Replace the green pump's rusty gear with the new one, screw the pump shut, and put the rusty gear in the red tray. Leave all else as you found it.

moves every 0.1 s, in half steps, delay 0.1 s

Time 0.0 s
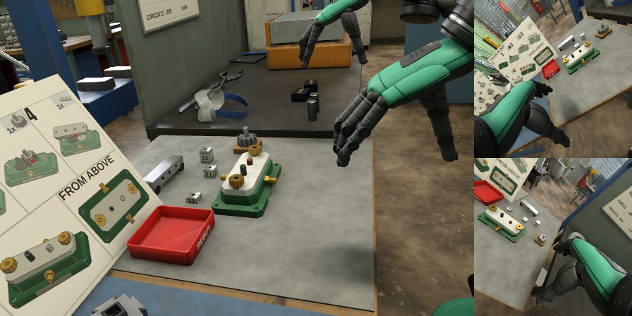C527 R544544443500600500404500529096t515488623i521606624m504606625r487607622l472604602e614528501 L541551349500600500596500471096t515512623i521394624m504394625r487393622l472396602e597551280

hold
B503502503
B510507509
R498500499 B519515518
L493504497 B527522526
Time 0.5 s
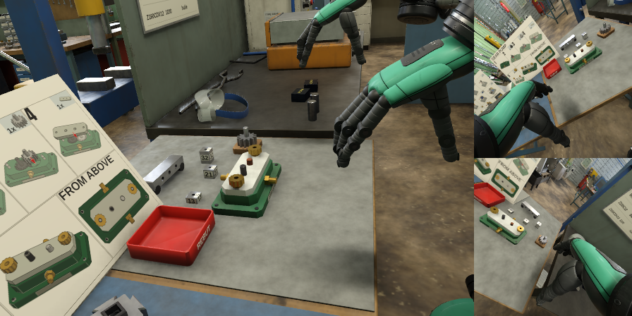C527 R541543441499600500404500527096t515488623i521606624m504606625r487607622l472604602e611528500 L540551347499600500596501473096t515512623i521394624m504394625r487393622l472396602e597551279

B532526531
B535528534
B534527533
B530523529
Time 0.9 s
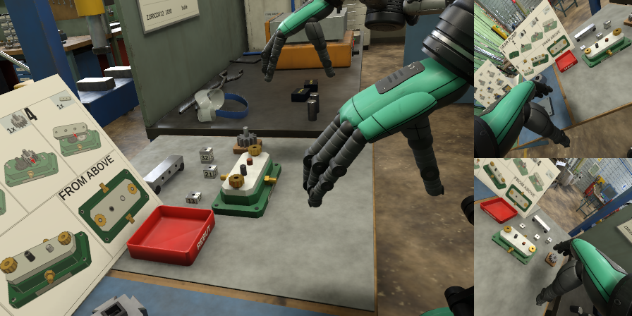C527 R521544423500600500402500519096t515488623i521606624m504606625r487607622l472604602e588528489 L527552330500600500598500481096t515512623i521394624m504394625r487393622l472396602e592551268

B522517522
B513511513
hold
hold
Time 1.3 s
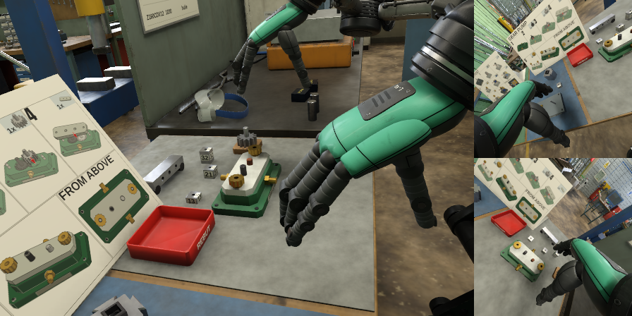C527 R509544412501600500401501514096t515488623i521606624m504606625r487607622l472604602e570528480 L521552319500600500599500486096t515512623i521394624m504394625r487393622l472396602e588551260

hold
hold
hold
hold
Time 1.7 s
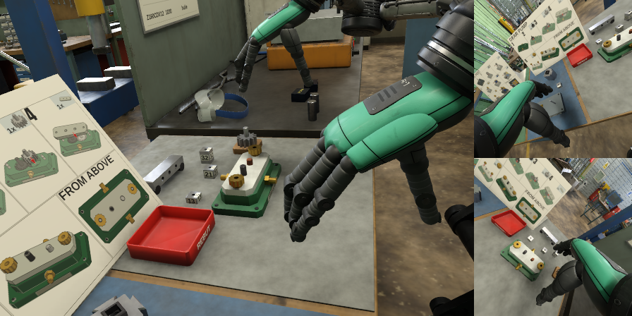C527 R510544412500600500401500514096t515488623i521606624m504606625r487607622l472604602e570528480 L522551320500600500599500486096t515512623i521394624m504394625r487393622l472396602e588551259

hold
hold
hold
hold
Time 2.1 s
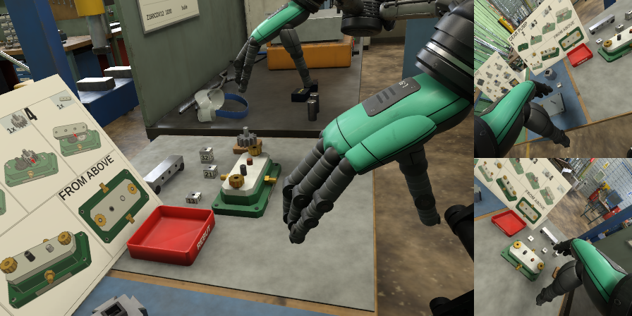C527 R510544412500600500401500514096t515488623i521606624m504606625r487607622l472604602e570528480 L522551319500600500599500486096t515512623i521394624m504394625r487393622l472396602e588551259

hold
R501500498498500499500
R501504492494502499500
R503510484486502496500e502502501
R503516473479504493500e503502503
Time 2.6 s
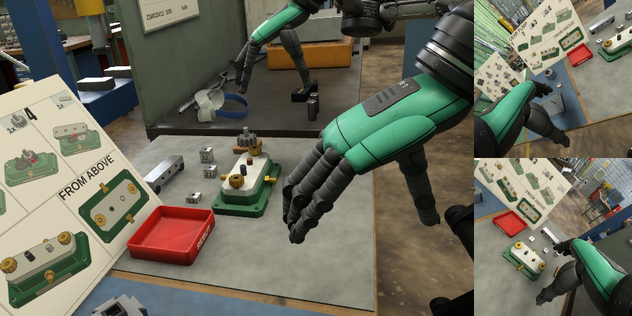C527 R510544411500600497401501515096t515488623i521606624m504606625r487607622l472604602e570528480 L522551319500600500599500486096t515512623i521394624m504394625r487393622l472396602e588551259

R504518465471506492500e505504504
R506522455464510489500e503508503
R510522446454512485500e506508507
R514522438446516479500e508510508
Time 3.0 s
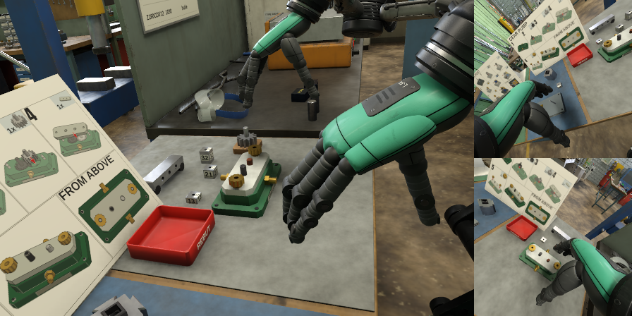C527 R512548402507597476402511518096t515488623i521606624m504606625r487607622l472604602e571529481 L521552319500600500599500486096t515512623i521394624m504394625r487393622l472396602e588551260

R518518434440522472500e508512508
R520514428434528465500e508512508
R521508426429532458500e509514508
R518498427424538450500e511514509
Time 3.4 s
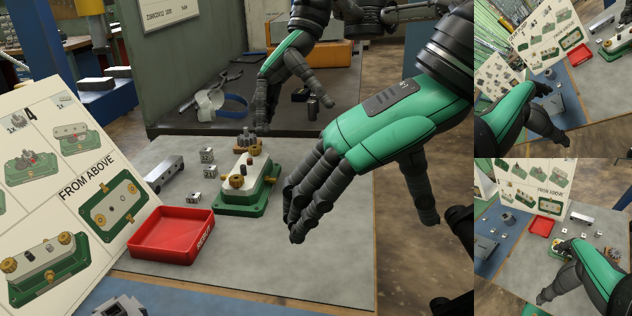C527 R515551389516580442409535523096t515488623i521606624m504606625r487607622l472604602e572531482 L522552319500600500599500486096t515512623i521394624m504394625r487393622l472396602e588551259

R513488434420544439500e513516510
R506480441417550429500e513518510
R495472452415554420500e515518511
R482468466413558410500e515518511
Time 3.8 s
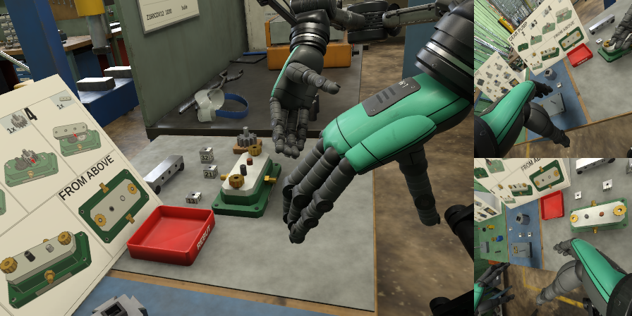C527 R517547373512522403444582512096t515488623i521606624m504606625r487607622l472604602e574534483 L521551319500600500599500486096t515512623i521394624m504394625r487393622l472396602e588551259

R466468483412562401500e517518512
R451476503412564392500e517518512
R436486522410566387500e519518512
R425504542407566381500e519518512
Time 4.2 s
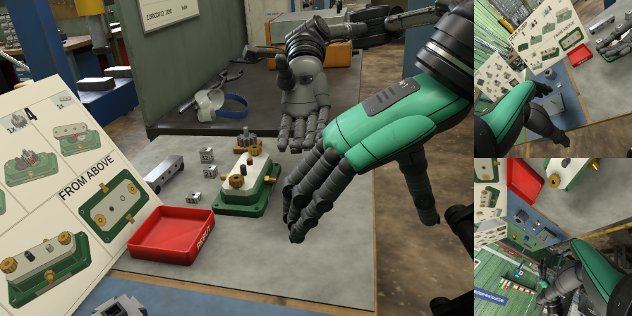C527 R508539370465469411506594465096t515488623i521606624m504606625r487607622l472604602e577537485 L521551319500600500599500486096t515512623i521394624m504394625r487393622l472396602e588551260

R417520562404568380500
R414516572398566384500
R423486567400560404500
R437454555407554429500e498512495
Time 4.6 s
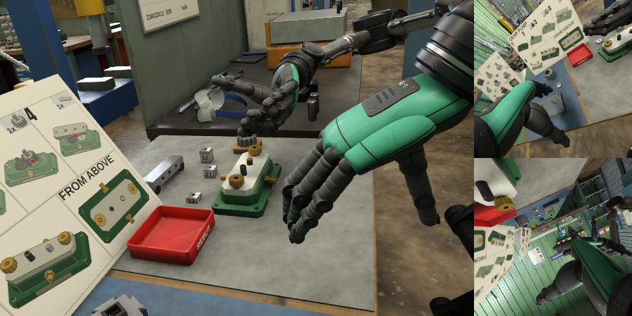C527 R490542384410479463530529409096t515488623i521606624m504606625r487607622l472604602e580541487 L521552319500600500599500486096t515512623i521394624m504394625r487393622l472396602e588551260

R447444547418550443500e491512490
R459460545426546444500e490514487
R468482543434542441500e490512487
R481504540442538438500e490512487
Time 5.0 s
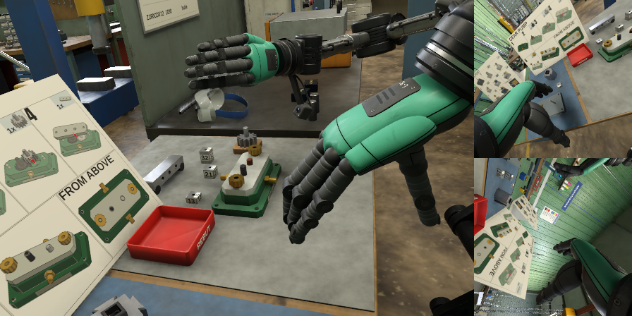C527 R479534395401510500497468405096t515488623i521606624m504606625r487607622l472604602e579542486 L521552319500600500599500486096t515512623i521394624m504394625r487393622l472396602e588551259

R493522532447534436500e490512487
R504536532452534434500e492508488
R509546541454536430500
R513552551457540429500
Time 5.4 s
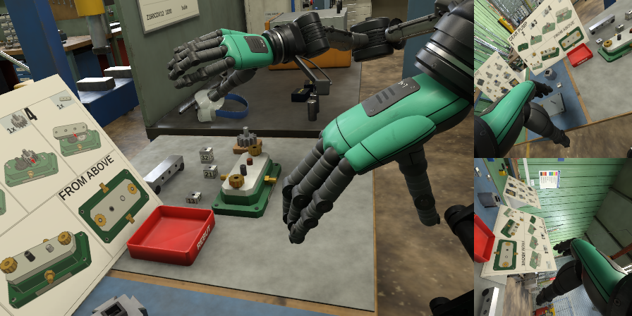C527 R478541403417555511456448427096t515488623i521606624m504606625r487607622l472604602e577544483 L521551319500600500599500486096t515512623i521394624m504394625r487393622l472396602e588551259

R520554554462544431500
R529550549466542437500
R535542541473538442500
R540536535477534447500
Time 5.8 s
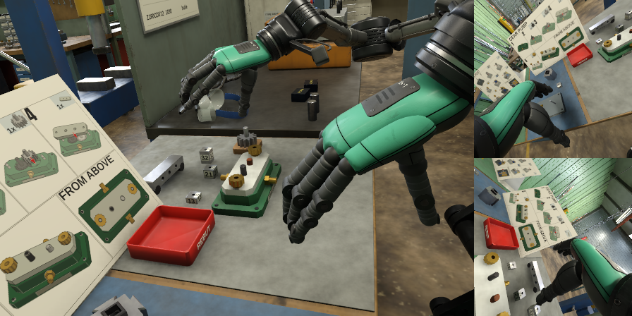C527 R484553413454589510417462458096t515488623i521606624m504606625r487607622l472604602e577544483 L521552319500600500599500486096t515512623i521394624m504394625r487393622l472396602e588551260

R541528526481530453500
R541522522485526459500e497490501
R537516516488520467500
R531510514492516473500
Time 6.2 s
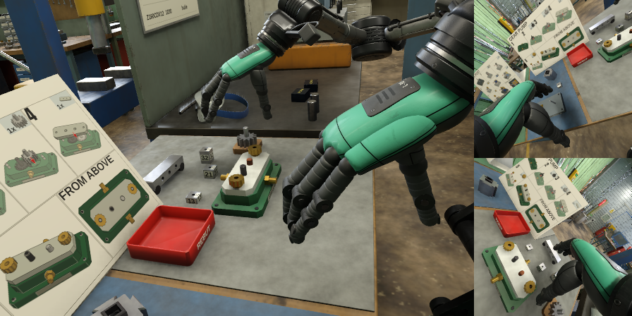C527 R493559418486599503403487480096t515488623i521606624m504606625r487607622l472604602e576544483 L521551319500600500599500486096t515512623i521394624m504394625r487393622l472396602e588551260

R525506508494512478500
R517502505497508486500
R508502501499504493500
hold
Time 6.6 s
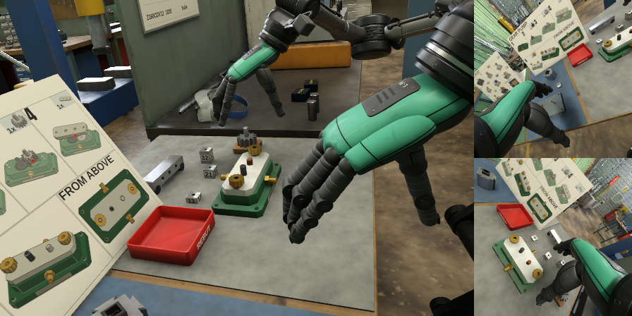C527 R498561420499600500401499488096t515488623i521606624m504606625r487607622l472604602e576543483 L521552319500600500599500486096t515512623i521394624m504394625r487393622l472396602e588551260

R500500500
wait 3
Li499500500m500510500r500504501
Li497500500m500534493r500524499l501512505
Li495500500m501555471r501558481l504543504
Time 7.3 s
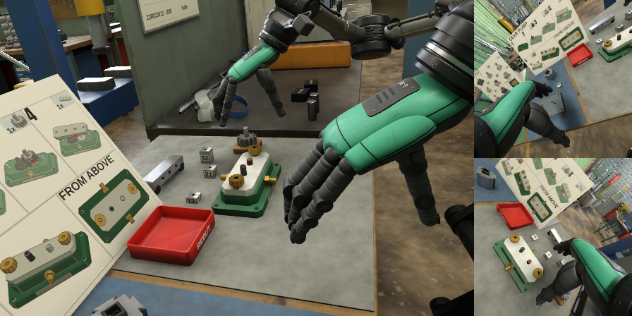C527 R498561420500600500401500488096t515488623i521606624m504606625r487607622l472604602e576543483 L521552319500600500599500486096t515512623i521394624m504396625r487394622l472396602e588551260

Li495500500m502548457r502559455l507562480
Lm502526462r503537450l506549456
Lm501507480r502510468l503521457
Lm500502493l500502479
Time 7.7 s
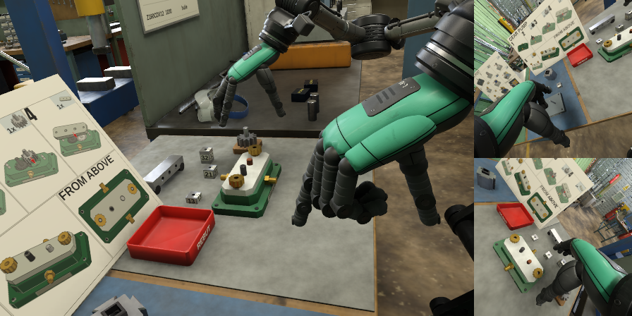C527 R498561420500600500401500488096t515488623i521606624m504606625r487607622l472604602e576543483 L521551319500600500599500486072t515512623i515395624m506456581r490460575l479462574e588551260

Lm500501495l500500495
Lm500500496r500500496l500499496
Rm500498500
Ri498500500m500481499r500489501l500498501
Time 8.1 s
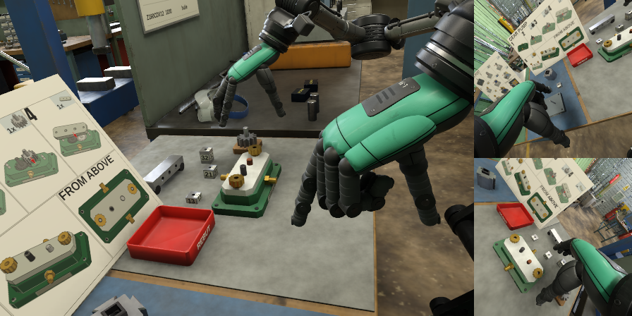C527 R498561420500600500401500488096t515488623i521606624m504606625r487607622l472604602e576543483 L521552319500600500599500486072t515512623i515395624m506456575r490460568l478461561e588551260

Ri496500500m500456486r500458494l502476507
Ri495500500m502445462r502437467l506446496
Rm502459456r503450448l507439468
Ri498500500m502483469r502477457l505462455
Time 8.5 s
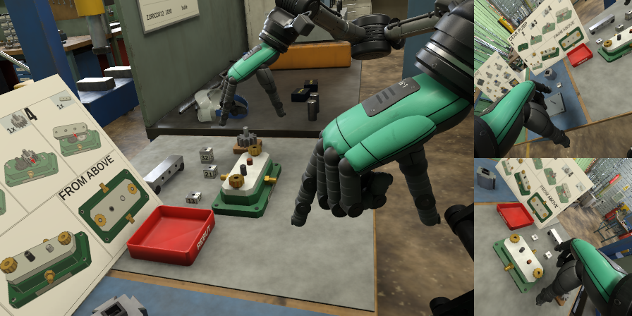C527 R498561420500600500401500488076t515488623i517605624m505552599r488550602l476562605e576543483 L521552319500600500599500486072t515512623i515395624m506456574r490460566l478461559e588551260

Rl501490466
Rm500499494l500501484
Rm500500495r500500498
Rr500501496l501500497
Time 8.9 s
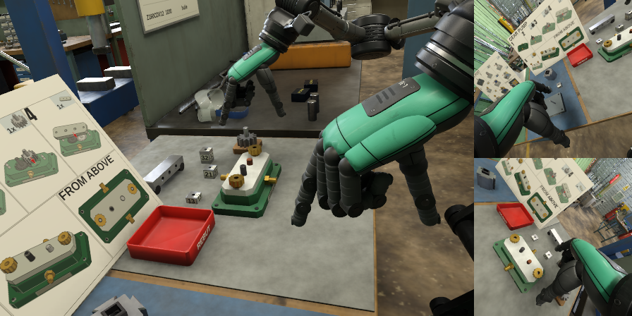C527 R498561420500600500401500488072t515488623i515606624m506543577r490539570l478539562e576543483 L521552319500600500599500486072t515512623i515395624m506456574r490460566l478461559e588551260

R500514500500504500500t500505501i500495501 L494502513500506500500t500495502i500511502
R500538500500510500500t500511502i500489502 L485506535500516500500t500489502i500517502
R501556498500512500500t500512501i500488501 L473512558500526500500t500489501i500516501
R500554500500510500500t500513500i500487500 L464516578500534500500t500488500i500511500e439508530
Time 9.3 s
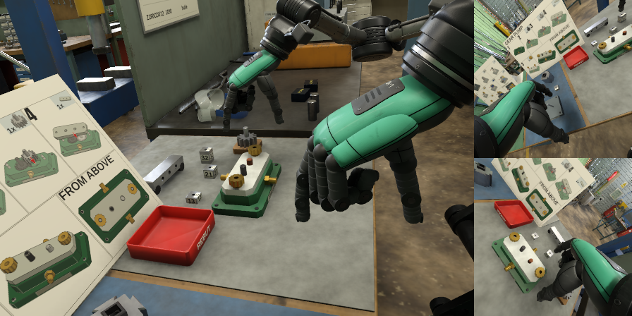C527 R498564420500600500400500491064t515493624i515600625m506544574r490540567l479539560e576544483 L520552322500600500598500482062t515507624i515405626m506456574r490460566l478461559e587549260

R500538500500508500500t500510500i500489500 L458520591502540501500t500490500i500511500
R502520501t500511500i500488500 L457520595502542501500t500489500i500511500
Rt500513500i500488500 L458520593502542501500t500489500i500511500
R502500501t500511500i500488500 L460522592501542503500t500490500i500505500
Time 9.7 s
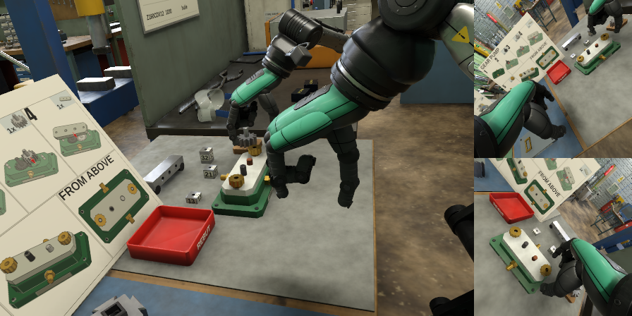C527 R498572419500600500400500497038t515509625i516582625m506544574r490540567l479539560e578547482 L511556341501600499589499454037t515491625i515422626m506456574r490460566l478461559e573553268

Rt500510500i500495500 L460524592501542503500t500490500i500504500
R500500500t500502500i500496500 L458524591502540501500t500498499i500506499
Rt500502500 L457522588502540501500t501482496i502523494m500500498r500499498l501500498
Rt500503499i500495499r500500499l500500499 L457520588502542501500t500498500i500501500m500501500r500499500l501500500
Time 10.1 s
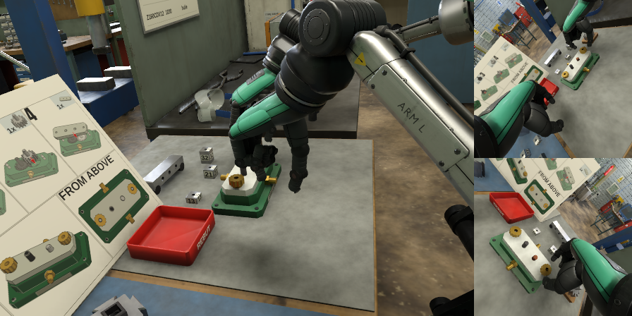C527 R499573419500600500400500497024t515519625i516573625m506544574r490540567l479539560e578547482 L503561359501600499573499431024t515482624i515430625m506456574r490460566l478461559e562557281

Rt501516497i501484497m500500498r500500497l500500498 L458520591501542503500t501489499i501507499m500500499r500500499
Rt500503500i500497500m500500501r500500499l500500499 L459522594501542503500t499505502i499488503m500500501r500500501l500500501
Rt499497501i499505501m500500501l500500501 L458524593502540501500
Rt499493501r500500501l500500501 L457524590502540501500i499492501
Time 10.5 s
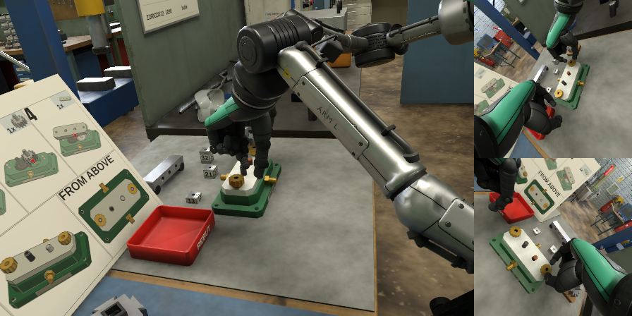C527 R499573419500600500400500497012t516527624i516565625m506544574r490540565l479539559e578547482 L495566377500600499550499413015t515475624i516433625m506457574r490460566l479461559e552557296

L466528573502534501500t500502500
L481532544501524503500
L494528519501514503500
L499516506
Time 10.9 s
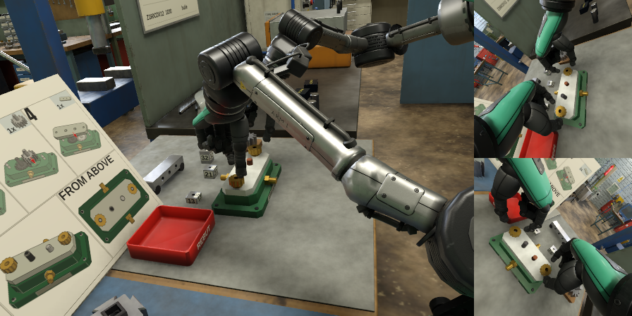C527 R498573420500600500400500497021t515522624i515572625m506544574r490540566l478539559e578547482 L489571389500600499532499405021t515478625i515428625m506457574r490460566l479461559e547555310

hold
L500502500
hold
hold
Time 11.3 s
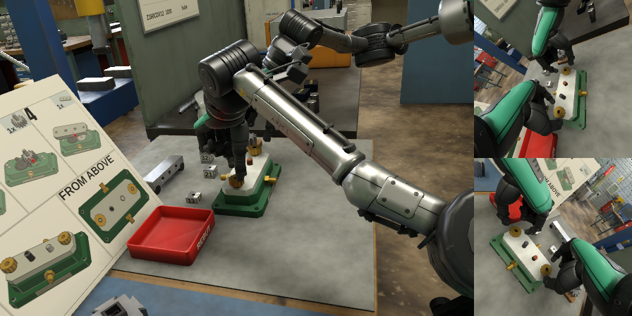C527 R499573419500600500400500497021t515522624i515572625m506544574r490540566l478539559e578547482 L489573390500600500530500404021t515478625i515428625m506457574r490460566l479461559e547556311

hold
R500518500 L501516498
R500534500t500502500i500497500 L502532501t500496500i500503500
R502532501t500505500i500495500 L502532501t500494500i500505500
R502514501i500495500 Lt500494500i500505500
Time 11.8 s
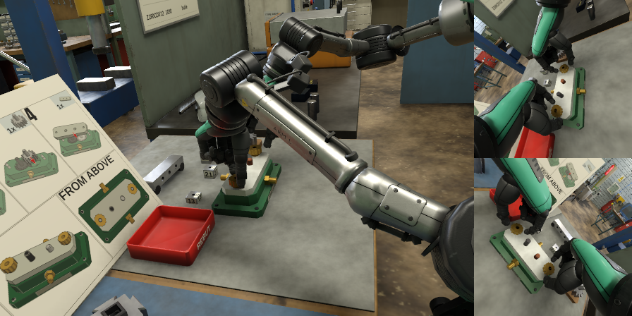C527 R498577419500600500400500496019t515523624i515571626m506544574r490540566l478539559e578549482 L489577390500600500530500404018t515476625i515429625m506457574r490460566l479461559e548558310

Rt500504500i500494500 L502502501t500495500i500505500
Rt500503500i500497500 L502500501t500500499i500505500
Rt500503500i500499499 Lt500496499i500505499
Rt500504500 Lt501489497i501510497m500500498r500500497l500500498
Rt501505499i501491498m500500499 Lt501482496i502516495m500500497
R500500500498480499500t501510497i502484496m500500497r500500497l501500497 L501500498501480498500t501482495m500500497r500500497l501500497
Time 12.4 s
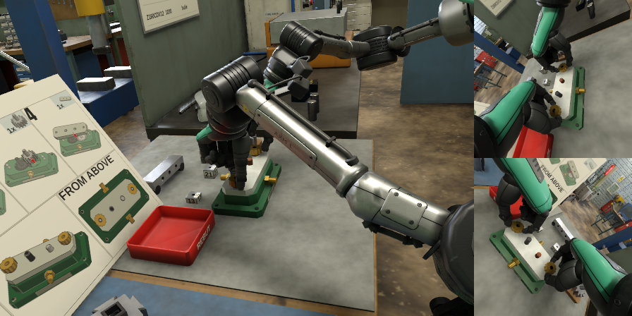C527 R499578420500600500400500497013t515528624i515568625m506544574r490540566l478539559e579550482 L489578390500600500530500404012t515473624i515434625m506457574r490460566l479461559e548559310

R500500500498442499500t502515495i503480494 L501500498501444498500t502482495i503516495m500500497r500500497
R500498500500414500500t501515495m500500497r500500497 L502500501500414500500m500500497l501500498
R503498499500402500500i503482495m500500497r500500497l501501497 L502500501499404502500i502517495m500500497r500500497l500500498
R501498498500402500500m500500497 L503500499500402500500m500500497l500500498
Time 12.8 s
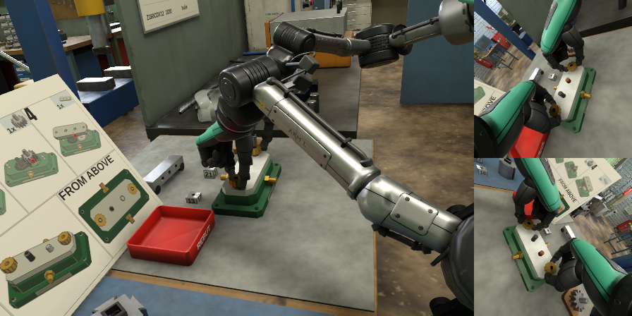C527 R498578420500600500404500472011t516529624i515566625m506544572r490540563l479539557e581549485 L489578390501600500552500414011t514471624i516434625m506456570r491460562l479461556e550561308

R501498498498402499500m500500497r500500497 L501500498500402500500m500500497r499500497l500500498
R503498499497400501500m500500497r500501497l500500498 L501498498498402499500
R503498499497400501500 L501498498498400499500t504484495m500500497r500499498l500499498
R503498499499416502500t501508498i501491498m500500499r500500499 L502498501498416499500t501492498i501509498m500500499r500500499l500500499
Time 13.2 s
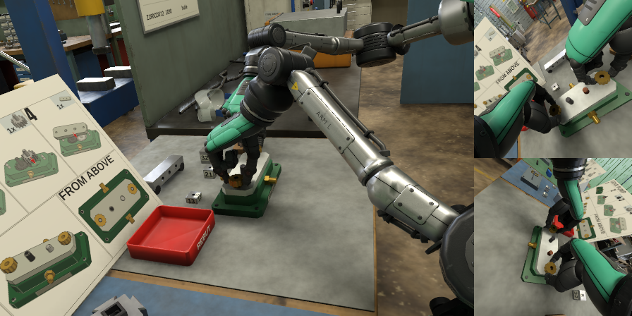C527 R498578419501600500442501419011t515529624i516566625m506544568r490540560l479540554e578548483 L489578390500600501594500465010t514471624i515434626m506456566r490460559l479460554e551564314

R503498499500446500500t501500500i500499500m500500502r500499502l500500501e469488471 L502498501497446501500t499500500i500499500m500500501r500500501l500500501e490488537
R503498499500494500500t501499500i500501500m500500502 L503498499497494501500t499501500
R501500498501546498500t500499500i500502500 L501500498498546499500t500502500i500499500
R503500499503582499500t500499500i500502500 L503500499500582500500t500502500i500498500
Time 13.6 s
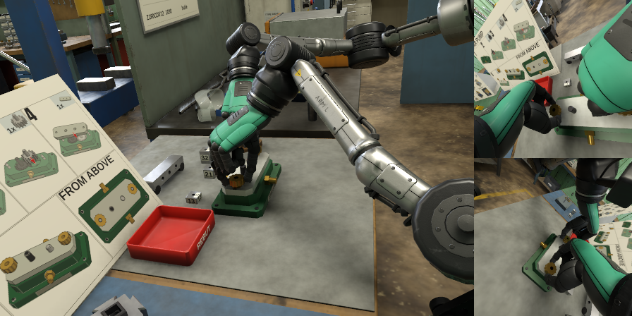C527 R498578419500600499487499401013t514527624i516567626m506544567r490540560l479540554e573546478 L489578390500600500599500513012t514472624i515432626m506456565r490460559l479460553e549562321

R503498499502594501500t500498500i500503500 L503498499500594500500t500502500i500498500e504494434
R500498500499596502500t500497500i500504500 L501498498502596501500t500505500i500496500m500500502r500500502l500500502
R500500500499596502500 L501498498502598501500t501504500m500500506r500500504l501501503
R500498500500596500500t501497500m500500502r500500502l500500502 L500498500503598499500t501503500i500499500m500500506r500500504l501502503
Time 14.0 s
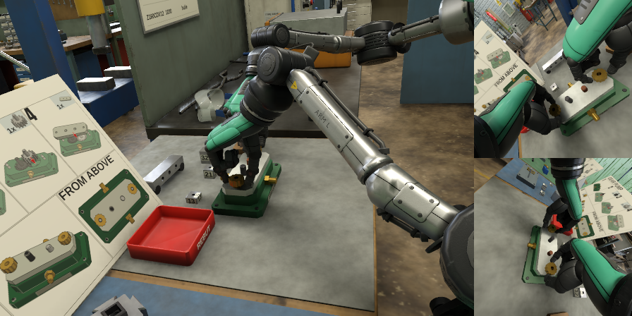C527 R499578419501600500432501427017t514525624i516570626m506544568r490539561l478540554e581547485 L489578390500600499589500454017t514475624i515429626m506456567r490460560l478460554e550561310

R501498498500596500500m500500504l501499503 L498496499503596499500m500500505r500499503l501501503
R499498497500596500500m500500504r500500502e478502480 L498498499503596499500r500500502l500500502
R499500497500596500500i499500500m500500503r500500502l501499503 L498498499502598501500t500501500m500500502r500500502
R498498499502580501500t500504501i499494500m500500502r500501503l500500503 L499498502502582501500t500495500i500507499r500500502l500499501
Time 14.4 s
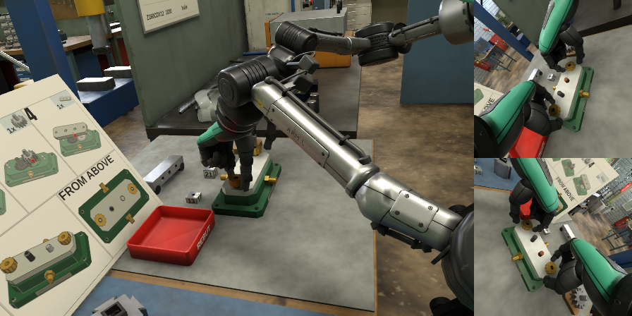C527 R499578419501600499401501484021t515522624i516572626m506544572r490539563l479539557e580548484 L489578390500600499541499409020t515478624i515428626m506457573r490460564l479461558e548558308

R500500500502552501500m500500502 L499498502502552501500
R501500503503526499500t500504500i500493499 L501498503503526499500i500506500l500500501
R502500501501510498500t500506500i500494500 L502498501t500496500i500502500
Rt500503499i500495499 Lt500498500
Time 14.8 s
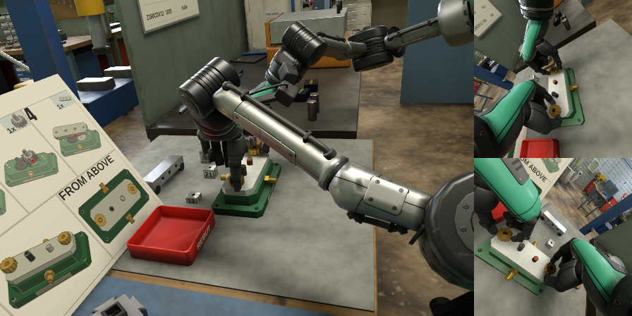C527 R498578419500600499403500524015t515526625i515567626m506544574r490540566l479539560e575549479 L489578390500600500501500400014t515474624i515433625m506457574r490460566l479461559e545554313

Rt500508498i501490497m500500498r500500499l500500498 Lt501492498i501507498m500500498r500500498l500500499
Rt501514496i502484495m500500497r500500497 Lt501487496i502513496m500500497r500500497l501500497
R503500499500494500500t502516495i503482494m500500497l501500497 L500498500499494502500t501485496i502514496m500500497
R503498499500464500500t502516495i503482494m500500497r500500497 L500498500499462502500t501484496i502515496m500500497r500500497l501499497
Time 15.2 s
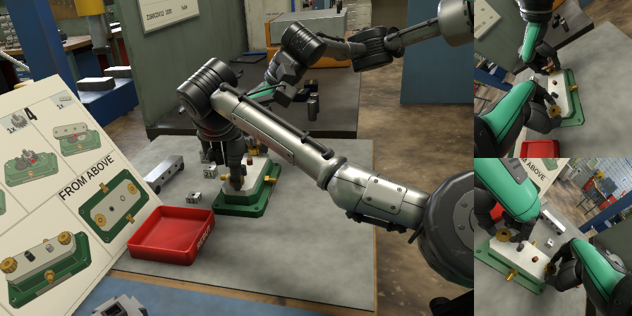C527 R498578419500600499403500525011t515529624i515566625m506544572r490540564l479539558e575549479 L489578390500600501500501400012t515472624i515435625m507457572r490460564l479461558e545554313

R503498499500430500500m500500497r500500497l501501497 L500498500497428501500m500500497r500500497
R503498499500408500500m500500497 L503498499500410500500m500500497r500500497l500500498
R503498499500404500500m500500497r500500497l500500498e529484534 L502498501500406500500t502483495i502516495m500500497r500500497l500500498
R503498499500404500500t500515496m500500497l500500498 L500498500500404500500m500500497l500500498
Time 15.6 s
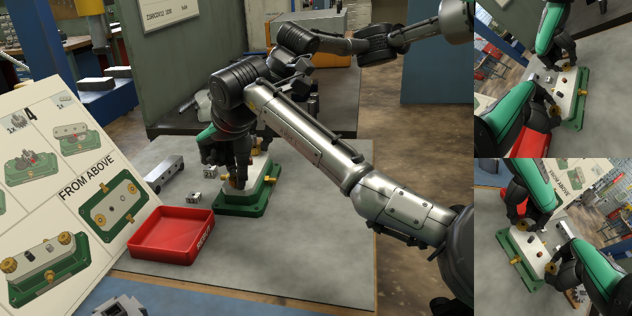C527 R499578419501600500402501478010t516530624i515566625m507544569r491540560l479540555e580548484 L489578390500600500546500411011t514472624i515435625m507456568r490460561l479460555e548558308

R503498499497404501500m500500497r499501497l500500498 L500498500500404500500m500500497r500499497l500499498
R503498499497404501500 L501498498500404500500t503484495m500500497l500499498
R503498499498402499500m500500497l500501498 L501498498500404500500
R503498499498402499500 L503498499500404500500m500499498r499499499l500499499
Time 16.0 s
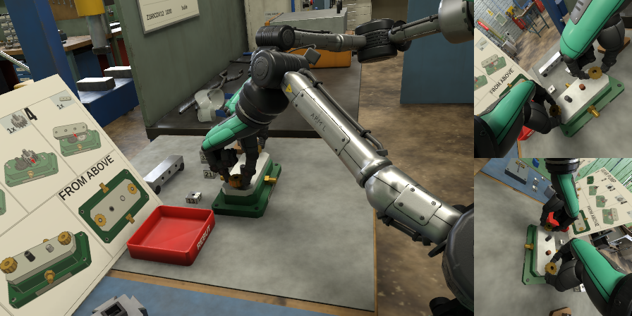C527 R499578419500600501430501429011t515529624i515566625m507544565r490541558l479540553e581546486 L489578390500600500587500451011t514471624i515435625m507456565r491459558l479460553e550561309

R503498499498408499500t501511497i502486496r500501499 L503498499499408502500t502488497i502512497
R503498499497434501500t501504499i501495499m500500501l500500501 L503498499497432501500t500496499i500504499m500500501r500499500
R503498497500468500500t501500500i500501500m500500502r500500501l500499501 Lt500501500i500499500r501501501l500501501
R503498497502520501500t500499500i500502500r500499501 L502498501498522499500t500501500i500499500
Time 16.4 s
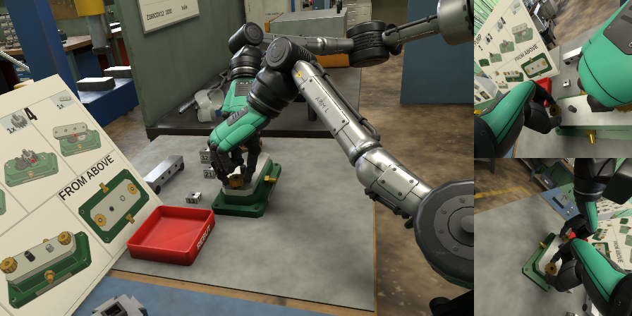C527 R499578419500600499485499401012t514528624i515566625m507544564r490542557l478541552e573546479 L489578390499600500599501512012t515472624i515434626m507456564r490458557l478459552e549562320

R503500499502566501500t500499500i500503500 L501498498498566499500t500502500i500499500
R502500501500592500500t500499500i500503500 L501498498500590500500t500502500i500499500
R500498500500596500500t501496500i500505500m500500501r500500501l501500501e539492541 L501498498501596498500t500505500i500496500m500500501r500500501l501500501
R498498499500596500500i500503500m500499505r500499503 L502500501501598498500m500501505r499501502l500500503
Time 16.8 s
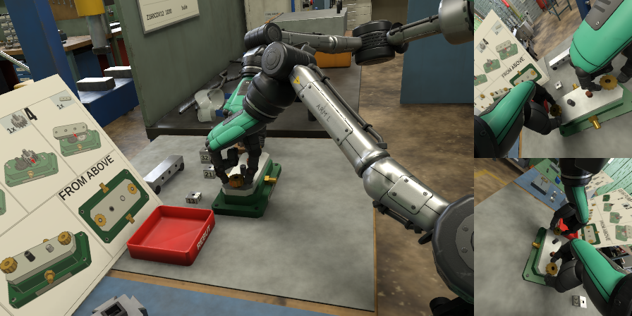C527 R499578419501600500444501417016t514526624i515569625m507544565r490541558l478540552e578547483 L489578390499600499595500469015t515474624i515431626m507456565r491459558l478460553e549561314

R498498499499596502500m500500506r500500506l501499505 L500500500503598499500m500500506r499499504
R501500498499596502500t500498500m500500506r500500505 L500500500503598499500m500500506r499500504l500501502
R501500498500596500500m499500504 L499498497502596501500m499500505r500501503l500500502
R501500498500596500500r500500502l500500502 L500498500502596501500r500501503
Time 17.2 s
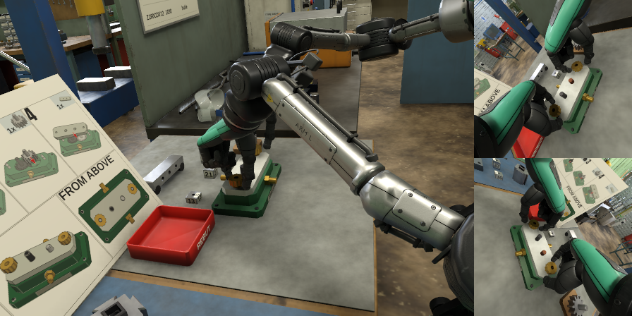C527 R499578419500600500405500468021t515522624i515572625m507543572r490540564l479539557e582545487 L489578390500600499555499417021t515478624i515428626m507457571r490460562l478460556e549559307

R500500500502590501500t500503500i500497500m500500502r500500502l500500502 L500498500504592500500t500497500i500504500r500500504l501501504
R500500500502566501500t500505500i500495500r500500502 L499496502503568499500t501495500i500506500l501501503
R499500502503540499500t500505500 L499496502503538499500t500496500i500506500
R501498503501518498500t500505500i500495500 L502498501500516500500t500496500i500506499
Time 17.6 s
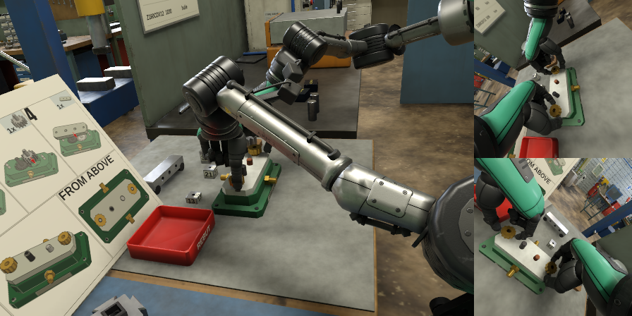C527 R499578419499600499402500521016t515525624i515569626m507543574r490540566l479539559e576548481 L489578390499600500504500400015t515475624i515432626m506457573r490460566l479461559e546555312

R502498501t500504500i500501500 Lt500496500i500505499
Rt500502500i500498500 Li500505499r500500499
Rt501505498i501492498m500500499r500500499 Lt501491498i502511497m500499498r500500497l500500498
Rt501511497i502485496m500500497r500500497l500500498 Lt501485496i502517495m501500497
R500500500500480500500t501515495i502481494l501500497 L500500500500480500500t501484495i502518494m500500497r500500497l501500497
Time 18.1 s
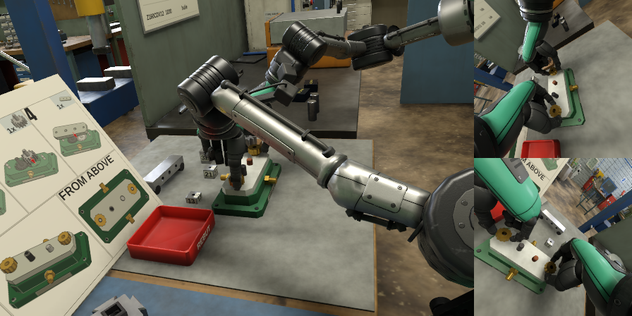C527 R499578419500600500403500526011t515529624i515568626m507543574r490540566l479539559e575548479 L489578390500600500500500400012t515473624i516435625m506457572r490460565l479461558e545554313

R503500499500444500500m500500497r500500497e525488533 L501500498500444500500t501483495i502518494m500500497r500500497
R503500499500416500500t501515495m500500497r500500497l501501497 L501498498500416500500m500500497r500500497l501499497
R503498499500406500500m500500497r500500497 L501498498500406500500m500500497r500500497
R503498499500404500500t501514496m500500497r500500497l500500498 L501500498500404500500m500500497r500500497l500500498
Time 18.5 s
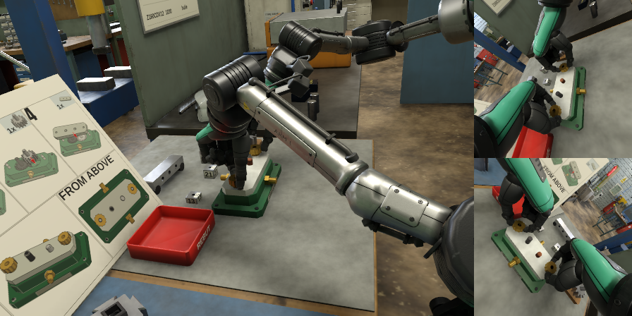C527 R499578420501600500401501486010t516530623i515567625m507543570r490540561l479539555e579546484 L489578390500600500539500408011t514472624i515435625m506457568r490460561l479460555e548557308

R503498499498404499500m500500497r500500497l500500498 L501500498500404500500m500500497r500499497l500500498
R503498499498404499500 L501498498500404500500
R503498499498402499500m500500497r500501498l500501498 L502498496500404500500i503518495m500500497r500499498l500499498
R503498499497402501500 L503498497500404500500e492500544
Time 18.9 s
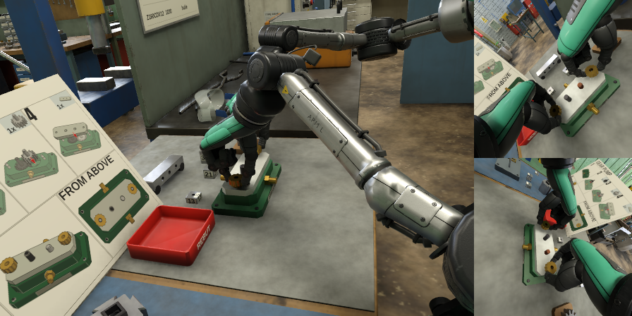C527 R499578420501600501424501435010t516530624i515567625m507543567r490540559l479540553e581545487 L489578390500600500583500445011t514472624i515435625m506457565r490460558l479460553e549560308

R503498499498404499500 L503498497500404500500
R503498497498420499500t500507498i501491498 L503498499497420501500t501492498i501510497
R503498497500446500500t501500500i500501500m500500501r500499501l500500501 L504500500498448499500t500501500i499500500m500500501r500500501l500500501
R503498497500494500500t500499500 L504498500498494499500i500499500
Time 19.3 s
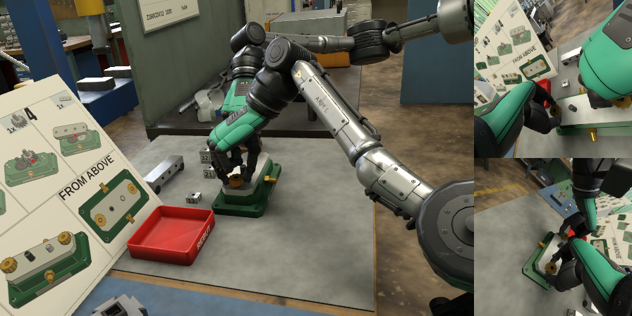C527 R499578419501600500483500402011t515529624i515566625m507543564r490541558l479540552e574545480 L489578390499600500600501509011t515472624i515435626m506457563r490459557l478459552e548560318

R503498499502546501500t500499500i500502500 L503498499498546499500t500502500i500499500
R503498499500582500500t500499500i500502500e543498547 L501500498498580499500t500503500i500499499
R503500499500594500500t501499500i500503500 L503500499500594500500t500503500i500499499
R501498498499596502500t501498500i500503500 L502500501502598501500t500504500i500496499m500500504r500500502l500500502
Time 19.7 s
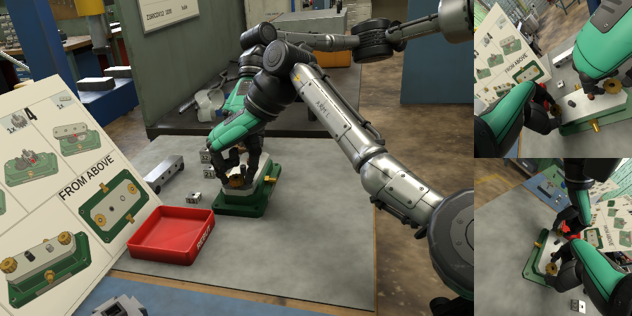C527 R499578419501600500452501412014t515527624i515569625m507543565r491540559l478540553e577545483 L489578390500600499597500477015t514474624i515431625m506457564r490459558l478459553e549560314

R501500498499596502500t500496500m500500502r500500501l500499501 L500498500503598499500i500496500m500500506r500502503
R500498500499596502500t500496500m500500505r500500503l500499504 L501498498503596499500m500500506r500501505l501502503
R500500500500596500500m499500506r500500503 L500496500503596499500i500499500m500500506r500500504l501502503
R500500500500596500500t500498500m499500506l501500504 L500498500502598501500i500501500r500499503l501501503
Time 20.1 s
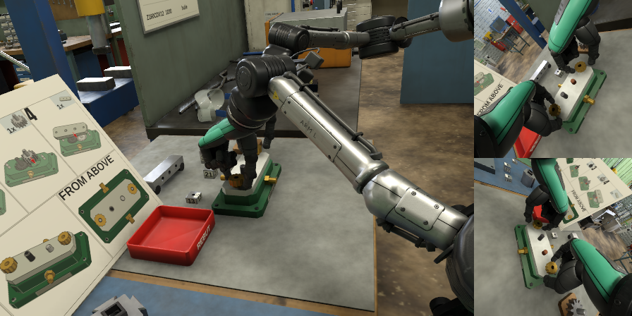C527 R499577419500600500408500461019t515523624i515572625m507543569r491540561l478539555e582544487 L490578390500600499563499422021t514477624i515427625m506457570r491461562l479461556e549559306

R500500500500596500500m500500502r500500502l501499502 L499498502502598501500r500500502l500500502
R500498500502580501500t499504500i500495500m500500503r499500504l500500503 L499498502503580499500t500496500i500505500m500499501r499500502l500500503
R500498500502552501500t500504500i501490500l500500502e471500470 L499496502503552499500t501496500i501510500l500500502
R500500500503526499500i500496500 L500496500503526499500i500505500
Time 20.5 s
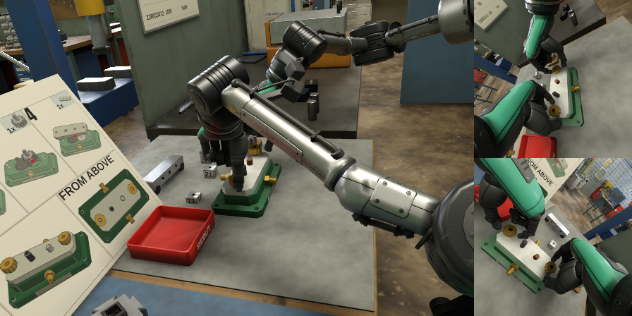C527 R499577419500600499401500514019t515523624i515571625m506543573r490540563l479539558e577546482 L489578390500600499512500401019t514477624i515428625m507457573r490460565l479461558e546555310

Rt500503501i500501500 Lt500497500i500505500
Li499500500
Rt500504500 Lt500499500
R503500499500500500500t500502499i500496499 Lt501495499i501507498l500500499
Rt501507498i501490498m500500498r500501499l500500498 Lt501490498i502513497m500500497r500500497l501500497
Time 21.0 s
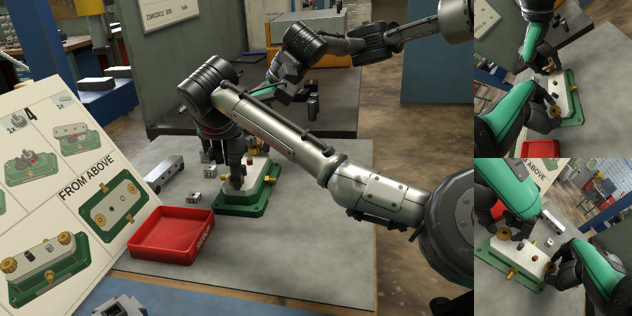C527 R499578420500600500403500525014t515528625i515570626m506543574r490540565l479539560e575546480 L489577390500600501500501400014t515474624i515433626m507456574r490460566l479461560e545553312

Rt501512496i502485496m500500497r500500497l501500497 Lt501494499i502509498
R500498500500494500500t501515495i502482495m500500497 L502500501500494500500t500493499i501509498m500500497r500500497
R501498498500464500500m500500497r500500497l501501497 L501500498499464502500t500493498m500500497r500500497l501500497
R503498499500430500500m500500497r500500497 L501500498497430501500t501492498m500500497
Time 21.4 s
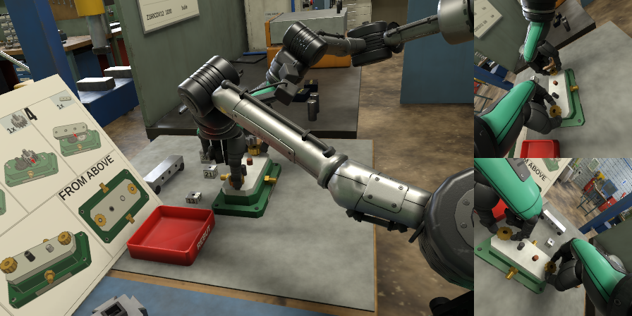C527 R499578419500600500402500522010t515531624i515568625m506543571r490540563l479539557e575546480 L489578390500600501504501400013t515473624i515435625m507456571r490460563l479461557e545554312

R502498501498410499500m500500497l500500498 L501500498500410500500t501491498i501509498m500500497r500500497
R502498501498404499500t501513496m500500497r500501497l500500498 L500500500500404500500t502490498i502511497m500500497r500499497l500500498
R502498501498404499500m500500497l500500498 L501500498500404500500t502489497i502513496m500500497
R502498501500404500500 L501500498500404500500t502487497i502515496m500500497r500499498l500499498
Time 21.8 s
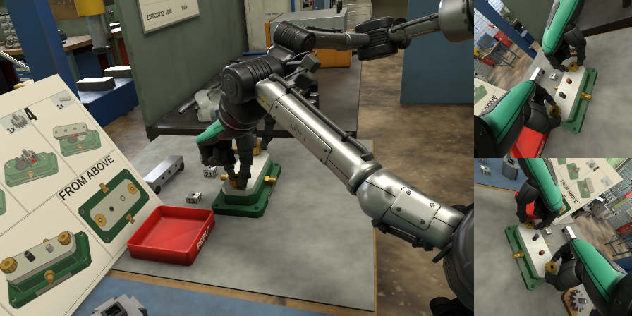C527 R499578420500600500407501462009t515531623i515568625m506543568r490540559l479540554e581545487 L489578390500600500561500421012t514472624i515435625m507456567r490460559l479461553e549557306

R502498501498404499500m500500497r500501498l500501498 L501500498500404500500t502486496i502517495m500500497r500499498
R500498500498404499500 L501500498500404500500t502485496m500499498l500499499e491502540
R501498498498404499500 L500500500500404500500i502518494r500499499l500499499
R501498498498408499500t500510497i502487497m500501499r500501499 L500498500497408501500t502489497i502514496
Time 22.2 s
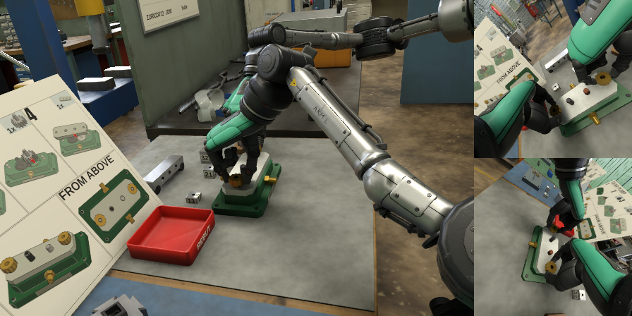C527 R498578420500600500450501413009t515531623i515568625m506543564r490541557l478541552e579544485 L489578390500600501597500475011t515471624i515435625m507455563r490459557l479460552e549559310

R501498498498432499500t500503499i501496499m500501500r500501500 L503498499497432501500t500496499i501504499
R503498499500466500500t501500500i500501500m500500501r500500501 L503498499t499500500i500499500m500501501r500501500l500501501
R503498499502520501500t501500500i500502500r500499501l500500501e513494516 L503500499500522500500t500501500i500498500
R503500499502566501500t500499500i500502500 L503500499498566499500t500502500i500498500
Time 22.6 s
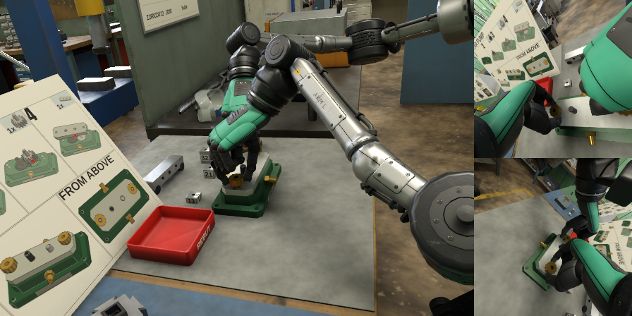C527 R498578420501600500486500401012t515529624i515569625m506544565r490542557l478541552e573544478 L489577390499600500599501512013t515473624i515433626m507456564r490459557l478460552e547559320

R501500498500590500500t500499500i500503500 L501500498500590500500t500502500i500498500
R501500498499596502500t500498500i500503500 L501498498501598498500t500505500i500495500m500500501r500500501l501500501
R501498498499596502500i500502500 L500498500503598499500t500504500i500496500m500501505r500500504l500500503
R501500498500596500500t500496500i500499500m500500501r500500501l500499501 L500498500503598499500i500498500m500501507r500501504l500501503
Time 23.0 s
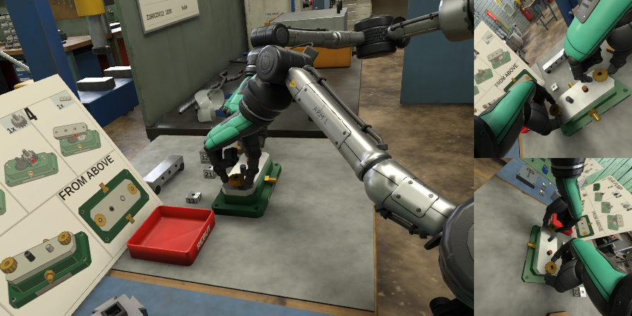C527 R499578420500600500432500427016t515528624i515572625m506544565r490541558l478541553e580544486 L489578390500600499589499454019t515476624i515429626m507456565r490460558l478460553e549559310

R499498497500596500500t500496500i500499500m500500505r500499504l501498503 L500498500502598501500m499500506r500500506
R498500499500596500500t500496500m500500506r500499504 L498496499502598501500m499500505l500499503
R498498499500596500500m500500506l501499503 L500496500503596499500r500499503l501499503
R501500498502592501500t500502500i500498500m500500505r500500505l500500504e462504462 L499496502503592499500t500498501i500504500m500500503r500500502l501500504
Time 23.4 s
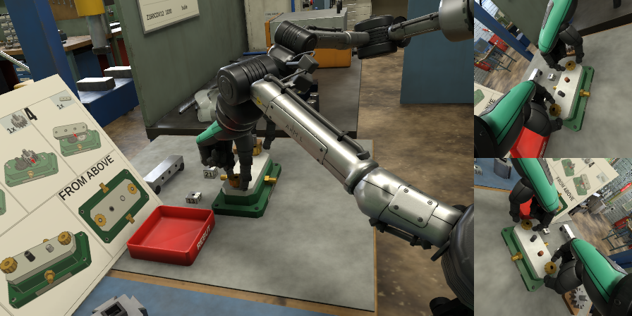C527 R499578420500600499401500484019t515523624i515572625m506543570r490540562l479539556e580544487 L489578390500600499541499409021t515478624i515428626m506457572r490460564l478460557e548556306

R501498498502568501500t500504500i500496500 L499498502504568500500t500496501i500506500
R500498500502540501500 L500498500504540500500t500495500i500506500m500499501
Rt500503500i500496500 Lt500494500i500506500
Ri500496500 L502498501500504500500t500497499i500503499
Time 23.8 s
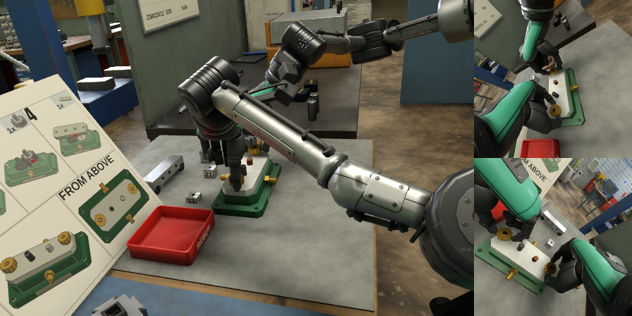C527 R499578420500600499403500525014t515527624i515569625m507543574r490540566l478539559e575545481 L489578390500600501501501400014t515474625i515433626m506457574r490460566l479461560e545553311

Rt500502500i500495500 Lt501492498i501509497m500500499r500500499l500500499
Rt500503501i500501500 Lt501486496i502515496m500500497r500500497l500500497
Rt501502500i501496499 L501498498t502482495i503517495l501500497
Rt501509498i502489497m500500498r500500498l501500498 Lm500500497r500500497
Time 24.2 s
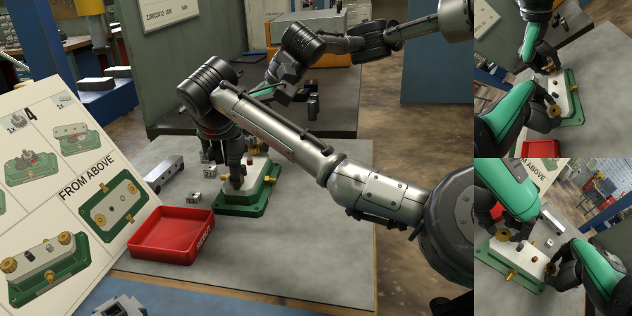C527 R498577420500600500403500525013t515528625i515568626m507543574r490540566l478539559e574545480 L489578390500600500500500400012t515472624i515435625m506456572r490460564l479461558e545553312

Rt501515495i502483495m500500497r500500497 Li502517495m500500497r500500497l501499498
Rt501515495i502483495m500500497l501501497 L501496498t501488497i501512497m500500497l500500498
Rt501516495i502482495m500500497r500500497 Lt500493498i500508498m500500497r500500497l500500498
Rm500500497r500500497l501500498 Lt501493498m500500497r500500497l500500498
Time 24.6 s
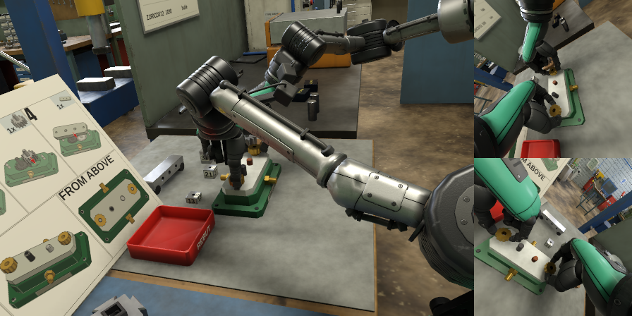C527 R498578420500600500403500525011t515529624i515566625m507543571r490540563l479540557e574545480 L489578390500600501500501400012t515472624i515434626m506456569r491460561l479460555e545553312

Rm500500497r500500497l500500498 L501498498m500500497l500499498
Rm500500497r500500497l500500498 Lm500500497r499499498l500499498
hold
R503500499500482500500m500500497r500501497l500501498 L501498498498480499500t501490498i502512497m500499498l500499499
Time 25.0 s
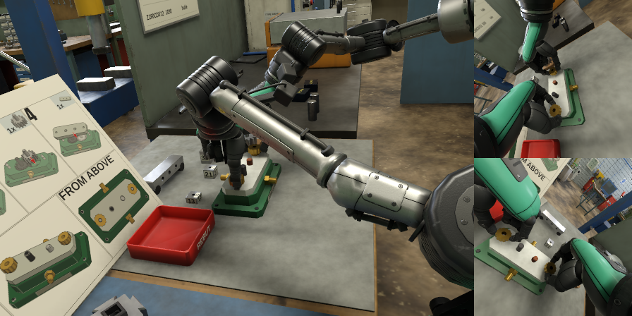C527 R498578420500600500403500525011t515529624i515566625m507544567r490540560l479540554e574545480 L489578390500600501500501400012t515472624i515434626m506456565r490460558l479460553e545553312

R500500500501446498500 L501498498497444501500t500488497i502514496r500499499l500499499
R502500501501418498500m500500497l500501498 L501498498499416502500t501487496i503516495
R502500501498406499500m500501498r499501499 L501496498501406503500t501485496i502517495m500500499r500499499
R503500499497404501500e527488529 L501498498500404500500t502484495i503519494r500498499
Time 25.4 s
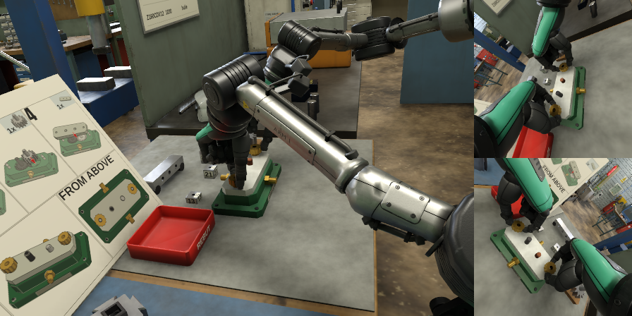C527 R498578420501600501401501487011t516529624i515566625m507544564r490541557l479541552e578544484 L489578390500600500539500408011t514471624i516434626m506455564r490459557l478459552e547555307

R503500499497404501500 L501498498500404500500
R503500499498404499500t501515496m500501499r500501499l500501499 L501496498500404500500i502518494
R503498499498404499500 L501496498499404502500e494502530
R503498499500402500500 L501498498499404502500
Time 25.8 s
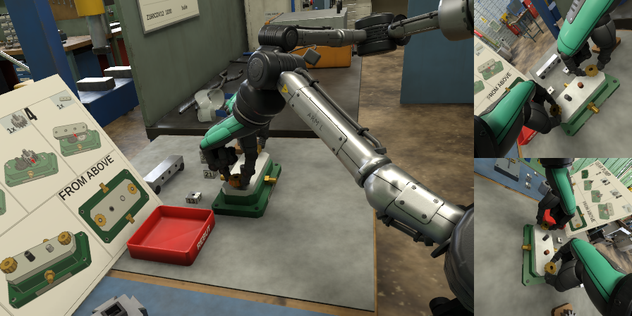C527 R498578420501600500430501429011t515529624i515566625m507545563r490542556l478542551e581542488 L489577390500600500587500451011t515471624i515434625m506455563r490457556l478458551e549558306

R503500499500402500500 L503496499499404502500
R503500497498418499500t500507498i501491498 L503496499500420500500t500492498i501509498
R503498497498448499500t500500499i500500501 L503496499498448499500t499500500i500499500
R503498497500494500500t500499500i500501500 L503498499498494499500t500501500
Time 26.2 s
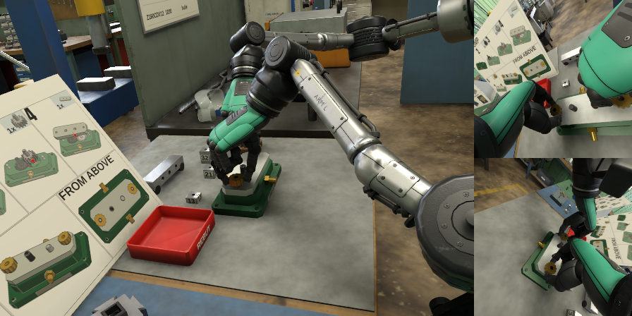C527 R498578419500600500478500402012t515529624i515566625m507545562r490542556l478542551e574543480 L489577390500600500600500504011t515471624i515434625m506455563r490457556l478458551e547559317

R503498499502546501500t500499500i500502500 L503498499498546499500t500501500i500498500
R503498499502582501500t500499500i500502499 L501500498500580500500t500502500i500498500e507496438
R500498500500594500500t501498500i500503500 L501498498500594500500t500502500i500498500
R500498500500596500500t500496500i500505500m500499504r500500503l500500502 L502500501502598501500t500505500i500496500m500501504r500502503l500501501
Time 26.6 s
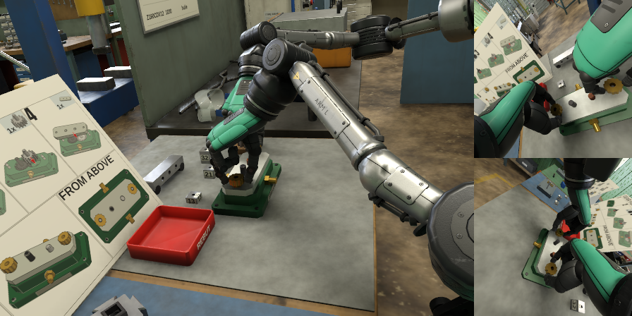C527 R499577419500600501451501413016t515526624i515569626m507545562r490542556l478542551e577543483 L489577389500600499597500478015t515474624i515431626m506455563r490457556l478458551e547558313

R500500500499596502500t500496500i500503500m500499506r500499504l501498505 L501500503503598499500m500502507r500503504l501503503
R500500500499596502500m500500506r500497504l501497505 L499500502503598499500i500498500m500502507r500502506l501502505
R500500500500596500500m499500506r500499505l500499504e492496494 L500496500503598499500m500500506
R501500498500596500500m499500505l500500503 L498498499503598499500m500499505l500500503
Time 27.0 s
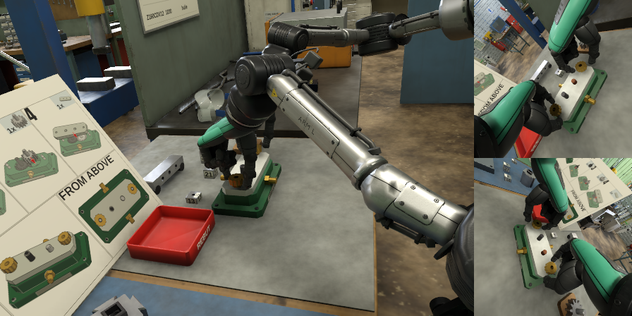C527 R499577420500600500408500461021t515522624i515572626m507545568r490540560l479540555e582542488 L489577390500600499562499422020t515478624i515427626m506458570r490460561l479461555e548556305

R501498498500596500500m500499504r500500504l500500503 L500498500503596499500m500500502r500500502
R501498498500580500500t500504501i500494500m500499503r500500503l501499503 L499498502504580500500t500495500i500506500m500499502r500500504l500500503
R500500500502552501500 L499496502504552502500t500496500
R499500502503526499500t500504500i500494500m500500501 L500498500502526501500t500496500i500507500
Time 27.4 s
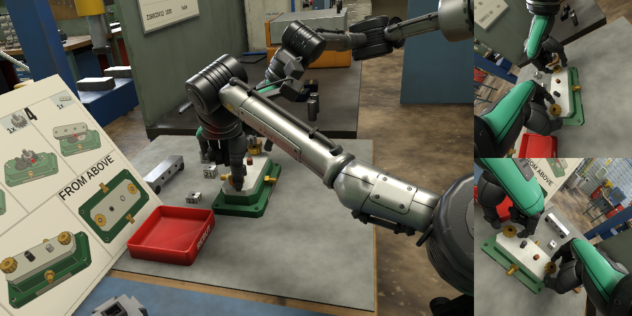C527 R499577419500600499402500519018t515524624i515570626m506543573r490540565l479539559e576543483 L489577390500600500508500400017t515476624i515430626m507457573r490460565l479461559e545552309

Rt500506500i500499500 L503498499500510500500t500496500i501506500
Rt500503499i500495499 L502498501i501502499
Rt501508498i502490498m500500498r500500499l500500498 Lt500497500
Rt501512496i502485496m500500497r500500497 Li501508498
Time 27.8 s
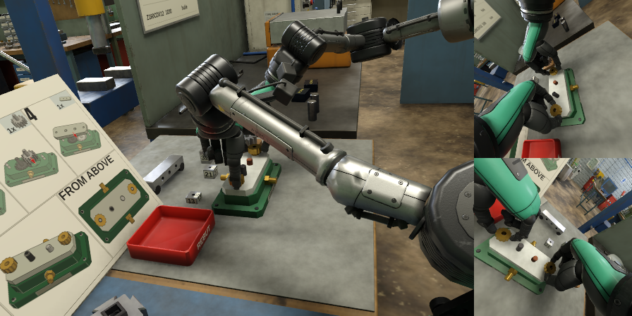C527 R499577420500600500403500525012t515528624i515568626m506543574r490540566l479539560e574544481 L489577390500600500500500400013t515473624i515432626m507456574r490460566l479461560e545552311

Rt501514496i502484495m500500497l501500497 Lt500491498i501515497m500500498r500500498l500500498
R503498499500502500500t501514496i502483495m500500497r500500497 Lt501485496i502520495m500500497r500500497l501500497
Rt501514496m500500497r500500497l501501497 L501500498t501484495i503520494m500500497
Rt502516495i503482494m500500497 L501502498t501483495m500500497r500500497l501499497
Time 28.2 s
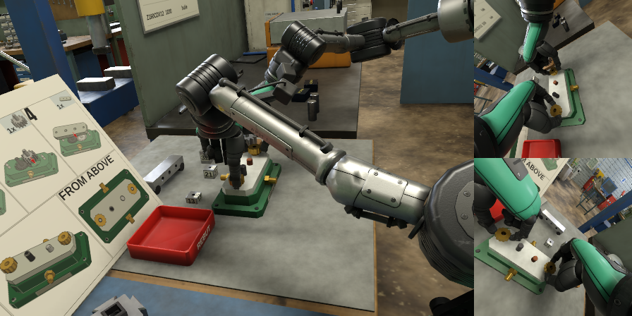C527 R499577420500600500403500526011t515529624i515566625m507543570r490540562l479539556e574544480 L489577390500600500500500400011t515472624i515435626m507456572r490460564l479461557e545552311

Rm500500497r500500497l500500498 Lm500500497r500500497
Rm500500497l500500498 Lm500500497r500500497l500500498
Rm500500497r500501497l500500498 Lm500500497r500500497l500500498
hold
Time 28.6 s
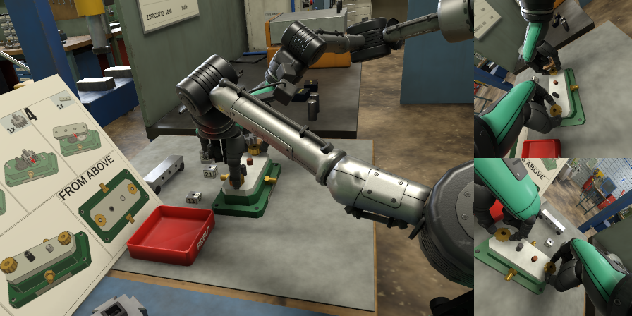C527 R499578420500600500403500526010t515530624i515566625m507543566r490540559l479540554e574544480 L489577390500600500501500400011t515471624i515435626m507456568r490460561l479460555e545552311

R501498498500494500500m500501498l500501498 L501500498500494500500m500500497r500499497l500499498
R501498498500462500500m500501498r499501498 L501500498498464499500
R503498499500428500500e533488538 L501500498498430499500m500500497l500499498
R502498501500408500500 L503500499500408500500m500499498r499499498
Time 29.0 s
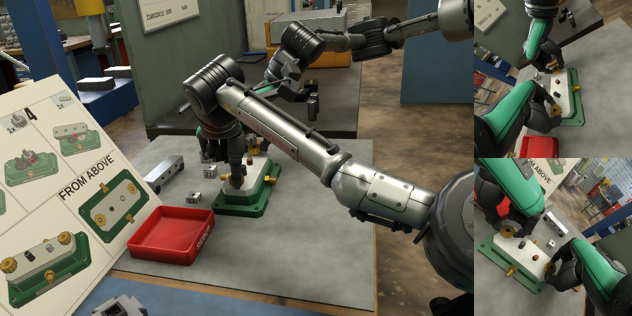C527 R499578420500600500401500510011t516530624i515566625m507544563r490542557l479541551e575544482 L489577390500600500516500401011t515471624i515435626m507456565r490459558l479459552e545552310

R502498501498404499500 L503500499501404503500
R501500498498404499500 L501500498499404502500
R501500498498404499500t500514496m500501500r500501500l500501500 L501500498500404500500
R503498499498404499500 L503500499500404500500
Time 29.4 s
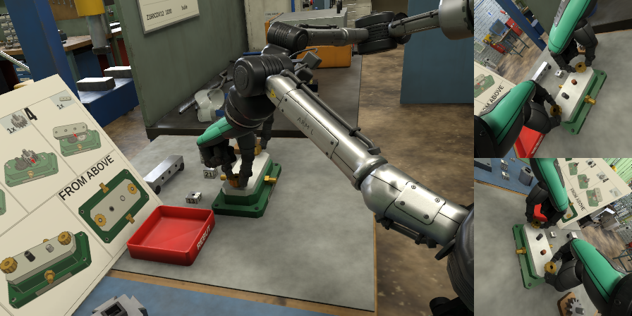C527 R498578420501600501415501448010t516530624i515566625m507544563r490542556l478541551e581542488 L489577390500600500573500432011t514471624i515435626m507455563r490458556l478459551e548556304

R503498499498404499500 L503500499500404500500t504484495m500500499r500499499l500499500
R503498499498404499500 L503500499498404499500
R503498499498408499500t501511497i502486496 L503500499498410499500t502488497i502515496r500499500
R502498496498432499500t501504499i501495499 L504500500497434501500t499496499i500505499m500500501r500501500l500501500e489494550
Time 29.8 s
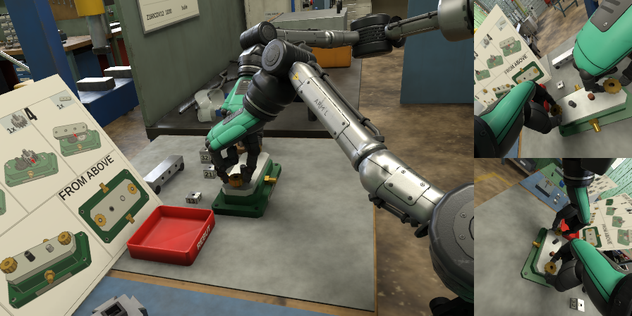C527 R498577420500600500465501406011t515530624i515566625m507545563r490543556l478542551e577542484 L489577390500600500600500491011t516471624i515435626m507455562r490458556l478458551e547558312

R502498496500466500500t501500500i500501500 L504500500497468501500t498500500i500499500m500500501
R503498497500520500500t500499500i500502500e513494516 L503500499498520499500t499501500i500499500
R503498499502566501500t500499500i500503500 L501500498501566498500t499502500i500499500
R503498499500592500500t500499500i500503500 L501500498501590498500t500503500i501499500
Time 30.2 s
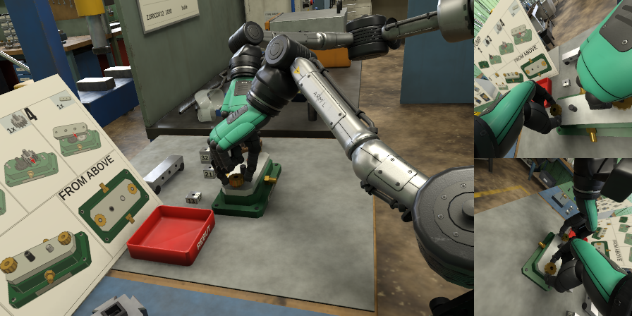C527 R498577419501600500474500403015t515527624i515568625m507545563r490543556l478542551e573542480 L489577390500600499600500501014t514473624i515432626m507455563r490459556l478459551e546557317

R501500498500596500500t500497500i500504500 L503498499500596500500t500506500i500495500m500500502r500500502l501500501
R500500500499596502500i500502500 L502498501502598501500t500505500i500495499m500501505r500501505l501500503
R500500500499596502500t500497500m500499504r500498502l500499501 L502498501503598499500t501503500m500500506l501501503
R500498500499596502500t500497500m500498507r500499504l501498505 L500498500503598499500i500500499m499500506l501502505
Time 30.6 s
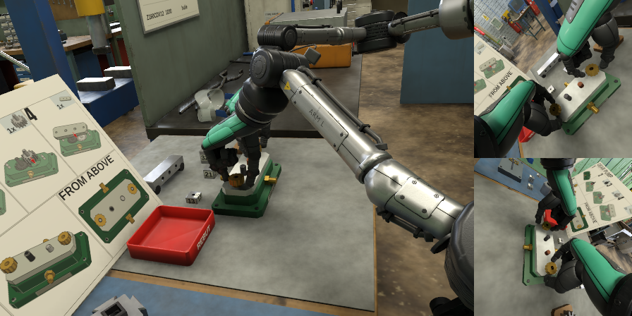C527 R499578419501600500421501439019t515525624i515572625m507545563r490542556l478542551e581541488 L489578390500600499580499440022t514478624i515427626m507456567r490459559l478459553e548556306

R501498498500596500500m500498508l500499503 L497496501503598499500i500501500m499501505r500500502l500501503
R501498498500596500500m500500506r500499506l501498504e470500474 L497496501504598500500m500501504r500500502l500500503
R500498500502592501500t500503500i500497500m499500505r500499506l501499505 L499494502504592500500t500497500i500501500m500501503r500500505l500500504
R498498499502568501500t500504500i500495500 L499496502502566501500t500495500i500507500m500500502
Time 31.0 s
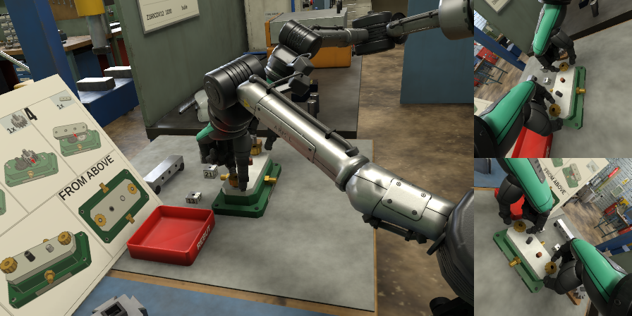C527 R499577419500600499400500501020t515522624i515572625m507543572r490540562l478539556e579541486 L489578389500600499525499403021t515478624i515427625m506457573r490460562l478460557e547554306

R500500500503538499500t500504500 L499496502502538501500i500510500
R500500500501516498500t500504500i500495500r500500501 L500498500502516501500t500496500i500505500
Rt500503500i500499500m500501500 Lt500496500i500501500
Rt500503500 Lt500496500
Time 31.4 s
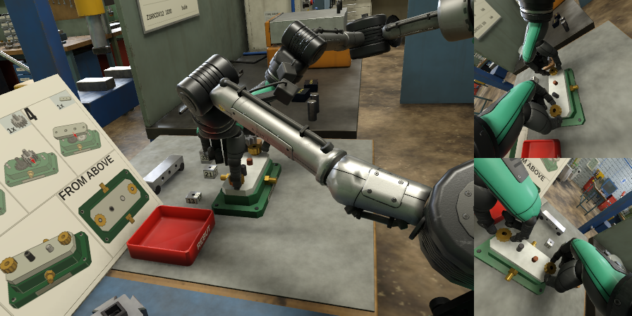C527 R499577419500600500403500525014t515527624i515568626m506543574r490540566l479539560e574542481 L489577390500600500501500400014t515474624i515433626m506457574r490460566l478461560e544551311

R502500501t500501500i500495499 Lt500496499i501508498m500500499r500500499l500500499
Rt501507498i501488497m500500498r500500498l500500498 Lt501490497i502515496m500500497r500500497l501500497
R502500501500480500500t501513496i502482495m500500497r500500497l500500497 L499500502498480499500t501485495i503520494
R501500498500446500500t502515495i503482494m500500497l501500497 L500500500498446499500m500500497r500500497l501499497
R503498499500416500500t501515496i503482495m500500497r500500497l501501497 L503498499500416500500t501484495m500500497r500500497l501500497
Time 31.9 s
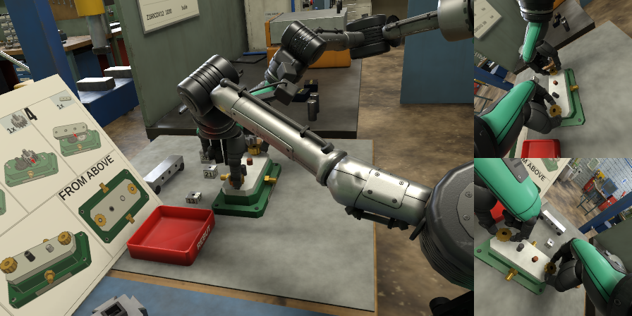C527 R498577419500600500402500522011t515529624i515566625m506544572r490540564l479539558e575542482 L489577390500600500505500400011t515472624i516435625m506457572r490460564l479461558e545552310

R503498499500406500500m500500497r500500497 L503498499500406500500m500500497l500500498
R503498499500404500500m500500497l500500498e526488526 L500498500500404500500m500500497r500500497l500500498
R502500501500404500500m500500497r500500497l500500498 L500498500499404502500
R502500501498402499500 L503498499499404502500t505484496m500500497r500499497l500499498
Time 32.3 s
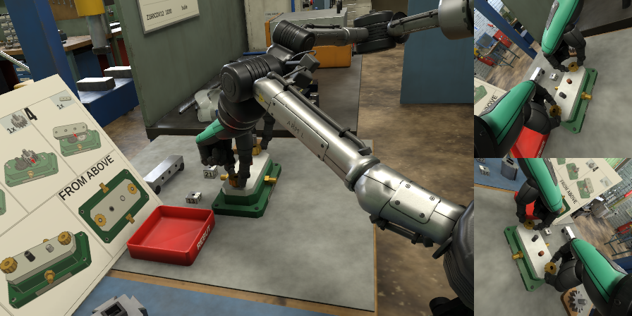C527 R498577419501600501407501463011t515529624i515566625m506544568r490540561l479540555e581541488 L489577390501600500561499420011t513472624i516435625m506456568r490460560l479460555e548555304

R502500501498402499500m500500497r500501497l500501498 L503498499499404502500
R500498500498404499500 L502498501500404500500m500500497r500499498l500499498e487500549
R501500498498404499500m500500497r500501498l500501498 L502498501498404499500
R501500498498418499500t500508498i501491498m500500499r500500499l500500499 L502498501498420499500t501492498i500509498m500500499
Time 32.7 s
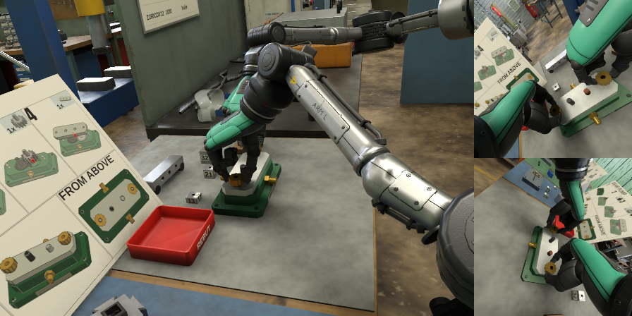C527 R498577420500600501443501418011t515529624i515566625m506544565r490541558l479540553e578541485 L489577390500600500594500467011t515471624i516435625m506456566r490459558l478459553e547556310

R503500499497446501500t500501500i500501500m500500502r500499501l500499501 L504498502498448499500t499500500i500499500m500500501r500500501l500500501
R502500501500494500500t500499500i500502500m500500502 L503498499498494499500t500501500
R502500501502546501500i500502500 L503500499498544499500t501502500i501499500
R502500501502582501500t500498500i500502500e543492547 L501500498500580500500t501502500i501499500m500500501
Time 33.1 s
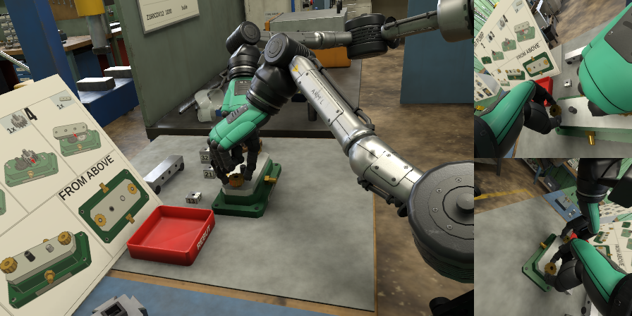C527 R498577419500600500485500401013t515528624i515567626m506544565r490540558l478540553e573541480 L489577390500600500599500511013t514473624i516433626m506456565r490459558l478459553e546556318

R503498499500594500500t500498500i500502500 L501500498500594500500t500503500i500498500
R501496498499596502500t500495500i500504500m500500502r500500502l501500502 L501498498500598500500t500504500i500496500m500500504r500500502l501501502
R501498498499596502500m500500506r500499503l501500504 L500500500501598498500i499497500m500500506r500501504l501502503e506486457
R499498497499596502500i500502500m500500506r500501504l501499503 L500500500503598499500m500500506r500501504l500501502
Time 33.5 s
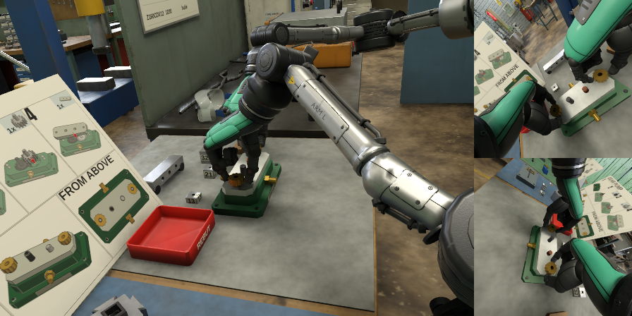C527 R499577420501600501432501427017t515525624i515571626m506544566r490540559l478540553e580540488 L489577390500600499589499454017t515476624i516430626m506457567r490459559l478459553e547556307

R501500498500596500500m500500506r500501503l500499503 L498498499503596499500m500500504r500501504l500500502
R499498497500596500500t500499500i500499500m500500502r500501503 L500500500503596499500t500501500r500499503l500500502
R500500500500596500500m500500502l500500502 L498498499503596499500m500500502r500500502
R498498499502580501500t500505500i500494500r500500503l500500502 L500498500503582499500t500496500i500506499r500500502l500501503
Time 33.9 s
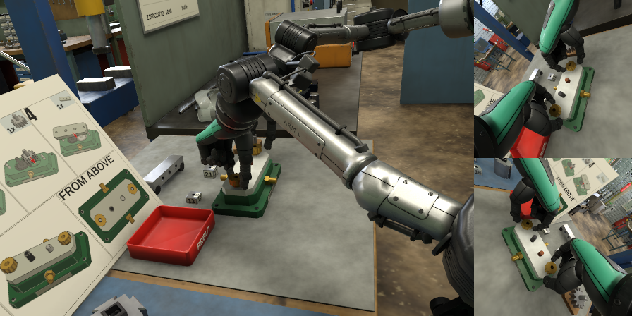C527 R499577419501600500401501484021t515522624i515573626m506543573r490540563l479539557e579540487 L489577390500600498541499409020t515478624i516428626m506457573r490460564l478460557e547552305

R500500500502554501500t500505500i500494500 L500498500503554499500
R500498500502526501500i500493499 L502498501502526501500t500496500
R502500501501510498500t500504500i500494499 Lt500496500i500499500
Ri500498500
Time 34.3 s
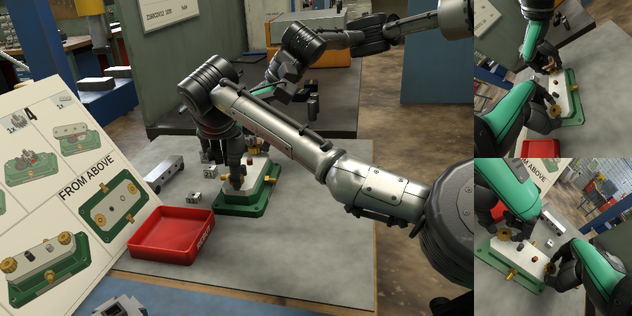C527 R498577420499600500403499525014t515526624i515568626m506543574r490540566l479539559e574541482 L489577390500600500501500400014t515474624i516433625m506457574r491460566l478461559e544550310

Rt500499500i500499500 Lt500498500i500502500
Rt500505499i501492498r500500499 Lt501493498i501509498m500500498r500500498l501499498
R500500500500494500500t501511497i502485496m500500497r500500497l501501498 L500500500500494500500t500494498i500507498m500500497r500500497
R500500500500462500500t502516495i503482494e518490523 L500500500500464500500m500500497l501499497
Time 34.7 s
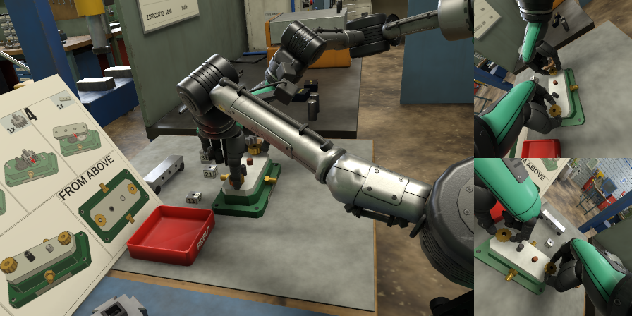C527 R498577419500600500403500525012t515528624i515567626m506543574r490540566l479539559e574541481 L489577390500600500501500400012t515472624i516434625m506457573r491460565l479461558e544550310

R503498499500428500500m500500497r500500497l501501497 L500500500500430500500t500493499i500507499m500500497r500500497
R504498500500408500500t501517495i502483495m500500497r500500497 L502498501500408500500m500500497r500500497l500500498
R503498499498404499500i502483495m500500497l500500498 L502498501500404500500t502491498i501508498m500500497l500500498
R502498501498404499500t500515496m500500497r500500497l500500498 L502500501500404500500t502489497i501510497m500500497r499500497l500500498
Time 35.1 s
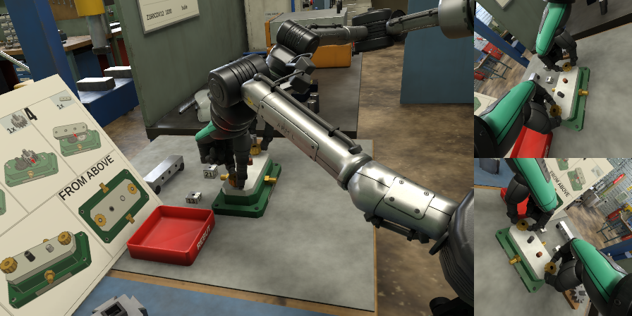C527 R498577420501600501403501478010t516530624i515566625m507543569r491540562l479540556e579540487 L489577390500600500547500412012t514472624i515434625m507457569r491460561l479460556e547553305

R500498500497404501500i503481494m500500497l500500498 L502500501500404500500t503487497i502511497m500500497l500499498
R500498500497404501500m500500497r499500497l500501498 L502498501500404500500t503486496i502513496m500500497r500499497l500499498
R503498499498404499500 L502498501500404500500t503485496i502515496m500500497l500499498
R503498499498404499500m500501497r500501498l500501498 L502500501500404500500m500499498r500499498l500499498
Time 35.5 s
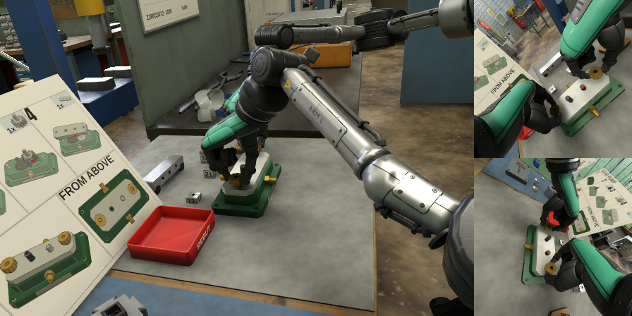C527 R498577420500600501437501422011t516529624i515566625m507543566r490540559l479540553e580540488 L489577390500600500591500459011t514471624i516434625m507456565r490459558l478459553e547555305

R501498498500408500500t500512497i502486496m500501499e457498458 L502500501498408499500t502489497i502512497e487496566
R501498498499432502500t501504499i501495499m500500501r500500501l501500500 L502500501498432499500t501496499i501504499m500500501r500500501l500500501
Rt501500500i500501500l500499501 Lt500501500i500499500
R503500499500522500500t500499500i500502500 L502500501498522499500i500498500
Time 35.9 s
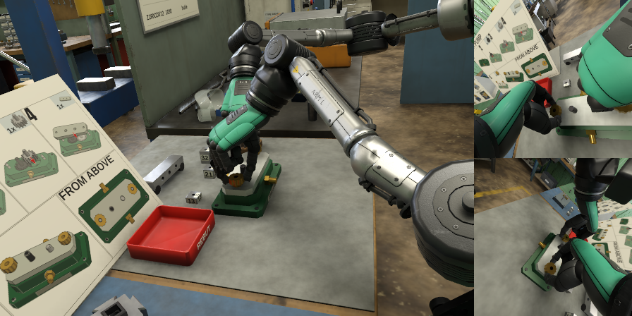C527 R498577419500600500486500401012t516528624i515566625m507544565r490541558l479541552e573540481 L489577390500600501599500512012t514472624i516434625m507456564r490459557l478459552e545555316

R502500501501566498500t500499500i500502500 L502500501498566499500t501502500i500498500
R502500501500590500500t500499500i500503500 L501500498498590499500t500502500i500498500
R500498500500596500500t500496500i500505500m500500501r500500501l500500501 L501500498500596500500t500503500i500497500
R500498500499596502500m500500505r500500503l501499502 L501500498500598500500i500498500
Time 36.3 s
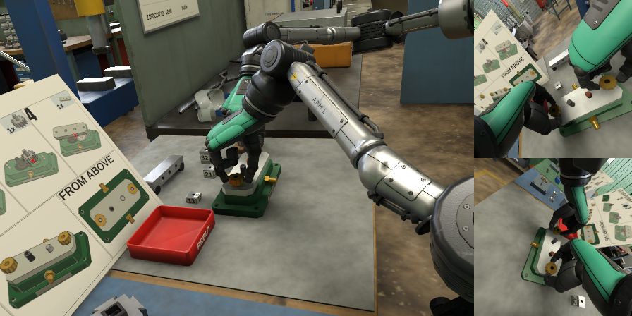C527 R498577419500600500445501417015t515526624i515569625m507544565r490541559l478540553e578540485 L489577390500600499595500469016t515474624i515431625m507456565r490459558l478459553e546555310

R500496500499596502500t500496500i500502500m500500506r500500504l501498503 L501500498503598499500t500503500m500501504r500500502l501502503
R501498498500594500500m500500506r500500504l501498503e497490501 L501498498503596499500i500499500m500500506r500500504
R499498497500596500500r500501503l500500502 L498496499503596499500m500500506r500501503l500500502
R499500497502596501500r500500502l500500502 L498498499503596499500m500500505r500500502l500500502
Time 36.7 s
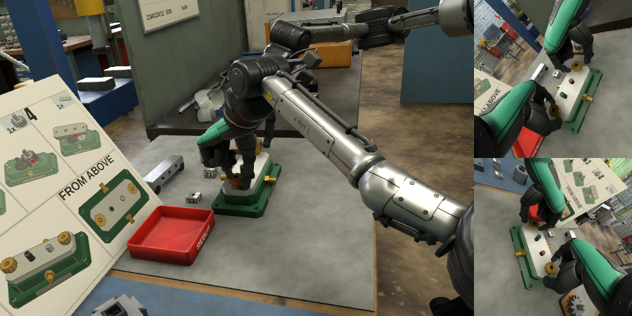C527 R499577420501600500405501468021t515522624i515573625m507543572r490540563l479538557e581538489 L489578390500600499556499417019t514477624i515429625m507457570r490459561l479461556e547553303

R500500500502592501500t500503500i500497500m500500502r500500502l500501503 L498498499503592499500t501498500i500502500m499500504r500500505l500501504
R500500500502568501500t500505500i500495500 L499498502503568499500t501496500i500504500
R500500500500540500500i500495500 L501496503502540501500
R502500501501516498500t500504500i500495500 L502498501500516500500t500496500i499504500
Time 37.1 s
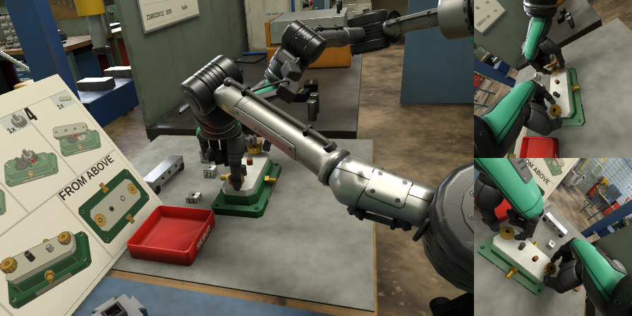C527 R498577419499600500402500521016t515525624i515569625m507543574r490540566l479539560e575539483 L489578390500600500505500400016t515475624i516431625m506457574r491460566l479461559e544550309

Rt499504500i500495500 Li500504500
Rt500504500i500499500 L500498500500500500500t500502500i500504500
Rt500502499i500495499 Lt500498499i500503499
Rt501508498i502489497m500500498r500500498l500500498 Lt501491498i501508498m500500498r500500498l500499498
R500500500500480500500t502514496i503482495m500500497r500500497l501500497e510492513 L500500500500480500500t501484496i502514495m500500497r500500497l501500497
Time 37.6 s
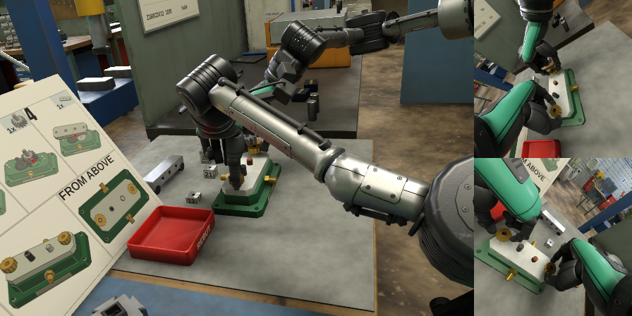C527 R499577419500600500403500525013t515528625i515568626m507543574r490541566l479539560e574540482 L489577390500600500500500400014t515475624i515434625m506457574r491460566l479461560e544550310

R503500499500446500500t502516495i503481494m500500497 L501500498500444500500t501483496i502516495l501499497
R503498499500418500500t501517495m500500497r500500497l501501497 L503498499500416500500m500500497r499500497l501499497e516510453
R503500499500406500500m500500497r500500497 L503498499500406500500m500500497r499500497
R503500499498402499500m500500497l500500498 L502498501500406500500m500500497r500500497l500500498
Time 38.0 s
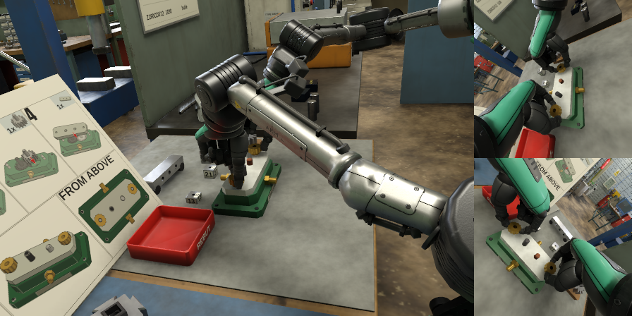C527 R498577420500600500400500503011t516529624i515566625m507543571r490540563l479539557e578538486 L489577390500600500524500403011t514472624i515436625m506457571r491460563l479461557e546552305

R504498502498402499500m500500497r500500497l500500498 L500498500500404500500t503485496m500500497r500500497l500500498
R504500502498404499500 L500498500500404500500
R502500501498404499500t501515496m500500497r500501497l500501498 L502498501500404500500m500500497r500499497l500499498
R502500501498404499500 L502498501499404502500
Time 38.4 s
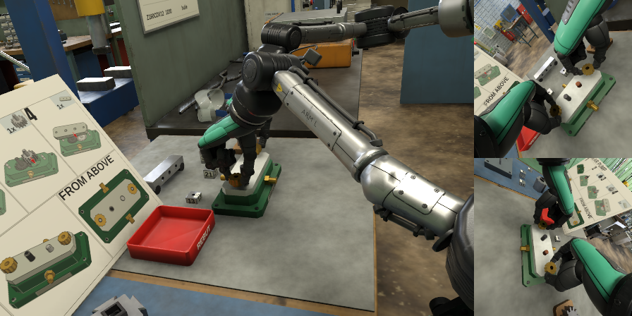C527 R498577420501600501425501434010t515530624i515566625m507544567r490540559l479540554e581538489 L489577390500600500583500444011t514472624i515435625m506457567r490460559l479460554e547553304

R502500501498404499500i503481494m500500497l500501498 L502498501499404502500m500500497r500499498l500499498
R502500501498420499500t500508498i501490498m500500499l500500499e461500459 L502498501498420499500t501492498i501508498m500500499r500500499l500500499
R502498501498446499500t500500499i501500500m500500502r500499501l500499501 L502498501498446499500t501500500i501500500m500500502r500501501l500501501
R502498501500492500500t500499500i500501500m500500502 L502498501498494499500t500501500i500499500m500500502
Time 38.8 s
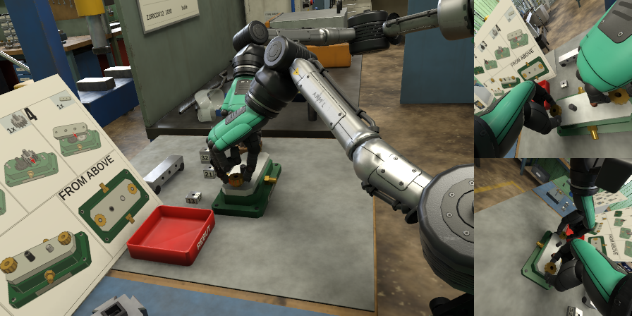C527 R498577420500600500478500402011t515529624i515566625m507544564r490541557l478541552e574540482 L489577390500600501600500504011t514472624i515435625m506457564r490459557l478459552e545554315

R500500500502546501500t500499500i500501500 L500500500498546499500t501502500i500499500
R500498500502582501500t500498500i500502500 L501500498500580500500i500499500e508494436
R501498498500594500500t500497500i500502500 L501500498500594500500t500503500i500498500
R501498498499596502500t500495500i500504499m500500503r500500502l501500502 L501498498500596500500t500503500i500497500
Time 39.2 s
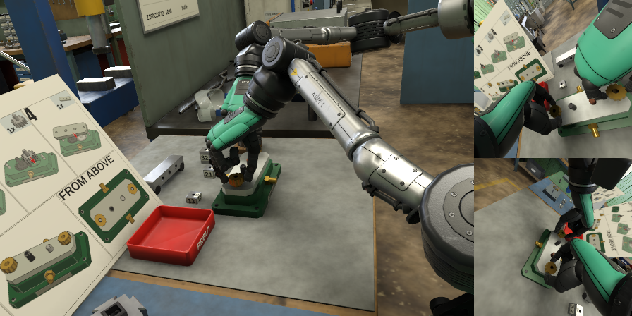C527 R498577420501600501460501409014t515527624i515569626m507544566r491540558l478540553e577539485 L489577390500600499599500485015t515475624i515433625m506457566r490460558l478460553e546554311

R501500498499596502500i500503499m499500505l500500503 L500500500503598499500t500503500m500500502r500500502l500500501
R501498498499596502500m499500506r499501504l500500503 L500500500503598499500i500498500m500500505l500500503
R501498498500596500500t500498500m500500505r500500504l500500503e490492493 L500500500503598499500i500498500m500500506r500499504
R498500499500596500500i500499500m500500502r500500504 L499498497503596499500m500500505r500500504l500500503
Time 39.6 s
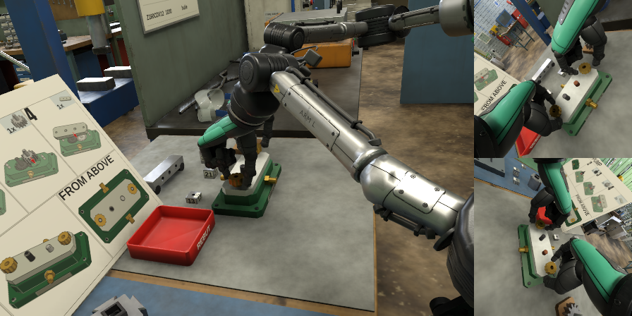C527 R499577420501600500412501453020t515523624i515573625m506543571r490540561l478540556e581537489 L489577390500600499568499427019t515478624i515430625m506457568r490460560l478460554e547552303

R498500499502596501500m500500502r500499503l500500502 L500498500503596499500m500500502r500500504l500500503
R500500500502582501500t500504500i500496500r500500502l501499502 L500498500503580499500t500496500i500504500m500500502r500500504l501501504
R501498498502554501500t500509500i500491500 L501498503503554499500i500507500
R500500500502526501500t500503500i500498500 L502498501502526501500t500496500i500504500
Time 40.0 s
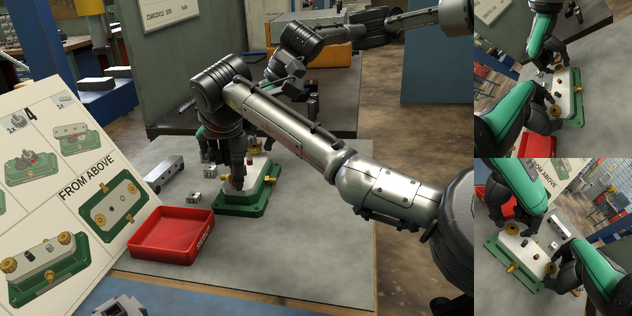C527 R498577420500600500401500514020t515522624i515571625m506543574r490540565l478539559e576538484 L489577390500600500512500401019t515477624i515429625m506457573r490460565l478460558e545549308

Rt501508499i501493499m500500498r500500498l500501499 L502498501t500497500i500505500
R502498501501502498500t502513497i502488497m500500497r500500497l500500497 Lt500499500i500502500
Rt502516496i502485496m500500497 Lt501493498i501508498m500499499r500500498l500500498
Rt501516496i502484496m500500497r500500497l501500497 Lt502486496i502514495m500500497r500500497
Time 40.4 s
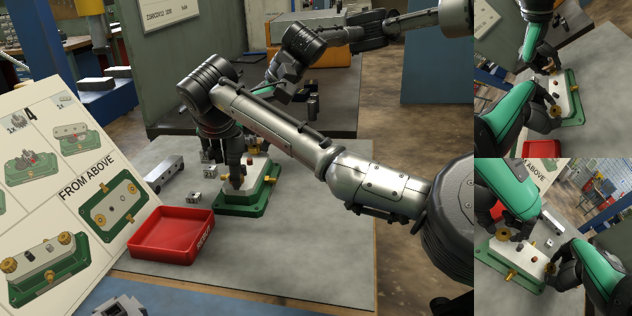C527 R498577420500600500403500525012t515528624i516567625m506543572r490540564l479539558e574538482 L489577390500600500500500400014t515474624i515434626m506457574r490459566l479461560e544549310

R500500500500494500500m500500497r500500497 L500498500500494500500t501484496i502516495m500500497l501500497
R500500500500464500500m500500497l501501498e518490523 L501498498500464500500t501484496i502516495m500500497r500500497l501499497
R502500501500430500500t502516495i502485495m500500497r500500497l500500498 L501498498498430499500m500500497r500500497
R502500501500408500500m500500497l500500498 L500498500500408500500m500500497l500500498
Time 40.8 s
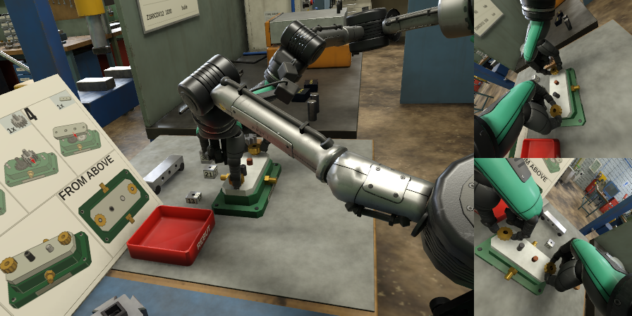C527 R498577420500600500401500517011t515529624i516565625m506543569r491540561l479539555e575538483 L489577390500600500509500400011t515472624i516436625m506457571r490460563l479461557e544549308

R502500501498404499500 L500498500500404500500m500500497r500500497l500500498
R502498501498404499500m500500497r499501498l500501498 L500498500500404500500
R500498500498404499500 L500498500500404500500m500500497r499500497l500499498
R501498498497402501500 L500498500499404502500
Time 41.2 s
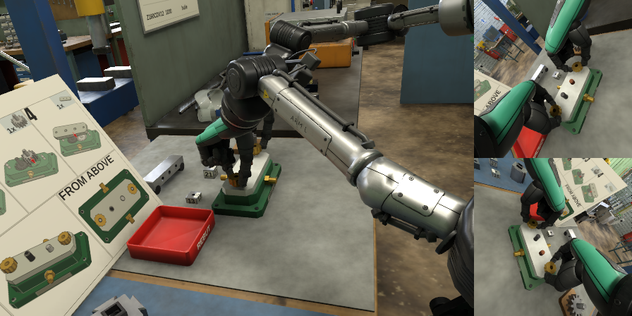C527 R498577420501600501407501462010t516530624i516566625m507543566r491540559l479539553e581537489 L489577390500600500561500421011t514472624i516435625m506457567r491460560l479460554e547552302

R501498498497402501500t500514496i502483495m500501499r500501499l500501499 L501500498499404502500
R501498498498404499500 L501498498500404500500t503485496m500499498r500499498l500499498e485498555
R503498499500410500500t500511497i502488497 L501498498500408500500t502488497i501512497r500499499l500499499
R503498499500432500500t500504499i501496499 L500498500498434499500t501496499i501504499m500500501l501500500
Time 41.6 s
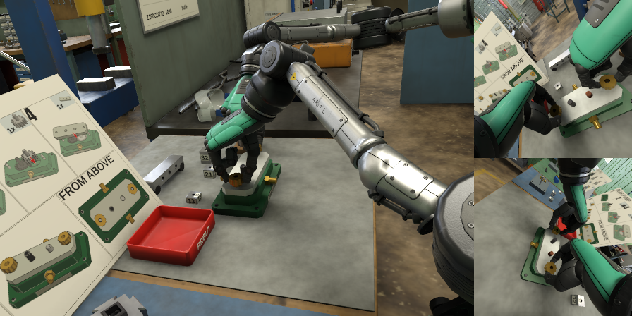C527 R498577420500600500451500413011t516530624i515566625m507544563r490541557l478541551e577538485 L489577390500600500597500475011t514472624i516435625m506457565r490460558l478459553e545553309

Rt501500500i500501500m500499501r500499501l500499501e482494481 L502498501498468499500t499500500i500499500m500501501r500501501l500501501
R503498499500520500500t500499500i500501500 L503500499498520499500t500501500
R502498501500566500500t500499500i500502500 L503500499500566500500t500501500i500498500
R502500501500590500500t500498500i500502500 L501500498500592500500t500502500i500498500
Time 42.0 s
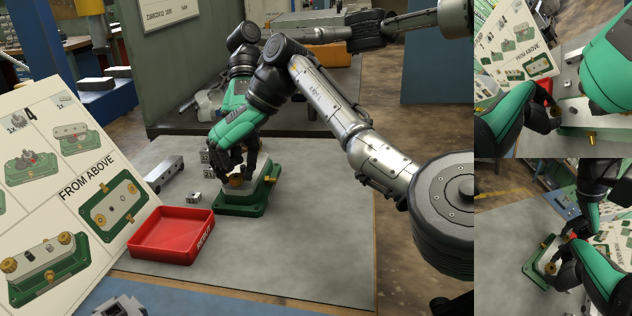C527 R498577419500600500481500402013t516527624i515568625m507543564r490541557l478540552e573538481 L489577390500600500600500507014t514474624i515434625m507457565r490460558l478460552e544552315

R501500498500596500500t501497500i501503500 L503498499500598500500t500504500i500496500e512492438
R501500498499596502500i501503500 L500498500502598501500
R501498498499596502500t500497500i500501500m500500504r500500502l501500502 L500498500503596499500m500500504r500500502l500500502
R501498498500596500500t499497500m500500506r500501504 L500500500503596499500i500499500m500500506r500499505l501500503
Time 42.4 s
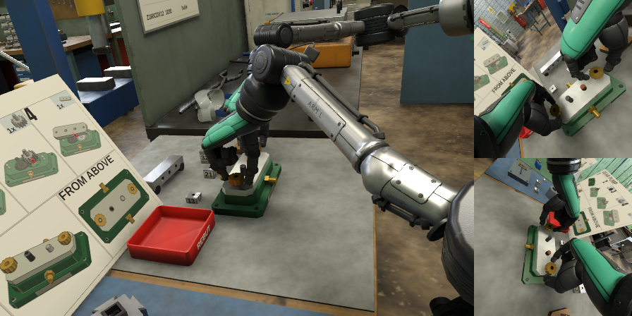C527 R499577420501600500426501433017t516525624i516571625m507543564r490540558l478540552e581536489 L489577390500600499584499446019t514477624i515430625m507457565r490460558l478460552e546551304

R498498499500596500500i499500500m500500506r500500504l501499505e480494485 L500498500503598499500i500499500m500500506
R498500499500596500500m500500506l500499504 L500498500503598499500t501500500m500500505r500501503l500500502
R498500499502592501500t500503500i500498500m500500505r500499505l500499505 L499496502504592500500t501497500i500502500m500500504r500501504l500501504
R500498500502568501500t500505500i500496500r500500504 L499496502504568502500t501495500i500504500
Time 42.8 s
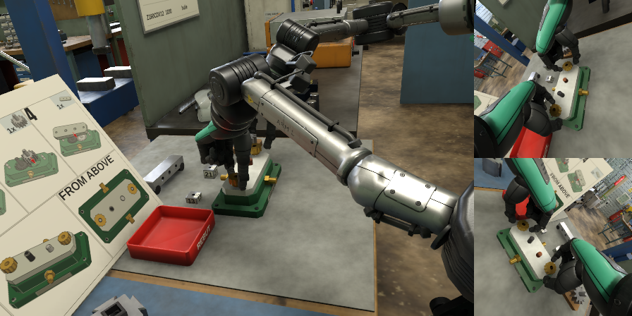C527 R499577420500600499400500492020t515522624i515572625m507543571r490540562l479539557e578536487 L489577390500600499533499406020t514478624i515428625m507457571r490460563l478460556e545549304

R500498500502540501500i500496500 L502498501502538501500i500504500l501501503
Rt500504500i500496500 L502498501500516500500t500496500i500504500
R502500501501506498500t500504500i500496500 Lt500497500i500504500
Rt500499500i500495500 Lt500501500i500504500
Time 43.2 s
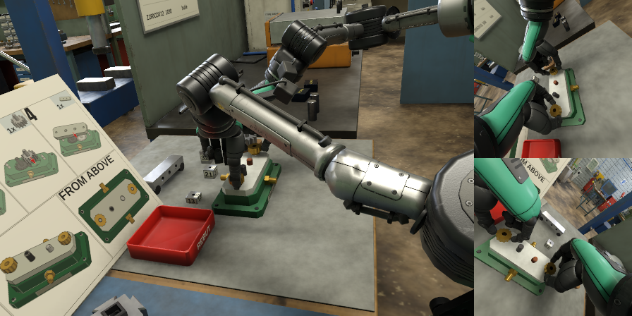C527 R498577419499600499403499525014t515526624i515568625m507543574r490540566l479539560e574537482 L489577390500600500501500400014t515474624i515432625m507457574r490460566l479461559e544548309

Rt500504499i501495499m500501499l500500499 Lt500498499i500503499
Rt501511497i502489497m500500497r500500497l501500497 Lt500491498i501508498m500500498r500499498l500500498
R503500499500480500500t501517495i502484495 L501500498500480500500t501484496i502514496m500500497r500500497
R503500499500444500500m500500497r500500497l501501497e527490529 L501500498500444500500t501482495i502515495m500500497r500500497l501500497
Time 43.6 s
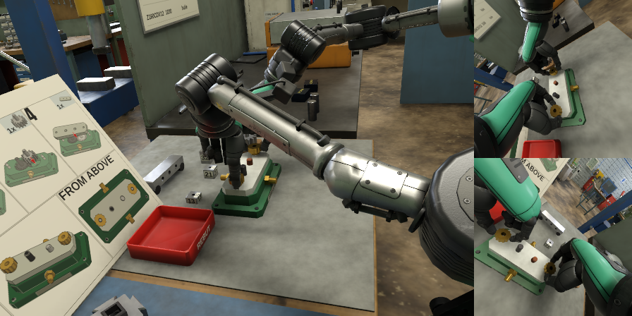C527 R498577420500600500403500526012t515528624i516566625m507544573r490540565l479539559e574537482 L489577390500600500500500400013t515474624i515435625m507457573r490460566l479461559e544548309

R502500501500416500500t501516495i502484495m500500497r500500497l501500497 L501498498500416500500i502515495m500500497r500500497
R502500501500406500500t501516496m500500497 L501498498500406500500i502516495m500500497r500500497l501499497
R502500501500404500500i503483495m500500497r500500497l500500498 L500498500500404500500t503484496m500500497r500500497
R502500501498404499500t500515496m500500497r500500497l500500498 L500498500500404500500m500500497r500500497l500500498
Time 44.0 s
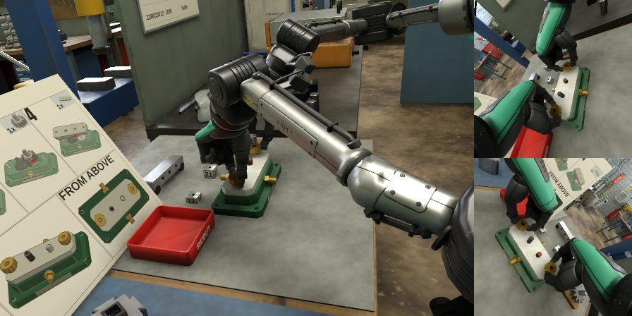C527 R498577420500600501402501478010t516530624i515566625m507543569r490540561l480539555e579535488 L489577390500600500547500412011t514471624i516435625m507457569r490460562l479461556e546550302

R502500501498404499500 L501500498500404500500m500500497r500499497l500500498
R502500501498404499500m500500497r500501498l500501498 L503500499500404500500
R502500501498402499500 L502498501499404502500m500500497r500499498l500499498e486500548
R500500500498402499500 L502498501497404501500
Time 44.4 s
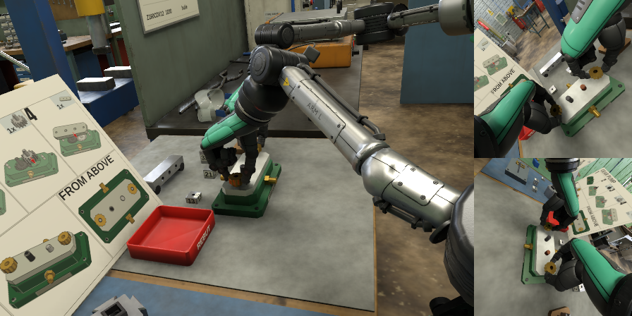C527 R498577420500600501436501423010t516530624i515566625m507543566r491540558l479539553e580536488 L489577390500600500591500459011t515471624i515435625m507457566r490460558l479460553e546551305

R501500498498418499500t500507498i501491498 L500498500498420499500t501492498i501508498m500500499
R503500499500448500500t501500500i500500501m500500501r500499501l500499501 L502498501498448499500t500499500i501500500m500500502r500500501l500501501
R502500501500494500500t500499500i500501500e498494499 L502498501500494500500t500501500i500499500
R502500501502546501500t500499500i500502500e525492528 L500500500500544500500t501501500i500498500
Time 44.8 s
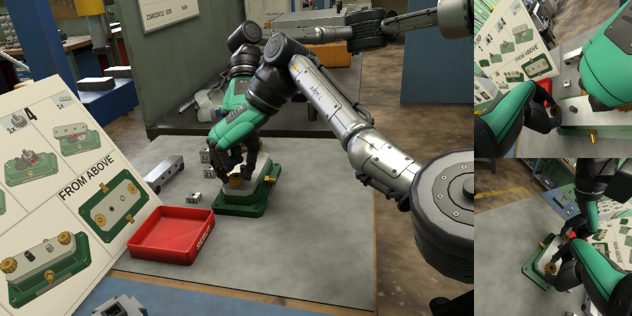C527 R498577420500600500486500401012t515529624i515567626m507543565r491541558l479540552e572538481 L489577390500600500599500512012t514472624i516434625m507457564r491459557l479460552e544551315

R502500501502582501500t500498500i500502499 L501500498500580500500t501502500i500498500
R503498499500594500500t500497500i500502500 L503500499500594500500t500502500i500498500
R500498500499596502500t500495500i500504500m500500504r500500502l500500502 L500500500500598500500t500505500i500496500m500500503r500500502l501500502
R498498499499596502500m500500506r500500503l500500503e519480521 L500500500501598498500t500504500m500500506r500502503l500500503
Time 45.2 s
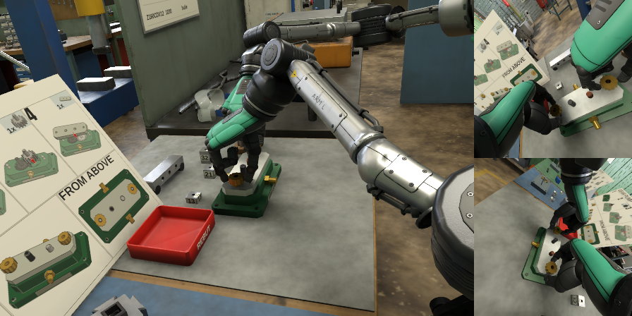C527 R499577420501600501452501412015t515527624i515570625m507543566r491540558l479539553e579536487 L489577390500600499597500477015t515474624i516432625m507457566r491459558l478461553e546551307

R499498497499596502500t500497500i500501500m499500506r500499503l501499503 L498498499503598499500m499500506r500501506
R501498498500596500500m499500504l501499503 L499498497503596499500m499500505
R502498496500596500500r499500502l500500502 L498498499502596501500l500500502
R499500497500596500500m500500502r500500502l500500502 L500498500503598499500
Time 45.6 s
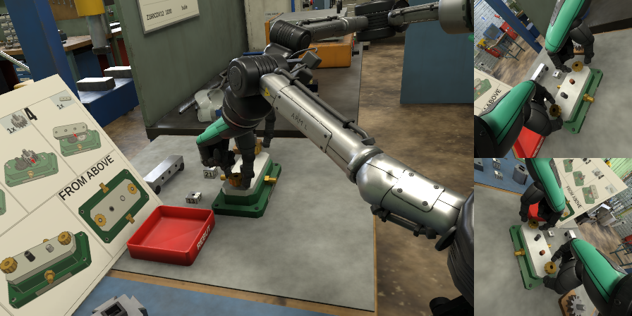C527 R499577420501600500405501468021t515522624i515573626m506543572r491539562l479538556e580534489 L489577390500600499556499417021t515478624i516428625m506457572r491461564l478461556e546550302

R498500499502580501500t500504501i500494500r499501504l500501503 L499498502503582499500t500495500i500505500r499499502l501500503
R500500500502552501500r500501503 L500498500503552499500i500510500
R500500500502526501500t500505500i500493500 L500498500502526501500i500505500r500500501
Rt500506500i500494500 Lt500496500i500505500
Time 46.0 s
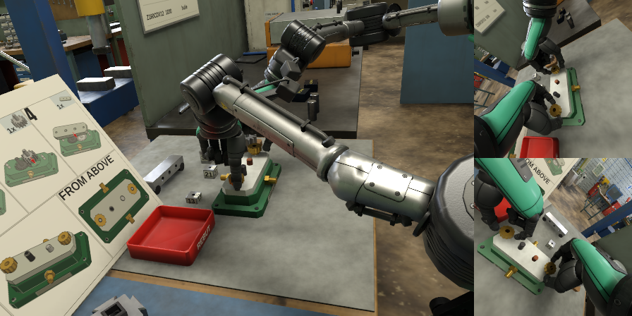C527 R498577420500600500402500521016t515525625i515569626m506543574r490540566l479539560e574535484 L489577390500600500504500400015t515475624i516432626m506457574r490460566l479461559e544548308

Rt500505499i501495499l500500499 Lt500496500i500500499
Rt501511497i502489497m500501498r500500498l500500498 Lt500497499i500505498
R502500501t501516495i502483494m500500497r500500497l501500497 Lt500492498i501512497m500499498r500500498l500500499
R502498501500496500500t501517495i502482494m500500497r500500497 L502498501500494500500t501486496i502518495m500500497r500500497l500500497
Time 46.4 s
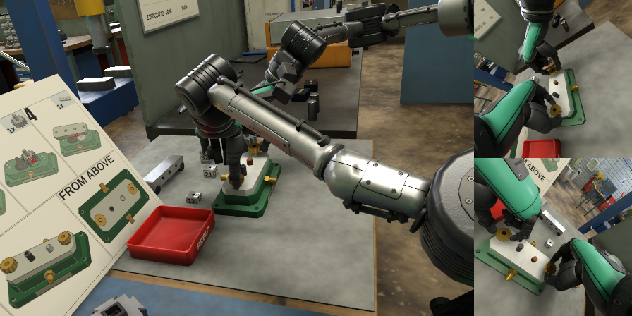C527 R498577420500600500403500525012t515528624i516566626m506544573r490540565l479539559e573535483 L489577390500600500500500400013t515473624i515433625m506457574r490460566l479461559e543548309

R502498501501464498500t502518495i503482494m500500497r500500497l501500497e518490519 L503498499500462500500t501484496i503518495m500500497r500500497e507500473
R502498501501430498500m500500497r500500497 L501500498500428500500t501483495m500500497r500500497l501500497
R503498499498410499500m500500497r500500497l500500498 L502500496500410500500i502517495m500500497r500500497
R503498499498404499500t500517495m500500497r500500497l500500498 L503500499500404500500m500500497r500500497l501499498
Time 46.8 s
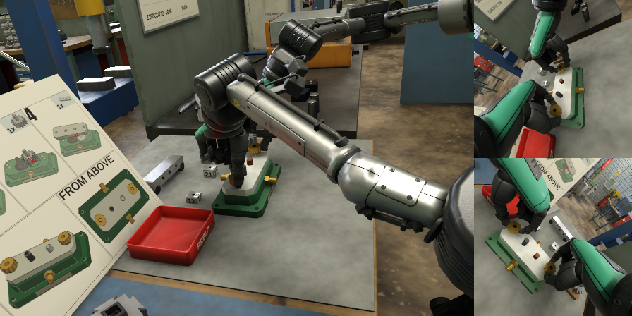C527 R498577420501600501400501495011t516529624i516566625m506544569r490540561l479539555e577534486 L489577390500600500532500405011t514472624i517435625m506456570r490460562l479461556e545548304

R503498499498402499500 L503500499500404500500t503485495m500500497r500500497l500500498
R503498499497402501500i502481494m500500497r500501497l500501498 L501498498499404502500
R502498501497404501500 L501500498500404500500m500500497r500499497l500500498
R502498501498404499500 L501498498500404500500
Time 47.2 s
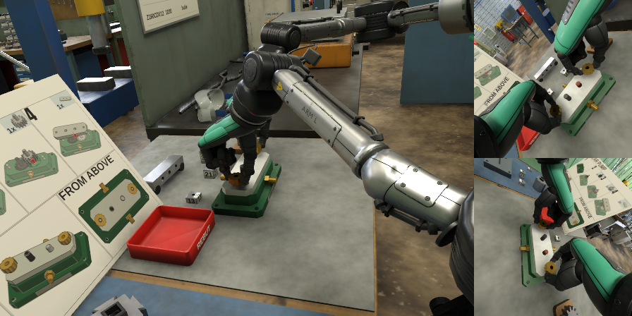C527 R498577420500600501425501434010t515530624i516566626m506544565r491540558l479540553e581535489 L489577390500600500583500444011t515471624i515435625m506456566r491460559l479460553e546550301

R500498500498404499500m500501498r499501499l500501499 L503500499498404499500e484500556
R501498498498408499500t501512497i502486496m500501499 L503498499498408499500t501489497i502514496m500499499l500499499
R503498499498432499500t500504499i500495499r500501500e465500465 L502498501497432501500t500496499i501505499m500499500l500500501
R503498499498466499500t500499500i500501500m500499501r501499500l500499501 Lt500501500i500499500m500500501r500500501l500500501
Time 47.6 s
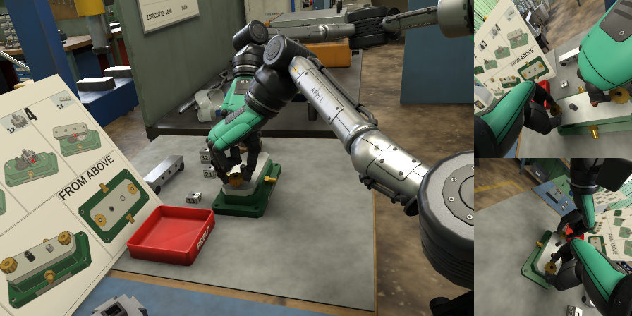C527 R498577420500600500479500402011t515529624i515566626m506544563r490541557l478541552e575537483 L489577390500600501600500505011t515472624i515435625m506456564r491459557l479460552e544550311

R503498499500520500500t500499500i500501500 L503500499498522499500t500501500
R503498499502566501500t500498500i501502500 L503500499501566498500t501501500i500498500
R502498501502590501500t500498500i500502500 L501498498501590498500t500502500i500498500e513494434
R501500498500596500500t500494500i500505500m500500502r500500502l501500501 L500498500500596500500t500505500i500495500m500500502r500500501l500501501
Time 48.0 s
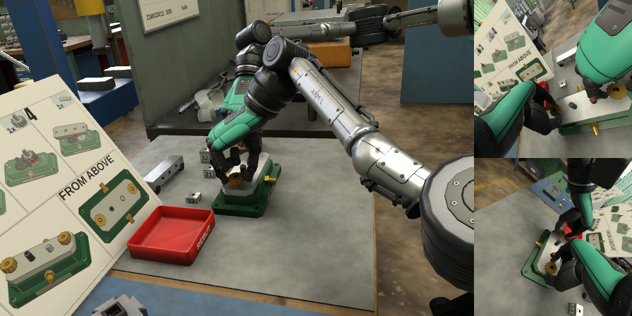C527 R498577420501600501459501409014t515527625i515569626m506543564r491540557l478540553e575536484 L489577390500600499599500485015t515474624i515432626m506456565r491459558l479460553e544551311

R500500500499596502500m500500505r499500504l500500503 L500498500502598501500t500504500i500495499m500501505r500501503l500501504
R501502498499596502500i500502500m500500506r499499504 L502502501503598499500i500497500m500500506r500502503
R498498499499596502500i500499500m500500506r499501504l500500503 L500500500503598499500m500500506r499500505l500500503
R499498497500596500500m500500505r500500504l500500503e480492485 L499498502503598499500i500501500l500500503
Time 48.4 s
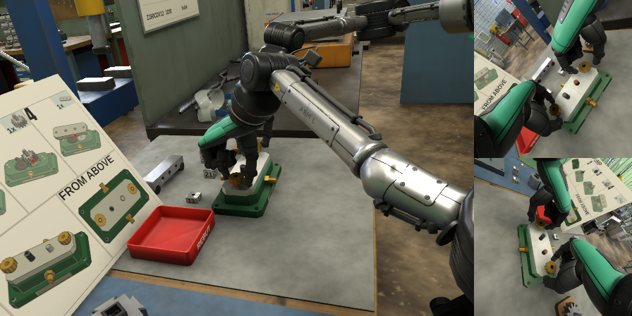C527 R499577420500600500412501453021t515522625i515573626m506543570r490540561l478540555e581534490 L489577390500600498569499427021t515478624i515427625m506457570r491461561l478461556e546549301

R499498497500596500500m500500502r500501503l500500502 L499498502504598500500r500499503
R498498499500592500500t500504500i500496500m500500502r500500503l501499503 L499498502504592500500t500498501i500504500m500500502r500500502l501500502
R500498500502568501500t500506500i500494500 L499496502504566500500t500493501i500507500
R500498500503540499500i500493500 L499496502502538501500t500499500i500501500r500500501
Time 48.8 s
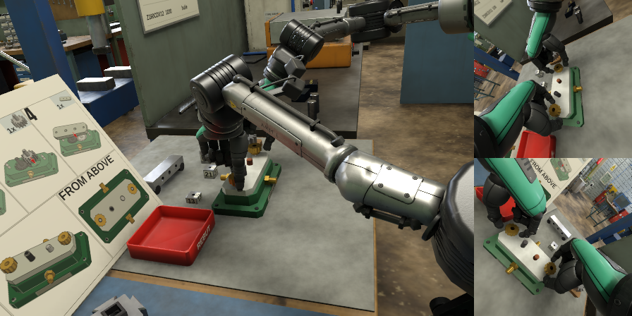C527 R498577420500600499401500515018t515523625i515570626m506543573r490540565l479539559e576533486 L489577390500600500511500401019t515477624i515429626m506457574r490460565l479461559e544548305

R502500501503516499500t500505500i500493500 L502498501500516500500t500494499i500507499m500500499r500499500l500500499
Rt500502499i500497499 Lt500488497i501513497m500500497r500500497l500500498
Rt501508498i501492497m500501499r500500499l500500499 Lt501482495i502518495r500500497l500500497
Rt501514496i502485495m500500497r500500497l500500497 Lm500500497r500500497
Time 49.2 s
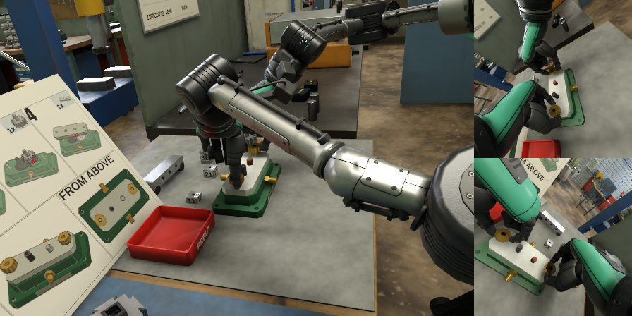C527 R498577420500600500403500526013t515527625i515566626m507543574r490540566l479539560e573534483 L489577390500600500500500400012t515473624i515434625m506457573r490460565l479461558e543547308

Rt502517495i503483494l501500497 Lt502483495i503516495m500500497r500500497l501499498
R503498499500480500500m500500497r500500497 L500498500500480500500m500500497r500500497l501499498
R503498499498446499500i502483495m500500497r500500497l501501497e527492529 L500498500500444500500t501484495m500500497r500500497l501499498
R503498499498418499500m500500497 L501498498499416502500m500500497r500500497l500500498
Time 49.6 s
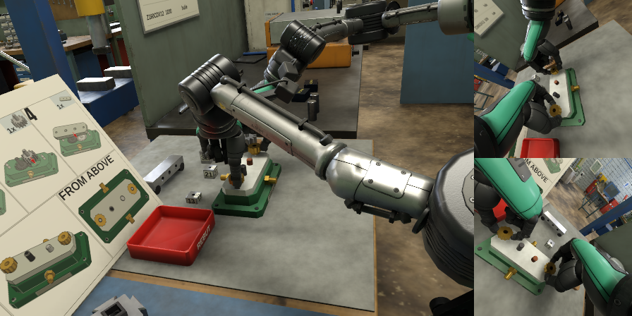C527 R498577420500600501401500517011t515528624i516565625m507543571r490540562l479539557e574534483 L489577390500600500509500400011t515472624i516435625m506457569r490460561l479460555e544547308

R503498499498406499500m500500497r500500497l500500498 L501498498499406502500
R500498500498404499500t500515496m500500497r500501497l500500498 L500498500500406500500m500500497r500499498l500500498e507496479
R500498500497404501500 L500498500502404501500
R502498501497404501500i503482494m500500497r500501498l500501498 L502498501500404500500
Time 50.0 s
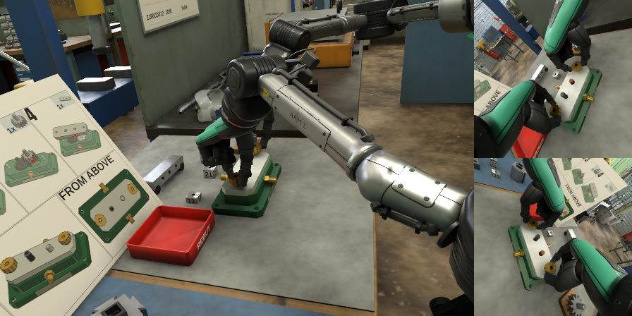C527 R498577420501600501411501455011t516529624i515566625m507544567r490541559l479540553e580533489 L489577390500600500567500426011t514472624i516435625m506457565r490460558l479460553e546548301

R503498499498404499500 L502498501500404500500t503484496m500499498r499499499l500499499
R503498499498402499500m500501498r499501498 L500498500500404500500
R503498499498402499500 L500498500500404500500
R503498499497418501500t500508498i501491498r500500499 L502498501498418499500t501492498i500508498
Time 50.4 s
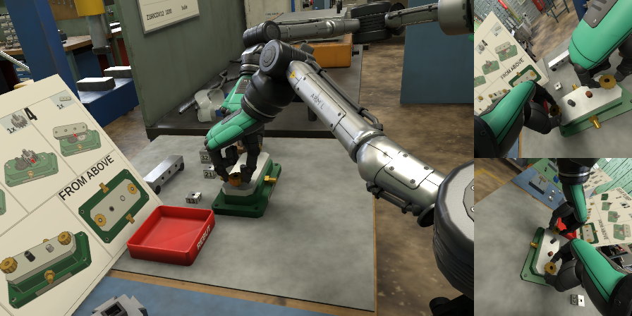C527 R498577420501600501450501413011t516529624i515566625m507544564r490541557l479541552e578535487 L489577390500600501597500475011t515472624i516435625m506456563r490459557l478459552e545549306

R501498498500448500500t501500500i500500501m500499501r501499501 L502498501497446501500t499500500i500499500m500501501r501500500l500501500
R502498501500494500500t501499500i500501500e496494498 L503500499497494501500e496492505
R502498501502546501500t500499500i500501500r500500501e524488530 L501500498498546499500t500501500i500498500
R502500501502582501500t500499499i500502499 L502500496499582497500t501502500i501498500
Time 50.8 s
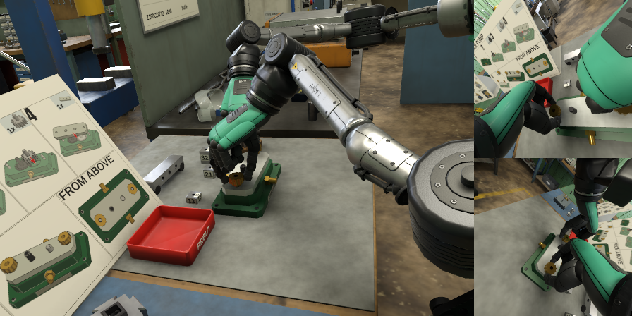C527 R498577420501600500481500402013t516527624i515568626m507543565r491541557l479541552e572536481 L489577390499600500600501507013t514473624i516433625m506457564r491459557l478460552e543549314

R501500498500594500500t500497500i500502500 L501498498501594498500t500502500i500498500
R500500500499596502500t499495500i500504499m500500503r500500502l500499503 L501500498502596501500t500503499i500497500
R500498500499596502500i500503500m500500506r500500504 L500500500502598501500t500503500m500500504r499501502l500500502
R503498499499596502500m500500506r500499503 L500498500502598501500m500500506r499501506l501501503
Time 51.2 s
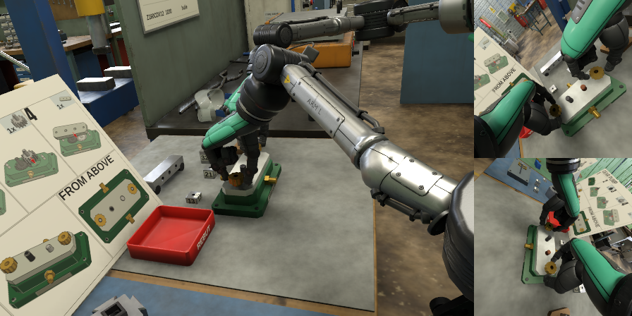C527 R498577420501600501426501433019t515524624i515571625m507543566r490541559l479540553e580533489 L489577390500600499585500447017t514476624i516430625m506457564r491459557l478460552e545548303

R501498498500596500500m499500506l501498503e490488493 L498496499503598499500t501502500m500500506
R501500498500596500500r500500502 L498496499503596499500t501501500i499499500m500500506r500500503l501501505
R498498499502596501500r500500502l501499503 L500498500503596499500r500500502
R500500500502580501500t500504500i500494500m500501501r500500504l500501503 L502498501503582499500t500496500i499504500m500499504r500500504l500500504
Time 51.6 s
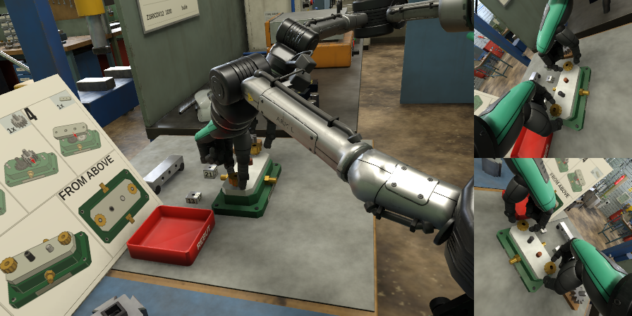C527 R499577420501600499401500484021t515522624i515572625m506543573r491540562l479538557e579531489 L489577390500600499541499409020t515478624i516429625m506457571r490460562l479461555e545547302

R500500500502554501500 L501498503503554499500
R501500498501526498500i500494500 L501498503502526501500t500496500i500505500r500500502
R503500499501510498500t500503501i500494500 Lt500497500i500505500
Rt500503501i500499500 L500498500500502500500t500497500i500505500
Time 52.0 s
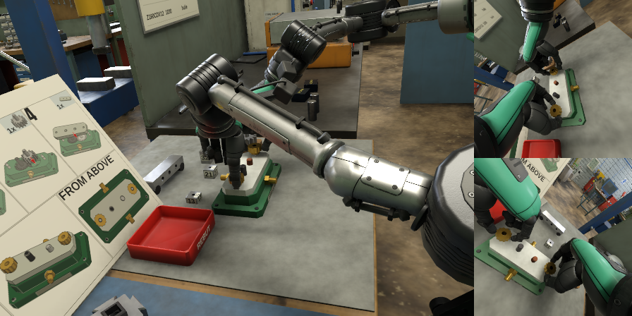C527 R498577420500600499403500525015t515526624i515568626m506544574r491540566l479539559e574532483 L489577390500600501500501400015t515474624i515433625m507456574r490460566l479461559e543546308

Rt500504500 Li500504499m500500499
Rt500503499i501493498 Lt501491498i502509497m500500497r500500497l500500498
R500500500t501509497i502485496m500500498r499500498l500500498 Lt502485496i503515495l501500497
Rt501515495i503480494m500500497r500500497 Lt501484495m500500497r500500497
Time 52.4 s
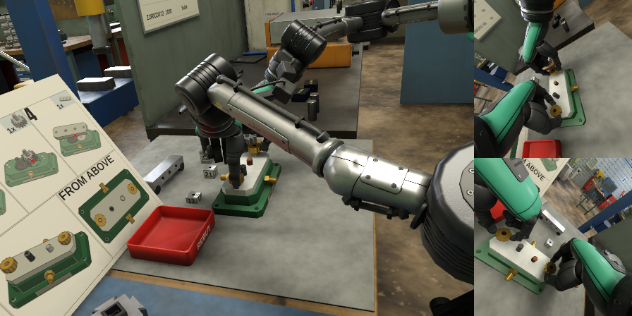C527 R499577420500600500403500526012t515528624i515567626m506544574r491540566l479539559e573532483 L489577390500600501500501400013t515473624i515435625m507456573r490460565l479461558e543546308

R501498498500480500500t501516495i503480494m500500497r500500497l501500497e510492511 L501500498500480500500t501483495i502516495m500500497r500500497l501499497
R503498499500446500500t502517495m500500497r500500497 L503498499498444499500m500500497r500500497
R503498499500416500500m500500497r500500497l501501497 L503498499497416501500m500500497r500500497l500500498
R504498500500406500500m500500497r500500497 L501498498499406502500m500500497r500500497l500500498
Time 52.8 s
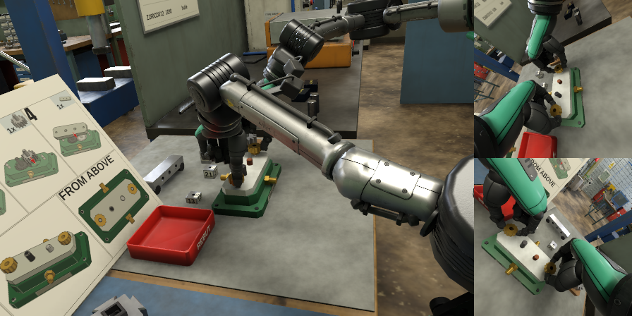C527 R498577420501600500400501503011t516529624i515565626m506544570r490540562l479539556e575531485 L489577390500600500524499403011t515472624i515435625m507456569r490460561l479460555e544546305

R503498499500404500500t501516495m500500497r500500497l500500498 L501498498502404501500
R503498499498404499500t501515496m500500497r500501497l500500498 L501498498502404501500m500500497r500499497l500499498e500498496
R503498499498402499500 L501498498500404500500
R502496501498404499500m500500497l500501498 L500500500500404500500t502485496m500500497l500499498
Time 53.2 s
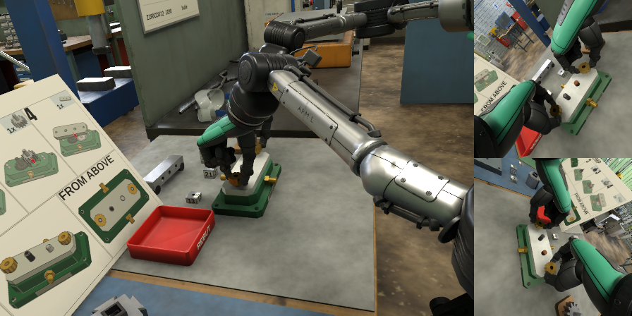C527 R498577420501600501419501441011t516529624i515566626m506544566r491541558l479540553e581532490 L489577390500600500578500438011t515472624i515435625m507456566r490459558l479460552e546547300

R503496499498404499500r499501499e474508475 L500500500500404500500
R503498499498404499500 L501500498500404500500m500499498r500499499l500499499
R503496499498418499500t500508498i501490498 L501498498497420501500t501492498i501508498m500499500r500499500
R503498499498446499500t501500500i500501500m500500501r501499500l500500501 L503498499497446501500t500499500i500499500m500500501r500500501l500500501
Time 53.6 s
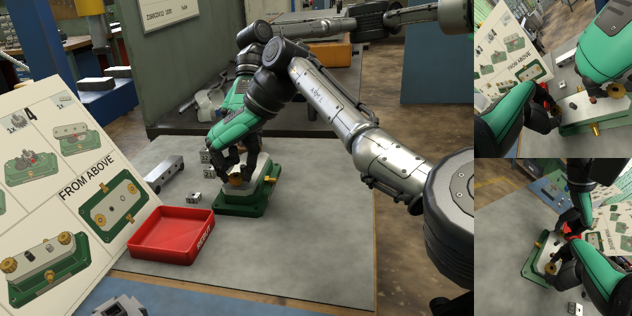C527 R498577419500600501472501404011t516529624i515566626m506544564r490542557l479541552e576534485 L489577390500600501600500499012t515472624i515435625m507455563r490458556l478458551e544548309

R503498499500492500500t500499500 L503500499498494499500t500501500r500501501e498492506
R503498499500546500500t500499500i500502500 L503500499500546500500t500501500i500498500e505492463
R502498501502582501500t500499500i500502500 L502498501500582500500t500502500i500498500
R500500500500594500500t500498500i500502500 L502500501500594500500t500502500i500498500
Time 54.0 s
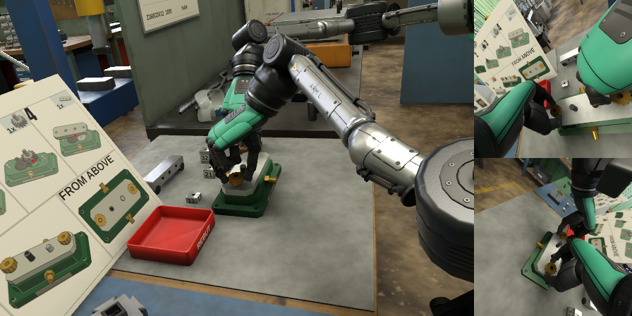C527 R498577419501600500467501406014t516527624i515568626m506544565r491541557l478541553e574534483 L489577390500600499600500493015t515474624i515433625m507456564r490459557l478459552e543547311

R500500500499596502500t500495500i500505500m500499503r500499502l500500502 L500500500501598498500t500503500i500497500
R500500500499596502500i500503500m500500506r499501505 L500500500503598499500i500498500
R501500498499596502500m500500506r499500505l501498503e504482506 L500498500503598499500t500502500i500498500m500501504r500500502l500500501
R499498497500596500500m500500506r500499504l501498503 L500498500502596501500m500501507r499499504l501503503
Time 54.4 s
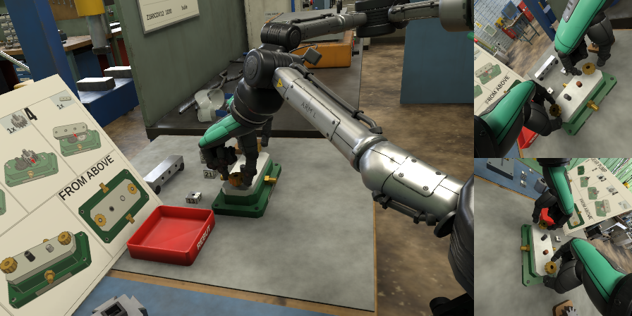C527 R499577420500600500416500446020t515523624i515573626m506543569r490541561l478540554e581531490 L489577390500600499575499433019t515477624i515430625m507456564r490459557l478459552e546547301

R499500497500596500500r500499503l501499503 L500496500502598501500i500499500m500501507r500500505l500501503
R498500499500596500500l500500502 L500498500503598499500i500499500m499500506
R500500500502582501500t499505500i500492499m500500501r500501503l500500503 L499498502504582500500t501496500i500504500r500501505l501500505
R500498500502554501500l500500502e471496472 L499498502504552500500
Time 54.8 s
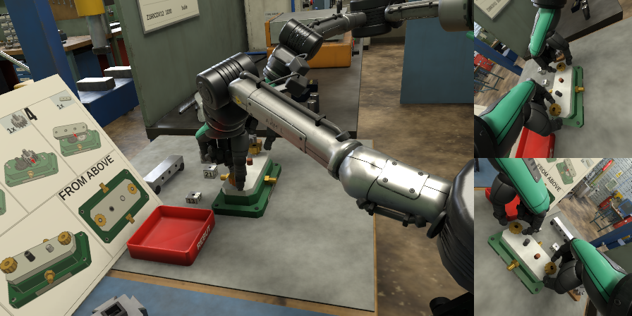C527 R498577420500600499400500508021t516522624i515572626m507543573r490540564l479539558e577530487 L489577389500600499518499402020t515477624i515428625m506457573r490459563l478460555e544546303

R500498500503526499500 L500498500503526499500i500505500
R502500501503510499500t500504500i500499500 Lt500497500i500505500l500500501
Ri501497499 L502498501500502500500t500497500i499500500
Rt501509498i502490498m500500498r500500498l500501498
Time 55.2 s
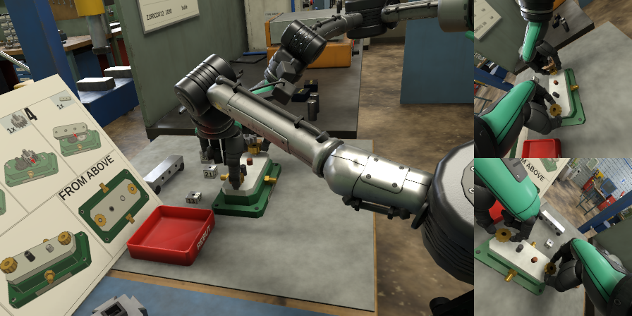C527 R498577419500600500403500526013t515527625i515567625m507543574r490540566l479539560e573530483 L489577390500600501500501400013t515473624i515432626m506457574r490460566l479461559e543545307

Rt501514496i502483495m500500497r500500497l501500497 Lt500499500i500505499
R500500500500494500500t501515495i502482495m500500497l501500497 L500500500500494500500t501492498i502512497m500500499r500500498l500500499
R500498500498462499500t502516495i503482494m500500497r500500497l501500497 L500500500500462500500t501486496i503517495m500500497r500500497l500500497
R502498501498428499500m500500497r499500497 L501500498498428499500t502484495i503518495l501500497e514498454
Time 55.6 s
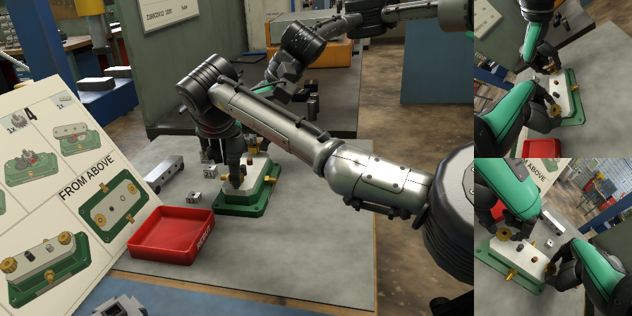C527 R498577419500600500403500523011t515528624i515565625m507543571r491540563l479539557e573530483 L489577390500600500504500400012t515472624i515434625m506457573r490460565l479461559e543546307

R503498499498408499500i503483495m500500497l500500498 L503498499500408500500m500500497r500500497
R503498499500404500500m500500497r500500497l500500498 L503498499499406502500m500500497r500500497l501499498
R503498499500404500500 L503498499499404502500m500500497l500500498
R503498499497404501500m500500497r500501497l500501498 L503498499500404500500m500500497r500500497l500500498
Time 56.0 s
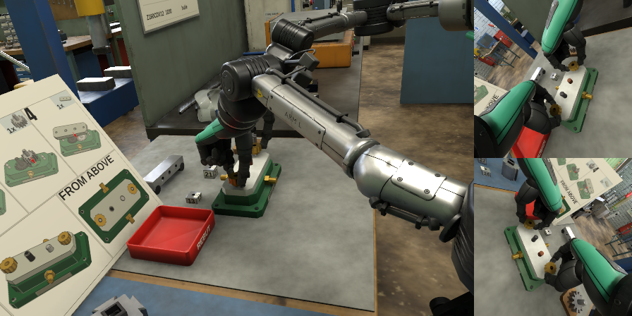C527 R498577420501600501408501462011t516529624i516566625m507543567r490540560l479539554e580530489 L489577390500600500561500420011t514471624i516435625m506457569r490460561l479460555e545545299

R501498498498404499500 L502498501500404500500m500500497l500500498
R501498498498404499500e476510479 L502498501500404500500m500500497r500499497l500499498
R503498499498404499500m500501498r500501498l500501499 L502498501499404502500
R503498499497408501500t501512497i502487496m500501499r500501499 L500498500497408501500t502489497i501513496l500500499
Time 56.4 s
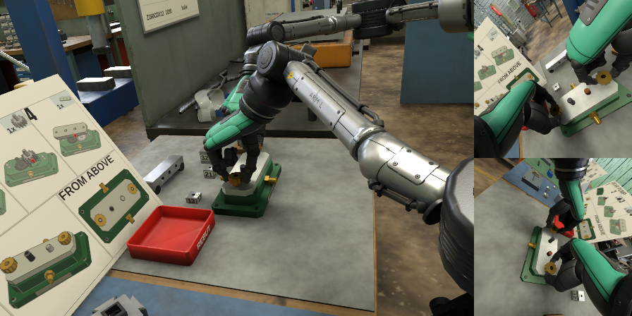C527 R498577419501600501450501413011t516529624i516565625m507543564r490541558l479540552e578532488 L489577390500600501597500475011t515471624i516435625m506457565r490460558l479460553e544546304

R503498499497432501500t500504499i500495499r499500500 L502498501497432501500t501496499i500504499m500500501r500501501l500501500
R503498499500466500500t500499500i500501500m500499501r500499501l500499501 L503498499498466499500t500499500i500499500l500501501
R502500501503520499500t500499500 L503498499498520499500t501500500i500498500e500492485
R500500500503566499500t500498500i500502500 L501500498498566499500t500501500i500498500
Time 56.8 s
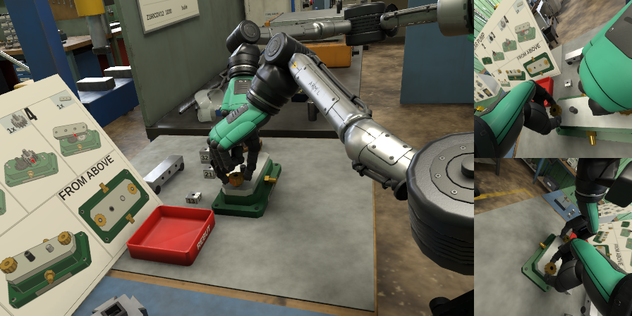C527 R498577419500600500486500401013t515527624i515567626m507544564r490541558l478540552e572534482 L489577390500600500599500512013t514473624i516433626m506457566r490460559l478461553e542547313

R502500501500592500500t500498500i500502500e544482545 L501500498498590499500t500502500i500498500
R500498500499596502500t500496500i500504500m500500502r500500501l501500501 L501500498500596500500t500504500i501496500
R500498500499596502500t500496500i500504500m500500506r500500504 L500498500501598498500t500503500
R501500498499596502500m500500506r500499504l501499505 L500500500501598498500i500497500m500500503r500500502l501500502
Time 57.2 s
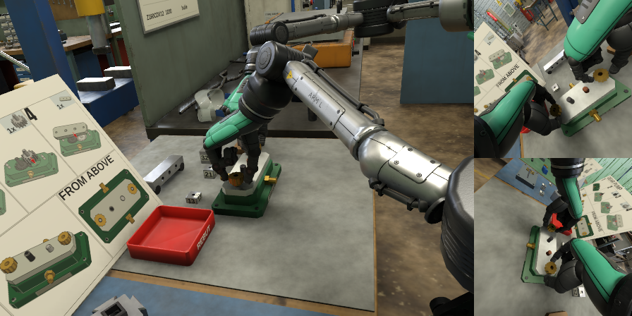C527 R498577420501600501438501422016t515525624i515569626m507543565r490541558l478540553e579531489 L489577390500600499592500462016t514475624i516431626m506457566r490460559l478461553e544546303

R501498498500596500500i500501500m499500506r500498503 L498500499503596499500t500502500i499499500m500500506
R500498500500596500500m499501504r500500502e480488485 L499500497503596499500m500500506r500499504l500500502
R500498500502596501500m500501503r500500502l500500502 L498498499503598499500m500500505r500499504l500500502
R500500500502592501500t500503500i499497500r500501504l500500502 L499496502502594501500t501498501i500503500r500500505l500500504
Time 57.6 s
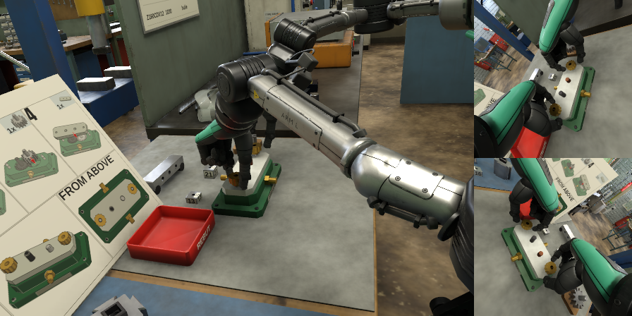C527 R499577420501600499401501484021t515522624i516572626m506543573r490539563l479539557e579529489 L489577389500600499542499409020t515478624i515428626m506457572r490460562l479461556e545545300

R501500498502568501500t500504500i499494500l500500502 L501498503502568501500t501496501i500505500
R500498500502540501500t500504500i500494500m500500501 L502498501503538499500t500496500
Rt500504500i500494500 L502498501501516498500t500494500i500505500
Rt500503500i500498499 Lt500494500i500505500
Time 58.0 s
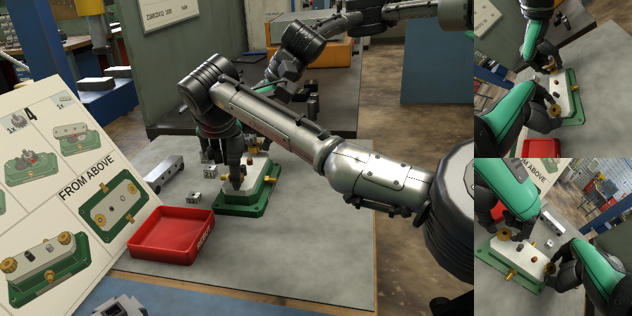C527 R498577420500600500403500525015t515526624i515568626m507544574r490540566l479539560e574529484 L489577390500600500501500400015t515474625i516432626m506457574r490460566l479461559e543545307

R502500501501500498500t500504500 Li500501500
Rt500502499i501493498r500500499 Lt500495498i500507498r500499499
Rt501508498i502486497m500500497r500500497l500500498 Lt501488496i502513496m500500497r500500497l500500498
R500500500500480500500t501514496i503480495 L500500500500480500500t501483494i502518494l501500497
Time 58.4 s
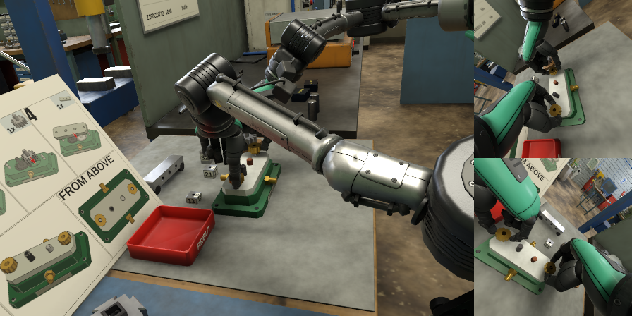C527 R499577420500600500403500525013t515528624i515567625m507544574r490540566l479539560e573529483 L489577390500600500500500400012t515472625i515434626m506457574r490460566l479461559e543544307

R503500499500446500500t501516496m500500497r500500497l501500497e529494530 L500498500499444502500t501484495m500500497r500500497
R504498500500418500500t501516495m500500497r500500497 L501498498499416502500t501483495i502517495m500500497r500500497l501499498
R504498500498406499500m500500497l501501497 L501498498501406503500m500500497r500500497l500500498e512494457
R503500499498402499500t500514496i503481494m500500497r500500497 L501498498502404501500m500500497r500500497l500500498
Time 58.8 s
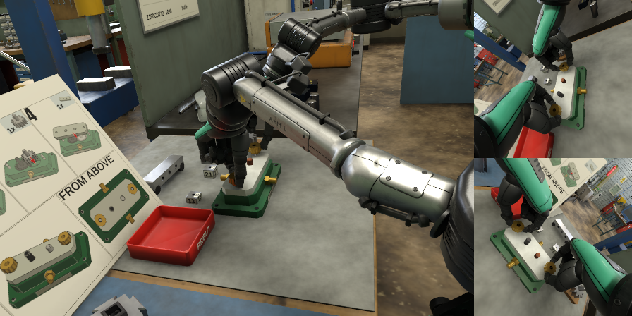C527 R498577420500600501401501487011t516529624i515566626m507544570r491540562l479539556e577528487 L489577390500600499540499408011t515472624i515435625m506457569r491460562l479460556e544545302

R503498499498402499500m500500497r500500497l500500498 L502498501502404501500
R503498499498404499500m500500497l500500498 L502498501500404500500m500500497r500500497l500499498
R502500501498404499500m500500497r499501497l500500498 L502498501500404500500
R502498501497404501500 L500498500500404500500
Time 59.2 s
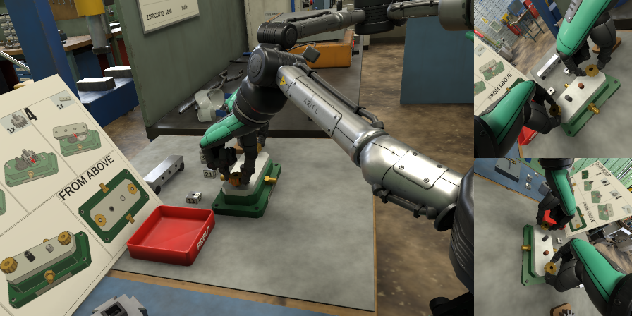C527 R498577420501600501430501428011t515529624i515566626m507544566r491540559l479540553e580529490 L489577390500600500588500452011t514471624i515435625m506457566r491460559l479460553e545545300

R503498499498404499500m500500497l500501498e462514462 L500498500500404500500m500499498r499499499l500499498
R503498499498418499500t500507498i501490497m500500499l500500499 L502498501500418500500t501491498i501509498m500500499r500499500l500500499
R503498499498446499500t501500500i500500501m500500501r500499501l500500501 L502498501497446501500t500499500i500499500m500500501r500500501l500500501
R504500500500494500500t500499500i500501500 L502498501498494499500t500501500i500499500
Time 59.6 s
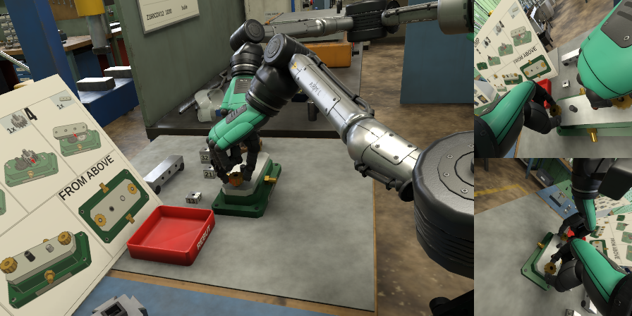C527 R498576419500600500478500402011t515529624i515566626m507544563r490541557l479540552e574532483 L489577390500600501600500505011t514472624i515435625m506456564r490459557l478459552e542546311

R502500501502546501500t500499500i500502500 L503498499498546499500t501501500i500498500e505492463
R502500501502580501500t500498500i500502499 L501500498500582500500t501502500i500498500
R500498500500594500500t500498500i500502500 L503498499500594500500t500502500i500498500
R501498498500596500500t500495500i500505499m500499503r500500502l501499502e530472531 L503500499501596498500t500505500i500496500m500500502r500500502l500501502
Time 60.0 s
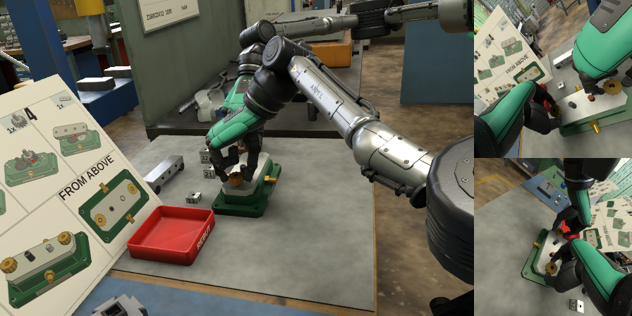C527 R499577420501600501452501412015t515526624i515569626m507544565r490540558l478540553e577532486 L489577390499600499597500477015t514474624i515432626m506456565r491460559l478459553e543545307

R498498499499596502500m500500506r500499503l501498503 L500500500501598498500m500500506r500500504l500501504
R498498499499596502500i500502499m499500506r500501505l501498503 L498500499502598501500t501503500m500500506r500501503
R501498498500596500500m499500505r500501504l500500502 L498498499502598501500m500500506r500500502l501501504
R501498498500596500500i500499500m500500503r500500502l500500502 L500498500503596499500m500500502r500500502
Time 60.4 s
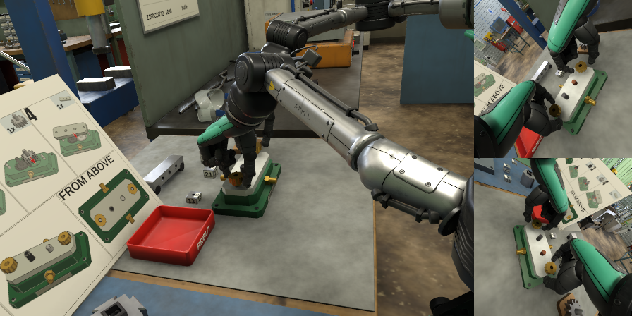C527 R498577420501600500408501460021t515522624i515573625m506544571r490540562l479538556e581527490 L489577390499600499562499422021t515478624i515428626m507457571r491460562l478460557e545544299

R498498499502596501500m500500502r500500502 L499498502503596499500m500500502
R498500499502582501500t500504500i500496500m500500502r500500502l500501503e461494464 L499498502503580499500t500495500i500506500r499499503l500500501
R498500499502554501500t500508500i500490500l500501502 L499498502503554499500
R500498500502526501500t500502500i500498500 L500496500502526501500t500495500i500506500
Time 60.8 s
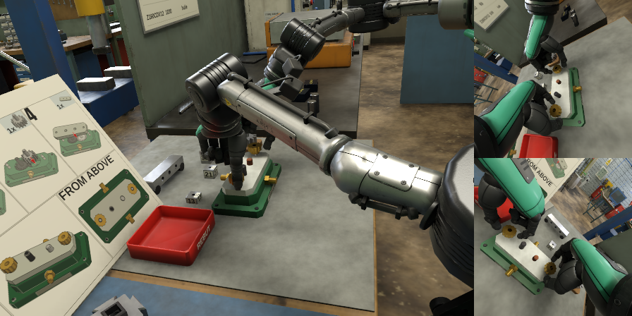C527 R498577420500600499402500519018t515524624i515571625m506543574r490540565l478539559e575527485 L489577390500600500508500400018t515476624i515430626m507457574r490460565l479461559e543544305

Rt501507499i501493499m500501498r500500499l501500499 L502498501500510500500t500496500i500506500r500500501
R502498501501502498500t501513497i502489497m500500497r500500497l501500497 Lt500499500i500502500
Rt501517496i502484496m500500497 Lt500493498i501508497m500500499r500500499l500500499
Rt501515496m500500497r500500497l501500497 Lt501486496i502514495m500500497r500500497l501500497
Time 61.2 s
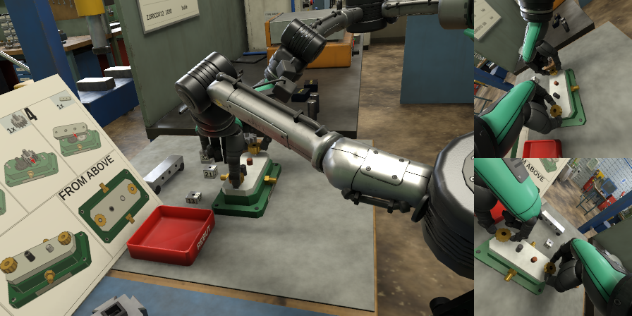C527 R498576420500600500403500525012t515528624i516566625m506543572r490540564l479539557e573527483 L489576390500600500500500400014t515474625i515434626m507457574r490460566l479461560e543544307

R500500500500494500500t502516496i502485496m500500497r500500497 L501500498500494500500t502483495i503517494
R500500500500464500500t502516495m500500497l500500498 L501498498500464500500t501484495i503516495m500500497r500500497l501499497
R502500501500432500500m500500497r500500497l500500498 L501498498500430500500t501484495m500500497r500500497l501500497e512498453
R502498501500416500500 L503498499500416500500i502517495m500500497
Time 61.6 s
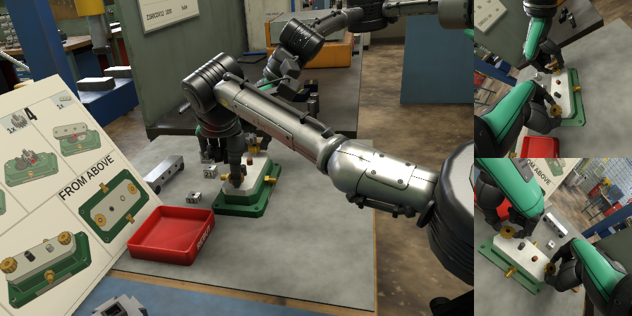C527 R498577420501600500401501517011t515528624i516565625m506543569r490540561l479539555e574527484 L489577390500600500509500400011t515472624i516435625m507457571r490460563l479461557e543544305

R503498499499418502500m500500497r500501497l500501498e533498530 L503496499502418501500m500500497r500500497l500500498
R501496498497422501500 L500496500500422500500
R500494500498428499500m500500497l500501498 L500494500500428500500t504485496m500500497r500499497l500500498
R500494500498438499500 L502494501500438500500
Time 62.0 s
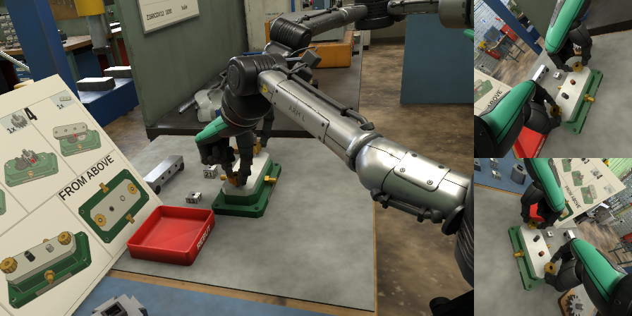C527 R498576420500600501408500462011t515529624i516566625m506544565r490540558l479540553e580527490 L489576390500600500561500421011t514472624i515435625m507457567r490460560l479460554e545543298

R500494500497450501500t501515496m500501498r499501499l500501499 L502492501500450500500t502485496m500500497r500499498l500499498
R502490501499462502500 L502488501500462500500
R502482501500470500500 L500484500500470500500
R502480501500482500500i502485495r500502499 L500480500t501484496i503516495m500499499r500499499l500499499
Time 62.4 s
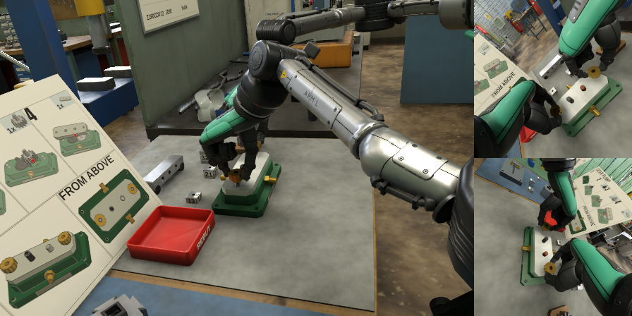C527 R498575420500600500427500431011t515529624i516566625m506544563r490541557l478541551e580528490 L489575390500600500585500448011t516472624i515436625m507457564r490459557l478460552e544543300

R500482500 L500480500497494501500
R500488500 L500486500
Lm500499500r499499499l500499500
L502498501
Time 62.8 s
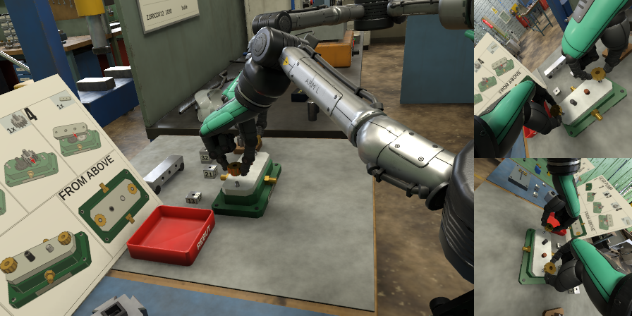C527 R498572420500600500433500426011t515529624i515566625m506545563r490543556l478541551e580527490 L489572390499600499589500455012t515472624i516436625m507455563r490458556l478459551e543541302

hold
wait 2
R510498507500510500500 L508498477500496500500
R521498516500518500500 L517498451501492498500
R532496527500528500500 L526498424503488499500
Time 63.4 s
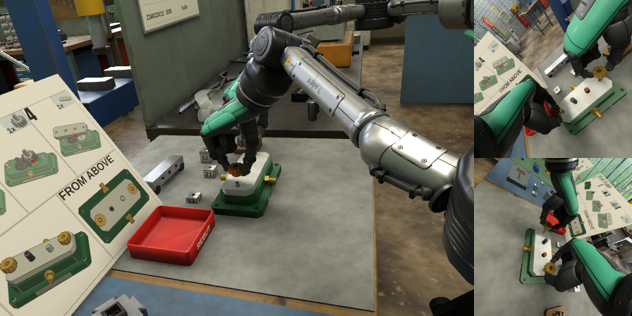C527 R499572421500600500430500428011t515529624i515566625m506545563r490543556l478541551e581527490 L490572387499600499590500456012t515472624i516436625m507455563r490457556l478458551e544541301

R538496532500532500500e545486532 L532504411502486501500e539498421
R542498534500536500500 L531528413500486500500e542500422
R540500533500536500500 L527552429498486499500
R535506530501538498500 L516570459499488497500
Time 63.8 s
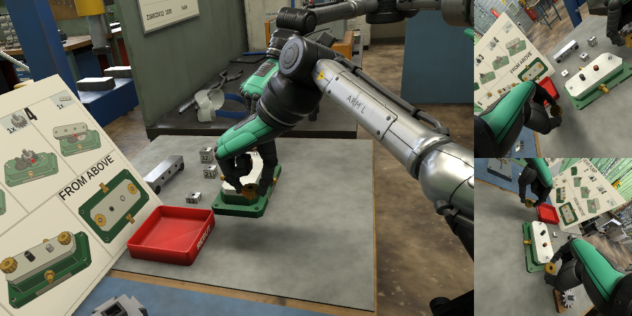C527 R507571427500600500416499446011t515529624i515566625m506545563r490543556l478541551e589525496 L495575371499600500594501465012t515472624i516436625m507455563r490457556l478458551e551542286

R529512528501538498500 L505572483t503484496
R527526527501536498500 L501560498500496500500
R527542527500536500500 L500542500t502488497i501512497
R521558518500532500500 L502518501500500500500t500496499i500504499
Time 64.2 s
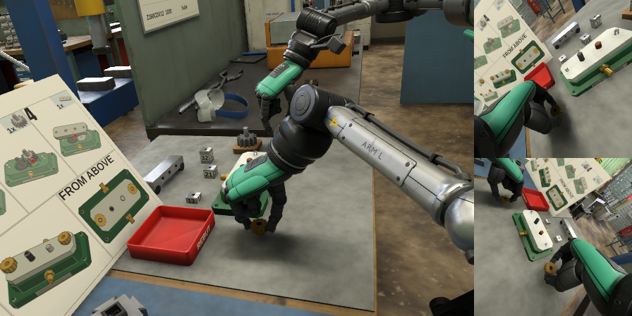C527 R513575433500600500405500469011t515529624i515566625m506545563r490543556l478541551e596526500 L497588367499600500595501469012t516472624i516436625m507455563r490457556l478458551e556546281

R512570507500528500500 L500506500t499501500i500499500
R504560500501518498500 Lt499501500
R501544498t501512497i502489497e494508498 Lt500502500i501498500
R500520500502504501500t500504499i500496499 Lt500502500
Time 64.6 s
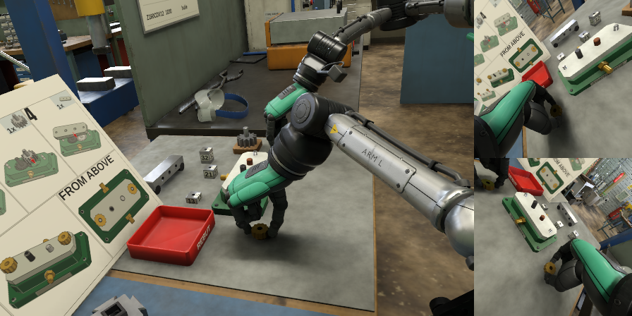C527 R515586434500600499401500485011t515529624i515566625m506545563r490543556l478541551e598530500 L497590367500600500595500469015t515474624i516434626m507455563r490457556l478458551e556547282

Rt500499500i500501500 Lt500505500i500494500m500501502r500501501l500501501
R503500499500502500500t500499500i500501500 Lt500506500i500493500m500501505r501503503l500500503
Rt500498500i500501500 Li499494500m500502507r500502506l500501504
Rt500498500i500502500 Lt500502500m499501507l501502506
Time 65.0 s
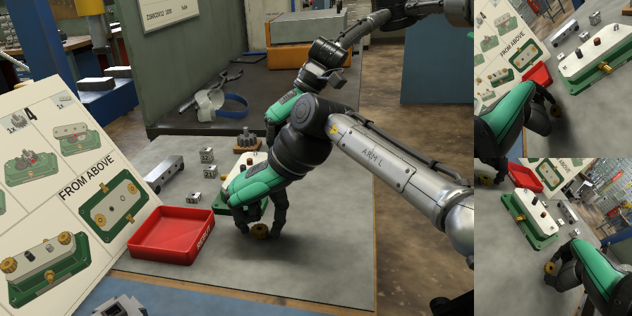C527 R515589434500600500401500487014t515527624i515568625m506545563r490543556l478541551e597530500 L497590367500600500595500469021t515479624i516429626m507456565r490459557l478458552e556547282

Rt500493500i500506500m500500502r500499501l500499501 Lm499500506r500500503
Ri500506500m500499506r500499502l500499504 Lr500500502l501500502
Rt500495500r500498506l500499503 Lr500500502l500500502
Rm500500506r500499504l501499506 Lm500500501r500500502
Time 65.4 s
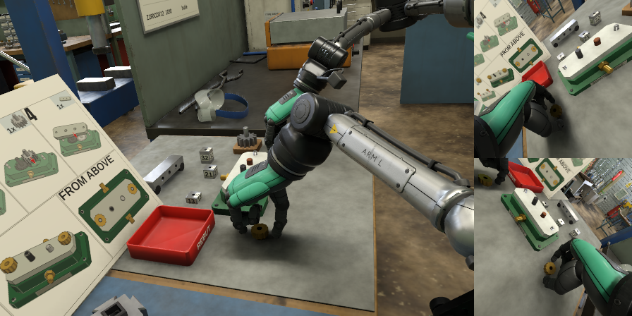C527 R515589434500600500401500487023t515521624i515573625m506544567r490542558l478540553e597530500 L497590367500600500595500469025t515481624i515426626m506457573r490460563l478460558e556547282

R500496500m500500506 L500494500r500500502
R500480500r500498503l501499504 L500474500r500500502l501501501
R502460501r500498503l500500502 L501450503
R504438502r500499503 L499426513
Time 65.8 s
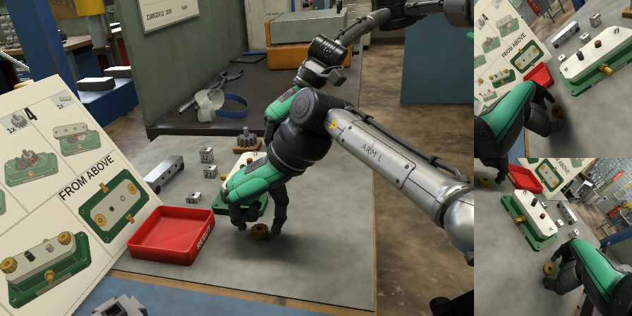C527 R515588434500600500401500487024t515520624i515574625m506543573r490540562l479539558e597530500 L497588367500600500595500469025t515481624i515425626m506457574r490460565l478461559e556547282

R507426503m500500501 L498418530
R517424507r500501501 L497426558e458476552
R528434512r500501501 L497450583e451478573
R531456514r500501501 L492472599e453490589
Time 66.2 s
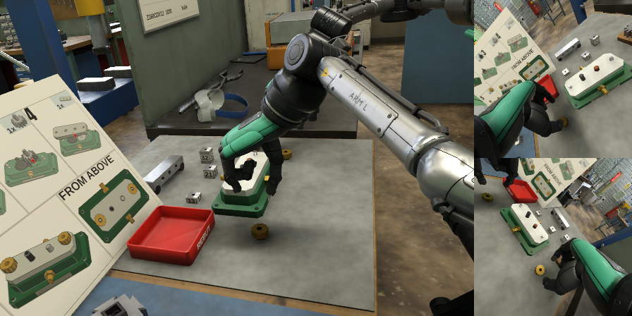C527 R518573435500600500401500487024t515520624i515574625m506543574r490540565l478539559e599526501 L496572375500600500595500469025t515481624i515425626m506457574r490460566l479461560e550542287

R528476512 L491488605e461496596
R517492505 L492500603
R506496502 L495504596
L497508573
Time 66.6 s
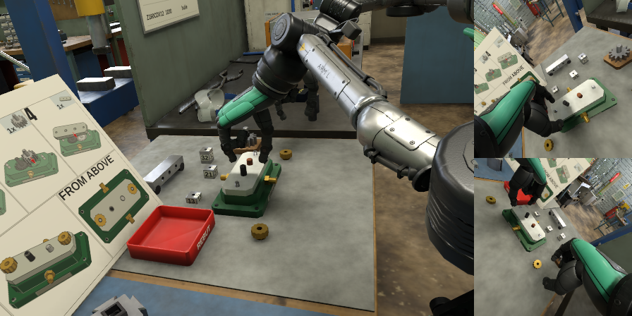C527 R522568437500600500401500487024t515520624i515574625m506543574r490540566l478539559e605524503 L495570396500600500595500469025t515481624i515425626m506457574r490460566l479461560e542541306

L497510547
L498508521
L499504506
hold
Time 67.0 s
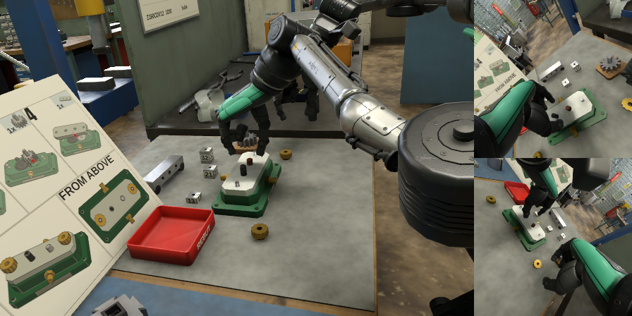C527 R522568437500600500401500487024t515520624i515574625m506543574r490540566l478539559e605524503 L494571405500600500595500469025t515481624i515425626m506457574r490460566l479461560e540541316

L500500500
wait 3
Lt500501500i500498500m500500501
Lt500508501i501490501m500499513
Lt500520501i502480501m499486535
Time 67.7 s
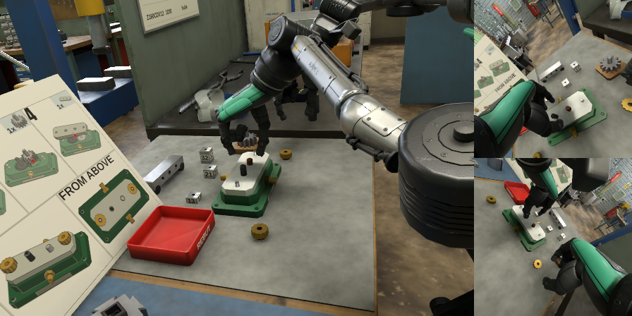C527 R522568437500600500401500487024t515520624i515574625m506543574r490540566l478539559e605524503 L494572405500600500595500469026t515481624i515424626m506457575r490460566l479461560e540541316

Lt500527499i507475499m499455547
Lt500523497i506482498m501446535
Li506489498m501455516
Lm501475502
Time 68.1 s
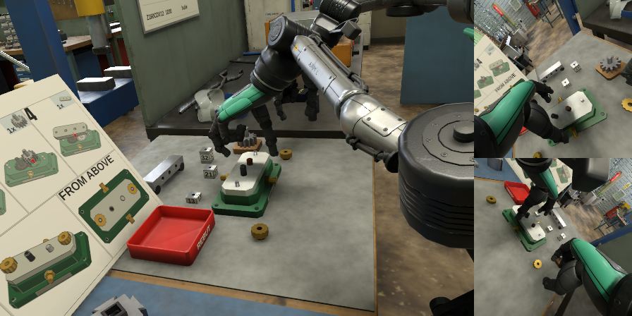C527 R522568437500600500401500487024t515520624i515574625m506543574r490540566l478539559e605524503 L494572405500600500595500469090t515509624i522398625m506410625r490460566l479461560e540541316

Lt500502500
hold
Rt500499500i500501500
Rt500495501i501507501m499500506
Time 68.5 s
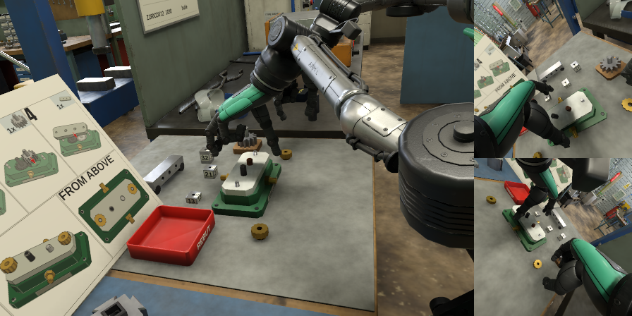C527 R522568437500600500401500487024t515520624i515574625m506543574r490540566l478539559e605524503 L494572405500600500595500469096t515513623i524394624m506394626r490460566l479461560e540541316

Rt500485502i503517502m499505526
Rt500475500i505525500m499529544
Rt500475498i506523498m500553541
Rt500483497i506514497m501555523
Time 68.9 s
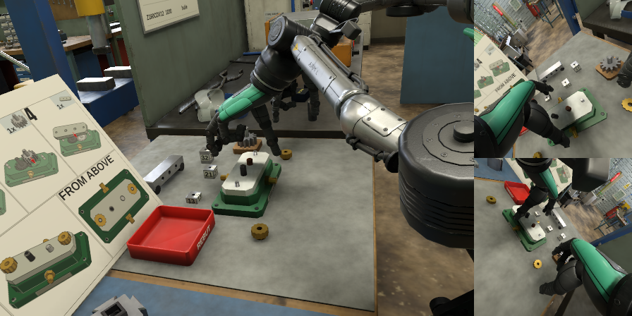C527 R522568437500600500401500487051t515505626i518592627m505549602r490540566l478539559e605524503 L494572405500600500595500469096t515512623i524394624m506394626r490460566l479461560e540541316

Rm502533505
Rm501515500
hold
Rm500503500 L500506500t500496501i500506501m500504500
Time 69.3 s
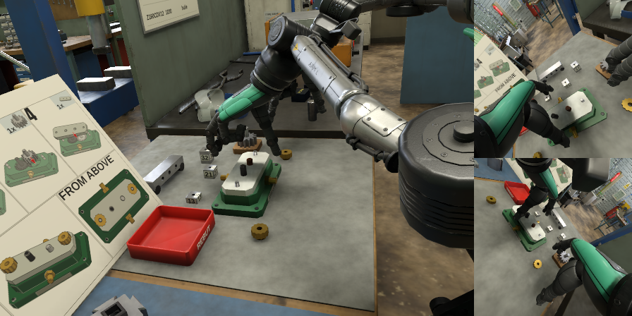C527 R522568437500600500401500487096t515488623i524606624m506604625r490540566l478539559e605524503 L494572405500600500595500469096t515512623i524394624m506394626r490460566l479461560e540541316

L500522500t500491501i500512501m500509500
L501540498t500488501i500513501m500511500
L501548498i500504500m500511500
L501542498t500493500i500505500m500511500
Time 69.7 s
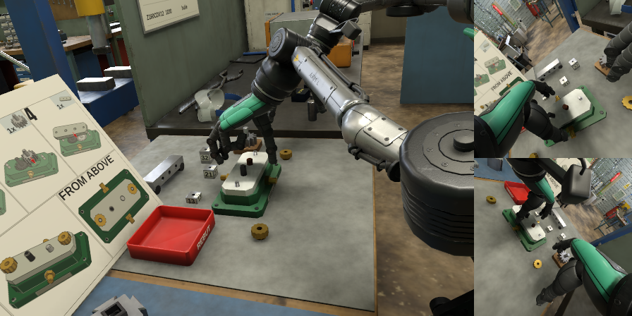C527 R522568437500600500401500487096t515488623i524606624m506606625r490540566l478539559e605524503 L494576405500600500595500469084t515504624i524406626m506402625r490460566l479461560e541543316

L500528500t500491500i500509500m500512500
Lt500487500i500511500m500512500
Lt500488500i500511500m500512500
L502500501t500489500i500511500m500501500
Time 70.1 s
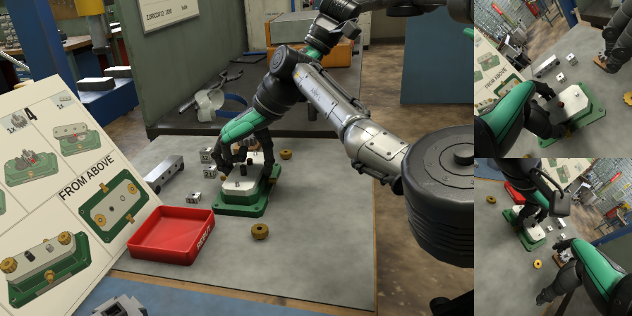C527 R522568437500600500401500487096t515488623i524606624m506606625r490540566l478539559e605524503 L494582404500600500595500469061t515492624i524415626m506416626r490460566l479461560e542546315

Lt500499500i500500499m500502499
Lt501487499i499505499m500507498r500500499l500500498
Lt502477496i499511499m500513497r500500497
Lt502471493i499515498m500517496l501500497
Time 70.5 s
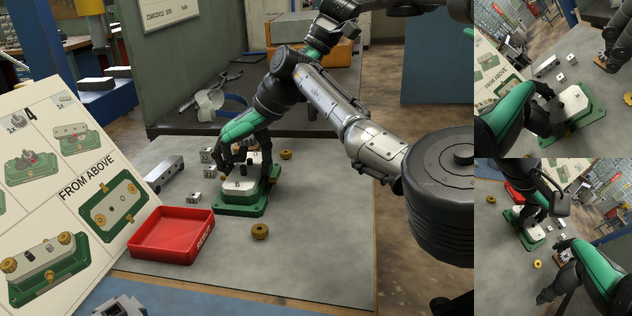C527 R522568437500600500401500487096t515488623i524606624m506606625r490540566l478539559e605524503 L494582405500600500595500469051t515484624i524420625m506417626r490460565l479461559e542546315

Lr500500497
L500484500t502470492i499517497m500519495r500500497l501499497e496486500
L500464500m500519496
L500444500500502500500r500500497l500500498
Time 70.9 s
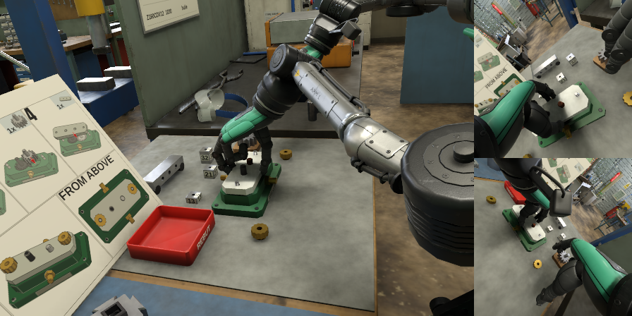C527 R522568437500600500401500487096t515488623i524606624m506606625r490540566l478539559e605524503 L494581404500600500595500469049t515484624i524420625m506419625r490460561l479461555e542545315

L502438501m499518496r500499497l500500498
L507426490
L512414472
L524426440m499517496r500499498l500499498
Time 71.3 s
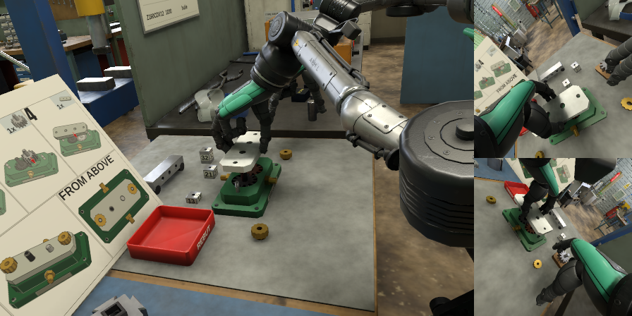C527 R522568437500600500401500487096t515488623i524606624m506606625r490540566l478539559e605524503 L494570404500600500595500468050t515485624i524420625m506419625r490459558l479460553e540540315

Rt500501500i500497501m500498500 L536454413e513486420
R489498484501506503500t500506501i500489501m500493500 L542482392498498499500e527498398
R474498465501514503500t500511501i500484501m500488500 L542496383t503467492r499499499l500499499e539502390
R452500444500522504500t500515501i500487500m500487500 L543500381e553502388
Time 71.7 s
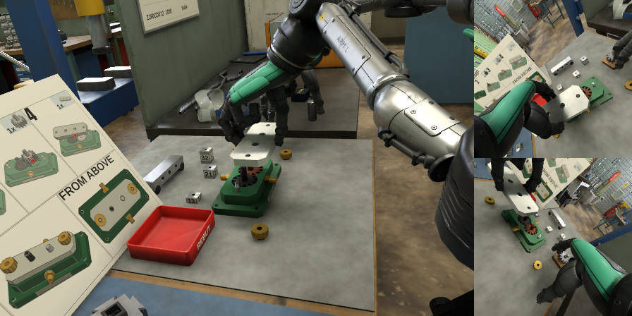C527 R521568435499600500401499490093t515492624i524598625m506601625r490540566l478539559e604524503 L502559386499600500595501469052t515486624i524420625m506419626r490458557l478459551e543538301

R435504433501526507500t500513500i500489500m500488500 L545502382e562496387
R426500424501530507500t500512500i500487500m500488500e391496435 L546500385
R425500422501530507500t500513500i500487500m500488500e391496420 L546500389
R428502425500532509500t500513500i500488500m500488500 L538498407
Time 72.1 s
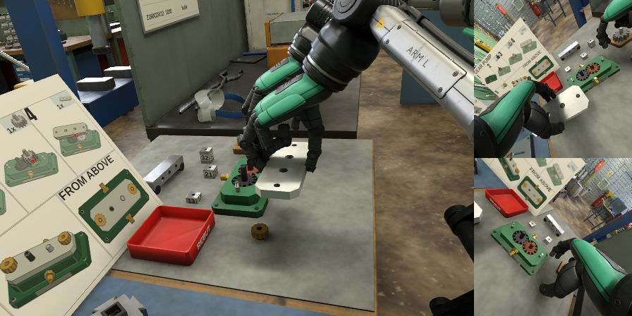C527 R508569422496600501400496508060t515508624i524581625m506585625r490540566l478539559e585524493 L510560363499600500595501469052t515486624i524420625m506419626r490458556l478459551e555537279

R436514431500532509500t500511500i500489500m500488500 L528500429
R456530450501528507500t500510500i500495500m500488500 L516500459
R476542474501520507500t500508500i500495500m500495500 L507498483
R492546494500510504500t500503500i500498500m500496500
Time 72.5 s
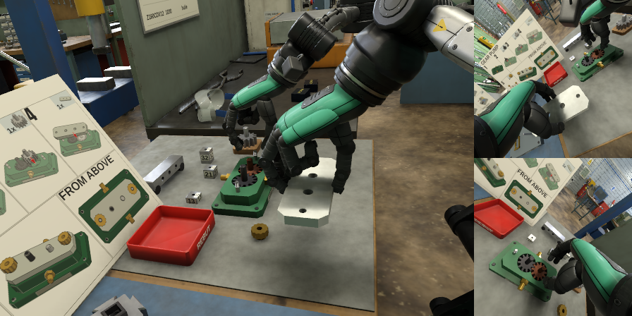C527 R497571410493600502404492526035t515521624i524569625m506572625r490540566l478539559e568525477 L515560351499600500595500469052t515486624i524420625m506419626r490458556l478459551e568534265

R497540501i500499500m500499500
R500526500t500504499i499497499m500496499
R501514498t500502500i500499500m500499500
Rt501505499i500497499m500498499
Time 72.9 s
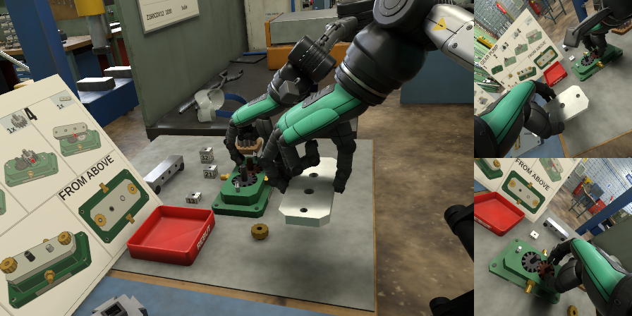C527 R496579410491600503405491530028t515525624i524567625m506568625r490540566l478539559e567529475 L515560351500600499595500469052t515486624i524420625m506419626r490458556l478459551e568534265

Rt500499501i500501501m500501501
Rt500499500
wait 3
Ri500497499m500498499
Rt500504500i500493499m500494499
Ri500494500m500495500
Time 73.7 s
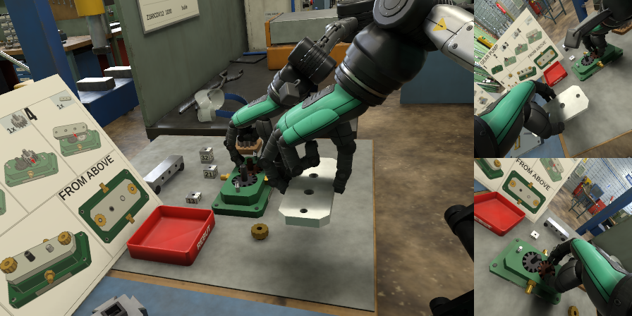C527 R495580409491600503405490530026t515526624i523566626m506567625r490540566l478539559e567530475 L515560350500600499595500469052t515486624i524420625m506419626r490458556l478459551e568534265

Ri500496500m500496500
Rt500503500i500495500m500496500
Rt500503500i500495500m500495500
Rt500504500i500495500m500495500
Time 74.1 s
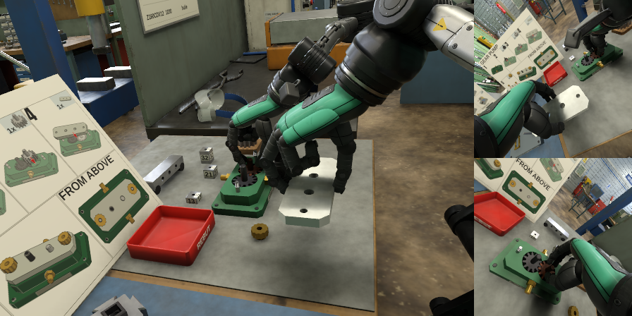C527 R495580409491600503405490530015t515530624i524560625m506561625r490540566l478539559e567530475 L515560350500600499595500469052t515486624i524420625m506419626r490458556l478459551e568534265

Rt500504500i500495500m500495500
Rt500504500i500494500m500495500
Rt500504500i500499500m500501500
Rt500501500i500498499m500498499
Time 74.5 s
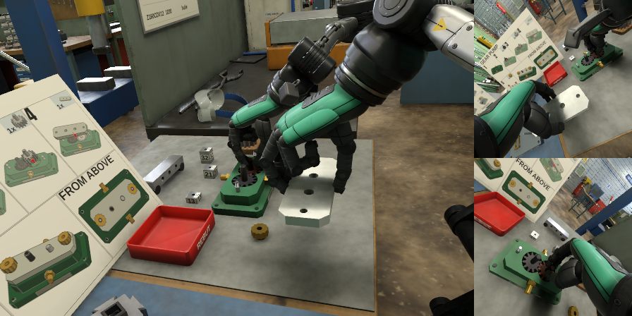C527 R495580409491600503405490530007t515534624i524555626m506557626r490540566l478539559e567530475 L515560350500600499595500469052t515486624i524420625m506419626r490458556l478459551e568534265

Rt500506498i499496498m500496498r500500499l501500499
Rt501509497i498494498m500493497r500500497l501500497
Lt504466491i497518497m500516496r500499500
Rt501509497i499494498m499493497r500500497l501500497
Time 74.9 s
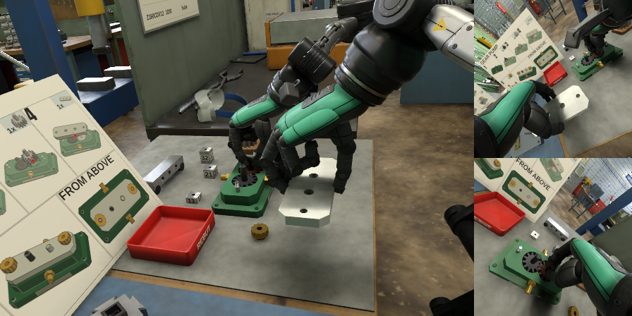C527 R495580409491600503405490530004t515536624i524553626m507556625r490540565l479539558e567530475 L515560350500600499595500469052t515486624i524420625m506419626r490458556l478459551e568534265

Ri499494498r500500497l500500498
Rl500500498
Rr500500497l500500498
hold
Rr500501497l500501498
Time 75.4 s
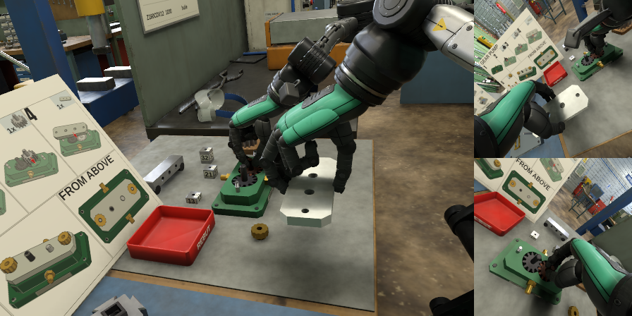C527 R495580409491600503405490530003t515536624i524552626m506555625r490540560l479540554e566530475 L515560350500600499595500469052t516486624i523419625m506420626r490457556l478459551e568534265

R502498501
hold
Rt500509497r499501499l500501498 Lt502467491i499518497
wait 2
R502476501m500495498r500501499e498482499
R500454500 Lt501467492
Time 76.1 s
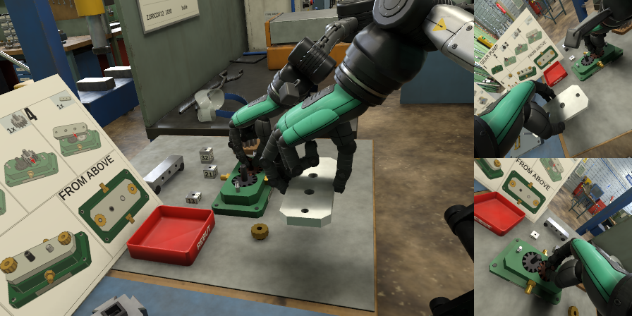C527 R495580409491600503405490530003t515536624i524552626m506555625r490542557l478541551e567530475 L515560350500600499595500469052t516486624i523419625m506420626r490457556l478459551e568534265

R498434499
R496428494500498500500t501511497m500494497r500501499
R481426474500494500500t501512496i498494498m500493497
R459430454500492500500t501513495m500492496
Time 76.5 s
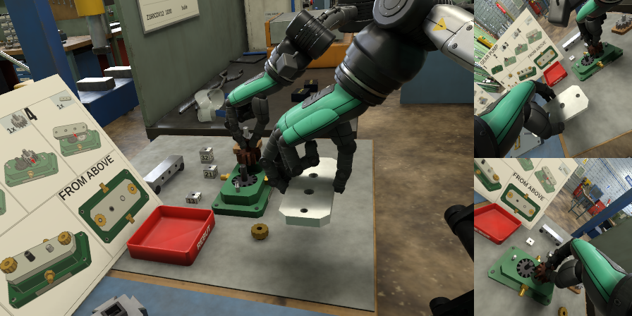C527 R495567409491600503405490529003t515536624i524552625m506555626r490543556l478541551e566525475 L515560351500600499595500469052t515486624i523420625m506419626r490457556l478459551e568534265

R442456433500490500500i498493497e460476431
R431478422500492500500t501513496e459484414
R427494416500492500500e461494405
R425496415499492502500e468498399
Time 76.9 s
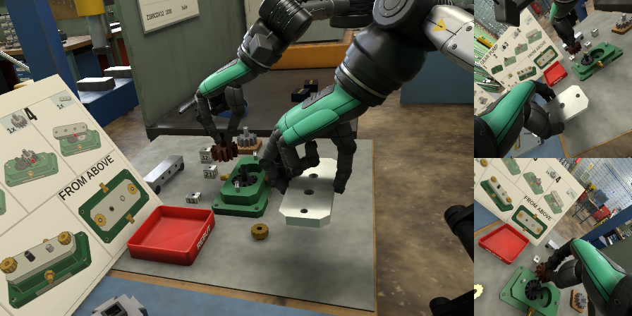C527 R485560397492600502403491524002t515536624i524551625m507555625r490543556l478541551e559520463 L515560350500600499595500469052t515486624i523420625m506419626r490457556l478459551e568534265

R429500417501492503500e475500396
R430504420501492503500e482502390
R436518422498492504500e488510388
R443532430498492504500e498516394
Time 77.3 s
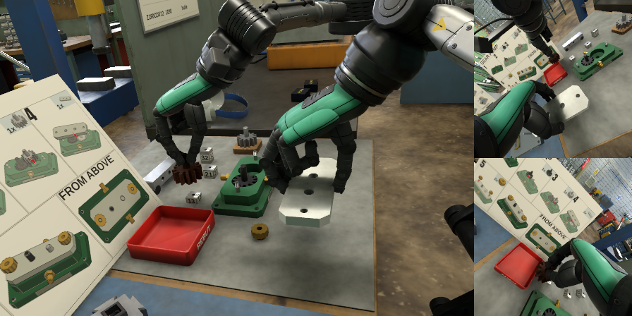C527 R470560381492600502402492519002t515536624i524551625m507555625r490543556l478541551e553520441 L515560351500600499595500469052t515486624i523420625m506419626r490457556l478459551e568534265

R463540454498494504500
R483540479501496503500
R495526496
R500510500t502514495i499495498
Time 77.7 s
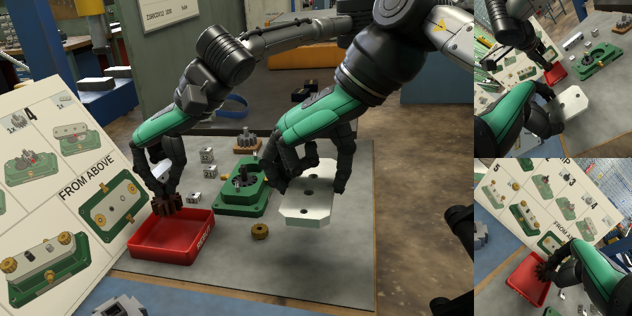C527 R462568371492600501401491515002t515536624i524551625m507555625r490543556l478541551e553523425 L515560350500600499595500469052t515486624i523420625m506419626r490457556l478459551e568534265

hold
R500500500499500502500
R500498500
hold
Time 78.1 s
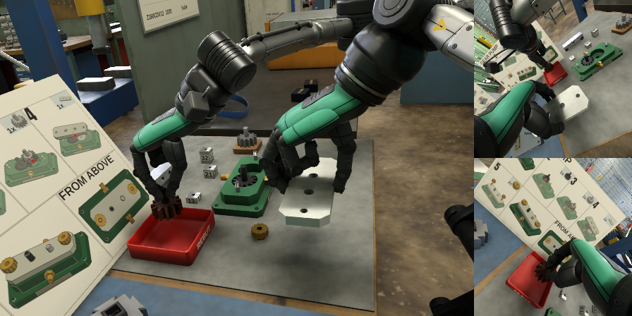C527 R461569371491600502401490514002t515537624i524551625m507555625r490543556l478541551e553524425 L515560350500600499595500469052t515486624i523420625m506419626r490457556l478459551e568534265

hold
R502524501
R502550501
R502558501
R500542500t501510497i498496499m499494497
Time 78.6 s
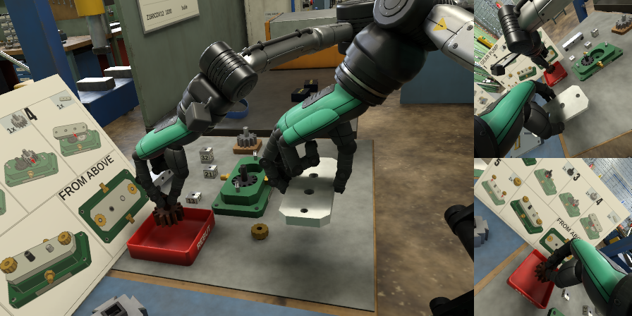C527 R461572371490600501401490514002t515537624i524551625m507555625r490543556l478541551e554527425 L515560350500600499595500469052t515486624i523420625m506419626r490457556l478459551e568534265

R502522501t500503499i499499499m500498499
Rt500499500i500500499m500501500
R502500501500502500500t500499500i500501500
Rt500498500i500502500m500502500
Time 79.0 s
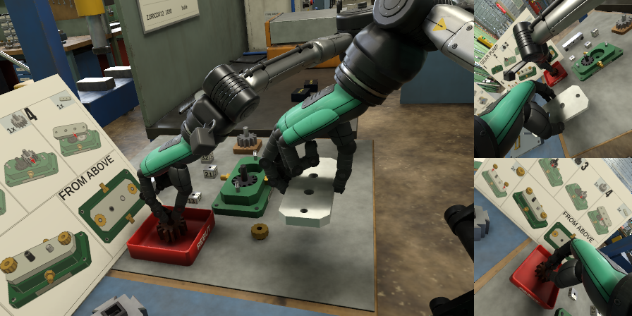C527 R461580371490600501402490514004t515536624i524552625m507556626r490543556l478541551e554530425 L515560350500600499595500469052t515486624i523420625m506419626r490457556l478459551e568534265

Rt500498500i500502500m500502500
Rt500494500i500507500m500506500r500499501l500499501
Rt500489500i500516499m500512499r500499502l501497503
Rt500487500i500517500m500514499r500498506l501498505
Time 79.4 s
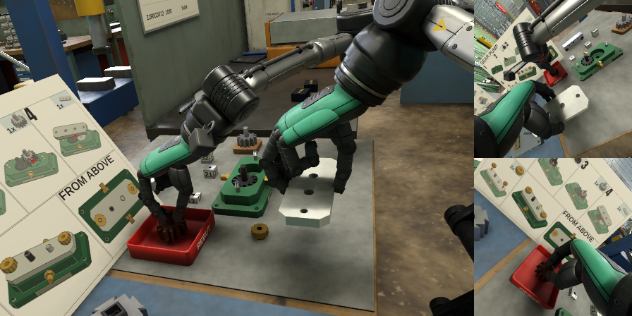C527 R461580371490600501402490515010t515533624i524556625m507560626r490543556l478541551e554530424 L515560350500600499595500469052t515486624i523420625m506419626r490457556l478459551e568534265

Rt500492500m500509500r500499504
hold
R500496500i499501500r500498503l500501503
R501476498r500498503l500500503
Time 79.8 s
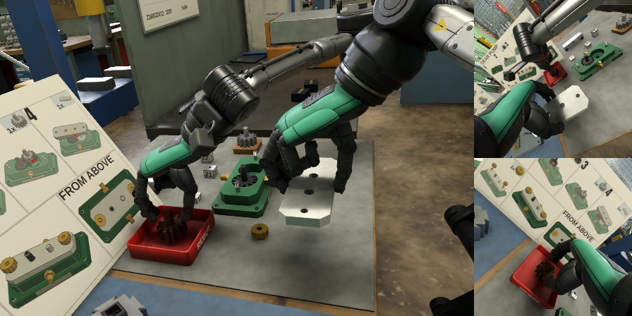C527 R461580371490600501402490515036t515521624i524572625m507572625r490541561l479539555e554530424 L515560350500600499595500469052t515486624i523420625m506419626r490457556l478459551e568534265

R504454502t500503500i500498500m500498500r500500505l500500504
R512444523500498500500t500505500i500496500m500495500r500501503
R522450551i500496500e494472578
R529466580500496500500t500501500i499500500m500499500e501480609
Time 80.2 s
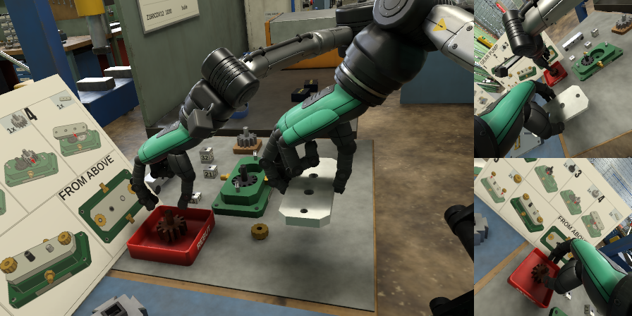C527 R462573372490600501402490514032t515523624i524570625m507570625r490540566l478539560e553527427 L515560350500600500595500469052t515486624i523420625m506419626r490457556l478459551e568534265

R535486596t500506499i500498500m499497499r500500499l500500498e511490620
R540498604499496497500t500499500i500501500m500499500r499500500l501500500
R544500604t500504499i500497499m500497499r500500499l501500499
R545500607501496498500t500499500i500499500m500500501r500500501l500500501
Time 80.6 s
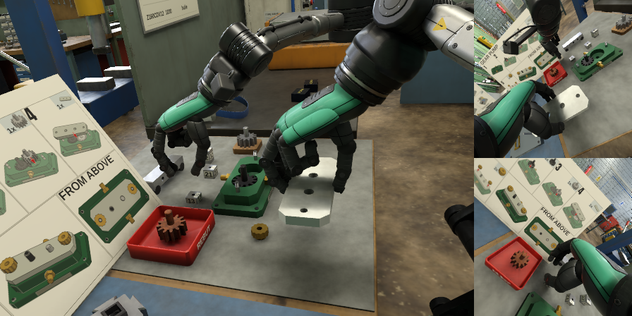C527 R468569389490599501401490512025t515528624i524568625m506567625r490540565l479539559e555524450 L515560351500600500595500469052t515486624i523420625m506419626r490457556l478459551e568534265

R545500609t500502500m500499500r501500500e545500607
R543500608501496498500t500507499i500498500m500497499r500500498l500500498e553496599
R543500606t500499501i500500501m500501500r499500500l501500500e558498593
R545498607499496497500r500500501e565500587
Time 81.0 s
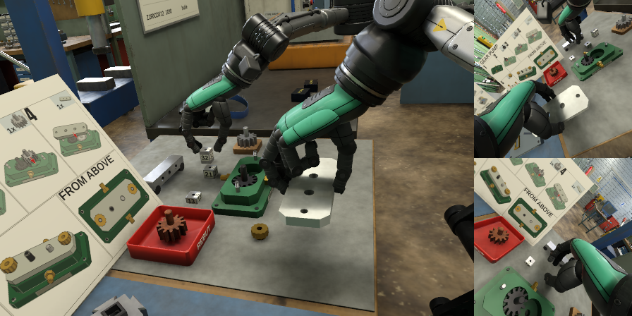C527 R477569410490599501401490510022t515530624i523567625m506565625r490540565l478539559e564525471 L515560350500600500595500469052t515486624i523420625m506419626r490457556l478459551e568534265

R548502606i500501500l500500501e571502583
R545498607500496500500e575498574
R546502605501496498500t500499500
R541500603
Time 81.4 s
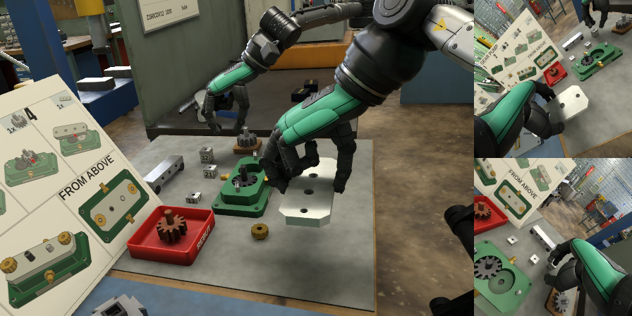C527 R486569431490600501401490508025t515527625i523567625m506567625r490540566l479539560e578525488 L515560350500600500595500469052t515486624i523420625m506419626r490457556l478459551e568534265

R539506597501496498500
R526518570
R515528541
R506524516
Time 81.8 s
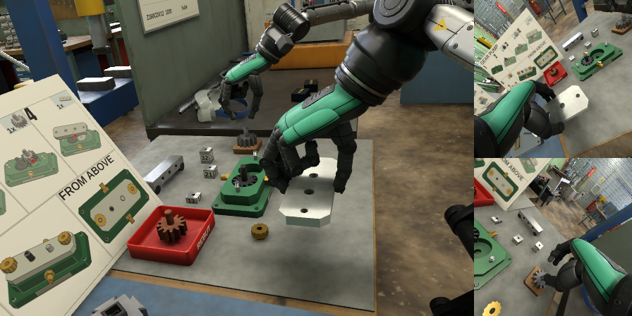C527 R493569448490600501401490505026t515527624i523567625m506567625r490540566l479539559e592526498 L515560351500600500595500469052t515486624i523420625m506419626r490457556l478459551e568534265

R504512506
hold
hold
hold
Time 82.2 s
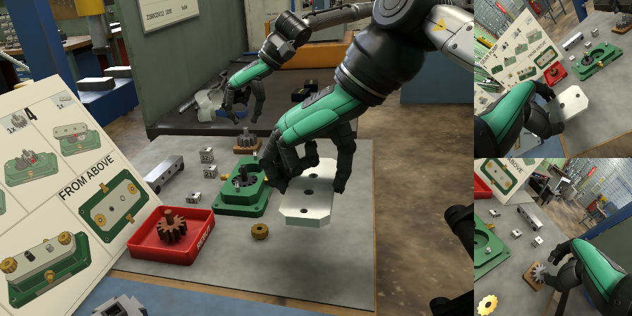C527 R495573452491600501401491505026t515527624i523567625m506567625r490540566l479539559e594527499 L515560350500600499595500469052t515486624i523420625m506419626r490457556l478459551e568534265

R500510500
R500522500
R500530500
R501526503
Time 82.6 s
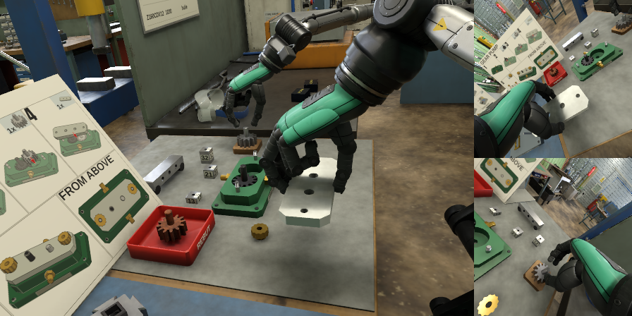C527 R494576452491600501401491505026t515527624i523567625m506567625r490540566l479539559e594527499 L515560350500600499595500469052t515486624i523420625m506419626r490457556l478459551e568534265

R502518501497498501500
hold
R502502501500500500500
hold
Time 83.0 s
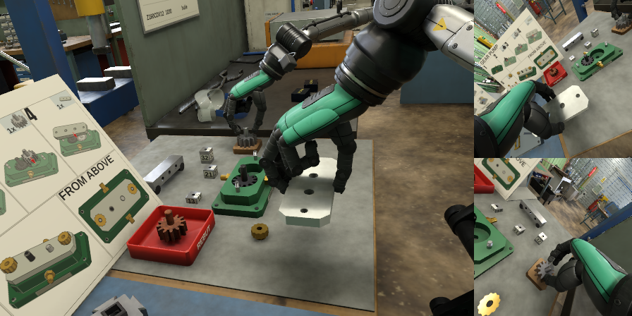C527 R495580452490600500401490504026t515527624i523567625m506567625r490540566l479539559e595529499 L515560351500600499595500469052t515486624i523420625m506419626r490457556l478459551e568534265

hold
Rt500503500i500498500m500497500
Rt500505500i500496500m500495500
Rt500505500m500495500
Rt500505500i500496500m500495500
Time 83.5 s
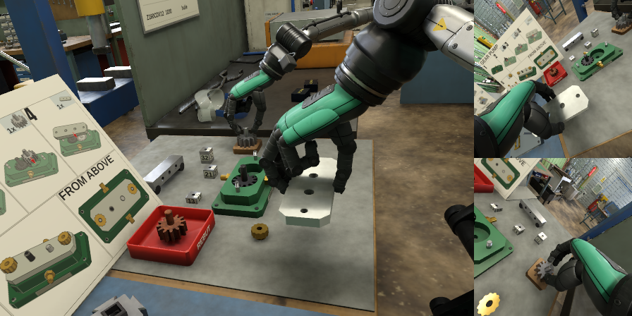C527 R495580452491600500401491505021t515529624i523566625m506565625r490540566l479539559e594529499 L515560350500600499595500469052t515486624i523420625m506419626r490457556l478459551e568534265

Rt500504500i500496500m500495500
Rt500504500i500496500m500495500
R500500500t500504500i500496500m500495500
Rt500505500i500496500m500495500
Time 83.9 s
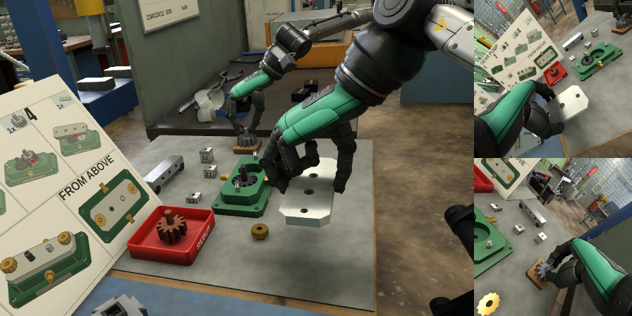C527 R495580452491600500401491505010t515534624i523561625m506558625r490540566l479539559e594529499 L515560350500600499595500469052t515486624i523420625m506419626r490457556l478459551e568534265

Rt500500499i500495500m500495500
Rt500500499i500495500m500499499
Rt500505499i500499500m500498499
Rt501512497i499498499m500496498r500500498l500500499
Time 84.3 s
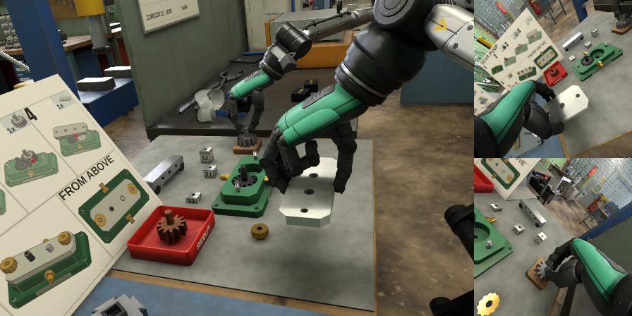C527 R495580452491600500401491505006t515535625i524557626m506555626r490540566l479539559e594529499 L515560350500600499595500469052t515486624i523420625m506419626r490457556l478459551e568534265

Rt501514496i499498498m500495498r500500497l501500497
Ri499496498
Rt501511497i499494498m499494497r500500497l501501497
Rr500500497
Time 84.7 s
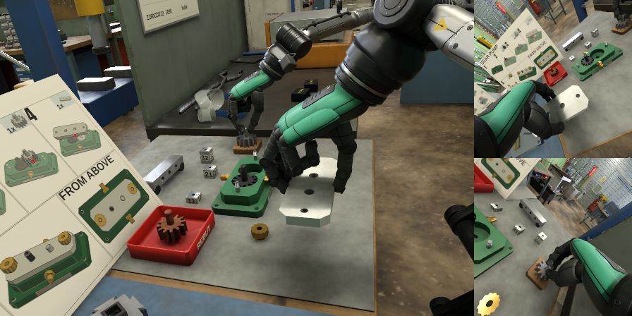C527 R495580452491600500401491505003t515538624i524557625m507554626r491540563l479539557e594529499 L515560351500600499595500469052t515486624i523420625m506419626r490457556l478459551e568534265

Rl500500498
Rm500496498r500500497l500500498
hold
Rr499500497l500501498
R500486500
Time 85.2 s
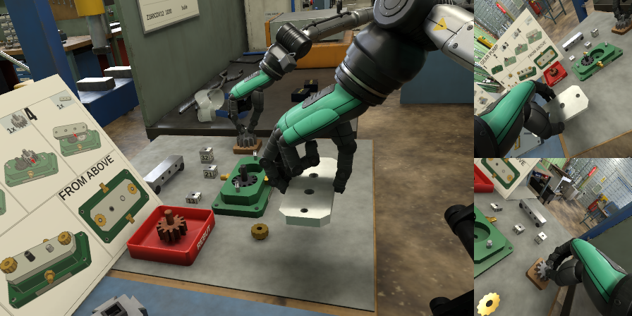C527 R495580452491600500401491505003t515538625i524557626m506553625r491540559l479540554e594529499 L515560351500600499595500469052t515486624i523420625m506419626r490457556l478459551e568534265

R500466500e501484503
R499442493504504500500r500501499l500501498e489476495
R501424478507510499500t500512496i498492497m500495498e478472490
R502422451510514498500t501513495r500501499
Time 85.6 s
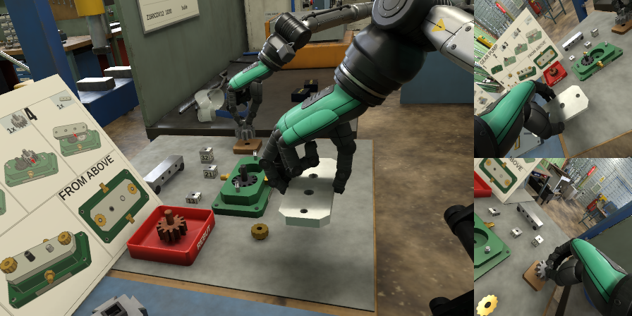C527 R494573452491600502401491506002t516538624i524557626m506553625r490540557l478541552e594526499 L515560351500600499595500469052t515486624i523420625m506419626r490457556l478459551e568534265

R504442421512516497500t501514495r500501499
R501464398514514497500i498491497r500502499
R500486389512514498500
R501498387510514498500e418486423
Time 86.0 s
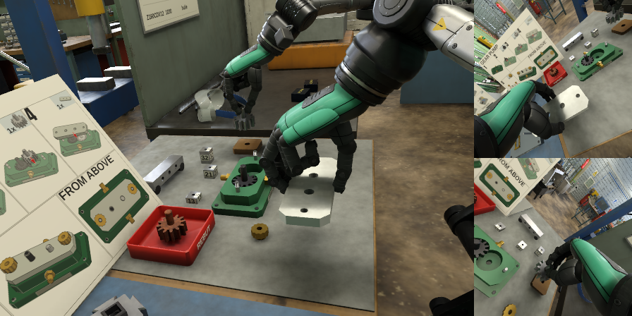C527 R495562436493599511402491516002t516539624i524558626m507553625r490542556l478542551e582522492 L515560350500600499595500469052t515486624i523420625m506419626r490457556l478459551e568534265

R502500390510514498500e423482416
R502508399512512498500 Lt501467492i500518497
R503528412512512498500
R502540435510510498500
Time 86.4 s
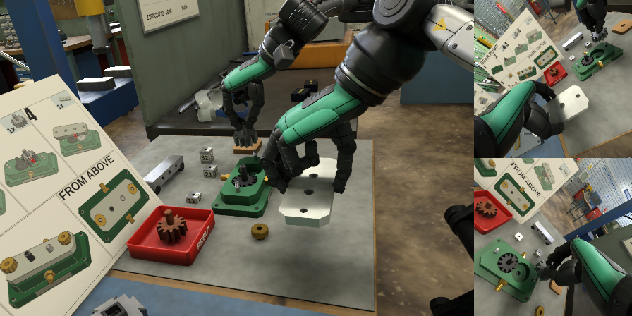C527 R495564415496598518403491524002t516539624i524557626m507553625r490543556l478542551e567520476 L515560350500600499595500469052t514486624i524420625m506419626r490457556l478459551e568534265

R501542468
R501532492502504501500
R504516502
R504504502
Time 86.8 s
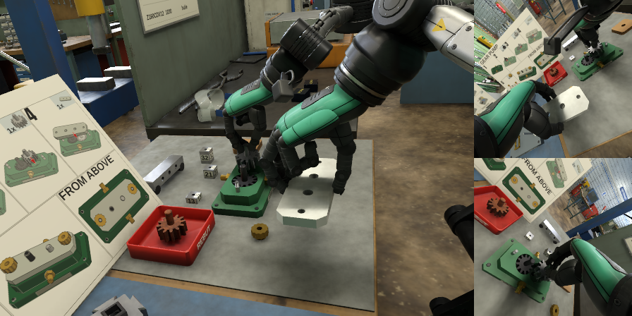C527 R495572409497598522405491529002t516539624i524557626m507553625r490543556l478542551e561523467 L515560350500600499595500469052t514486624i525420625m507419626r490457556l478459551e568534265

Lt504466492
hold
hold
hold
R503504499504496500500
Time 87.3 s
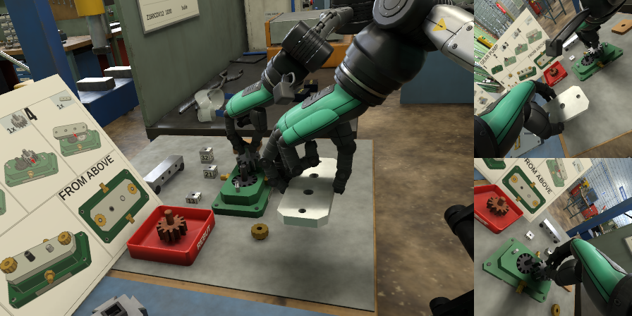C527 R495572409497598522405491528002t516539624i524557626m507553625r490543556l478542551e561523467 L515560350500600499595500469052t514487624i525420625m507419626r490457556l478459551e568534265

R506510496506492501500
R505510493506494501500
R503502493i498490496 Lt505466492i497517497
R501498494
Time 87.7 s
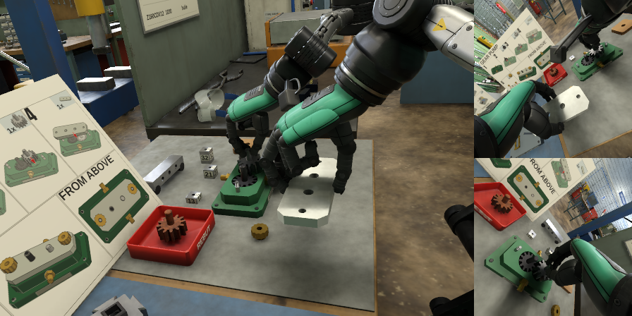C527 R496574409496597524404490525002t516539624i524557626m507553625r490543556l478542551e561524467 L515560350500600499595500469052t514487624i525420625m507419626r490457556l478459551e568534265

R501498494
hold
hold
hold
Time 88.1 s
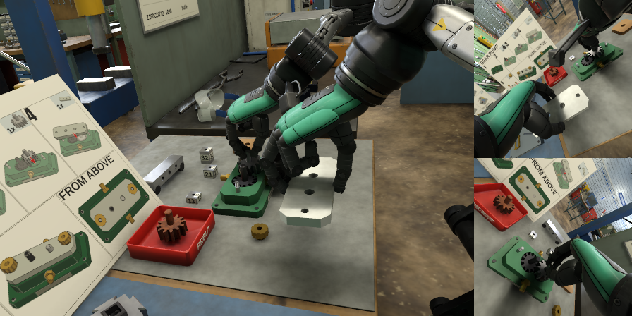C527 R496574407496597525404490525002t516538624i525557626m507553625r490543556l478542551e560524465 L515560350500600499595500469052t516487624i524420625m506420626r490457556l478459551e568534265

R501498498
R500500496503504499500
R500500496503506499500
R502500501497504501500
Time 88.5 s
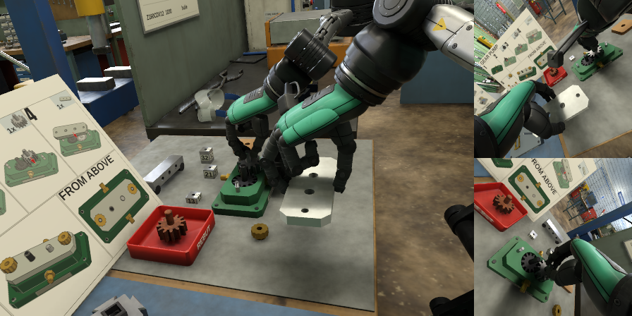C527 R495574407497596526404490526002t516538624i525557626m507553625r490543556l478542551e560524465 L515560351500600499595500469052t516487624i524420625m506420626r490457556l478459551e568534265

R502500505492500503500
R504500506489500504500
R503500508485500504500
R504502511480500506500e521504537
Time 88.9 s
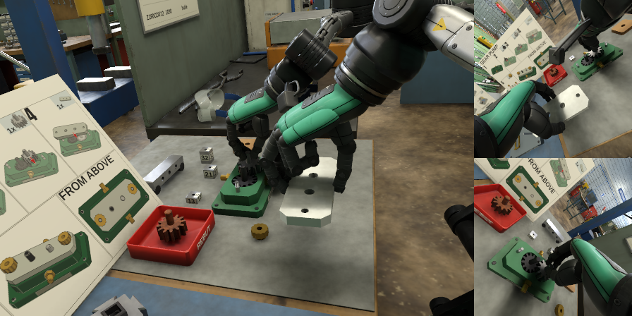C527 R496575408496598521405490528001t516538624i525557626m507553625r490543556l478542551e561525466 L515560351500600499595500469052t516487624i524420625m506420626r490457556l478459551e568534265

R505504513479500508500 Lt502465491
R505504509484500506500
R502506505i497490496m499497499
R501506503 Lt502466492
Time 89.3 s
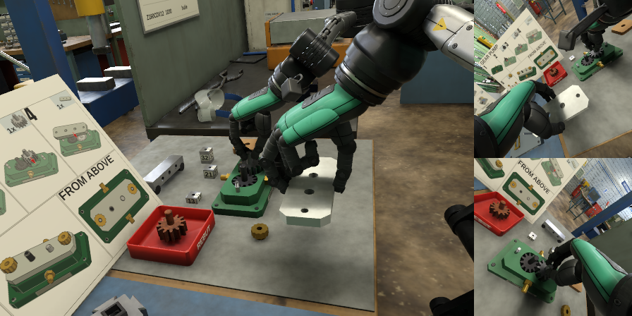C527 R496576409491599509405489529001t516538624i525557625m507553625r490543556l478542551e565526473 L515560351500600499595500469052t516487624i524420625m506420626r490457556l478459551e568534265

R500506500
R500508500
R502508501
R502508501
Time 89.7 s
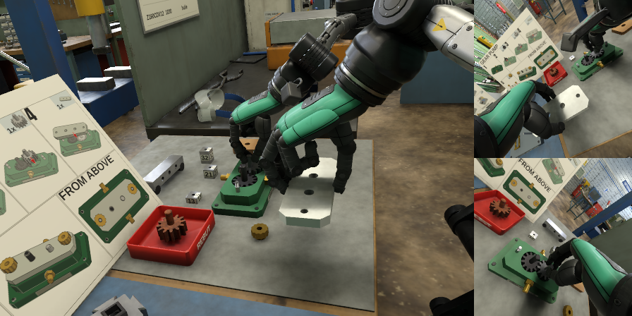C527 R496578409492599509405489529001t515539624i524557626m506553625r490543556l478542551e565527473 L515560350500600499595500469052t516487624i524420625m506420626r490457556l478459551e568534265

R502504501
R500504500
hold
hold
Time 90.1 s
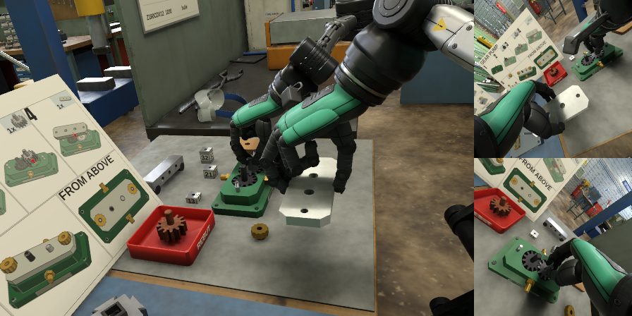C527 R496579409491599509405489529001t515539624i524557625m506553625r490543556l478542551e565528473 L515560350500600499595500469052t516487624i524420625m506420626r490457556l478459551e568534265

hold
R503498499498502499500t501507498i499494498m500498499
Rt500501500i500499500m500499500
R503498499500500500500t500499500i500501500m500501500
R502496501t500499500i500502500m500502500
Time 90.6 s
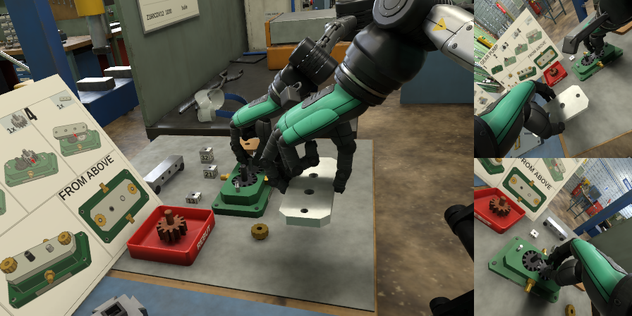C527 R496579409492599508405490530003t515537625i524558626m506553626r490543556l478542551e565528473 L515560351500600499595500469052t516487624i524420625m506420626r490457556l478459551e568534265

R503476499t500498500i499502500m500503500
R504456502500498500500t500497500i499502500m500503500 L498498504
R516450513499486497500t500493499i499507499m500510499r500498502l500499501 L492496523501500503500
R531460533498476495500t500488500i500512500m500515500r500498506l501498505 L484498547
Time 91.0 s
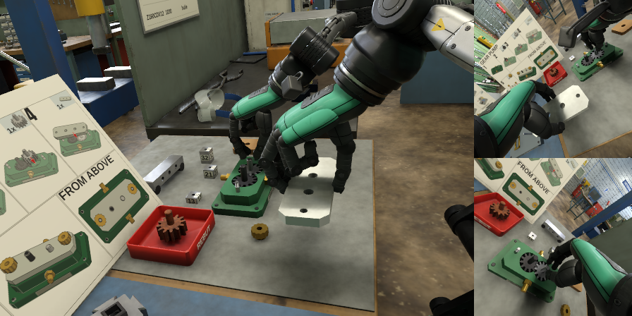C527 R497574409492599508405490528009t515535625i523561626m506557626r490543556l478542551e565527474 L515560351500600499595500469052t516487624i524420625m506420626r490457556l478459551e568534265

R549474554496468494500t500488500i500511500m500514500r500500505l500499504e564484578 L474500576502500505500
R560486567494466493500i500506500r500499503l500499503e586488589 L467504592501500507500
R567492572495464491500m501503500r500500502l500500502 L464506598501500507500
R567494571495464491500r500500502 L465504596501500507500
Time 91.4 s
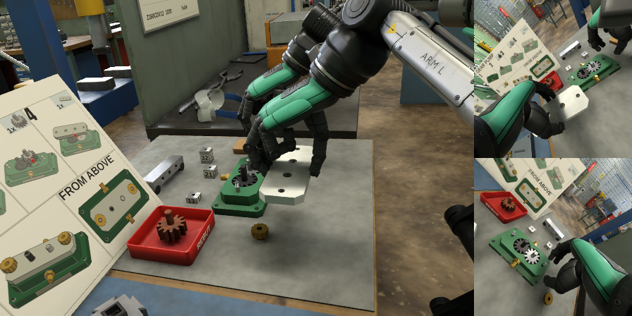C527 R507569420494600504400494507034t515523624i523572626m506572625r490541561l478540555e577524487 L509561366497600501595503469052t516487624i524420625m506420626r490457556l478459551e557538276

R566494568495464491500r500500502l500500502 L465504596503500508500
R563494566494466493500r500500502 L465504596503500508500
R550496555496474494500r500500502l500500502 L462504599503500508500e463502586
R535498539498482495500r500500502 L462506599503500508500e468498584
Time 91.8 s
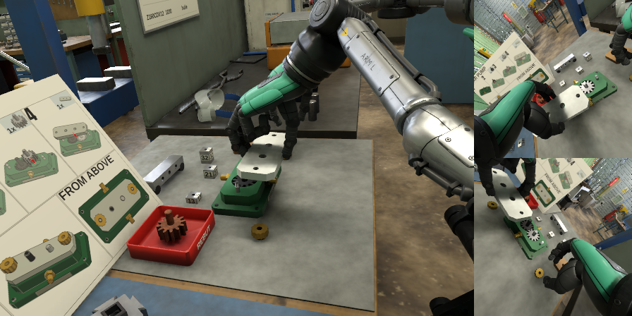C527 R519568433498600500401498483035t515522624i523572625m507572625r490541564l478540557e598524501 L502562385493600502595508469052t516487624i524420625m506420626r490457556l478459551e546541294

R519500521 L465520592505500509500e477504577
R507502509499496497500l501500501 L471532577503500508500
R502500501l501499501 L482538547503500508500
L494536519
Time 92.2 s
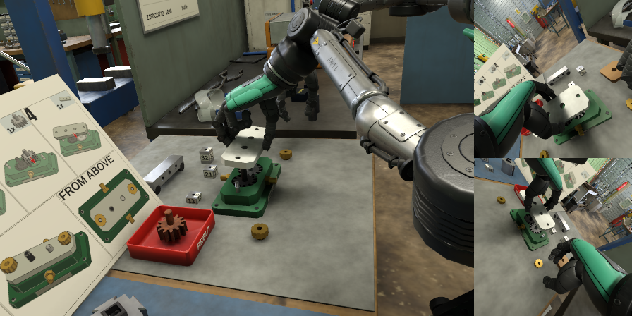C527 R523568437500600500403500477036t515522624i523572625m507572625r490541566l479540559e607524504 L495567403488599503594512469052t516487624i524420625m506420626r490457556l478459551e541541310

L499526502
hold
L501500498
hold
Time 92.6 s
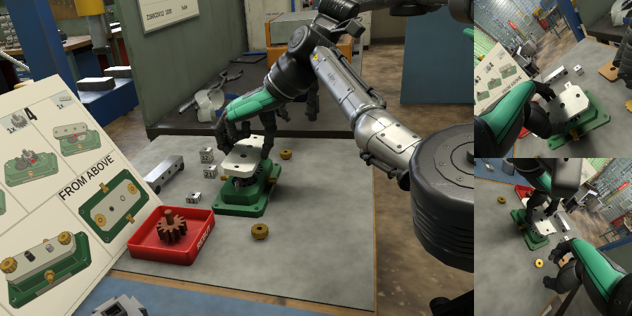C527 R523568437500600499403500477036t515522624i523572625m507572625r490541566l479539560e607524504 L495572404486599504594514469052t516487624i524420625m506420626r490457556l478459551e542544312

hold
L502500501
L502506501
L501510503t501466492i499517497m499515497
L499508502
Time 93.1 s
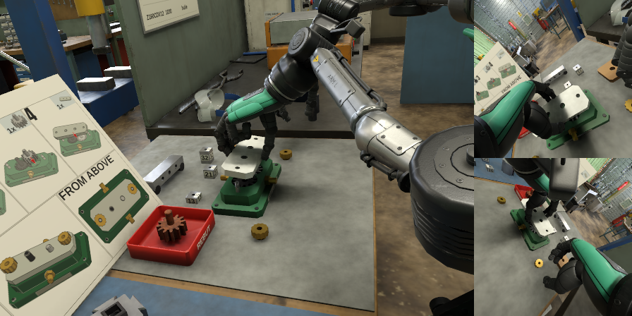C527 R523568437500600499403500477036t515522624i523572625m507572625r490541566l479539560e607524504 L495573404487599504594514469052t516487624i524420625m506420626r490457556l478459551e542544312

L499504502502502501500
L497502503
L495502502501500498500
L495502502497500492500
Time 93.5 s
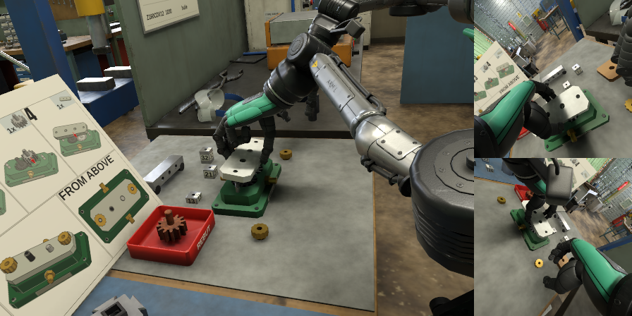C527 R523568437500600499403500477036t515522624i523572625m507572625r490541566l479539560e607524504 L494574405486599505594514469052t514487624i524420625m506419626r490457556l478459551e542545312

L495502502495500487500
L497502503494500484500
L497506501496500485500
L498508499498500488500t504466492m500516496
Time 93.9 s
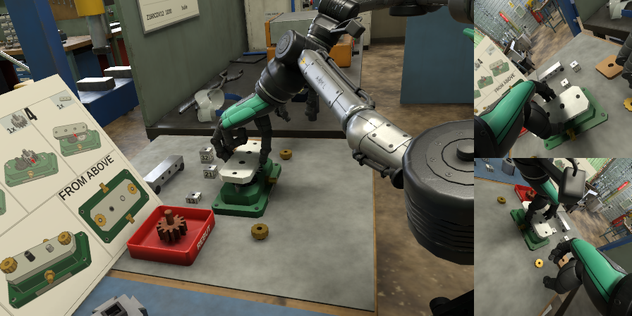C527 R523568437500600499403500477036t515522624i523572625m507572625r490541566l479539560e607524504 L494575405496600501595505469052t514487624i524420625m506420626r490457556l478459551e541545314

L500508500
L502510501500500500500
L504512502501500507500
L504510500
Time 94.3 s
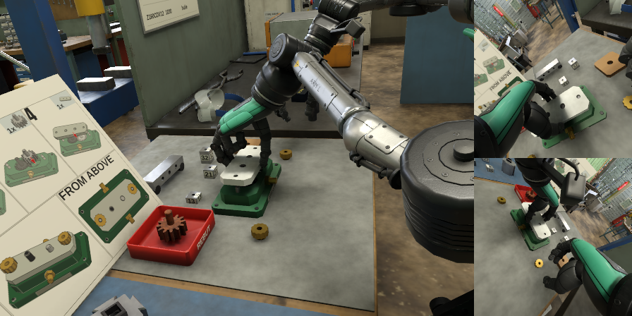C527 R523568437500600500403500477036t515522624i523572625m507572625r490541566l479539560e607524504 L494578405499600501595502469052t515487624i524420625m506420626r490457556l478459551e541545315

L503510499502500505500
L499508502
L497502503
L497500503500502500500
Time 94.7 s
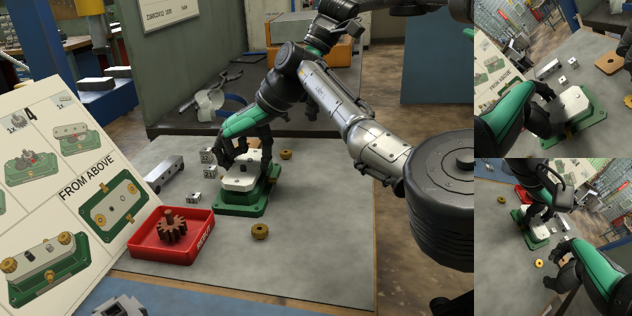C527 R523568437500600499403500477036t515522624i523572625m507572625r490541566l479539560e607524504 L494580405496600502595505469052t515487624i524420625m506420626r490457556l478459551e542546314

L499500502499502497500
L499504502499500493500
L499506502499500493500e498492506
L500510500498500495500
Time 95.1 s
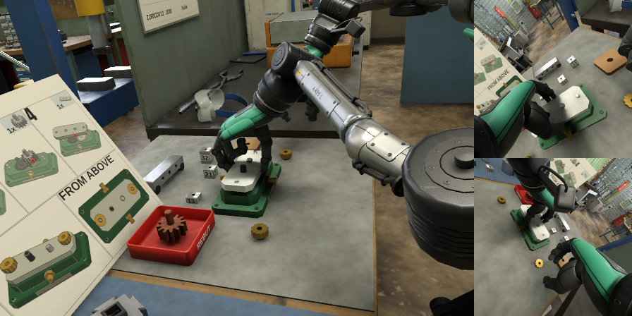C527 R523568437500600500403500477036t515522624i523572625m507572625r490541566l479539560e607524504 L493580405498600501595503469052t515487624i524420625m506420626r490457556l478459551e542546315

L502508501
L502506501
Lt503467491i498518497m500518495
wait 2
L500504500t503468492i499517497m500516497
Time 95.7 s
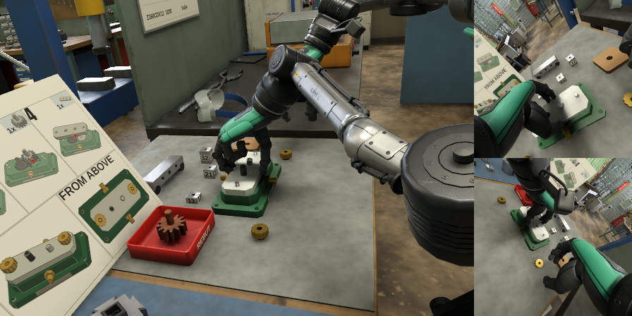C527 R523568437500600499403500477036t515522624i523572625m507572625r490541566l479539560e607524504 L493582405500600500595500469049t515485625i524422625m506422626r490457556l478459551e542546315

Lt501478496i499511500m499520493
Lt500492501i498496503m499530481r500501501l500500501
Lt500511502i495484502m499535465r500502503l501501502
Lt501518500i495477499m500533454r500502507l501502505
Lt501518498i495480496m500530456r500501505l501502507
Lt501512497i496488496m501526464
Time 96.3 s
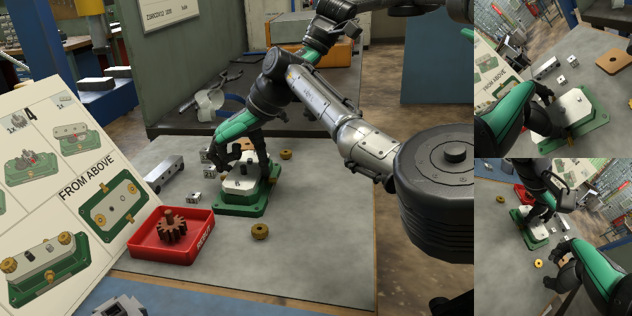C527 R522569438501600499403501477036t515522624i523572625m507572625r490541566l479539560e607524504 L490582406500600500595500469071t515503625i519403627m505432612r490459561l479460554e542546316

Lt500509498m502522465r500500502
Lt499505498m501502492r500500502l500500502
Lt499501500i499497499m500500496r500500502
Rt500498500i500502500m500499499 Lr500500502
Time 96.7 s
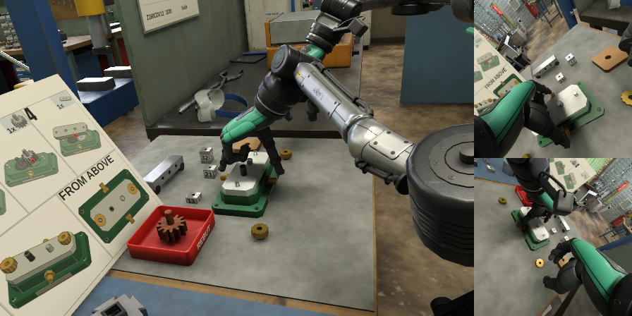C527 R524568437500600500403500477036t515522624i523572625m507572625r490541566l479539560e607524504 L494582405500600500595500469073t515514622i516397625m506456575r490459564l479461559e542546315

Rt500491502i499511502m499488492
Rt500479501i495523501m498478477 Lr500501501
Rt501472499i495528499m499475460
Rt501476497i494521496m501486462
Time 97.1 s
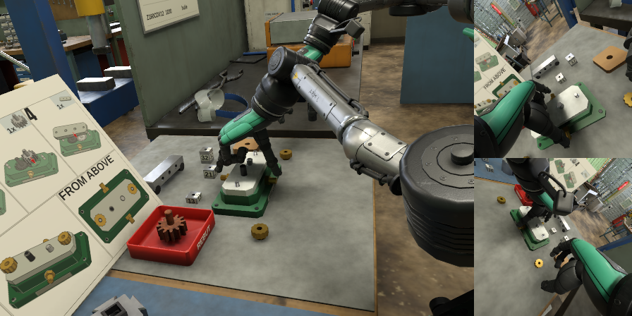C527 R523568437500600499403500477049t515507626i521590627m504554609r490541566l479539560e607524504 L493582405500600500595500469073t515513623i515394624m506456574r490460566l479461560e542546315

Ri496511497m501496478
Rm501498492
Rm500499495
Rt500501500i500499500m500499496 Lt500497501i500501500
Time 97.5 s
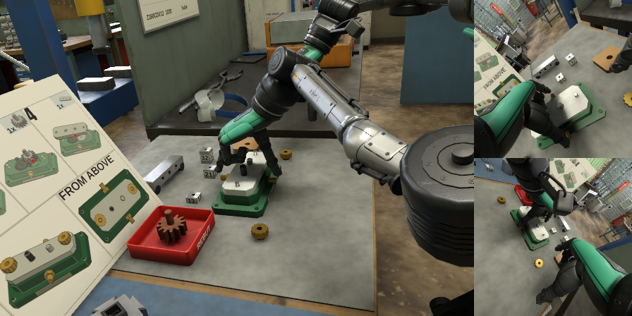C527 R523568437500600499403500477071t515489623i516606624m506544578r490541566l479539560e607524504 L493582405500600500595500469073t515513623i515394624m506456574r490460566l479461560e542546315

R495500496500494500500t499511501i499494502 L503484499t500492502i500506502
R483504493500486500500t499516501i499489501 L501464498t500487501i500511501
R474512489500476500500t500515501i500485501 L502448481t500488500i500515501
R471520487500466500500t500513500i500488500 L505450454t500490500i500512500
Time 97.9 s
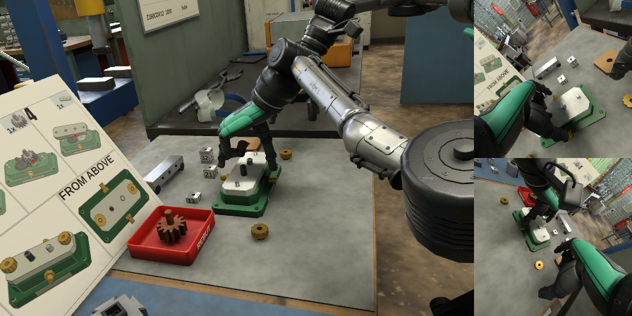C527 R521569436500600500404500471054t515501624i515596626m506544575r490541566l479539560e606524504 L494578405500600500595500469057t515502625i515404626m506456574r490460566l479461560e542545315

R474528489501462503500t500513500i500489500 L508464425t500489500i500511500
R480532491501462503500t500513500i500487500 L509484404t500487500i500512500
R489536495500462500500t500511500i500488500 L509496395t500488500i500512500e528496405
R495538496500462500500t500502500i500489500 L509500395t500490500i500511500e535492404
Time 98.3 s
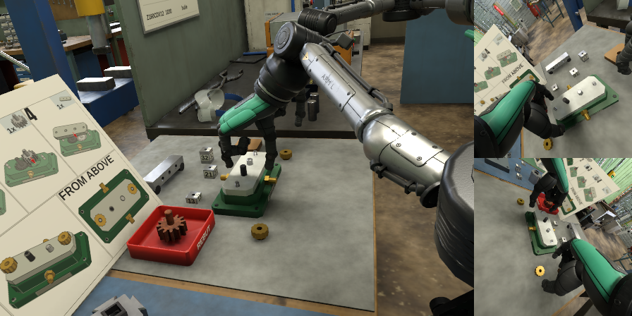C527 R516575434500600500415500448030t515517624i515580625m506544575r490541566l479539560e602526502 L495572389500600500595501469035t515488625i515420625m506456574r490460566l479461560e543543304

R498536499499468502500t500501500i500495500 L509516404t500493500i500505500
R498528499499478502500t500502500i500497500 L508538416t500498500i500503500
R500518500500486500500t500499500 L506552441t500497500
R500510500t501504499i501493499m500500499r500500499l500500499 L503548468498498499500t500497499i500506499
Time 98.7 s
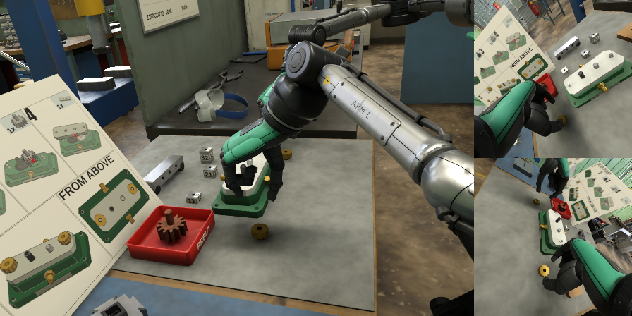C527 R516581434500600500426500433024t515519625i515573625m506543574r490541566l479539560e600528501 L496575373500600500595501469024t515480625i515426626m506456574r490460566l479461560e551543286

Rt500502500i500499500m500501500r500500501l500501500 L502534490t501486497i501516497m500500497r500499498l500500498
Rt500506499i500496499m500500499r499500500 L499516497t500499500i499500500m500501500r500500501l501500500
Rt500500501i499502500m500500501r500500501l500500501 Lt500503501m500500501r500500501l500500501
Rt500499500 L500500500i499492501l500500501
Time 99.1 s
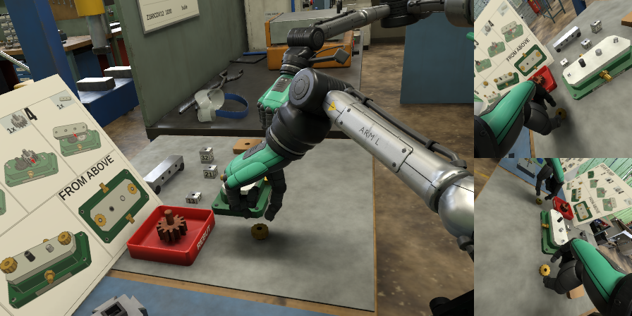C527 R515582434500600500428500430018t515523624i515570625m506544574r490541566l479540560e600529501 L497583368500600500595500470013t515474624i515434625m506457573r490460566l479461559e554546283

hold
hold
hold
R498512499e496496498 L502512496
R494526498 L502526494
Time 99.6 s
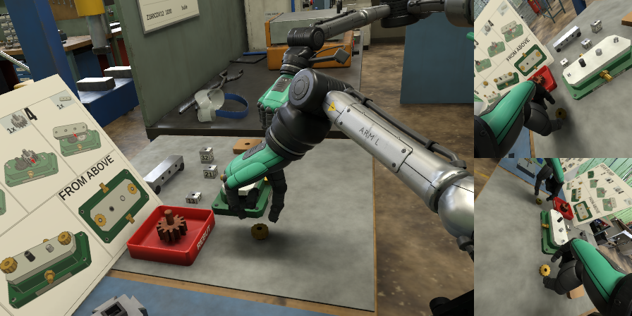C527 R515582434500600500428500431021t515522624i515571625m506543575r490541566l479539560e600529501 L497583368500600500595500470021t515478625i515429625m506456574r490460566l479461560e554546283

R494534498 L502534494
R498532499t500503500i500498500 L502532496t500496500i500502500
R500522500t500505500i500493500 L501522498t500494500i500504500
R502510501 Lt500494500
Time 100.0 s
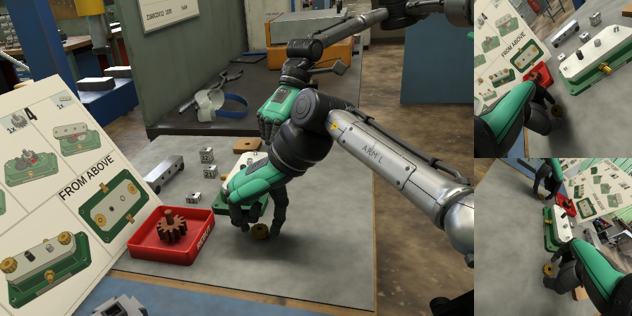C527 R515588434500600500428500431020t515522624i515571625m506543575r490541566l479539560e599530501 L497588367500600500595500469020t515478625i515429625m506456574r490460566l479461560e556547282

Rt500504500i500496500 L502502501t500495500i500504500
R500500500t500504500i500496500 Lt500496500i500504500
Rt500501500i500497500l500500499 Lt500499500i500500501
Rt500507498i501491498m500500498r500500498l500500498 Lt501494498i501506498m500500499r500500499l500500499
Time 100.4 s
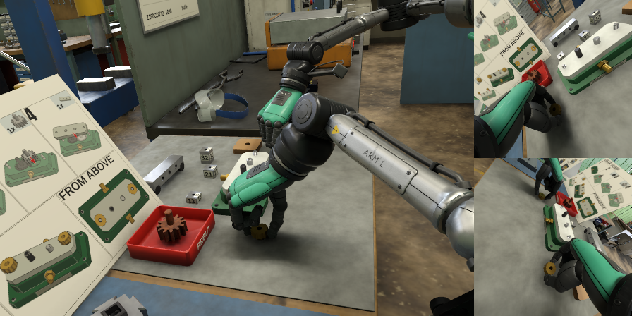C527 R515590434500600500428500431013t515526624i515566626m506543575r490541566l479539560e599530501 L497590367500600500595500470013t515472625i515432626m506456574r490460566l479461560e556548282

Rt501514496i502486495m500500497r500500497l501500497 L500500500t501488496i502513496m500500497r500500497l501500497
Rt501516495i502484494m500500497 Lt501483495i502517495
R502496501t502517495i503484495m500500497r500500497l501501497 L500494500m500500497r500500497l501499497
R502476501m500500497r500500497 L500476500t502484495m500500497r500500497l501500497
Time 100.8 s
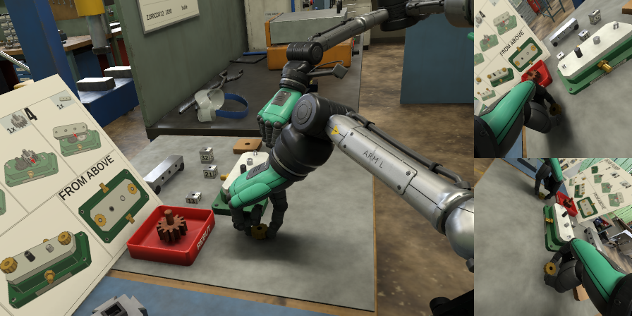C527 R515590434500600500428500431012t515527624i515564625m506544572r490540563l479539557e598530501 L497590367500600500595500470010t515470624i515434625m506456571r490460564l479461557e556548282

R500452500498496499500m500500497l500500498 L500452500m500500497l500500498
R496440498496486500500m500500497r499500497l500500498 L498434504500490496500m500500497r500500497l500500498
R494442498495474502500 L496428509500478491500e471474527
R490448493492464503500m500500497r500501497l500501498 L490432524500470489500m500500497r500499497l500499498e459476550
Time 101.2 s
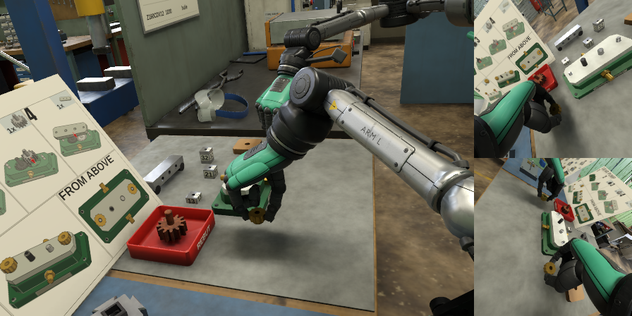C527 R514581434500600498432499426011t515528624i516564625m506544568r490540560l479540554e599528501 L497580368502600500596498474010t515470624i515433625m506456568r490460560l479460554e555546283

R483452488491462505500 L481442540498468488500e454478567
R476464481489460504500m500500497r500501498l500501498 L474464561499468487500i503516495m500500497r500499498l500499498e450484591
R466472472489462504500 L468480573497466488500e452484606
R459486465490462502500 L468496580497468488500e461488610
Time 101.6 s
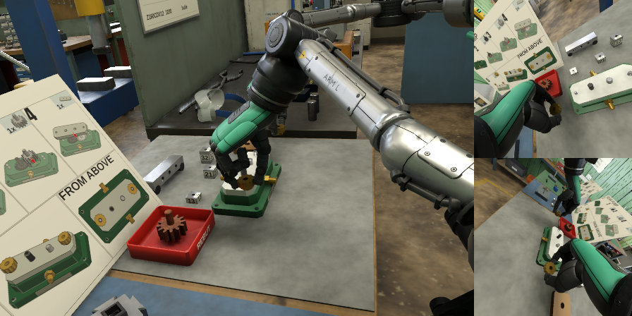C527 R511573431498600493451493413011t515528624i516564625m506544565r490541558l479541552e594528499 L494571375509600501599491493010t515470624i515433625m506456565r490459558l478459552e546541295

R452494460491462505500t502516496m500501498r500501499l500501499 L468504573498470490500m500499498r500499499l500499499e473488604
R449500461491462505500 L479516548499478493500
R455506463493464506500 L490522522501486498500
R472514475494474504500 L498518504r499499499
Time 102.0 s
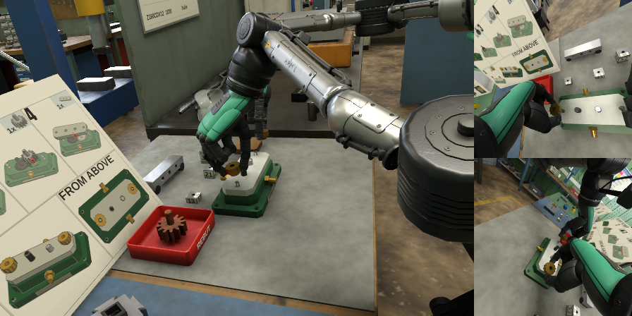C527 R502571424498599486476486404012t515528624i516564625m506545563r490542556l478542551e581531490 L488572389517599501598483513011t515470624i516433625m506455563r490458557l478458551e540539315

R488518486497484503500 L501510498500498500500
R499514497 L501502498500500500500
R501506503 L502500501
R501502503
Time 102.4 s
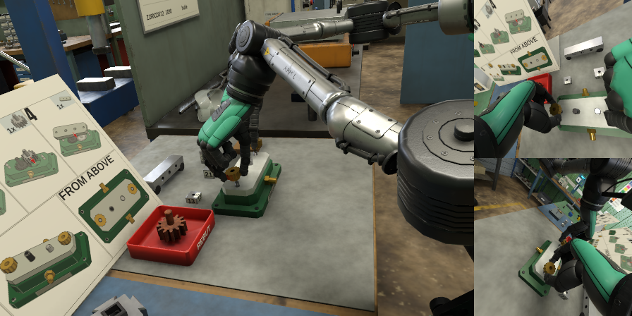C527 R498574420499598483490483402012t515528624i516564625m506545562r490542556l478542551e575534484 L488574389517598502597483515011t515470624i516433625m506455562r490458556l478458551e540541316

R500500500
hold
hold
hold
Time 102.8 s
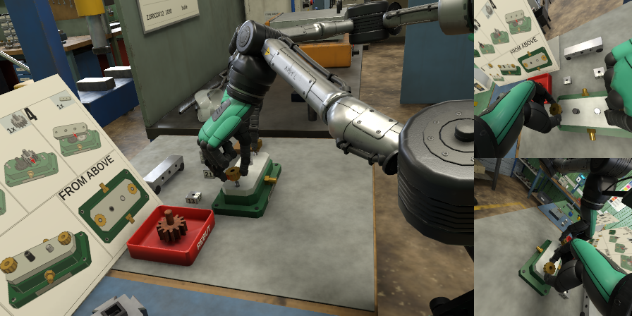C527 R498575420498599483490483402012t515528624i516564625m506545562r490542556l478542551e575534484 L488574389517598503597483515011t515470624i516433625m506455562r490458556l478458551e540541316

L502500501
R498500499501498498500 L503504499
R498502499e495494496 L501508498
R498506499e496494498 L500508500
R501506498 L502506501
R500504496 L506502502502500501500
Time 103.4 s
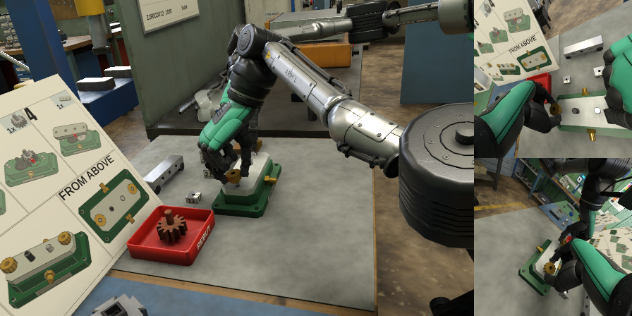C527 R498575420499599483490483402012t515528624i516564625m506545562r490542556l478542551e574533484 L488576389517598502597483515011t515470624i516433625m506455562r490458556l478458551e540541316

R500500491507500499500 L508500501500498509500
R500500491520500498500 L508500501498500521500
R500500491527500499500 L508502501495500526500
R501502494522500499500t503517495r499501499 L506502501497500523500
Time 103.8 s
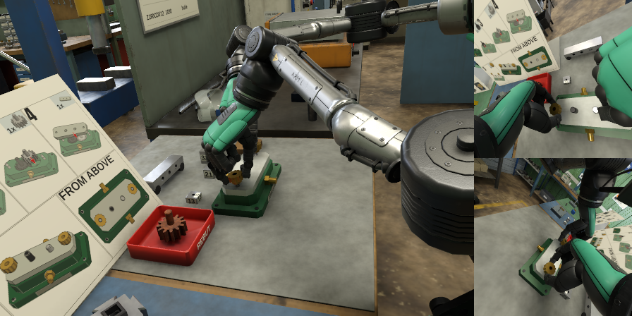C527 R498576419500599486490486401012t515527624i516564625m506545562r490542556l478542551e573532482 L489576390513599503598487516011t515470624i516433625m506455562r490458556l478458551e541542314

R500502496515500500500 L504502500498500514500
hold
hold
hold
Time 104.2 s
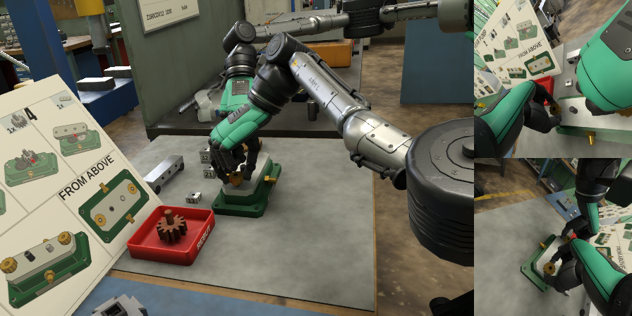C527 R497577419501600501490501400012t516527624i516564625m506545562r490543556l478542551e571529480 L489577390499600501599501516011t515470624i516433625m506455562r490458556l478458551e541543313

R502498501500538500500 L500498500498536499500
R501498503500574500500 L498500499498574499500e511492444
R501498503499594502500 L501500498500594500500
R501498503499596502500 L500500500501596498500
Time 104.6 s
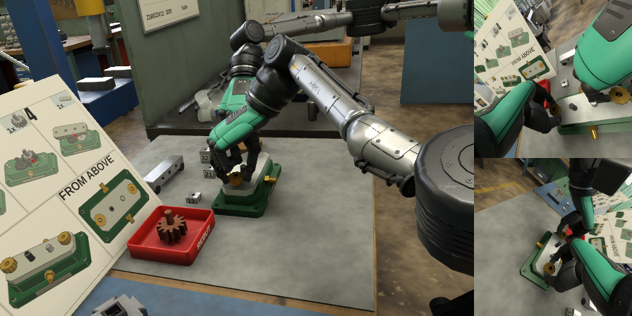C527 R497577419501600501467501406012t516527624i516564625m506545562r490543556l478542551e574528485 L489577390500600499600500493011t515470624i516434625m506455562r490458556l478458551e542543308

R501500503499596502500e526466525 L500500500501596498500
R504500502499596502500 L498500499503596499500
R504500502500596500500 L498500499502596501500
R504500502500596500500 L498500499502596501500
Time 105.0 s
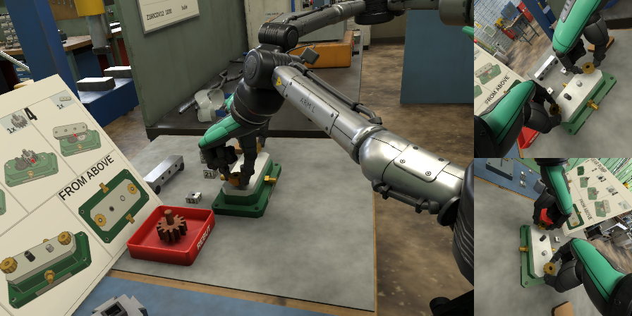C527 R498577420501600500416500446012t516527624i516564625m506545562r490543556l478542551e580523490 L489577389501600499574499433011t516470624i516433625m506455562r490458556l478458551e545542299

R504500502502596501500 L499500502502596501500
R504500502502592501500t503512497i501488496e461490464 L499500502503592499500t501489497i501512497
R504500502502568501500t501504499i500496499 L499500502503568499500t500496499i500504499
R502500501503534499500t499499500i501500500 Lt499500500i500499500
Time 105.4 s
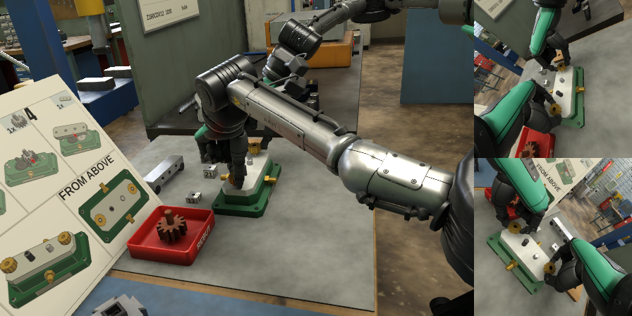C527 R498577420500600499400500500012t516528624i516565625m506545562r490543556l478542551e576521486 L489577390500600500525500403011t516470624i516434625m506455562r490458556l478458551e543543303

R502500501503480499500t500498500i501501500 L502500501499480502500t499500500i500498500
R502500501501436498500t500498500i500501500 L502500501497434501500t499501500i500498500e511494459
R502500501500410500500t500497500i500502500 L502500501498410499500t499501499i500497500
R502498501500404500500t500496500i500504500m500500502r500499501l500499501 L502498501500406500500t500503499i500497500
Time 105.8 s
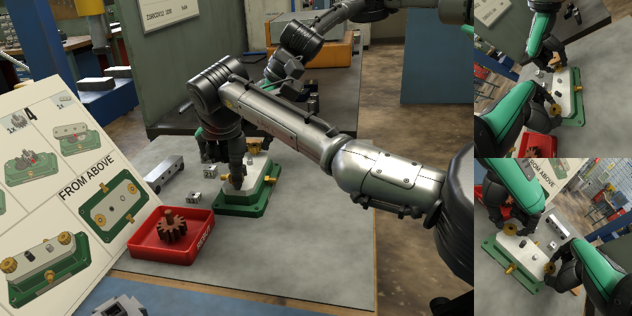C527 R498577420500600500400500503015t515526624i516567626m506545562r490543556l478542551e576521487 L488578390500600500524500403014t516473624i515432625m506455562r490458556l478458551e544542302

R500498500500404500500i500504499m500499506r500499502 L502498501502406501500i500498500
R498498499497406501500i499504499m500499508r500498506l501498505 L502498501499406502500i501500500
R498498499497406501500i499501500m500499507r500499504l501499503e493514495 L500498500499406502500t500503501i500500501m500501505r500500503l501502504
R500498500497404501500m500500506l501499506 L502498501500406500500m500502507r500501504l500501503
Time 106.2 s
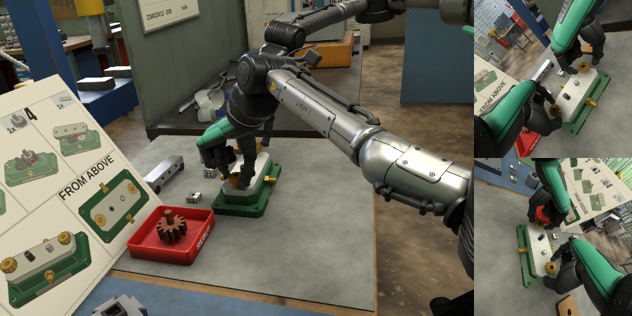C527 R499577420501600501419501442021t515522624i516572625m506544568r490541558l478541553e580523490 L489577390500600500578500437018t515475623i515429625m506455562r490458556l478458551e545541298

R501498498498404499500r501498503 L502498501500404500500i500499500m500501509r500502507l501502506e482496556
R501500498498406499500t500501500i500499500r500499505l500499504 L502498501498406499500t500498500i500503499m500500508r500502507l501501506
R499498497497430501500t500507500i500493500m500500501 L500498500497430501500t500495500i500506500
R499498497497458501500t500509500i500495500 L500500500497458501500i500504500
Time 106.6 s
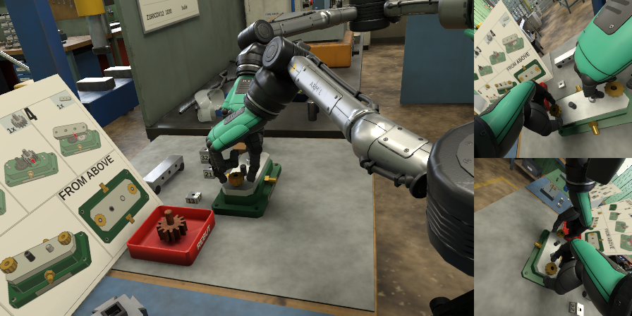C527 R499577419501600500471501404021t515522624i515572625m506544574r490539563l479539559e575527485 L489577390500600501600500497020t515478624i516429625m506457572r490460563l479461557e542541308

R500498500500482500500t500503500i500495500 L501500498498482499500t500496500i500504500
Rt500498500i500495500l501500500 L503498499498494499500t500496500i500505500
Rt500504499i500494499 Lt500495499i500506499m500500499
Rt500511497i501489496m500500497r500501498l501501498 Lt500490497i501512496m500500497r500499498l500500498
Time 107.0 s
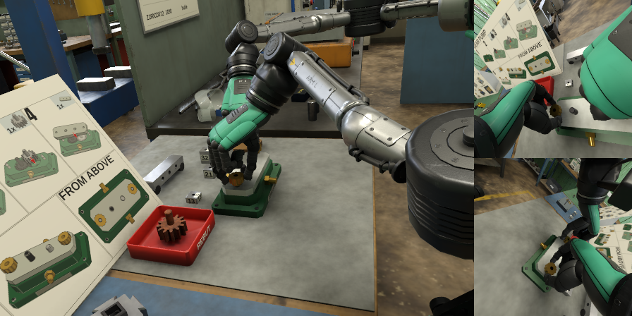C527 R498577419500600499490499400014t515526624i515567626m506543574r490540566l478539559e572529481 L489577390500600500599500516013t515473624i515433626m506456574r490460566l479461559e541541313

Rt501517495i502484494r500500497 Lt501484495i503517494r500500497
Rm500500497l501500497 Lm500500497l501500497
Rt501516496m500500497r500500497l501500498 Lt501484495i502517495m500500497r500500497
Rm500500497r500500497l500500498 L502498501m500500497r500500497l501499498
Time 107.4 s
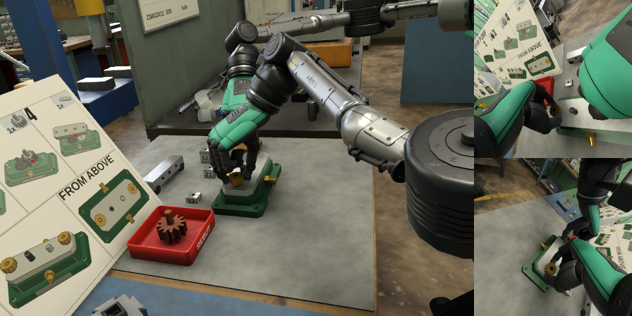C527 R498577419500600500490500400011t516528624i515565625m507543571r490540563l479540557e572529481 L489577390500600500599500516011t515472624i516435625m506456571r490460563l479461557e541541313

Rm500500497l500500498 Lm500500497l500500498
Rm500500497r500500497l500500498 Lt501485496m500500497r500499497l500500498
hold
Rm500500497r500501497l500501498 Lm500500497r500499497l500499498
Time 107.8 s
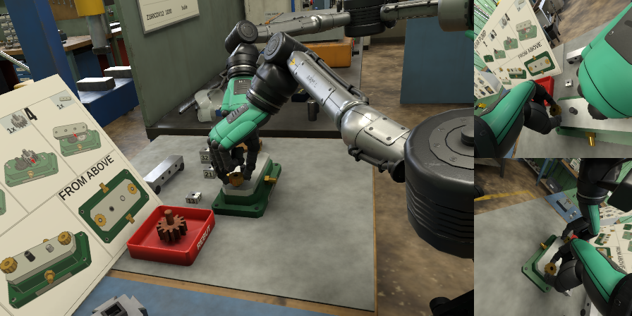C527 R498577419500600500490500400011t516528624i515565625m507544568r490540561l479540555e572529481 L489577390500600500599500516011t515471624i515435625m507456568r490460560l479460555e541541313

hold
R500498500500518500500 L502498501500516500500
R500498500502552501500m500501498r500501499l500501498 L502498501501550498500m500499498r500499498l500499498
R500498500502582501500e540476543 L503498499501582498500e512496438
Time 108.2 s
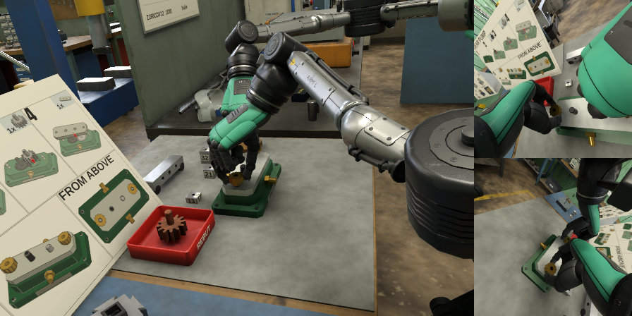C527 R498577419500600500489500401011t516528624i515565625m507544565r490541558l478541553e572529482 L489577390500600500599500515011t515472624i515435625m507456565r490459558l478460553e541541312

R502498501500594500500 L503500499500594500500
R502498501499594502500r500501499 L503500499500596500500
R502498501499592502500 L502498501502594501500
R502498501500592500500e504468502 L502498501503592499500
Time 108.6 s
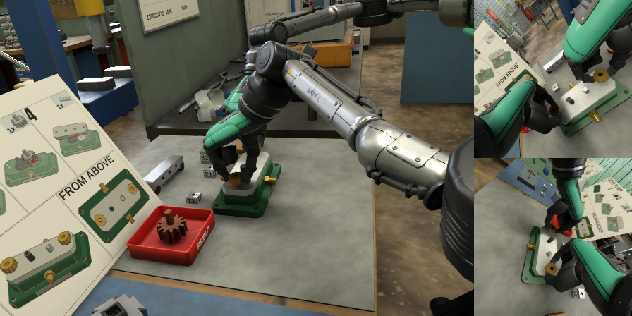C527 R498577419501600501433501426011t515528624i515565625m507545563r490542557l478542551e579524489 L489577390500600499589499455011t515471624i515435625m507455563r490458556l478459551e544541301

R500500500500594500500 L503498499503594499500
R500500500500596500500 L501500498501594498500
R502498501500598500500 L500500500500596500500
R502498501500586500500t501509498i502490498 L502500501502586501500t500491498i502511497r500499500
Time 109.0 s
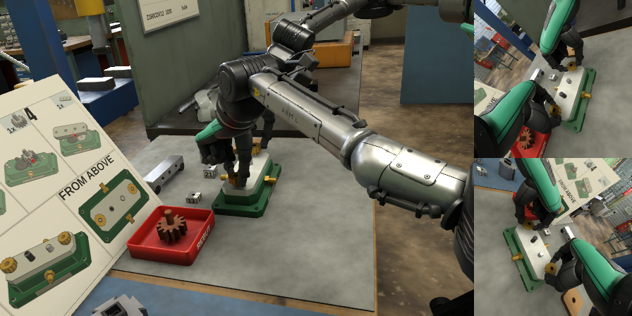C527 R498577419500600500404500472011t515529624i515565625m507545563r490542556l478542551e578519488 L489577390500600500551500414011t515471624i515435625m507455563r490458556l478459551e544541299

R500498500502560501500t500501500i500498500 L502498501502560501500t500498500i500502500r500499500
R500498500502518501500t500499500i500501500e487492486 L502500501500518500500t500501500i500499500r500501500
R502500501501464498500t500499500 L501500498498464499500i500498500r500501500e507494475
R504500502501424498500t501498500i500502500 L501500498500424500500t500501500i500498500
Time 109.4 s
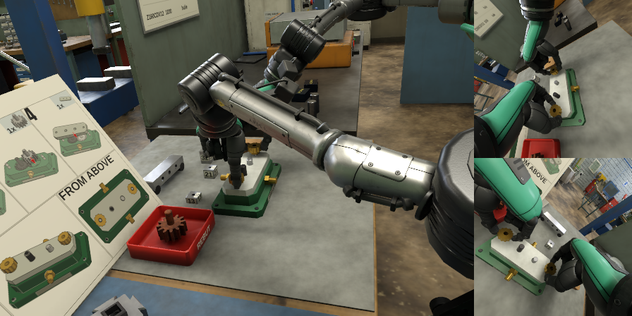C527 R498577419500600500402500521014t514527624i515566625m507545563r490542556l478542551e573519483 L489577390500600500504500400014t515473625i515434626m507455563r490458556l478459551e543542305

R502500501500408500500t500498500i500502500 L501498498500406500500t500502500i500497500
R503500499499404502500t500497500i500503500 L502498501500404500500t500505500i500495500m500501503r500501502l500501501
R500500500497406501500 L501498503500406500500m500501507r500501506l500501503
R499498502497406501500t500497500m500500502r500499501l500499501 L499498502499408502500m500502507l501503504
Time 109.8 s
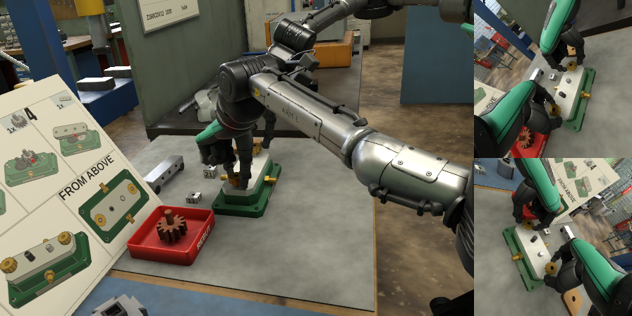C527 R499577419501600501406501466017t515525624i515569625m507545563r490542556l478542551e579520489 L489577390501600499558499418018t515476624i515430626m507456564r490459556l478459551e545540298

R497498501498408499500m500499506r500497503 L499500502499410502500i500500499m500500506l501501505
R498498499498408499500r500499506l501498505 L499500502500408500500i500501500m500500505r500500502e484496543
R499500497498406499500i500501500m500500506r500499505l501499504e464524467 L501500503500406500500r500500502l500500502
R498500499497410501500t500504500i500497500m499500506r500500507l501499507 L500498500497410501500t500496500i500503500r500500504l500500503
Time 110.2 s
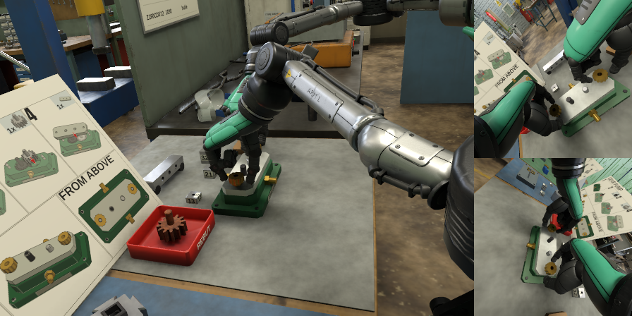C527 R498577419501600501445501417020t515522624i515571625m507544568r490540559l478540553e578524488 L489577390500600500595500468021t515478624i515428625m507457572r490459562l479461556e543540302

R498498499497436501500t500505500i500496500 L502496501497436501500t500495500i500506500
R501500498498464499500i500496500 L502500501498464499500i500506500
R503498499500486500500t500504500i500495500 L502500501498486499500t500496500i500505500
Rt500499500i500495500m500500501 Lt500496500
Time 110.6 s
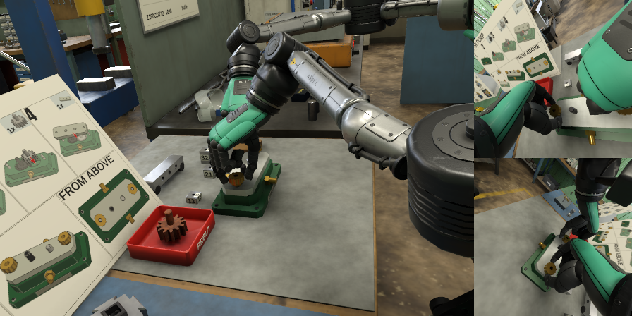C527 R498577419500600500488500401015t515526624i515568625m506543573r490540566l479539559e572528482 L489577390500600500599500514015t515474624i515432626m507457574r490460566l478461559e541540312

Ri500495500 Lt500496500i500501500
R500500500500500500500t501505499i501496499 Lt500497499i501507498
Rt501512497i501490497m500500497r500500497l500500498 Lt500491497i502513496m500500498r500500497l501500498
Rt502518495i503484494 Lt501485495i503519494m500500497
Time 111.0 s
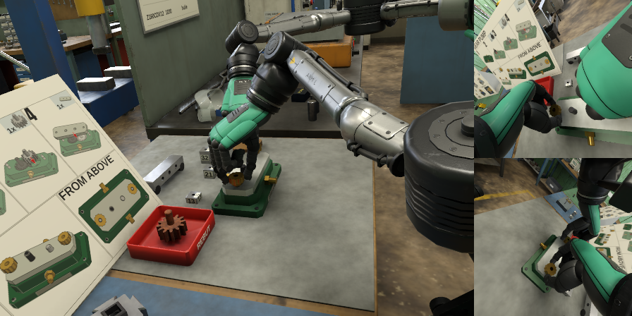C527 R498577419500600500490500401013t515526624i515565626m506543574r490540566l479539560e572528482 L489577390500600500599500516012t515472624i515434626m507457574r490459566l478461559e540540313

R500498500m500500497r500500497l501500497 Lt501484495m500500497r500500497l501500497
R500498500500508500500t501517496i502484495m500500497r500500497l501501497 L503498499500508500500m500500497r500500497
R500498500502540501500m500500497r500500497 L503498499500540500500m500500497l501500498
R502498501502574501500m500500497r500500497l500500498e539476541 L503500499501572498500m500500497r500500497l500500498
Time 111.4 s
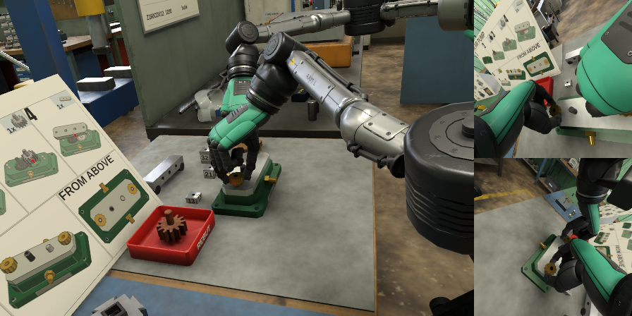C527 R498577419500600500486500401011t515528624i516564625m506543570r490540562l479540556e572528482 L489577390500600499599500512010t516471624i515435625m507457570r490460562l479461556e540540313

R501498503500592500500t501517495m500500497r500500497l500500498 L503498499501592498500m500500497r500500497l500500498
R501498503500596500500 L503498499503596499500
R500500500499594502500m500500497r500501498l500501498 L501500498502594501500m500500497r500499497l500499498
R502498501499592502500 L501500498502592501500e510496467
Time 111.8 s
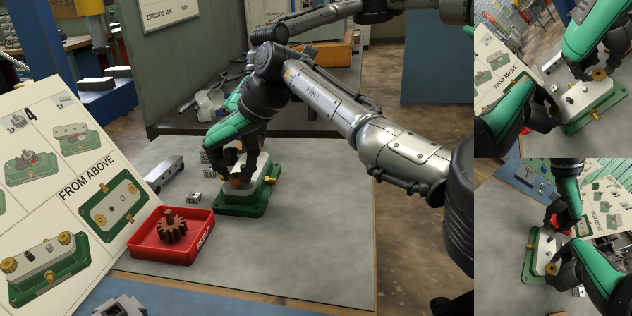C527 R498577419501600501431501428011t515528624i515565625m506543566r491540559l479540553e579523489 L489577390500600499588499452010t516471624i515434625m507457566r491460559l479461554e543540301

R501498503500594500500e497472497 L501500498503594499500
R501500503500596500500t502515496i503484495m500501498r499501498l500501498 L501500498503596499500m500499498r499499499l500499499
R499498502500596500500 L501500498503596499500
R501498503500592500500t501511497i502487496r500501499l500500499 L500500500502590501500t500489497i502514496
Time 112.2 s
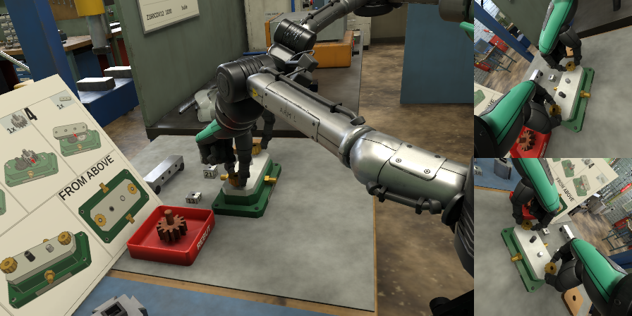C527 R498577419500600500401500484011t515529624i515565625m506544564r490541557l479541552e579518489 L489577390500600500541500409011t516471624i515434625m507456564r490458557l479459552e544539298

R502498501502568501500t500504499i500496499m500499501r500500501l500500501e467490466 L500500500500566500500t500496499i501505499m500501501r501500500
R502498501502534501500t500499500i499501500 L502498501500534500500t500501500i500499500l500501501
R502498501501480498500t500499500i499501500r500499501l500500501 L500498500500480500500t500501500i500498500
R502500501501434498500t500499500i500502500 L500500500500434500500t499501500i500498500
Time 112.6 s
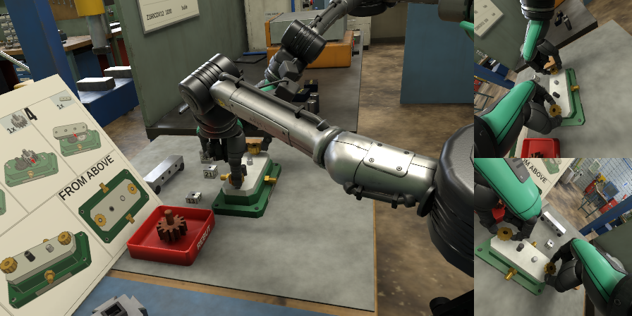C527 R498577420500600500402500522013t515527624i515567625m506543564r490541557l478541552e573516483 L489577390500600500504500400013t516473624i515433625m507457564r491458557l478460552e542540304

R502500501500408500500t500498500i500502500 L500500500500410500500t500502500i500498500
R500498500499404502500t500495500i500504500m500500502r500500501l501499501e531506529 L502498501500406500500t500504500i500496500
R500498500497404501500i500504500m500500506r500500504l501499504 L502498501500406500500i500497500
R500498500498406499500i500502500m500500506l500500503 L502498501500406500500m500500504r499501504l501500502e495488507
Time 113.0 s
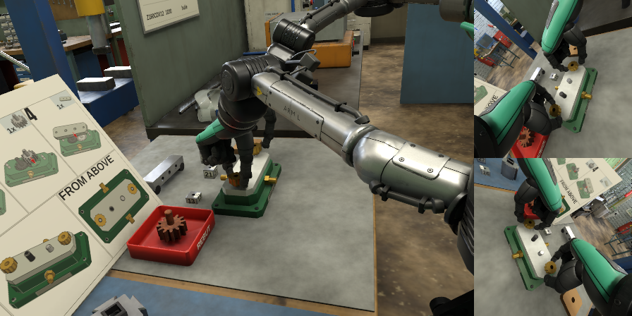C527 R499577420500600501407501463018t515524624i515571626m506543565r490540558l478541553e579518489 L489577390500600500560500420018t516476624i515429625m507457564r491458557l478460553e544539298

R498498499497408501500m500500506l500499503 L501498503500408500500t499502500m500500506l500500503
R499498497497408501500m500500502r500500502l500500502 L499498502500408500500m499500506l500501503
R501500498497406501500m500500502r500500502 L499500502500406500500m499500506r500501505l500500502
R501498498498406499500t500501500i500497500m500501503r500500504l501499503 L499500502498406499500t500499500i500502500r500501505l501501504
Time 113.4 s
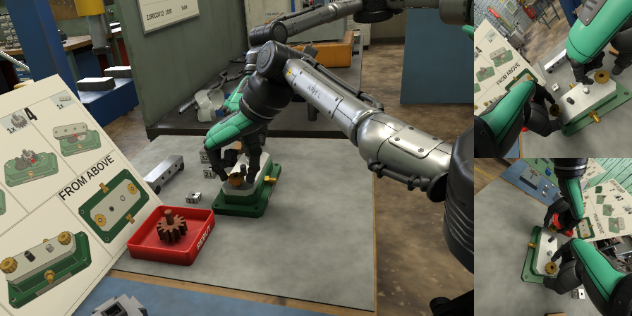C527 R499577420500600501448501415021t515522624i515572626m506543572r490540562l478540557e579522489 L489577390500600501596500472020t515478624i515428625m506457570r490459561l478461556e543538301

R498500499498428499500t500504500i500494500 L502500501497428501500t500496500i500505500m500499503e485496559
R498498499498456499500i500494500 L503500499497456501500
R500498500500480500500t500504500i500494500l500500501 L503500497498480499500t500496501i500505500
R503498499t500504500i500497499 L503500499t500497501i500505500
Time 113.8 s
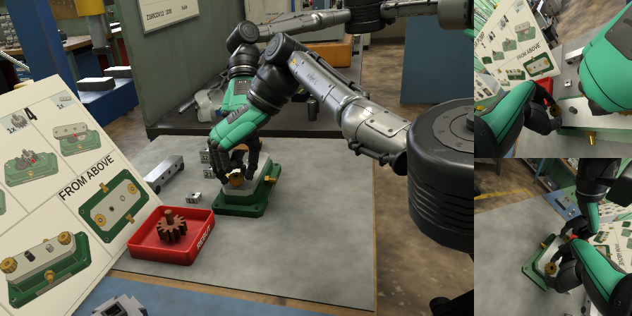C527 R498577419500600500489500401015t515525624i515568626m506544574r490540566l479539559e572527482 L489577390499600500599500515015t515474624i515432626m506456574r490460566l479461559e540538311

Ri500499499 Lt500496500i500501500
Rt500501500i500495499 Lt500498499i500504499
Rt501507498i502489498m500500498r500500499l500500498 Lt500492497i501510497m500500498r500499499l500499499
Rt502513496i503482495m500500497r500500497 Lt501486496i502517495m500500497r500500497l500500497
R500500500500502500500t502516495i503481494m500500497l501500497 L502498501500502500500t502484495i503519494m500500497l501500497
R502500501500530500500m500500497r500500497e517488521 L502498501500530500500m500500497r500500497l501499497
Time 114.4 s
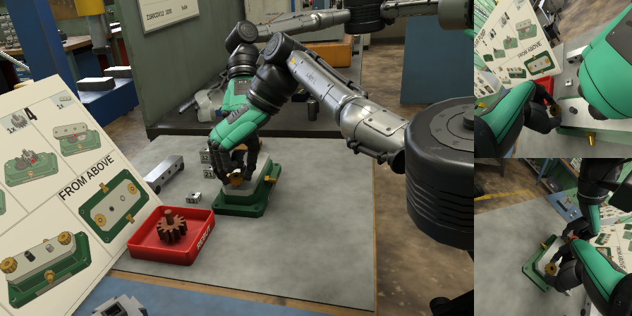C527 R498577419500600500490500401012t515528624i515565626m506544573r490540565l479539558e572527482 L489577390500600500599500516011t515471624i515434625m506456573r490460565l479461558e540538312

R502498501500566500500m500500497r500500497l501501497 L502498501500566500500m500500497r500500497l501499498
R502498501502590501500m500500497 L500500500500590500500m500500497r500500497l500500498
R501500503499596502500m500500497r500500497l500500498 L502500501500594500500t501485496m500500497r500500497l500500498e518496438
R501500503499594502500m500500497r500500497l500500498 L502500501502592501500
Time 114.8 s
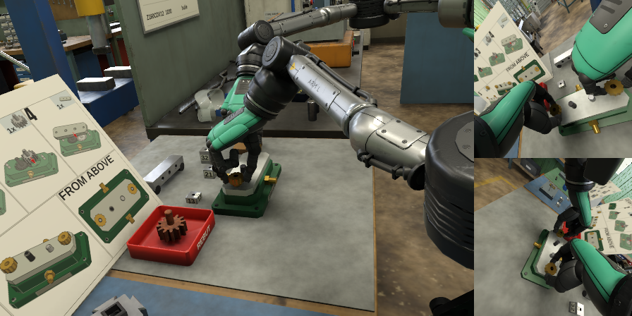C527 R498577419501600501455501411011t514528624i515565625m507544569r490540561l479540555e577524487 L489577390500600499598500479011t516471624i515434625m506456569r490460561l479460555e542539304

R501498503499590502500 L502500501503590499500t500485496m500500497r500499497l500499498
R502500501500590500500m500500497r499501498l500501498e501468498 L502500501503590499500
R502500501500594500500 L502500501501592498500m500500497l500499498
R502500501500596500500 L502500501500596500500r500499499
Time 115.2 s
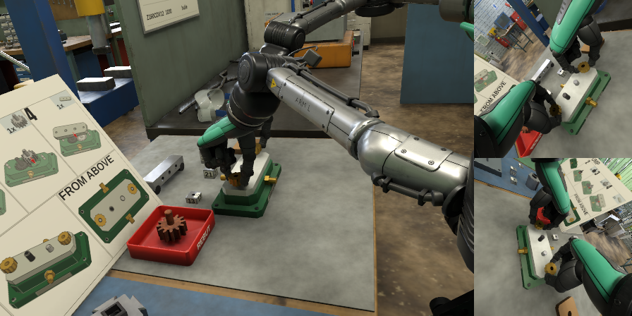C527 R498577419500600500411500454011t515528624i515565625m507544566r490540558l479540553e580517490 L489577390500600499567500426011t515471624i515434625m507456565r490459558l479459552e544538297

R501500503502596501500t502514496m500500498r500501499l500501499 L501500503502596501500i502516495
R501500503502578501500t501507498i501492498m500500499e464488463 L501500503503578499500t501493498i501508498
R502498501502552501500t499500500i500501500m500500501r500500501l500500501 L501500503503550499500t500499500i500499500m500500501r500501500l500500501
R504498502502502501500t500499500r500499501l500499501 L502500501500502500500t500501500i500498500
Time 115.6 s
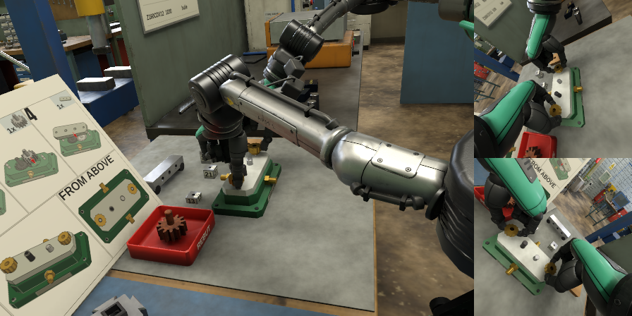C527 R498577419500600499401500515012t515528624i515565625m507544563r490542557l478541552e574515484 L489577390500600500511500401011t515472624i515435625m507456564r490459557l478459551e543540303

R504500502501450498500t500499500i500502500 L502500501497450501500
R503500503501416498500t500498500i500501500 L502500501497416501500t500501499i500497500e512486453
R502498501500406500500t500497500i500502500 L502498501500406500500t500502499i500497500
R500498500499406502500t500497500i500503500 L502498501502406501500t500504500i500496500m500501504r500500503l500500502
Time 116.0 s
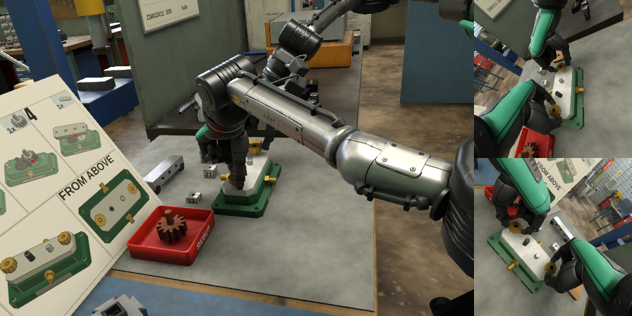C527 R499577420501600500400501493015t514526624i515569626m507544565r490541558l478540553e577516487 L489578390500600499533499406015t515474624i515432625m507456564r491460557l478459552e544539300

R500498500497408501500e514510513 L500498500502408501500m500500506r500501504l501502505
R500498500497410501500 L500498500499410502500m500500506r500500507
R500498500497410501500t500499500m500499504r500500502l501499502 L500498500499410502500m500500505l500500503
R500500500497408501500t500498501m500500506r500500506l501498503 L500498500499410502500l500500502
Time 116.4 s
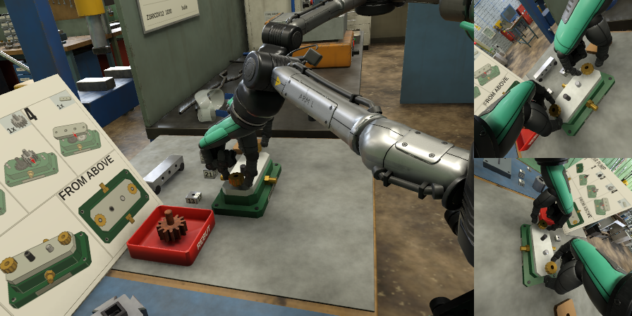C527 R499577420501600501424501435019t514524624i515571626m507544565r490541558l478540553e580518490 L489577390500600500583500444021t515478624i515428625m507456570r491460561l479461556e544537298

R497498501498406499500m500500506l501499505 L500500500500408500500m500500502r499500502l500500502
R498498499498414499500t501504501i500494500m499500506r500500506l500500505 L500500500498416499500t500496500i500504500m500500502l500501502e483496565
R499498497498442499500t501506500 L500500500498440499500t500495500i500509500
R501498498499470502500t501506500i500493500 L500498500497468501500i500504500r500500501
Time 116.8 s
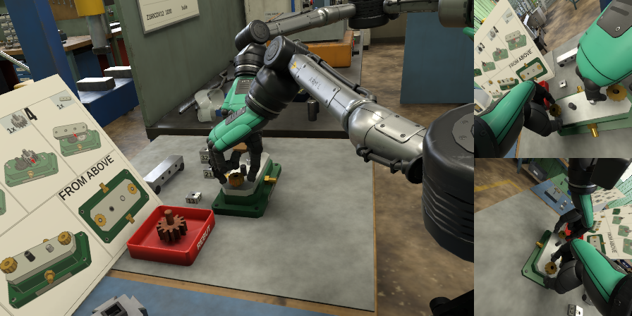C527 R498577420501600500476500403020t514523625i515571626m507544572r490540564l479539558e574525484 L489577390500600501600500501020t515478624i515429625m507457573r490460565l478461559e541537308

R503500499500488500500t500506500i500497500m500500501 L503498499498488499500t500496500i500505500
Rt500506498i501493498m500500499r500500499 L503498499498496499500t500496500i500499500
Rt501512497i502486496m500500497r500500497l501500498 Lt500496500
Rt502517495i503481494 Lt500499500i500505499
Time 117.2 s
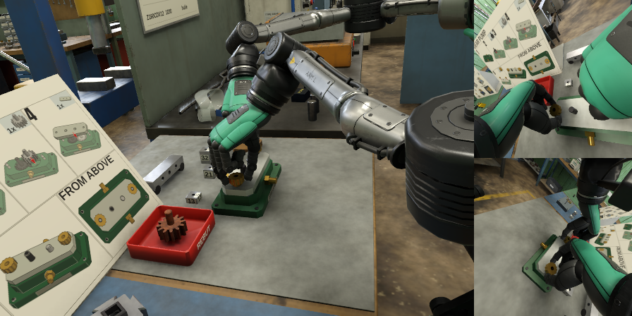C527 R499577419500600499490500401012t515528625i515567626m506543574r490540566l478539559e572526482 L489577390500600500599500516013t515473624i515433626m507457574r490460566l478461559e540537312

R500498500t502516495m500500497r500500497l501500497 Lt501493498i501512497m500500498r500499498l501500499
Rt502517495i503482494m500500497r500500497 Lt501486496i502517495m500500497r500500497l501499497
Rt501513496i502486496m500500497r500500497l501500498 Lt502483495i503518495m500500497r500500497
Rt500509498i501489497m500500497r500500497l500500498 L500500500m500500497r500500497l501500497
Rm500500497r500500497l500500498 Lm500500497r500500497l501500498
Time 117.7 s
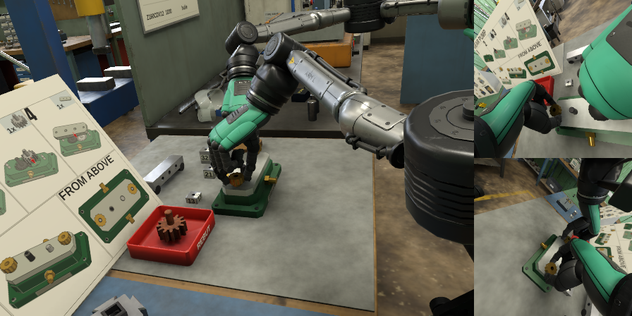C527 R498577419501600500490500401011t515528624i515565626m506543569r490540561l479539556e572526482 L489577390500600500599500516011t515472624i515435625m507457572r490460563l479460557e540537312

Rm500500497l500500498 Lm500500497r500500497l500500498
Rt501510497m500500497r500501497l500501498 Lm500500497r500500497l500500498
hold
R500498500502502501500t501511497i502488497m500501498l500501498 L502500501500502500500m500500497r500499497l500499498
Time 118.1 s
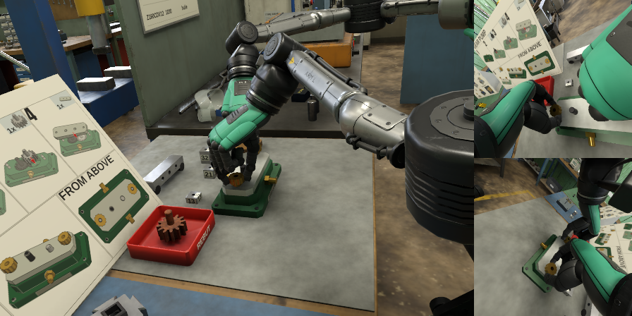C527 R499577419501600500490500401012t515528624i515565625m506544565r490540558l479540553e572526482 L489577390500600500599500516011t515472624i516435625m507457568r490460560l479460554e540537312

R500498500502530501500t501512497r499501499l500501499e519486521 L500500500500530500500
R499498502502566501500l500501499 L500500500500566500500m500500497l500499498
R502498501499588502500t501513497i502487496m500501499r500502499l500501499 L500498500500588500500
R500498500499592502500t502514496i502484495e538462534 L502500501503592499500t501483495m500499498r500499499l500499499e517496440
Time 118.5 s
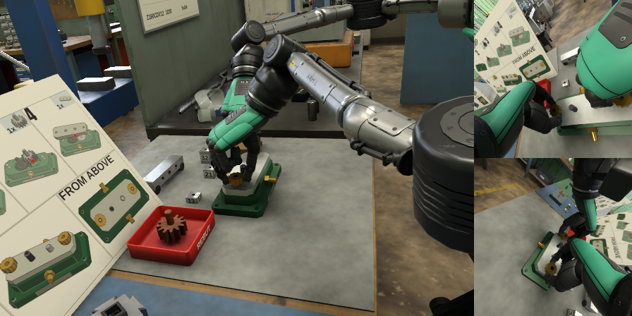C527 R498577419500600501477501403012t515528624i515565626m506544563r490541557l478541551e574524485 L489577390500600499600500503011t516472624i515435625m507457565r490459557l478459552e541537308

R500498500499590502500t502516495i502482494 L502500501503590499500
R500498500499588502500t502517495 L502500501503590499500
R502500501499590502500e504488502 L502500501502590501500t500484495m500499500r499498499
R502498501500594500500t502517495 L500500500502592501500
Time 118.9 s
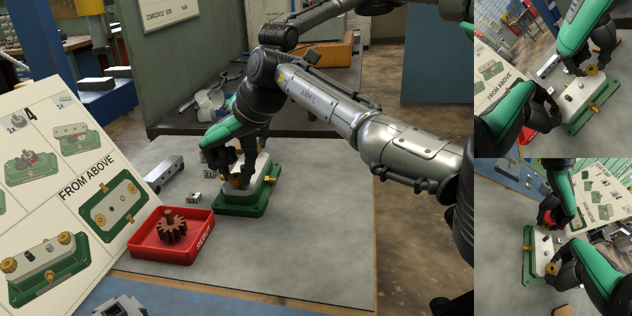C527 R498577419500600501420500440012t515529624i515565625m506545562r490543556l478542551e580517490 L489577390500600499578499438011t516471624i515435625m507456563r490458556l478458551e544537298

R499498502500596500500 L499500502500594500500
R499498502500596500500 L499500502501596498500
R501498503500580500500t501508498i501491498 L502500501503582499500t500492498i501509498
R501498503500554500500t499500500i500501500 L502500501502554501500t500499500i500499500
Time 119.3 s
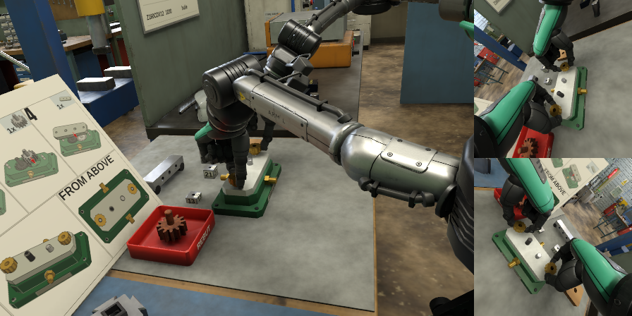C527 R498577419500600500400500492012t515529624i515565625m506545562r490543556l478542551e576516486 L489577390500600499533499406012t516472624i515435625m507455563r490457556l478458551e543538301

R502500501502508501500t499499500 L502500501499506502500t500501500
R502500501503454499500t499499500i500502500e520498520 L502500501498454499500t500501500i500498500
R502500501501418498500t500499500i500502500 L500500500500418500500t500501500i500498500
R502498501498406499500t500498500i500502500 L500498500500406500500t500502500i500497500
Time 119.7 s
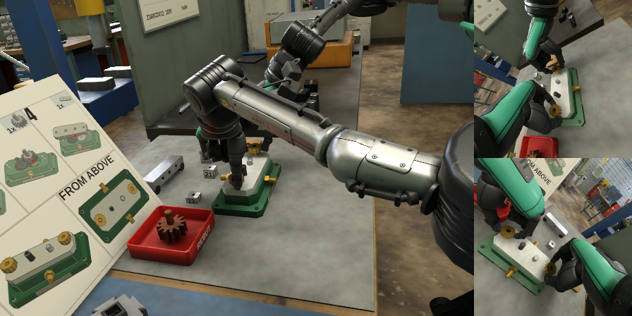C527 R498577419500600501401500510015t515527624i515568626m506545562r490543556l478542551e575516485 L489578390500600500516500401015t516474624i515433626m507455563r490457556l478458551e543539302

R502500501498406499500t500495500i500504500m500499504r500499504l500499503 L502498501499406502500t500505500i500495500m500501504r500502504l500501503e503482477
R500500500499408502500m500498507 L502498501500410500500i500496500m500501506r500501503
R498500499497410501500m500498507r500498507l501498506e501518503 L500498500500412500500t499503500m499500506r500502507l501502506
R498498499497410501500m500500506l500499504 L500498500500410500500m499500506r500500504l501501503
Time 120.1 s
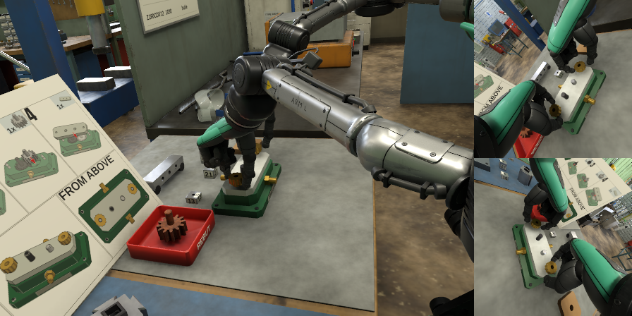C527 R499577420501600501414501449020t514523624i515572626m506544566r490542559l478541553e580519490 L489577390500600500572500430021t516478624i515428626m507456567r490458559l478459553e544536297

R498498499497408501500m500500505r499501503l500500503 L501498503499408502500m500501505r500500504l500500503
R500500500498406499500m500500502r500500502l500500502 L502500501499406502500r500500502l500500502
R500498500498412499500t500504500i500494500m500500502r500499503l501499503e458524460 L500498500497414501500t500495500i500505500m500500502r500501503l501501503e483496565
R501498498498438499500t500505500i500493500 L500500500498438499500i500506500
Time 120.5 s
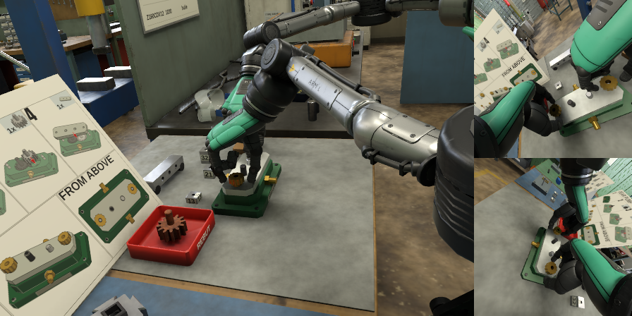C527 R498577420500600501460501408021t514522624i515573626m506543573r490542564l478540557e576524487 L489577390500600501599500486022t515479624i515427626m507457573r490459564l478460557e541536305

R499498497499466502500i500493500 L500498500498466499500t500495500i500506500
R501500498500486500500t500504500i500494500 L503500499498486499500t500496500i500506500
Rt500504500i500498499 Lt500496500i500505500
Rt501501500i501495499 Lt500499500i500503499
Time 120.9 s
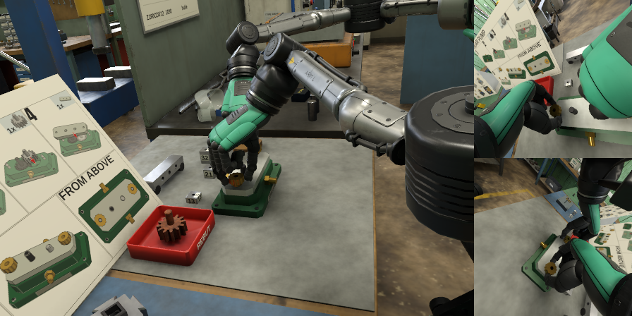C527 R498577419500600500490500401014t515526624i515567626m506543574r490540566l479539560e572526482 L489577390500600500599500516014t515474625i515433626m506456574r490460566l479461560e540536312

Rt501508498i502489497m500500499r500500498l500501499 Lt500494498i501510497m500500499r500500499l500500499
R502498501500502500500t502514496i503483495m500500497r500500497l501500497 L500500500500502500500t501487496i502515495m500500497r500500497l500500498
R502500501500528500500t501517495i503481494r500500497l501500497 L502500501500526500500t502483495i503519494l501500497
R501500503502562501500t501517495i503481494m500500497r500500497l501500497 L503500499500562500500m500500497r500500497
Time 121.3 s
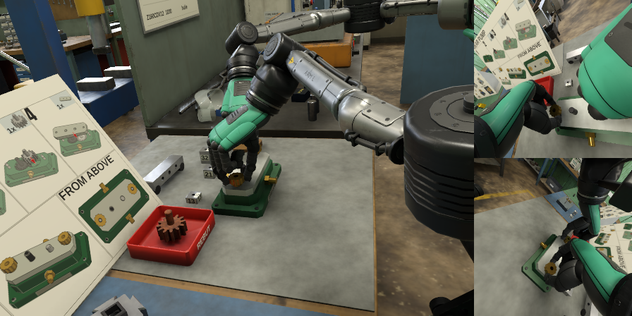C527 R498577419500600500489500401012t515528624i515565626m506543572r490540564l479539558e572526482 L489577390500600500599500515012t515472624i515435625m506456572r490460564l479461558e540535312

R502500501502586501500m500500497r500500497l500500497e543470542 L503498499501586498500m500500497r500500497l501499497e516496433
R501500503500592500500t503516495m500500497r500500497 L502498501501592498500t501484495m500500497
R501500503499592502500m500500497r500500497l500500498 L502500501502592501500m500500497r500500497l500500498
R501500503499590502500m500500497r500500497l500501498 L502500501502590501500t499484495m500500497r500499497l500500498
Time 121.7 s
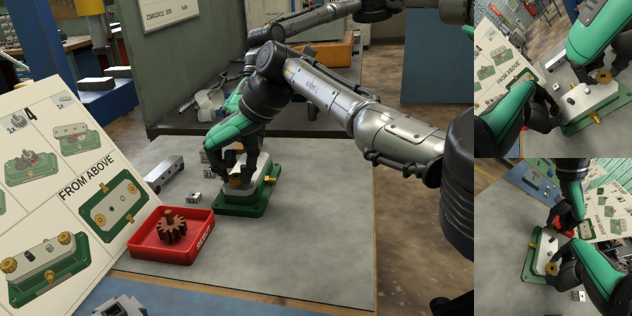C527 R498577419501600501437501423011t514528624i516565626m507544568r490540560l479539555e578522488 L489577390500600499591499459011t516472624i515435625m506456568r490460561l479460555e542535302

R502498501499590502500e504482502 L502500501503590499500
R502500501500592500500m500500497r500501498l500501498 L502500501501592498500t500485496m500500497r500499498l500499498
R502500501500596500500 L502500501503594499500
R502500501502598501500 L502500501502596501500
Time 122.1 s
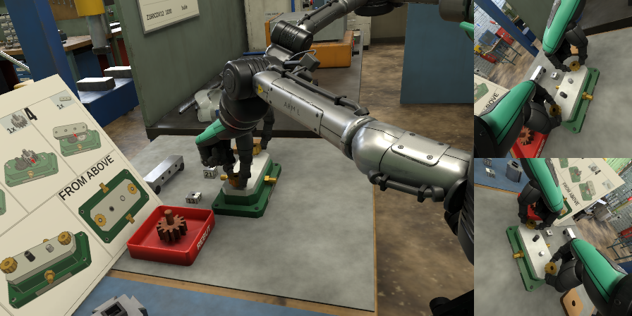C527 R498578420500600500403500474011t514529624i516565626m507544565r491540558l479540552e579518489 L489577390500600499550499413011t515472624i515435625m507456565r490459558l479460552e544536297

R502498501502584501500t502509498i501489497 L502498501502584501500t500491498i501510498
R502498501502556501500t500501500i500499500m500500501l500500501 L502498501502556501500t500499500i500501500m500500501l500500501
R502498501502512501500t500499500i500501500r500500501 L502500501500512500500t500501500i500499500r500500501e497494507
R502500501500460500500t500499500i500502500 L500500500498460499500i500498500
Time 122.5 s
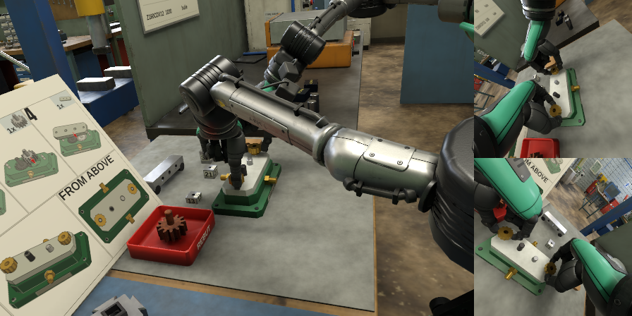C527 R498577420500600500403500523013t514527624i516566626m507544564r491541557l478540552e573517483 L489577390500600501504501400013t516473624i515434626m507456564r490459557l478460552e542538304

R502500501500422500500t500498500i500502500 L500500500498422499500t500501500i500498500
R502500501500406500500t500498500i500502500e539502536 L500500500500406500500t500502500i500497500
R500500500500404500500t500495500i500505500m500500503r500500502l500500502 L502498501501404503500t500505500i500495500m500500502r500500502l500500502
R500498500500406500500t501496500i500505499m500500506r500500504l501499504 L501498498502406501500t500504500m500500506r500501504
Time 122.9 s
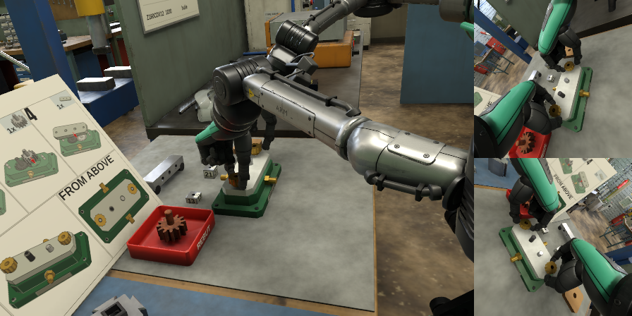C527 R499578420500600501404501472016t514525624i516569626m507544565r491541558l478540553e578518488 L489578390500600500552499415016t515475624i515431626m507456565r490459558l478460553e544536298

R500496500498408499500i500503499m500500506l500500503 L502498501500408500500m500500506r500501504
R499496502497408501500i499500499m500500505l500500503 L500498500500408500500m500500506r500501505l500500502
R497498501497408501500i499499500m500500504r499500502l500500502 L501500503499408502500m500501503r500500503e482492547
R498500499498406499500 L500500500498406499500m500500502r500500502
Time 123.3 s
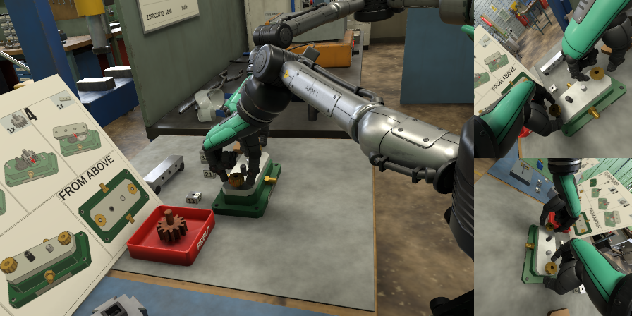C527 R498577420500600501439501420021t515522624i515573625m507543572r491541562l478540557e579521489 L489577390500600501593500463021t515478624i515427626m507456572r490460564l478460556e543535299

R499498497498412499500t500504500i500498500r500500504l501499502 L500500500498414499500t500496500i500506499m500500502r500500502l501501504
R499498497497438501500t500509500i500492500r500500503e469512467 L500498500498438499500t500495500i500507499l501501503
R501500498499466502500t500501500i500498500 L500500500497466501500i500506500r500500501
R503498499500486500500t500505499i501493499m500500499r500500499l500500499 L503498499498486499500t500496500i500504500
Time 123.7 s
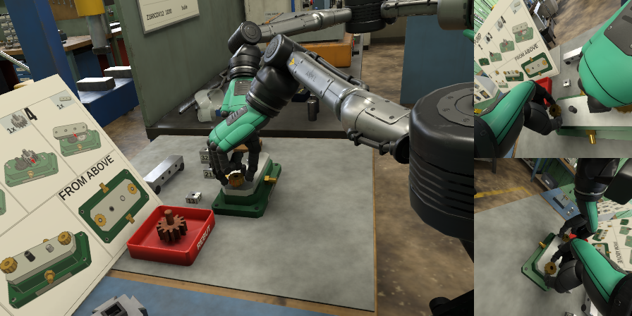C527 R498577419500600500486500401014t515527624i515568625m507543574r490540566l479539559e573527483 L489578390500600501599500513015t515475624i515433625m507457574r490460566l479461559e540534310

Rt501511497i502489497m500500497r500500497l500500497 Lt500496500i500505500
Rt501517495i502483495 Lt500496499i501505499m500500499r500500499
Rt501516496m500500497r500500497l501500497 L500500500t501491497i502512496m500500497r500500497l500500498
R500498500500502500500m500500497r500500497 Lt501485495i502517494
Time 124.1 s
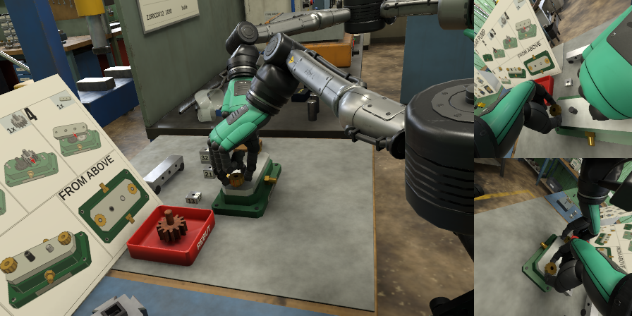C527 R498577419500600500490500400011t515528623i515566625m507543571r490540563l479539557e572526482 L489577390500600500599500516012t515473624i515434626m507457574r490460566l479461559e540534312

R500500500502528501500m500500497l501501498 L502500501500526500500i502516495m500500497r500500497l501500497
R500500500502564501500m500500497r500500497l500501498 L502498501500562500500t501484496i502516495m500500497r500500497
R500500500500588500500m500500497l500500498 L503498499500588500500m500500497r500500497l501499498e516496433
R499500502500594500500m500500497r500501497l500500498 L500498500500596500500m500500497r500500497l500500498
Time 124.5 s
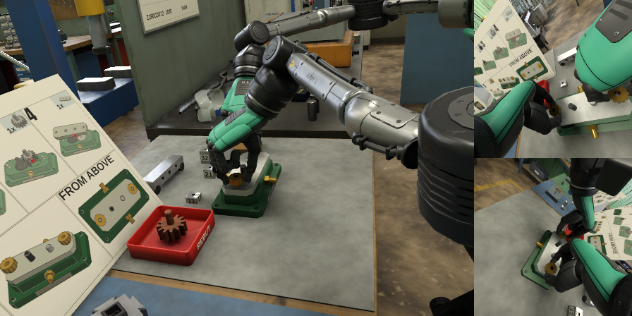C527 R498577419500600501463501407011t515529624i515565625m507543567r490540560l479540554e574525485 L489578390500600499599500490011t516471624i515435625m507457570r490460562l479461556e540534308

R501500503499592502500e527458523 L500498500502594501500t501486496m500500497r500500497l500500498
R502500501499590502500m500501497l500501499 L500500500502590501500
R502500501500590500500r499501498l500501499 L500500500503590499500i503517495m500500497r500499497l500499498
R502500501500594500500 L500500500501592498500
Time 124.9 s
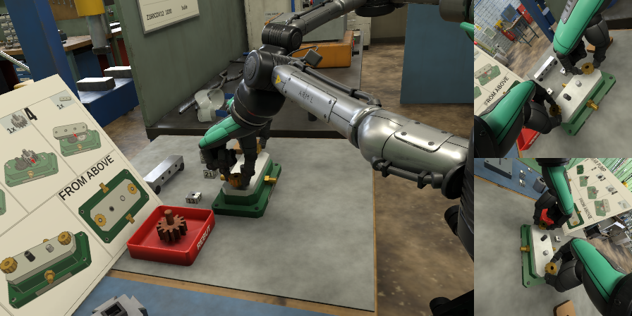C527 R498577419500600500415500447011t515529624i515566625m507544564r490541558l479540552e580518490 L489578390500600499574500432011t516471624i515434625m507457567r490460559l479460554e543534297

R501500503500596500500 L500500500503596499500
R501500503500598500500t502513496m500501499r500502499l500501499e463490464 L500500500502596501500t500485496m500499498r499499499l500499499
R501500503500582500500t501507498i501492498r500501500l500501500 L502500501502580501500t500493498i501509498m500500499r500499500
R501498503502554501500t499500500i500499500m500500501r500499500l500500501 L502500501502552501500t499500500i499500500m500500501r500500501l500500501
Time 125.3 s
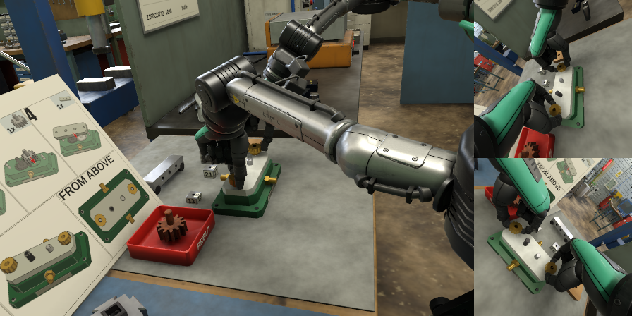C527 R498577419500600500400500509011t515529624i515566625m507545563r490543556l478541551e576516486 L489578390500600500518500402011t516471624i515435625m507456564r490459557l478459552e543537300

R501498503502506501500t499499500i500501500m500499501l500499501 L502500501500508500500t500501500i500499500r500501501l500501501
R502500501500454500500t499499500i500502500r500499500e523500523 L500500500498456499500t500501500i500498500e507486473
R502500501500418500500t499498500i500502500 L502500501498418499500t500502500i500498500
R502498501500406500500t500498500i500503500 L502496501500406500500t500502500i500497500
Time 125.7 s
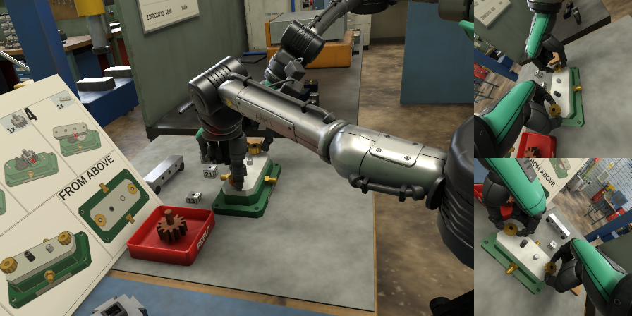C527 R499578420500600500400500503014t515527624i515569625m507544563r490541557l478541552e575515485 L489578390500600499523499403015t516474624i515432625m507456565r490460558l478460553e542537301

R501498498500404500500t500498500 L502498501502406501500t500503500i500497500
R499498497498408499500 L499498502501410503500t500503500m500501503r500500502l501500502
R496498498497410501500t500499500 L500500500499410502500m500500506r500500504l500500503
R498498499497410501500t500497500m500499503r500499502l501500502 L499498502500410500500t499502500i500499500m499500506r500501504l500500503
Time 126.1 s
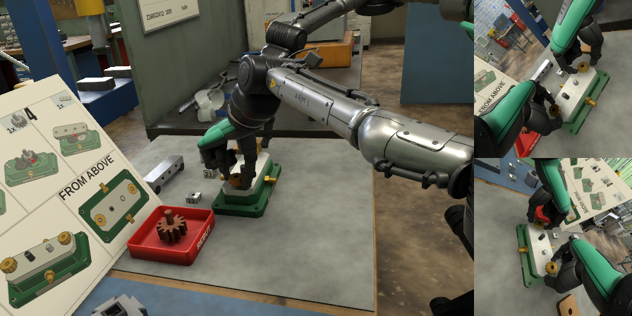C527 R499578420501600501414501449017t514525624i515571625m507544563r490541557l478541552e580517490 L489578390500600500572500430018t516476624i515429625m507457566r490460558l478460553e544533296

R498496499497408501500m500500506r500499504l501500503e477528482 L499498502500408500500m499500505r500500502l500500503e482492547
R500498500498406499500m500500506r500501505l501499503 L500498500498406499500r500500502
R501498498498412499500t501504500i500498500m499500508r500500508l501498506 L500498500497414501500t500496500i500505500m500500503r500499504l501501503
R501498498498438499500i501492501r500500506 L500498500497438501500
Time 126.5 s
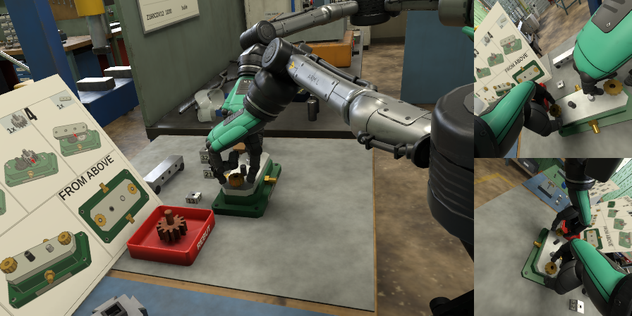C527 R499577420500600501468501405020t514523624i515571625m507544569r490541561l479540555e576523487 L489577390500600500600500494020t515478624i515428625m506457573r490460563l478460557e541532304

R499498497498466499500i500497500 L502500501498466499500t500496500i500505500m500499501
R500498500t500503500i500495500r500500501 L503500499498486499500t500496500i500506500
R502498501500496500500t499500500 Lt500501500i500503500
R500498500t500506499i501490498m500500499r500500499l500501499 Lt501495499i501506498
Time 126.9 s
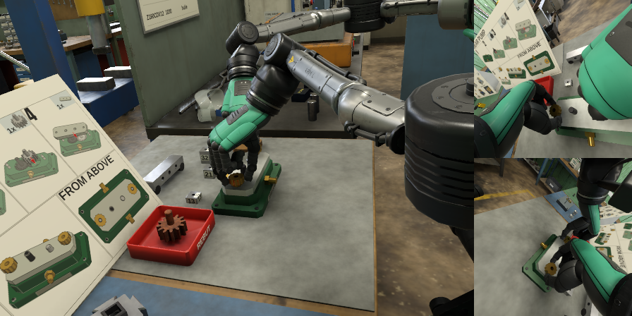C527 R499577419500600500489500401014t515527624i515567626m506543574r490540566l479539559e572526482 L489577390500600500599500516014t515473624i515433626m506457574r490460566l479461559e539533312

R500500500t501513497i502484496m500500497r500500497l500500497 Lt501489497i502512496m500500497r500500497l500500498
Rt502516495i503482494l501500497 Lt501484495i502517494
Rt501517495i502482494m500500497r500500497l501501497 Lt501485496i502516495m500500497r500500497l501500497
Ri503482494m500500497r500500497l501501497 L502498501i502516495m500500497r500500497
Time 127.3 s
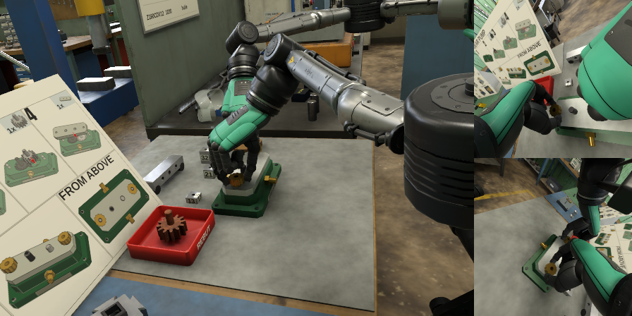C527 R498577419500600500490500401012t515528624i515565625m506544572r490540564l479539557e572526482 L489578390500600499599500516012t515472624i515435625m506456572r490460564l479461558e539533312

Rm500500497 Lm500500497r500500497l501499498
Rm500500497r500500497l500500498 Lm500500497r500500497l500500498
Lm500500497r500500497l500500498
Rm500500497r500501497l500500498
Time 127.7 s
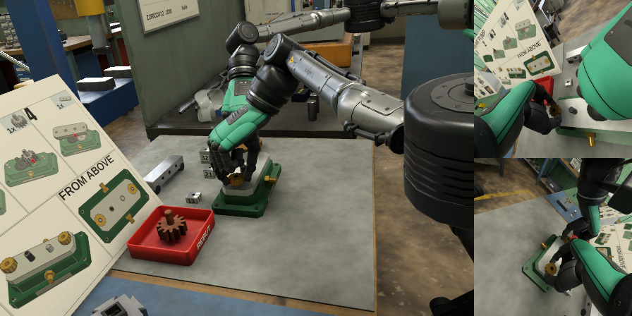C527 R498577419500600500490500401011t515528624i516565625m506544568r490540560l479540554e572526482 L489578390500600499599500516011t515472624i515435625m506456568r490460560l479460555e539533312

Lm500500497r500499497l500499498
R500498500500502500500m500500497r500501498l500501498
R500500500500526500500e513488514 L502498501500526500500m500500497l500499498
R500500500502562501500 L502498501500562500500m500499498r499499499
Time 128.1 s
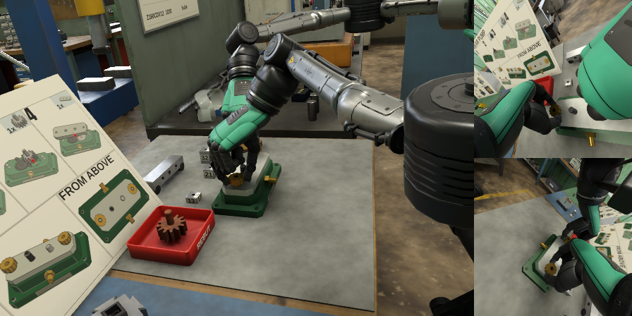C527 R498577419500600500488500401011t515528624i516565625m506544565r490541557l479540552e572526482 L489578390500600499599500515011t515472624i515435625m506456565r491459557l479460552e539533312

R502500501502586501500m500501499r499501499l500501500 L503496499502586501500e517496431
R501500503499592502500 L503498499503592499500
R501500503499590502500 L503498499503592499500i503517495r500498499l500499499
R501500503499590502500 L502498501500590500500
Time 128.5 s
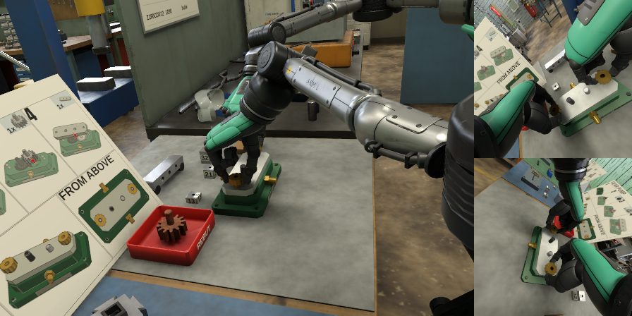C527 R498577419500600501443501418011t514528624i516565625m506544563r490542557l478541551e578521488 L489578390500600499594500466011t516471624i515434625m506455563r490458556l478459551e542532301

R503500503500590500500 L502498501502590501500
R503500503500592500500t504516496r500501499e491492492 L502498501503592499500
R501500503500594500500 L503498499503594499500
R501500503502596501500 L502498501500596500500
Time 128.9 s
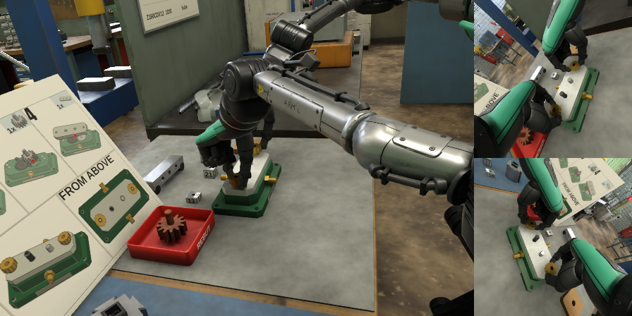C527 R498577419500600500403500474011t515529624i516565625m506545563r490543556l478542551e579516489 L489578390500600500550500413011t516471624i515434625m506455563r490457556l478458551e544534296

R502500501502584501500t501509498i501490498 L504498502500582500500t500492498i501510497e486506542
R502500501502558501500t499501500i500499500 L504498502503556499500t500499500i500501500
R502500501500512500500t498500500i500501500 L504498502503512499500t500501500i500499500
R502502501501460498500t499499500i500502500e518500519 L502498501500460500500t500501500i500498500
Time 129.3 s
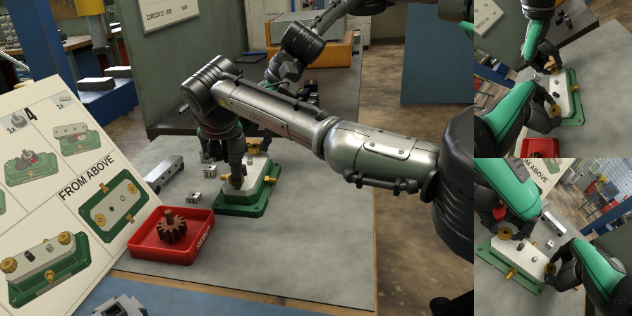C527 R498577420499600500403500523013t515527624i516566626m506545563r490543556l478542551e573516483 L489578390500600501503501400013t516473624i515434625m506455563r490457556l478458551e542536303

R502500501501422498500t499498500i500502500 L500498500497422501500t500501500i500497500
R502498501500406500500i500502500 L502498501500406500500t500502500i500497500
R501496498499404502500t500496500i500504500m500499504r500498503l500499502 L502498501500406500500t500503500i500497500
R500498500497408501500i500504499m500499507r500499503l500499503e519512517 L500498500500408500500t500503500m500501503r500502502l500501502
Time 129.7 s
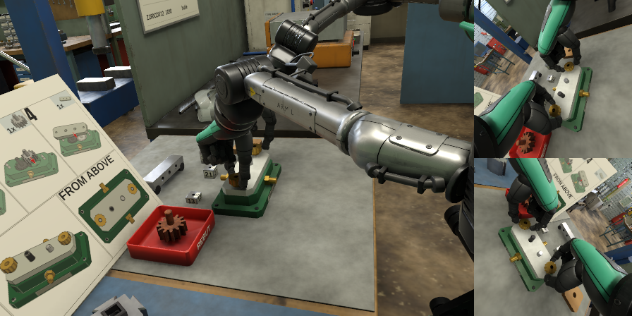C527 R499578420501600501404501473017t514526624i516569626m506545563r490543556l478542551e578517488 L489577390500600500552500415017t515475624i515431625m506455563r490457556l478458551e543534297

R498498499498410499500t501497500i499502499m500499507r500498506l501497504 L500498500500410500500i500498500m500501507r500501504l500501503
R497498501497410501500m500500506r500500504l501499505 L500500500500410500500t500502500m500502507r500502507l501502506
R498498499497408501500i499500500m500500504r500500502 L500500500500410500500m500500506l500501504e483492545
R500498500497406501500t500499500r500500502l500500503 L499500502499406502500m500500502r500500504
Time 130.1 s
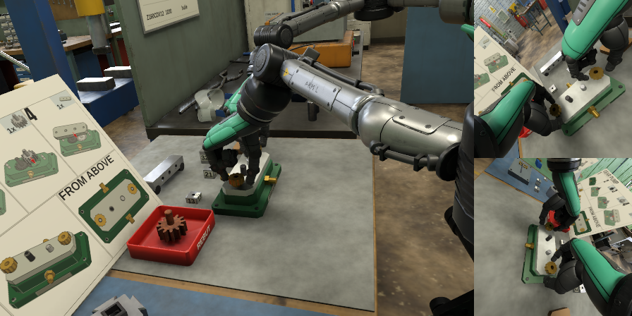C527 R498578420500600501438501422020t515522624i515572625m506543572r490541562l479539557e579520489 L489577390500600500592500461020t515477624i515428625m506457570r490459561l478460555e543531299

R501498498498410499500t500503500i500498500m500500502r500499504l500500503 L499498502497412501500t500497500i500503500m500499504r500501504l501501504
R501498498498434499500t500505500i500492500e464512463 L502498501498436499500t500496500i500505500
R499498497498464499500i500490500 L503498499498464499500t500496500i500505500
R501496498500486500500t500504500i500496500 L503500499498484499500t500496500i500505500
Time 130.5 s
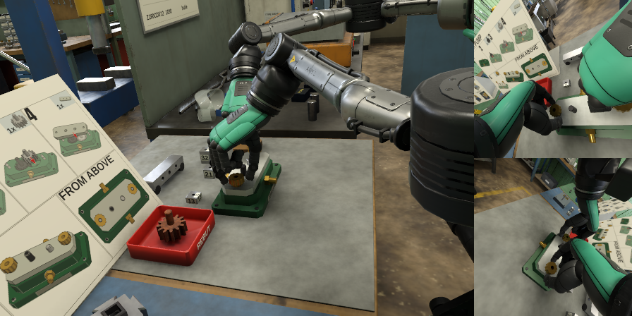C527 R498577420500600500486500401015t515525624i515568625m506543574r490540566l478539560e573526483 L489577390500600500599500512016t515475624i515431625m507456574r490460566l479461559e539531309

R503500499t500504500i500501500 Li500501500
Rt501503499i501495499l501500499 L502500501t500497500
Rt501508498i502488497m500500498r500500498l501500498 Lt500497500
Rt501513496i502483495m500500497r500500497l501500497 Li501507499
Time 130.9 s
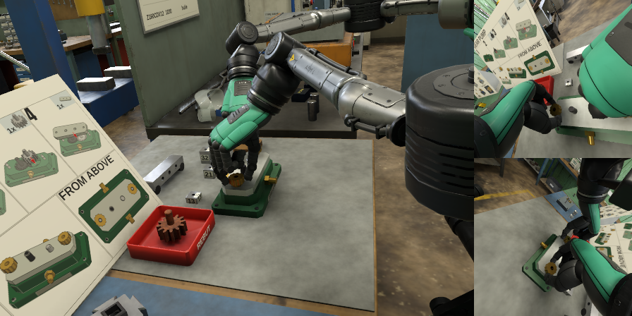C527 R498577419500600500490500401013t515528624i515567626m506543574r490540566l479539560e572526482 L489577390500600500599500516013t515472624i515431626m507456574r490460566l479461560e539531311

Rm500500497r500500497 Lt501491498i502513497m500500497r500500498l500500498
R502500501500508500500i502485496m500500497r500500497l501500497 L500500500500508500500t501485495i502519494r500500497
R501500503502540501500m500500497r500500497 L500500500500540500500t501485495m500500497r500500497l501500497
R501498503502574501500t501514497m500500497r500500497l500500498 L500498500500574500500t501484495i502518495m500500497r500500497e513496440
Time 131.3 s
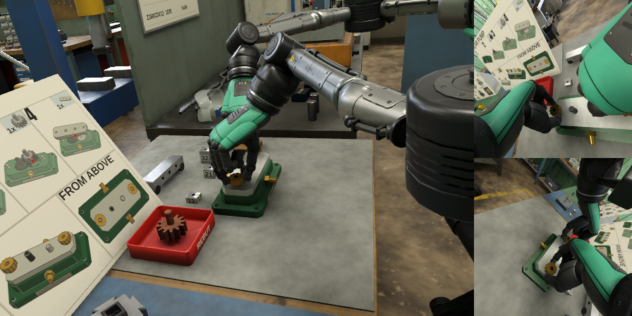C527 R498578419501600500485500401011t515528624i515565625m506543570r490540562l479539556e572526482 L489577390500600500599500512011t515471624i515434625m507456572r490460564l479461558e539531311

R501498503499590502500t502514496i503484495m500500497r500500497l500500498 L503498499502590501500m500500497r500500497l501499497
R500500500499592502500t503515496i503482495m500500497l500500498e535462530 L503498499502592501500m500500497r500500497
R500500500499590502500m500500497r500501497l500501498 L502500501500590500500m500500497r500500497l500500498
R502500501499588502500m500500497l500501498 L500500500500588500500i503519494m500500497r500500497l500500498
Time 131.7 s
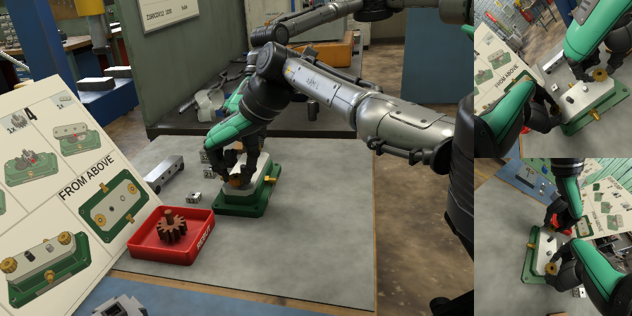C527 R498577419500600501432501427011t515528624i516565626m507544566r490540559l479540554e579521489 L489577390500600499588500453010t516470624i515434626m507456568r490460560l480460555e542531300

R502500501500590500500e500492500 L502500501503590499500
R502500501500594500500m500501498r500501499l500501499 L500500500503594499500m500500497r500499498l500499498
R502500501500596500500 L500500500500596500500
R502500501502596501500t502513496i501485495 L502500501500594500500t501487496i503515495
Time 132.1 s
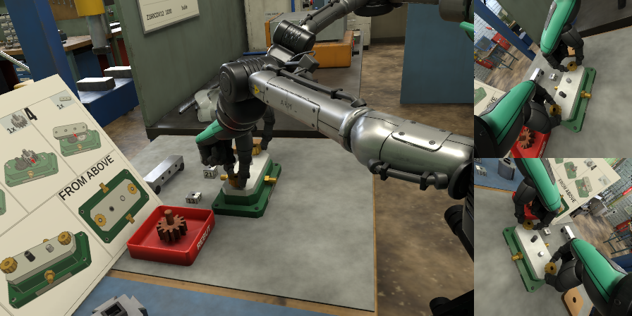C527 R498577419500600500404500473011t515529624i516565626m507544564r490541557l478541552e579518489 L489577390500600500551500414010t515470624i515434625m507456565r491460558l479460553e544532296

R502500501502574501500t501505499i500494499 L502498501502572501500t500494499i501506499m500500501
R502500501502542501500t499500500i501500500m500499501r500499500l500499500 L502498501503542499500t499500500i500499500r500501501l500501501
R502500501501490498500t500499500i501501500e503496503 L503500499500490500500t500501500i500498500e501492492
R502502501501442498500t500499500i500502500 L502500501498442499500i500498500m500500501
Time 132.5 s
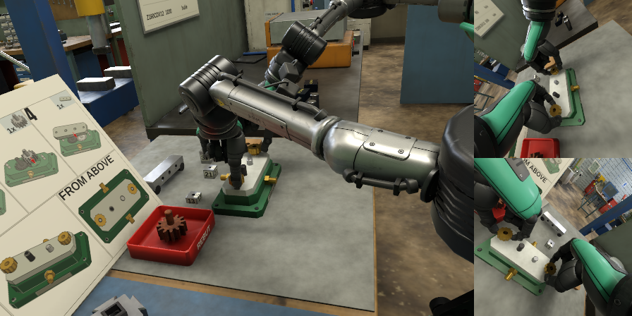C527 R498577419499600500403499523013t514527624i516566626m507544564r490541557l478541552e573518483 L489577390500600501504501400013t515472624i515433626m507456565r491460558l479460552e542535303

R502500501501414498500t500498500i500502500 L500500500499412502500t501501500i500498500
R502500501500404500500t500496500i500504500r500500501l501500501e536506533 L502500501500406500500t501504500i500496500m500500501
R500498500500404500500t500495500i500505499m500500505r500500503 L500498500502406501500t500505500i500496500m500501504r500500503l500500502
R499498502497406501500i499503499m500500506r500499504l501499505 L500498500500408500500m500500506l500499504
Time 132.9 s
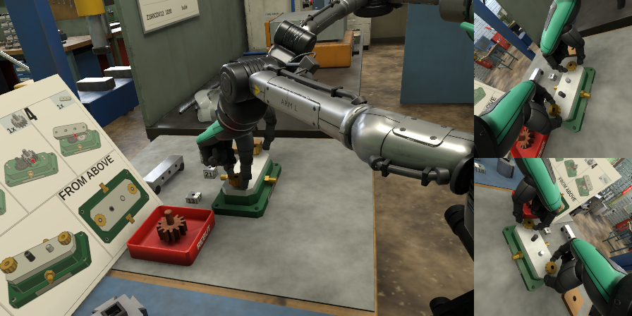C527 R499578420501600501403501474016t515525624i516569626m507544564r490540557l478540552e579518489 L489578390500600500551500414016t515474624i515430626m507456566r491460558l479461553e544532296

R500498500497408501500m500500506r500500506l500499504 L499500502500408500500i500499500m499500506l500500504
R499500502498408499500m500500505 L501500503499408502500m499500504r499499504l500500503
R498498499498406499500m500500504r500501503l500500502 L499498502499406502500i500501500e481492553
R498498499498404499500r499500503l500500503 L500498500500406500500m500500502r500500504l501500502
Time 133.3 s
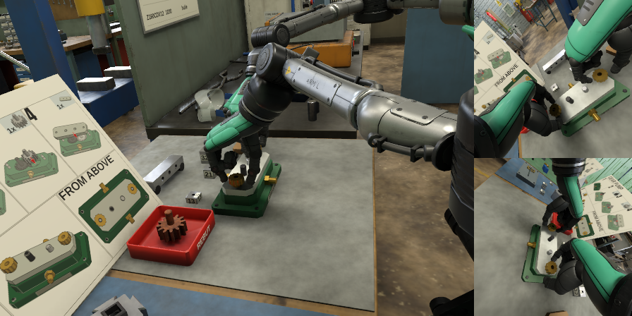C527 R499578420500600501438501422021t515521624i515572625m507543571r491540563l478539556e579522489 L489578390500600500592500461021t515478624i515427626m506457572r490460562l478461557e542530299

R501498498497422501500t500505500i499495500 L500498500498422499500t500495500i500506500r500500502
R501500498498450499500t500510500i500490500 L501500503498450499500t500496500
R500498500500476500500t500504500i500497500 L502500501498476499500t500496500i500506500l500500501
Rt501508498i501492498m500500498r500501498l501500499 Lt500496500i500506500
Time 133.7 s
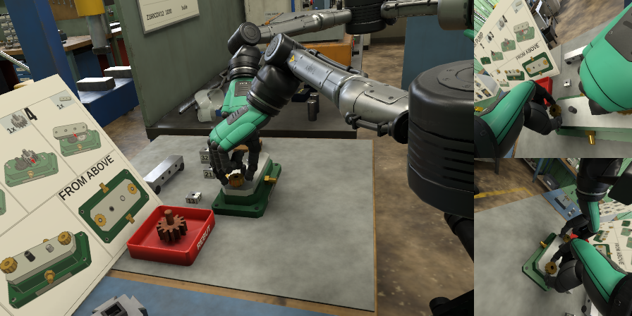C527 R498578420500600500486500401015t515526624i515568625m507543574r490540566l478539559e572527483 L489577390500600501599500512016t515475624i515431626m506457574r490460566l479461559e539529310

Rt501513496i502487496m500500497r500500497l501500497 Li500501499
Rt501515496i502485496m500500497 Lt500499500i500501499
Rt501515496i502484496m500500497r500500497l501500497 Lt500495499i501509498m500500499l500500499
R502500501500508500500m500500497r500500497e504492506 L500500500500508500500t501489497i502516496m500500497r500500497l500500497
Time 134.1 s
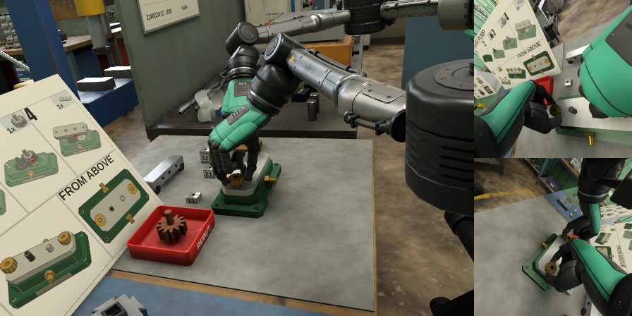C527 R498578420500600500490500401011t515529624i515566625m507543571r490540563l479539556e572527482 L489578390500600500599500516013t515473624i515432625m506456574r490460566l479461560e539529311

R502500501500540500500m500500497l501501498e522484525 L502500501500540500500t501484495i503520494e505494467
R502500501500574500500m500500497r500501497l500500498 L503500499500572500500m500500497r500500497l501500497
R502500501500592500500 L503498497500590500500m500500497r500500497l501499498
R502498501499592502500m500500497r500501497l500500498 L503498499500592500500m500500497l501499498
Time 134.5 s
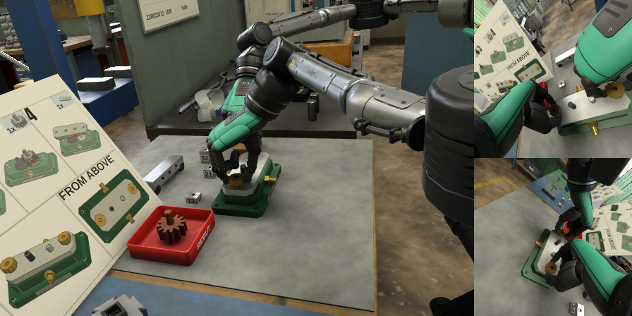C527 R498578420500600501465501406011t514529624i515566625m507543567r490540560l479540554e575525486 L489578390500600500600500491011t516471624i516434625m506456571r490460563l479461557e540529306

R502500501499590502500e523460517 L503498499500590500500m500500497r500500497l500500498e515500454
R502500501499588502500 L503498499500588500500m500500497l500500498
R502500501500590500500i503484495m500501498r500501498l500501499e497492497 L503498499501590498500m500500497r500499497l500500498
R502500501500594500500 L503498499503594499500
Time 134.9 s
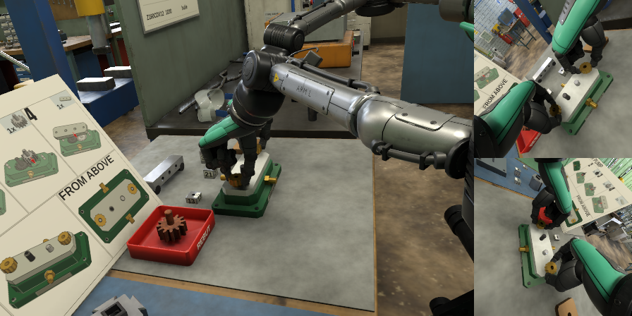C527 R498578420500600500417500444010t514529624i515566625m507543565r490541558l479540552e580518490 L489578390499600499576500435010t516471624i516434625m506456567r490460560l479460554e543529297

R502500501500596500500 L503498499503596499500m500500497r500499498l500499498
R502498501500594500500t502512497i501487496r500501499l500501499 L503498499503594499500t501488497i502516496
R502498501500574500500t501505499i500494499l500501500 L503498499501572498500t500495499i501507499m500499500l501500500
R502498501502542501500t500499500i500501500r500500501l500500501 L502500501501542498500t500501500i500499500m500500502r500500501l500501501
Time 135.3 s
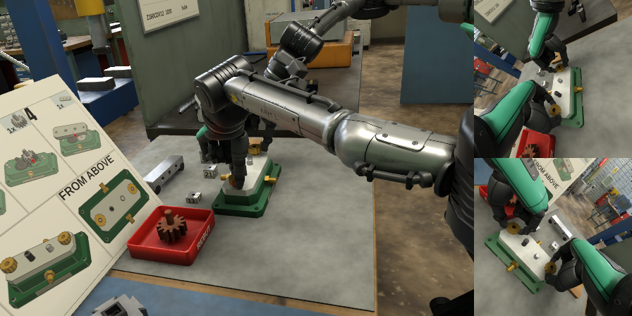C527 R499578420500600500401500512011t515529624i515566625m507544563r490542556l478541551e576519486 L489578390500600500514500401011t516471624i515434626m506456563r490459557l478459552e543533299

R502500501502490501500r500499501l500499501e503494503 L502500501500490500500
R503500499501442498500t499499500i500502500 L502500501500442500500t500501500i500498500e509484465
R502500501501412498500t500498500i500502500 L501500498499412502500t500501500i500498500
R500498500500404500500t500496500i500503500 L500496500499406502500t500504500i500496500
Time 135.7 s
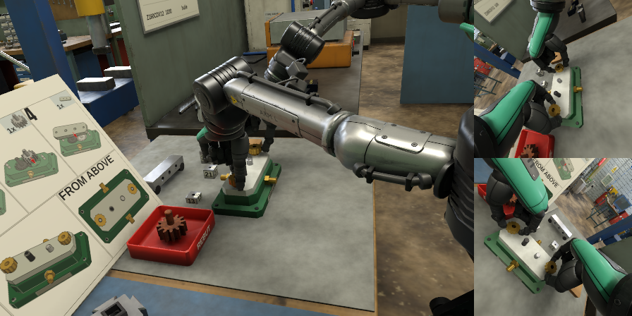C527 R499578420500600501400500506014t515528624i515569625m507544563r490542557l478541552e575518486 L489578390500600500521500402014t515473624i515432626m506456565r490459558l478460553e542533300

R500500500497404501500 L502500501500406500500i500496499m500500504r500501504l501501502
R501498498497406501500t500498500 L500500500502408501500t500504500m500500506l501502503
R498496499497408501500t500498500m500499505r500499502l501499502 L500500500502408501500i500499500m500500506l501501505
R498498499497408501500m500498507r500499504l501499504 L500498500500408500500m500500504r500500502e485488539
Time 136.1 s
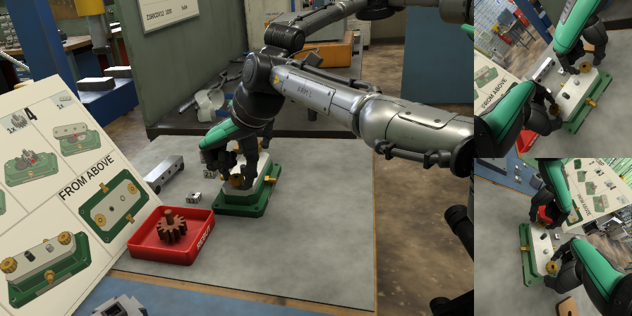C527 R499578420500600501421501438019t514524624i515572625m507544563r490541557l478541552e580520490 L489578390500600500580500440020t515477624i515427625m506456570r490460562l479462555e543529296

R498498499498406499500m500499507l501499503 L500498500500406500500m500500503r500500502l500499503
R498498499498406499500i500499500m499500507r500500506l501499506 L499500502497406501500r500500504l500499502
R499498497498422499500t501504500i500495500r500500506e462518462 L500502500497422501500t500496500i500505500
R501498498497450501500 L500500500498450499500l500500501
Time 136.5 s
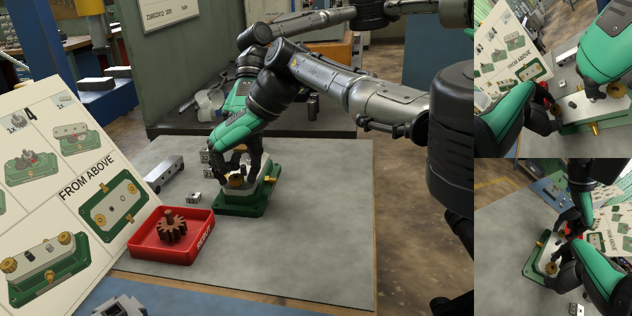C527 R499578420500600501474501404019t514523624i515571625m506543572r490540563l479539558e575526486 L489578390499600500600501500021t515478624i515428626m506457574r491460565l479461559e540527305

R500498500500476500500i500495500 L501498498498476499500i500505500
R502498501500492500500t500503501i500495500 Lt500497501i500506500
Ri500499500
Rt500499500i500498499 L502500501500500500500t500496500i500501499
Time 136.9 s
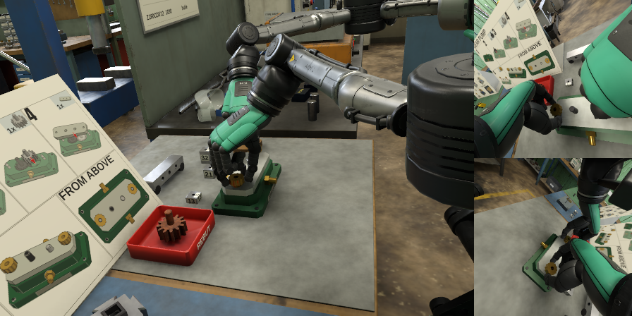C527 R498578419500600500490500401014t515527624i515567626m506543574r490540566l479539560e572527482 L489578389500600500599500516014t515474624i515432626m506457574r490460566l479461560e539528311

R500500500t501506498i501491498m500501499r500500499l500501499 Li500506499
Rt501512496i502485496m500500497r500500497l500500498 Lt500490497i501513497m500500498r500499498l500500498
Rt501516495i502481494l501500497 Lt502485495i503519494m500500497r500500497l501500497
Rm500500497r500500497l501500497 Lt501484495i503520494m500500497
R501498503500522500500t501516496m500500497r500500497 L502500501500522500500t501483495i503520494m500500497r500500497l501499497e503492482
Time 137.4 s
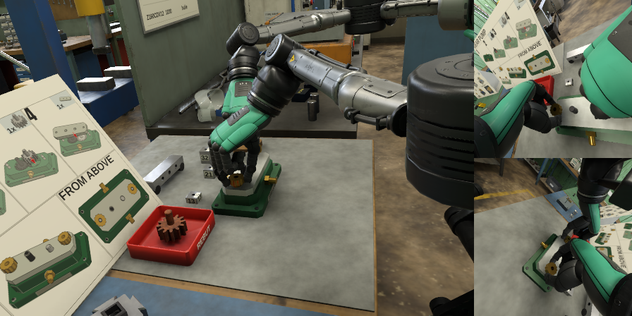C527 R498578419500600500489500401011t515528624i516566625m506543572r490540564l479539558e572527482 L489578389500600500599501516011t515471624i515434626m507457573r491460565l479461559e539528311

R501498503500558500500m500500497r500500497l500500497 L501500503500558500500m500500497r500500497
R501498503500586500500m500500497r500500497 L502498501500586500500t502484495m500500497l500500498
R501498503500596500500e539464536 L502500501501596498500t502483495m500500497r499500497l500500498
R501498503500596500500m500500497r500501497l500501498 L502500501501596498500
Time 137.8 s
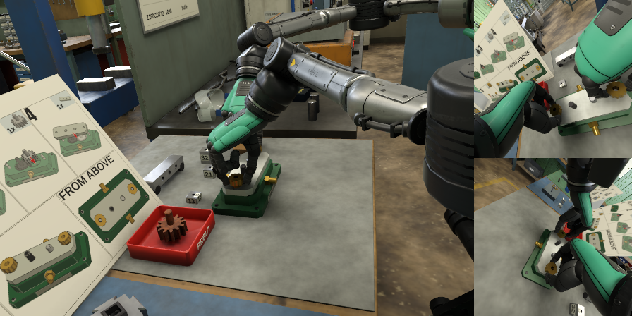C527 R499578419500600500458501409011t515529624i515565625m506543568r491540560l479539554e577525487 L489578389500600499599500483011t515471624i515434626m507456569r491460561l479460555e541527304

R501498503499594502500 L502498501501594498500m500500497r500499497l500499498
R501500503499594502500m500500497l500501498 L502498501502592501500e510508476
R501500503501594503500m500501498r499501498l500501499 L502498501502594501500t500485496m500500497r500499498l500499498
R501500503502596501500 L502500501503596499500
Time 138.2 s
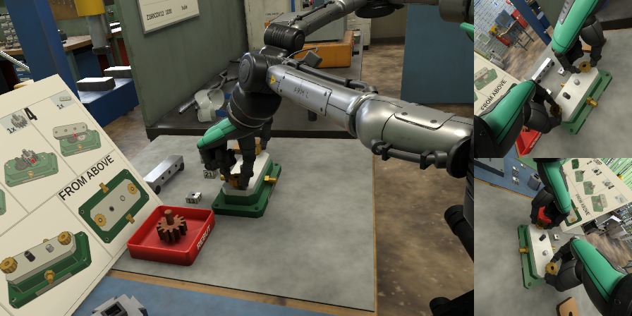C527 R498578419501600500412500453010t515529624i515566625m506544565r491541558l479540552e580518490 L489578389500600499568499427010t516471624i515434626m507456565r490459558l479459553e543529296

R501500503502596501500e463486464 L502500501501596498500
R501498503502582501500t500507498i501491498 L504500502501582498500t501492498i502510498
R503498503502554501500t499500500i500501500m500499500r501500501 L504498502502554501500t501500500i500499500m500500501r500500501l500500501
R503500503500508500500t500499500 L504498502500506500500t501501500
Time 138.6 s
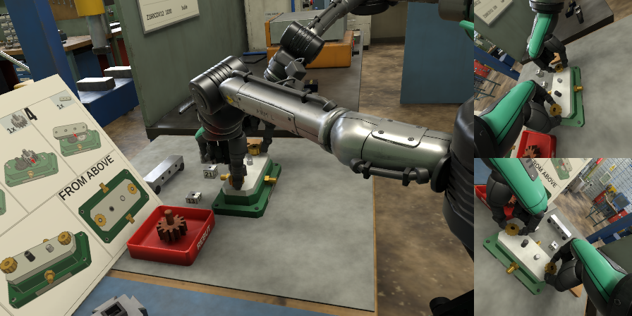C527 R498578419500600500401500514011t516529624i515566625m506544564r490542556l478541552e574516484 L489578390500600500512500401011t515471624i515434626m507456563r490459557l478459551e542532301

R504500502500454500500t500499500i500502500 L502498501498454499500i500498500
R502500501500418500500t500498500i500502500 L502498501498418499500t500501500i500498500e509470458
R500498500500404500500t499497500i500502500 L502498501499406502500t500502500i500497500
R500498500500404500500t499495500i500504500m500500504r499499502l500498502e528504525 L500498500501406503500t500506500i500495500m500500504r500500502l501501502
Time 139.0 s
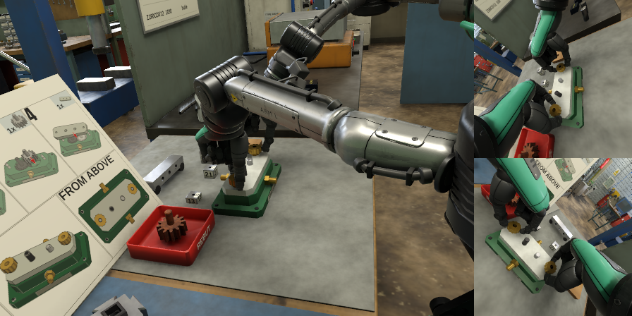C527 R499578420500600500400500495015t515527624i515569626m506543564r491542557l479541552e577517487 L489578390501600499532499405014t515473624i515431626m507456564r490459558l478459552e543531298

R498496499497408501500t500496500m500500506l500498505 L500498500502410501500t500505500m500500506r500502503l501502503
R498496499497410501500m500501507r499499506 L500500500502412501500i500498499m500500506r500501506l500501502
R498498499497410501500i501500500m500500506 L499500502500410500500i500501499m499500506l500502503
R498498499497408501500i500499500m500500502r500499503l501500502 L499498502499408502500
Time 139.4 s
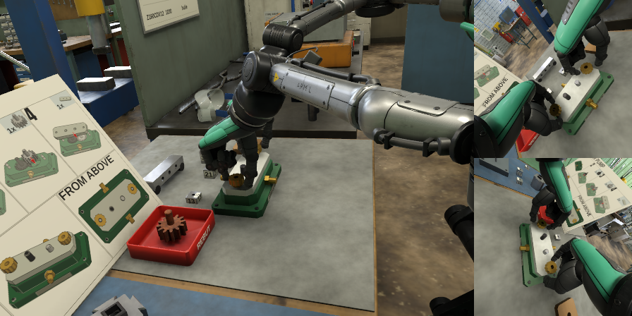C527 R499578420501600501423501437021t515522624i515573626m506543569r490540560l478539556e580519490 L489578390500600500581500442021t515478624i515427626m507456570r490461561l479460555e543526297

R498498499498406499500i500499500m500500502r500500502l501500502 L501498503498406499500r500500502l501501503
R501498498498412499500t500504500i500496500m500500502r500500503l500500503e458524460 L502500501498412499500t500496500i500504500r500499502l500499503e482494566
R501498498497438501500t500505500i500494500 L500500500498438499500t499495500i500509500m500500501
R500498500499466502500i500494500 L501500498497466501500t500495500i500505500
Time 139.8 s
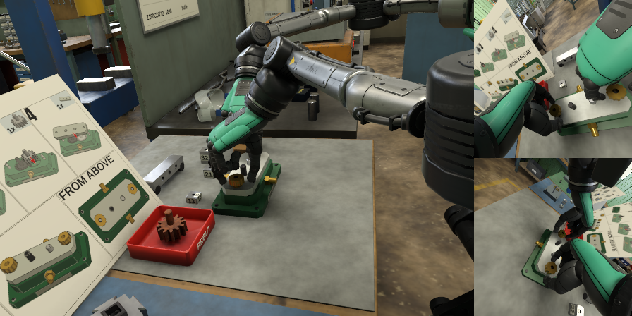C527 R498578420501600501468501405021t515522624i515572626m506543572r490540564l479539558e574525484 L489578390500600500600500494021t515478624i515428625m506457573r490460565l479462558e540526307

R500498500t500504500i500494500 L503498499t500495500i500505500
R501498498500496500500t500504500i500499500 Lt500496500i500501500
Rt500504500 L502500501500498500500t500499500i500502500
R500500500t500504499i501492498r500500499 Lt500494498i501509497m500500499r500500499l500500499
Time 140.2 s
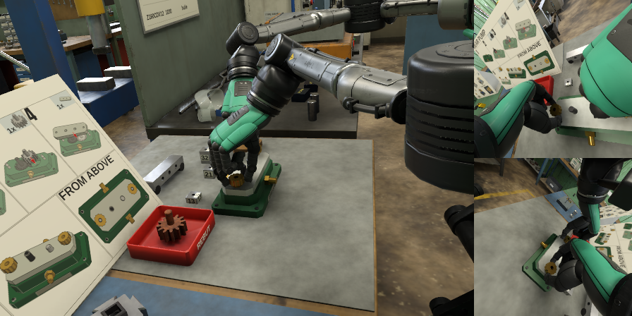C527 R498578419500600500490500401013t515527624i515568626m506543574r490540566l478539560e572526482 L489578390500600500599500516013t515472625i515432626m506457574r490459566l478461560e539525311

Rt501510497i502485496m500500498r500500497l501501498 L500500500500500500500t501487496i502516495m500500497r500500497l501500497
Rt501516495i503480494m500500497 Lt502484495i503518494
Rm500500497r500500497l501501497 L502498501500502500500m500500497r500500497l501499497
R502500501502526501500t501517495m500500497r500500497 L502498501500526500500m500500497r500500497l501500498
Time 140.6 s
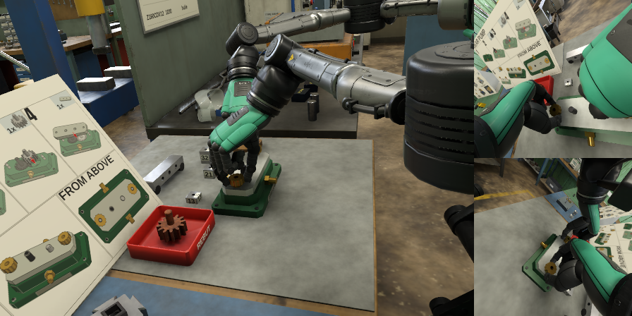C527 R498578419500600500490500401011t516528624i515566625m506543572r490540564l479540558e572526482 L489578390500600500599500516011t515471624i515434625m506457572r490459564l479461557e539525311

R502500501503562499500m500500497r500500497l501500498 L502498501500562500500i502517495m500500497l500500498
R502500501500586500500m500500497r500500497l500500498e543468542 L500498500500586500500m500500497r500500497l500500498e517500435
R502500501500592500500 L502498501500592500500
R502500501499592502500m500500497r500501497l500500498 L502498501501590498500m500500497r500500497l500499498
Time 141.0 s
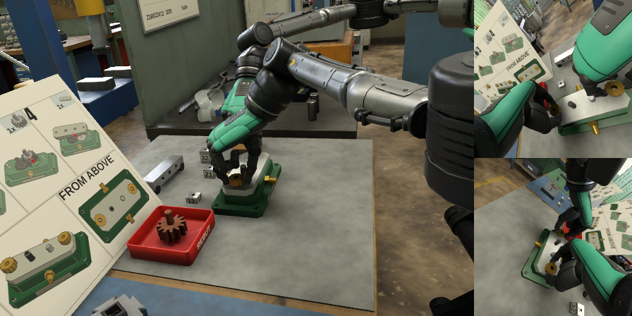C527 R498578419501600501457501410011t514529624i516565625m507543568r490540561l479540555e576524487 L489578390500600499598500482010t516471624i515434625m506457568r491460561l479460555e540526304

R502500501499590502500 L502498501503590499500
R502500501500588500500t504516495m500500497r500501497l500501498e507488505 L502498501503590499500m500500497r499499498l500499498
R502500501500592500500 L502498501503592499500
R502500501500596500500 L502498501500594500500
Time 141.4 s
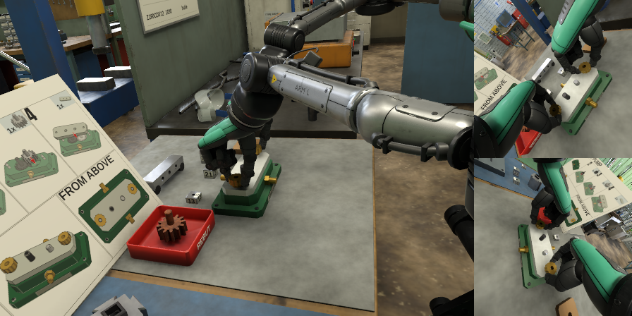C527 R498578419500600500412500452010t514529624i516565626m507544565r490541558l478540553e580517490 L489578390500600499569500428010t516471624i515434625m506457565r490459558l479459552e543527296

R502500501502598501500m500501498r500501499l500501498 L502500501500596500500t500485496m500499499r500499499l500499499
R502500501502584501500t501509498i501490498m500501499l500500499 L502500501502584501500t500492498i501510498
R502498501502556501500t499501500i500499500m500500501r500500501l500500501 L502498501503556499500t500499500i500501500m500500501r500500501l500500501e490510533
R502500501501512498500t499499500i500501500r500499501 L502498501500512500500t500501500i500499500m500501501r500501501l500501501
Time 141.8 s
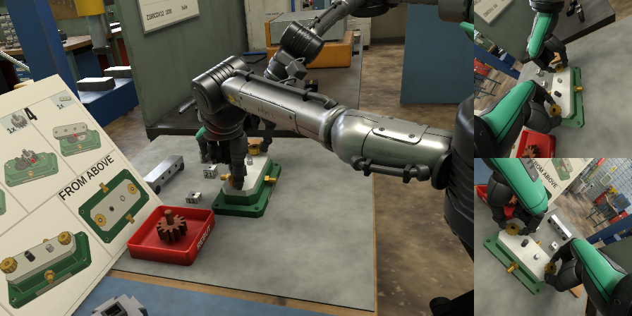C527 R498578420500600500400500507011t516529624i516565626m507544563r490542556l478541551e574517485 L489578390500600499519499402011t516471624i515435625m506456563r490458557l478458551e542532301

R502500501501460498500t500499500i500501500 L502500501498460499500t500501500i500498500
R502500501501422498500t500498500i500502500e535500535 L503500499499422502500t500501500i500498500
R502500501500406500500t500498500i500502500 L503500499499406502500t500502500i500497500
R500498500500404500500t500495500i500504499m500499503r500500502l501499502 L502498501500406500500t500503500i500496500
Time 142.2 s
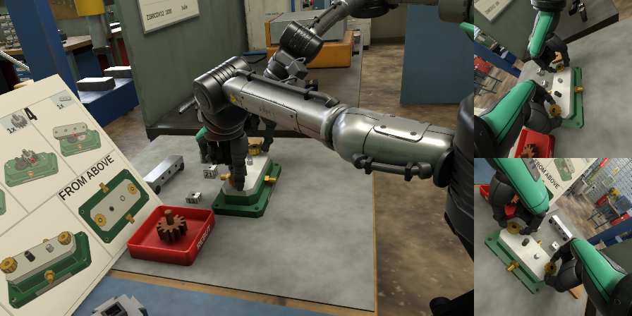C527 R498578420500600500400500505014t515527624i516568626m507544565r490541557l478541553e576518487 L489578390501600500522499402014t515474624i515432625m506457564r490459558l478459552e543530298

R500498500497406501500m500500506l501499503 L500498500502406501500e500470500
R498498499497406501500m500500506r500499506l500500503 L500500500502408501500t500503500m500500504r500500503l501501502
R500498500497408501500m500500506l500500503 L500498500499408502500m500500506r500500504l501501504
R501498498498408499500r500499503 L500502500498408499500m500500506l500501503
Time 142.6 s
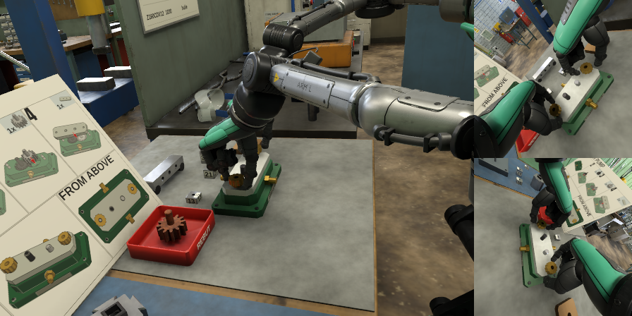C527 R498578420500600501422501437021t515522624i515572625m507543570r490540560l478540555e580520490 L489578390500600500581500442019t515477624i515428626m506457565r490459558l478459553e543525297

R500498500498406499500r500500502l500500502 L499498502497406501500m500500506r500500502e479490563
R498498499498412499500t500504500i499498500m500501501r500500503l501499503 L500498500499412502500t500496500i500505500m500499505r500500505l500501504
R500500500498438499500t500505500i499492500l501499502 L500498500499438502500t500495500i500506500l501501504
R501498498500466500500i500490500e481500479 L500498500498466499500i500506500r500500503
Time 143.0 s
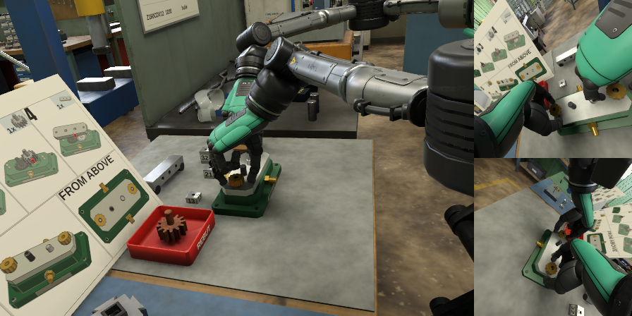C527 R499578419500600501468501405021t515522624i515573625m507543573r490540564l478540558e574526485 L489578390500600500600500494020t515478624i515428626m506457572r490459562l478460556e539524307

Rt500504500i500496500 Lt499496500i500506500
R500498500500496500500t500504500i500501500 L503498499498496499500t500496500i500501500
Rt500501499i500497499 L503500499t500496499i501506498
Rt501507498i502489498m500500498r500501498l500500499 Lt501491497i502513496m500500497r500500497l500499498
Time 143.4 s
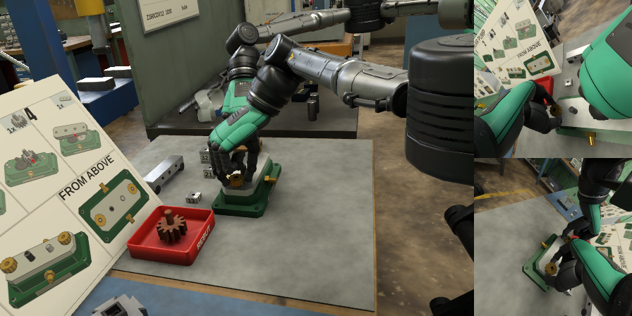C527 R498578419500600501490501401014t515527624i515567626m507544574r490540566l479539560e572526482 L489578390500600500599500516013t515473625i515433626m506456574r490460566l479461559e539524311

Rt501513496i503482495m500500497r500500497l500500497 Lt502485495i503519494l501500497
Rt501515496i503481495m500500497 Lm500500497r500500497l501500497
R502498501502512501500t501516496m500500497r500500497l501500497 L502498501500510500500t501485496m500500497r500500497l501499497
R501500503502546501500m500500497r500500497 L502500501500544500500m500500497r500500497l500500498
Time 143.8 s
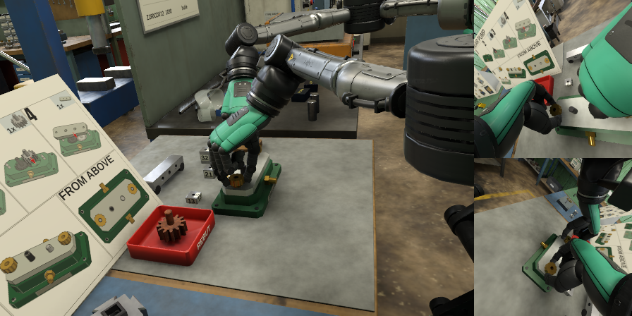C527 R498578419500600500490500401012t515528624i515565625m507544571r490540564l479539557e571527482 L489578390500600499599500516011t516471624i516435625m506456572r490460563l479461557e539524311

R501500503502576501500m500500497r500500497l501501498 L502500501501576498500m500500497r500500497l500500498e514498436
R501500503499590502500m500500497r500500497l500500498 L503498499501590498500m500500497r500500497l500500498
R501500503499592502500e535462530 L503500499502592501500
R501500503499590502500m500500497r500500497l500500498 L502500501502590501500m500500497r500499497l500499498
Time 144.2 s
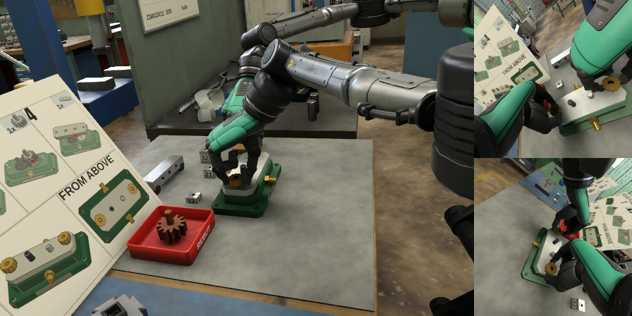C527 R498578419500600501457501410011t515528624i515565626m507544568r491540561l479540555e577524488 L489578390500600499598500481011t516471624i516434625m507456568r490460560l479461554e541524302

R501500503499590502500 L503500499503588499500
R501500503500592500500m500500497r499501498l500501498 L502500501501590498500m500500497
R501500503500594500500 L502500501501594498500r499499499l500499499
R501500503502596501500e471482472 L502500501502596501500
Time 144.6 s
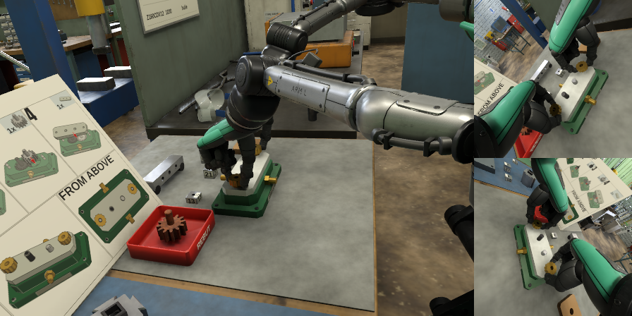C527 R498578419500600500409500459011t515529624i515565626m507544564r490540558l479540552e580517489 L489578390500600499564499423011t516471624i515434625m507456565r490459557l479460552e543526296

R501500503502592501500t502512497i502486496m500501499r500501499l500501499 L503500499503594499500t501489497i502515496m500499499
R502498501502570501500t500505499i500495499m500501500r500501500l500501500 L503498499503570499500t501496499i501506499m500499500r501500500
R502500501500538500500t499500500i500501500m500500501r500499500l500499500 L504498502501538498500t500501500i500499500m500500501l500501501
R502500501500486500500t499499500r500499501l500499501 L502500501500484500500t500501500e502490490
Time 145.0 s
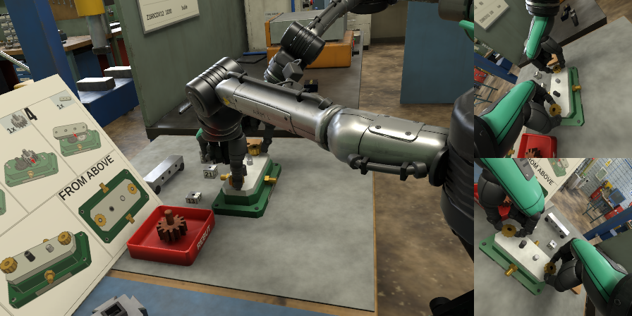C527 R498578420500600500402500518012t516528624i515565626m507545563r490541557l478541551e574515483 L489578390500600500508500400012t515471624i515434626m507455563r490458556l478459551e542531301

R502500501500438500500t500499500i500502500 L502498501497438501500t500502500i500498500
R504498502500410500500t500498500i500502500 L501498498499412502500t500502500i500498500
R502498501500402500500t500495500i500505500m500500501r500500501e536504533 L502498501500406500500t500504500i500496500m500500501r500501501
R501498498498404499500i500505499m500499505r500500503l501498502 L499498502502406501500t500504500m500501505r499500503l500500503
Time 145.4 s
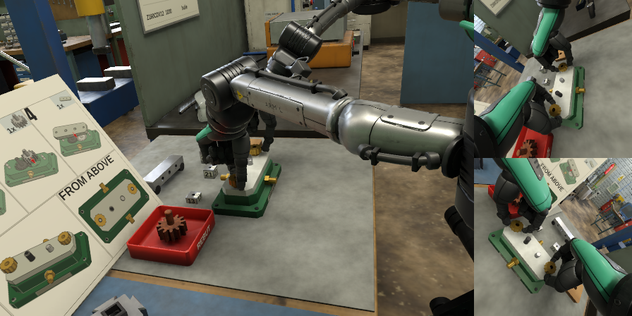C527 R499578420500600501401500489016t515526624i515569626m507544564r490540557l478540552e577516487 L489578390500600499538499407015t515474624i515431626m507456564r491458557l478460552e543528297

R499498497497408501500t500497500m499499507r500499504l501498503 L499498502500410500500m500501507r499501504l501501503
R498498499497410501500i500501500m499499507r500501505l501499505 L500498500500410500500t500502500m500501507r499501507
R497498501497410501500i500499500m500500505r500501504 L500500500500410500500m500500505r500501505l501502503e485486539
R498496499498408499500r500501503l500500503 L499498502499408502500r500500504
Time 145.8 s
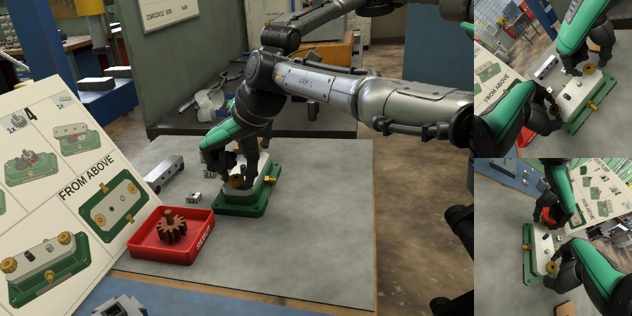C527 R499578420500600502427501432022t515522624i515574625m506543571r490539562l479539555e580519490 L489578390501600500585499447020t515477624i515428626m507457571r490460561l478461555e543523298

R498498499498406499500t500501500m500501502r500500503l500500503 L499500502497406501500i500502500m499499502r500500503l500500504
R499498497497422501500t500505500i500494500 L500498500497422501500t500496501i500506500r500500502
R501500498497450501500i500490500e476510474 L500498500498450499500m500500501
R503498499498476499500t500505500i500495500 L501498498498474499500t500496500i500506500
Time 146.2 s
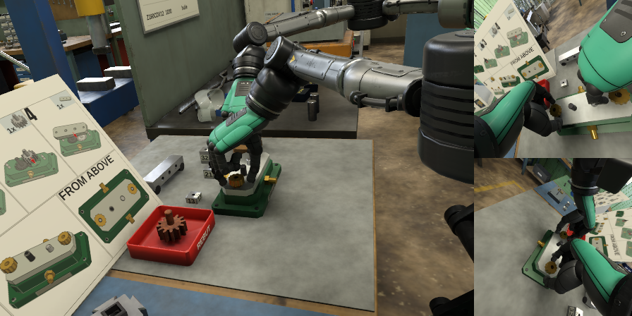C527 R498578420500600501479501402019t515523624i515571625m506544574r490540566l479539560e573526484 L489578390500600500600500505019t515477624i515429626m506456574r490460566l478461559e539522309

Rt500504500i500501500 Lt500494500i500506500
Rt500504500 Lt500494499i500505499
Rt500502499i500494499 Lt500489497i501511496m500500497r500500498l501499498
Rt501508497i502487497m500500498r500500498l500501498 L502500501t502483495i503517494r500500497
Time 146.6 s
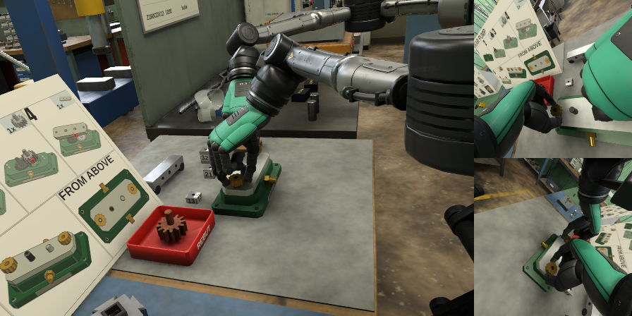C527 R499578420500600500490500401014t515528625i515569626m506544574r490540566l479539560e572526482 L489578390500600500599500516013t515473625i515434626m506457574r490460566l478461560e539522312

Rt501510497i502485496m500500497r500500497l501500497 Lt502483495i503518494m500500497r500500497l501500497
Rt501511497m500500497l501500497 Lm500500497r500500497l500500498
R500498500502522501500m500500497r500500497l501501497 L502498501500524500500m500500497r500500497l500500498e504494480
R500498500502558501500m500500497r500500497l501500497 L502498501500560500500m500500497r500500497l500500498
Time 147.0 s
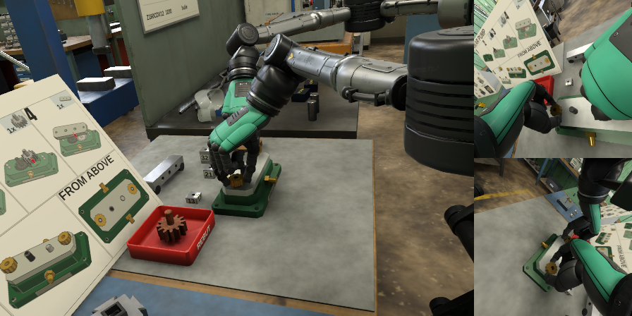C527 R499578419500600500489500401011t515529624i516566625m506544572r490540563l479539557e572526482 L489578390500600500599500516011t515471624i516435625m507456571r490460563l479461556e539522312

R502498501501584503500t501512497i501487497m500500497r500500497l500500498 L502498501502584501500m500500497r500500497l501499498
R502498501499592502500t501513497i501486497m500500497r500500497l500500498 L502500501503592499500e518504438
R500498500499592502500t502515496i502484496m500500497l500500498 L502500501501590498500m500500497r500499497l500499498
R500500500499590502500i503483495m500500497r500501497l500501498 L502498501500590500500
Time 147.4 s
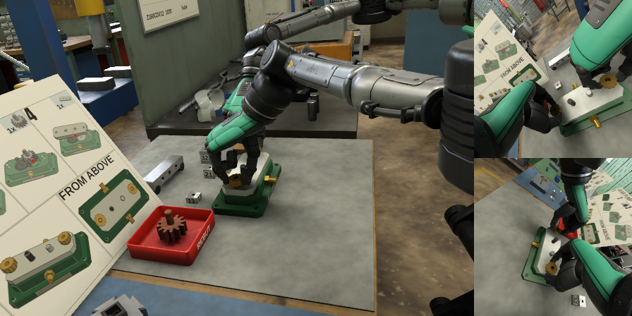C527 R499578419500600501444501417011t515529624i515566625m506544568r490540560l479539554e578521488 L489578390500600500595500468011t516471624i515434625m507456567r490460560l479460554e541522301

R502500501499588502500m500500497l500501498 L504500502502590501500m500500497l500500498
R502500501500592500500t502516495m500500497e489496491 L502500501503592499500
R500500500500596500500m500501498r499501499l500501499 L503500499503594499500t501484495m500499498r500499499l500499499
R500500500500598500500 L504500500501596498500
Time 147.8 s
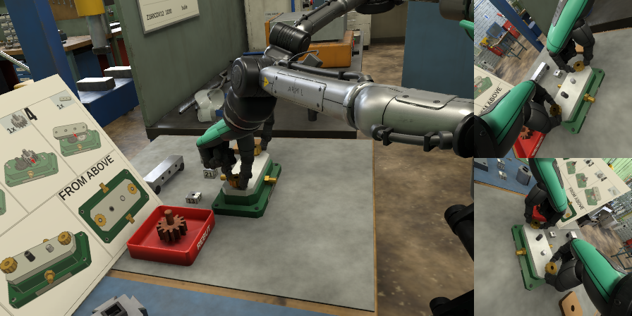C527 R499578419500600500406500465011t515529624i516566626m507544564r491541557l479540552e580517489 L489578390500600499558500418011t516471624i515434625m507456564r490459557l479459552e543525296

R500498500500586500500t501509497i500490497e459490458 L504500502503586499500t501491497i502511497
R500500500502558501500t500502500i500498500m500499501r501500500 L504500502503560499500t500499500i500502500m500501501r500501500l500501500
R502500501502518501500t500499500i500501500l500499500 L504498502500518500500t500501500i500499500
R502500501500464500500i501502500 L503500499497464501500t500501500i500498500e505482478
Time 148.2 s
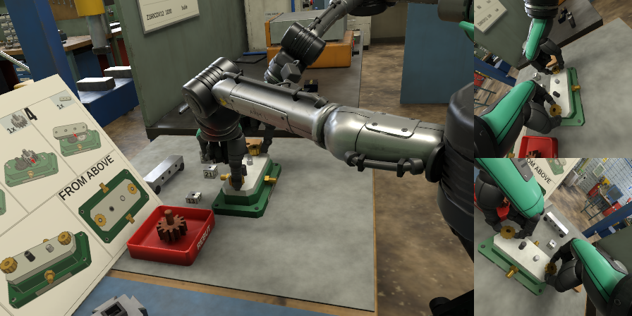C527 R498578419500600500402500521012t515528624i516566625m506545563r490542557l478541551e573516483 L489578390500600501505501400012t515472624i515434625m507456563r490459557l478458551e541531302

R502500501501426498500t500499500i500503500 L502500501498424499500t500502500i500498500
R499498502500408500500t500498500i500502500 L500498500500408500500t501502500i500498500
R500498500500408500500t500495500i500504500m500500503r499499502l501500502e528502525 L500498500502408501500t500505500i500496500m500500503r500500503l501500502
R500498500498410499500i499503500m500500506r499499504l501499505 L500498500502412501500m500500506r500501504l500501503
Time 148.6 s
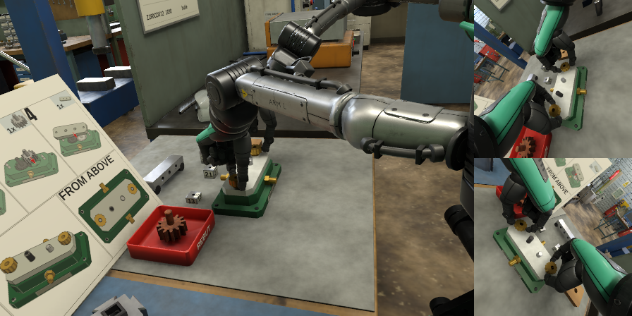C527 R498578420500600501402501483015t515526624i516569626m507544564r491541557l478540551e578517488 L489578390500600499543499410015t515474624i515431626m507456564r491460557l478459551e543526297

R500498500498410499500m500499507 L500498500502412501500i500498500m500500506r500500507
R499498502497410501500m500500506r500500506 L499500502500410500500m499500506l500501505e489480530
R497498501497408501500m500500504l500500502 L499500502498408499500m499500505
R498498499498406499500r500500504l500500502 L499498502497408501500m500500502r500500502l501500504
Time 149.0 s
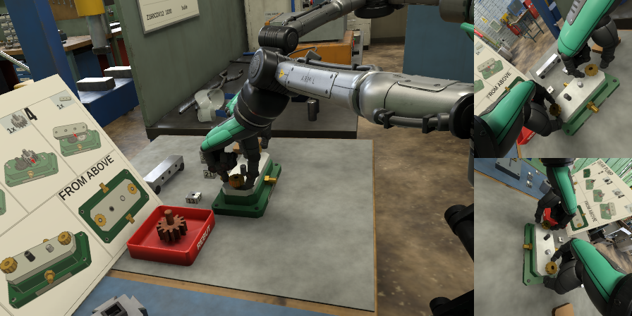C527 R499578420501600502425502434020t515522624i515572626m507543570r490540561l479539556e579520489 L489578390500600501583500445021t515478624i515428626m507457570r491460562l478460554e542521298

R499498497498408499500t500502500i500496499m500500502l500500503 L500498500497408501500t500498500i500503500m500500502r499500502
R501498498497430501500t500504500i500494499 L500498500500430500500t500495500i500506500e486496557
R501498498497458501500t500504500i500495500r500500501 L502498501498458499500r500500501
R500498500500482500500t500504500i500496500 L503498499498482499500t500496500i500506500
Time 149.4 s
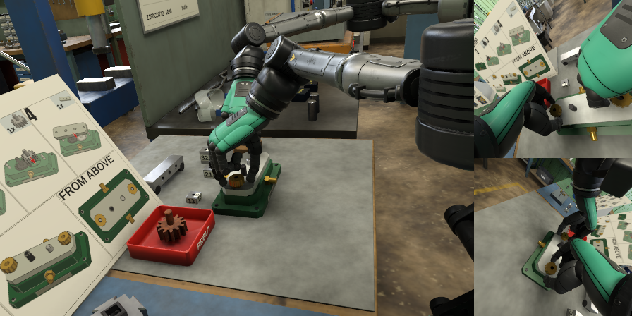C527 R498578419500600501482501402017t515524624i515569625m507543574r490540566l479539559e573526483 L489578390500600501600500508018t515476624i515430626m506457574r490460566l479461559e539520309

R500498500t500503500i500496500 Lt500496500i500505500
Rt500503500i499500500 Li500501499
Rt500502499i500497499 Lt500498500i500505499
Rt501508498i502491498m500500498r500500498l500500499 Lt501492498i502512497m500499498r500500498l500500499
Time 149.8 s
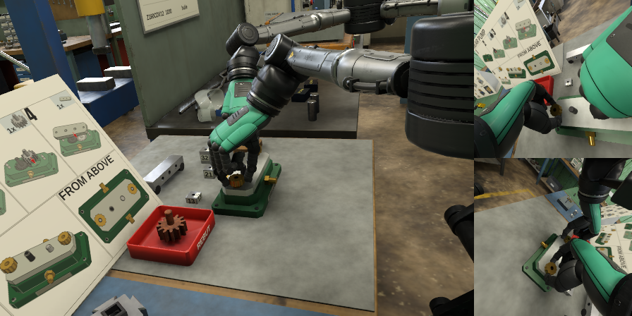C527 R498578419500600500490500401014t515527624i515567626m507543574r490540566l479539559e572527482 L489578390500600500599500516013t515473624i515433626m506457574r490460566l479461559e539520311

Rt501514496i502484495m500500497r500500497l501500497 Lt501486496i503518495m500500497r500500497l500500497
R500498500500504500500t501516496i502483495m500500497 L502500501500504500500t501484495i503520494m500500497
R502498501500534500500m500500497r500500497l501501497e519486521 L502500501500532500500t501484495m500500497r500500497l501500497
R502500501500568500500m500500497r500500497 L502500501500566500500m500500497r500500497
R502500501500588500500m500500497r500500497l500500498 L503500499500588500500m500500497r500500497l501499498
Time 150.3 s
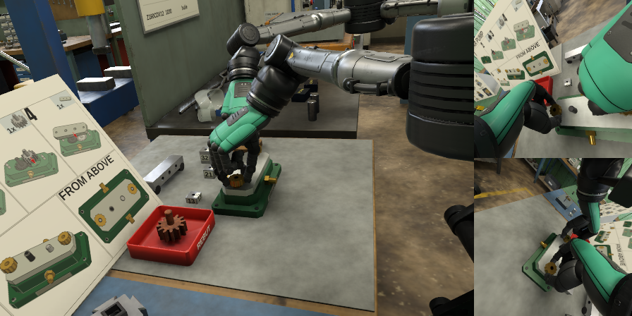C527 R498578419500600501482501402011t515528624i515565625m507544571r490540563l479540556e573526483 L489578390500600500600500508011t515471624i515435626m506457571r490460563l479461556e539520310

R500500500500592500500i503484495m500500497r500500497l500500498e535464530 L502500501501592498500m500500497r500500497l500500498e517506440
R500500500499590502500 L502500501503592499500
R500500500499588502500m500500497r500501497l500501498 L503500499503590499500m500500497r500499497l500500498
R500500500499588502500e502490501 L503500499502588501500
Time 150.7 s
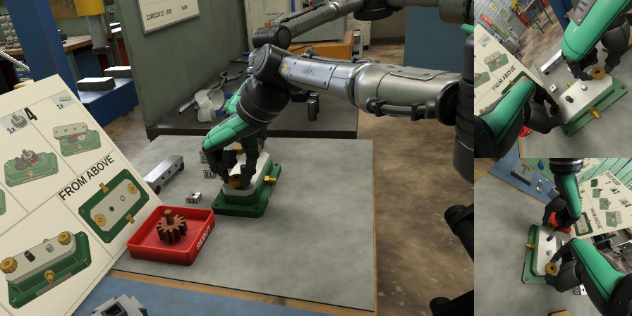C527 R498578419500600501429501430011t514528624i516565625m507544567r490540559l479540554e579519489 L489578390500600499586499449011t515471624i515434626m506456567r491460559l479460554e542521299

R500500500500590500500t504515495m500500497l500501498 L503500499500588500500m500500497l500499498
R502498501500594500500m500501498r499501498 L503502499501592498500m500499498r499499499
R502498501500596500500 L503502499501594498500
R500498500501580503500t501508498i501492498r500501500 L503500499503580499500t501492498i502510497
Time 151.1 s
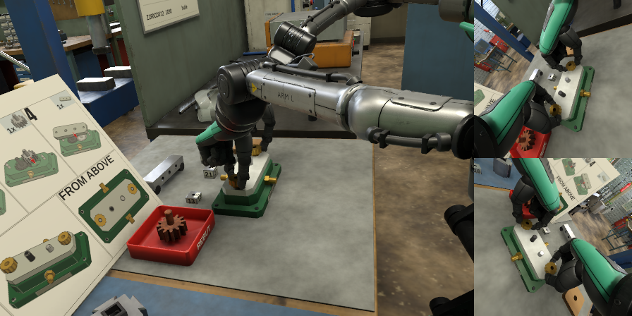C527 R498578419500600500403500476011t514529624i516565625m507544564r490541557l478541552e578518488 L489578390499600499548500412010t515471624i515434626m506456564r491459557l479460552e543525297

R500498500502552501500t499500500i500499500m500499501r501499501l500500501 L502500501503554499500t500499500i500500501m500501501r501501500l500500501e491514531
R502498501500508500500t499499500i500501500 L502502501500508500500t500501500i500499500
R503500499501456498500t500499500i500502500e520496520 L502502501498454499500t500501500i500499500
R503500499501420498500t500499500i500502500 L503500499498420499500t500502500i500498499
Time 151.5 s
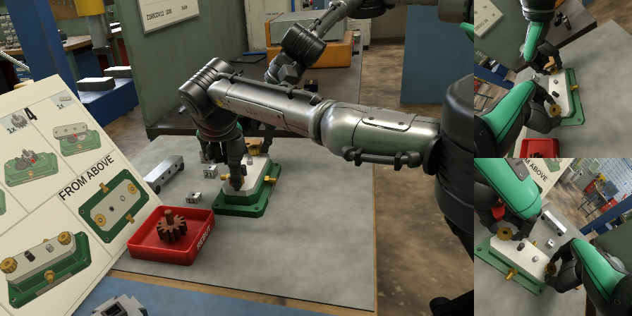C527 R498578419500600500402500521013t514527624i516566625m507544564r491541557l478541552e573518483 L489578390500600501505501400013t515472624i515433626m506456564r491459557l478459552e541529302

R502498501500408500500t500498500i500502500 L501498498500408500500t500502500i500497500
R500500500500408500500t500497500i500503500 L500498500501410503500t500505500i500495499m500500504r500501502l500500502
R499498502498410499500i500502500 L501498503502410501500m500500506r499499505l500500503
R497498501498412499500t500498500m500500501r500500501l500499501 L501498503500412500500i500498499m500500506r499500505l500501503
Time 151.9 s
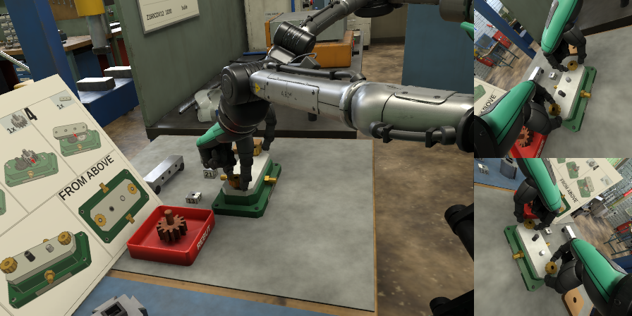C527 R499578419500600501407501464017t514525624i516570625m507543564r491541557l478541552e579518489 L489578389500600500559500419017t515475624i515429626m506457565r491460558l478459553e543522296

R499498502497410501500t501498500m500500505r499500503l501498503 L500498500500410500500m500500506r499501504l500500503e488480534
R500498500497408501500i500501500m500500506r499499503l500499502 L499498502497408501500i500501500r500501503
R500498500498406499500i499501500m499500506l500500502e469526471 L499498502498406499500l500500502
R498498499498412499500t500502501i499497500m499500506r500500506l500499505 L499498502498412499500t500497500i500502500r500499503l501501503
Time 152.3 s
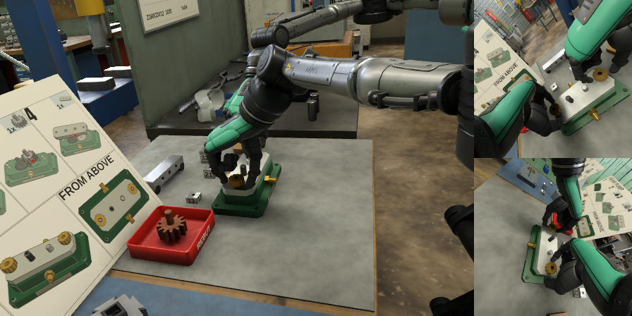C527 R498578420500600501445501417020t515522624i516571625m507543569r490540560l478540555e578523488 L489578390500600500595500469021t515478624i515427625m507457573r490461563l478460557e541518301

R499498497498436499500t500504501i499496500l501499505 L500498500499436502500t500496500i500507500
R501500498498464499500i500495500 L503500499497462501500i500510500
R503498499500484500500t500505500i500495500 L503498499498484499500t500497500i500504500
Rt500506500i500495500 Lt500497500i500499500
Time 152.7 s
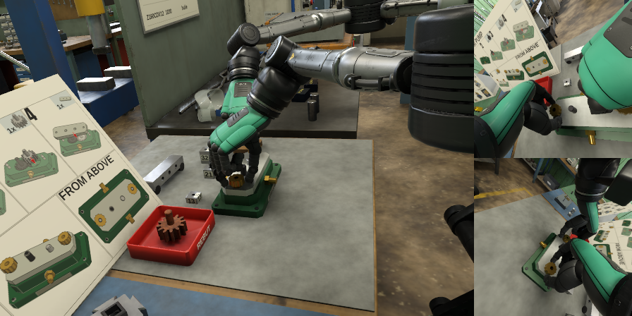C527 R498578419500600500488500401015t515525625i515568625m506543574r490540566l479539560e572527482 L489578390499600500599501514015t515475624i515433625m507457574r490460566l479461559e539518311

Rt500505499i500496499m500501500 Lt500497500
Rt501511497i501490497m500500497r500500498l500500498 Lt500497500
Rt502517494i503484494r500500497l501500497 Lt500501500i500502500
Ri503483495m500500497 Lt500494498i501508498m500500499r500500499l500500499
Rt502517495i503483495m500500497r500500497l501501497 Lt501488496i502514496m500500497r500500497l500500497
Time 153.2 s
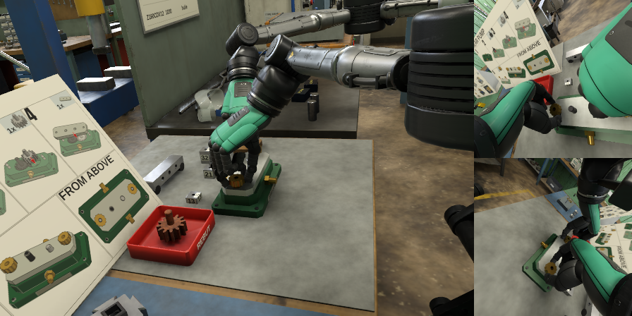C527 R498578419500600500490500401011t515528624i515566625m506543572r490540564l479539558e571527482 L489578390500600500599500516013t515472624i515431625m507457574r490460566l479461559e539518312

Ri502483495m500500497r500500497 L499500497t502484495i503517495
Rt501517495m500500497l500500498 Li502516496m500500497r500500497
Rm500500497r500500497l500500498 Lt502485496i502515496m500500497r500500497l501499498
Lm500500497l501499498
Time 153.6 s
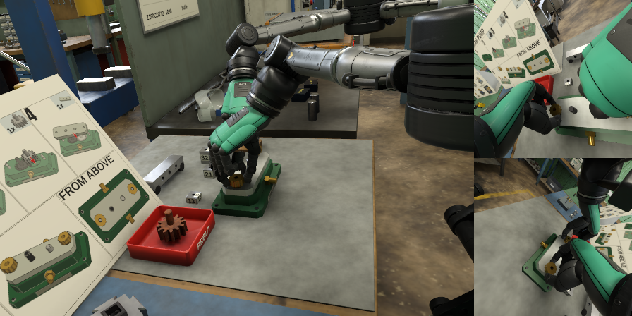C527 R498578419500600500490500401011t515528624i515565625m506543569r490540561l479540555e571527482 L489578390500600500599500516011t515471624i516434625m507457571r490460563l479460557e539518312

Rm500500497r500501497l500501498 Lm500500497r500500497l501499498
Lm500500497r500500497l500500498
R500498500500524500500m500500497l500501498 L500500500500522500500e504496480
R500500500500560500500m500501498r499501499 L500500500500558500500m500500497r500499497l500500498
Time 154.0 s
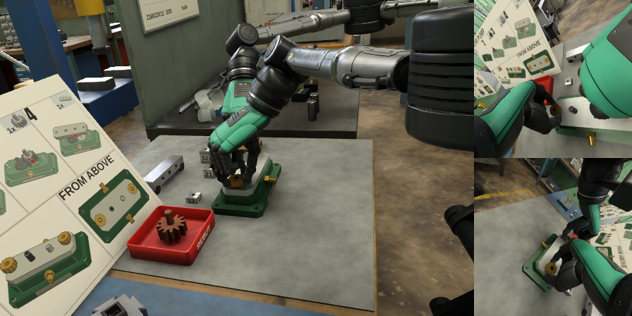C527 R498578419500600500490500401011t515528624i515565625m506544565r490541558l479540553e571527482 L489578390500600500599500516011t515471624i516434625m507457567r490460560l479459554e539518312

R500498500502584501500e541470542 L500500500500584500500e517498435
R500500500502592501500 L500500500502592501500
R500498500499592502500t503517495m500501499r500501499l500501499 L500500500502592501500m500499499r500499499l500499499
R500500500497590501500 L500500500503590499500
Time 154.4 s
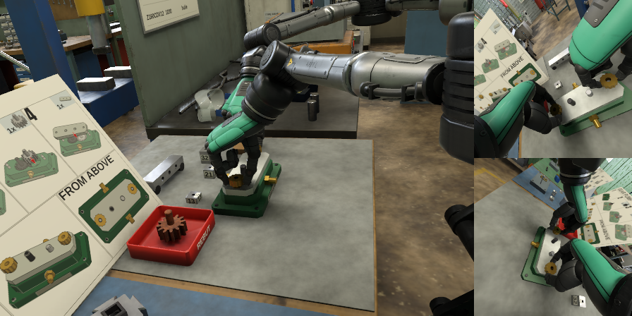C527 R498578419500600501444501417011t514529624i515565625m506544563r490542557l478541551e578522488 L489578389500600499595500468011t516471624i515434625m507457564r490459557l479459552e541518302

R500500500500588500500e502484501 L500500500503590499500
R500500500500588500500 L500500500502590501500t499485496m500499499r499499499
R500500500500592500500 L500500500502592501500
R500500500500594500500 L500500500500594500500
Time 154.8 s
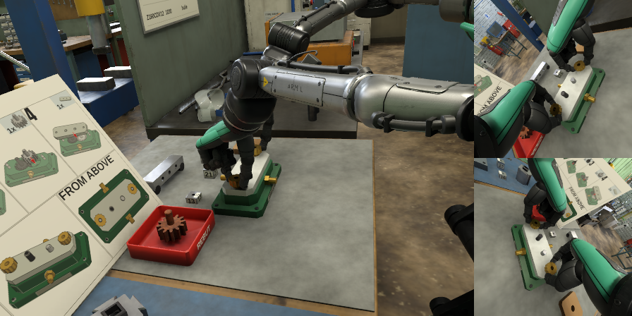C527 R498578419500600500407500464012t514529624i515565625m506545562r490542556l478542551e579518489 L489578389500600499559500419011t517470624i515434625m507455563r490458556l478458551e543522296

R500498500502588501500t502511497i502489497 L500500500503586499500t499491497i501510497
R500498500502562501500t500503499i500497499 L502500501503562499500t500498499i500503499e490518533
R501498498502524501500t500499500i500501500 L502500501503524499500t500501500i500499500
R503500499501470498500t501499500i500502500 L502498501498470499500t500502500
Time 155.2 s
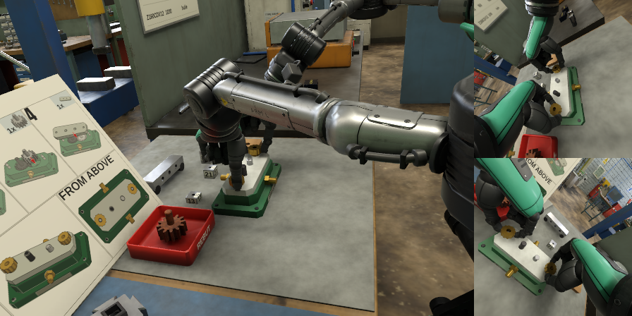C527 R498578419499600500402499520012t514528624i515565625m506545562r490542556l478542551e573518483 L489578389500600501507501400012t516471624i515433625m507455562r490458556l478458551e541528301

R502500501501428498500t501499500i500502500 L502500501498428499500t500502500i501499500
R501500503501410498500t500498500i500502500e537502536 L502498501500410500500t500503500i500498500
R500498500500408500500t500495500i500504500m500499503r500499502l500499501 L502498501502408501500t500503500i500497500
R500498500498408499500m500499506r500497503l501497503 L502498501502408501500t500503500m500501501r500500501e502478496
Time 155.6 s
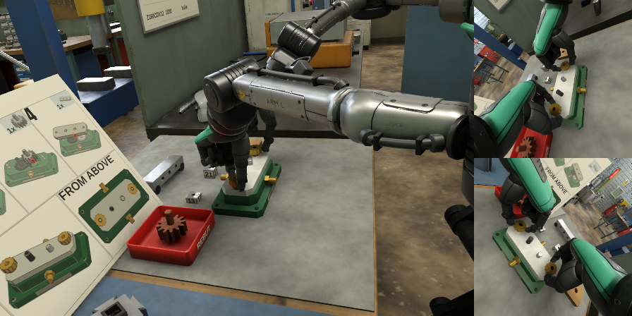C527 R498578419501600501401501484016t514526624i515568625m506545562r490542556l478542551e578519488 L489579389500600499542499409016t516473624i515431625m507455562r490458556l478458551e543524297

R499498502498408499500m500500507r500499506l500499504 L500498500500408500500t499503500i500499500m500501505r500501502l500500503
R498498504497408501500m500500506r500499504l500499503 L501498503500408500500m500502507r500502506l501502505
R498498499497408501500m500500505r500500503l501499506 L501498503500408500500t499502500m500501508r500501504l500501503
R498498499498406499500m500499504r500500502 L501498503500406500500m500500506r500500503l501502503
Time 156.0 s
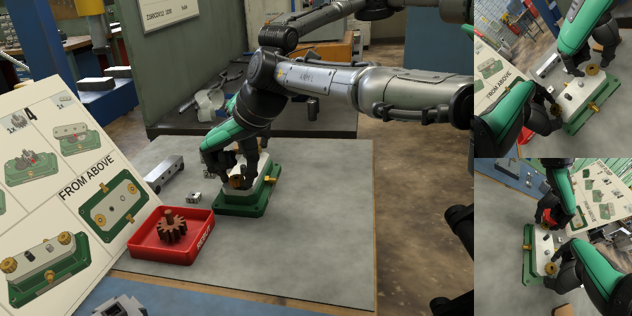C527 R498578420500600502430501429022t514522624i515572625m506544570r490540561l478540554e579521489 L489578389500600500587500451019t516477624i515428625m507456567r490459559l478459554e542520298

R501498498498408499500t501502500i500498500m500499503r500500504 L500498500498408499500t500499500i500502500m499499505r500500505l500501504e481492568
R501500498498430499500t501505500i500495500 L500500500497430501500t500496500i500504500
R501500498498458499500m500500501 L500500500497458501500t500495500i500504500
R500498500500482500500t500504500i500495500e488496486 L503498499498482499500t500497500i500504500
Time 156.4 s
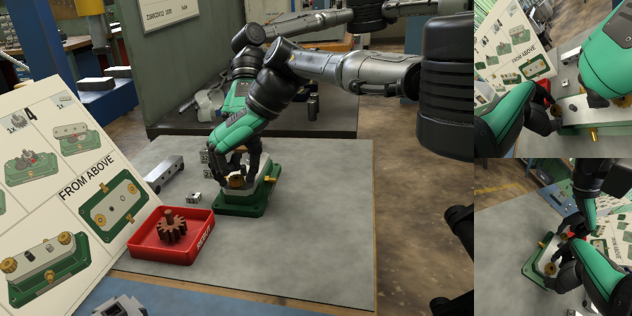C527 R498578419500600500482500402018t515524624i515570625m506543574r490540565l479539559e573527483 L489578390500600501600500508018t516476624i515430625m506456574r490460565l478461559e539519309

R500498500500494500500t500503500i500495500 L503498499t500502500i500504500
Rt500498500i500495500 Li500504500l501500500
Rt500505499i500495498 Lt500501500i500501500
Rt501512497i502489496m500500497r500500498l500500498 Lt500494499i500506498m500500499r500500499
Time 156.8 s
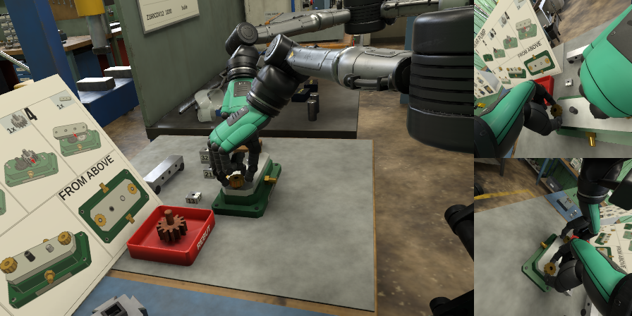C527 R498578419500600500490500401014t515526624i515566626m506543574r490540566l479539559e571527481 L489578390500600500599500516016t515476624i515433626m506456574r490460566l478461559e539519312

R502500501t501518495i502485495r500500497l501500497 Lt501487497i502512496m500500497r500500497l500500497
Rm500500497 Lt501483496i502516495l501500497
R502498501500510500500m500500497r500500497l501501497 L502498501500508500500m500500497r500500497
R500500500500532500500m500500497r500500497 L502498501500530500500m500500497r500500497l501499498
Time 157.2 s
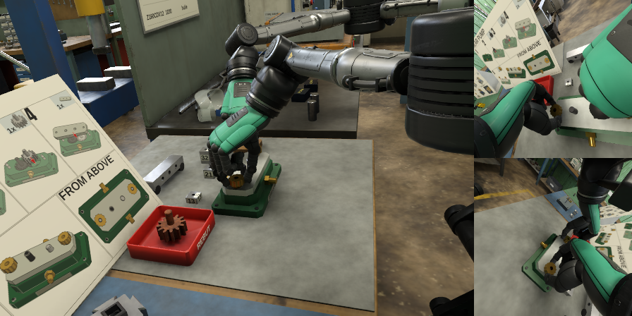C527 R498578419500600500490500401011t515528624i515565625m506543571r490540563l479539557e571527481 L489578390500600500599500516012t515473623i516435625m506456572r490460564l479461558e539519312

R500500500500552500500m500500497l500500498 L500498500500550500500m500500497l500500498
R500498500500560500500m500500497r500500497l500500498 L500498500500562500500m500500497r500500497l500500498
R500498500500562500500e527476527 L500498500500564500500m500500497r500499497l500500498
R500500500499562502500t503515496m500500497r500501497l500501498 L500498500500562500500
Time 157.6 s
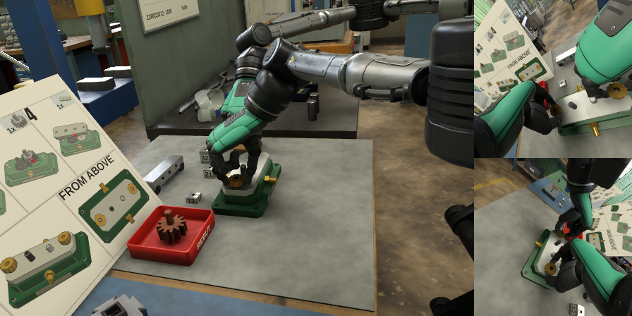C527 R498578419501600500461501408011t514528624i515565625m507544567r490540560l479539554e576526486 L489578390500600499599500487011t516472624i515435625m506456568r490460560l479461555e540520305

R500498500499562502500 L500498500503562499500t500487496i503516495m500500497r500499498l500499498e511500464
R500498500500562500500 L502498501503562499500
R500498500500562500500t504516496m500501498r499501499l500501499 L502498501502562501500m500500497r500499498l500499498
R500498500500564500500 L502498501500562500500
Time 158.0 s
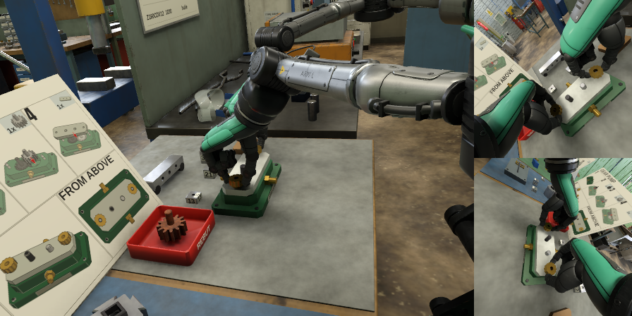C527 R498578419500600500426500432011t513528624i515564625m507544565r490541557l479540552e580521490 L489578390500600500584500446011t517472624i515435625m506456565r490459558l478460552e542520298

R502498501500564500500e494480493 L502500501500562500500
R502500501500564500500m500501499r500502499l500501499 L500500500500562500500t497487496m500499499r499499499l500499499
R502498501502556501500 L500498500502558501500
R502498501500488500500t507516496 L502498501500488500500
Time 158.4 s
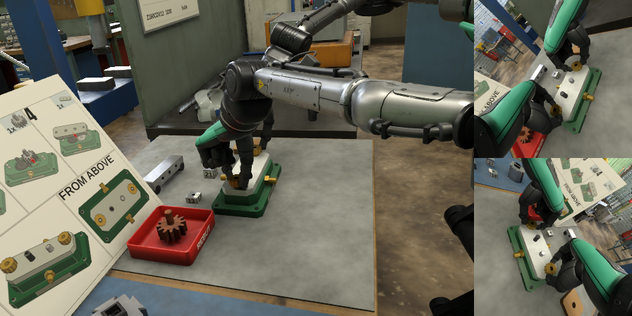C527 R498578419500600500405500469012t512528624i515564625m507545563r490542556l478541551e579517489 L489578390500600500555500416012t518472624i515435625m506456563r490458556l478459551e543523296

hold
R502498501
hold
hold
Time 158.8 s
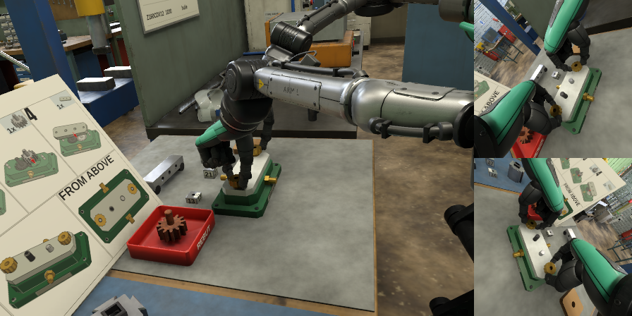C527 R498578420500600500407500464012t514529624i515565625m507545562r490543556l478542551e579518489 L489578390500600500559500420012t516472623i516436625m506455562r489457556l478458551e543523296

Rt504511497i502489497 L501498498500524500500
R501498498500498500500t501503499i500497499 L502498501499548502500
R502492496t500499500i500501500 L502498501502560501500
R502482496t500499500i500501500 L502498501502562501500
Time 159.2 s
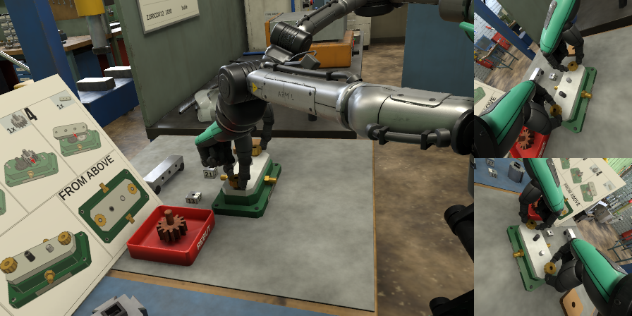C527 R498578420500600500407500464013t514528624i515565625m507545562r490543556l478542551e580518489 L489578390500600500547500412012t517473624i515435625m506455562r489457556l478458551e543524297

R501476498t500499500i500502500 L499498497500562500500
R499480502t500498500i500502500 L498500499500558500500t495486496
R499488502t501494500i500506500m500499504r500499502l500499501 L498500499500538500500
Rt501494500m500499506r500498506l501498505
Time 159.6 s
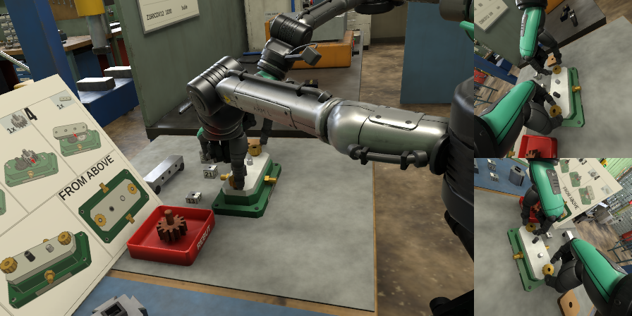C527 R498574419500600500407500463016t513526624i515568625m507545562r490543556l478542551e580517489 L489578390499600500507500400012t518472624i516436625m506455562r489457556l478458551e541529302

Ri500504500m500500506r500499505l500499504
Rt501498500m500500506r500499503l501498504
Rm500499505r500500502l501498503
Rm499499504r500500502l501499503
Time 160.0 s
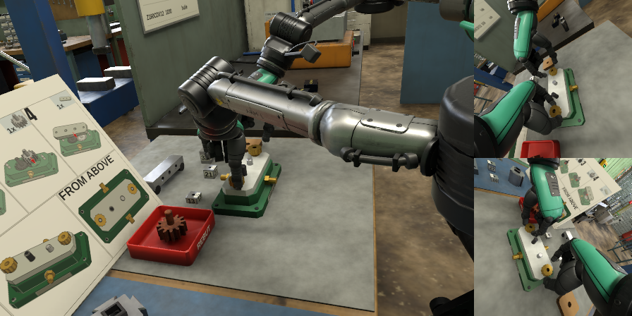C527 R498574419500600500407500464023t514520624i515573625m507545569r490541561l478540555e580516489 L489578390499600500500500400012t517472624i516436625m506455562r489457556l478458551e541530303

Rm499500503r500500502
R497502501r500500502l500500502
Rm500500501r500500502
Rr500500502l500500501
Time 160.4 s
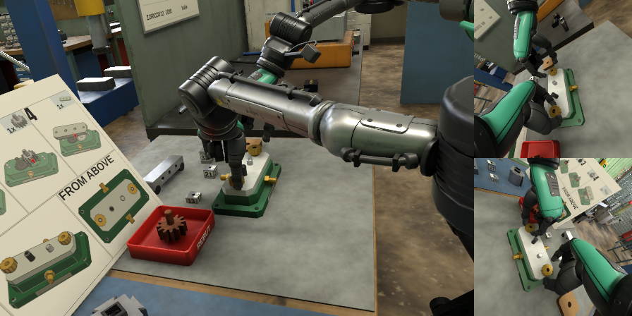C527 R498574419500600500407500464024t515520624i515574625m506544574r490541564l479539558e580516489 L489578390500600500500500400012t517472624i516436625m506455562r489457556l478458551e541530303

hold
Rr500499501
hold
R500488500 Lt498493498i501507498
R498470499 Lt500499500i500501500
R503444503500506500500e508474501 L496500498500480500500t500501500i500499500e504488486
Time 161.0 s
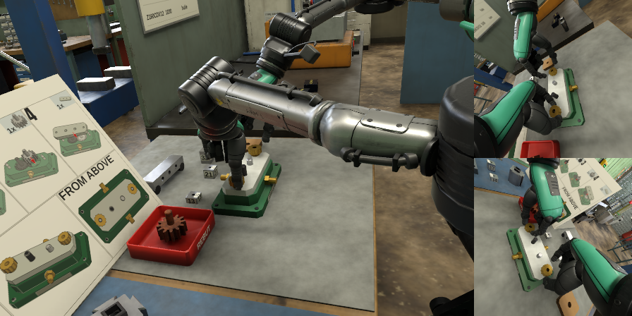C527 R498573419500600500407500464024t515520624i515574625m506543574r490540566l479539559e580516489 L489578390500600500500500400012t517473624i516436625m506455562r489457556l478458551e541530303

R512424512500518500500e515466506 L496500498500444500500t499501500i500498500
R533424525500526500500e530468517 L499500497500418500500t499502500i500498500
R555444539500530500500e547482531 L503498499500410500500t499503500i500498500
R569466552500528500500e561492540 L502496501500410500500t500502500i500498500
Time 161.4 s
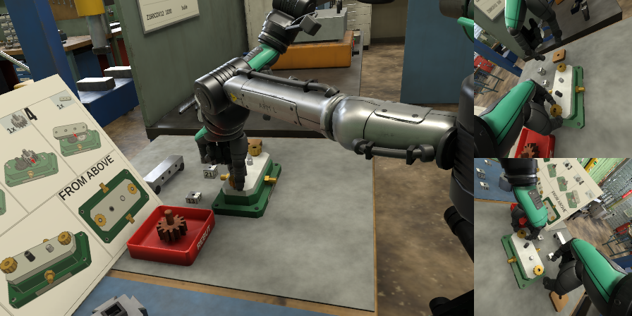C527 R500561422500600500404500473024t515520624i515574625m506543574r490540566l479539559e583511491 L489578390500600500531500405016t517475624i516433625m506455562r489457556l478458551e542526298

R575486559499526497500e569502543 L502498501500408500500
R569498556499522497500 L502500501502408501500i500499500m500500501
R553502543501518498500 L502500501499406502500t500501500i500498500m500501505r501503503l500501501
R535500526501512498500 L500500500499404502500t499501500m500501506r500502506l501502505
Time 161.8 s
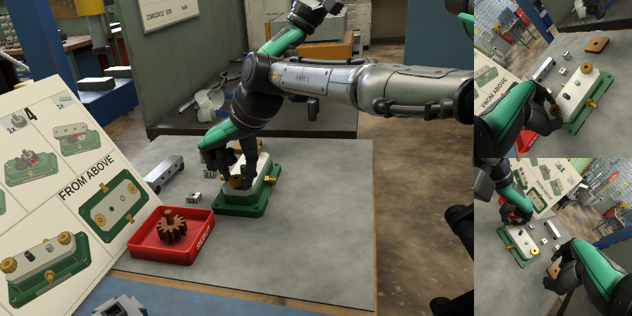C527 R515556432500600499400500491024t515520624i515574625m506543574r490540566l479539559e596511499 L489578390500600500581500441018t516477624i516431625m506455562r489457556l478458550e543519297

R517500512 L500498500500402500500i500498500m500500506r500501505l501503505
L500500500500414500500t498497500i499503500m500501508r500500508l501502507
L502500501498442499500
L503500499498468499500m500500504r500500504
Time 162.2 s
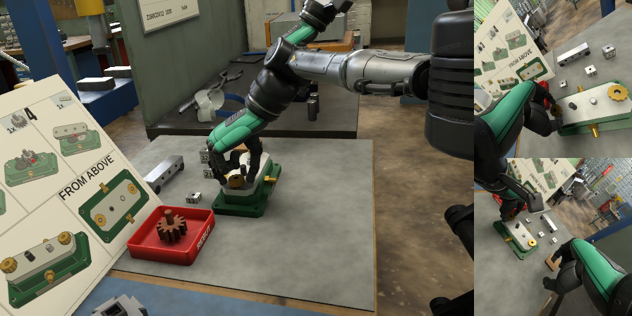C527 R519556436500600499400500496024t515520624i515574625m506543574r490540566l479539559e601512501 L489578390499600501600501495020t516477624i516429625m506456569r490460561l478461555e540518308

Lt500497500i500504500
Li500504500
L500500500t500497501i500504500
Lt501500500i500502499e499494502
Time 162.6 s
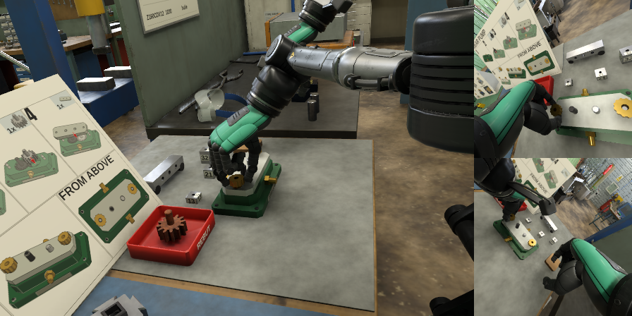C527 R519556436500600499400500496024t515520624i515574625m506543574r490540566l479539559e601512501 L489578390499600500599501515014t515473624i515433625m506456574r490460566l479461559e539519311

Lt501493499i501508498m500500498r500500498l500499499
Lt501486496i502514496m500500497r500500497l501500497
Lt501484495i502516495m500500497l501499497
Lt501484495i502517495m500500497r500500497
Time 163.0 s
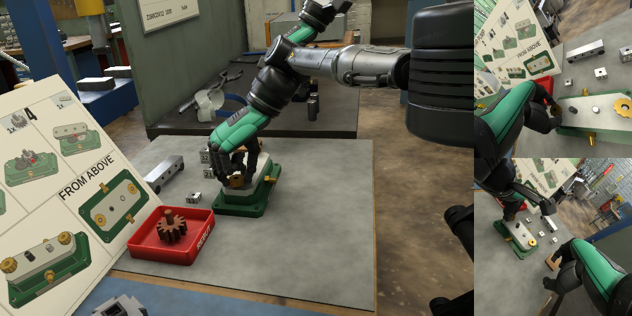C527 R519556436501600499400501496024t515520624i515574625m506543574r490540566l479539559e601512501 L489578390500600500599500515012t515472624i515435625m506456573r490460565l479461558e539518312

Li503517495m500500497r500500497l501500498
R504498500 Lm500500497l500500498
Lm500500497r500500497l500500498
hold
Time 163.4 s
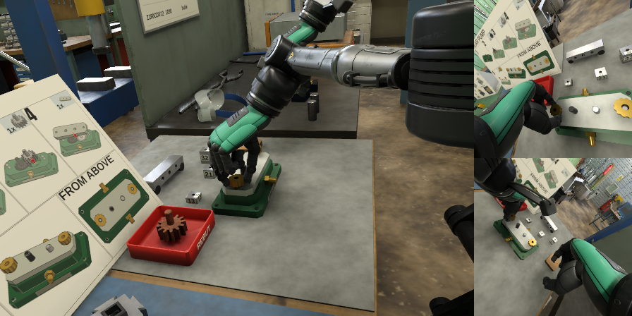C527 R519556436501600499400501496024t515520624i515574625m506543574r490540566l479539559e601512501 L489578390499600500599501515011t515472624i515435625m506456569r490460561l479461555e539518312

Lm500500497r500499497l500499498
hold
Lm500500497r500499498l500499498
L500500500500518500500
L500500500500542500500
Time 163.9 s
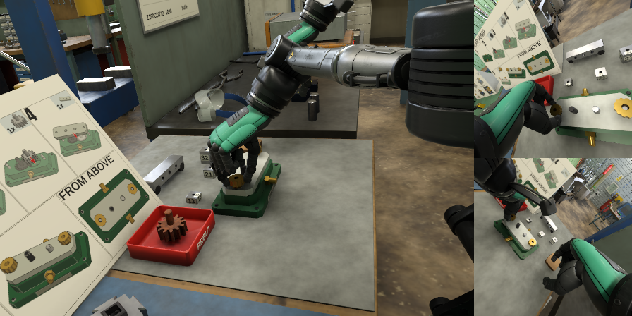C527 R519556436501600499400500496024t515520624i515574625m506543574r490540566l479539559e601512501 L489578390499600500599501515011t515472624i515435625m507456565r490459558l479459552e539518312

L502498501500558500500m500499499r500499499l500499499
L502498501500562500500e512500453
L501498503500550500500
L501500503500478500500t497485496r499499499
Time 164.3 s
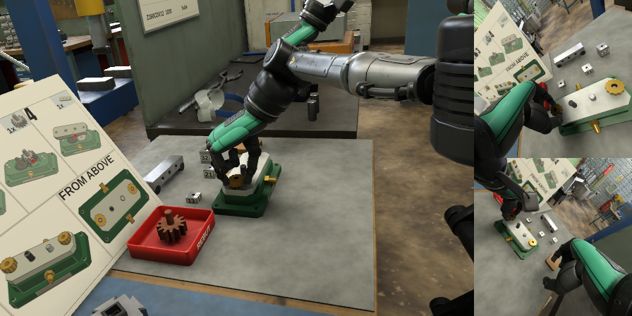C527 R519556436501600499400500496024t515520624i515574625m506543574r490540566l479539559e601513501 L489578389499600499598501482011t517471624i515435625m507455563r490458557l478458551e541518304

hold
hold
hold
Lt503484496
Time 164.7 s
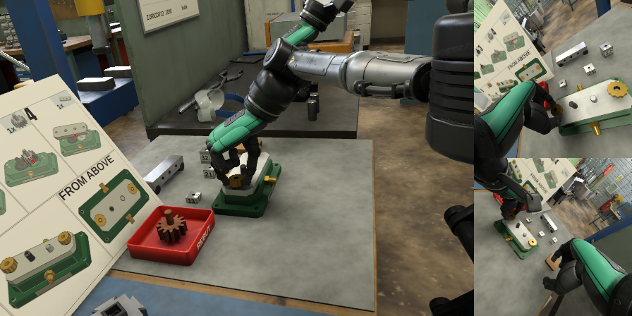C527 R520556436500600499400500496024t515520624i515574625m506543574r490540566l479539559e601513501 L489578389499600499600501491011t513471624i515435625m507455563r490457556l478458551e540519306

L500500500
hold
hold
hold
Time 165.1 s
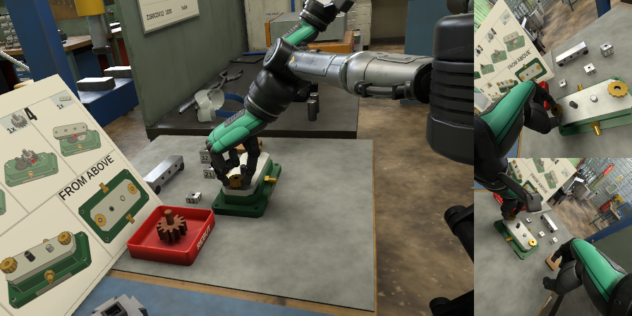C527 R520556436500600499400500496024t515520624i515574625m506543574r490540566l479539559e601513501 L489578389499600499600501491011t514471624i515435625m507455563r490457556l478458551e540519306

L500500500
hold
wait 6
L501500503500502500500t501487496i502513496
Lt501495499i501505499
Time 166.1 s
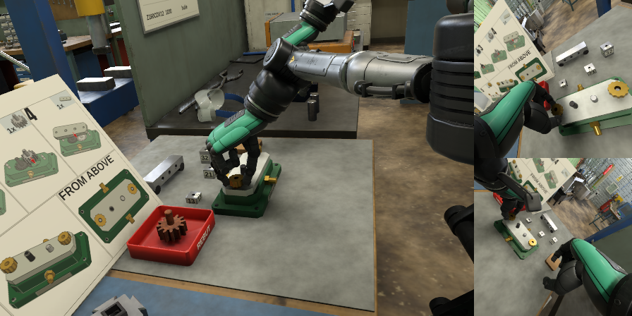C527 R520556436500600499400500496024t515520624i515574625m506543574r490540566l479539559e601513501 L489578389499600499600501492011t514471624i515436625m507455563r490457556l478458551e540519306

Lt500501500i500499500
L501496503t500501500i500499500
L502480501t500502500i500499500
L503458499t500502500i500499500
L502436494500512500500t500505500i500496500m500500501r500500501l500500501
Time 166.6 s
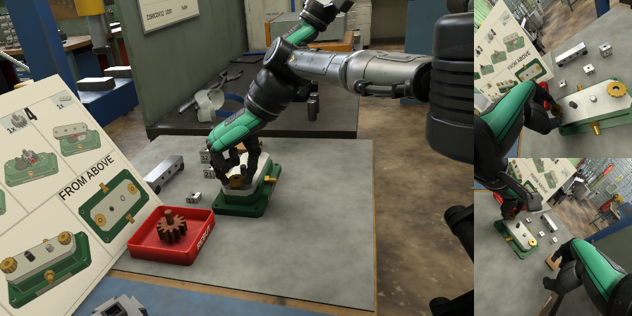C527 R519556436501600499400501496024t515520624i515574625m506543574r490540566l479539559e601513501 L489577389500600499600500491015t514473624i515433626m507455563r490457556l478458551e540518306

L503428488500524500500t500506500i500494500m500501505r500500503l500502504
L504430476500532500500t501505500m500500506r500501503l500501503
L510438461500534500500i500497500m500500506r500502506l501501504e525476443
L515452445501534498500m500500506r500501504
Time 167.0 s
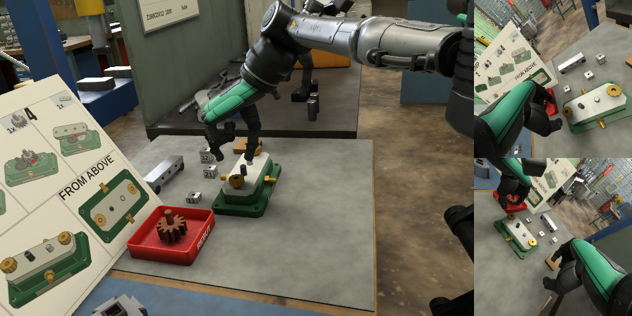C527 R520556436500600499400500496024t515520624i515574625m506543574r490540566l479539559e601513501 L489564387499600499597501477022t514479624i515428625m507456567r490458559l478460554e542514300

L519464436503534499500m500501505r500500504l501502504
L524482425501534498500r500500502
L525492422500532500500r500500502l501501503
L522498435500526500500r500500502
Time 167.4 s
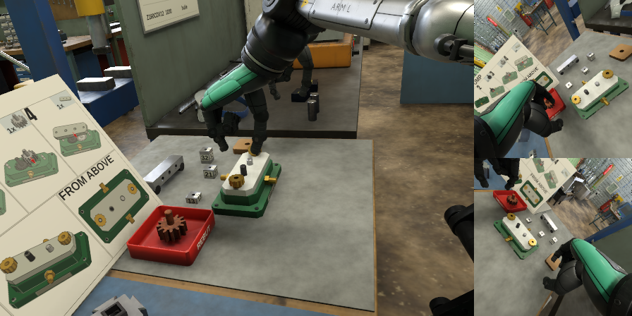C527 R520556436500600499400500496024t515520624i515574625m506543574r490540566l479539559e601512501 L493556375499600500589501455024t515480624i515426626m507456574r490459564l479461558e549513285

L515500456501518498500
L508500477r500501501l500500501
L502500490501504498500
hold
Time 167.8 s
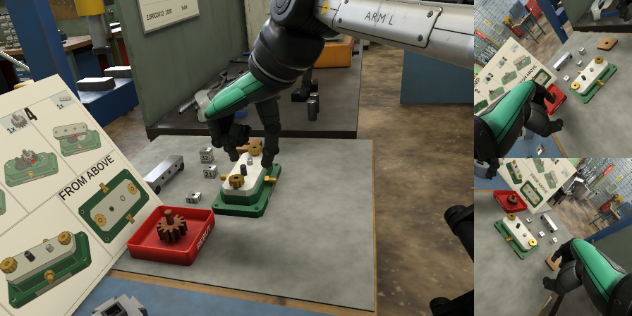C527 R520556436500600499400500496024t515520624i515574625m506543574r490540566l479539559e601512501 L496556365499600501582501443024t515480624i515426626m507457574r490459566l479461559e556515275

hold
hold
hold
hold
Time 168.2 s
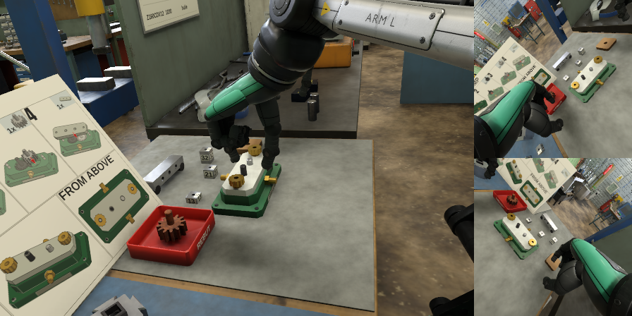C527 R519556436500600499400500496024t515520624i515574625m506543574r490540566l479539559e601512501 L496556365500600501582501443024t515480624i515426626m507457574r490460566l479461560e557516275

hold
hold
hold
hold
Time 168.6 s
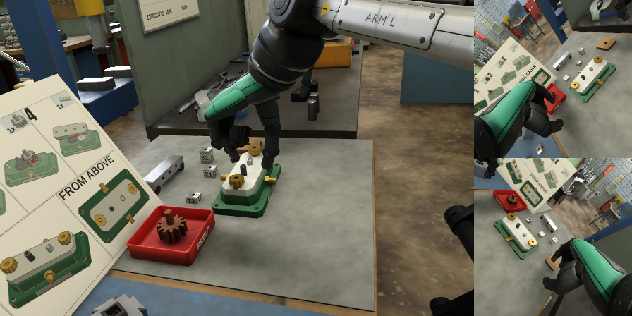C527 R519556436500600499400500496024t515520624i515574625m506543574r490540566l479539559e601512501 L496556365500600501582501443024t515480624i515426626m507457574r490460566l479461560e557516275

hold
hold
hold
hold
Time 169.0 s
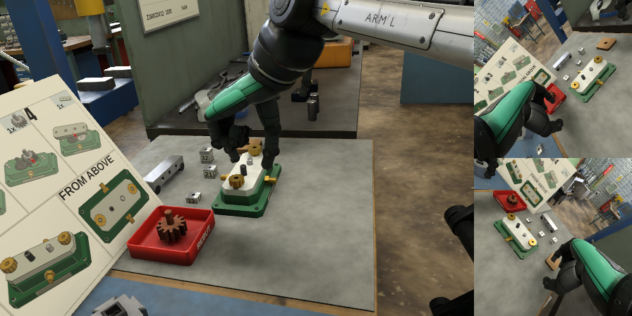C527 R519556436500600499400500496024t515520624i515574625m506543574r490540566l479539559e601512501 L496556365500600501582501443024t515480624i515426626m507457574r490460566l479461560e557516275

done
